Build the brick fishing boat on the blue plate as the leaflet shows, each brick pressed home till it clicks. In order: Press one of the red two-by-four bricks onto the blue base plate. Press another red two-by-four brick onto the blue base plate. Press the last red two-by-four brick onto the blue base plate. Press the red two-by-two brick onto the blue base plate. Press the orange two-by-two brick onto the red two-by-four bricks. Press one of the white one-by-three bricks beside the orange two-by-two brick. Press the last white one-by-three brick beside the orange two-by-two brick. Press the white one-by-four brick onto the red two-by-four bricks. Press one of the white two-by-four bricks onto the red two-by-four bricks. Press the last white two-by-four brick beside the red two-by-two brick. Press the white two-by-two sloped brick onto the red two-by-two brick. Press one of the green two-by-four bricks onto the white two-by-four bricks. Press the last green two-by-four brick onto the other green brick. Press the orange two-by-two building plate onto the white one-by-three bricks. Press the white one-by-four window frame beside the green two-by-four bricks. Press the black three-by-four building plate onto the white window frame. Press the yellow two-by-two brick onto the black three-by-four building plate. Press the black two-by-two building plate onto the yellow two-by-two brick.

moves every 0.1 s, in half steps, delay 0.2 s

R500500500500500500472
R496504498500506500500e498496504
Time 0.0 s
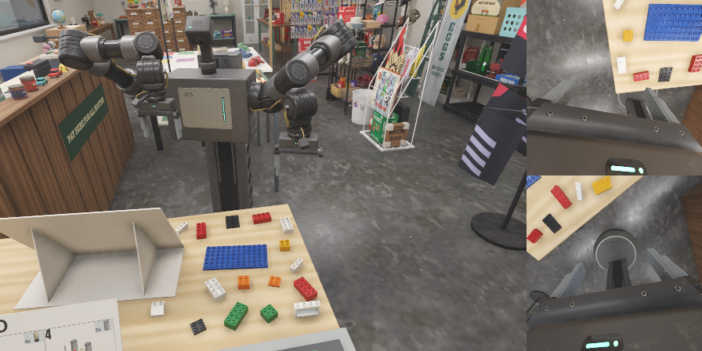C530 R411611512500600500402500518110e351540525 L524625465500600500402500518110e555538518

R494510494500514500500e495490509
R488520485500530500500e492484516
R479532475500548500500e490482519
R470548466500566500500e490484519
R465558459500578500500e487504502
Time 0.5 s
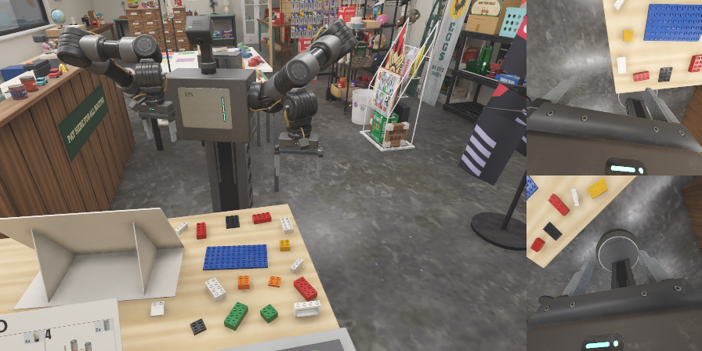C530 R409614510500600500405500531082e350538527 L524625465500600500402500518110e555538518

R463564455500584500500e481528485
R461564454498588499500
R462564457498588499500
R463564458498590499500e477548474
R465564459500588500500e490532481
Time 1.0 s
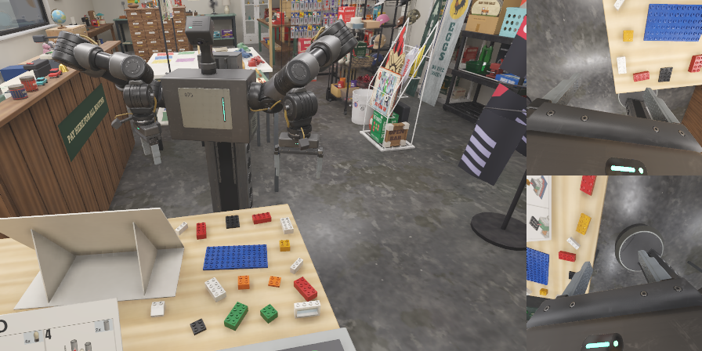C530 R401628500500600500444500583082e347541526 L524625465500600500402500518110e555538518

R466560457500588500500e491530484
R464558456499588502500
R463560455499588502500
R461562454499588502500
R463564455498588499500
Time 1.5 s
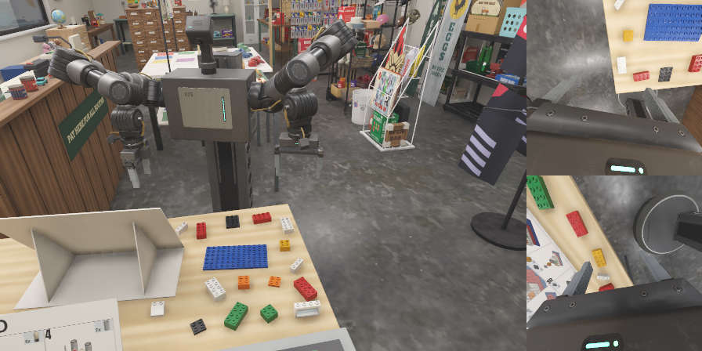C530 R392643490500600501515499599082e343551521 L524625465500600500402500518110e555538518

R463564458498588499500
R463564458498588499500
R462564457499588502500
R462564457499588502500
R465560459500582500500
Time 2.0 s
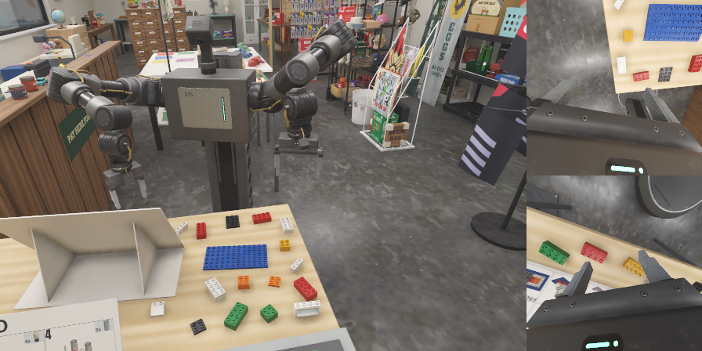C530 R382660478500600500583500556082e338569515 L524625465500600500402500518110e555538518

R470554462498576499500e499546488
R479542471498558499500
R485528481499540502500
R492514489499520502500
R497506496499508502500
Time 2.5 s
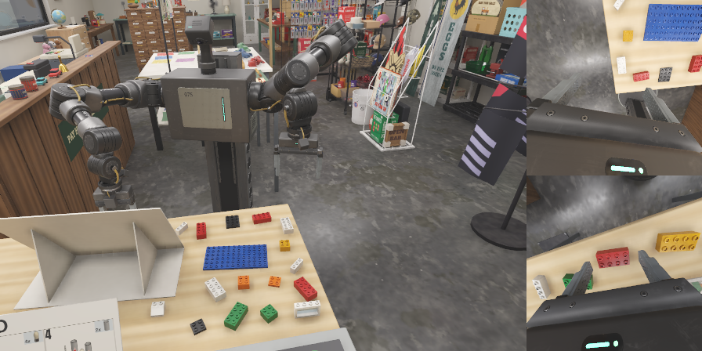C530 R376671471501600500600499506082e338578513 L524625465500600500402500518110e555538518

hold
hold
R500500500
R501512498500498500500
R502522496500496500500
R502526496
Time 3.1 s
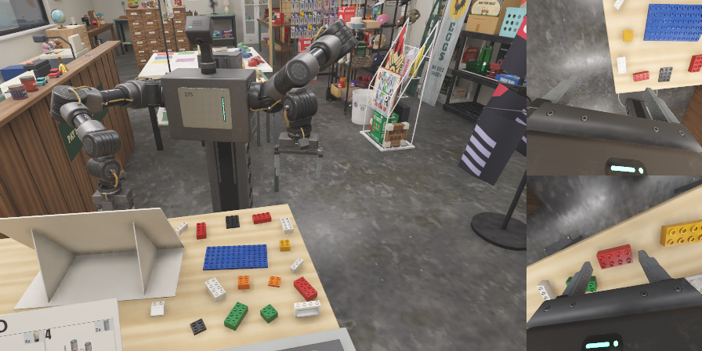C530 R375673470500600500600500500082e338580512 L524625465500600500402500518110e555538518

R501520498500498500472
R503512499
R502506501
hold
R500502500
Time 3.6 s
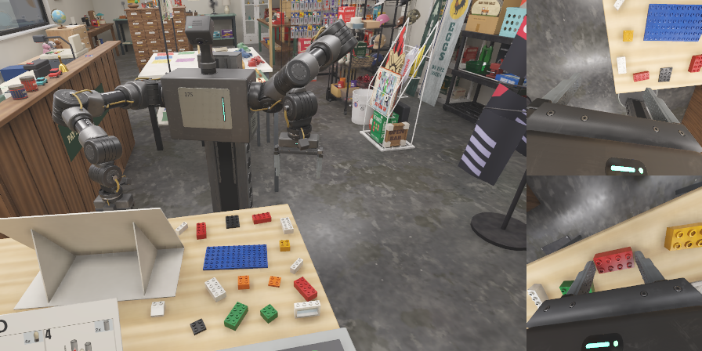C530 R376677469500600500600500502063e339583511 L524625465500600500402500518110e555538518

hold
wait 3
R500488500
R500468500
R501436498
R500418500
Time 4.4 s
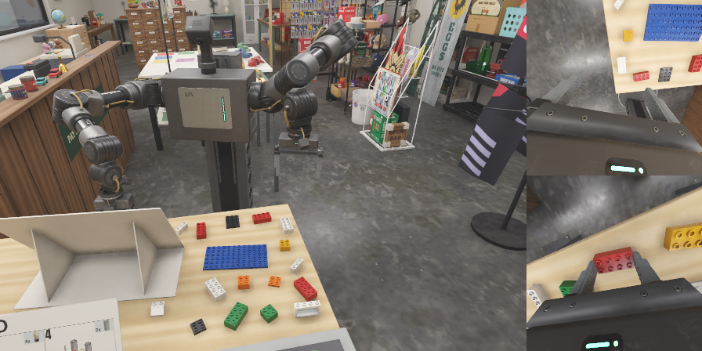C530 R376676469500600500600500502062e339583511 L524625465500600500402500518110e555538518

R499424502
R498446504e501456512
R499474502e503470508
hold
hold
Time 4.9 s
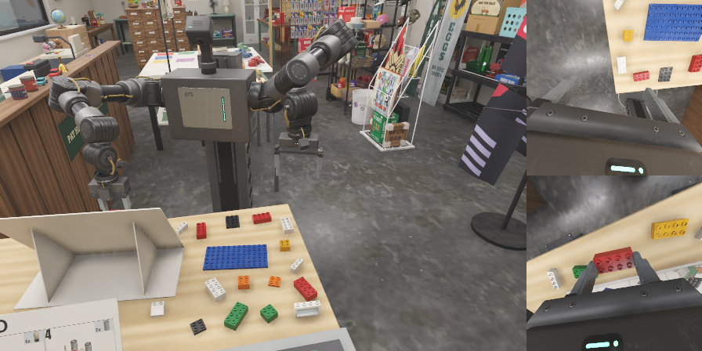C530 R376661469500600500600500502062e338573513 L524625465500600500402500518110e555538518

hold
R499498502 L499496502
R499490502e497490501 L499490502e500490500
R500480500e497480501 L500480500e500480500
R500470500e498468499 L500470500e501470498
R500462500e500460500 L500462500e501462498
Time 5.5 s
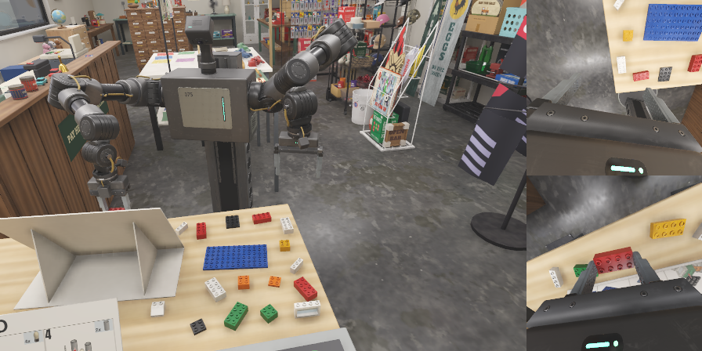C530 R376659469500600500600500502062e339570514 L524624465500600500402500518110e555537518

R500450500e499452502 L500452500e500452500
R500442500e499446502 L500444500e498448504
R499440502e498446504 L499440502e497446505
R499448502e499450502 L499446502e498450504
R500452500e499452502 L500450500e499452502
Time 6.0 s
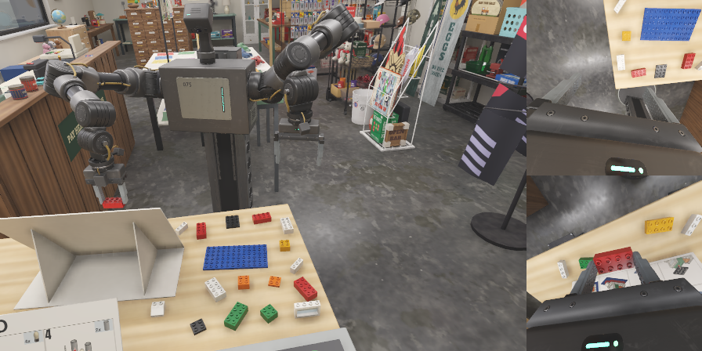C530 R376648469500600500600500502062e339560514 L524613465500600500402500518110e555528518

R501458498e500456500 L500456500e501456498
R501456498e498454499 L500456500e501454498
R500452500e497452501 L502454501e500452500
R499448502e497450501 L500450500e499450502
R499452502e497452501 L500452500e500454500
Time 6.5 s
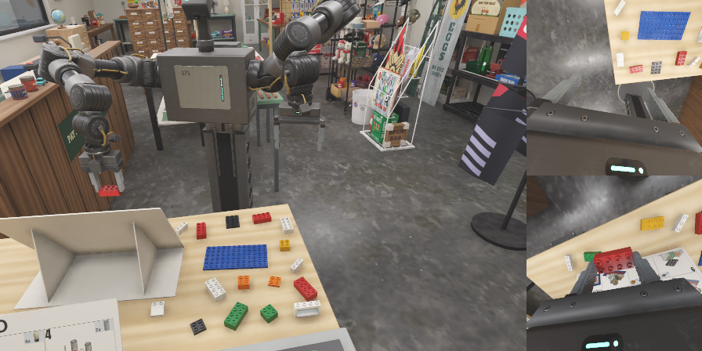C530 R376635469500600500600500502062e339546514 L524600465500600500402500518110e555513518

R500452500e499452502 L500452500e500454500
R500456500e500454500 L500456500e500456500
R500458500e500456500 L500456500e500456500
R500456500e497456501 L499454502e500454500
R500452500e497454501 L499452502e500454500
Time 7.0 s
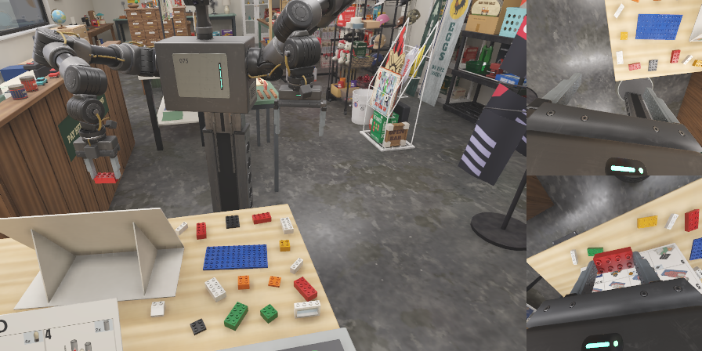C530 R376625469500600500600500502062e339537514 L524590465500600500402500518110e555505518

R500452500e499452502 L500452500e500454500
R500456500e500456500 L500458500e501456498
R502456501e498456499 L500458500e501454498
R500452500e497452501 L500454500e500452500
R500450500e499450502 L500450500e499452502
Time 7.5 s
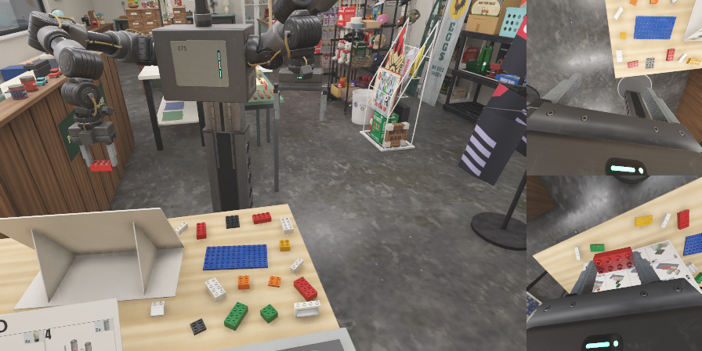C530 R376614469500600500600500502062e339526514 L524579465500600500402500518110e555494518

R499456502e499454502 L499454502e500456500
R499456502e499456502 L499454502e500456500
R500460500e498458499 L500460500e501458498
R500466500e498462499 L500466500e502460496
R500478500e498472499 L500478500e502472496
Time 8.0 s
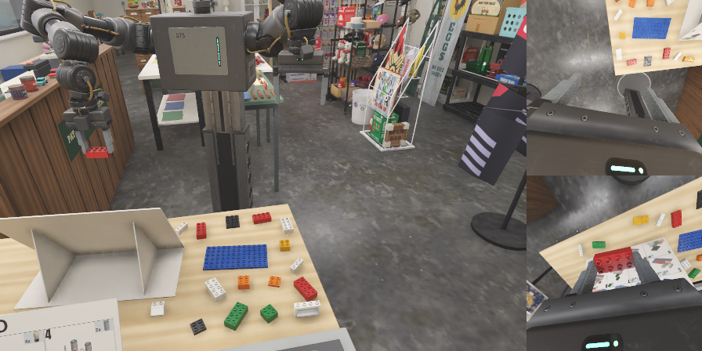C530 R376603469500600500600500502062e339515514 L524568465500600500402500518110e555483518

R500490500 Le501486498
L500496500
L500498500
hold
hold
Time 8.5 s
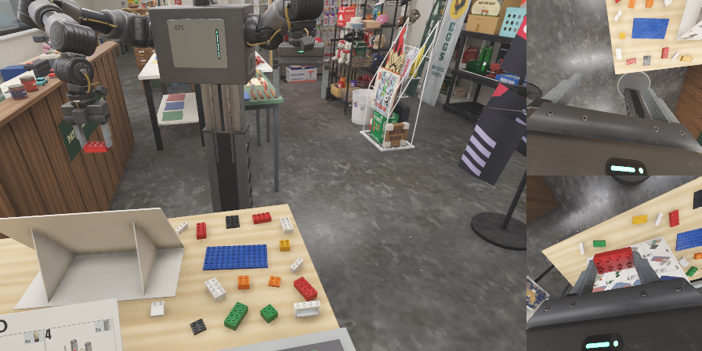C530 R376599469500600500600500502062e339510514 L524564465500600500402500518110e555477518

B500500503
B500500513
B500500530
R504498500 L504500502 B500500547
R509498500500500500500 L510500503 B500500559
B500500566
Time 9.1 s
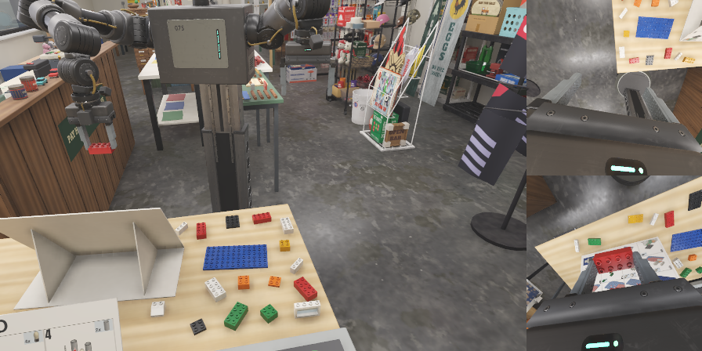C530 R383599465500600500600500507062e342510510 L531564470500600500401500512110e558477522

B500500568
B500500565
B500500557
B500500543
B500500527
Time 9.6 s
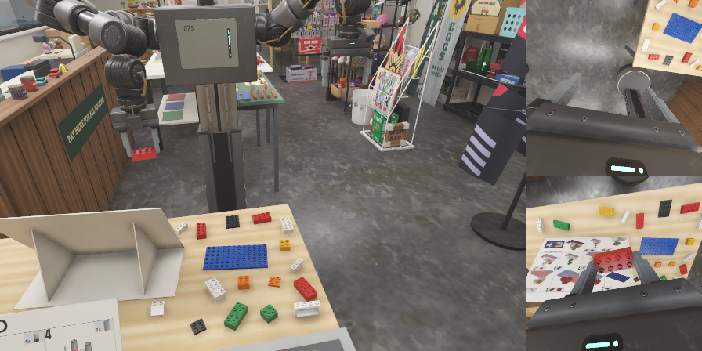C530 R421599454500600500595500533062e372510485 L563564497500600500401500486110e576477556

L495500497 B502500511
R494500499 B510500501
L494498494 B523500499
B536500500
B547500500
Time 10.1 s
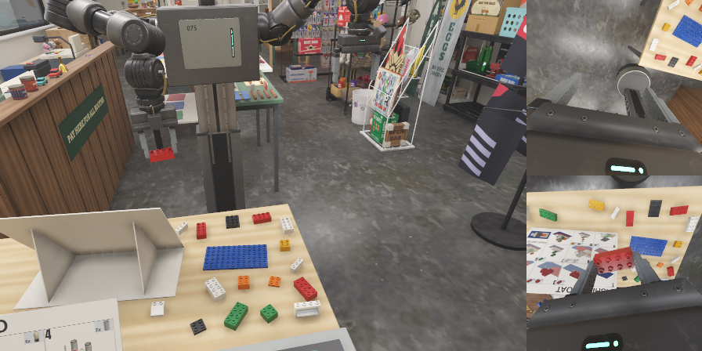C530 R428599452500600499593500537062e378510480 L568564501500600499402500482110e578477561

B556500500
B559500500
L500500500 B559500500
B554500500
B545500501
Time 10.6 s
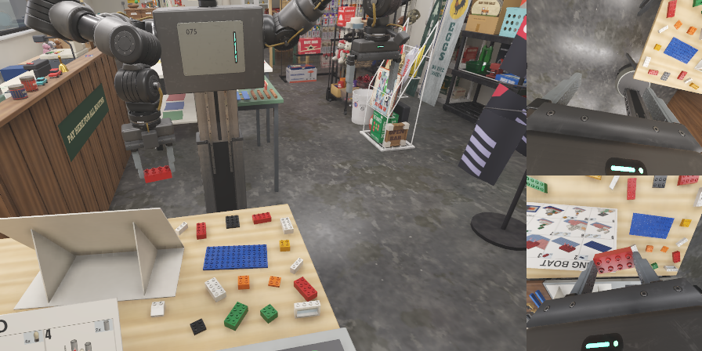C530 R433600424500600500593500537062e382510456 L573564473500600500402500481110e583477536

B533500501
B520500500
B507500502
B500500510
B499500523
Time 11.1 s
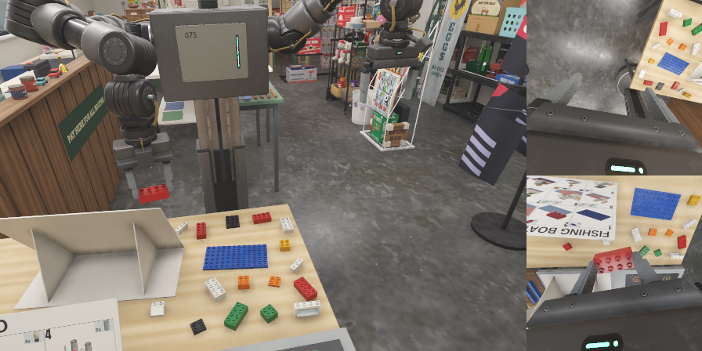C530 R437600405500600501593500537062e386510435 L577565454500600501402500481110e587477516

B500500536
R506500497 L505504498 B500500548
R509502496 L508506497 B500500557
B500500566
R502498505 B500500572
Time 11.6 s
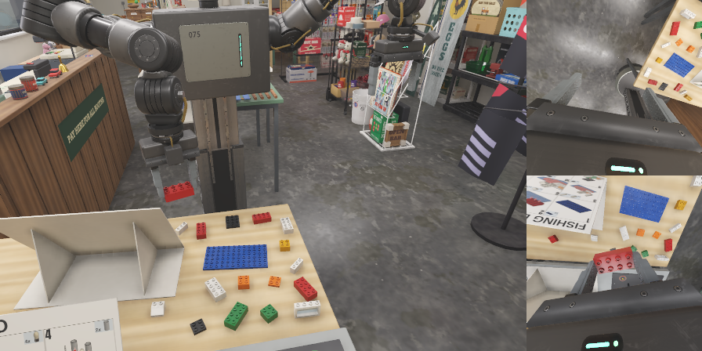C530 R454599405500600500588500548062e398510429 L587564471500600500405500470110e590477529

L498496508 B499500576
B499500578
R500500500 B500500579
B501500576
R501500498 B500500571
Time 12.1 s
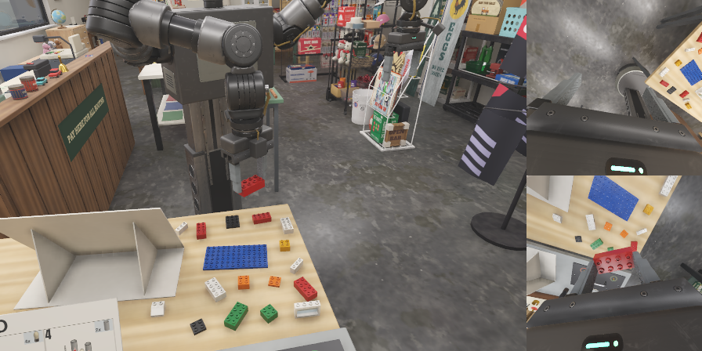C530 R495599412500600500571500570062e434510419 L605564511500600500416500445110e592477567

B500500564
B500500555
B500500546
R496500498 L497498496 B500500535
B500500522
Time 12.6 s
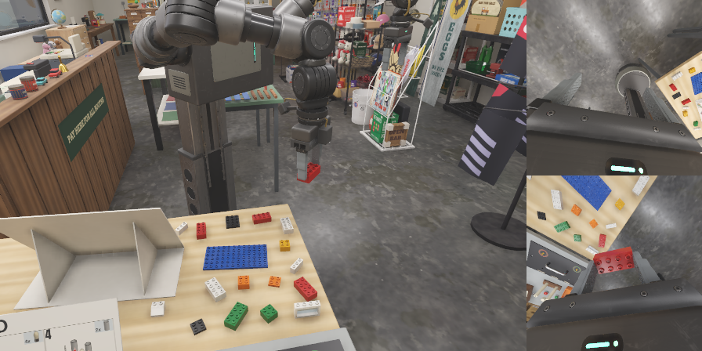C530 R530599427500600500552500586062e473510419 L612564551500600500433500426110e584477605

R497502496 B500500509
R496500495 L499500493
L498498495
hold
hold
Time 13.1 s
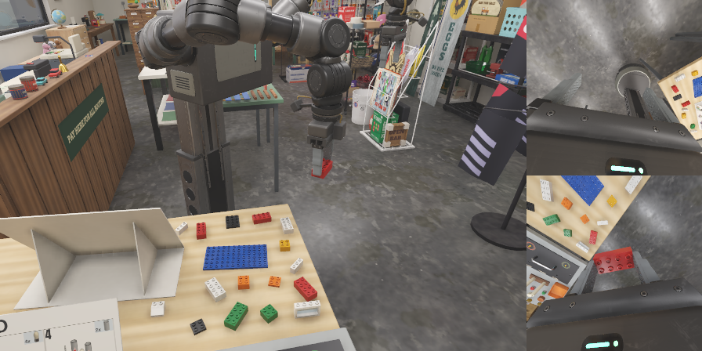C530 R535599430500600500548500588062e478510420 L612564556500600500436500423110e582477610

hold
R496506503500508500500
R488516501500518500500
R477532501500534500500
R470546502500550500500
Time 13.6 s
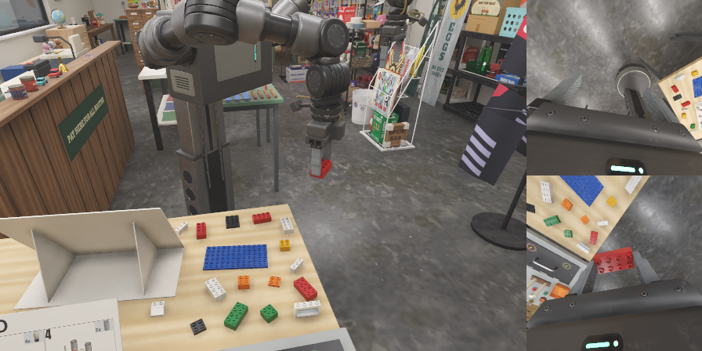C530 R535600430500600500551500586062e478510420 L612564556500600500436500423110e582477609

R460560506500568500500
R456570506500578500500
R452576509500582500500
R452578509500584500500
R451576508500584500500e473556479
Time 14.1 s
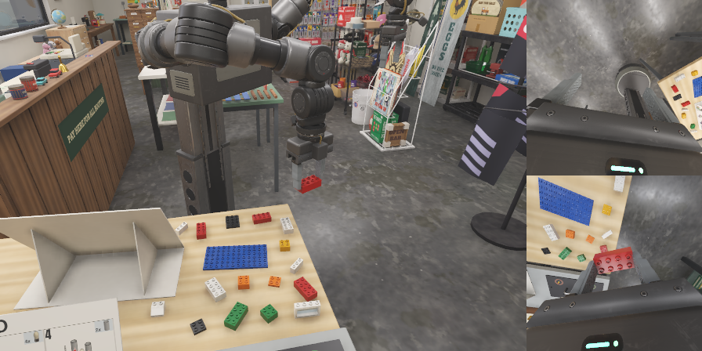C530 R526613431500600500586500551062e473520414 L612564556500600500436500423110e582477609

R452576506500584500500
R449574507500584500500
R448574509500584500500
R447574510500584500500
R447576510500586500500
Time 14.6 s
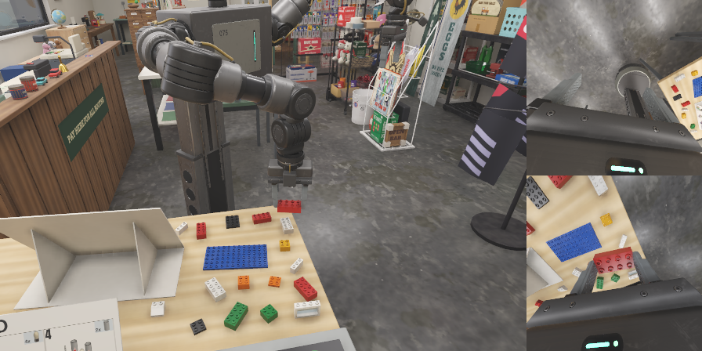C530 R514632433500600500599500483062e466535409 L612564556500600500436500423110e582477609

R450576510500584500500
R451576508500584500500e464560495
R451574508500584500500e463556497
R449574507500584500500e462556498
R453574507500580500500
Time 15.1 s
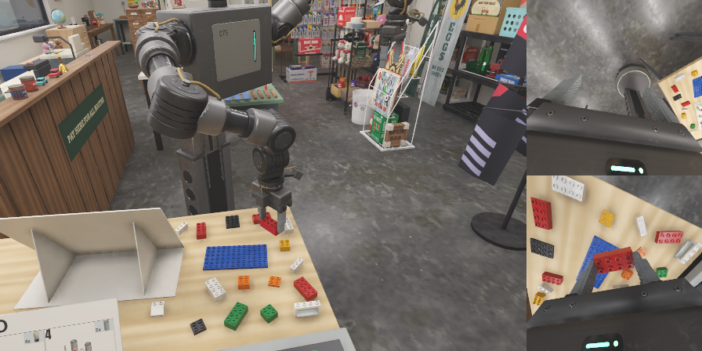C530 R502650435500600500564500423062e458551407 L612564556500600500436500423110e582477609

R458574507500572500500
R469566506500556500500
R478558504498540499500
R490540502498522499500
R496526503
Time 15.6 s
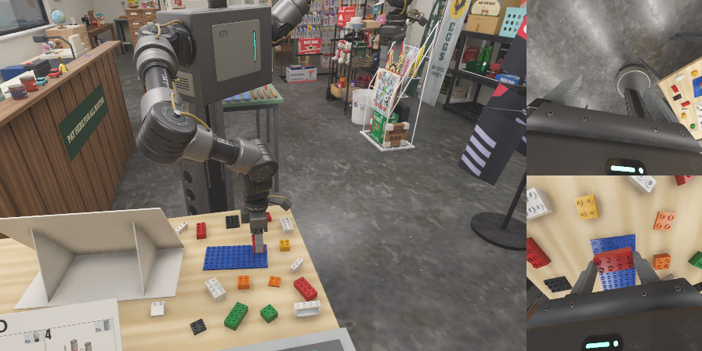C530 R492667437500600500510500401062e450565408 L612564556500600500436500423110e582477609

R500510500501502498500
hold
hold
R499500502
hold
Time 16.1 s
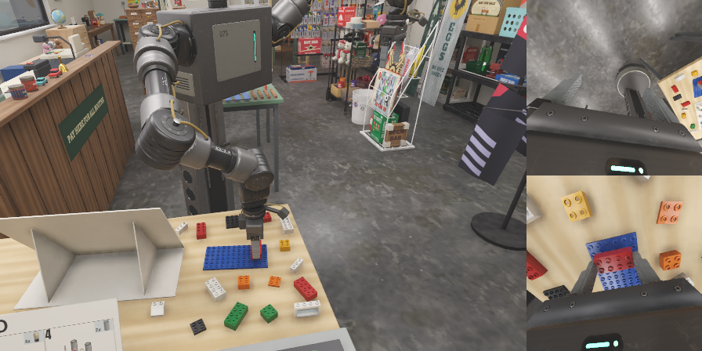C530 R491672437500600500503500400062e448569409 L612564556500600500436500423110e582477609

hold
R502512501
R503522499
R503520499
hold
hold
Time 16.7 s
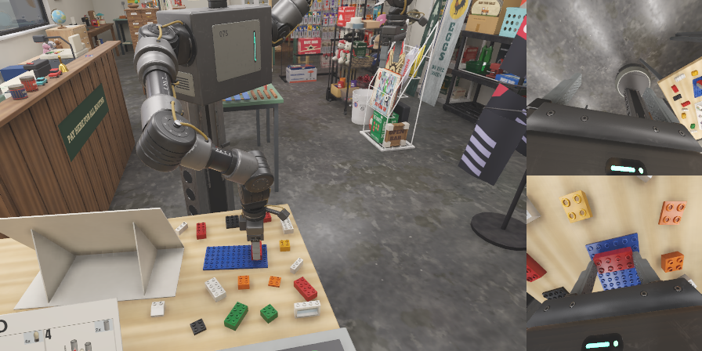C530 R492674437500600500504500400062e448570409 L612564556500600500436500423110e582477609

hold
R500504500
R500514500
R500524500
R500524500
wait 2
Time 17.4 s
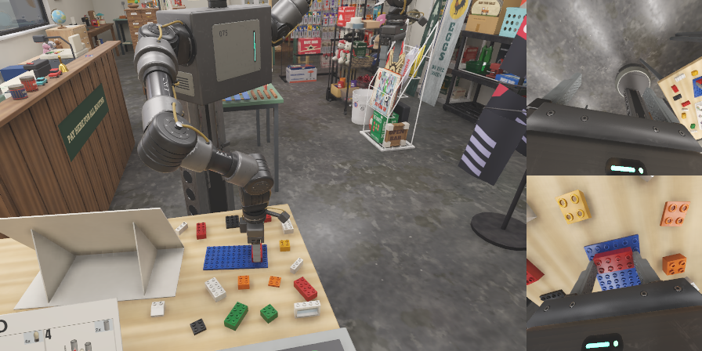C530 R492676437500600500504500400062e448571410 L612564557500600500436500423110e582477609

R500510500
R500502500500500500515e506496501
R500500500
R500498500
R499496502
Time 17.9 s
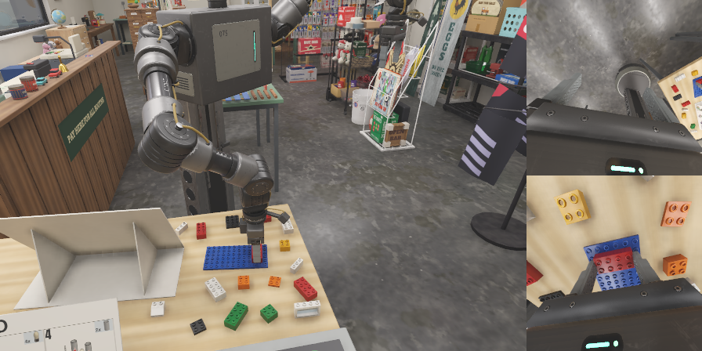C530 R492676437501600500504500400062e449571410 L612564556500600500436500423110e582477609

hold
R499494502
R500492500
R500486500
R501478498
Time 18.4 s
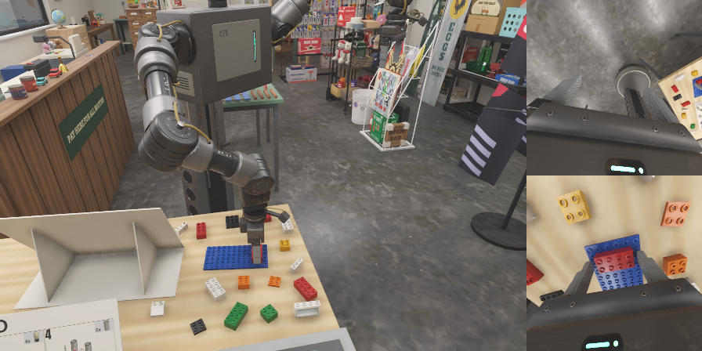C530 R492675437500600500504500400077e449571410 L612564556500600500436500423110e582477609

R503468495500498500500
R508464489499496502500
R526472473500488500500
R546486456500480500505
R568496436502472501500
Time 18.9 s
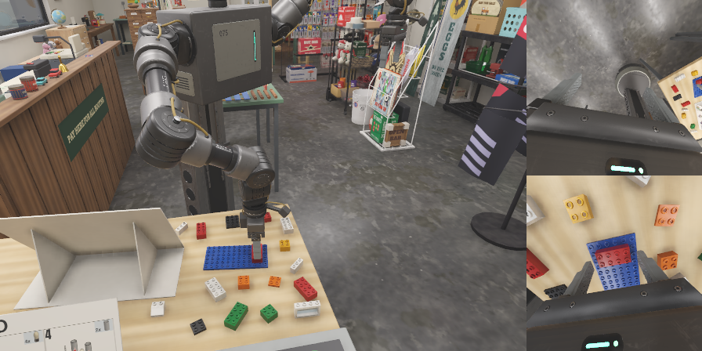C530 R492669436500600500505500400077e449567408 L612564556500600500436500423110e582477609

R585498420502464501500e562480515
R593500409500460500500e576478522
R593502405498458499500
R585508411498462499500
R570516426498468499500
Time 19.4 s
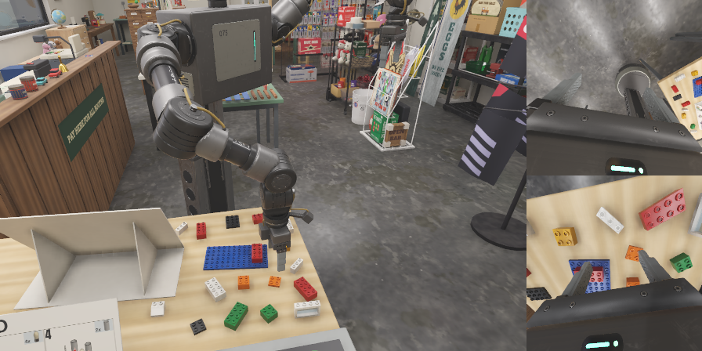C530 R511668418500600501532501405082e464562412 L612564556500600500436500423110e582477609

R552522448498476499500
R531524467498486499500
R516516483
R504508493498498499500
R500502500
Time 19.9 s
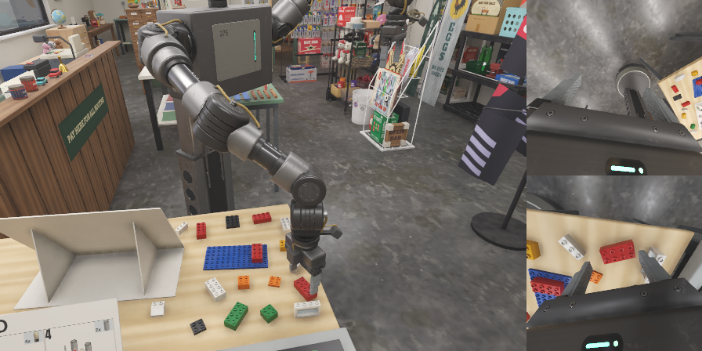C530 R524671404500600501551501414082e477565421 L612564556500600500436500423110e582477609

hold
hold
R502514501
R504526502
R504528502
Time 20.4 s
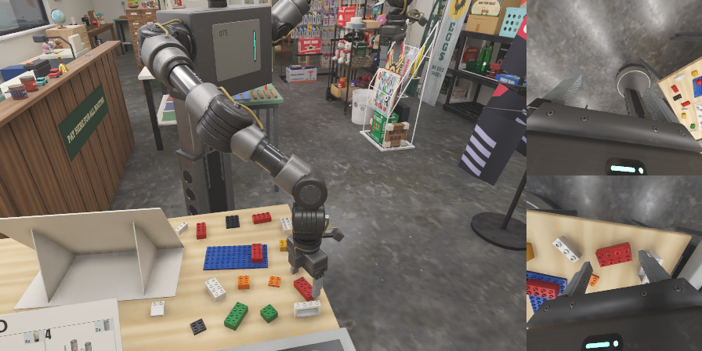C530 R525672403500600500552500415082e478567422 L612564556500600500436500423110e582477609

R502520501500498500472
R500510500
R499508502
hold
hold
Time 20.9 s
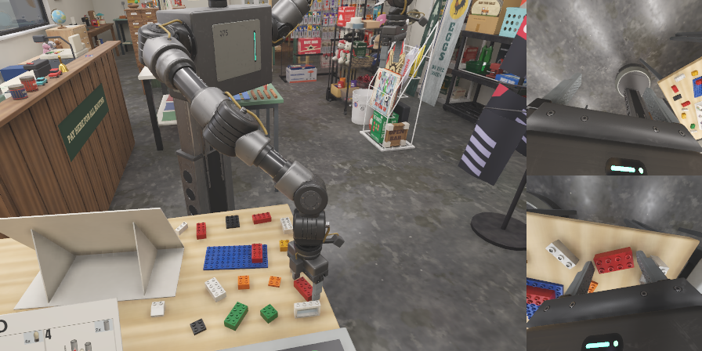C530 R525677404500600500552500415068e481570426 L612564556500600500436500423110e582477609

hold
hold
R500502500
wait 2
R497488501
R492472503499502502500
R470438505500508500500
R445414510500516500500e417426418
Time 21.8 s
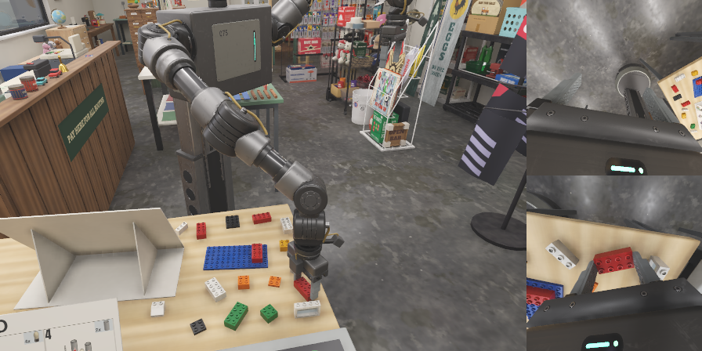C530 R525677404500600500553500415062e480570426 L612564556500600500436500423110e582477609

R409406522500526500500e385424410
R385418539502532501500e373440424
R373446562502536501500e374468443
R375476583502540501500e386492463
R389512604502540501500e416522483
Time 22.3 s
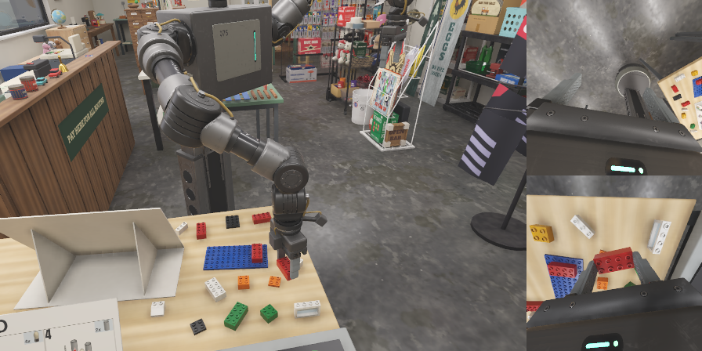C530 R510659408500600499539499408062e459556408 L612564556500600500436500423110e582477609

R409540613502538501500e451542499
R432568602502532501500
R453582577502524501500
R474572545
R489552521500506500500
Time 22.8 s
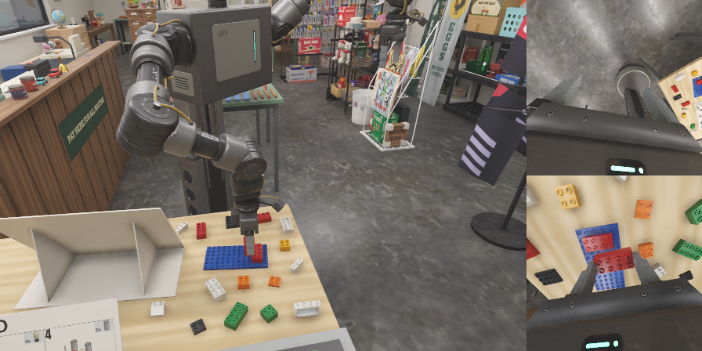C530 R485665433500600499507499400062e441564406 L612564556500600500436500423110e582477609

R503530506501502498500
R510522503
R511510501
R506506501
hold
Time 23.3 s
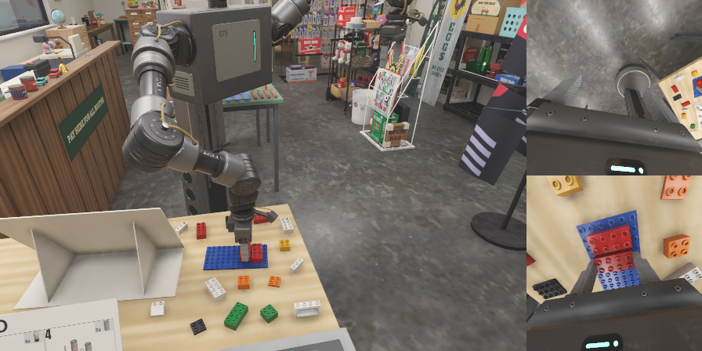C530 R484675437500600500503500400062e442570408 L612564556500600500436500423110e582477609

hold
R503502499
R503498499
R504496497
R504496497
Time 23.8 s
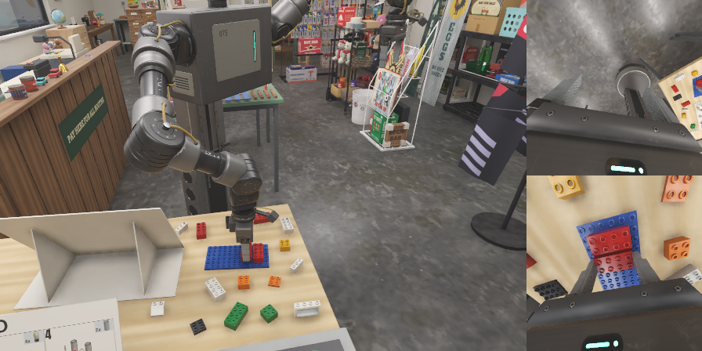C530 R484675437500600500503500400062e442570408 L612564556500600500436500423110e582477609

R504500497
R501504498
hold
hold
R499504502
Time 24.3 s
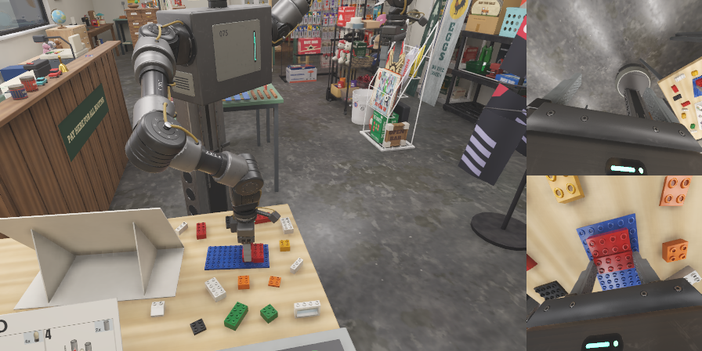C530 R485675436500600500503500400062e443570408 L612564556500600500436500423110e582477609

R496504503
R496506503
R497510501
R499518502
R499528502
R499526502
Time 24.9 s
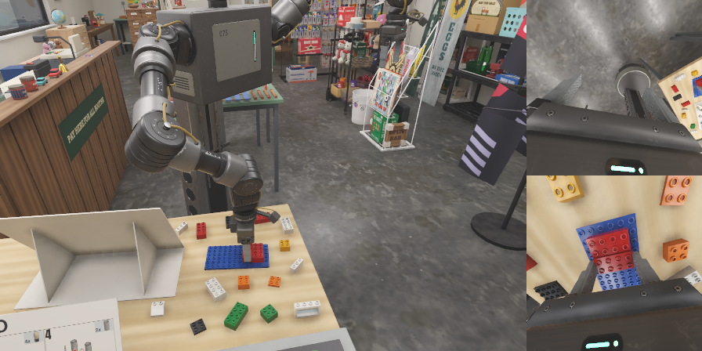C530 R485675437500600501503501400062e443570408 L612564556500600500436500423110e582477609

hold
hold
hold
R499514502
R500506500500500500515
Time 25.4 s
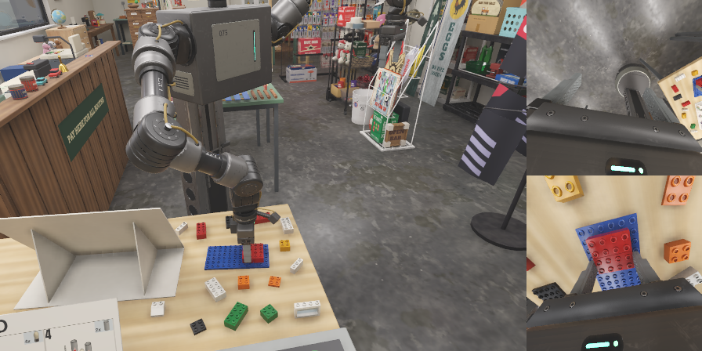C530 R485676437500600500503500400062e443571408 L612564557500600500436500423110e582477609

R500504500
R499502502
R499500502
hold
R500494500
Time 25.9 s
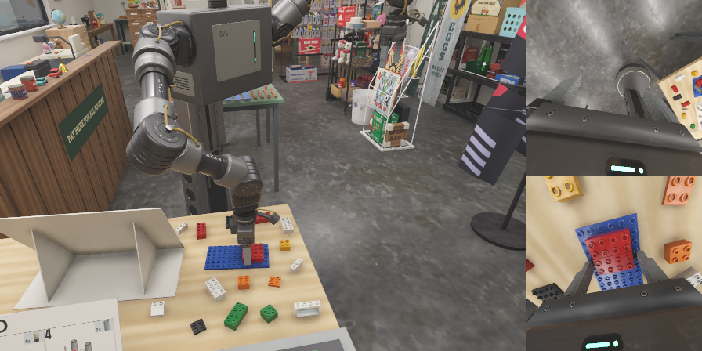C530 R485676437500600500503500400077e443571408 L612564556500600500436500423110e582477609

R500490500
R501480498e506482494
R500472500502498501500
R502466505502494501500
R501466514500486500505
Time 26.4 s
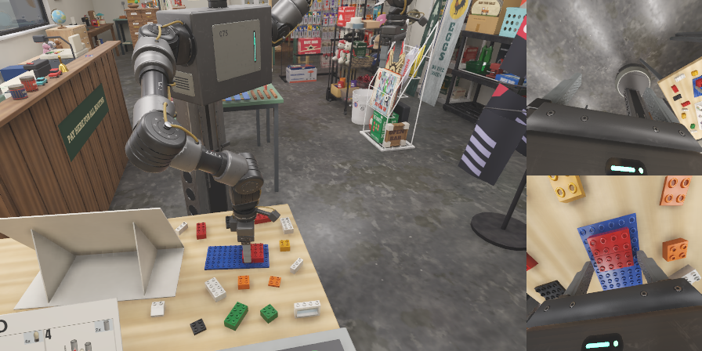C530 R485673437500600500503500400077e443570408 L612564556500600500436500423110e582477609

R505476530500468500500
R510492546500450500500
R514500564500430500500
R517502575500418500500
R519502580500412500500e573508529
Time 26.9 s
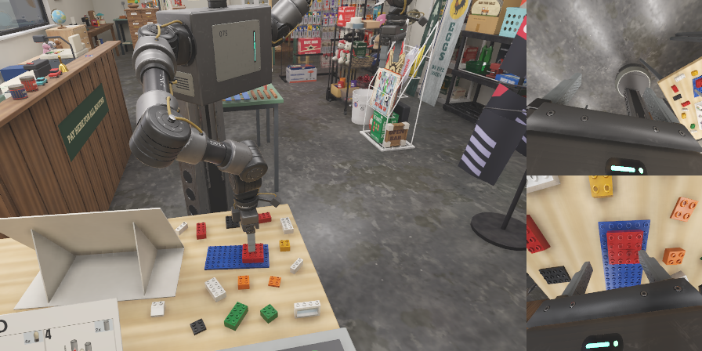C530 R487668445500600500534500406082e449567408 L612564556500600500436500423110e582477609

R519502580500410500500
R516502581500410500500
R514502580500410500500
R516500581500410500500
R517498579500412500500e579506551
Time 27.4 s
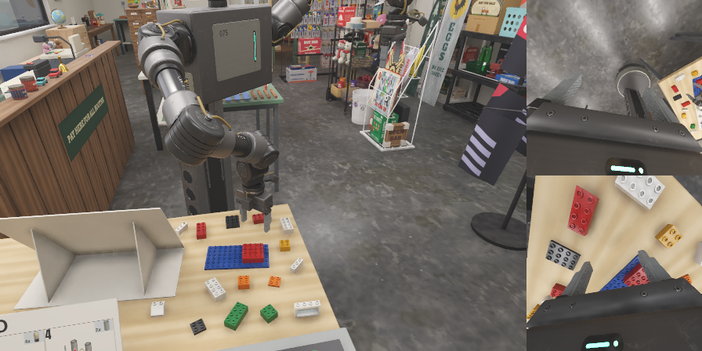C530 R491668464500600500589500455082e466570416 L612564556500600500436500423110e582477609

R515502574500420500500
R514510564500428500500
R509520548500446500500
R505524530500466500500
R500518513500484500500
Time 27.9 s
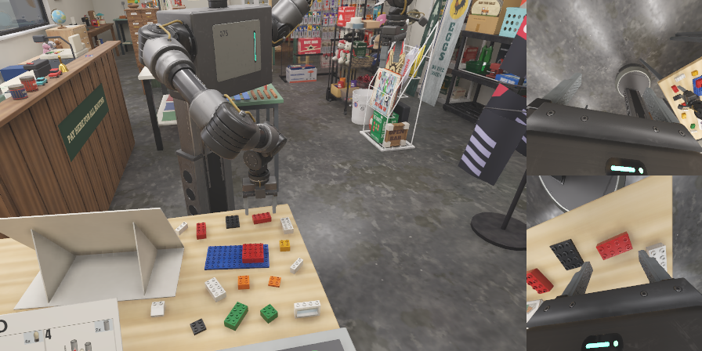C530 R494670480500600500599500513082e479572426 L612564556500600500436500423110e582477609

hold
hold
hold
R501512498
R501522498500498500500
R499526497
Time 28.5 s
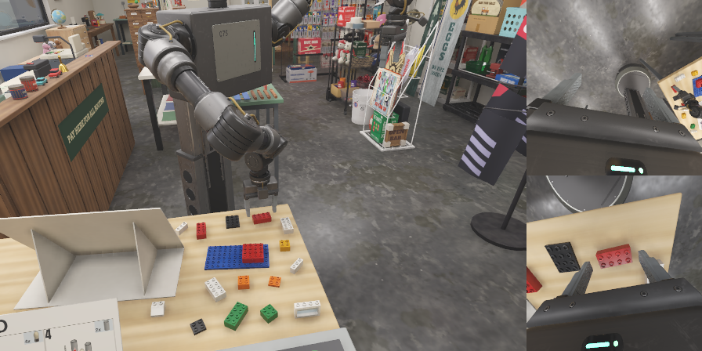C530 R495672482500600500597500524082e482575429 L612564556500600500436500423110e582477609

R499520497500500500472
R500512500
R500506500
hold
hold
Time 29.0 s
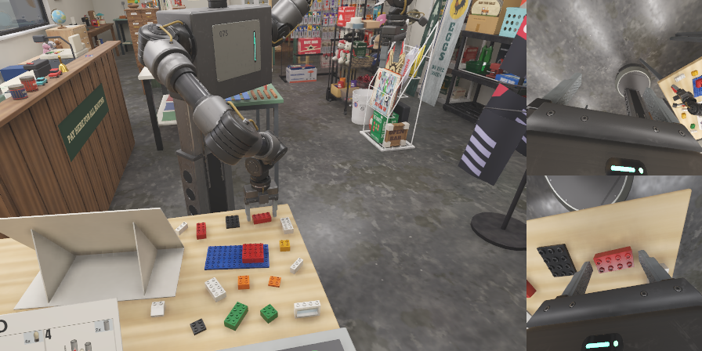C530 R495677482500600500597500524081e480578430 L612564556500600500436500423110e582477609

hold
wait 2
R500488500
R496478498500502500500
R487466495500512500500
R471464491500524500500
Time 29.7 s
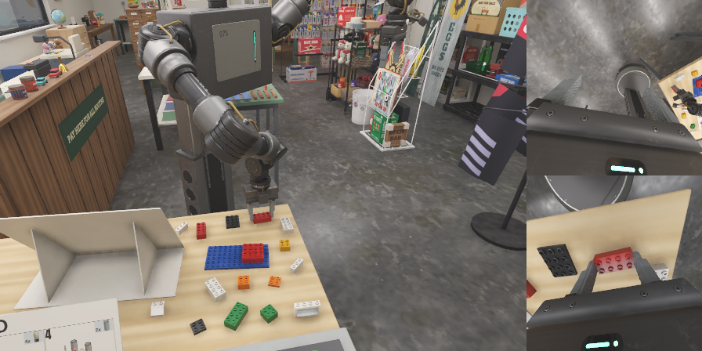C530 R495675482500600500597500524062e481577429 L612564556500600500436500423110e582477609

R450474483500544500500e472488472
R432488475500560500500
R419498464500572500500
R418500454500578500500
R423502439502584501500
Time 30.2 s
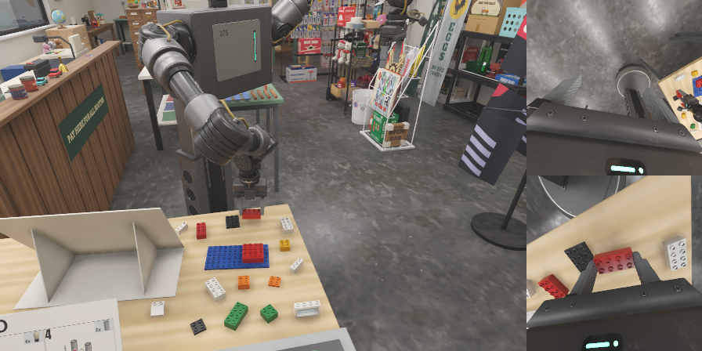C530 R482670477500600500599500486062e472575422 L612564556500600500436500423110e582477609

R436502428502584501500
R456500416500584500500e392472448
R476498408499584502500
R499498402500584500500
R514498405500582500500
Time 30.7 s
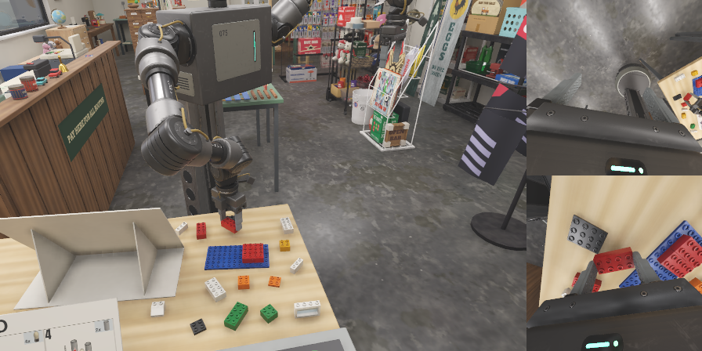C530 R469670462500600500572500430062e450574411 L612564556500600500436500423110e582477609

R526498412498576499500
R530498421498568499500
R527502440500554500500
R520506458500538500500e497492496
R511512479500520500500
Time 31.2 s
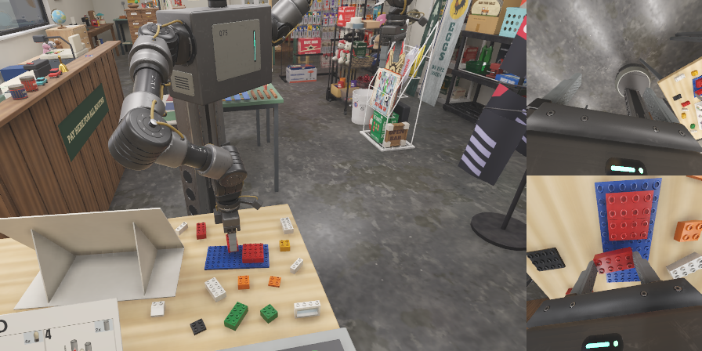C530 R473670441500600500516500401062e436567406 L612564556500600500436500423110e582477609

R506518492
R507522499500502500500
R511522501
R509514500
hold
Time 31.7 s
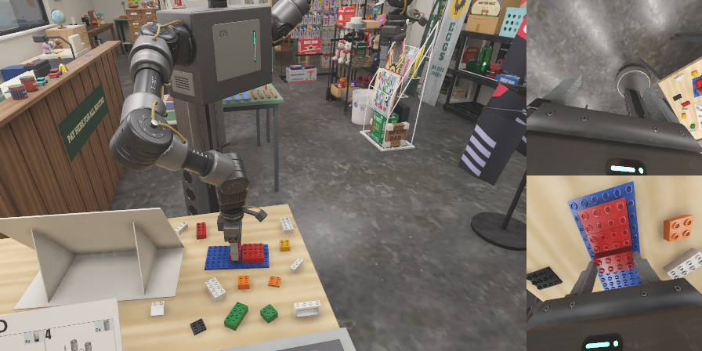C530 R476675437500600500503500400062e437568406 L612564556500600500436500423110e582477609

R502504501
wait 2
R501500498
R501494498
R502494496
hold
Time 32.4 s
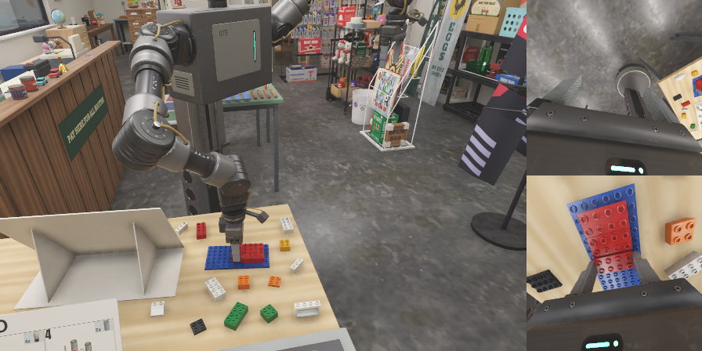C530 R477675437500600500503500400062e437568406 L612564556500600500436500423110e582477609

R501502498
R500504500
R500504500
hold
hold
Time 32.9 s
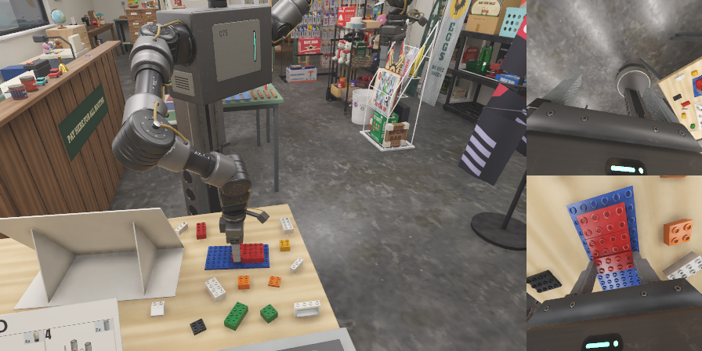C530 R477675436500600500503500400062e437568406 L612564556500600500436500423110e582477609

hold
R497500501
R496502503
R497504501
R500506500
R500516500
R500524500
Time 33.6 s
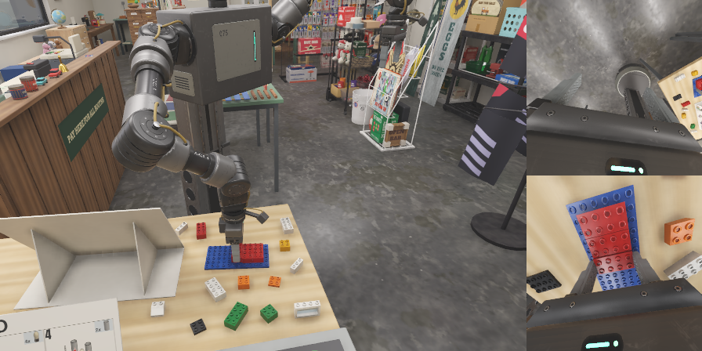C530 R477675437500600500503500400062e437568406 L612564556500600500436500423110e582477609

R500524500
R500520500
hold
hold
R500510500
R500502500500500500515
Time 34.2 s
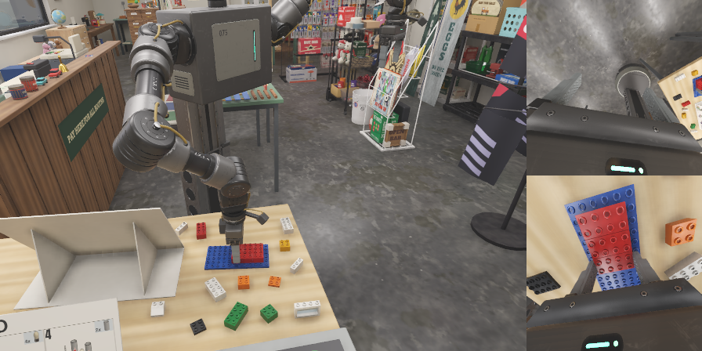C530 R477676437500600500503500400062e437569407 L612564557500600500436500423110e582477609

R500500500
R500498500
hold
hold
R501496503
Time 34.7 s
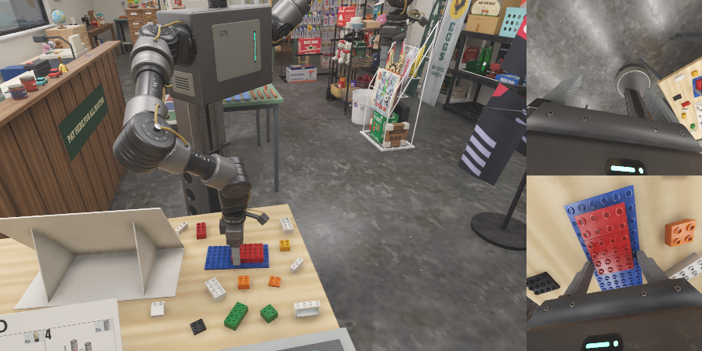C530 R477676436500600500503500400077e437569407 L612564556500600500436500423110e582477609

R502492501
R500482500
R497472501
R491466509e496478491
R479466518500496500505e491478491
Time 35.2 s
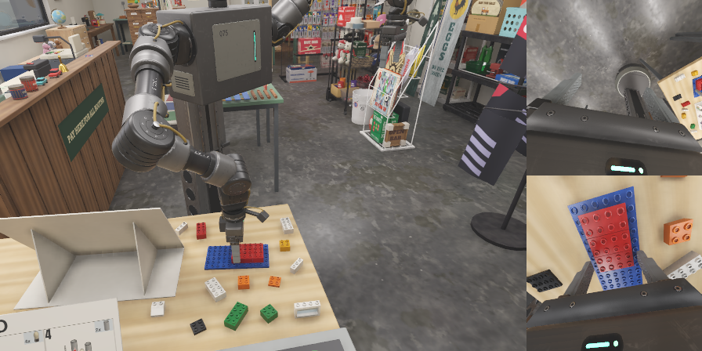C530 R477673437500600500503500400077e437568406 L612564556500600500436500423110e582477609

R455478537500492500500e479492493
R432490557500490500500e469508499
R405500581502488501500e461524505
R391500594502486501500e460534511
R392506597500484500500e463544514
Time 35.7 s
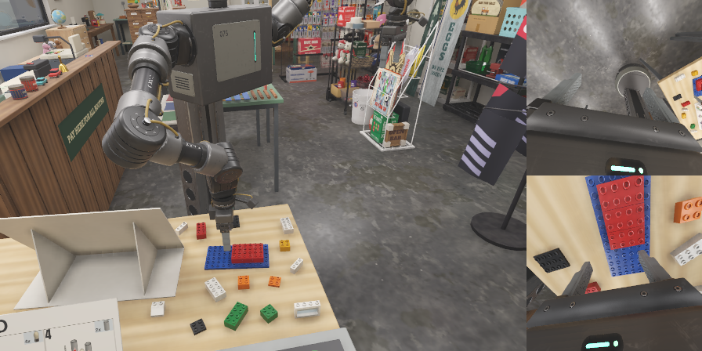C530 R467668445500600500508500400082e433566405 L612564556500600500436500423110e582477609

R402512586500486500500e466548518
R428520564500490500500
R454526539500494500500
R478520520
R492510507502498501500
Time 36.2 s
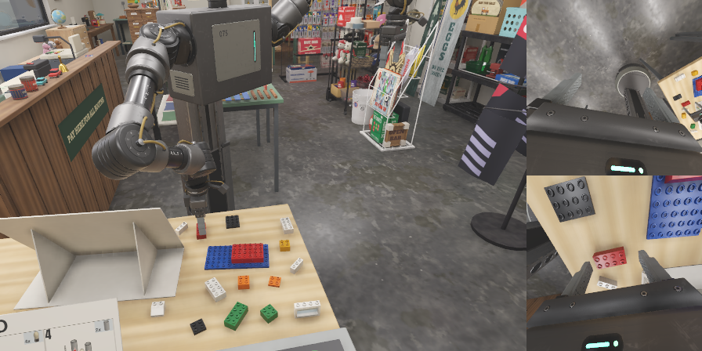C530 R445670465500600500518500402082e425575408 L612564556500600500436500423110e582477609

hold
hold
hold
R503512499
R503524499500502500500
R503526499
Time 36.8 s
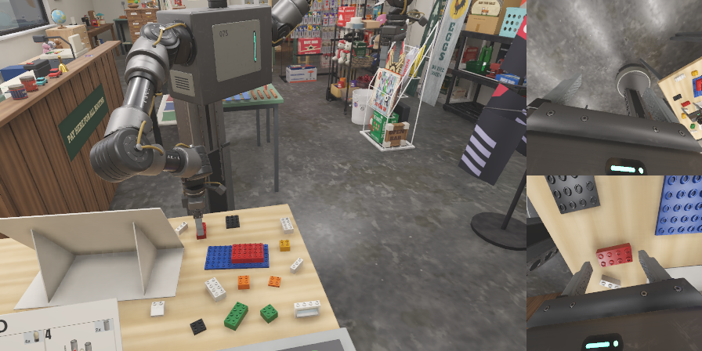C530 R444672466500600500519500402082e422578410 L612564556500600500436500423110e582477609

R502518501500502500472
R499512502
R499506502
hold
hold
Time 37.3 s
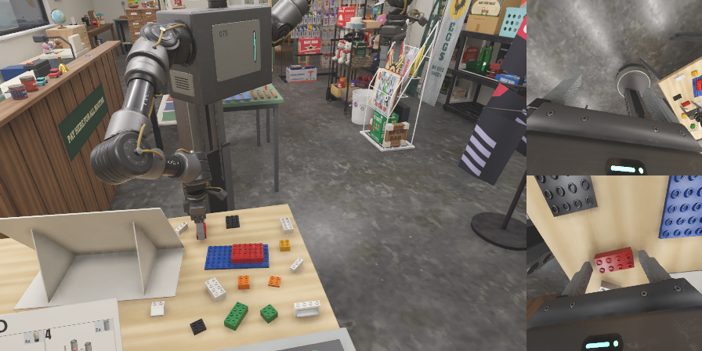C530 R444677466500600500518500402082e421580411 L612564556500600500436500423110e582477609

hold
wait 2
R502488501500500500490
R505474496
R517462482500502500500
R529462463500506500500
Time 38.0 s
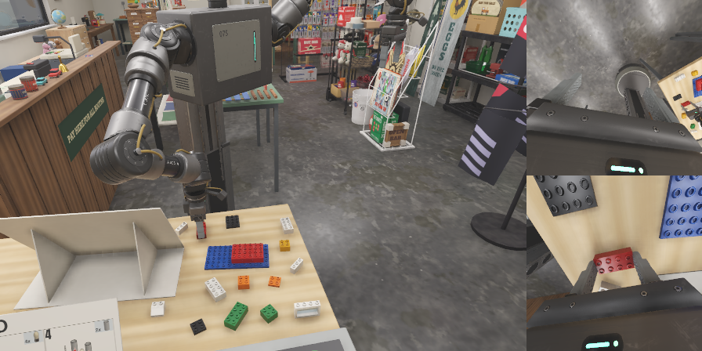C530 R444676466500600500518500402062e422579411 L612564556500600500436500423110e582477609

R551476434500510500500e514450478
R568490409500514500500e511448479
R579500397500516500500e517452482
R580502400500516500500
R568502418498512499500
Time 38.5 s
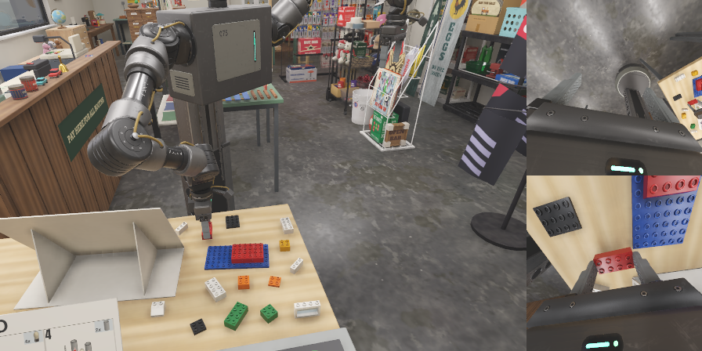C530 R455670452500600500511500401062e425569406 L612564556500600500436500423110e582477609

R549504442498508499500
R525510470
R512518486500502500500
R506522497
R509520500
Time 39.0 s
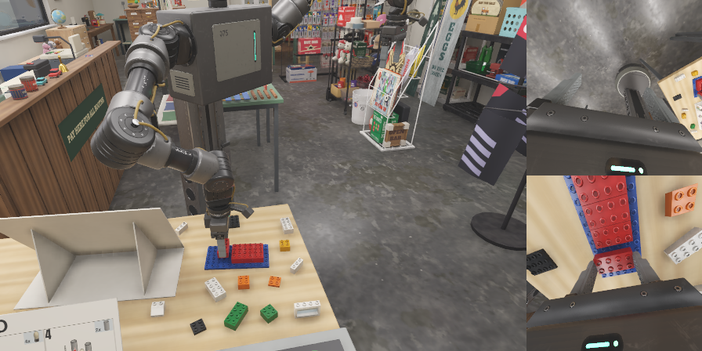C530 R467672437500600500503500400062e428566405 L612564556500600500436500423110e582477609

R508512502
R504506500
hold
hold
hold
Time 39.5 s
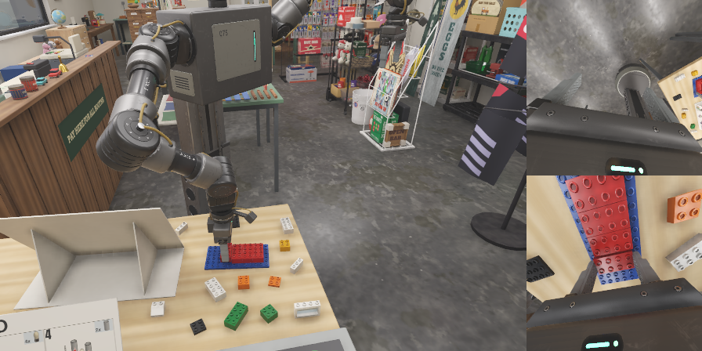C530 R468675437500600500503500400062e430568406 L612564556500600500436500423110e582477609

R500500500
R501496498
hold
R502496496
R501502498
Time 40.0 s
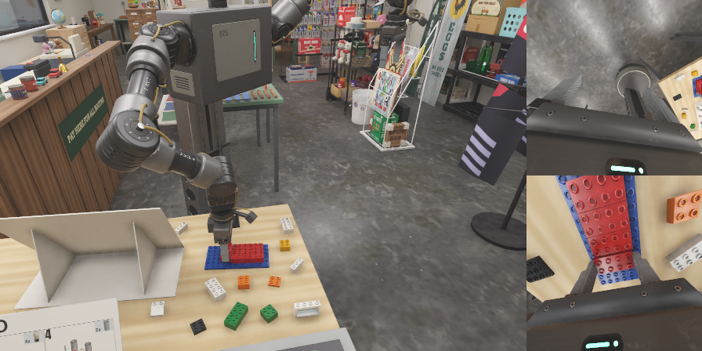C530 R469675437500600500503500400062e430568406 L612564556500600500436500423110e582477609

R503506499
R502508501
hold
hold
R500504500
R501508498500502500500
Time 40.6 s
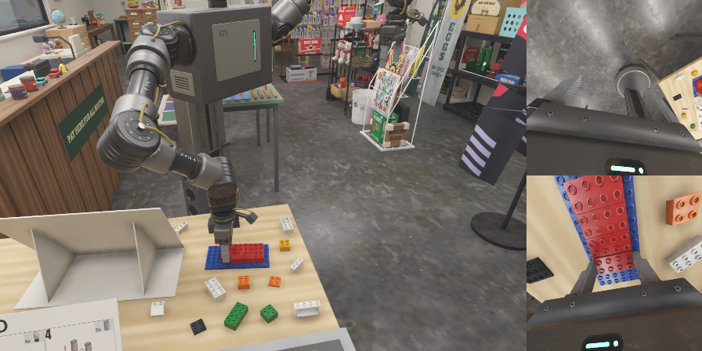C530 R469675436500600500503500400062e430568406 L612564556500600500436500423110e582477609

R500518500
R500528500
R500528500
R500524500
hold
hold
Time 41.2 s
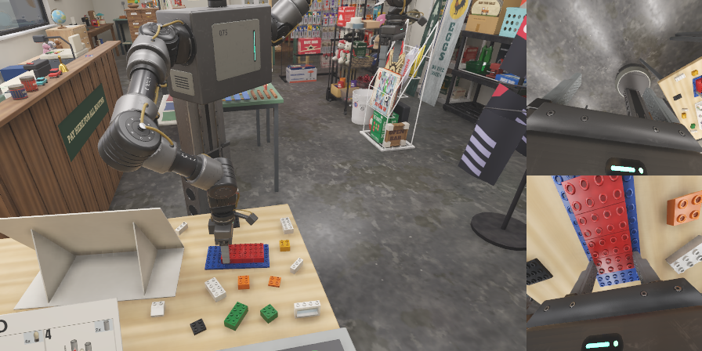C530 R469676436500600500503500400062e430569406 L612564557500600500436500423110e582477609

R500514500
R500506500500502500515
R500502500
hold
R499496502
hold
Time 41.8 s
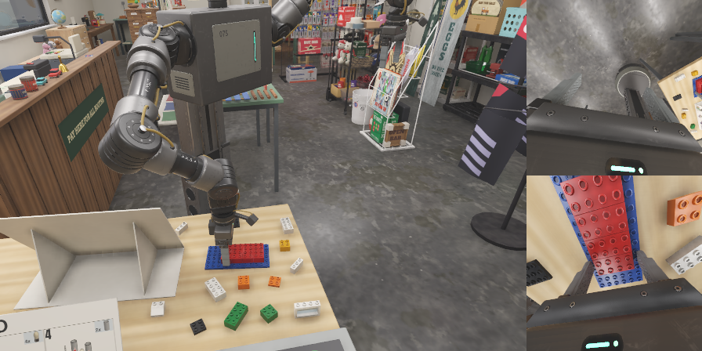C530 R469676436500600500502500400077e430569406 L612564556500600500436500423110e582477609

R499494502
R500492500
R501482498
R502474496
R505466491500498500500e498474490
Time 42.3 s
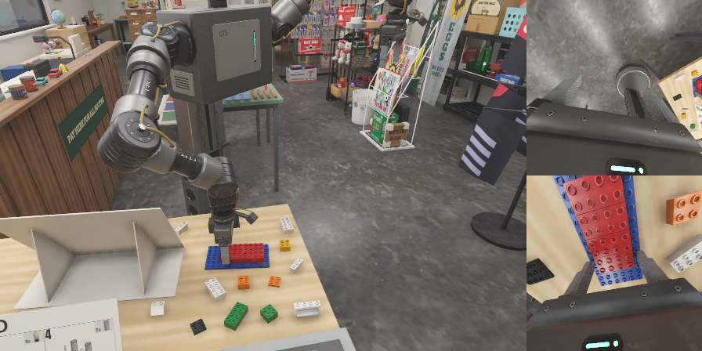C530 R469675437500600500502500400077e430569406 L612564556500600500436500423110e582477609

R507466479500496500473e497470489
R510474451500492500500e492468489
R512488421500488500500e485470490
R503498386500484500500e473470490
R484502367500482500500e463472492
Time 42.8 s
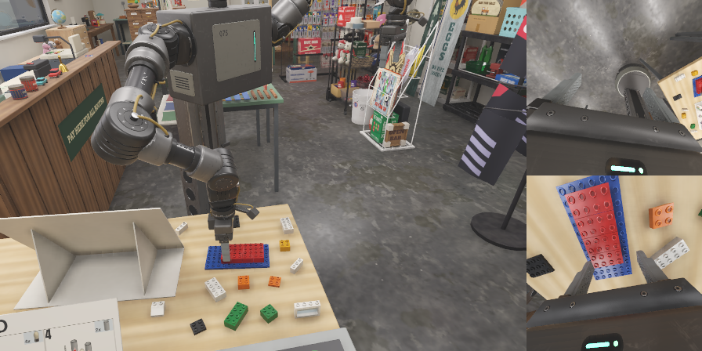C530 R471668430500600500506500400069e429563404 L612564556500600500436500423110e582477609

R456504361500480500500e449474494
R429504370500480500500e438476497
R403500388500480500500e425478501
R387498406498480499500e418478504
R372498421498480499500e412476508
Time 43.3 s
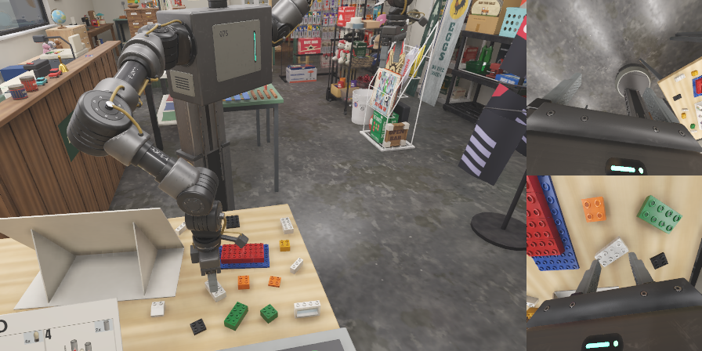C530 R459668397500600501523501403050e416555402 L612564556500600500436500423110e582477609

R367496434498480499500
R358496448500478500500
R357498458500478500500
R352500467500480500500
R350500471500480500500
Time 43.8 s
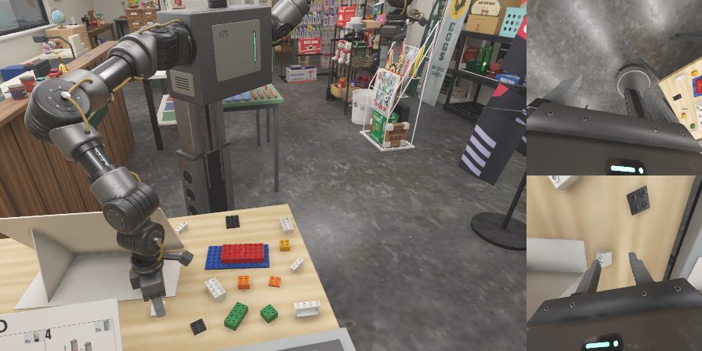C530 R430668383500600500538500407050e399551405 L612564556500600500436500423110e582477609

R350500475500480500500
R351502478500480500500
R364506483498482499500
R384510489498484499500
R417518495500488500500
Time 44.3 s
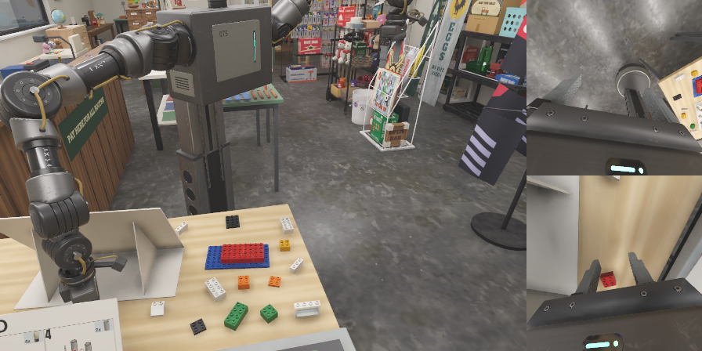C530 R391668376500600501554500416050e380548412 L612564556500600500436500423110e582477609

R449522498499492502500
R478518500499496502500
R493508501
hold
hold
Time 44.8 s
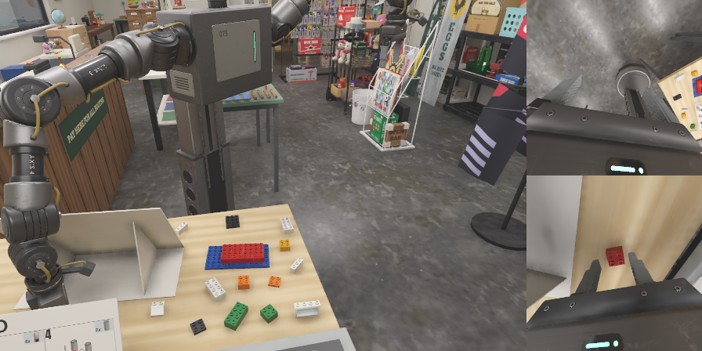C530 R379672376500600500559500420050e379550413 L612564556500600500436500423110e582477609

hold
R500512496500506500500
R499524493500510500500
R500526496
R500520500500504500472
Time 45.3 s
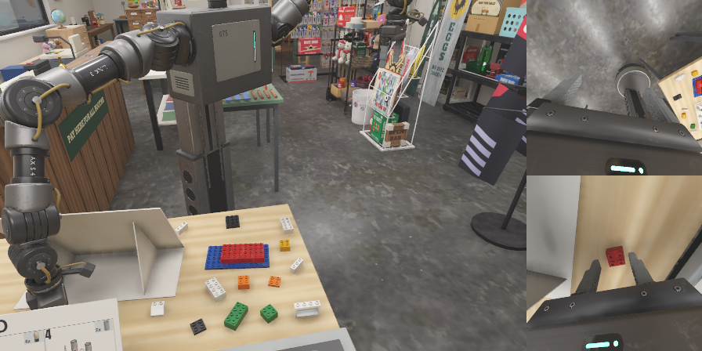C530 R379674376500600500558500418050e379551413 L612564556500600500436500423110e582477609

R500512500
hold
R498500499
hold
hold
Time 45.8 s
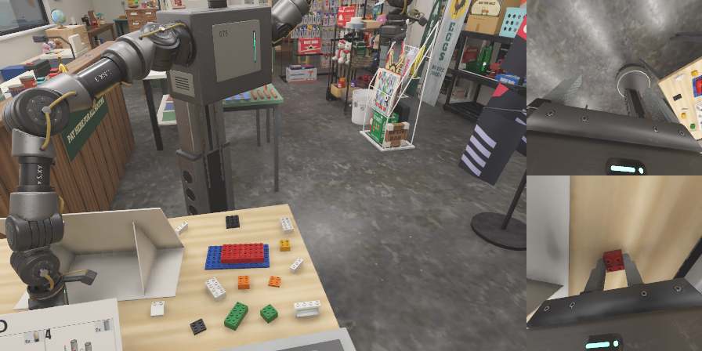C530 R379677375500600500555500417031e382555412 L612564556500600500436500423110e582477609

hold
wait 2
R502488501500498500500
R506474501500496500500
R528454503500484500500
R553446507500470500500
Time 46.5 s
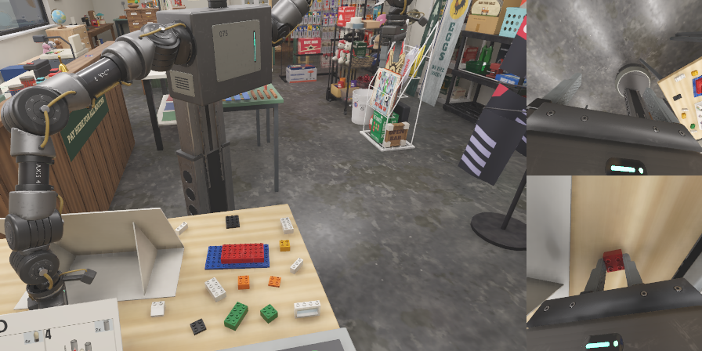C530 R379676375500600500556500417031e382555412 L612564556500600500436500423110e582477609

R587456510500448500500
R612476514500432500500
R633494518502420501500
R642502523502414501500
R642502530502412501500
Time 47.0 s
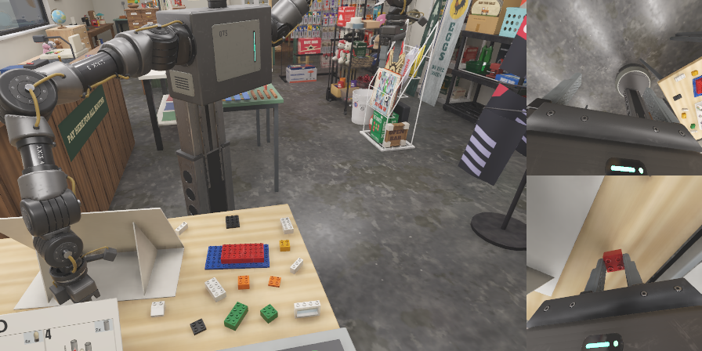C530 R397667377500600499582500443031e379547412 L612564556500600500436500423110e582477609

R640500540501410498500
R636500547501412498500
R636502551500412500500
R635502558500412500500
R629502568500412500500
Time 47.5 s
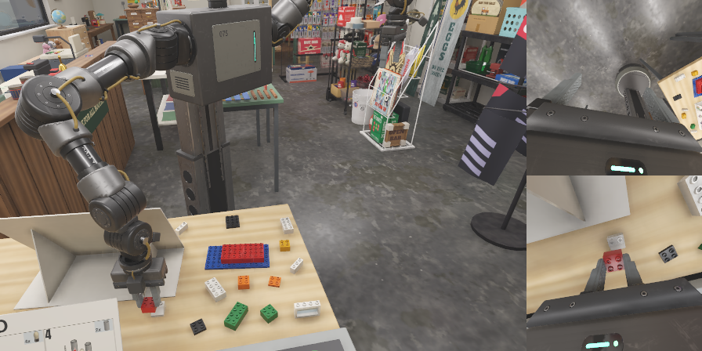C530 R434667387500600500598500522031e398550405 L612564556500600500436500423110e582477609

R614500587501410498500
R599500604501412498500
R572498621500412500500
R546498631500412500500
R516498633500414500500
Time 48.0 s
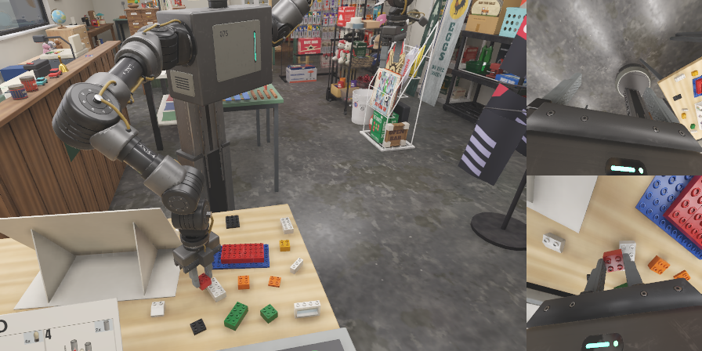C530 R459668405500600500563500578031e414553402 L612564556500600500436500423110e582477609

R493502625502422501500e524528506
R480512598502440501500e511534508
R481522571503456499500
R486528540501476498500
R495528518500488500500
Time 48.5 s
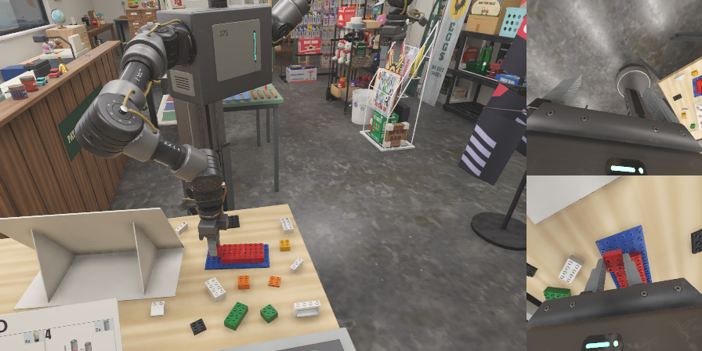C530 R461668433500600500505500600031e424558402 L612564556500600500436500423110e582477609

R504526505
R512522499500500500500
hold
R504504500
hold
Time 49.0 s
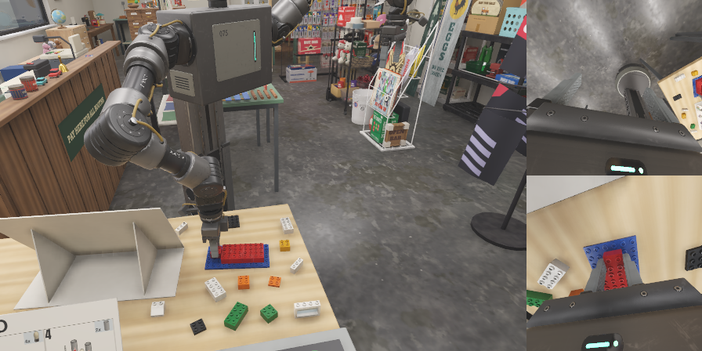C530 R461675437500600500497500600031e426564404 L612564556500600500436500423110e582477609

hold
hold
R501498498
R501496498
R500494496
R500498496500498500500
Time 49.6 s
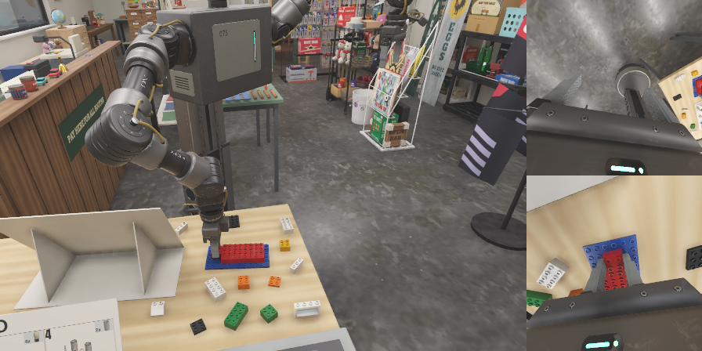C530 R461675437500600500497500600031e427564404 L612564556500600500436500423110e582477609

R500502496
R498506499
hold
hold
R500500500
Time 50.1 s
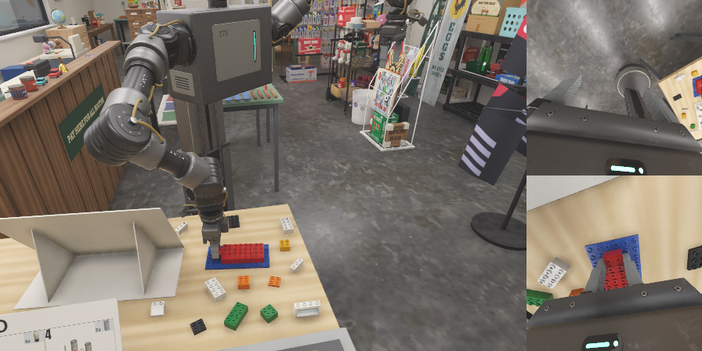C530 R461675436500600500496500600031e426564404 L612564556500600500436500423110e582477609

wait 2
R500502500500502500500
R502506501
R500514500
R500520500
R500520500
hold
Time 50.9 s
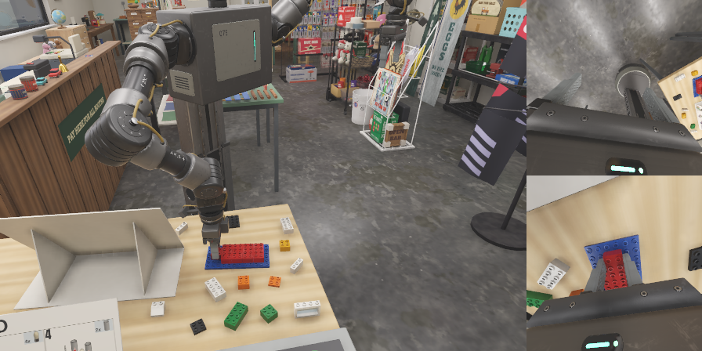C530 R461676436500600500496500600031e426564404 L612564556500600500436500423110e582477609

hold
hold
R500510500
R500504500500500500514
R500502500
R500500500
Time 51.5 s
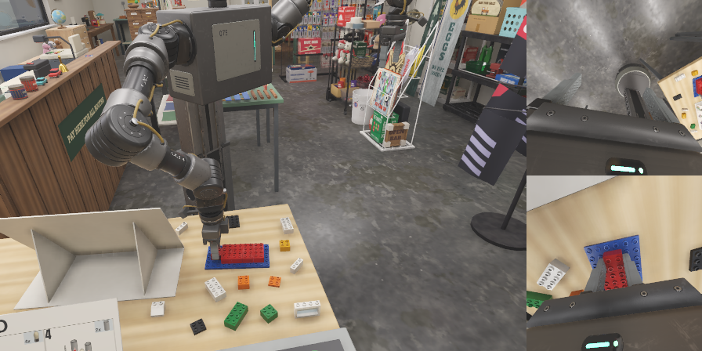C530 R461676436500600499497501600030e426565404 L612564556500600500436500423110e582477609

hold
R499498502
R499494502
R498492499
R498484499
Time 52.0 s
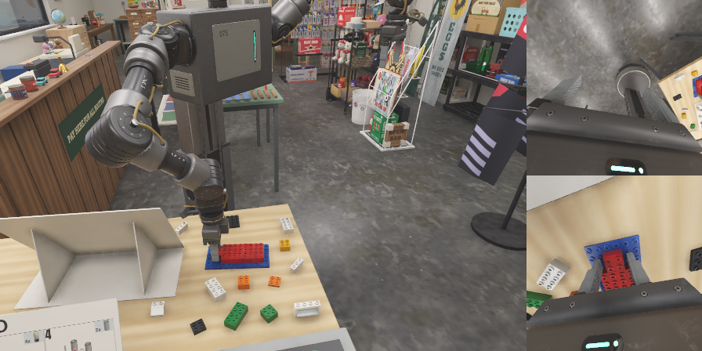C530 R461676436500600500497500600044e426565404 L612564556500600500436500423110e582477609

R501476498
R505466496
R510464489
R524474472
R541486452500498500506e523476494
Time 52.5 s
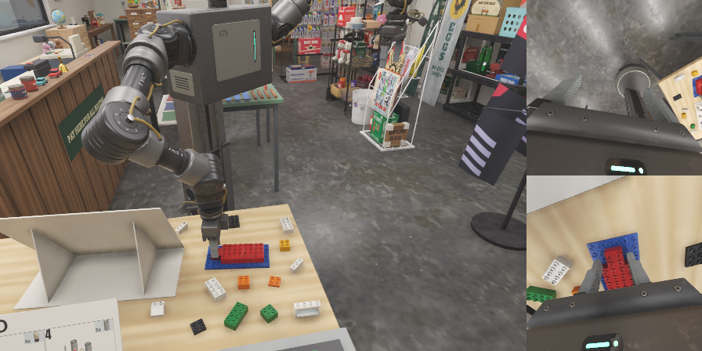C530 R461671436500600500497500600044e425562403 L612564556500600500436500423110e582477609

R563494427502496501500
R577498410
R576506411500496500500
R565514424
R547522446
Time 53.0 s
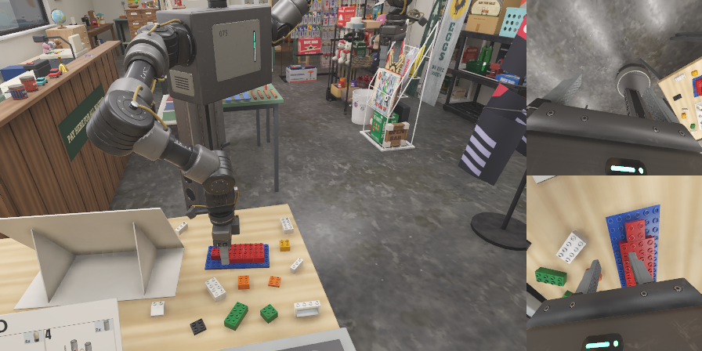C530 R472667423500600500495500600050e431556402 L612564556500600500436500423110e582477609

R530524464
R514518482
hold
hold
R500500500500498500500
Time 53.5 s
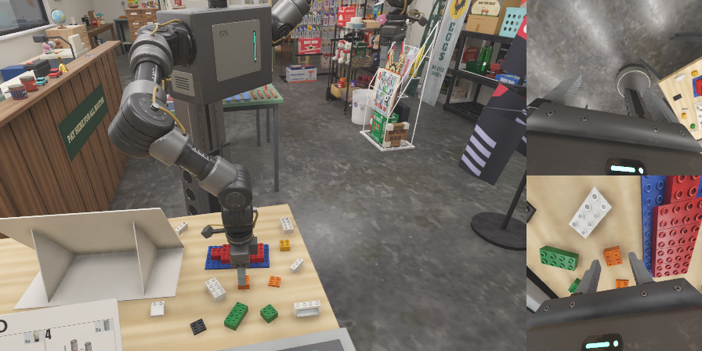C530 R483672410500600500494500600050e439559404 L612564556500600500436500423110e582477609

hold
hold
hold
R501514498
R503526499
R503530499
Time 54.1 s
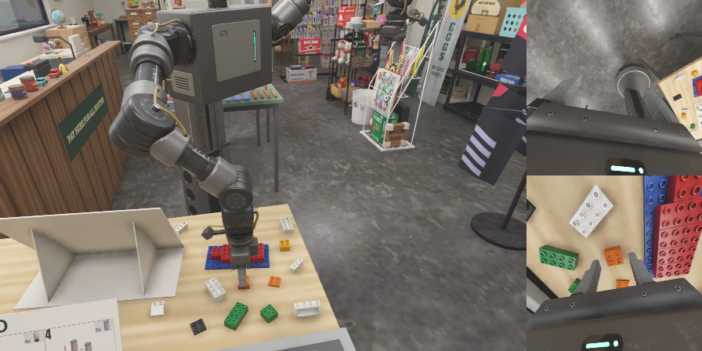C530 R483672410500600500493500600050e440559404 L612564556500600500436500423110e582477609

R503522499498498499471
hold
R498506499
hold
hold
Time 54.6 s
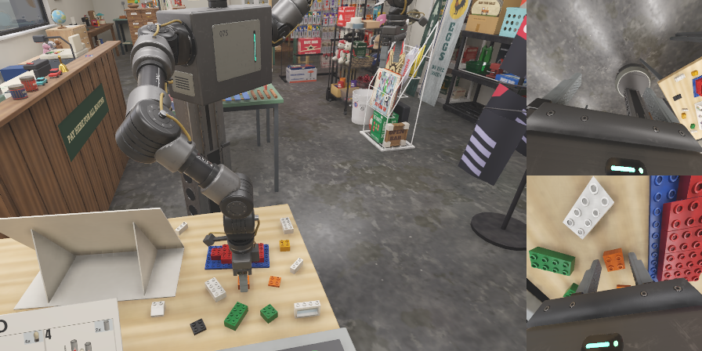C530 R483677410500600500492500600042e441563405 L612564556500600500436500423110e582477609

R500502500
hold
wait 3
R500492500
R501478503
R503460515500502500500
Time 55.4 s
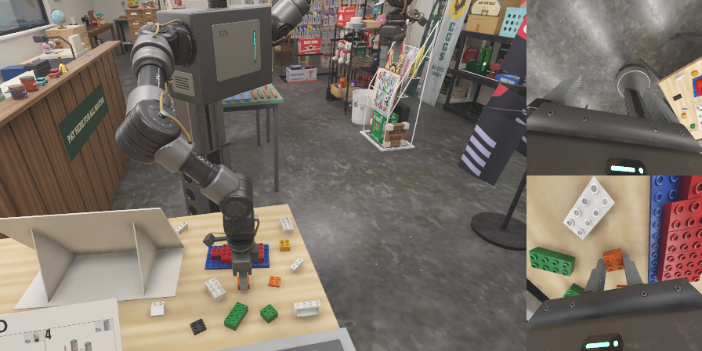C530 R483677410500600499492501600030e441563405 L612564556500600500436500423110e582477609

R506448535
R512454563502504501500e509476496
R517470584502506501500e526490502
R520488594500506500500e540506510
R521496593500506500500
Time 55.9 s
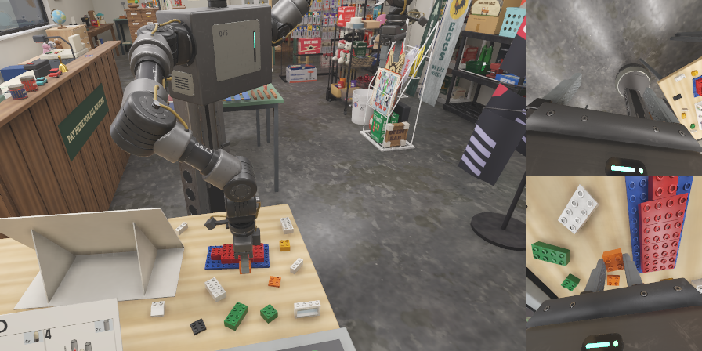C530 R485668418500600500494500600030e440558404 L612564556500600500436500423110e582477609

R519504576
R512508554
R506516528502502501500
R501518512
R500514500
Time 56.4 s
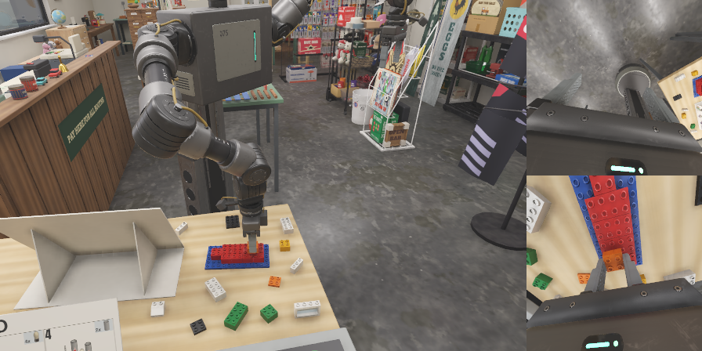C530 R489669436500600500497500600030e450561407 L612564556500600500436500423110e582477609

hold
hold
R501498498
R501496498
R500496500
R500498504
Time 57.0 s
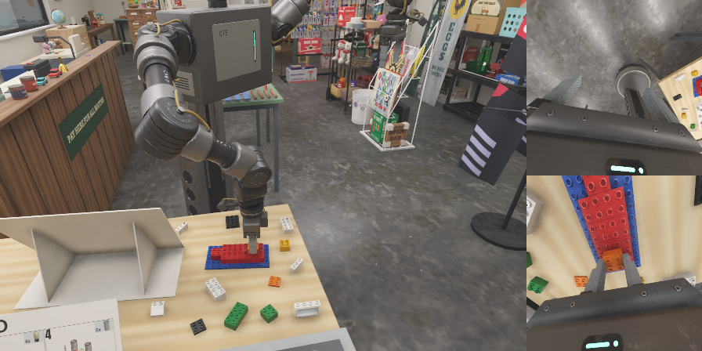C530 R489670436500600500498500600030e450562407 L612564556500600500436500423110e582477609

R499502506498498499500
R500506504
hold
hold
hold
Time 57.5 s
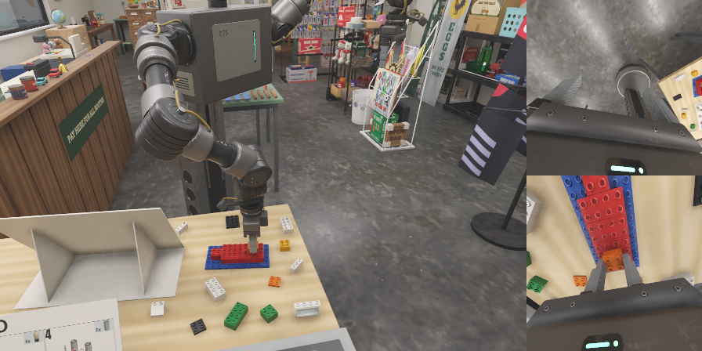C530 R489670437500600499497501600030e451563407 L612564556500600500436500423110e582477609

R500504500
R499506502500502500500
R500506500
R500510500
R500518500
R500526500
R500528500
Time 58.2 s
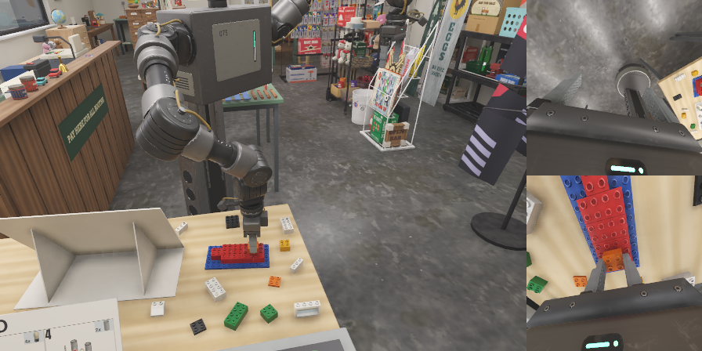C530 R489670437500600500498500600030e451563407 L612564556500600500436500423110e582477609

hold
hold
hold
R501516498
R501506498
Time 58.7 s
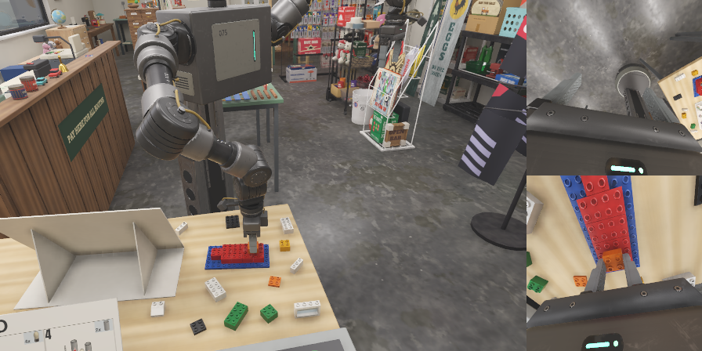C530 R489670437500600499498501600030e451563408 L611564557500600500436500423110e582477609

R502504496
hold
hold
hold
hold
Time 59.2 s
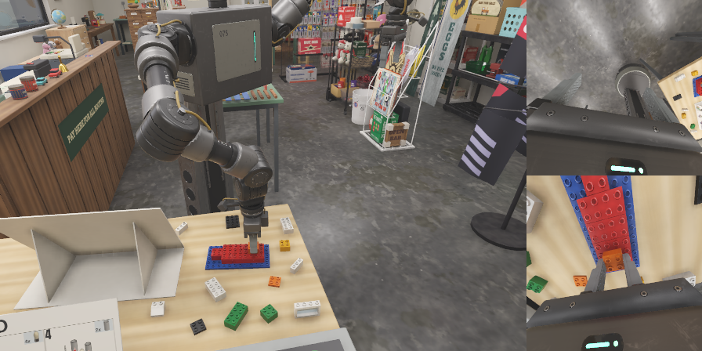C530 R490670436500600500498500600030e451563407 L612564556500600500436500423110e582477609

R496504503
R495504504
R498506504
R500508500
R500514500
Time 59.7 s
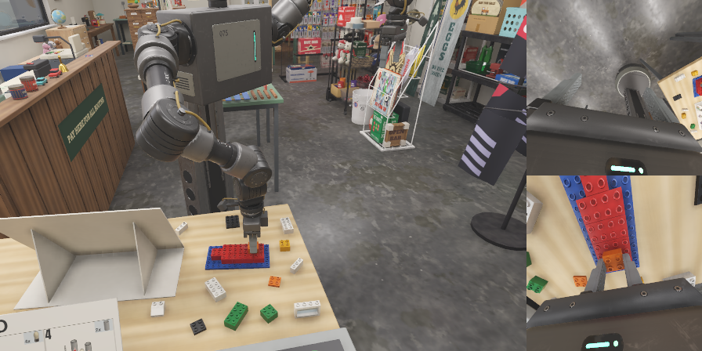C530 R489670437500600499498501600030e451563407 L612564556500600500436500423110e582477609

R498522499
R498522499
hold
hold
hold
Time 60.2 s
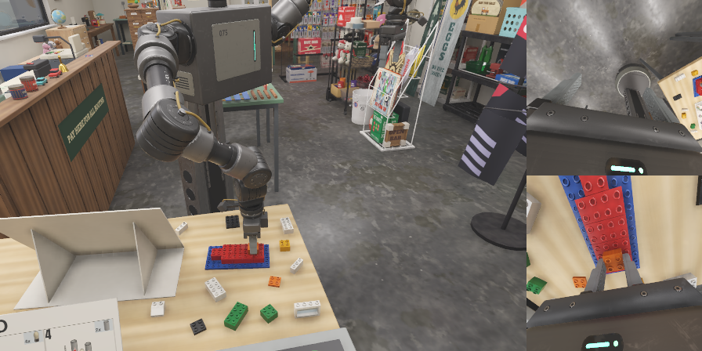C530 R489671437500600499498501600030e451564408 L612564557500600500436500423110e582477609

R498512499
R499506497502500501515
R499504497
R501502498
R501496503
R501494503
R499494502
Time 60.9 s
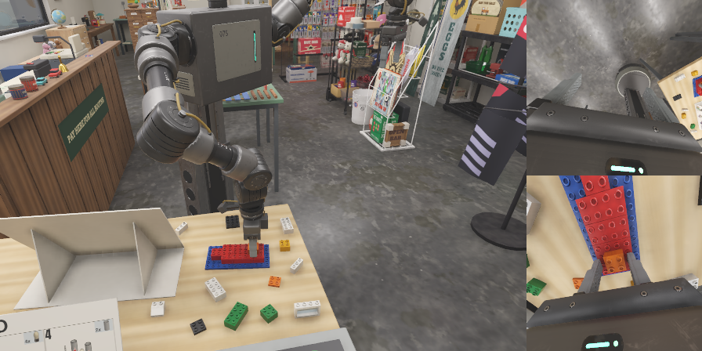C530 R489672436500600500498500600045e451564408 L612564556500600500436500423110e582477609

R500492500
R500486500
R501476498
R506466497500504500500
R514462494500508500500
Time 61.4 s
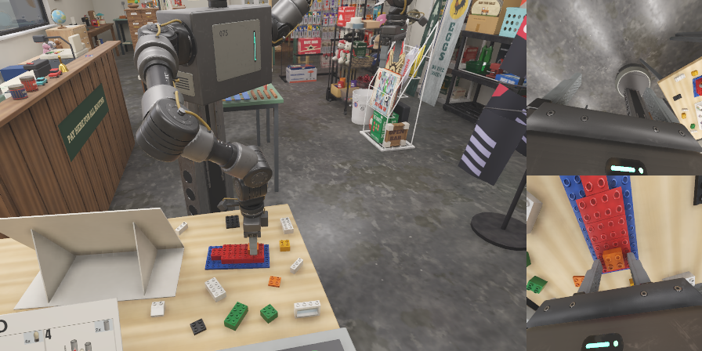C530 R490670437500600500498500600045e451563407 L612564556500600500436500423110e582477609

R535474485500522500500
R559488474500536500521e538488509
R591502460500554500500
R612510455500564500500
R613526458500564500500
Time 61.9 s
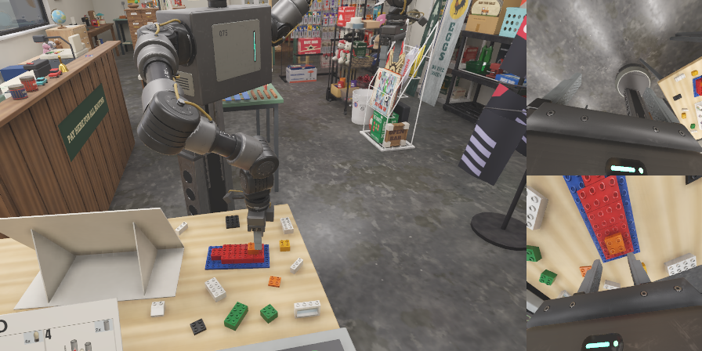C530 R496663434500600500511500599045e453559407 L612564556500600500436500423110e582477609

R597538465500558500500
R571542477498542499500
R546534486498528499500
R522520493
hold
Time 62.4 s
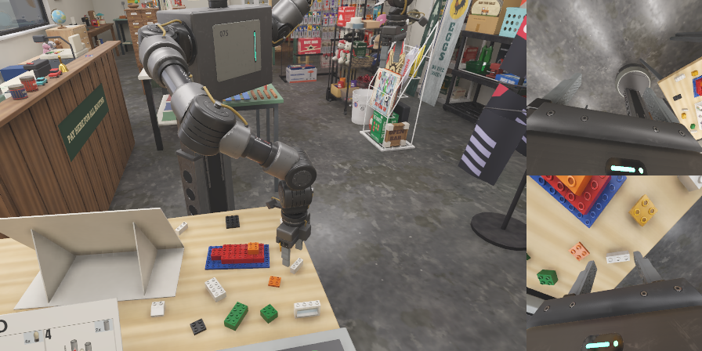C530 R519670425499600501556500583066e470565416 L612564556500600500436500423110e582477609

hold
hold
R500514500
R499526502
R499528502
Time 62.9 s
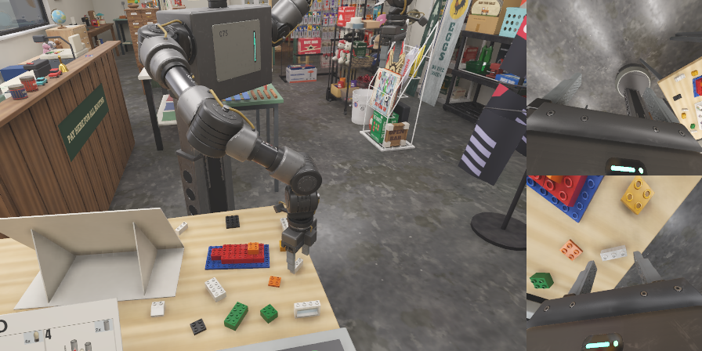C530 R522672424500600500560500580066e473567419 L612564556500600500436500423110e582477609

R499520502500502500472
R500512500
hold
R498502499
hold
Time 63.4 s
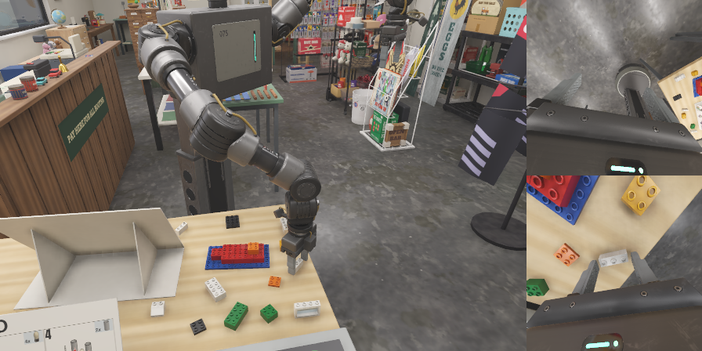C530 R522677424500600500561500579047e474570421 L612564556500600500436500423110e582477609

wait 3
R500498500500498500500
R497492501500496500500
R491484504500484500500
R484476509500470500500
R474470516500450500500
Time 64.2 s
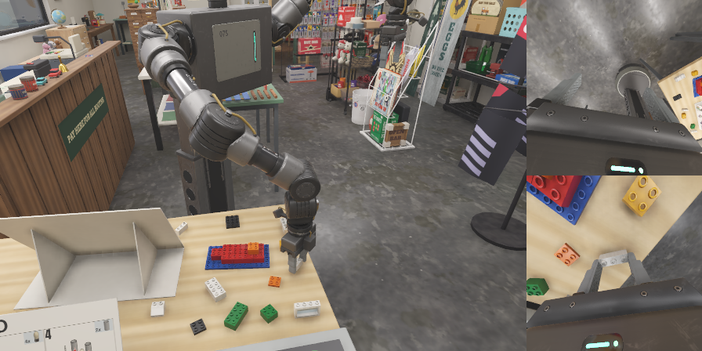C530 R522677424500600500559500581046e473570421 L612564556500600500436500423110e582477609

R465466524500434500500
R458462528500422500500
R454462528500416500500
R452462527502414501500e479452475
R452462527502414501500e486448479
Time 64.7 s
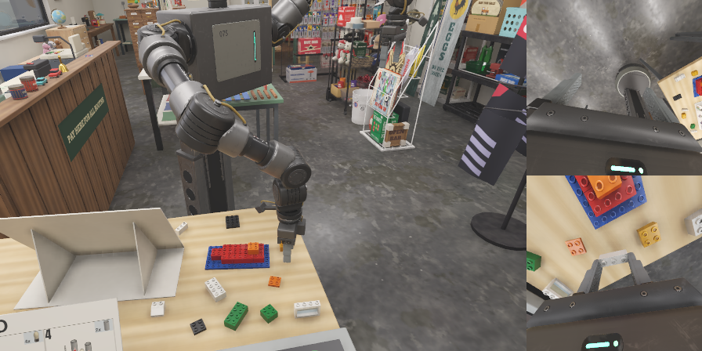C530 R514669429500600499513501599046e469563415 L612564556500600500436500423110e582477609

R453462529502414501500e487450482
R453462529500414500500e484456483
R453464529499412502500e484468487
R450468530499412502500e472486485
R451478528501412503500
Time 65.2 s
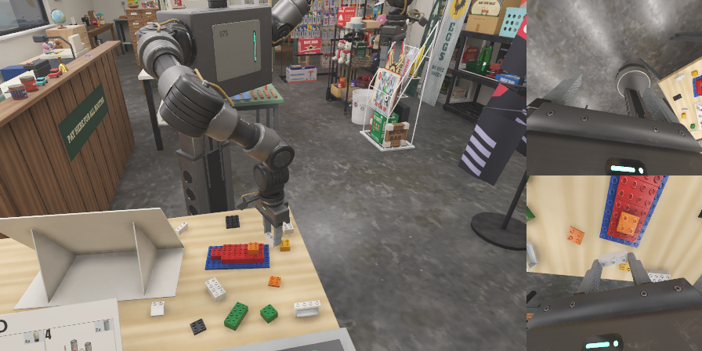C530 R503660436501600499444501583046e464551409 L612564556500600500436500423110e582477609

R454490528502414501500
R457504525500416500500e480510494
R460522524500422500500e477532497
R466544521500440500500
R476558515500458500500
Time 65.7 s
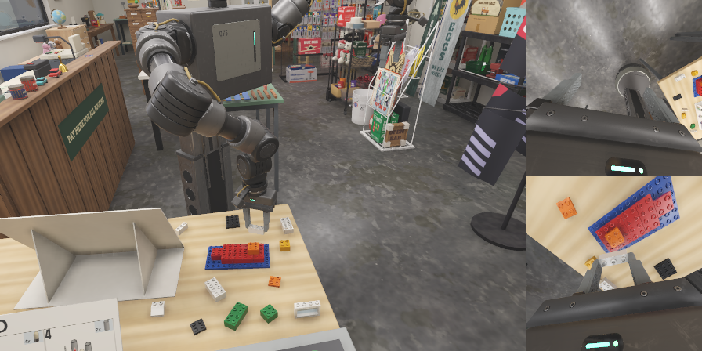C530 R492657443501600500403501524046e459549407 L612564556500600500436500423110e582477609

R486554506500476500500
R495542502
R498528495
R500522491
R498512490
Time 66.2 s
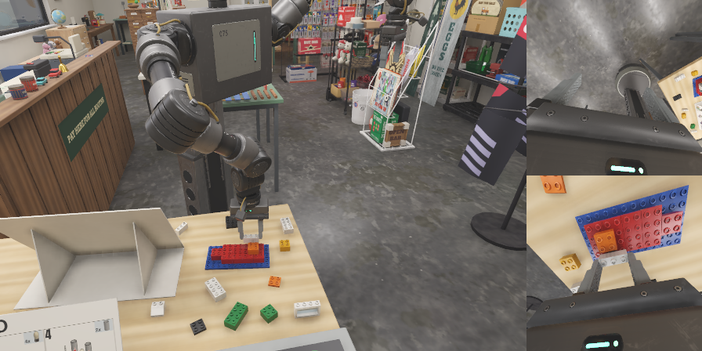C530 R487668445500600500400500498046e456559408 L612564556500600500436500423110e582477609

R498506495
hold
hold
R501498498
R501496498
hold
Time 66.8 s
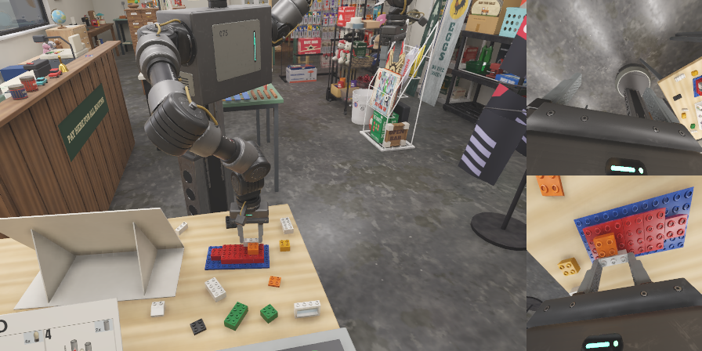C530 R487670444500600500400500498046e456560408 L612564556500600500436500423110e582477609

R499498502
R497502501
R497506501
hold
hold
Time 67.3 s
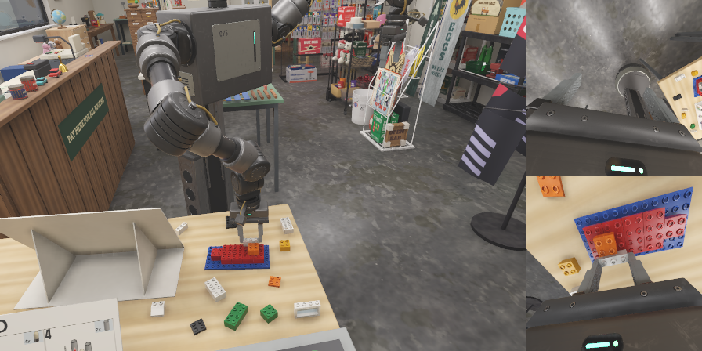C530 R487670443500600500400500498046e455560408 L612564556500600500436500423110e582477609

hold
R500506500
R499510497
R499516497
R499520497
R499518497
hold
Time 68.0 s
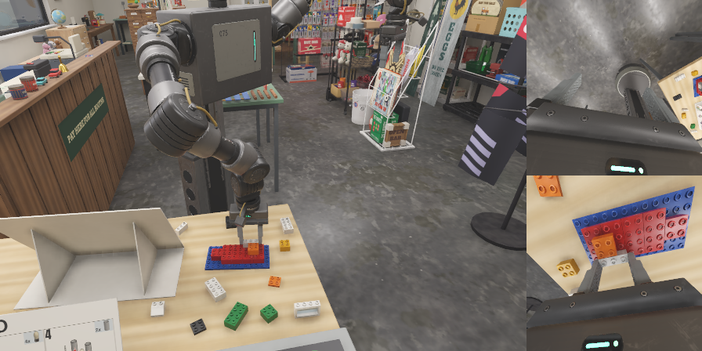C530 R487671443501600500400501498046e455561408 L612564556500600500436500423110e582477609

hold
R499512497
R499508497500500500514
R499506497
R499504497
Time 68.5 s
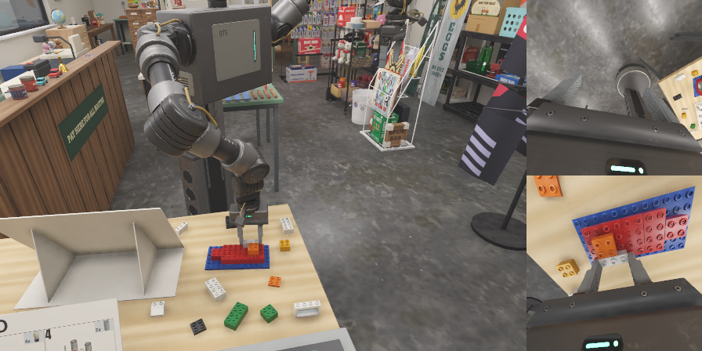C530 R487671443501600500400501498046e455561408 L612564557500600500436500423110e582477609

hold
R500496500
R500494500
R500490500
R500482500
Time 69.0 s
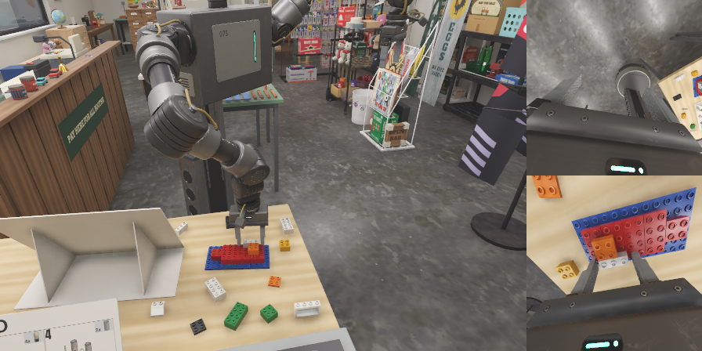C530 R487671443500600500400500498060e455561408 L612564556500600500436500423110e582477609

R500474500
R496468503500506500500
R486466509500514500506
R469476515500530500500
R450490521502548501500
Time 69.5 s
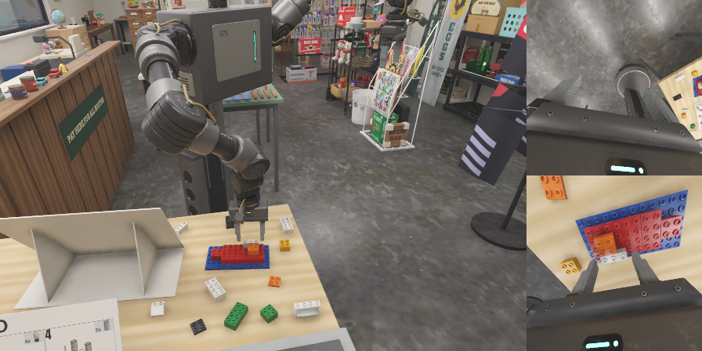C530 R487667443501600500400501499060e455558407 L612564556500600500436500423110e582477609

R431498527502568501500
R421498530500580500500e456514493
R413500536500586500500e451520494
R410502538500588500500e443528497
R410502538500590500500e426540499
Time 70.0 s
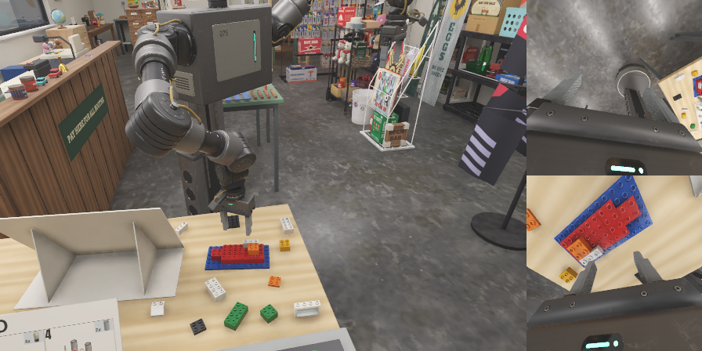C530 R475663448500600500409500541066e446559405 L612564556500600500436500423110e582477609

R412498537500588500500e427538502
R410498538500590500500e432532505
R409500540500590500500e436526505
R408504542500590500500e432526509
R411510541502586501500e421526513
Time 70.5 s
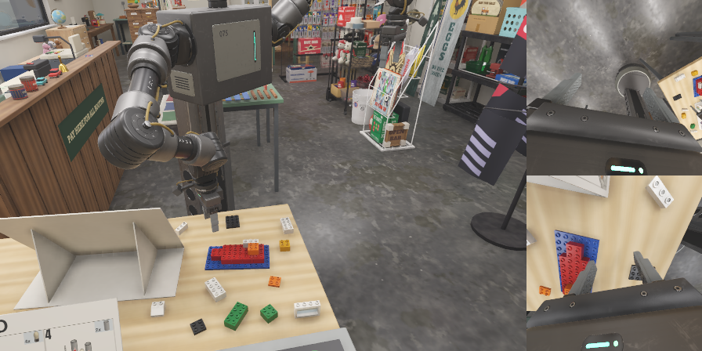C530 R453663458500600500461501592066e430567405 L612564556500600500436500423110e582477609

R417526538502580501500
R427542532500570500500
R446544521500552500500
R465534511500532500500
R485520503501516498500
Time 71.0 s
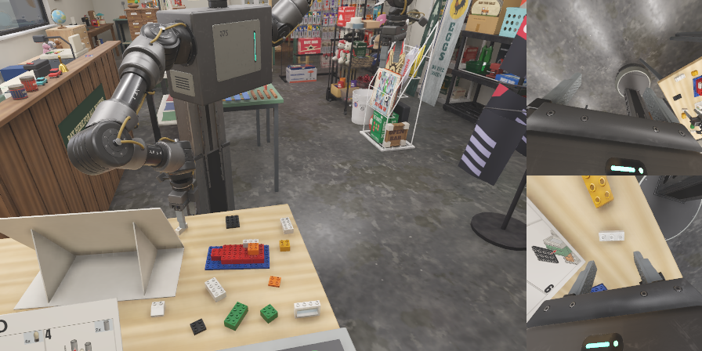C530 R433668467500600500530500596066e410574409 L612564556500600500436500423110e582477609

hold
R502500501
hold
hold
R497514501
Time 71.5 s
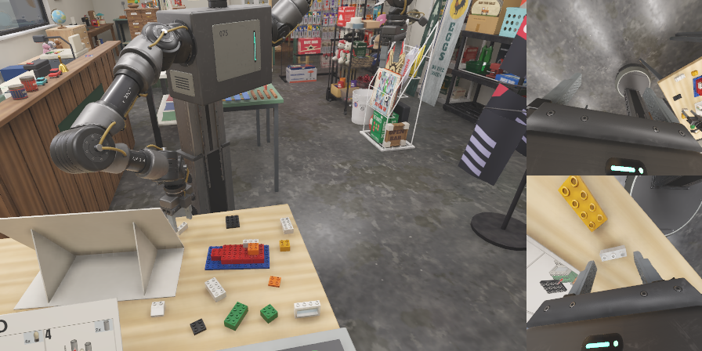C530 R428673469500600500544500590066e401575412 L612564556500600500436500423110e582477609

R496526500
R496528498
R500520500500500500471
R500512500
hold
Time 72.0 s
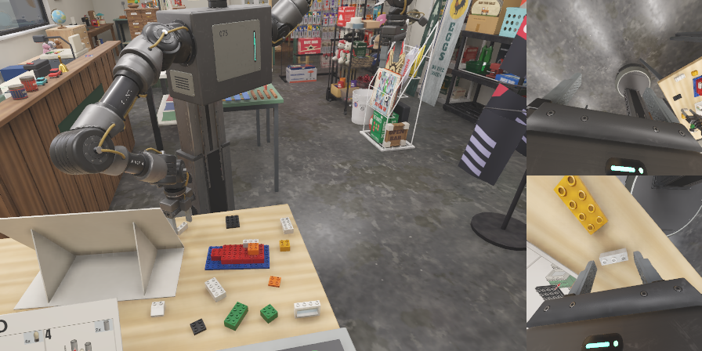C530 R427676469500600500544500590066e399577413 L612564556500600500436500423110e582477609

hold
R500500500
hold
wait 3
R502494501
R504488497
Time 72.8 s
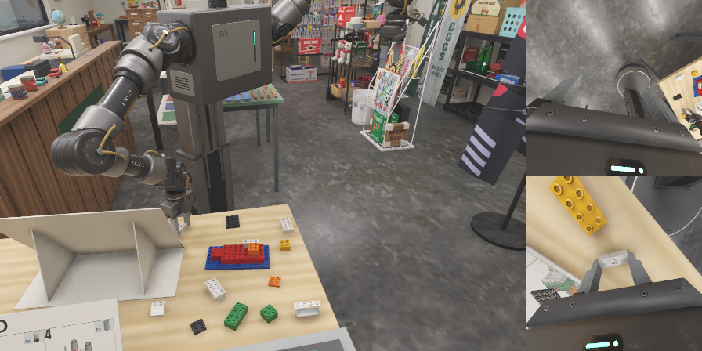C530 R427678469500600500544500590046e400578414 L612564556500600500436500423110e582477609

R517474489500508500500
R534462477500518500500
R562452460500532500500e580466468
R586446444499544502500e602456461
R604442428499554502500e607444464
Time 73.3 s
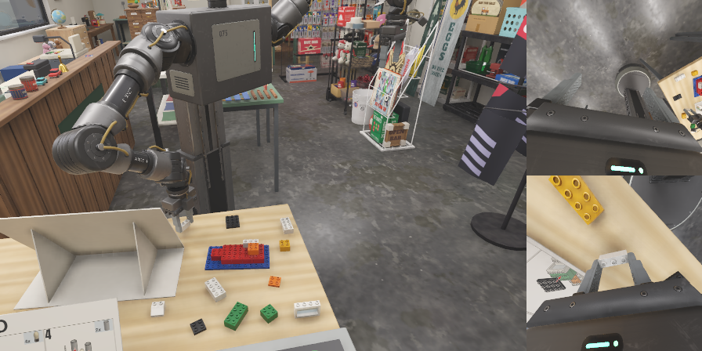C530 R432672466501600500550499586046e402575412 L612564556500600500436500423110e582477609

R611440423499558502500e594436468
R613446419499562502500e581434475
R614454420499562502500e570442483
R617470419499562502500e564458491
R615488423500560500500e560474498
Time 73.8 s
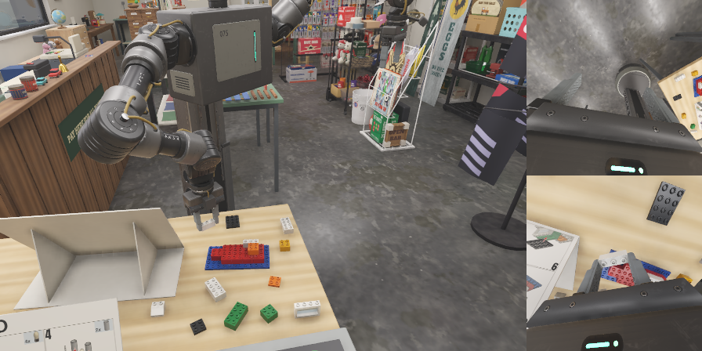C530 R457659448500600500584500555046e423562403 L612564556500600500436500423110e582477609

R608510428500556500500e557492503
R595526435500550500500e553506507
R572544450498540499500e544524512
R548556464498528499500e534532513
R525552482499514497500
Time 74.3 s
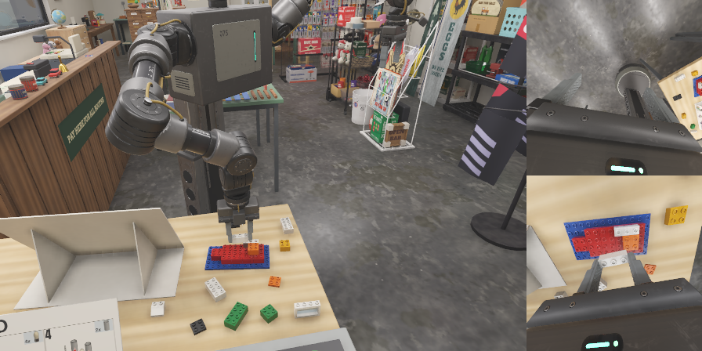C530 R482659431499600500599501511046e438557403 L612564556500600500436500423110e582477609

R511538492
R503526504
R499520511
R499512511
R499506506
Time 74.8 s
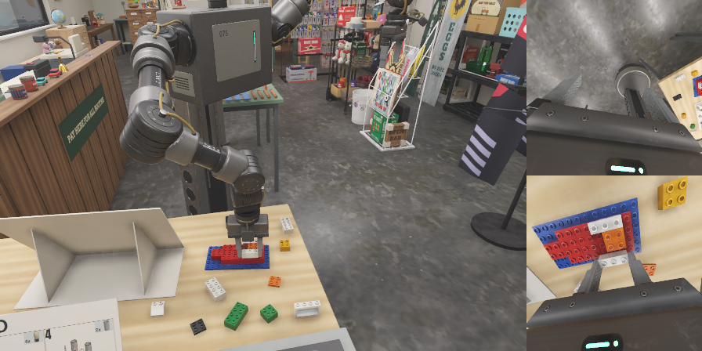C530 R487670428500600500600500502046e443563405 L612564556500600500436500423110e582477609

hold
hold
R501504503500502500500
R502506505
R501508503
R498510499
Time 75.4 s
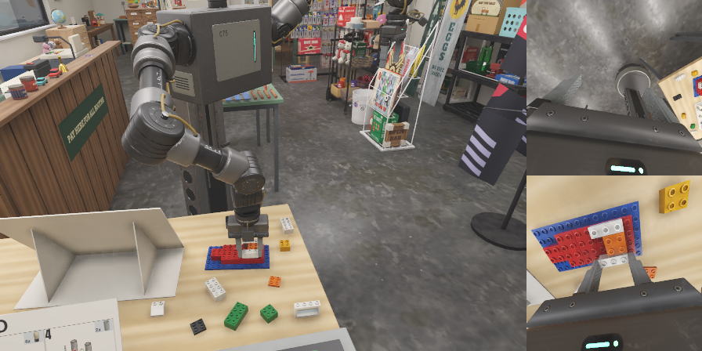C530 R487670429500600500600500502046e443564406 L612564556500600500436500423110e582477609

R498514499
R498520499
R498518499
hold
hold
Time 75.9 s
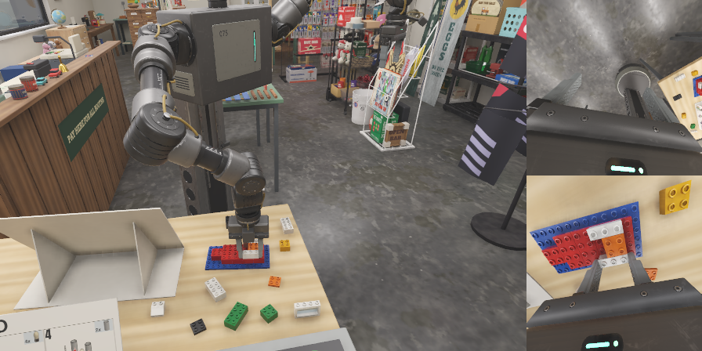C530 R487671429500600500600500501046e444565406 L612564557500600500436500423110e582477609

hold
R498512499
R500508500500500500515
R500506500
R500504500
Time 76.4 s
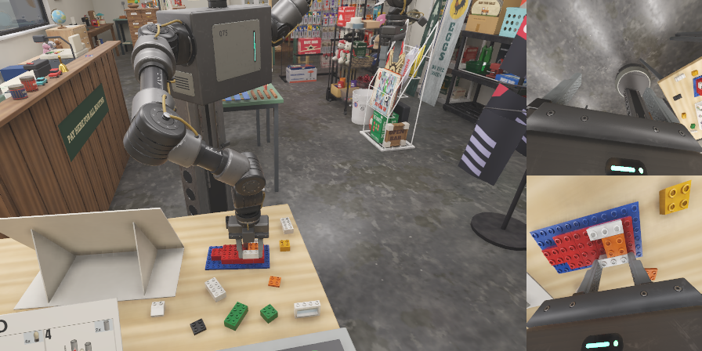C530 R487671429500600500600500501046e444565406 L612564557500600500436500423110e582477609

hold
R501496498
R498494499
R498490499
R498484499
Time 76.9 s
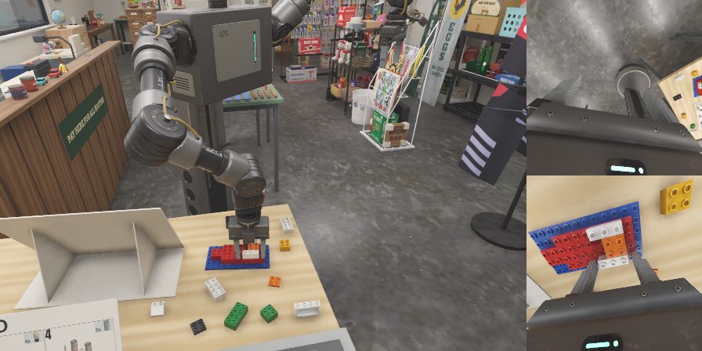C530 R488672429500600500600500501061e444565406 L612564556500600500436500423110e582477609

R500474500
R494460506
R488450514
R471458530
R452476549e480490494
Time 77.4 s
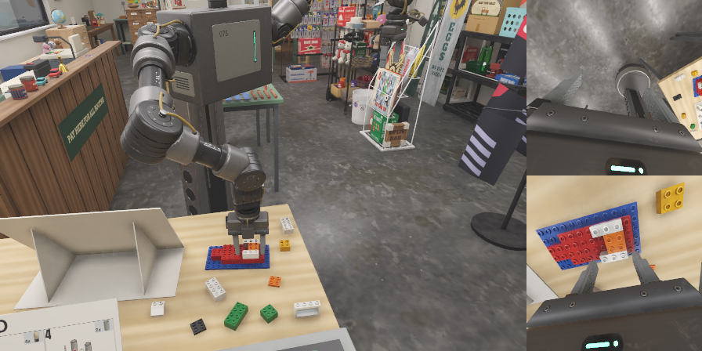C530 R487667429500600500600500501061e443562405 L612564556500600500436500423110e582477609

R428492573e477504497
R417498585
R416500587
R429500575
R449500554
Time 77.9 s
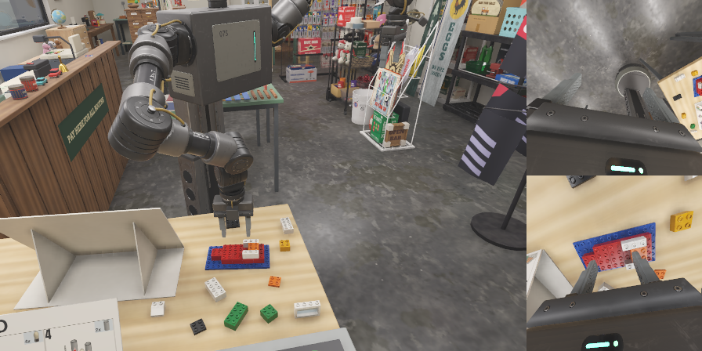C530 R472661445500600500600500501061e436563404 L612564556500600500436500423110e582477609

R469500533
R487500516
hold
hold
hold
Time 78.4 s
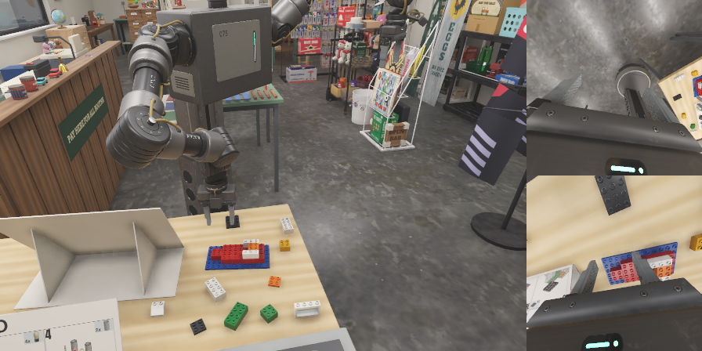C530 R463661455500600500600500501061e436566405 L612564556500600500436500423110e582477609

B500500497
B500500486
B500500469
R496502498 L498500495 B500500453
B500500441
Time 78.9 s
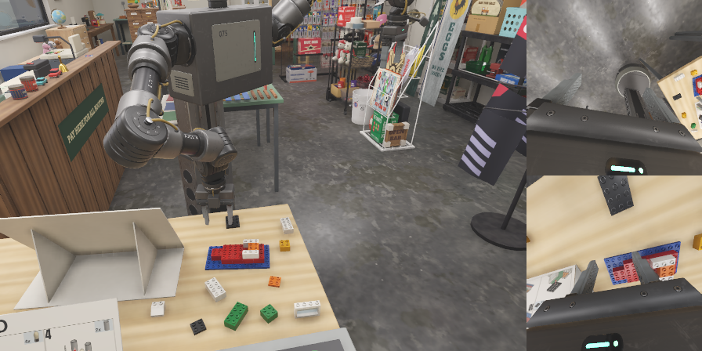C530 R461661455500600500600500499061e434566406 L612564552500600500434500425110e583477607

R495502497500502500500 L497498494 B500500434
L497498496 B500500428
B500500429
B500500434
B500500442
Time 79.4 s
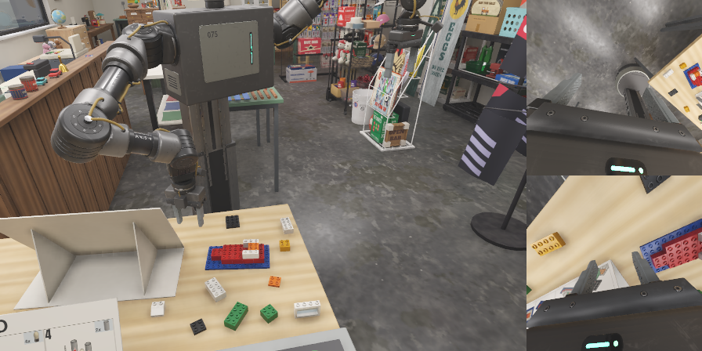C530 R437661455500600500597500475061e402566413 L607564515500600500418500442110e591477578

L501500503 B500500452
B500500466
L503500504 B500500484
R504498502
L505502507
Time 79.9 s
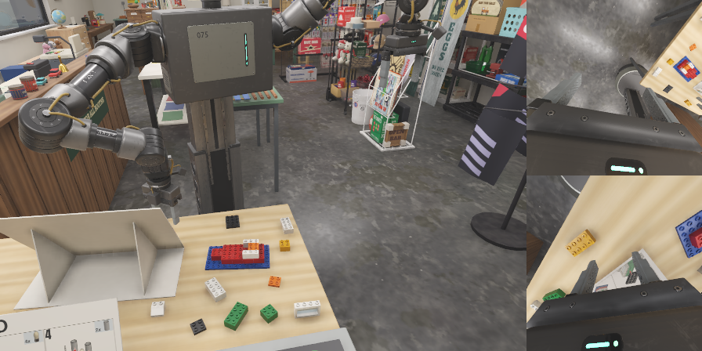C530 R419661460500600500591500458061e375566426 L597564489500600500409500457110e592477551

hold
L500500500
hold
L496498498
hold
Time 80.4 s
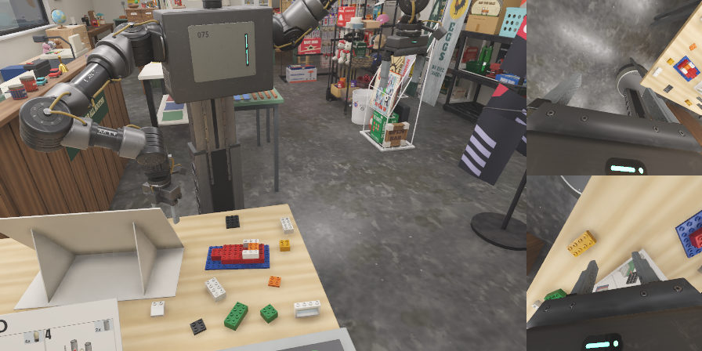C530 R420661460500600500591500458061e374566427 L598564489500600500409500457110e592477550

hold
R502500501
hold
R498500499500500500521
R489490499500504500500
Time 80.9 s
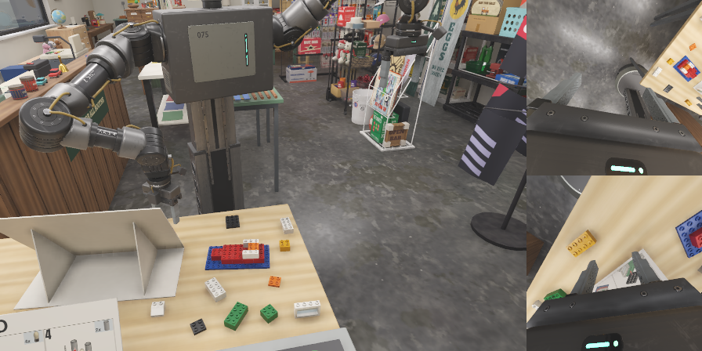C530 R420661460500600500591500458061e374566427 L597564490500600500410500457110e592477550

R474476498501512498500
R444470495501526498500
R406470493500540500500
R373480492500554500500
R353492491500562500500
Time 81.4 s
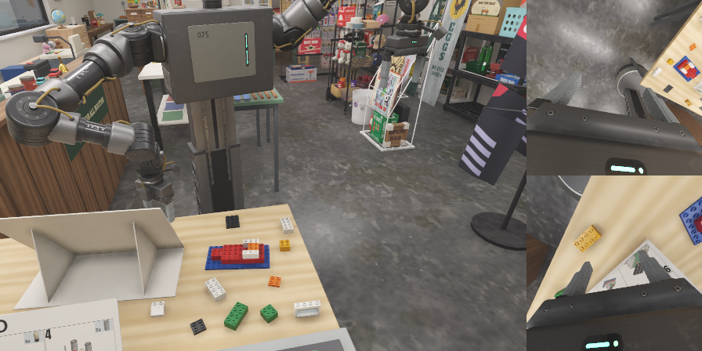C530 R410656459500600500583500445082e361561430 L598564489500600500410500457110e592477550

R344510492500568500500
R343524489500568500500
R346534487500568500500
R347540482500568500500
R349544486500568500500
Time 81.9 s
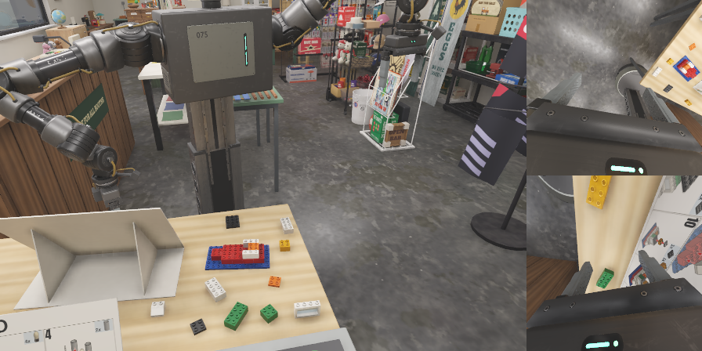C530 R374659457500600500542500409082e326549457 L597564489500600500409500457110e592477550

R346546491500570500500
R356542494498564499500
R367536495498558499500
R398526496500544500500
R432516496500530500500
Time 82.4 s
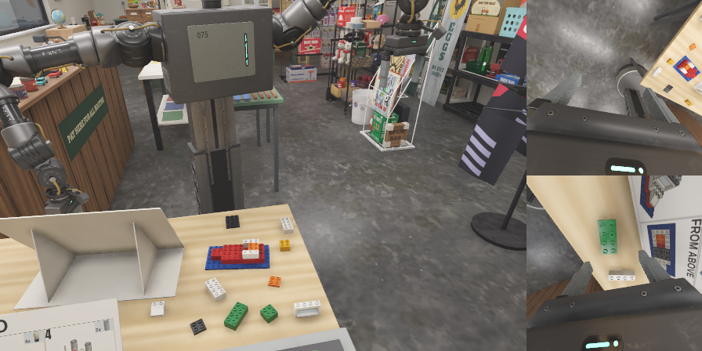C530 R341669455500600500493500400082e318543469 L597564489500600500410500457110e592477550

R466508496499516502500
R487504500
hold
hold
R504514500
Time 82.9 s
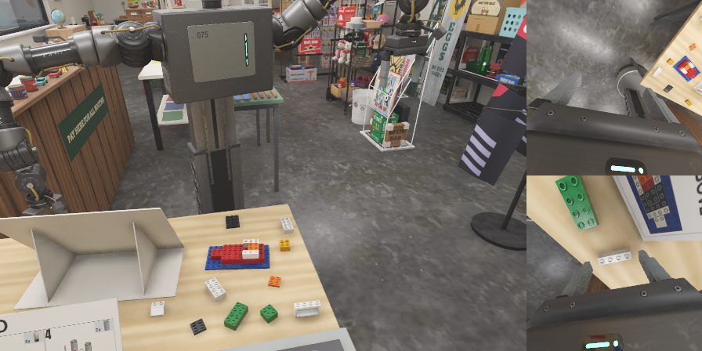C530 R329672454500600500475500403082e317542470 L597564489500600500409500457110e592477550

R504528500
R504532500
R502524501500500500472
R502514501
R499506502
hold
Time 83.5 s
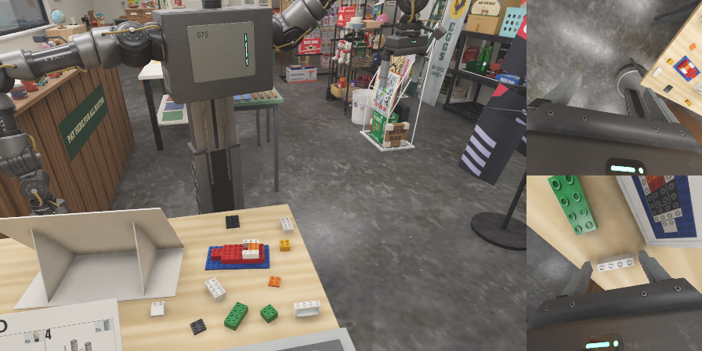C530 R330677454500600500475500403082e319546467 L597564489500600500409500457110e592477550

hold
hold
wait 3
R503490499
R507476499
R521450502
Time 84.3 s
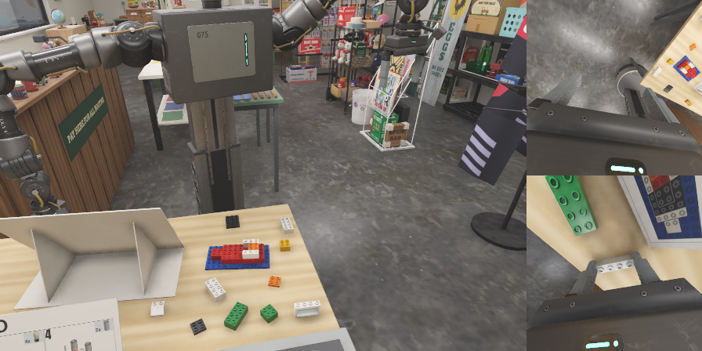C530 R330678455500600500475500403062e320547467 L597564489500600500409500457110e592477550

R543432509501498498500
R576432520501496498500
R606450526500494500500
R628472527500494500500
R643486521500494500500
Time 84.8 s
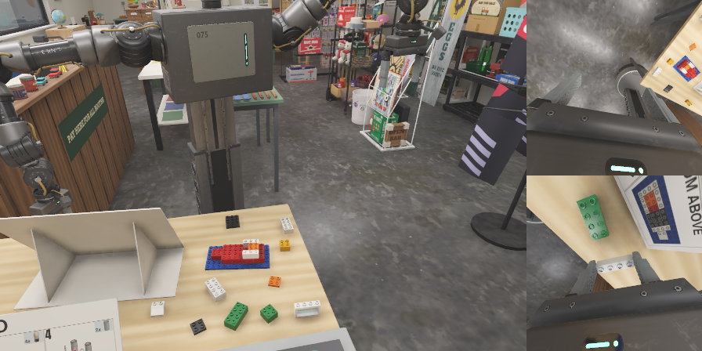C530 R338666456501600500476500403062e316540472 L597564489500600500409500457110e592477550

R646496518501494498500
R648502519500492500500e567570411
R647504517500492500500
R644500510500492500500
R641502507502494501500
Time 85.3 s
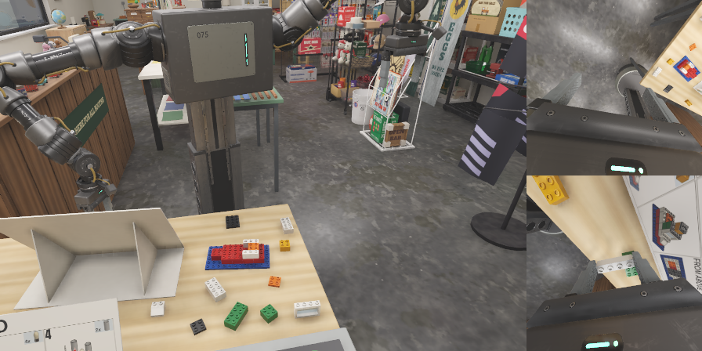C530 R374663462500600500482500402062e328553455 L597564489500600500410500457110e592477550

R642502500502494501500
R645502495500494500500e670552400
R647498492500494500500e679538414
R647498487500494500500e680526432
R644498483502494501500
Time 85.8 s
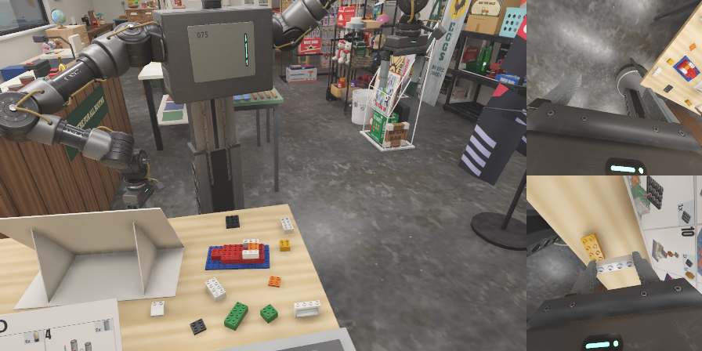C530 R405663462501600500487500401062e355566436 L597564489500600500410500457110e592477550

R640496479500494500500
R639494476500494500500
R639494472500494500500
R642496466500492500500
R641496464498492499500
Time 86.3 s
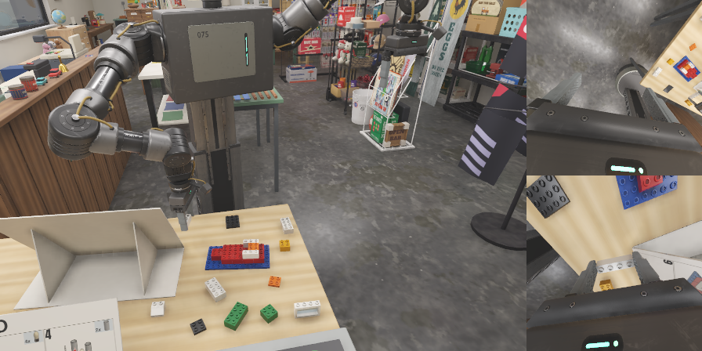C530 R440662458500600500492500400062e394570424 L597564489500600500410500457110e592477550

R640496458498494499500e617484510
R636498452498494499500
R634500448500494500500
R626500446498494499500
R616502448498494499500
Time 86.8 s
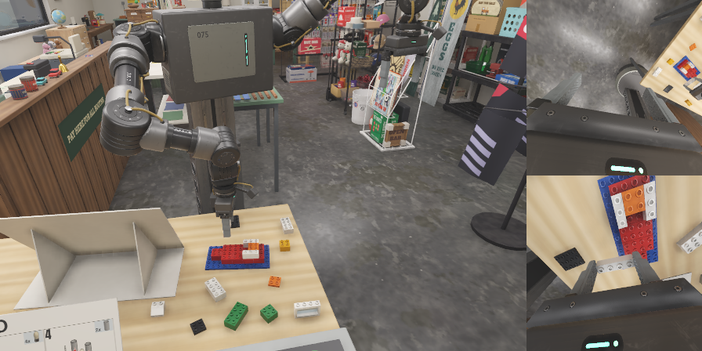C530 R476662447500600500498500400062e428567427 L597564489500600500410500457110e592477550

R588514458
R560526473499496497500
R528532485
R509530496
R498520499
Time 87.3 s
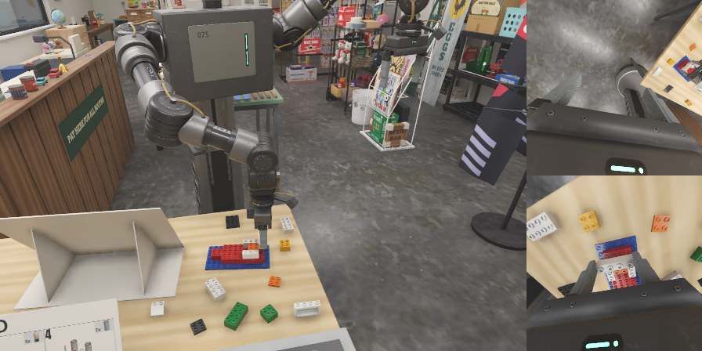C530 R498664437500600500502500400062e444567433 L598564489500600500410500457110e592477550

hold
hold
R500500500
hold
R496502500
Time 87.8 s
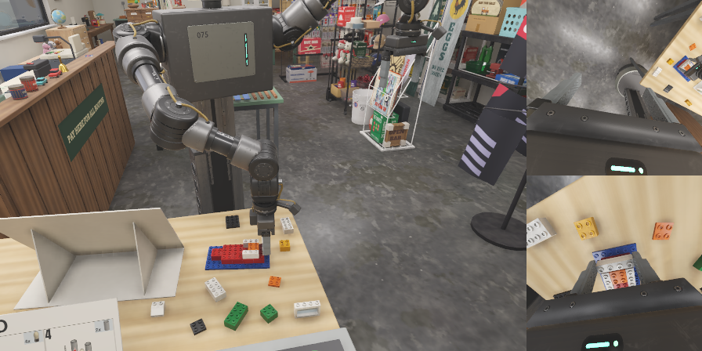C530 R499668437501600500503500400062e446569435 L597564489500600500409500457110e592477550

R486508501500502500500
R481512501
R486512501
R494510499
hold
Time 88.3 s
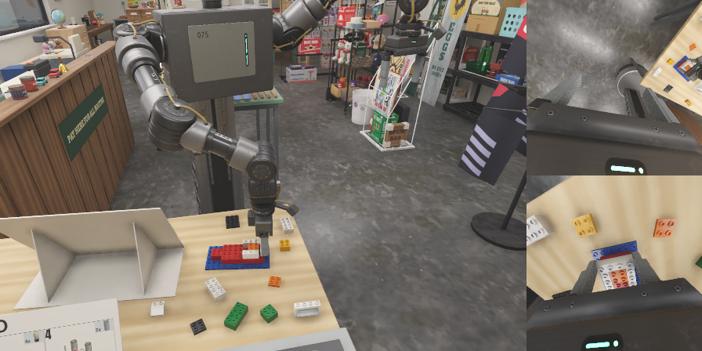C530 R497669437501600500502500400062e444570434 L597564489500600500410500457110e592477550

hold
hold
hold
R499506497
R498506495
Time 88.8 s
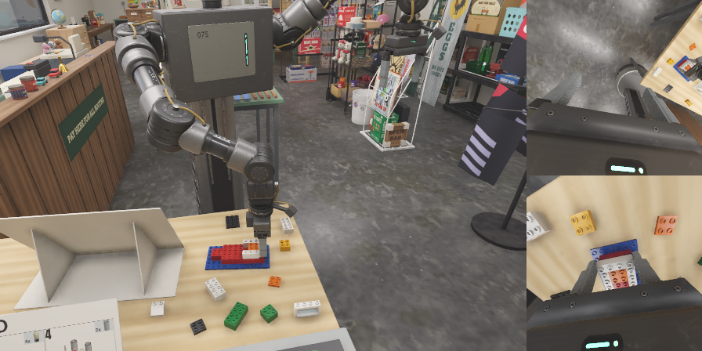C530 R497670437501600500502500400062e444571434 L597564490500600500410500457110e592477550

R500508496
R499510497
R498518499
R498526499
R498528499
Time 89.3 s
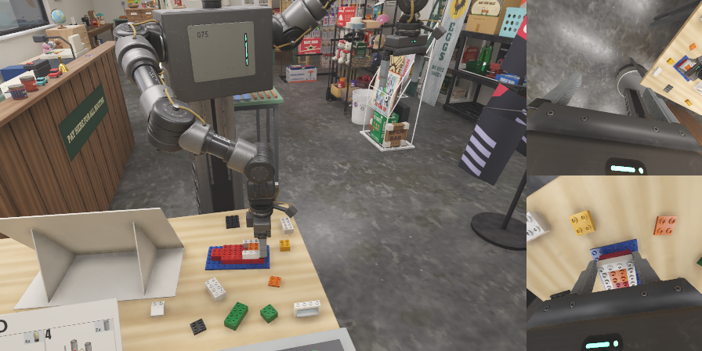C530 R497670436501600500502500400062e444571435 L597564490500600500410500457110e592477550

R498522499502500501500
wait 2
R498510499
R498504499502500501515
R498502499
R498500499
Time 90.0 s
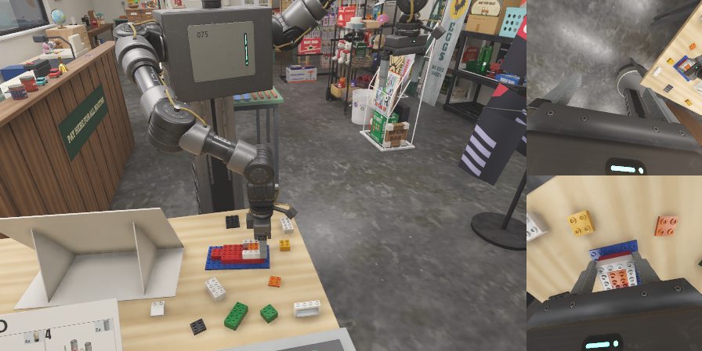C530 R497672436501600500502500400062e444572435 L597564490500600500409500457110e592477550

R498500499500500500500
hold
R499494502e504490497
R499490502
R500482500
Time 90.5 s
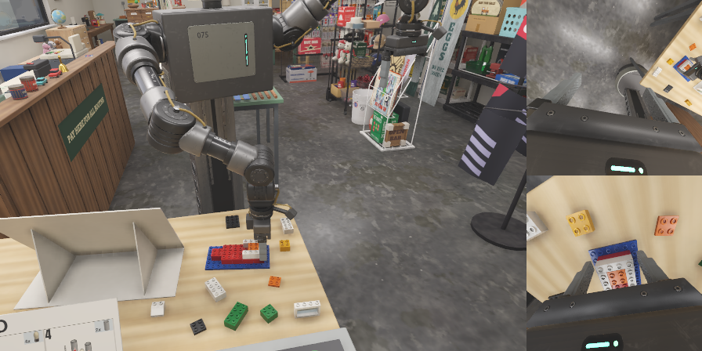C530 R497672436500600500502500400077e444572435 L597564489500600500410500457110e592477550

R501474503
R504466509
R509466521500498500505
R523476542500494500500
R541488569500490500500
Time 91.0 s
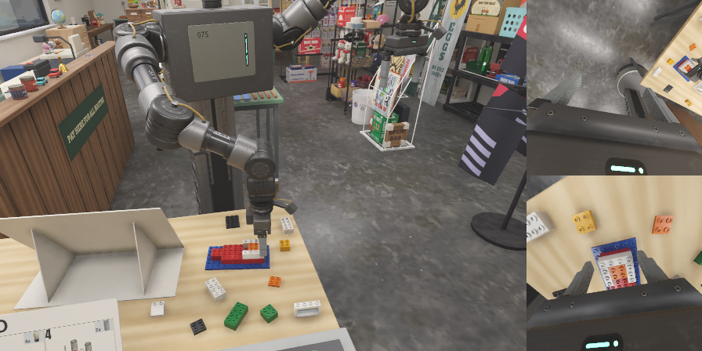C530 R497667437501600500502500400077e443568433 L597564489500600500409500457110e592477550

R557498598502486501500
R565506613500484500500
R563524612500484500500
R554540603499486502500e571530576
R540542575500490500500e555524563
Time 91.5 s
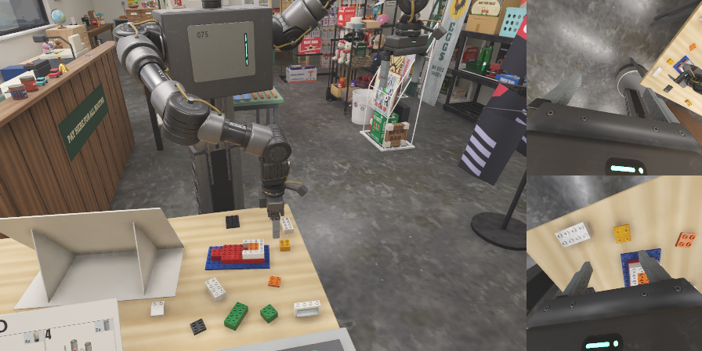C530 R507664454501600500510500401082e454569440 L597564489500600500410500457110e592477550

R527534548500492500500
R514520521
hold
hold
hold
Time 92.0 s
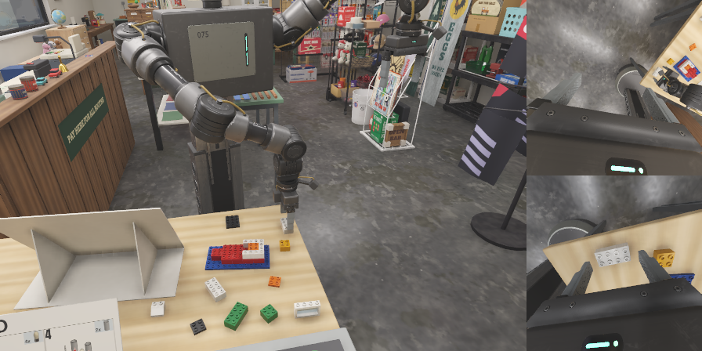C530 R516672471500600500519500402082e466574454 L597564489500600500410500457110e592477550

R497512501
R496526500
R496530500
R498522499500498500472
R501512503
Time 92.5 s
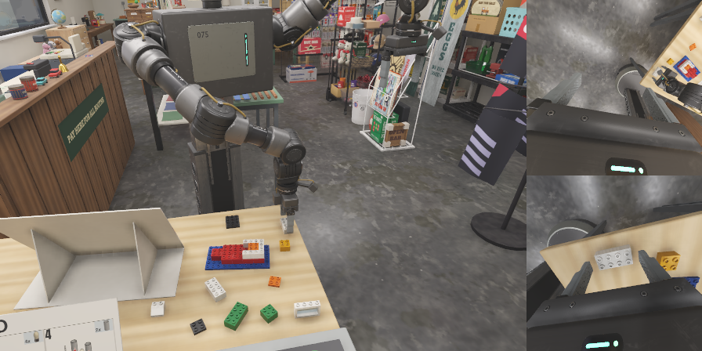C530 R516675471500600500519500402082e466576454 L597564489500600500409500457110e592477550

hold
hold
hold
hold
hold
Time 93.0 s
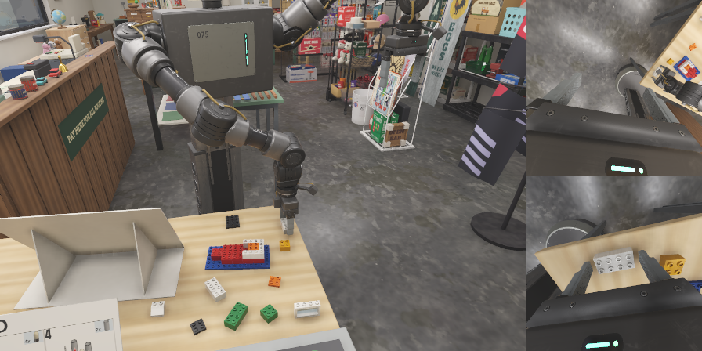C530 R516678471500600500520500402074e466578456 L597564489500600500410500457110e592477550

hold
hold
R497494501
R491484500500502500500
R472468494500504500490
R446452483500506500500
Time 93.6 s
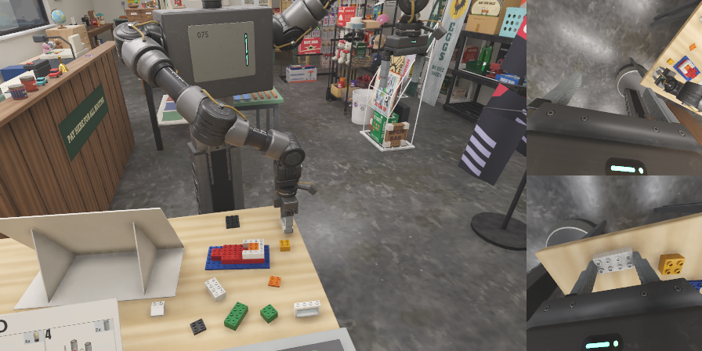C530 R516677471500600500520500402062e466577456 L597564489500600500410500457110e592477550

R410440464500508500500
R388436446500510500500e400464402
R377446424502512501500e383462404
R380460405502514501500e377466417
R397478391502514501500e382470433
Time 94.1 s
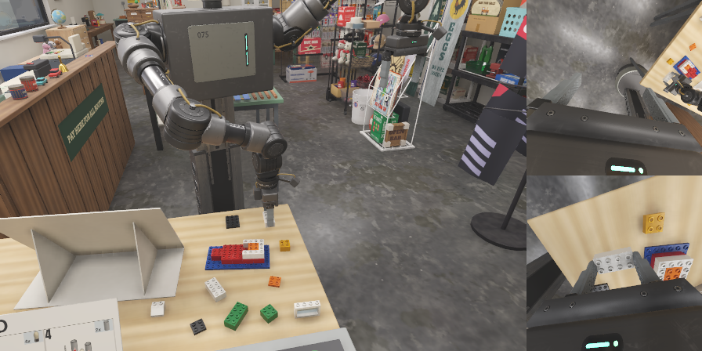C530 R498664464501600499513499401062e452572440 L597564489500600500409500457110e592477550

R417494386502514501500e399476451
R442518399499510502500
R462538426500508500500
R481544458
R493538483
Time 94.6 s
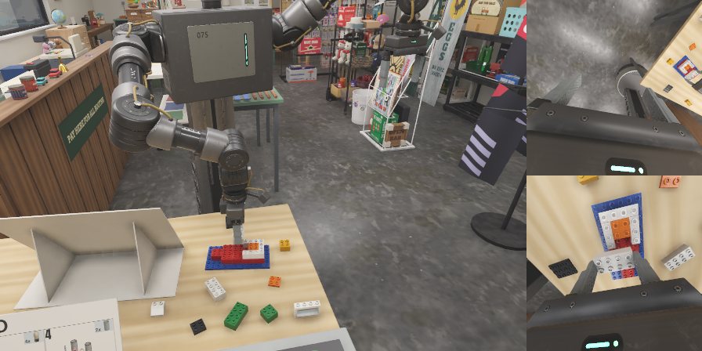C530 R477664438500600500503500400062e424567425 L597564489500600500410500457110e592477550

R504528497
R511522501
hold
R504504500
hold
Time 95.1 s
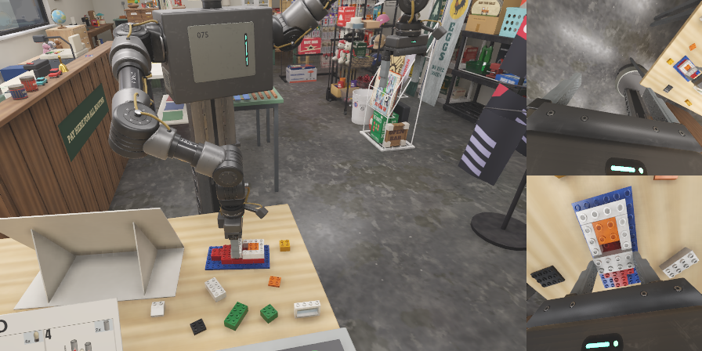C530 R477670436501600500502500400062e425570427 L597564490500600500409500457110e592477550

hold
R500506500
R503510499
R503520499
R503528499
R503530499500500500500
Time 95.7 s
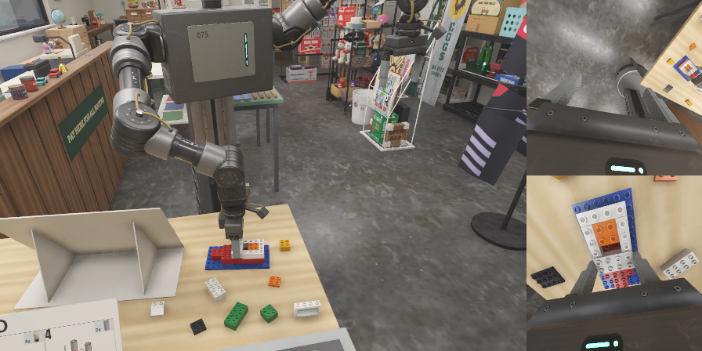C530 R477670436500600500502500400062e425571427 L597564490500600500409500457110e592477550

hold
hold
hold
R503514499
R503506499500500500515
R503504499
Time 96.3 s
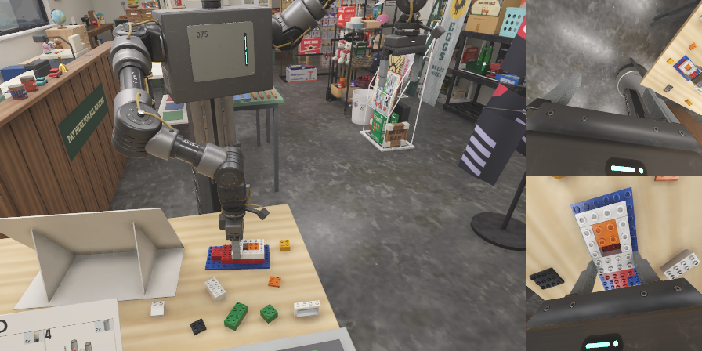C530 R477671436500600500502500400062e426571427 L597564490500600500409500458110e592477550

hold
R500498500
R499494502
R499492502
R498492499
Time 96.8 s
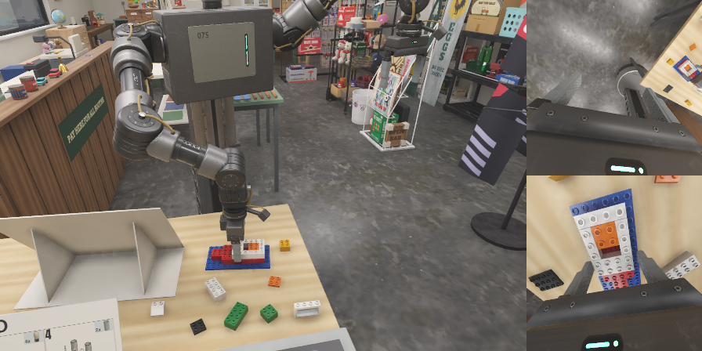C530 R478672436500600500502500400077e426572427 L598564489500600500410500457110e592477550

R499484497
R499476497
R498466495500498500500
R496464486500492500500
R486474466500480500500e490466485
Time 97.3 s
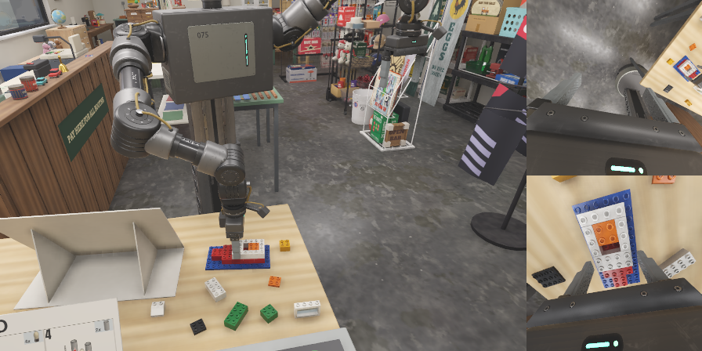C530 R478669436500600500502500400077e425570427 L597564489500600500410500457110e592477550

R475488440500468500505
R463502411500452500500
R457510393500442500500
R455526393500440500500
R459540406500448500500
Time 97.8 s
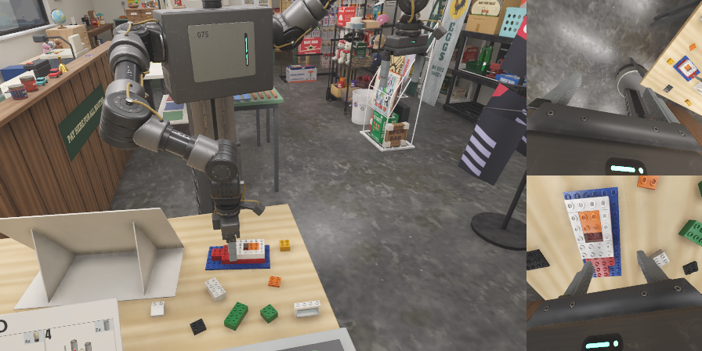C530 R474664425500600500522500402081e421563423 L597564489500600500409500457110e592477550

R470542432500462500500
R483534455498476499500
R493518478498488499500
hold
hold
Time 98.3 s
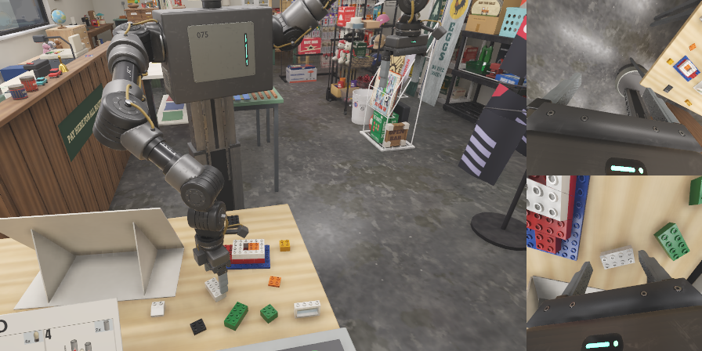C530 R465672405500600500557500418082e421564424 L597564489500600500409500457110e592477550

R500500500
hold
hold
R498514499
R496526498
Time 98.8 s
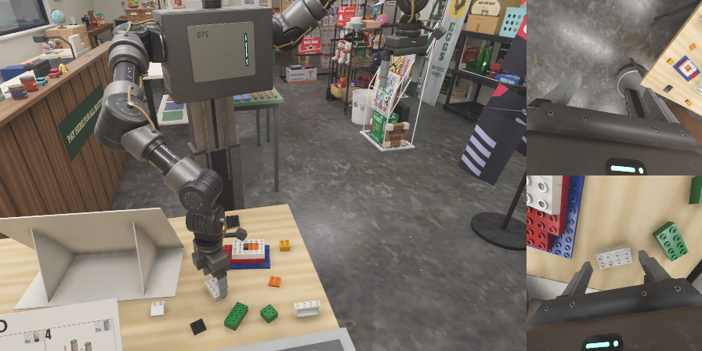C530 R465672404500600500558500419082e421564424 L597564489500600500410500457110e592477550

R496528498
R498518499500500500472
R500512500
hold
R498502499
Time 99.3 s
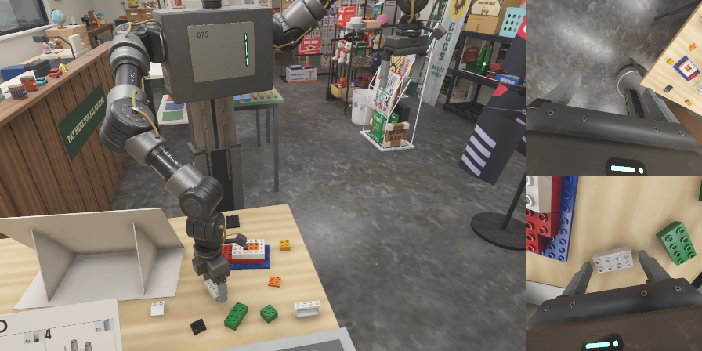C530 R464677404500600500558500419075e422567425 L597564489500600500409500457110e592477550

hold
hold
hold
hold
R502488501
R504472505500504500500
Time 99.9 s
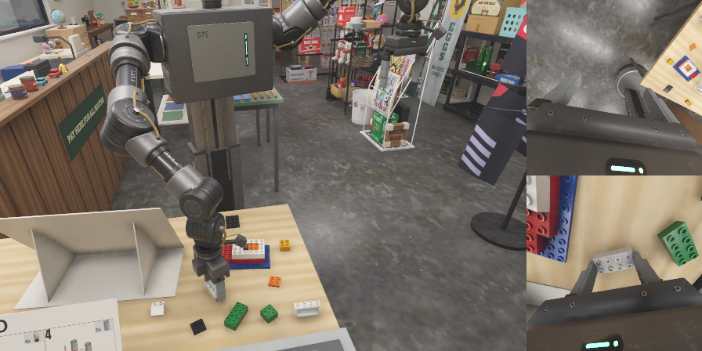C530 R464678404500600500558500419062e422568425 L597564489500600500409500457110e592477550

R516444517500512500500e491460484
R530422538500524500500e491450482
R542414570500538500500e494452486
R545424599502552501500
R525456615502558501500
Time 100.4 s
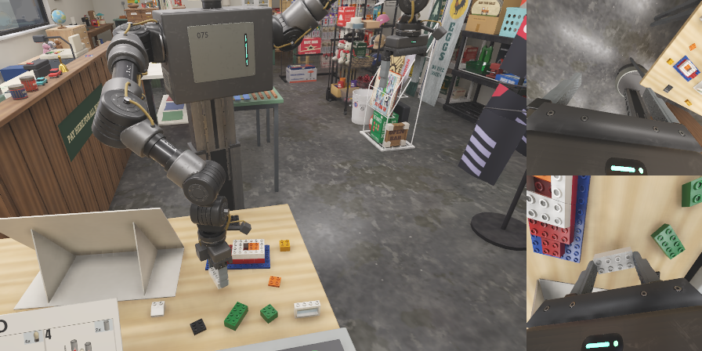C530 R469664410501600499545499411062e420559422 L597564489500600500410500457110e592477550

R501492618502558501500
R478532597502548501500
R473554567503534499500
R479556536501520498500
R492542516
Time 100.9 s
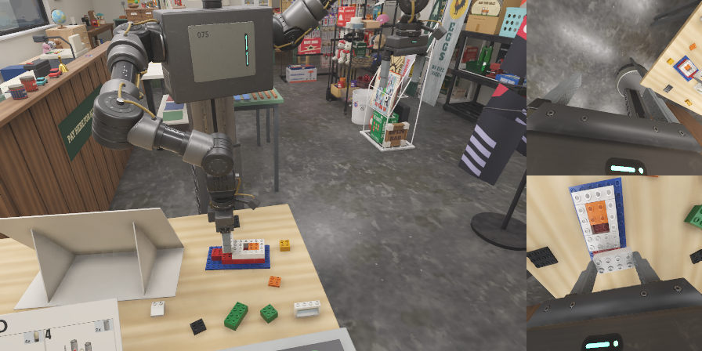C530 R470662433500600500508500400062e418563423 L597564490500600500410500457110e592477550

R505528503500502500500
R512520502
R511512501
hold
R502506501
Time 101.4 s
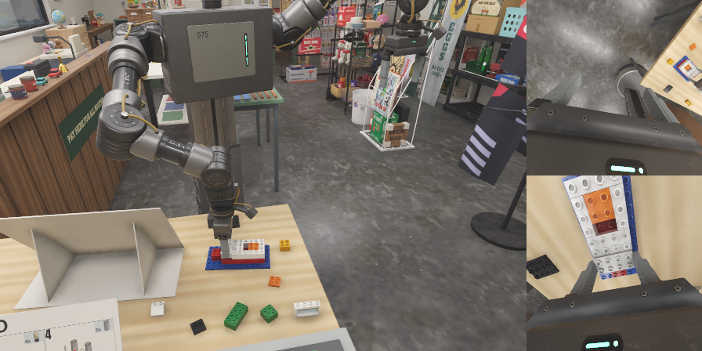C530 R470670436500600500502500400062e418571425 L597564490500600500409500457110e592477550

hold
hold
hold
R500504500
R498504499500500500500
hold
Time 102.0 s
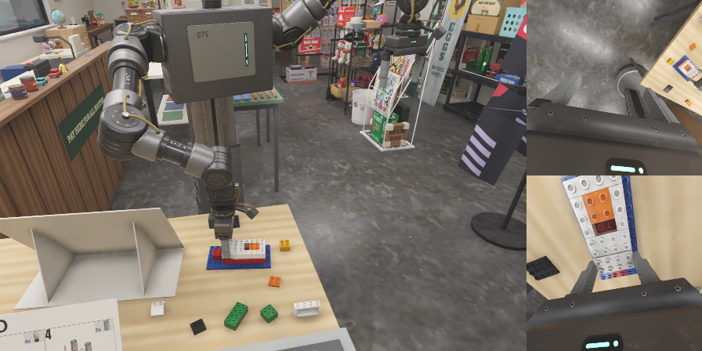C530 R470670436500600500501500400062e418571426 L597564490500600500410500457110e592477550

R498508499
R500518500
R500528500
R500530500
Re504508505
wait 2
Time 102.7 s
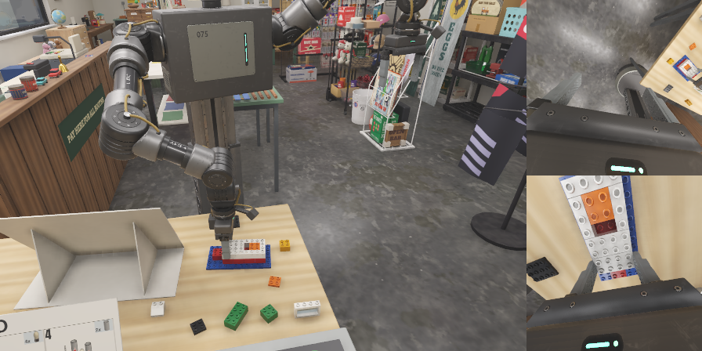C530 R470671436500600500501500400062e418572426 L597564490500600500409500457110e592477550

hold
R498514499
R498506499500500500515
R498502499
hold
R500496500
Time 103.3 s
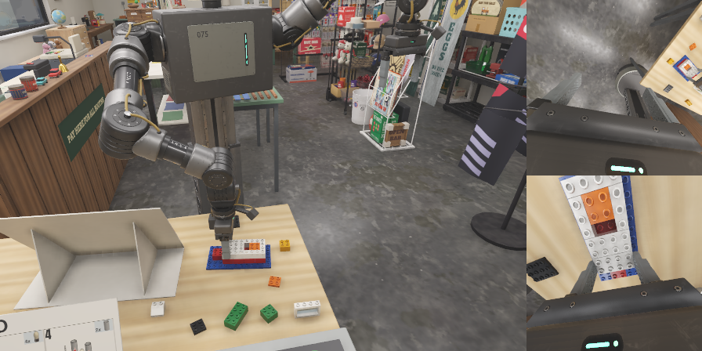C530 R470671436500600500501500400062e419571426 L597564490500600500410500457110e592477550

hold
R499494502
R500492500
R499484497
R500474496
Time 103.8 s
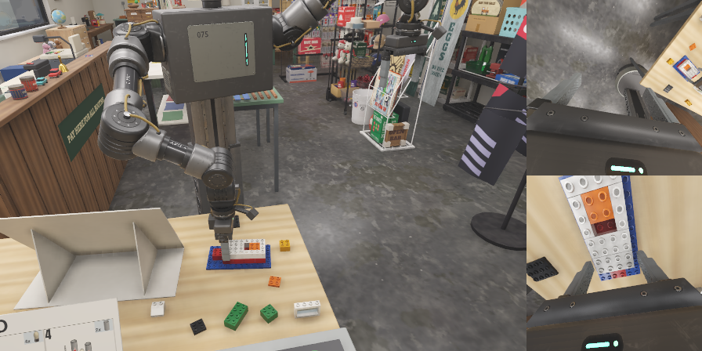C530 R470671436500600500501500400077e418571426 L597564490500600500410500457110e592477550

R499464493500494500500
R500462482500488500500
R501476460500472500500
R501490433500456500473
R494502404502438501500
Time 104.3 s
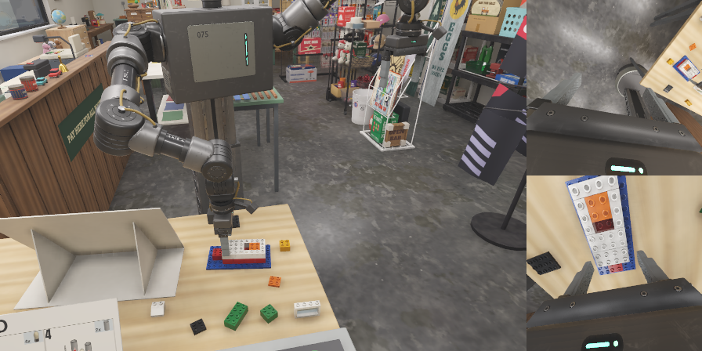C530 R470665434500600500505500400077e417566424 L597564489500600500409500457110e592477550

R486502384500424500500e507464490
R469502379500416500500e503462490
R452500384498412499500e494466490
R429498399498414499500e473472488
R410500414498414499500e459470487
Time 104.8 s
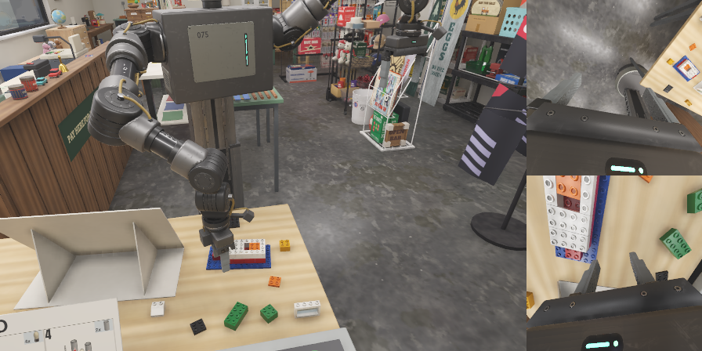C530 R467664412500600501554500416050e418559422 L597564489500600500409500457110e592477550

R393502432500412500500e435480491
R385508448500414500500e422496493
R388528468498422499500e420514498
R401544482498432499500e435526504
R425544492500450500500e456534506
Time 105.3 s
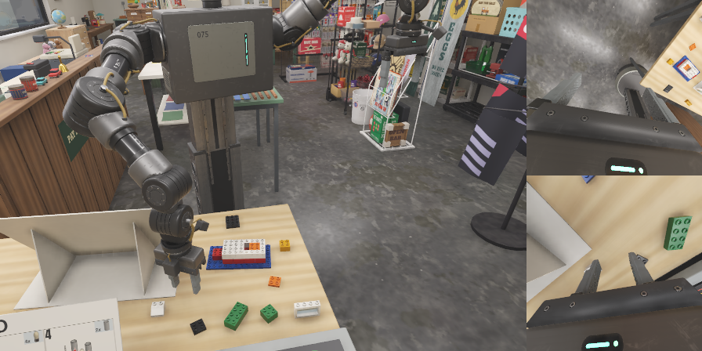C530 R446664393500600501596500473050e407554419 L597564489500600500409500457110e592477550

R450534496499468502500
R477518497500484500500
hold
R500500500
hold
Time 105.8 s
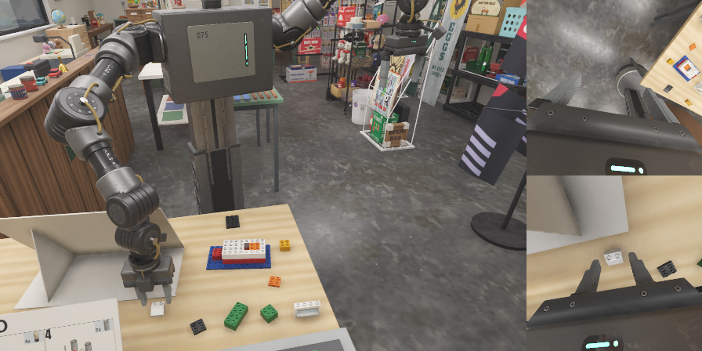C530 R429673390500600500599500510050e397559420 L597564489500600500410500457110e592477550

hold
R499516497
R501528494
R502532496
R504524497497500501472
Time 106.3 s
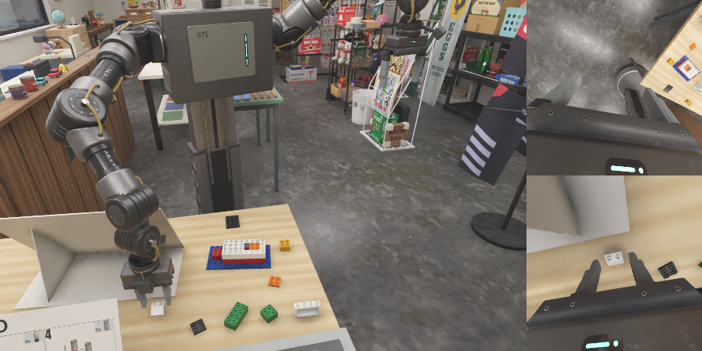C530 R429675389500600501599500511050e399562421 L597564489500600500409500457110e592477550

R501514498
hold
R498502499
hold
hold
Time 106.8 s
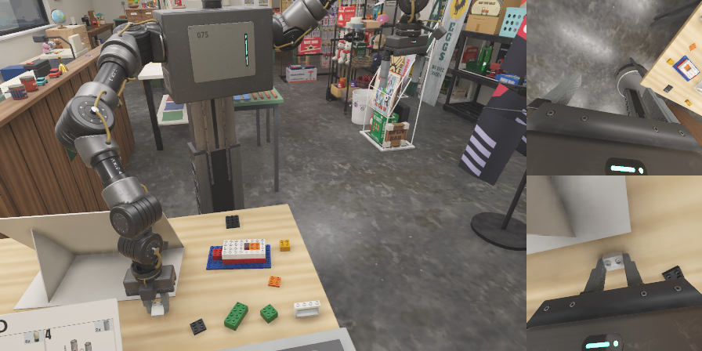C530 R430679389500600500599500511031e400564422 L597564489500600500409500457110e592477550

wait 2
R500498500500502500500
R504492500500504500500
R523484503500514500500
R548478507500526500500
R580474515500544500500
R604470521500560500500
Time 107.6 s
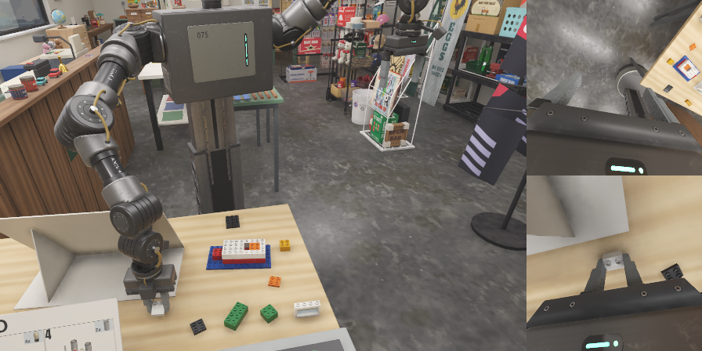C530 R432677389500600500600500504030e402563421 L597564489500600500410500457110e592477550

R625468532500572500500
R635466544500580500500
R632466558502582501500
R621464575500584500500e567502515
R587466600500584500500
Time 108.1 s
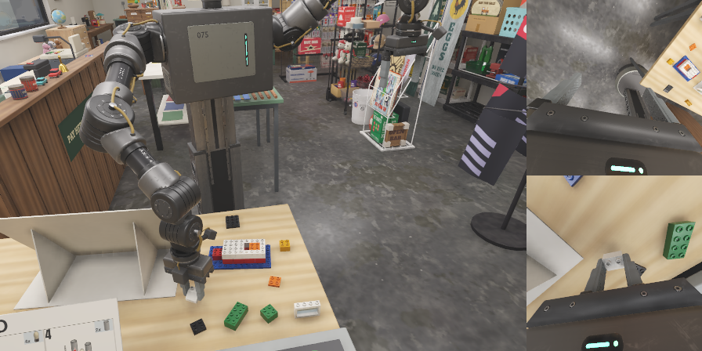C530 R456670395500600499591500458030e414565423 L597564489500600500410500457110e592477550

R548468623500582500500
R494474628501582498500
R455480619501580498500e436512493
R433492598503570499500e434508492
R437506577503556499500e448502495
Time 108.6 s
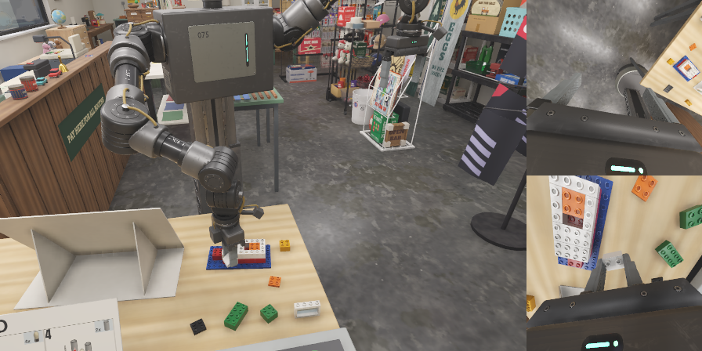C530 R474662419500600499543499410030e419568424 L598564489500600500410500457110e592477550

R453530550502536501500e469508499
R473544526502520501500
R485548510502508501490
R495538502
R503528499
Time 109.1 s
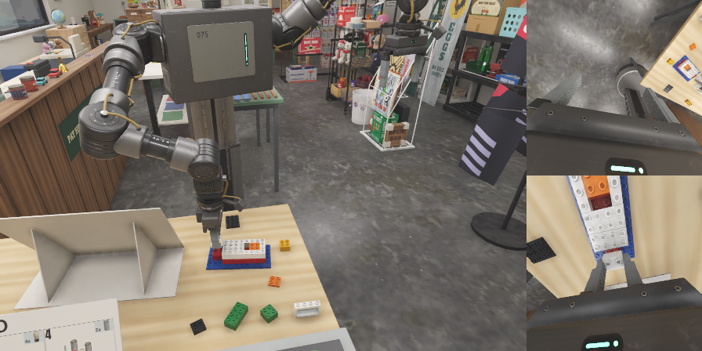C530 R462667436500600500503500400030e408571424 L597564489500600500410500457110e592477550

R509522500
R509512500
R506508501
hold
hold
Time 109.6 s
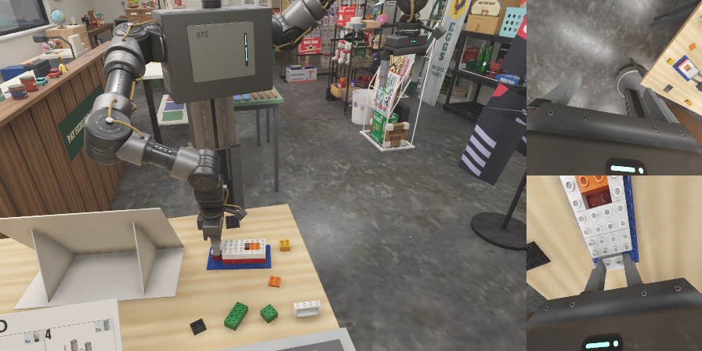C530 R462671436500600500502500400030e409574426 L597564490500600500409500457110e592477550

hold
R503504499
R503500499
R505500498500502500500
hold
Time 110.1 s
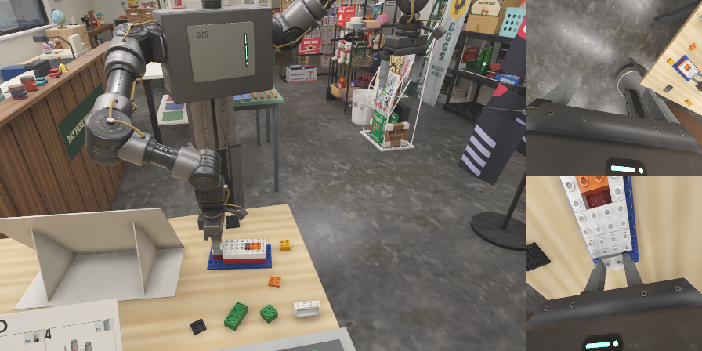C530 R463671436500600500502500400030e410574426 L597564490500600500409500457110e592477550

R503502499
R500504500
hold
R499504502
hold
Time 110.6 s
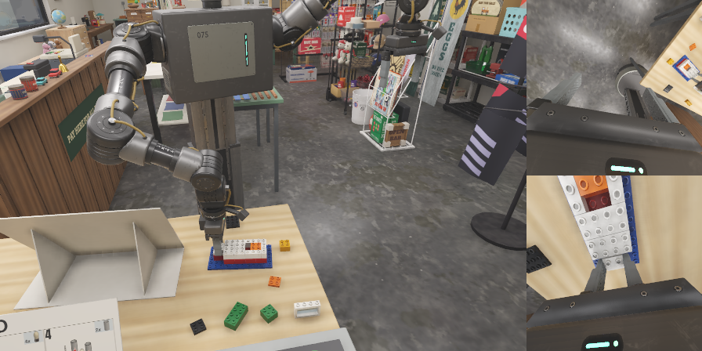C530 R463672436500600500501500400030e410574426 L597564490500600500410500457110e592477550

hold
R501508503
R501512503500498500500
R501518503
R502526501
hold
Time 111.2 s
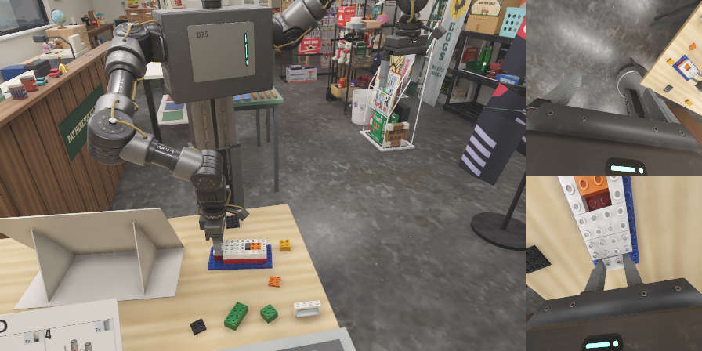C530 R463672436500600499502499400030e411574426 L597564490500600500409500457110e592477550

R499522502
hold
hold
R499516502
R499510502500500500515
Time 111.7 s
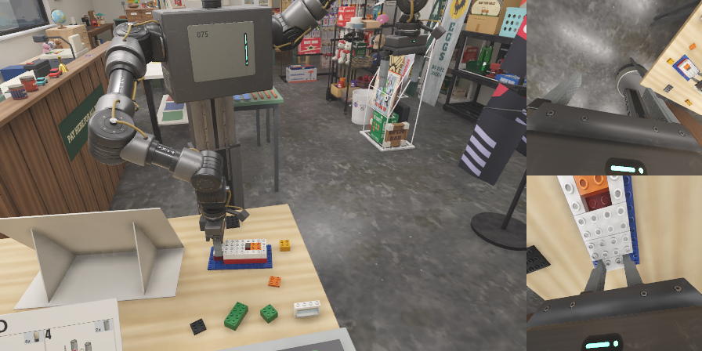C530 R463672436500600500502500400030e411574426 L597564490500600500409500457110e592477550

R500508500
R502506501
hold
R499502502
R500494500
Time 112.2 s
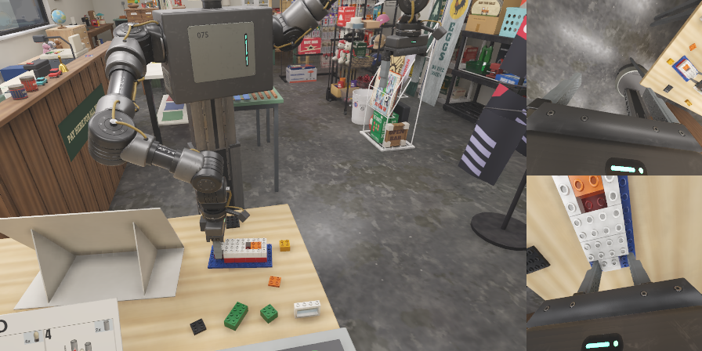C530 R464673436500600500502500400045e411574426 L597564489500600500410500457110e592477550

R497490501
R497484501
R497472501
R499450506500502500500e496468486
R495432518500508500537e496456482
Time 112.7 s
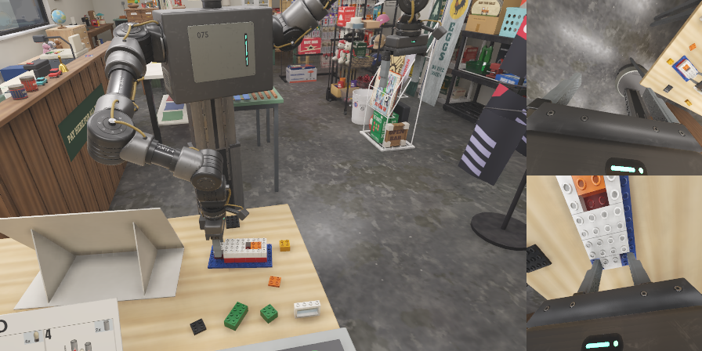C530 R463671436500600500502500400045e411574426 L597564489500600500410500457110e592477550

R482430543500518500500e492448480
R460442563500530500500e490448481
R429466575502544501500e471464487
R402488575502554501500e444492495
R380504568502560501500e410516503
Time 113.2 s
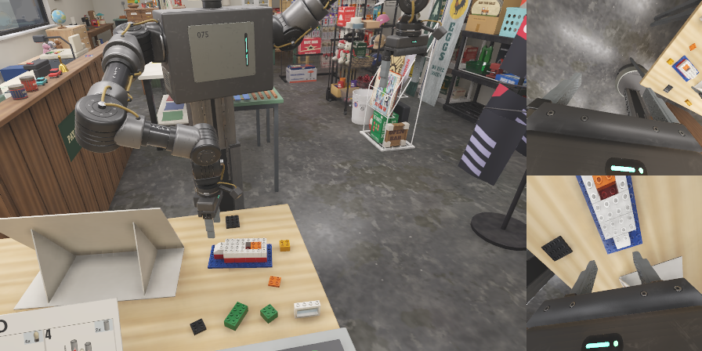C530 R459656445501600499488499401071e409564422 L597564489500600500409500457110e592477550

R367512554502560501500e390524512
R361518537502560501500e367518520
R359524527502560501500
R357526517500562500500
R354526511500562500500
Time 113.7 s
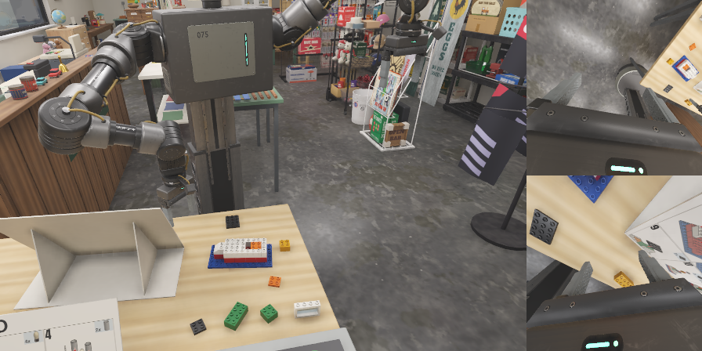C530 R429658458500600500442500418082e388565423 L597564489500600500409500457110e592477550

R353526504500562500500
R353528499500560500500
R356532494500560500500
R358532491500560500500
R360530487498560499500
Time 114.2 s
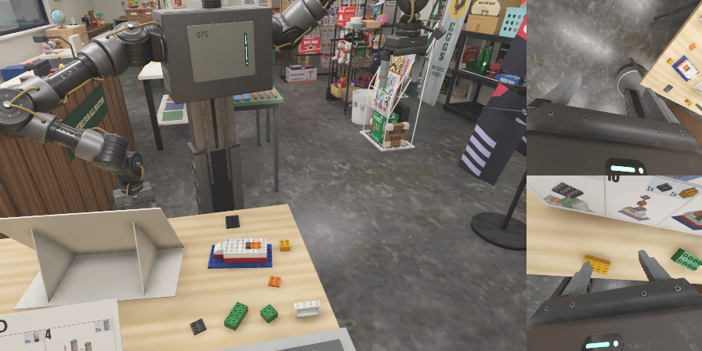C530 R391666460500600500407500463082e340561445 L597564489500600500409500457110e592477550

R361524485498560499500
R372522485498554499500
R392518486501546498500
R425514488501534498500
R453510491500522500500
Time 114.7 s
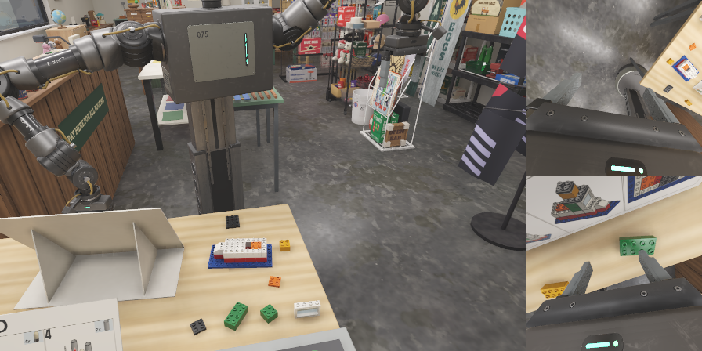C530 R362671457500600500400500505082e324552460 L597564489500600500410500457110e592477550

R480504494
R492502498499504502500
hold
hold
hold
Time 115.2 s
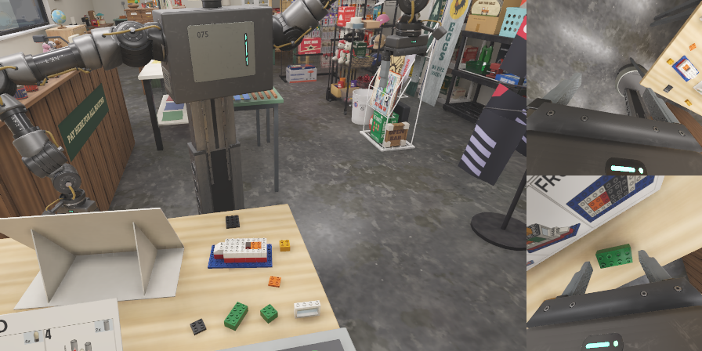C530 R353673456500600500402500519082e322549464 L597564489500600500410500457110e592477550

R502512501
R502524501
R502526501
R500518500500500500472
R499510502
hold
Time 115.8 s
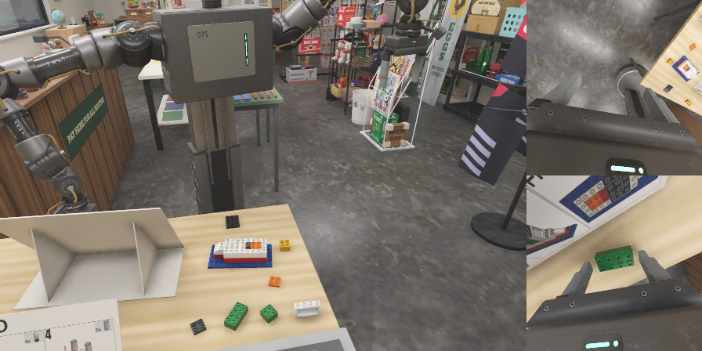C530 R353676456500600500402500519082e323551462 L597564489500600500409500457110e592477550

R499502502
hold
hold
hold
hold
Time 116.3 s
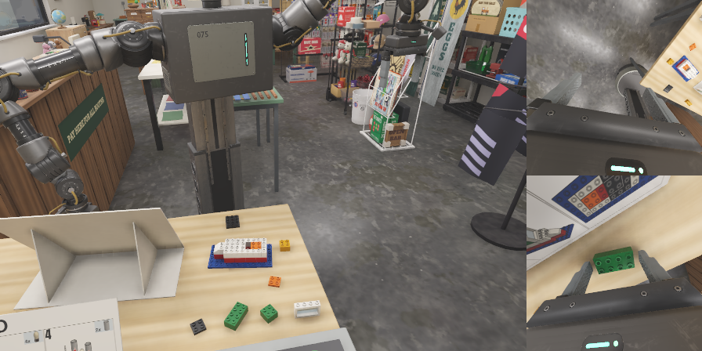C530 R353678456500600500402500518080e323553462 L597564489500600500409500457110e592477550

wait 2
R500496500
R506494501500498500500
R521486507500492500500
R544482514500482500500
R577476520500470500500
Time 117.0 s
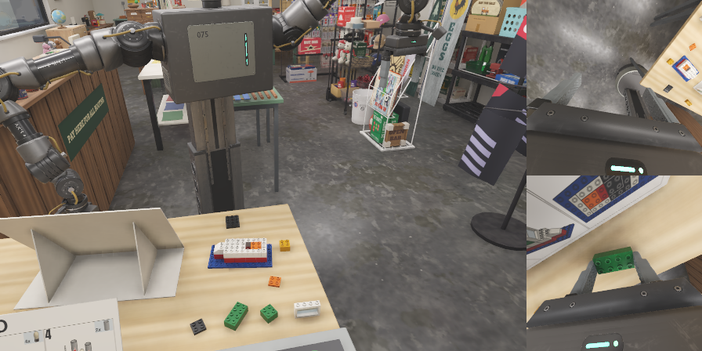C530 R353677456500600500402500518062e323552462 L597564489500600500410500457110e592477550

R607476525500458500500e530526464
R627476524500450500500e552540444
R637478523500446500500
R644476519500446500500
R648474515500446500500
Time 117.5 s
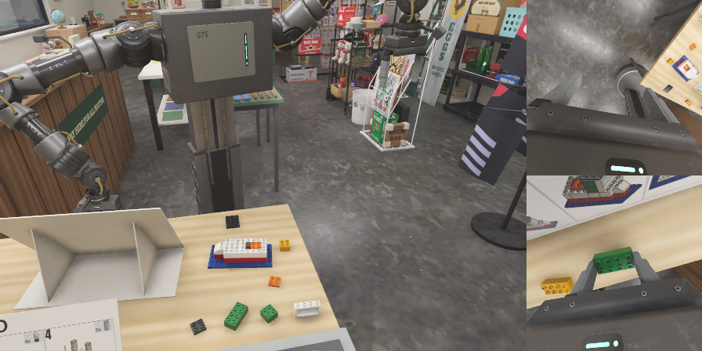C530 R373672461500600500400500491062e328556456 L597564490500600500410500457110e592477550

R647472508500444500500e648552404
R647472501502444501500e670540404
R643474490501444503500e679522414
R644474481501444503500e675508430
R642474471499444502500e663494448
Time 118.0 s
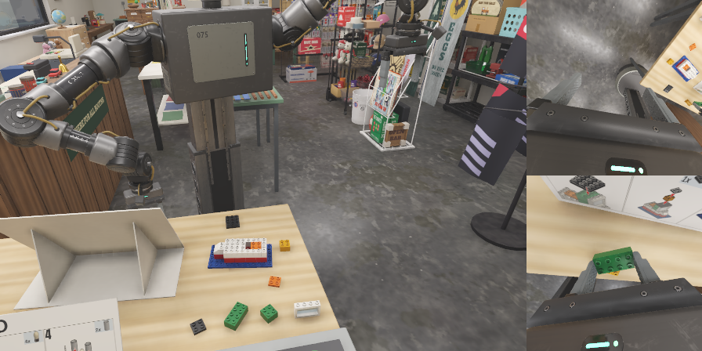C530 R408666463501600500415501448062e358569435 L597564489500600500409500457110e592477550

R639474465500444500500e647484465
R636474456500444500500e631474474
R634476448500444500500e620468482
R628480441500446500500
R626488437498446499500
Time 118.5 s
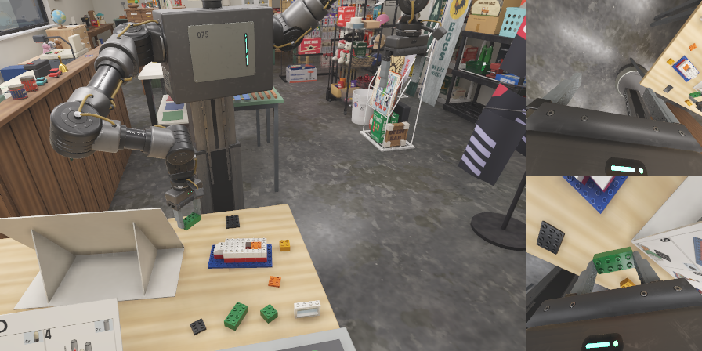C530 R442660456500600500448500414062e396568423 L597564489500600500409500457110e592477550

R619498436498448499500
R609508440499452497500
R582526453501462498500
R555542464498474499500
R529546479498486499500
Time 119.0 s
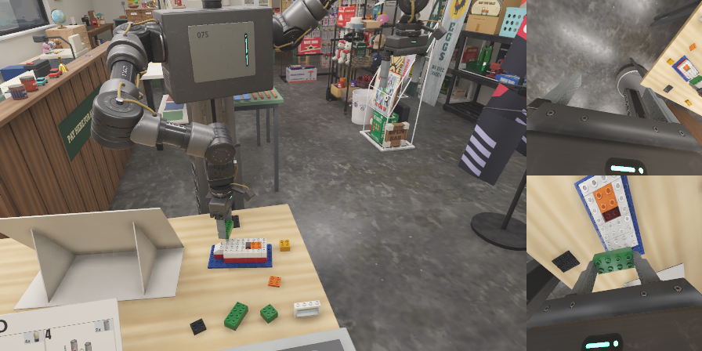C530 R471658441500600500490500400062e420562423 L597564489500600500410500457110e592477550

R511536492
R501520498
hold
hold
hold
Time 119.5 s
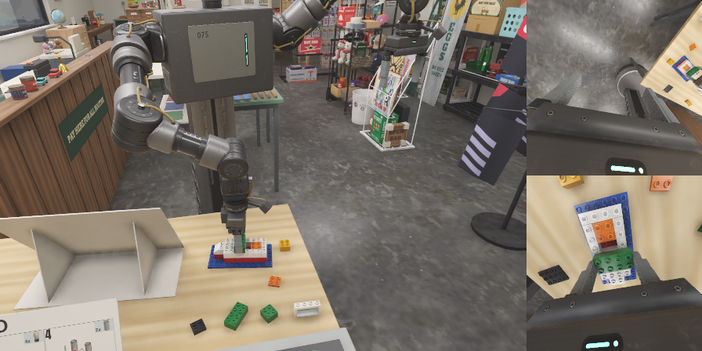C530 R479666436500600500503500400062e427566426 L597564489500600500409500457110e592477550

hold
R499500502
R498496504e502490496
R499494506500502500500e501494498
R497496510500504500500e498498499
R498502508e499504502
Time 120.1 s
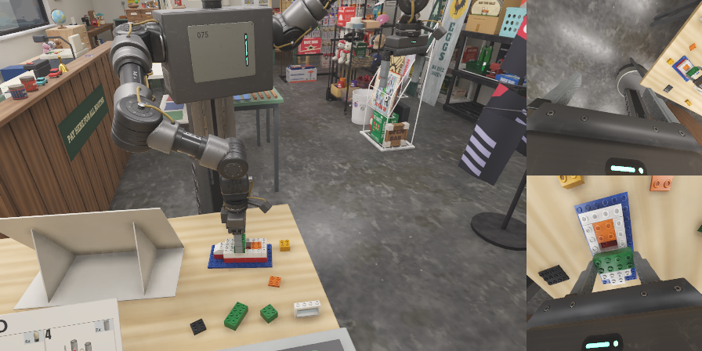C530 R479666436500600500502500400062e427566426 L597564489500600500410500457110e592477550

R497508505
hold
hold
R499504497
hold
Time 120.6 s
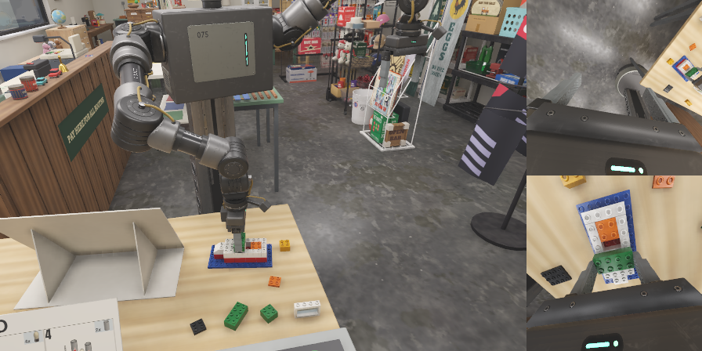C530 R479666438500600500501500400062e427566426 L597564489500600500410500457110e592477550

R499506497
R500508500
R500518500
R500526500
R500528500
hold
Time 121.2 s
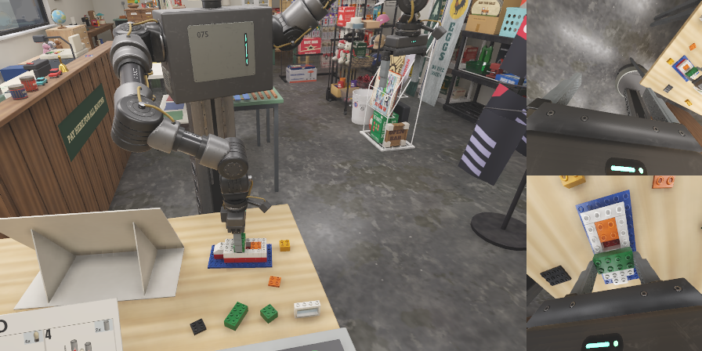C530 R479666437500600500501500400062e427566426 L597564490500600500409500457110e592477550

hold
R500514500
R500506500502500501515
R500502500
hold
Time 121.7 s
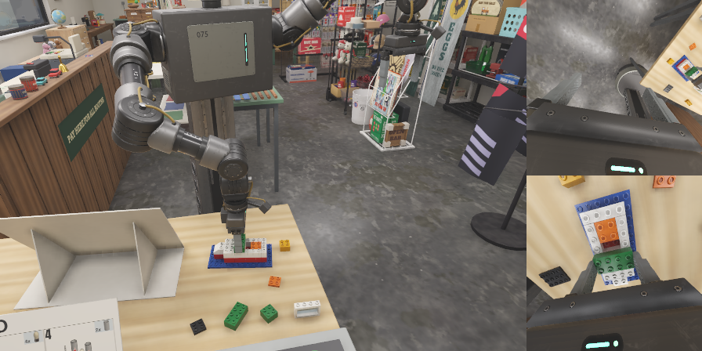C530 R479667437500600499501499400062e428567426 L597564490500600500409500457110e592477550

R499498502
hold
R499494502
R500492500
R500486500
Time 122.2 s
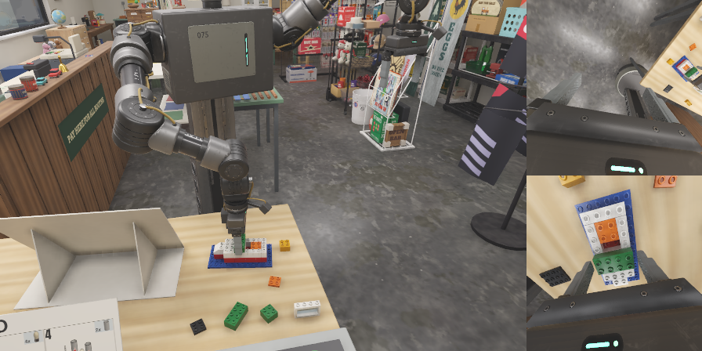C530 R479667438500600500501500400077e428567426 L597564489500600500410500457110e592477550

R500478500
R500464500
R500452500
R500454500
R500468500
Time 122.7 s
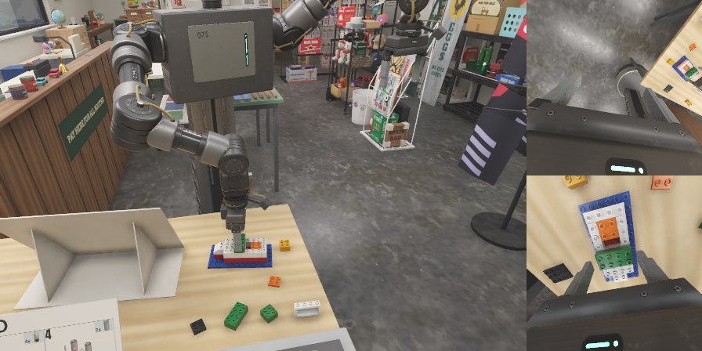C530 R479663438500600500501500400077e427565425 L597564489500600500410500457110e592477550

hold
hold
R500500500
hold
hold
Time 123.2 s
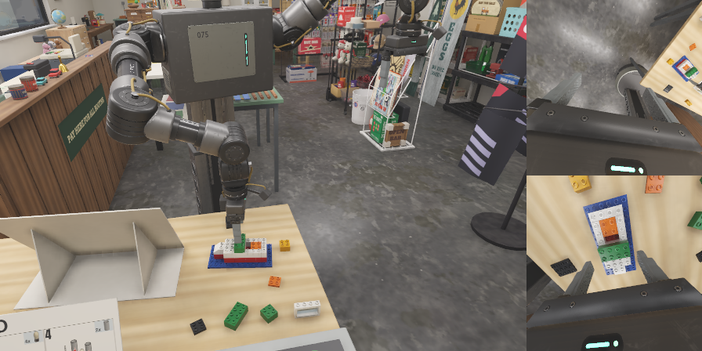C530 R479656437500600500501500400077e426560424 L597564489500600500409500457110e592477550

B500500503
B500500512
B500500526
L503500504 B500500541
R504498505 B500500553
L503500506 B500500562
L502500505 B500500569
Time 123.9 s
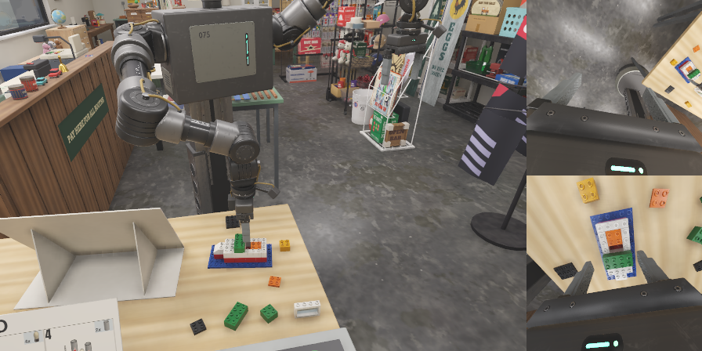C530 R487656439500600500508500400077e435560422 L601564499500600500413500451110e592477560

R500500500 B500500574
B500500577
L499500502 B500500575
B500500573
B500500566
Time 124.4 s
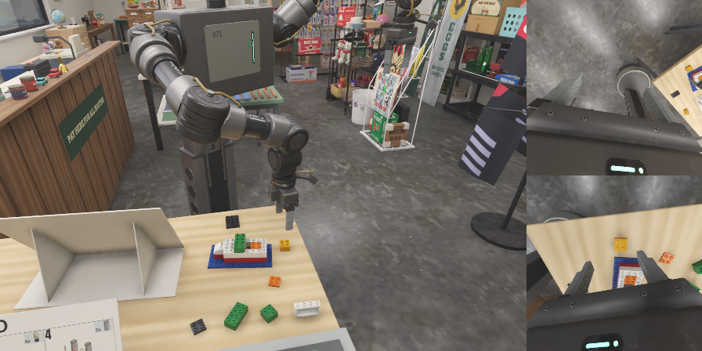C530 R516656452500600500532500405077e470560422 L611564539500600500428500431110e587477595

B500500557
L497498496 B500500548
B500500534
R497500496 L498498495 B500500521
hold
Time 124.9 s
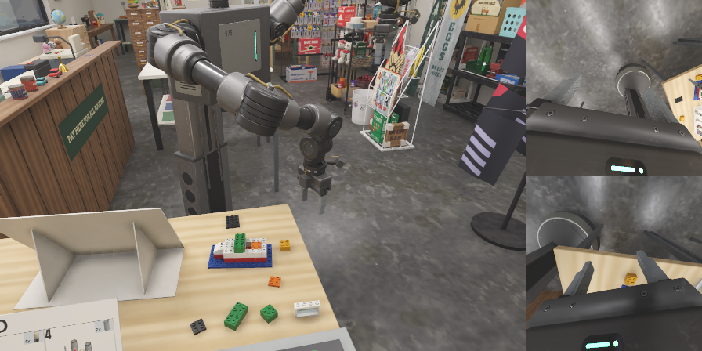C530 R538656469500600500553500415077e500560430 L611564576500600500445500416110e574477625

R497500496 L499500493
hold
hold
R500500500
hold
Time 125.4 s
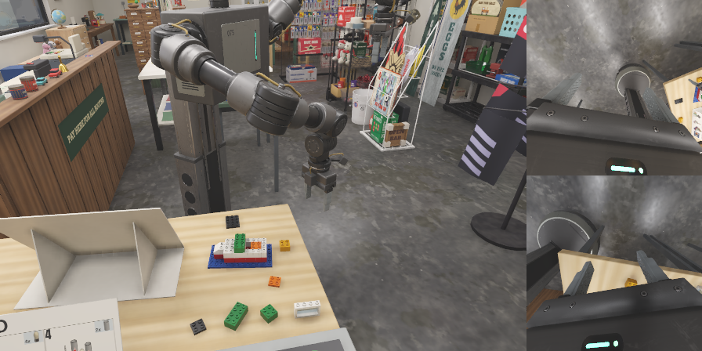C530 R541656472500600500556500417077e505560431 L610564581500600500449500414110e572477629

hold
hold
R492490489500504500505
R484482475500508500500
R468482454500516500500
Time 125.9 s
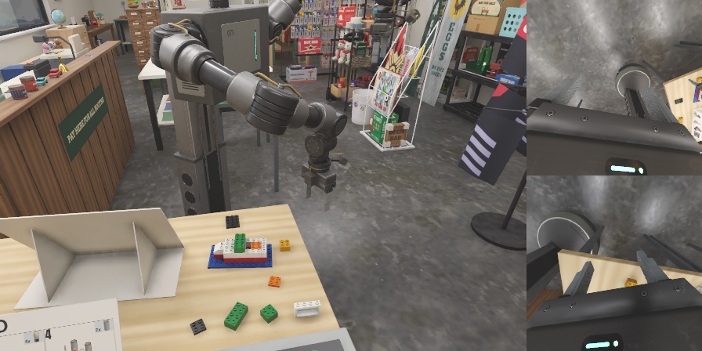C530 R541656472500600500556500417077e504560431 L610564581500600500449500414110e572477629

R452492432500524500500
R436504407500532500500
R425512393500536500500
R419520383500540500500e394500426
R419522383500540500500e391496433
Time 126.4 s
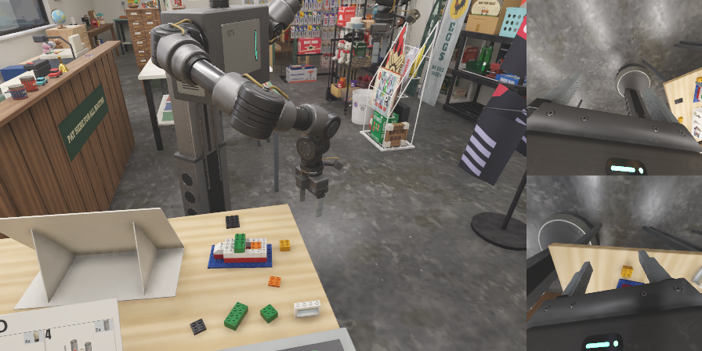C530 R532653459500600500543500410082e494559420 L610564581500600500449500414110e572477629

R419526383500540500500e390496442
R420530386500540500500
R419536383500540500500
R420538381500540500500
R424536378500540500500
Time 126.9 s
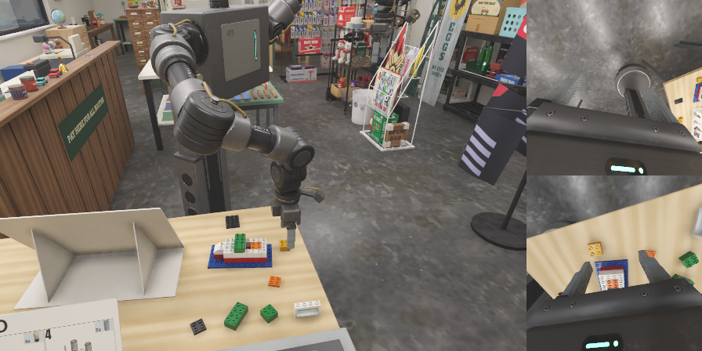C530 R511660429500600500507500400082e462559403 L610564581500600500449500414110e572477629

R424532378500540500500e423498484
R423528385500540500500e430496488
R421526388498540499500e437498491
R427526398498536499500
R438522411498530499500
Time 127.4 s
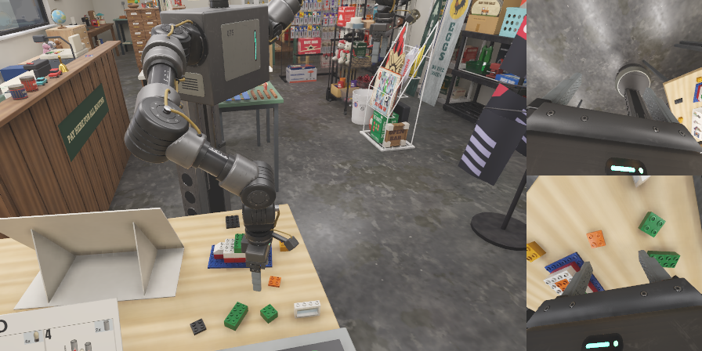C530 R494667403500600501477501403082e446560400 L610564581500600500449500414110e572477629

R458516435500522500500
R474510459500514500500
R490504481
R496502495
hold
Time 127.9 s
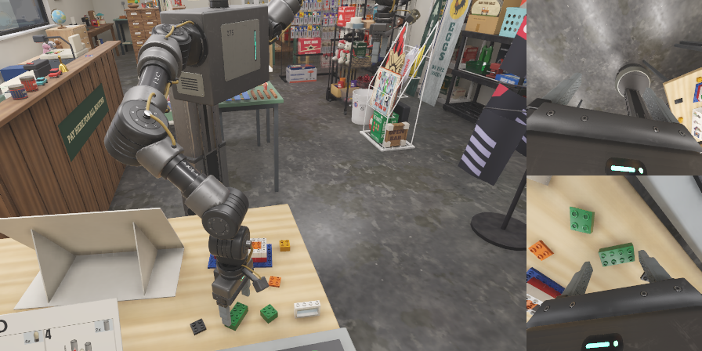C530 R480672384500600501456501410082e438561400 L610564580500600500449500414110e572477629

hold
hold
R502512501
R504524502
R503526504
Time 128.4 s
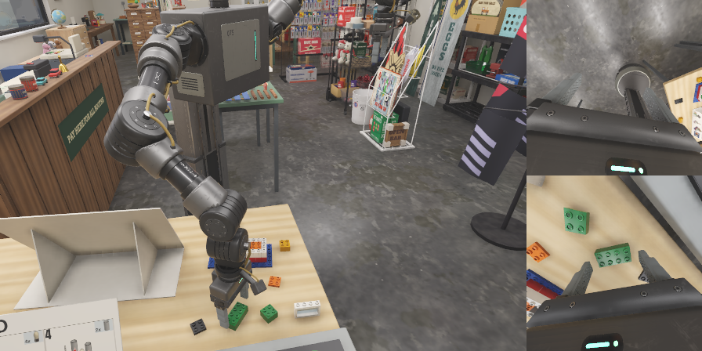C530 R480673383500600500455500411082e438561400 L610564581500600500449500414110e572477629

R501518503500500500472
R500510500
R500504500
hold
hold
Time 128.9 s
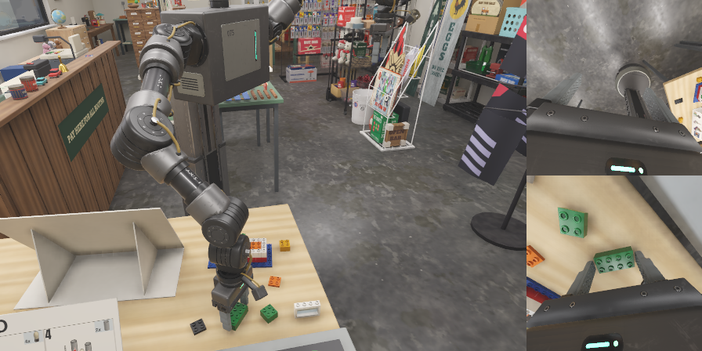C530 R480677383500600500455500411064e440564401 L610564581500600500448500414110e572477629

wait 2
R500494500500500500490
R500486504500498500500
R501470519500496500500
R500458538500492500500
R498442564500484500500e465458489
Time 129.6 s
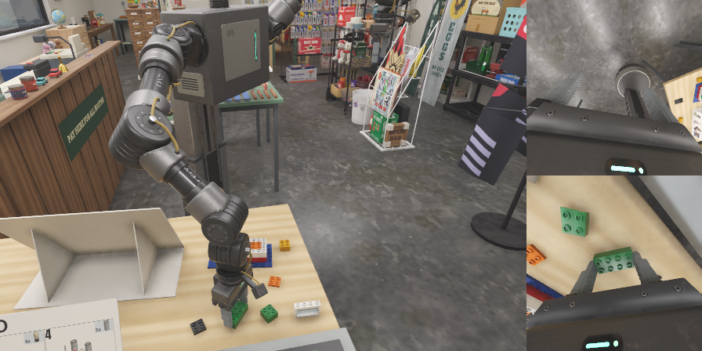C530 R480676384500600500456500410062e439564400 L610564581500600500449500414110e572477629

R494434589500478500500
R494430614500472500500
R495432629502468501500
R497442634502466501500
R496454631502468501500
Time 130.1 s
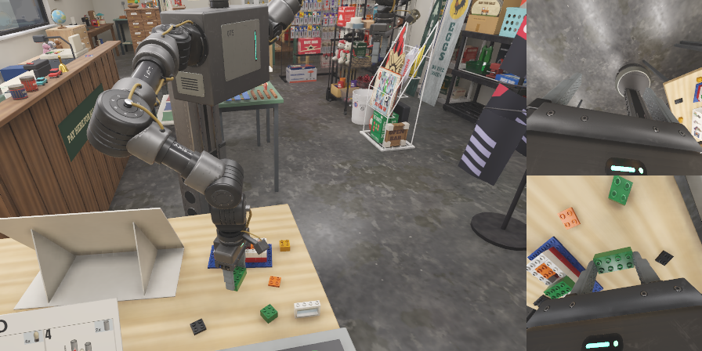C530 R480661404501600499471500404062e431555398 L610564581500600500449500414110e572477628

R497470621502470501500e537500499
R496484606502474501500
R496506580501480503500
R497524557501486503500
R499532531500492500500
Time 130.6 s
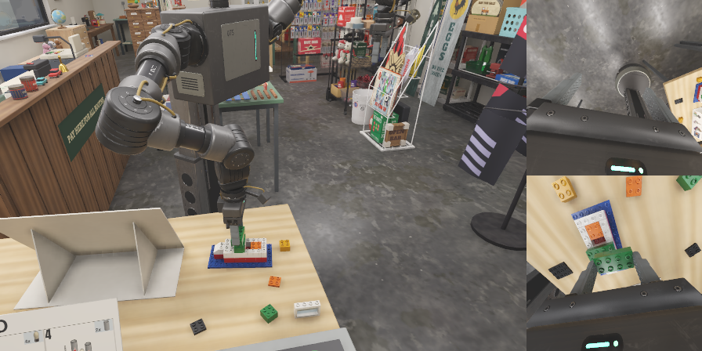C530 R479653432501600500495500400062e436554398 L610564581500600500449500414110e572477628

R500528513
R499516502
hold
hold
hold
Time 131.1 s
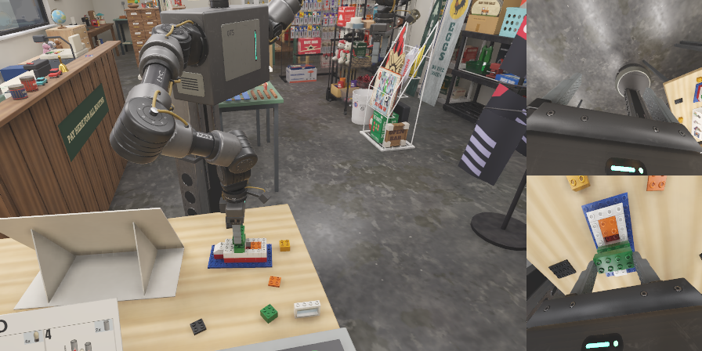C530 R479658438500600500500500400062e441560399 L610564581500600500448500414110e572477628

R503510499
R505518498
hold
R503506499
hold
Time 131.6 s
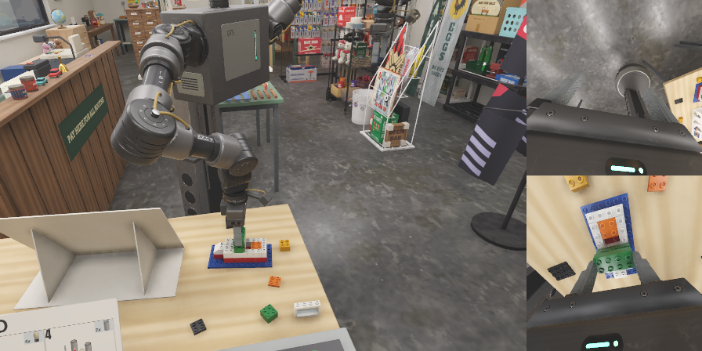C530 R479660438500600500500500400062e441561400 L610564581500600500449500414110e572477629

hold
hold
R500498500
R500496500
R497496501500498500500
R496498500
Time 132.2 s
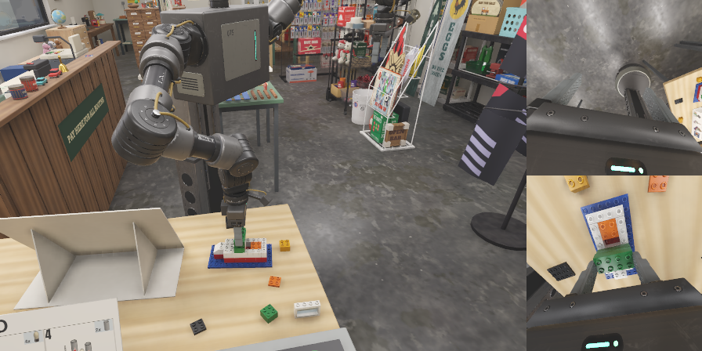C530 R480660438500600500500500400062e441561400 L610564581500600500449500414110e572477629

R496502500
R498506499
hold
hold
R500504500
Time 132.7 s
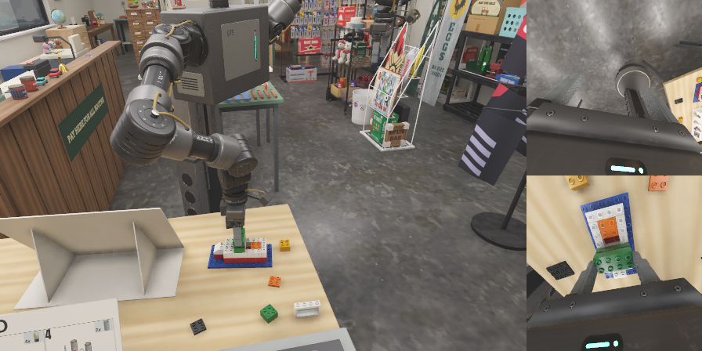C530 R479660437500600500501500400062e441561400 L610564581500600500448500414110e572477629

R501508498500502500500
R498518499
R498530499
R498528499
hold
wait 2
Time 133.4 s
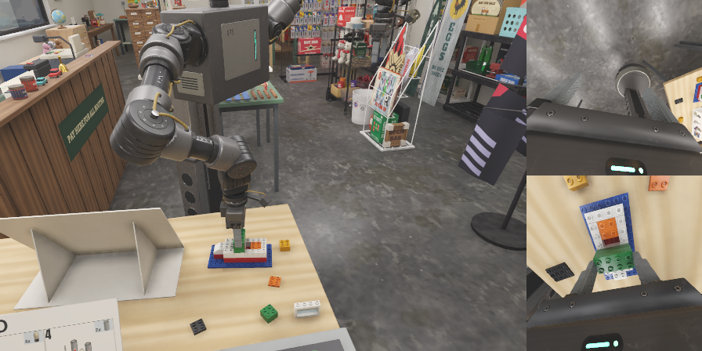C530 R479661437500600500500500400062e441561400 L610564581500600500448500414110e572477629

R498514499
R498506499500500500515
R498502499
R498500499
R500498500
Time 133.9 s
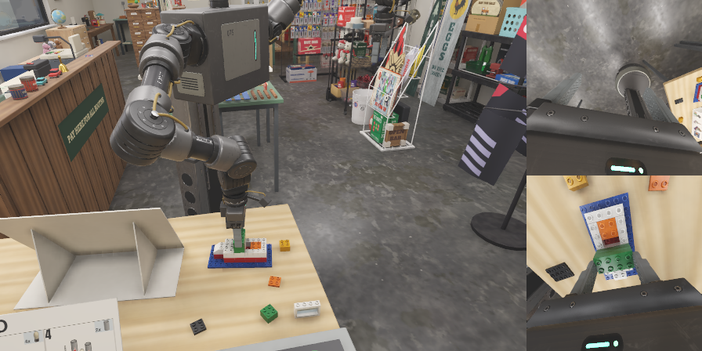C530 R479661437501600500500500400062e440562400 L610564581500600500449500414110e572477629

hold
R502494501
R500492500
R500484500
R500476500
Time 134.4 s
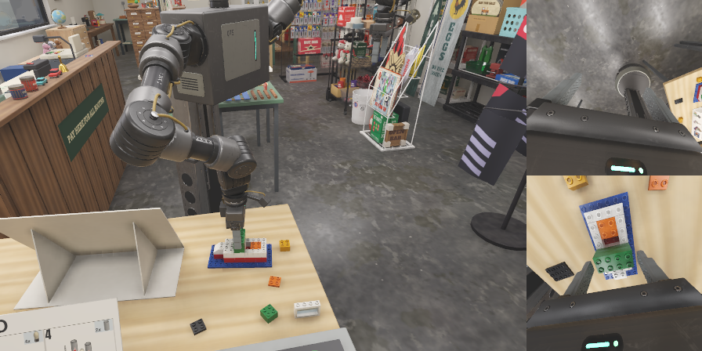C530 R479661437500600500500500400077e440561400 L610564581500600500449500414110e572477629

R506460497500502500500
R513452489500504500473
R532470469500506500500e512472495
R549504449499510502500
R571544429501516503500
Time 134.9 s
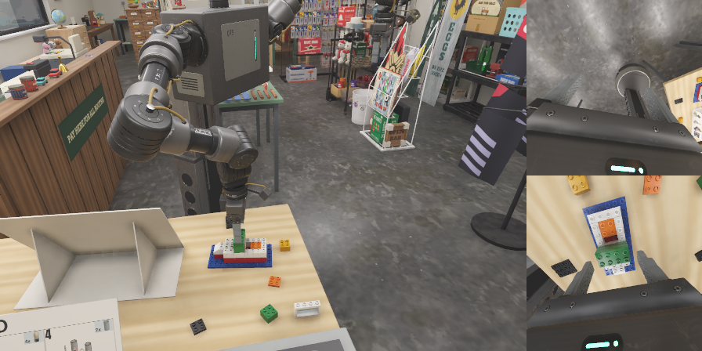C530 R480654436501600500499500400077e440557399 L610564581500600500449500414110e572477628

R585572420502520501500
R584584418500520500500
R575578426498516499500
R554558445498512499500
R537538465499508497500e534518513
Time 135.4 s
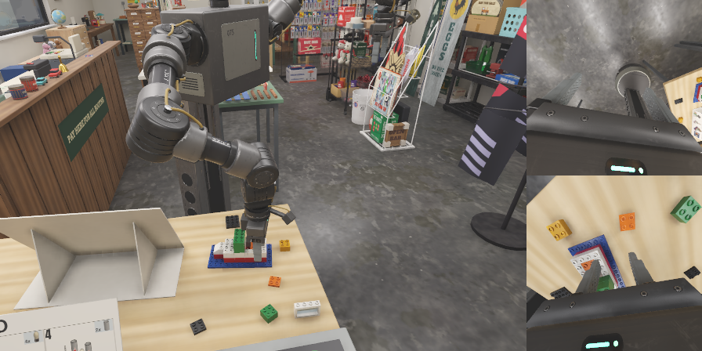C530 R496664420499600501486501401050e450561401 L610564580500600500449500414110e572477629

R516520483
hold
R500500500
hold
hold
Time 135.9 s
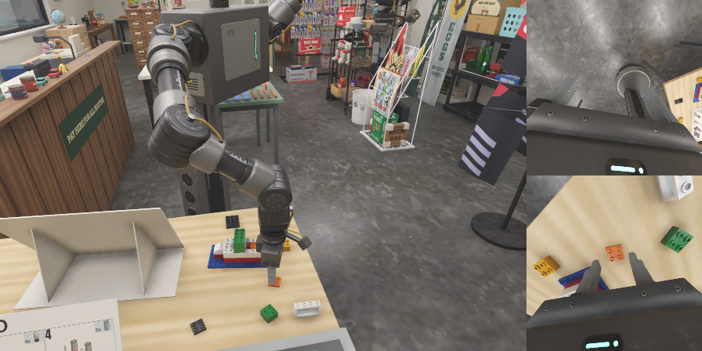C530 R504673412500600500480501402050e457565403 L610564581500600500448500414110e572477629

R503514499
R504528497
R501534498
R499526497
R498518499
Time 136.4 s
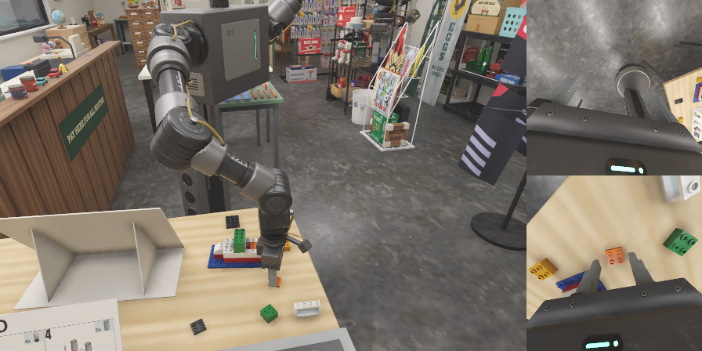C530 R505677412500600500480500402050e458568405 L610564581500600500449500414110e572477629

R500508500
R502502501
hold
R500500500500502500472
hold
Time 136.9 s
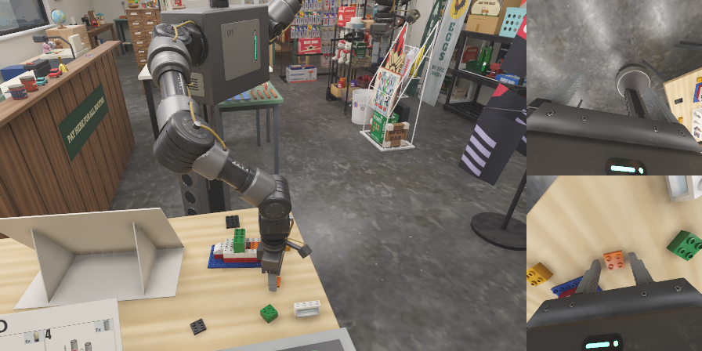C530 R505679412500600500480500402050e459569405 L610564581500600500449500414110e572477629

hold
R500500500
hold
hold
hold
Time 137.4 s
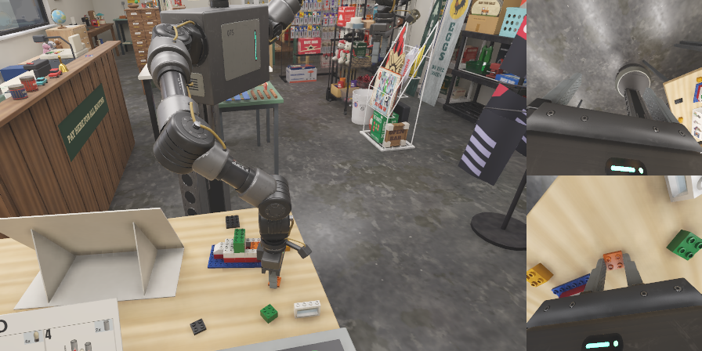C530 R505679412500600500480500402031e459569405 L610564581500600500449500414110e572477629

hold
R500490500
R498476504500498500500
R492454516500496500500
R482438534500492500500
R467430557500486500500
R454434580500482500500e473464483
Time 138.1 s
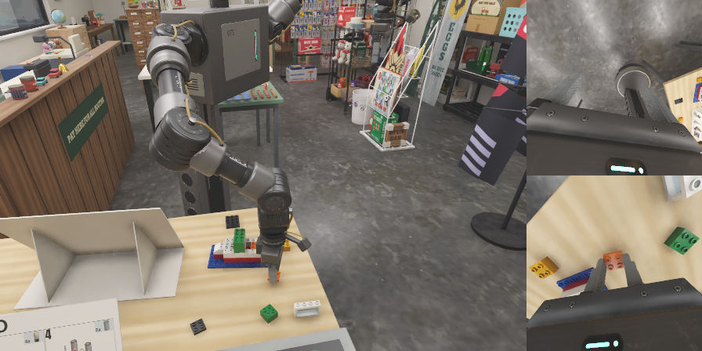C530 R504673414501600500481500402031e457567404 L610564581500600500449500414110e572477629

R447452592499480502500
R450472591501480503500
R462502573501484503500
R474524550502488501500
R485532528
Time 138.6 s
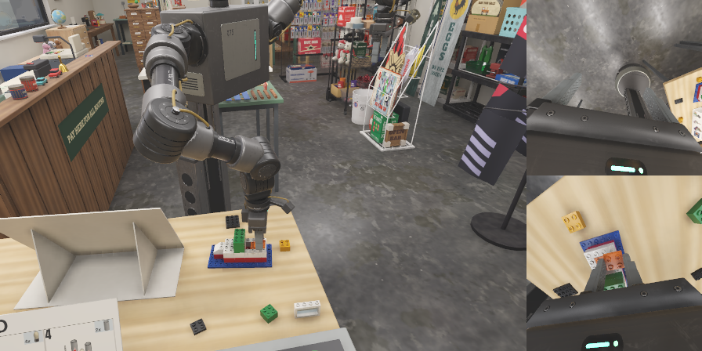C530 R494661433500600499496499400031e451561401 L610564581500600500449500414110e572477628

R493526512
R498516504
hold
hold
R501502498
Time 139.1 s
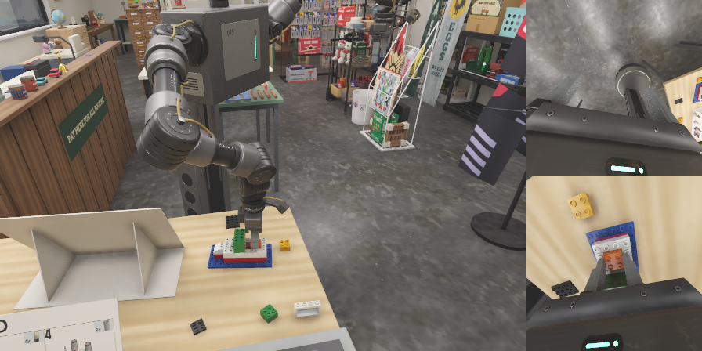C530 R491667438500600500500500400031e452565402 L610564581500600500448500414110e572477629

R502502496
R502504496
R500506500
R499510502
R499516502
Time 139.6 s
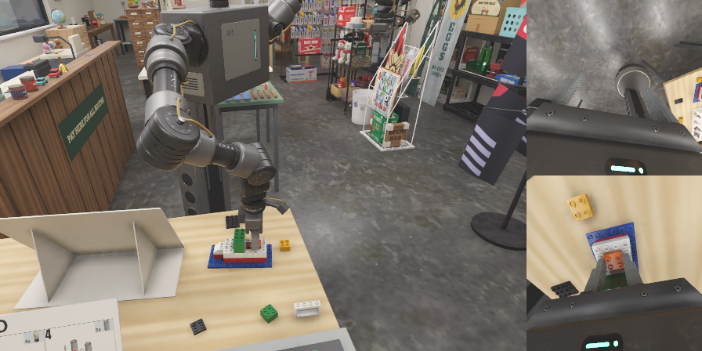C530 R491667437500600500500500400031e452566403 L610564581500600500448500414110e572477629

R499516502
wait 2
R499506502
R499500502
R499498502
R499498502500500500514
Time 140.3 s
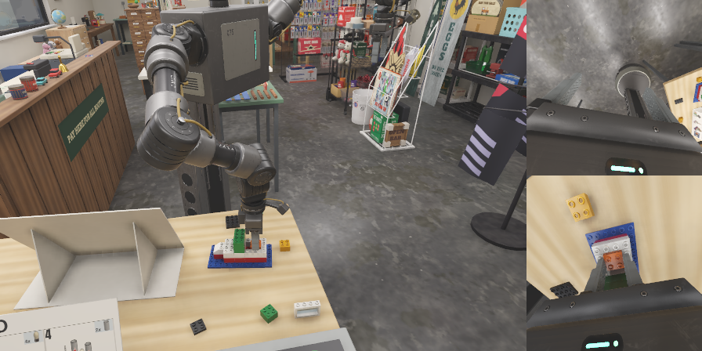C530 R491668437500600500500500400031e452566403 L610564581500600500448500414110e572477629

R500496500500500500506
hold
R500496500
hold
hold
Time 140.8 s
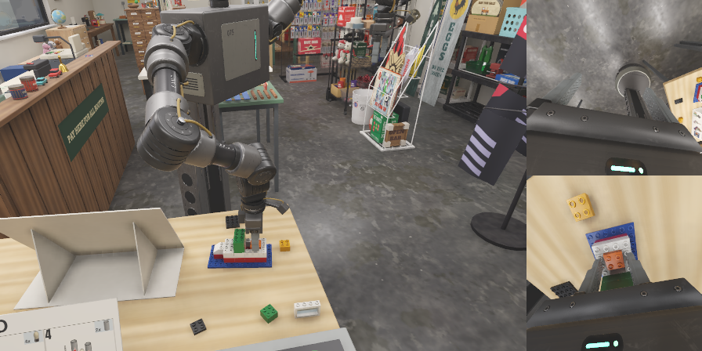C530 R491667437500600500500500400038e452566403 L610564581500600500449500414110e572477629

hold
R500498500
R499494502
R499486502
R500480500
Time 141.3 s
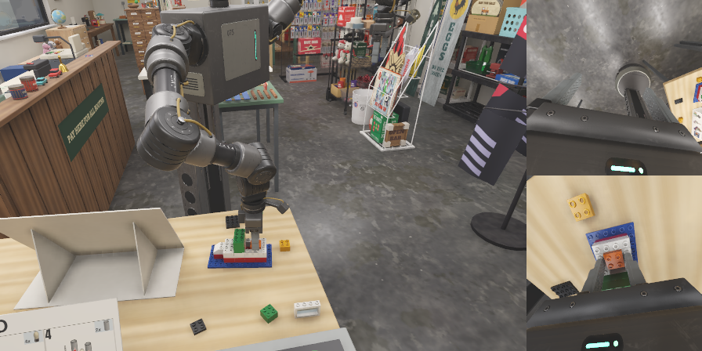C530 R491667437500600500500500400037e452566403 L610564581500600500449500414110e572477629

hold
hold
hold
R499502502500500500471
hold
hold
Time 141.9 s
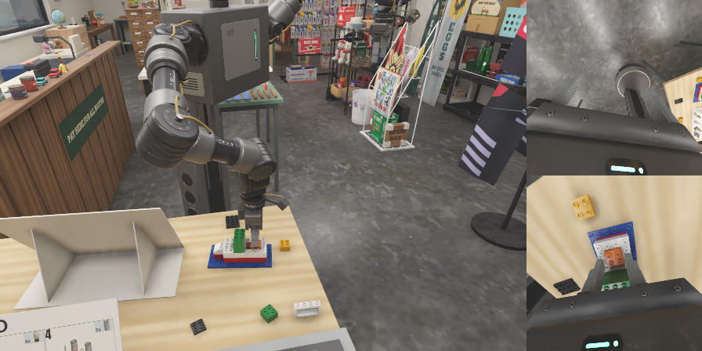C530 R491664438500600500500500400037e452564402 L610564581500600500449500414110e572477629

hold
hold
hold
hold
R498508499
R498518499
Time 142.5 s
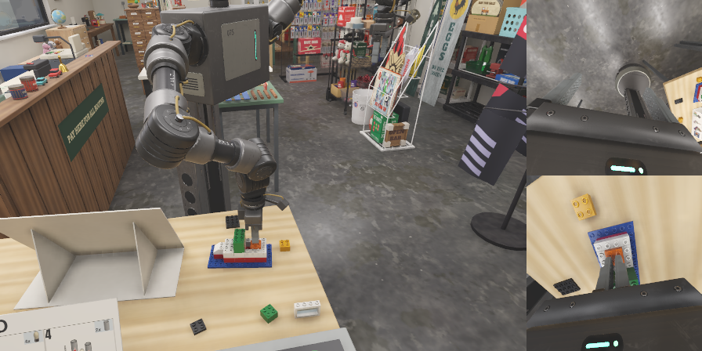C530 R491664438500600500500500400005e452564402 L610564581500600500449500414110e572477629

R498524499
R500522500
hold
hold
R500520500
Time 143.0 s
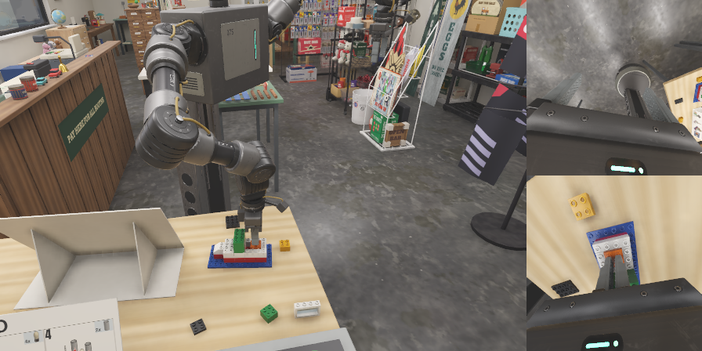C530 R491666438500600500500500400005e451565403 L609564581500600500448500414110e572477629

hold
hold
R500510500
R501498498e505492498
R501484498
R503472499
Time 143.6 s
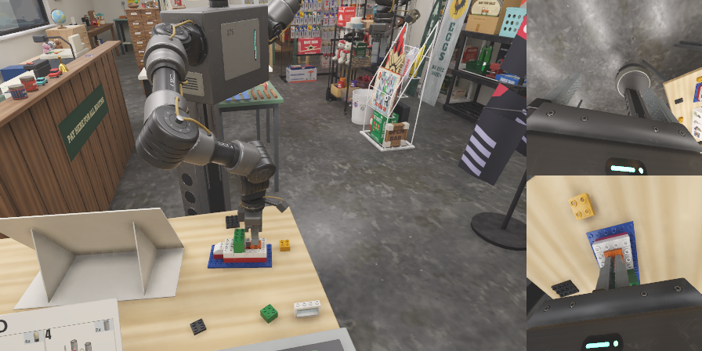C530 R491666438500600500500500400005e451566402 L609564581500600500448500414110e572477629

R505462496500506500500
R510462485500514500540
R526472464500532500540
R541490440500548500540
R556500414500566500540
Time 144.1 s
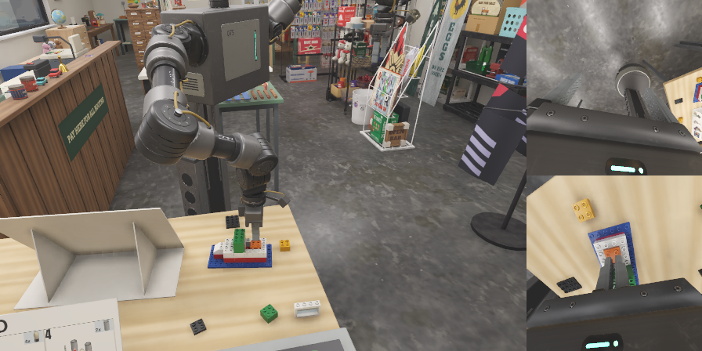C530 R492660436500600500496500400005e452561401 L610564581500600500449500414110e572477629

R567500399500580500540
R569498394500588500540
R569498394500588500534e543498509
R569502394500588500500e552502514
R570508392498588499500e561508521
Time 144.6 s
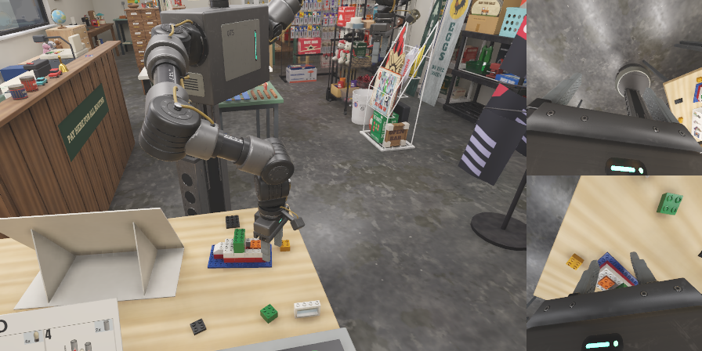C530 R507659414500600501438500422070e457559402 L610564581500600500448500414110e572477629

R562524399498580499500
R552540414498570499500
R538542441498550499500
R526534464497532501500
R514518482497516501500
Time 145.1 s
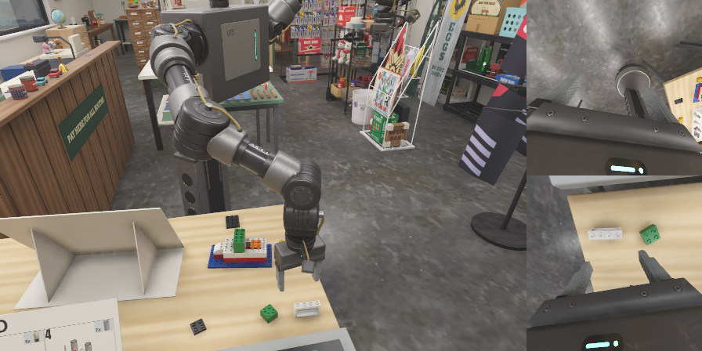C530 R520663392500600501404500473082e470563407 L610564581500600500449500414110e572477629

hold
R498502499
hold
hold
hold
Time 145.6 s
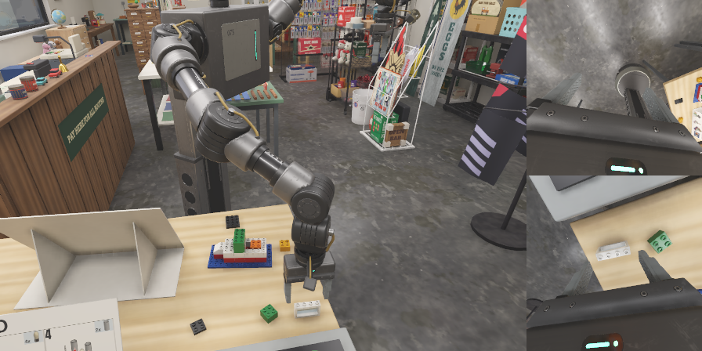C530 R524667387500600500401500488082e478567412 L610564581500600500448500414110e572477629

R503520499
R505538496
R504546497
R502538496
R500526500
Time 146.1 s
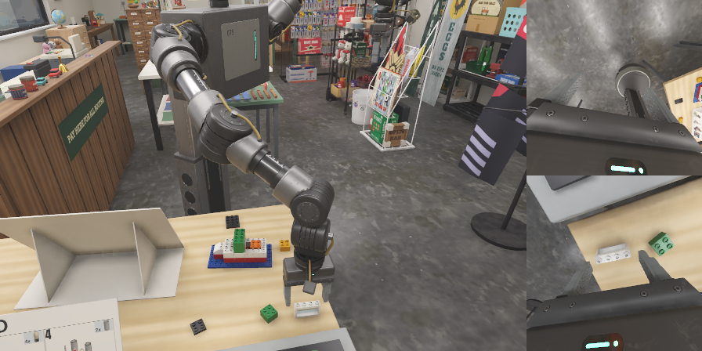C530 R524671387500600500401500488082e480569415 L610564581500600500449500414110e572477629

R502514501
hold
R500502500
hold
R500502500500498500472
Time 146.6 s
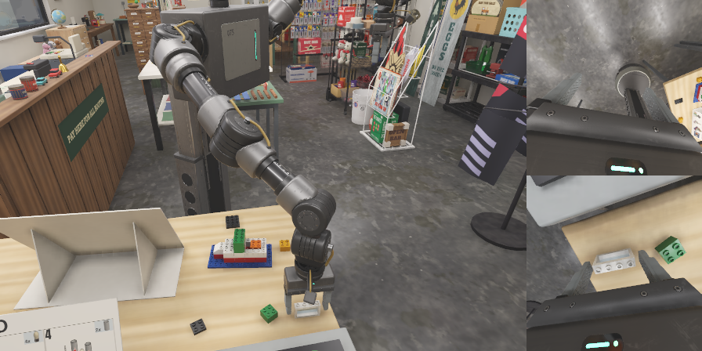C530 R524676387500600500401500488082e484574420 L610564581500600500449500414110e572477629

hold
hold
R500500500
hold
hold
hold
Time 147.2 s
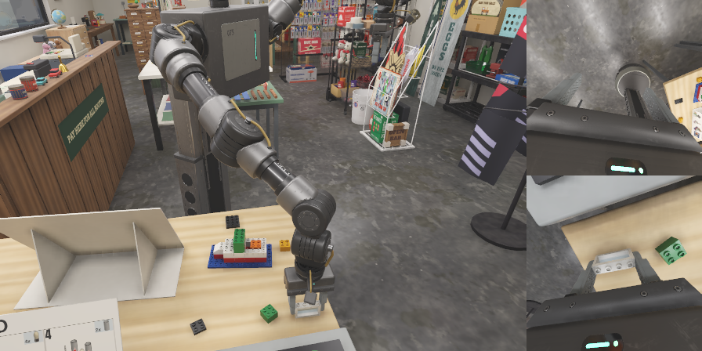C530 R524677387500600500401500487063e485574420 L610564581500600500449500414110e572477629

R500500500
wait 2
R500494500
R495488502
R480476503500492500500
R460466511500480500500
R434454522501466498500
R410444534501452498500
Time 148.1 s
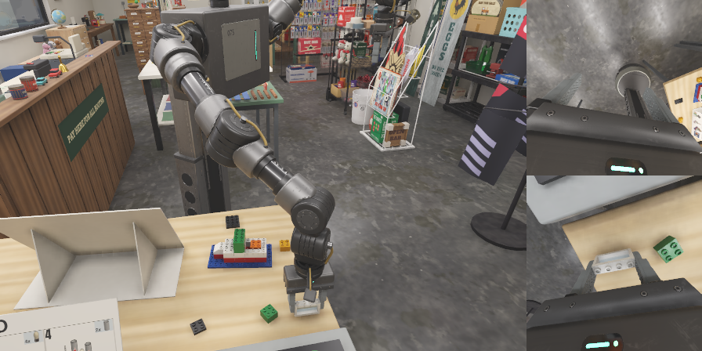C530 R522674387500600499401499483063e476570413 L610564581500600500449500414110e572477629

R389440543503442499500
R375440549502434501500
R370442554502432501500
R373442562502432501500
R379450572501432503500
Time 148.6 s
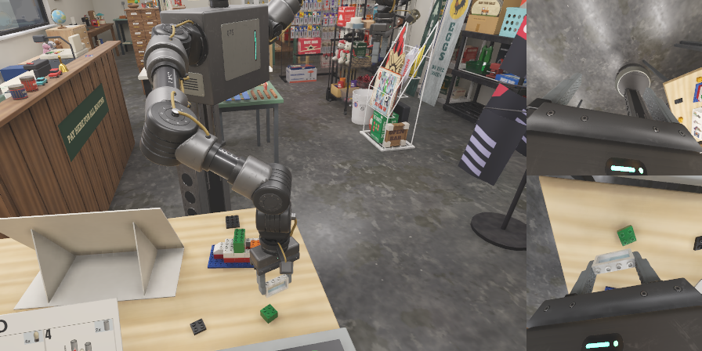C530 R499660396501600499418500443063e443559399 L610564581500600500449500414110e572477629

R388460583501432503500
R409476599503432504500
R430492612504432502500
R461512617502436501500
R486532612502444501500e542534502
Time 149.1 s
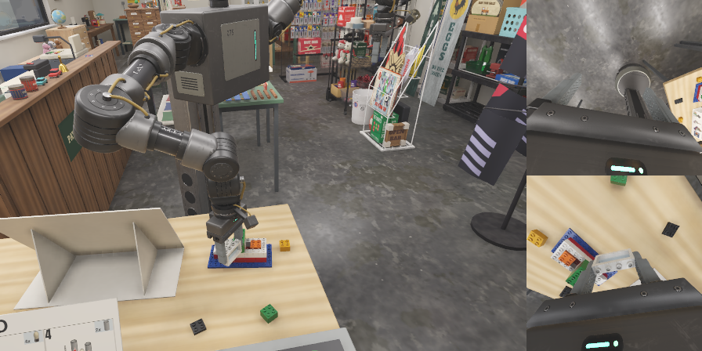C530 R474651413501600499456499410063e423553398 L610564581500600500449500414110e572477629

R507550590502458501500
R514560559502470501500
R510554532500484500500
R502538513
R504524502
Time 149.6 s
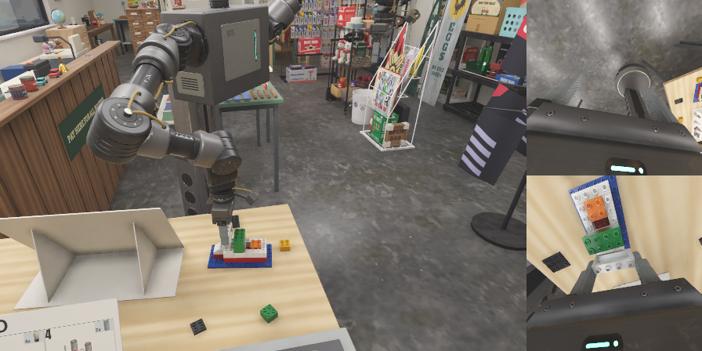C530 R471659436500600500497500400063e430561400 L610564581500600500449500414110e572477629

R507518499
R509512500
hold
hold
hold
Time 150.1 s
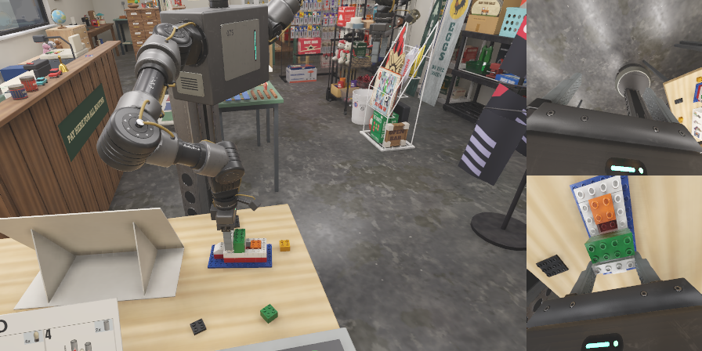C530 R472664438500600500500500400063e433565401 L609564581500600500448500414110e572477628

hold
R503504499
R503500499
R502500496
R502500496500498500500
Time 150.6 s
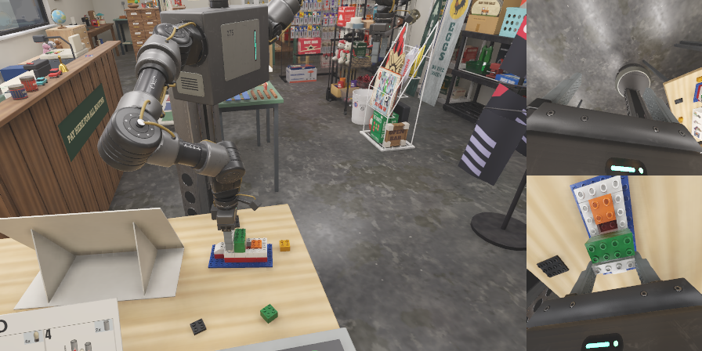C530 R472664438500600500500500400063e433565401 L610564581500600500449500414110e572477628

R502502496
R501506498
hold
hold
hold
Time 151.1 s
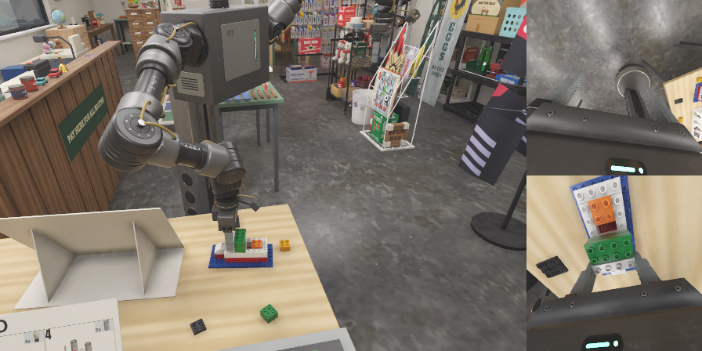C530 R473665438500600500501500400063e433565401 L610564581500600500449500414110e572477629

R501506498
R501510498500502500500
R501518498
R501524498
R499522497
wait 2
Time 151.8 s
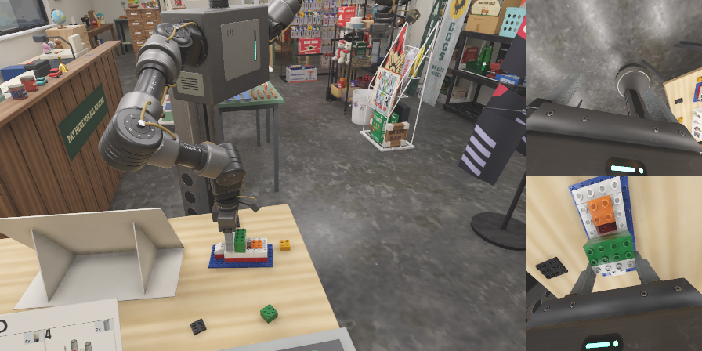C530 R473665438500600500500500400063e433566401 L610564581500600500448500414110e572477628

hold
hold
R499516497
R498510499500500500514
R498506499
hold
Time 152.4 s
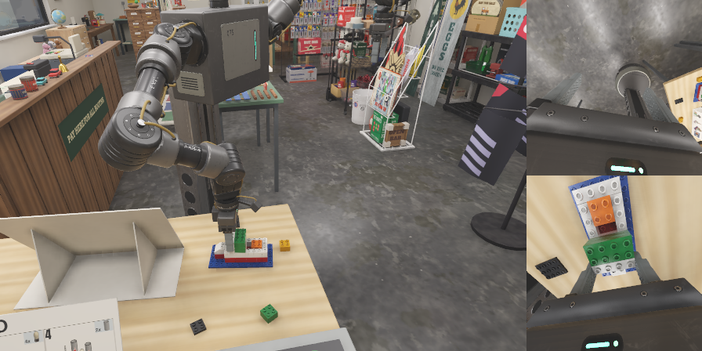C530 R473665438500600500500500400063e433566401 L610564581500600500449500414110e572477629

R500504500
hold
R502496501
R500490500
R500482500
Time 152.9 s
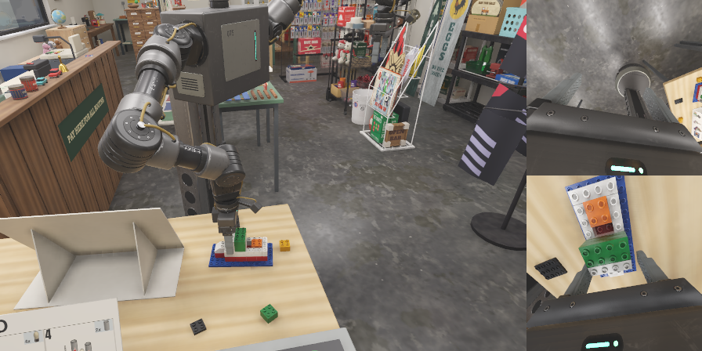C530 R473666437500600500500500400077e433566401 L610564581500600500449500414110e572477629

R500476500
R497462505
R492452511500500500505
R477458531500496500500
R466476552500494500500
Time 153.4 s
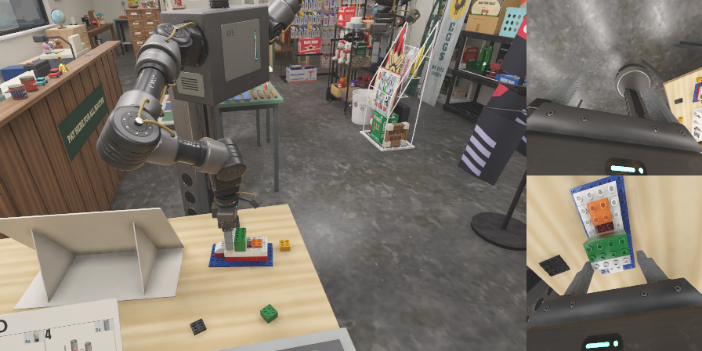C530 R473660438501600500500500400077e432562400 L610564581500600500449500414110e572477628

R456504583501492503500e536530510
R458526609501490503500e568562522
R475546629500488500500e613590544
R494558635500486500500e644602565
R513562620500488500500e644594578
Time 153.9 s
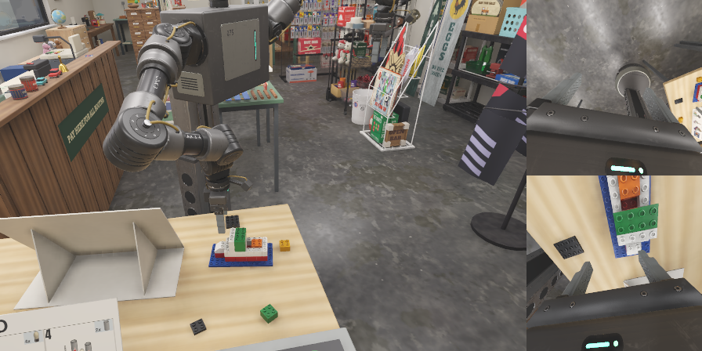C530 R465657452500600500505500400082e438567402 L610564581500600500449500414110e572477629

R524556596500490500500e624570579
R524542567500494500500e590540561
R521528541500496500500e558520540
R511514517e525508518
R503506506e506504506
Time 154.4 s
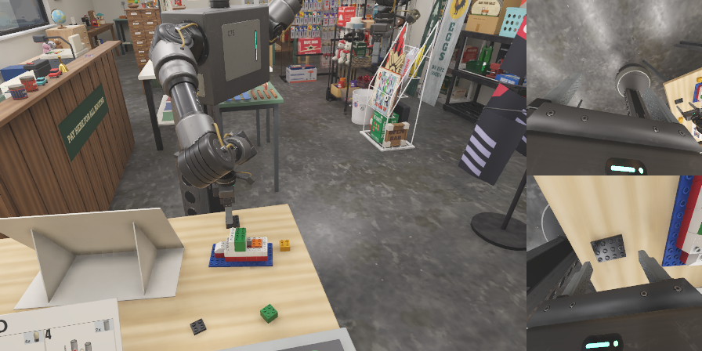C530 R468671479500600500514500401082e468586418 L610564581500600500449500414110e572477628

hold
hold
hold
R500504496
R498512490
R499524488
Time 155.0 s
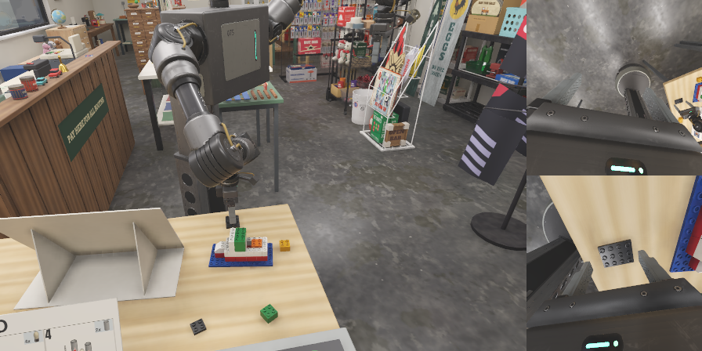C530 R469673481500600500515500401082e471587420 L610564581500600500448500414110e572477628

R499532493
R499530497
R499522497500500500472
R498512499
R500506500
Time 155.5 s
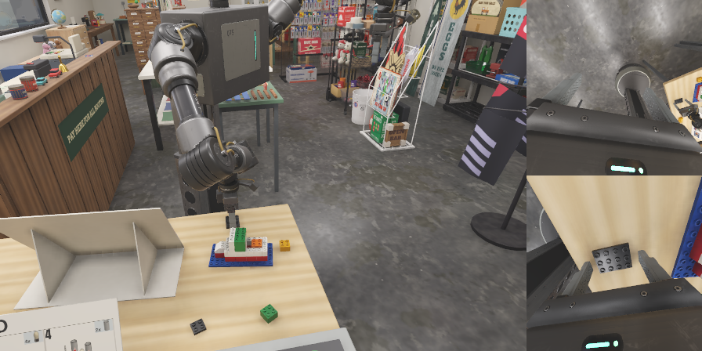C530 R469678479500600500515500401082e465589419 L610564581500600500449500414110e572477629

hold
R500502500
hold
hold
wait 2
R500492500
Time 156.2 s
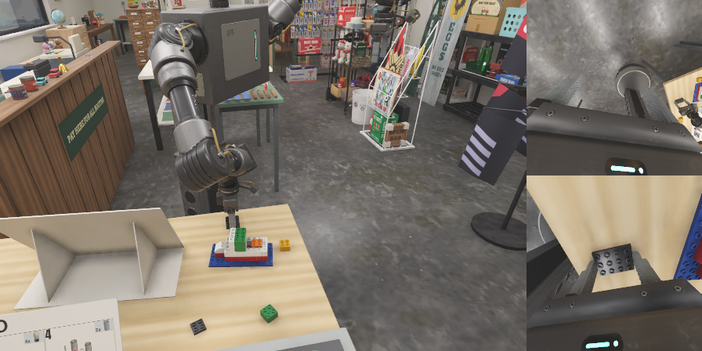C530 R469680479500600500515500401063e464590419 L610564581500600500449500414110e572477629

R502478496
R504454484500502500500
R508432463500504500500
R511408436500506500500e499410445
R517396407500508500500e472382429
R523402383500512500500
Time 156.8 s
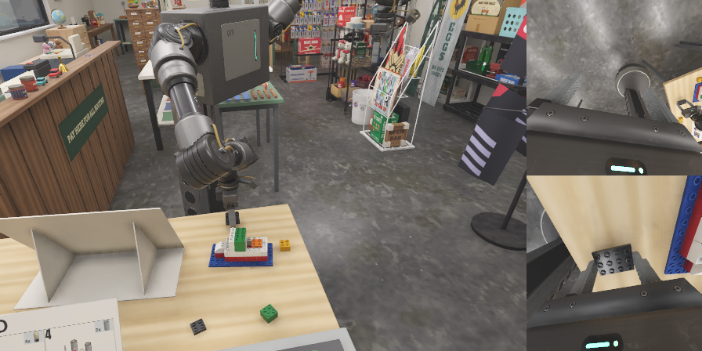C530 R470672476500600500513500401063e466585416 L610564581500600500449500414110e572477628

R526420369499514502500
R526450374499512502500
R522480390500510500500
R518514419500508500500
R515534447500506500500
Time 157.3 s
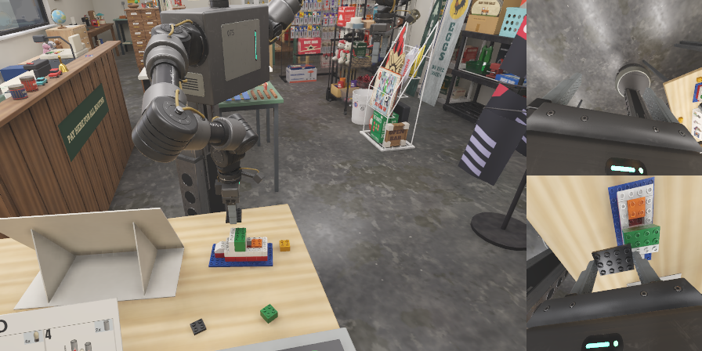C530 R475651447500600500504500400063e445556399 L610564581500600500448500414110e572477629

R510540473
R504530488
R501516498
hold
hold
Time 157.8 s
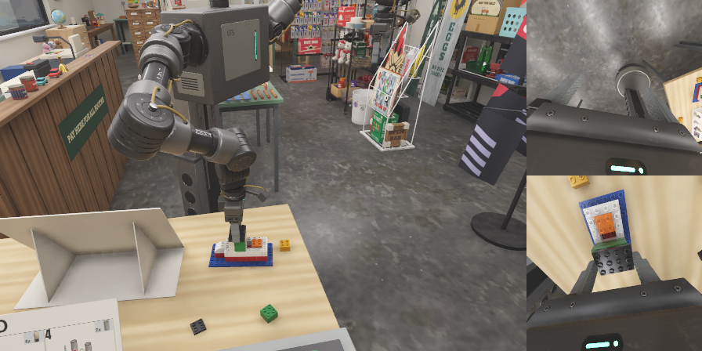C530 R478657437500600500500500400063e441558399 L610564581500600500449500414110e572477629

hold
hold
R499498502
R499494502
R499494506
R500498509500502500500
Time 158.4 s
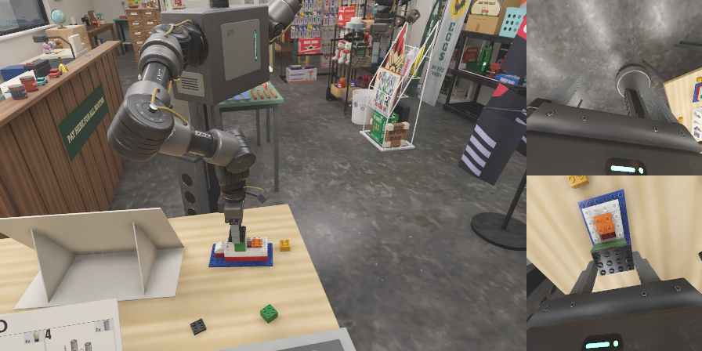C530 R478658437500600500500500400063e441558399 L610564581500600500448500414110e572477629

R499504506
R501508503
R500506500
hold
hold
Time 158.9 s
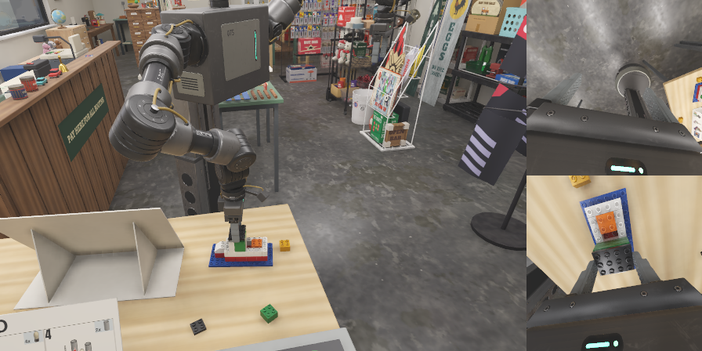C530 R478658439500600500500500400063e441558399 L610564581500600500449500414110e572477629

R500504500
R501506498
R501512498
R501516498
hold
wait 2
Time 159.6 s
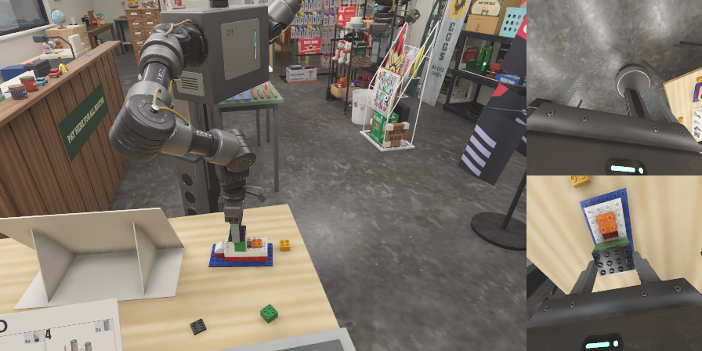C530 R478658439500600500500500400063e441559399 L610564581500600500448500414110e572477629

R501514498
R501510498500500500514
hold
R501508498
hold
R500500500
R499494502
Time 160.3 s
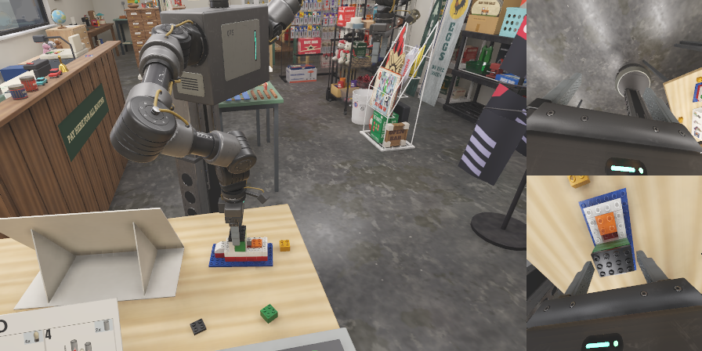C530 R478659438500600500500500400077e442559399 L610564581500600500449500414110e572477629

R499490502
R501482503
R502476501
R503480499
hold
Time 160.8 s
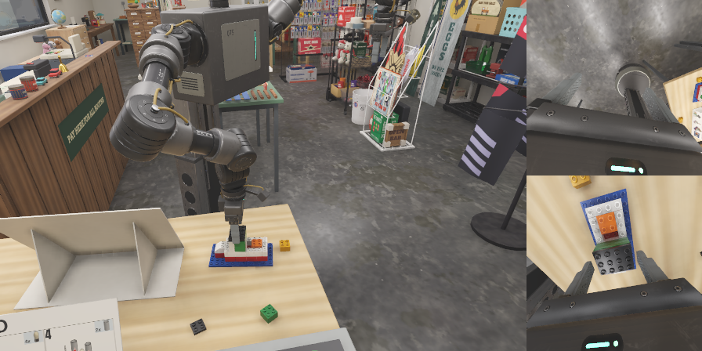C530 R478657439500600500500500400077e442558399 L610564581500600500449500414110e572477629

hold
R499500502500500500495
hold
R499502502
R500502500500500500505
hold
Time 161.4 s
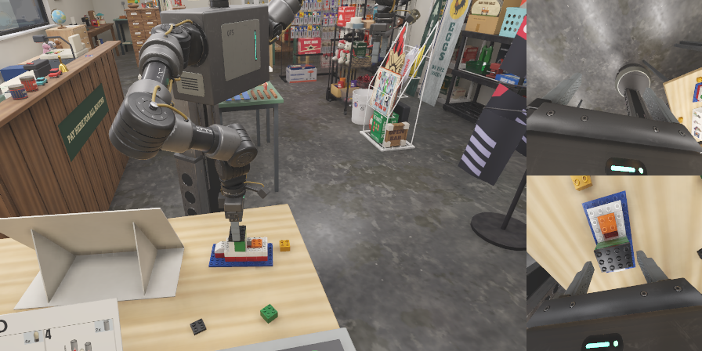C530 R478655439500600500500500400077e442557399 L610564581500600500448500414110e572477629

R500500500
R499500502500500500466
hold
hold
hold
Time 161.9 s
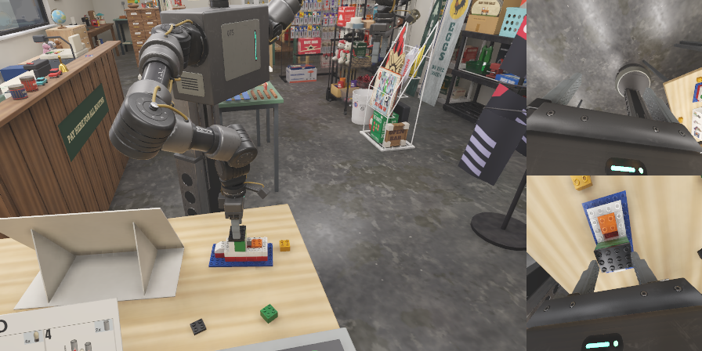C530 R478655439500600500500500400050e442557399 L610564581500600500448500414110e572477629

R500502500
R501510498e503500499
R499518497e502504501
R498528499e501512503
R498538499
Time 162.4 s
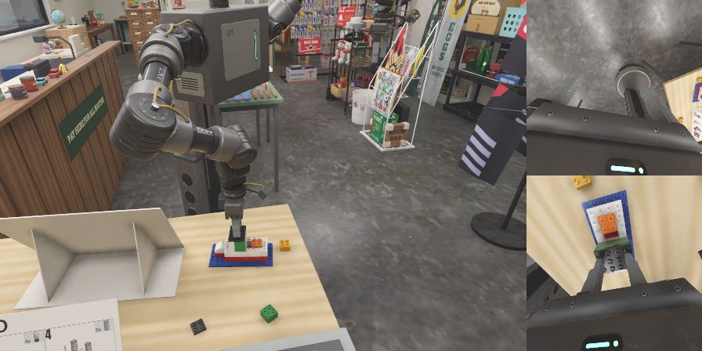C530 R478656439500600500500500400038e442557399 L610564581500600500448500414110e572477629

R498540499
R498536499
hold
hold
hold
R498520499
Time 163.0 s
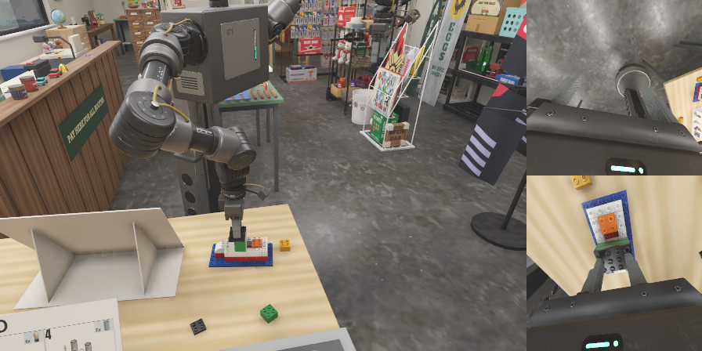C530 R478657439500600500500500400038e442557399 L609564582500600500448500414110e572477629

R498504499
R498492499
R500482500
R502468501
R507462504
R523474508500498500500
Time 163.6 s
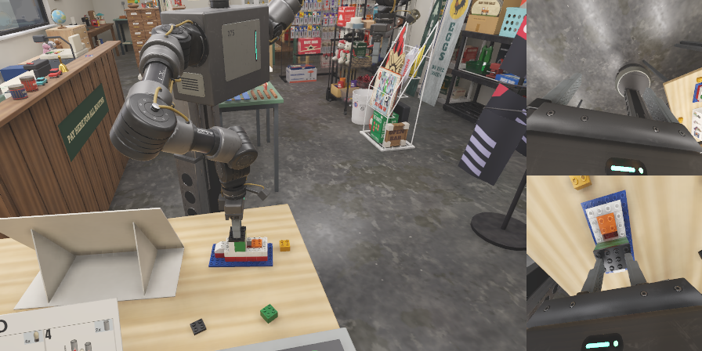C530 R478656438500600500500500400038e442557399 L610564580500600500449500414110e572477629

R542498511
R569524516500496500500
R587546519500496500500e592530523
R602566525500496500500e603544536
R606578526500496500500e600554546
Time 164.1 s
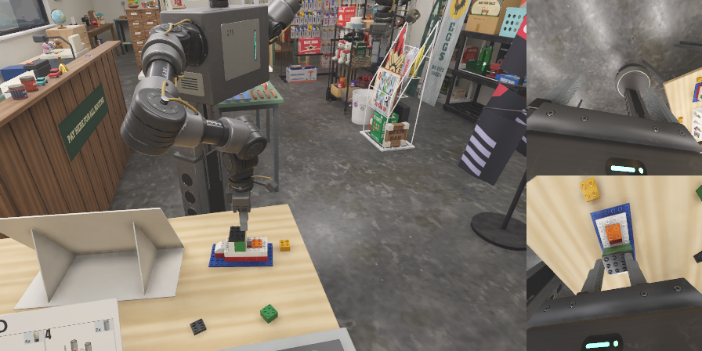C530 R485652440500600500501500400038e449556399 L610564581500600500449500414110e572477629

R597578526500494500500e588552548
R581566518499496497512
R556546509499496497500
R536528505
R517512502
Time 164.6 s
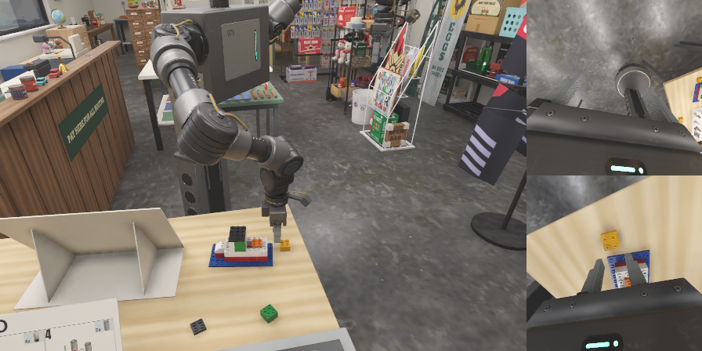C530 R509669446499600500505500400038e472567409 L610564581500600500449500414110e572477629

R506504501
hold
hold
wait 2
R498512499
R498524499
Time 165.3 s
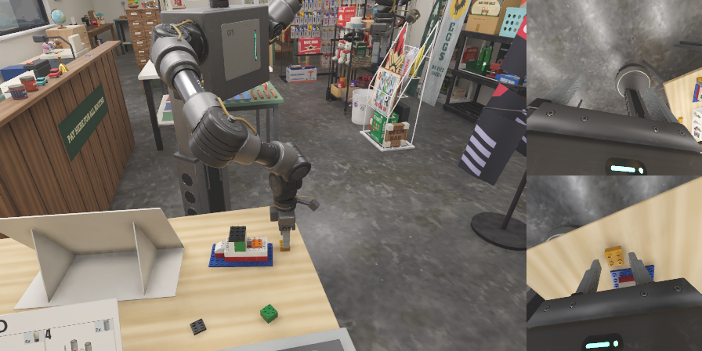C530 R514673447500600500506500400050e475570412 L610564581500600500448500414110e572477629

R498526499
R500520500500500500472
R500512500
hold
hold
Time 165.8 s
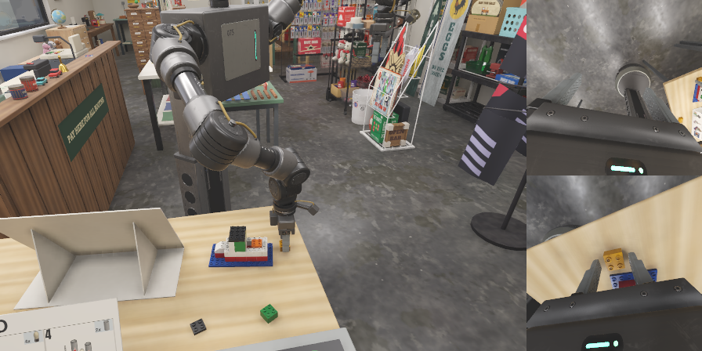C530 R513677446500600500506500400050e475572413 L610564581500600500449500414110e572477629

R498500499
hold
hold
R500500500
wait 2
R500492500
R496480498
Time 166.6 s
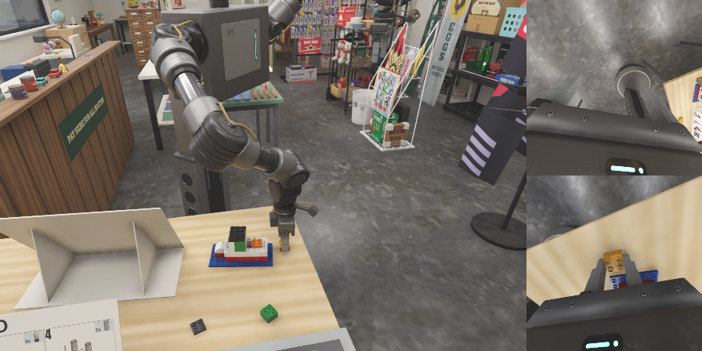C530 R513678446500600500506500400030e475573413 L610564581500600500449500414110e572477629

R486458497
R472440494500502500500
R447420488e461442459
R424410480501504503500e441436453
R405410475501506503500e418436450
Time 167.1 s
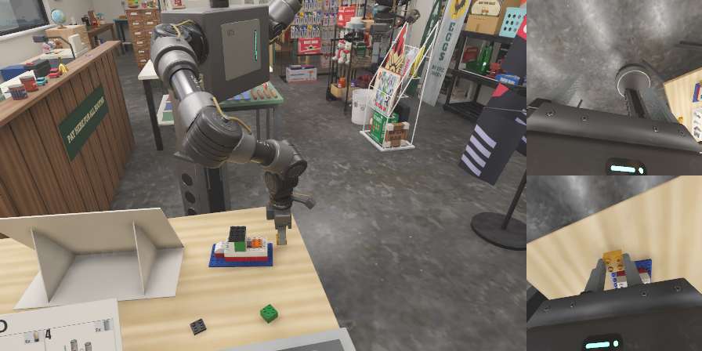C530 R510669446501600500505500400030e472569410 L610564581500600500448500414110e572477629

R395422472
R398444475500506500500
R415470482
R437500487501504503500
R457520491501502503500
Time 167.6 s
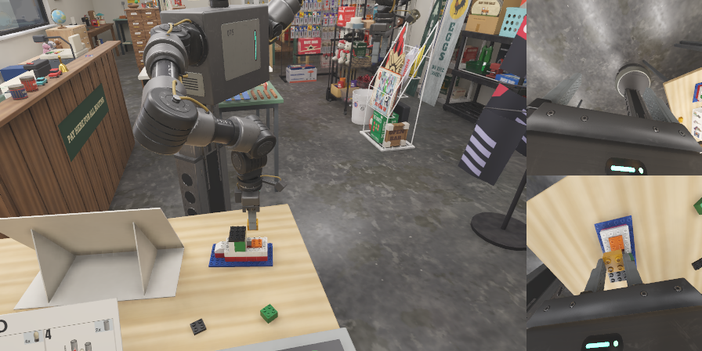C530 R486650440501600500501500400030e449554399 L610564581500600500448500414110e572477629

R480528494
R492524498
R498514499
hold
R500504500
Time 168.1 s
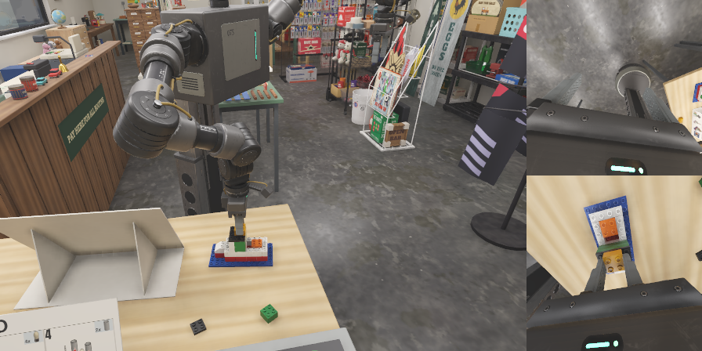C530 R480655438500600500500500400030e444556399 L610564581500600500449500414110e572477629

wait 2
R500506500
R500510500
R500518500
R500524500
R500520500
hold
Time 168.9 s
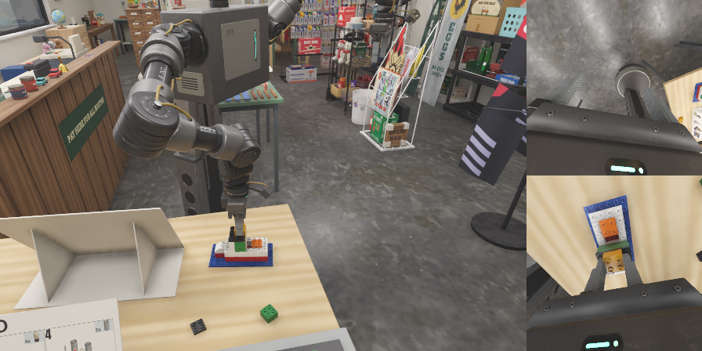C530 R480655438500600500500500400030e443557399 L610564581500600500448500414110e572477629

hold
hold
R500514500
R500508500500500500515
R500506500
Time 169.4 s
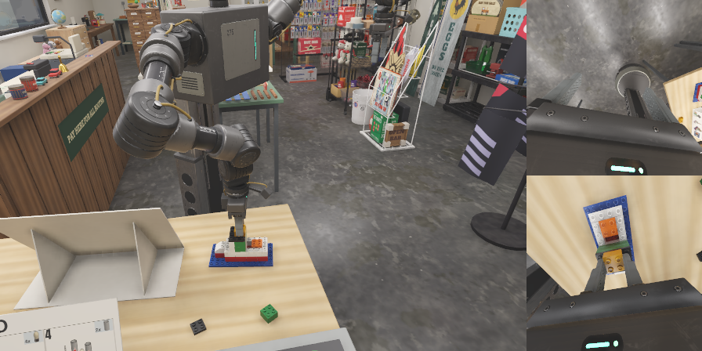C530 R480655438500600500500500400030e443557399 L610564581500600500448500414110e572477629

R502502501
hold
R499494502
R499494502
R500492500
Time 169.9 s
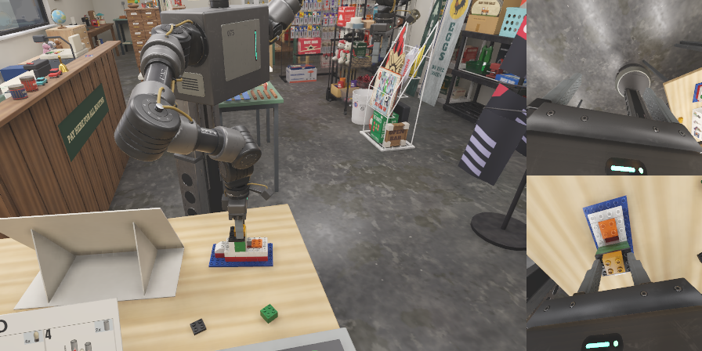C530 R480656438500600500500500400045e444558399 L610564580500600500449500414110e572477629

R501486498
R501478498
R498464495500502500500
R494454490500506500505
R489458474500514500500e470460489
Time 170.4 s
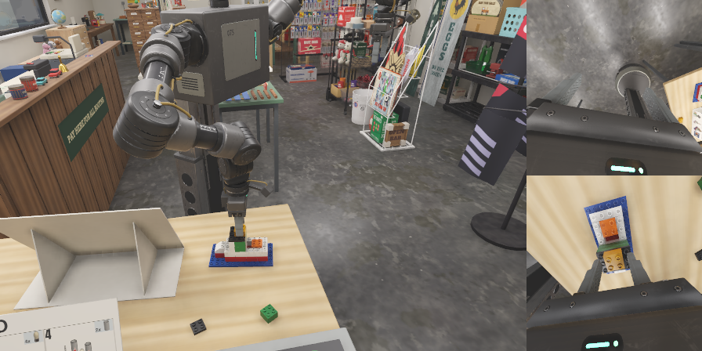C530 R480653438500600500500500400045e443556399 L610564580500600500449500414110e572477629

R484472453500524500500
R473492422500536500500
R464512402500546500500
R455530388500554500500
R453544383500556500500
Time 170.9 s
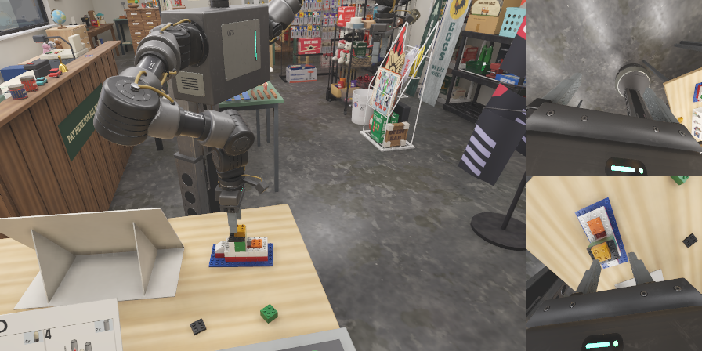C530 R477645430500600500485500401050e434549397 L610564581500600500449500414110e572477629

R454556381500558500500
R455564379500558500500
R454568381498558499500
R455570384498556499500e501518503
R459566397498550499500
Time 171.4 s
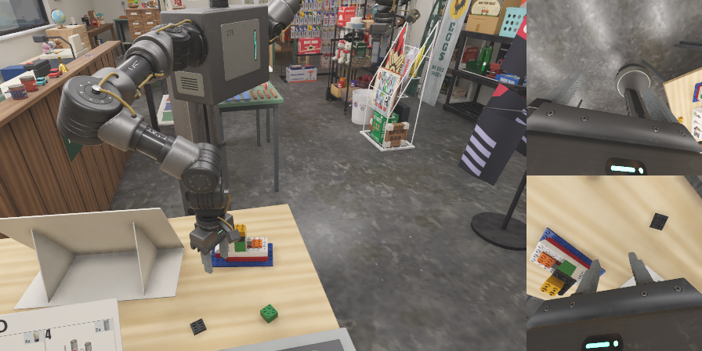C530 R465658399500600501438500422050e418550399 L610564581500600500449500414110e572477629

R470556412498542499500
R480540440498530499500
R490526463498518499500
R497514485500508500500
hold
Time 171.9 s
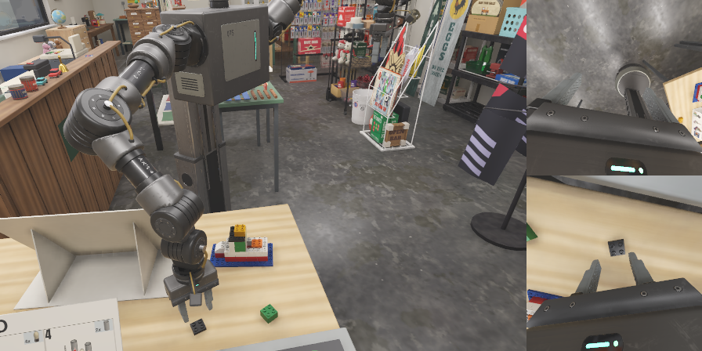C530 R457671378500600500414500448050e421556399 L610564580500600500448500414110e572477629

hold
R499500502
hold
R499508502
R501522503
R503532504500498500500
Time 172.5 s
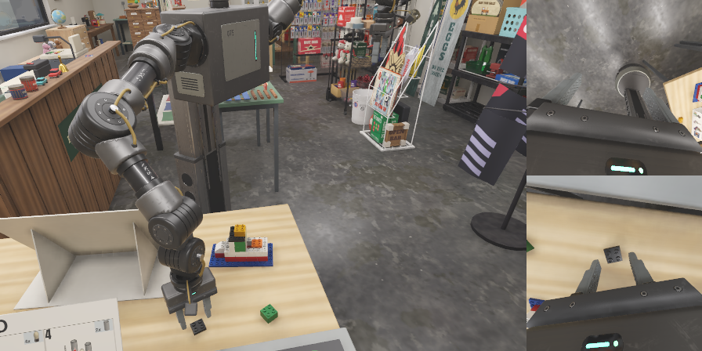C530 R457673377500600500413500450050e422557399 L610564581500600500448500414110e572477629

R504532502
R501524503
R499514502
hold
hold
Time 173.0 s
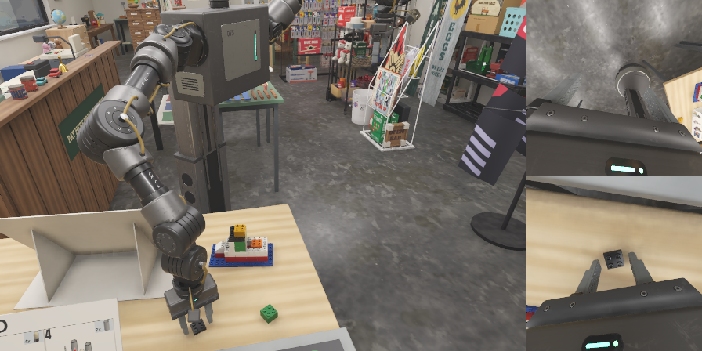C530 R457679377500600501414500449050e425561400 L610564581500600500449500414110e572477629

hold
R500500500500500500472
hold
hold
R500500500
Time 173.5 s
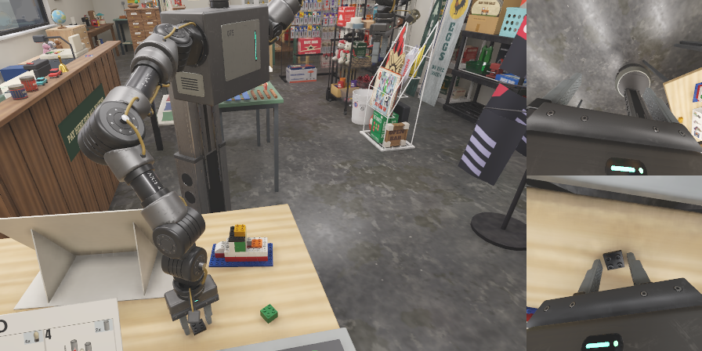C530 R457679377500600500414500449031e425561400 L610564581500600500449500414110e572477629

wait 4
R502496501
R504490505500498500500
R513478514500492500500
R525466529500484500500
R544454550500472500500
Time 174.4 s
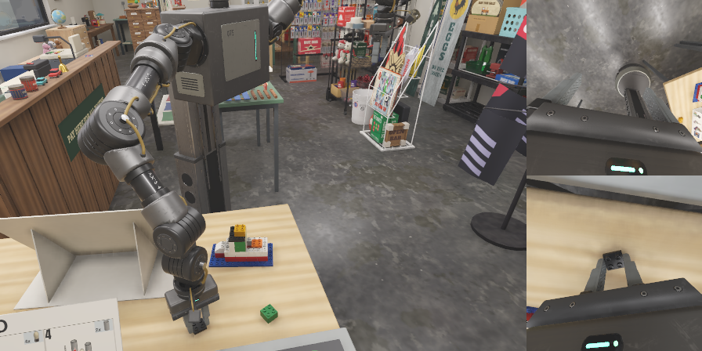C530 R457678378500600500414500449031e425560400 L610564581500600500449500414110e572477629

R557446573500460500500e506468492
R563440594500450500500e514466491
R564438611500446500500
R558438621502442501500
R550438624502440501500
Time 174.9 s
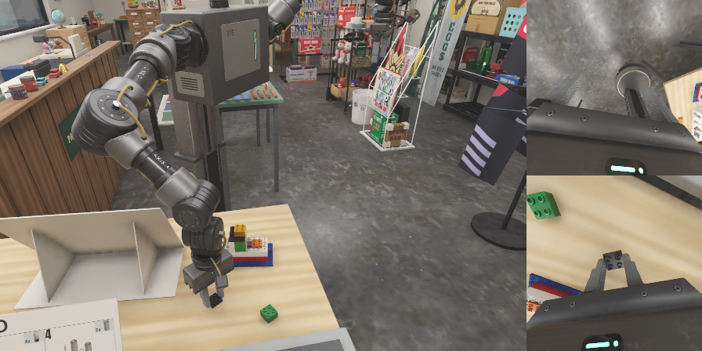C530 R468668391500600500430500429031e425554398 L610564581500600500449500414110e572477628

R537440628500440500500
R526444631500442500500
R516456624502446501500e561498500
R508472606501452503500e567502501
R503488581502464501500e556506505
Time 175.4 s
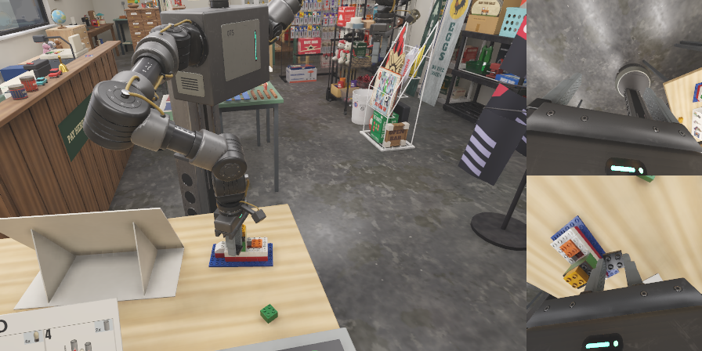C530 R479653421501600499472500404031e432551397 L610564581500600500449500414110e572477628

R501502555502476501500
R498512529500488500500
R499518511
R497514501
hold
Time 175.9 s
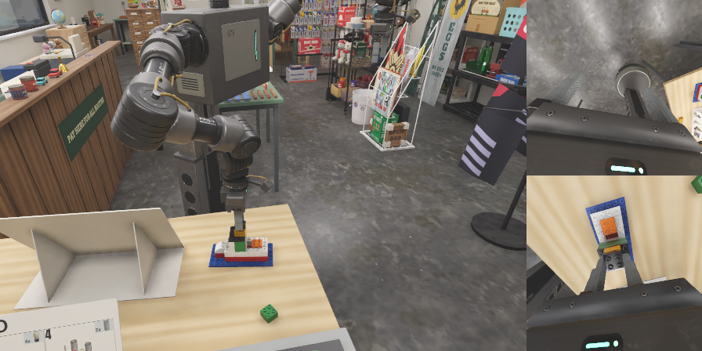C530 R480650439500600500499500400031e444553398 L610564581500600500448500414110e572477628

hold
hold
hold
R500502500
R499498502
R498498499
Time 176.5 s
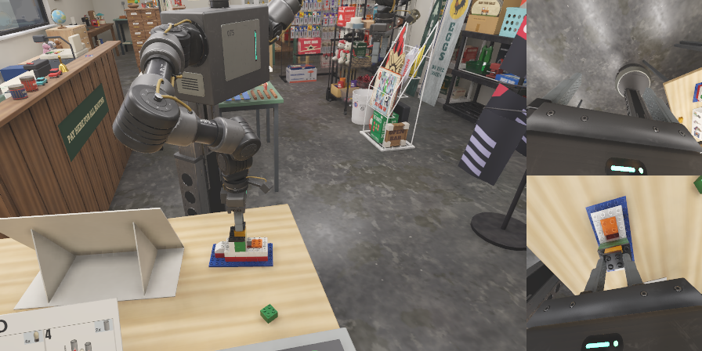C530 R480651439500600500500500400031e444553398 L610564581500600500449500414110e572477629

hold
R499504497
R498506499
R498506499
hold
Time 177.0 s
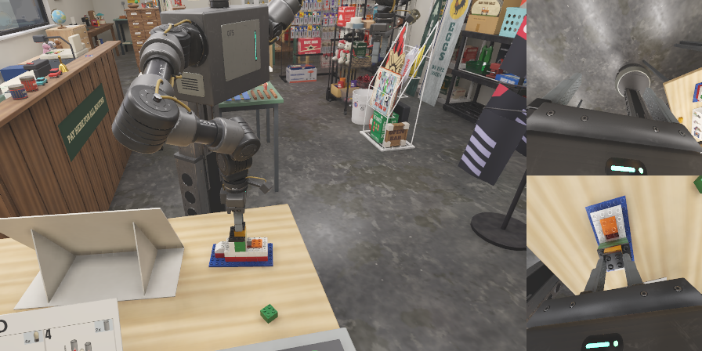C530 R480651439500600500499500400031e444553398 L610564581500600500449500414110e572477629

hold
R499504497502498501500
R497504496
R497506496
R498510499
R500516500
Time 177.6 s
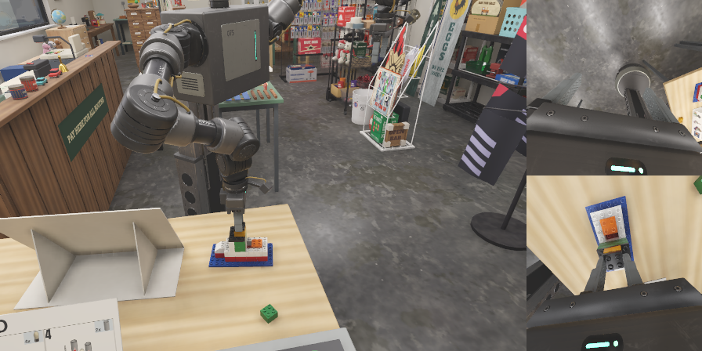C530 R480651438500600500500500400031e443553398 L610564581500600500449500414110e572477629

R498522499
R498520499
hold
hold
hold
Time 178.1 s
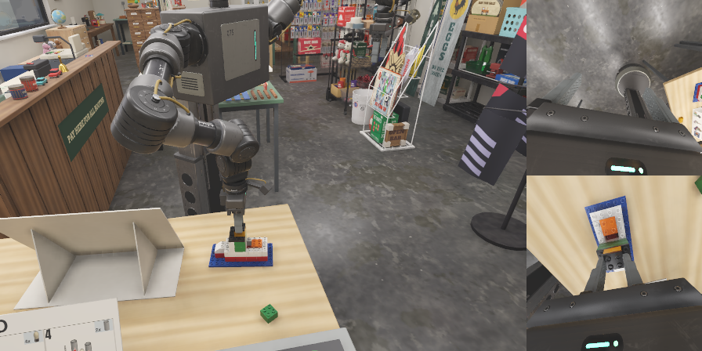C530 R480652438501600499500499400031e443554398 L610564581500600500448500414110e572477628

R498512499
R498506499502500501514
R500504500
R500502500
hold
R498496499
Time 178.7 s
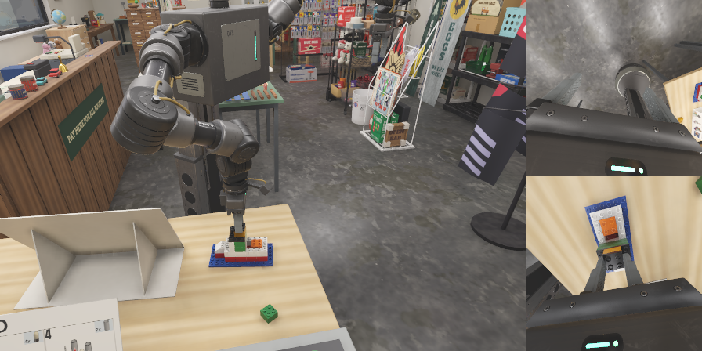C530 R480653438500600500500500400044e443555398 L610564581500600500449500414110e572477629

R497494501
R497492501
R500484500
R503470499
R508444493
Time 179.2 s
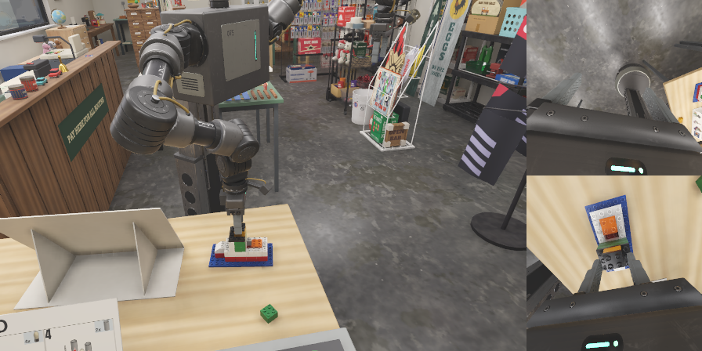C530 R479652438500600500500500400045e443554398 L610564581500600500449500414110e572477629

R515420485500500500535
R528404468e497428492
R541404452e505418496
R541426452499500502500e506432497
R530452464e504458500
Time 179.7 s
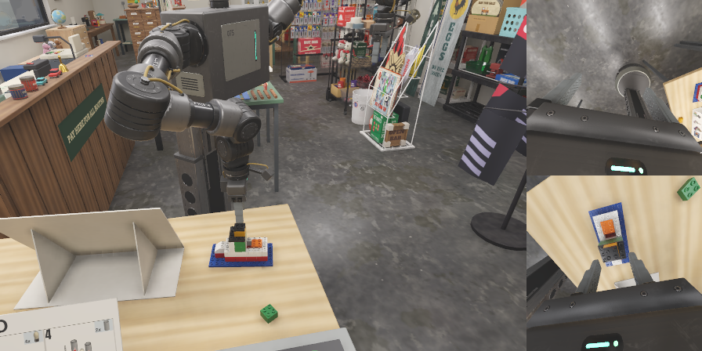C530 R482637435501600500500500400057e442544397 L610564581500600500449500414110e572477628

R515478481e503480499
hold
R501500498
hold
hold
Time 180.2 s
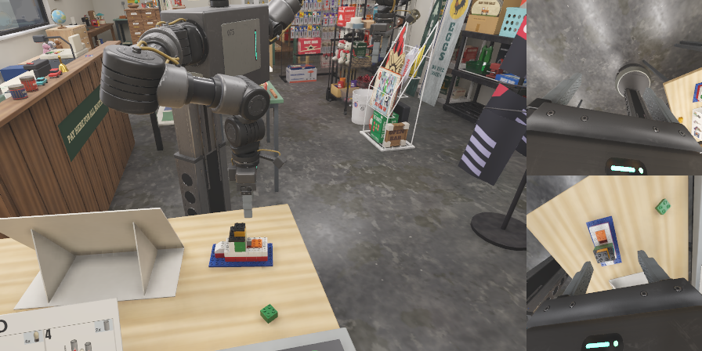C530 R488626428500600500500500400080e443534396 L610564581500600500448500414110e572477629

hold
hold
hold
hold
hold
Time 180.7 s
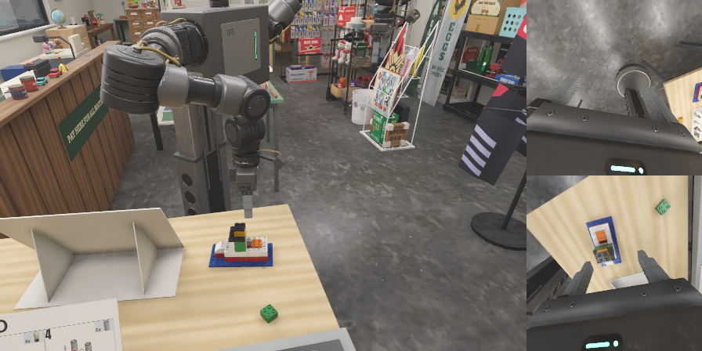C530 R489626428500600500500500400080e443534396 L610564581500600500448500414110e572477629

hold
hold
hold
hold
hold
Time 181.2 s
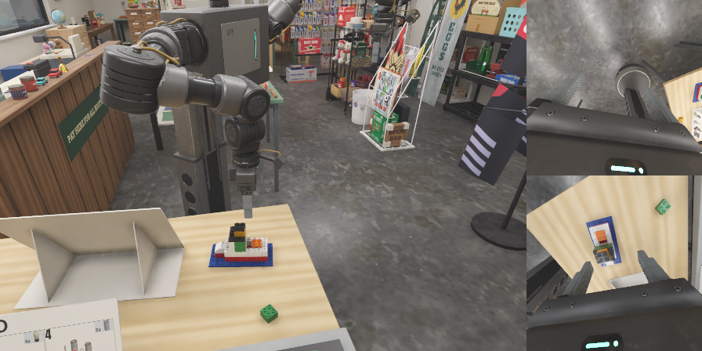C530 R489626428500600500500500400080e443534396 L610564581500600500449500414110e572477629

done
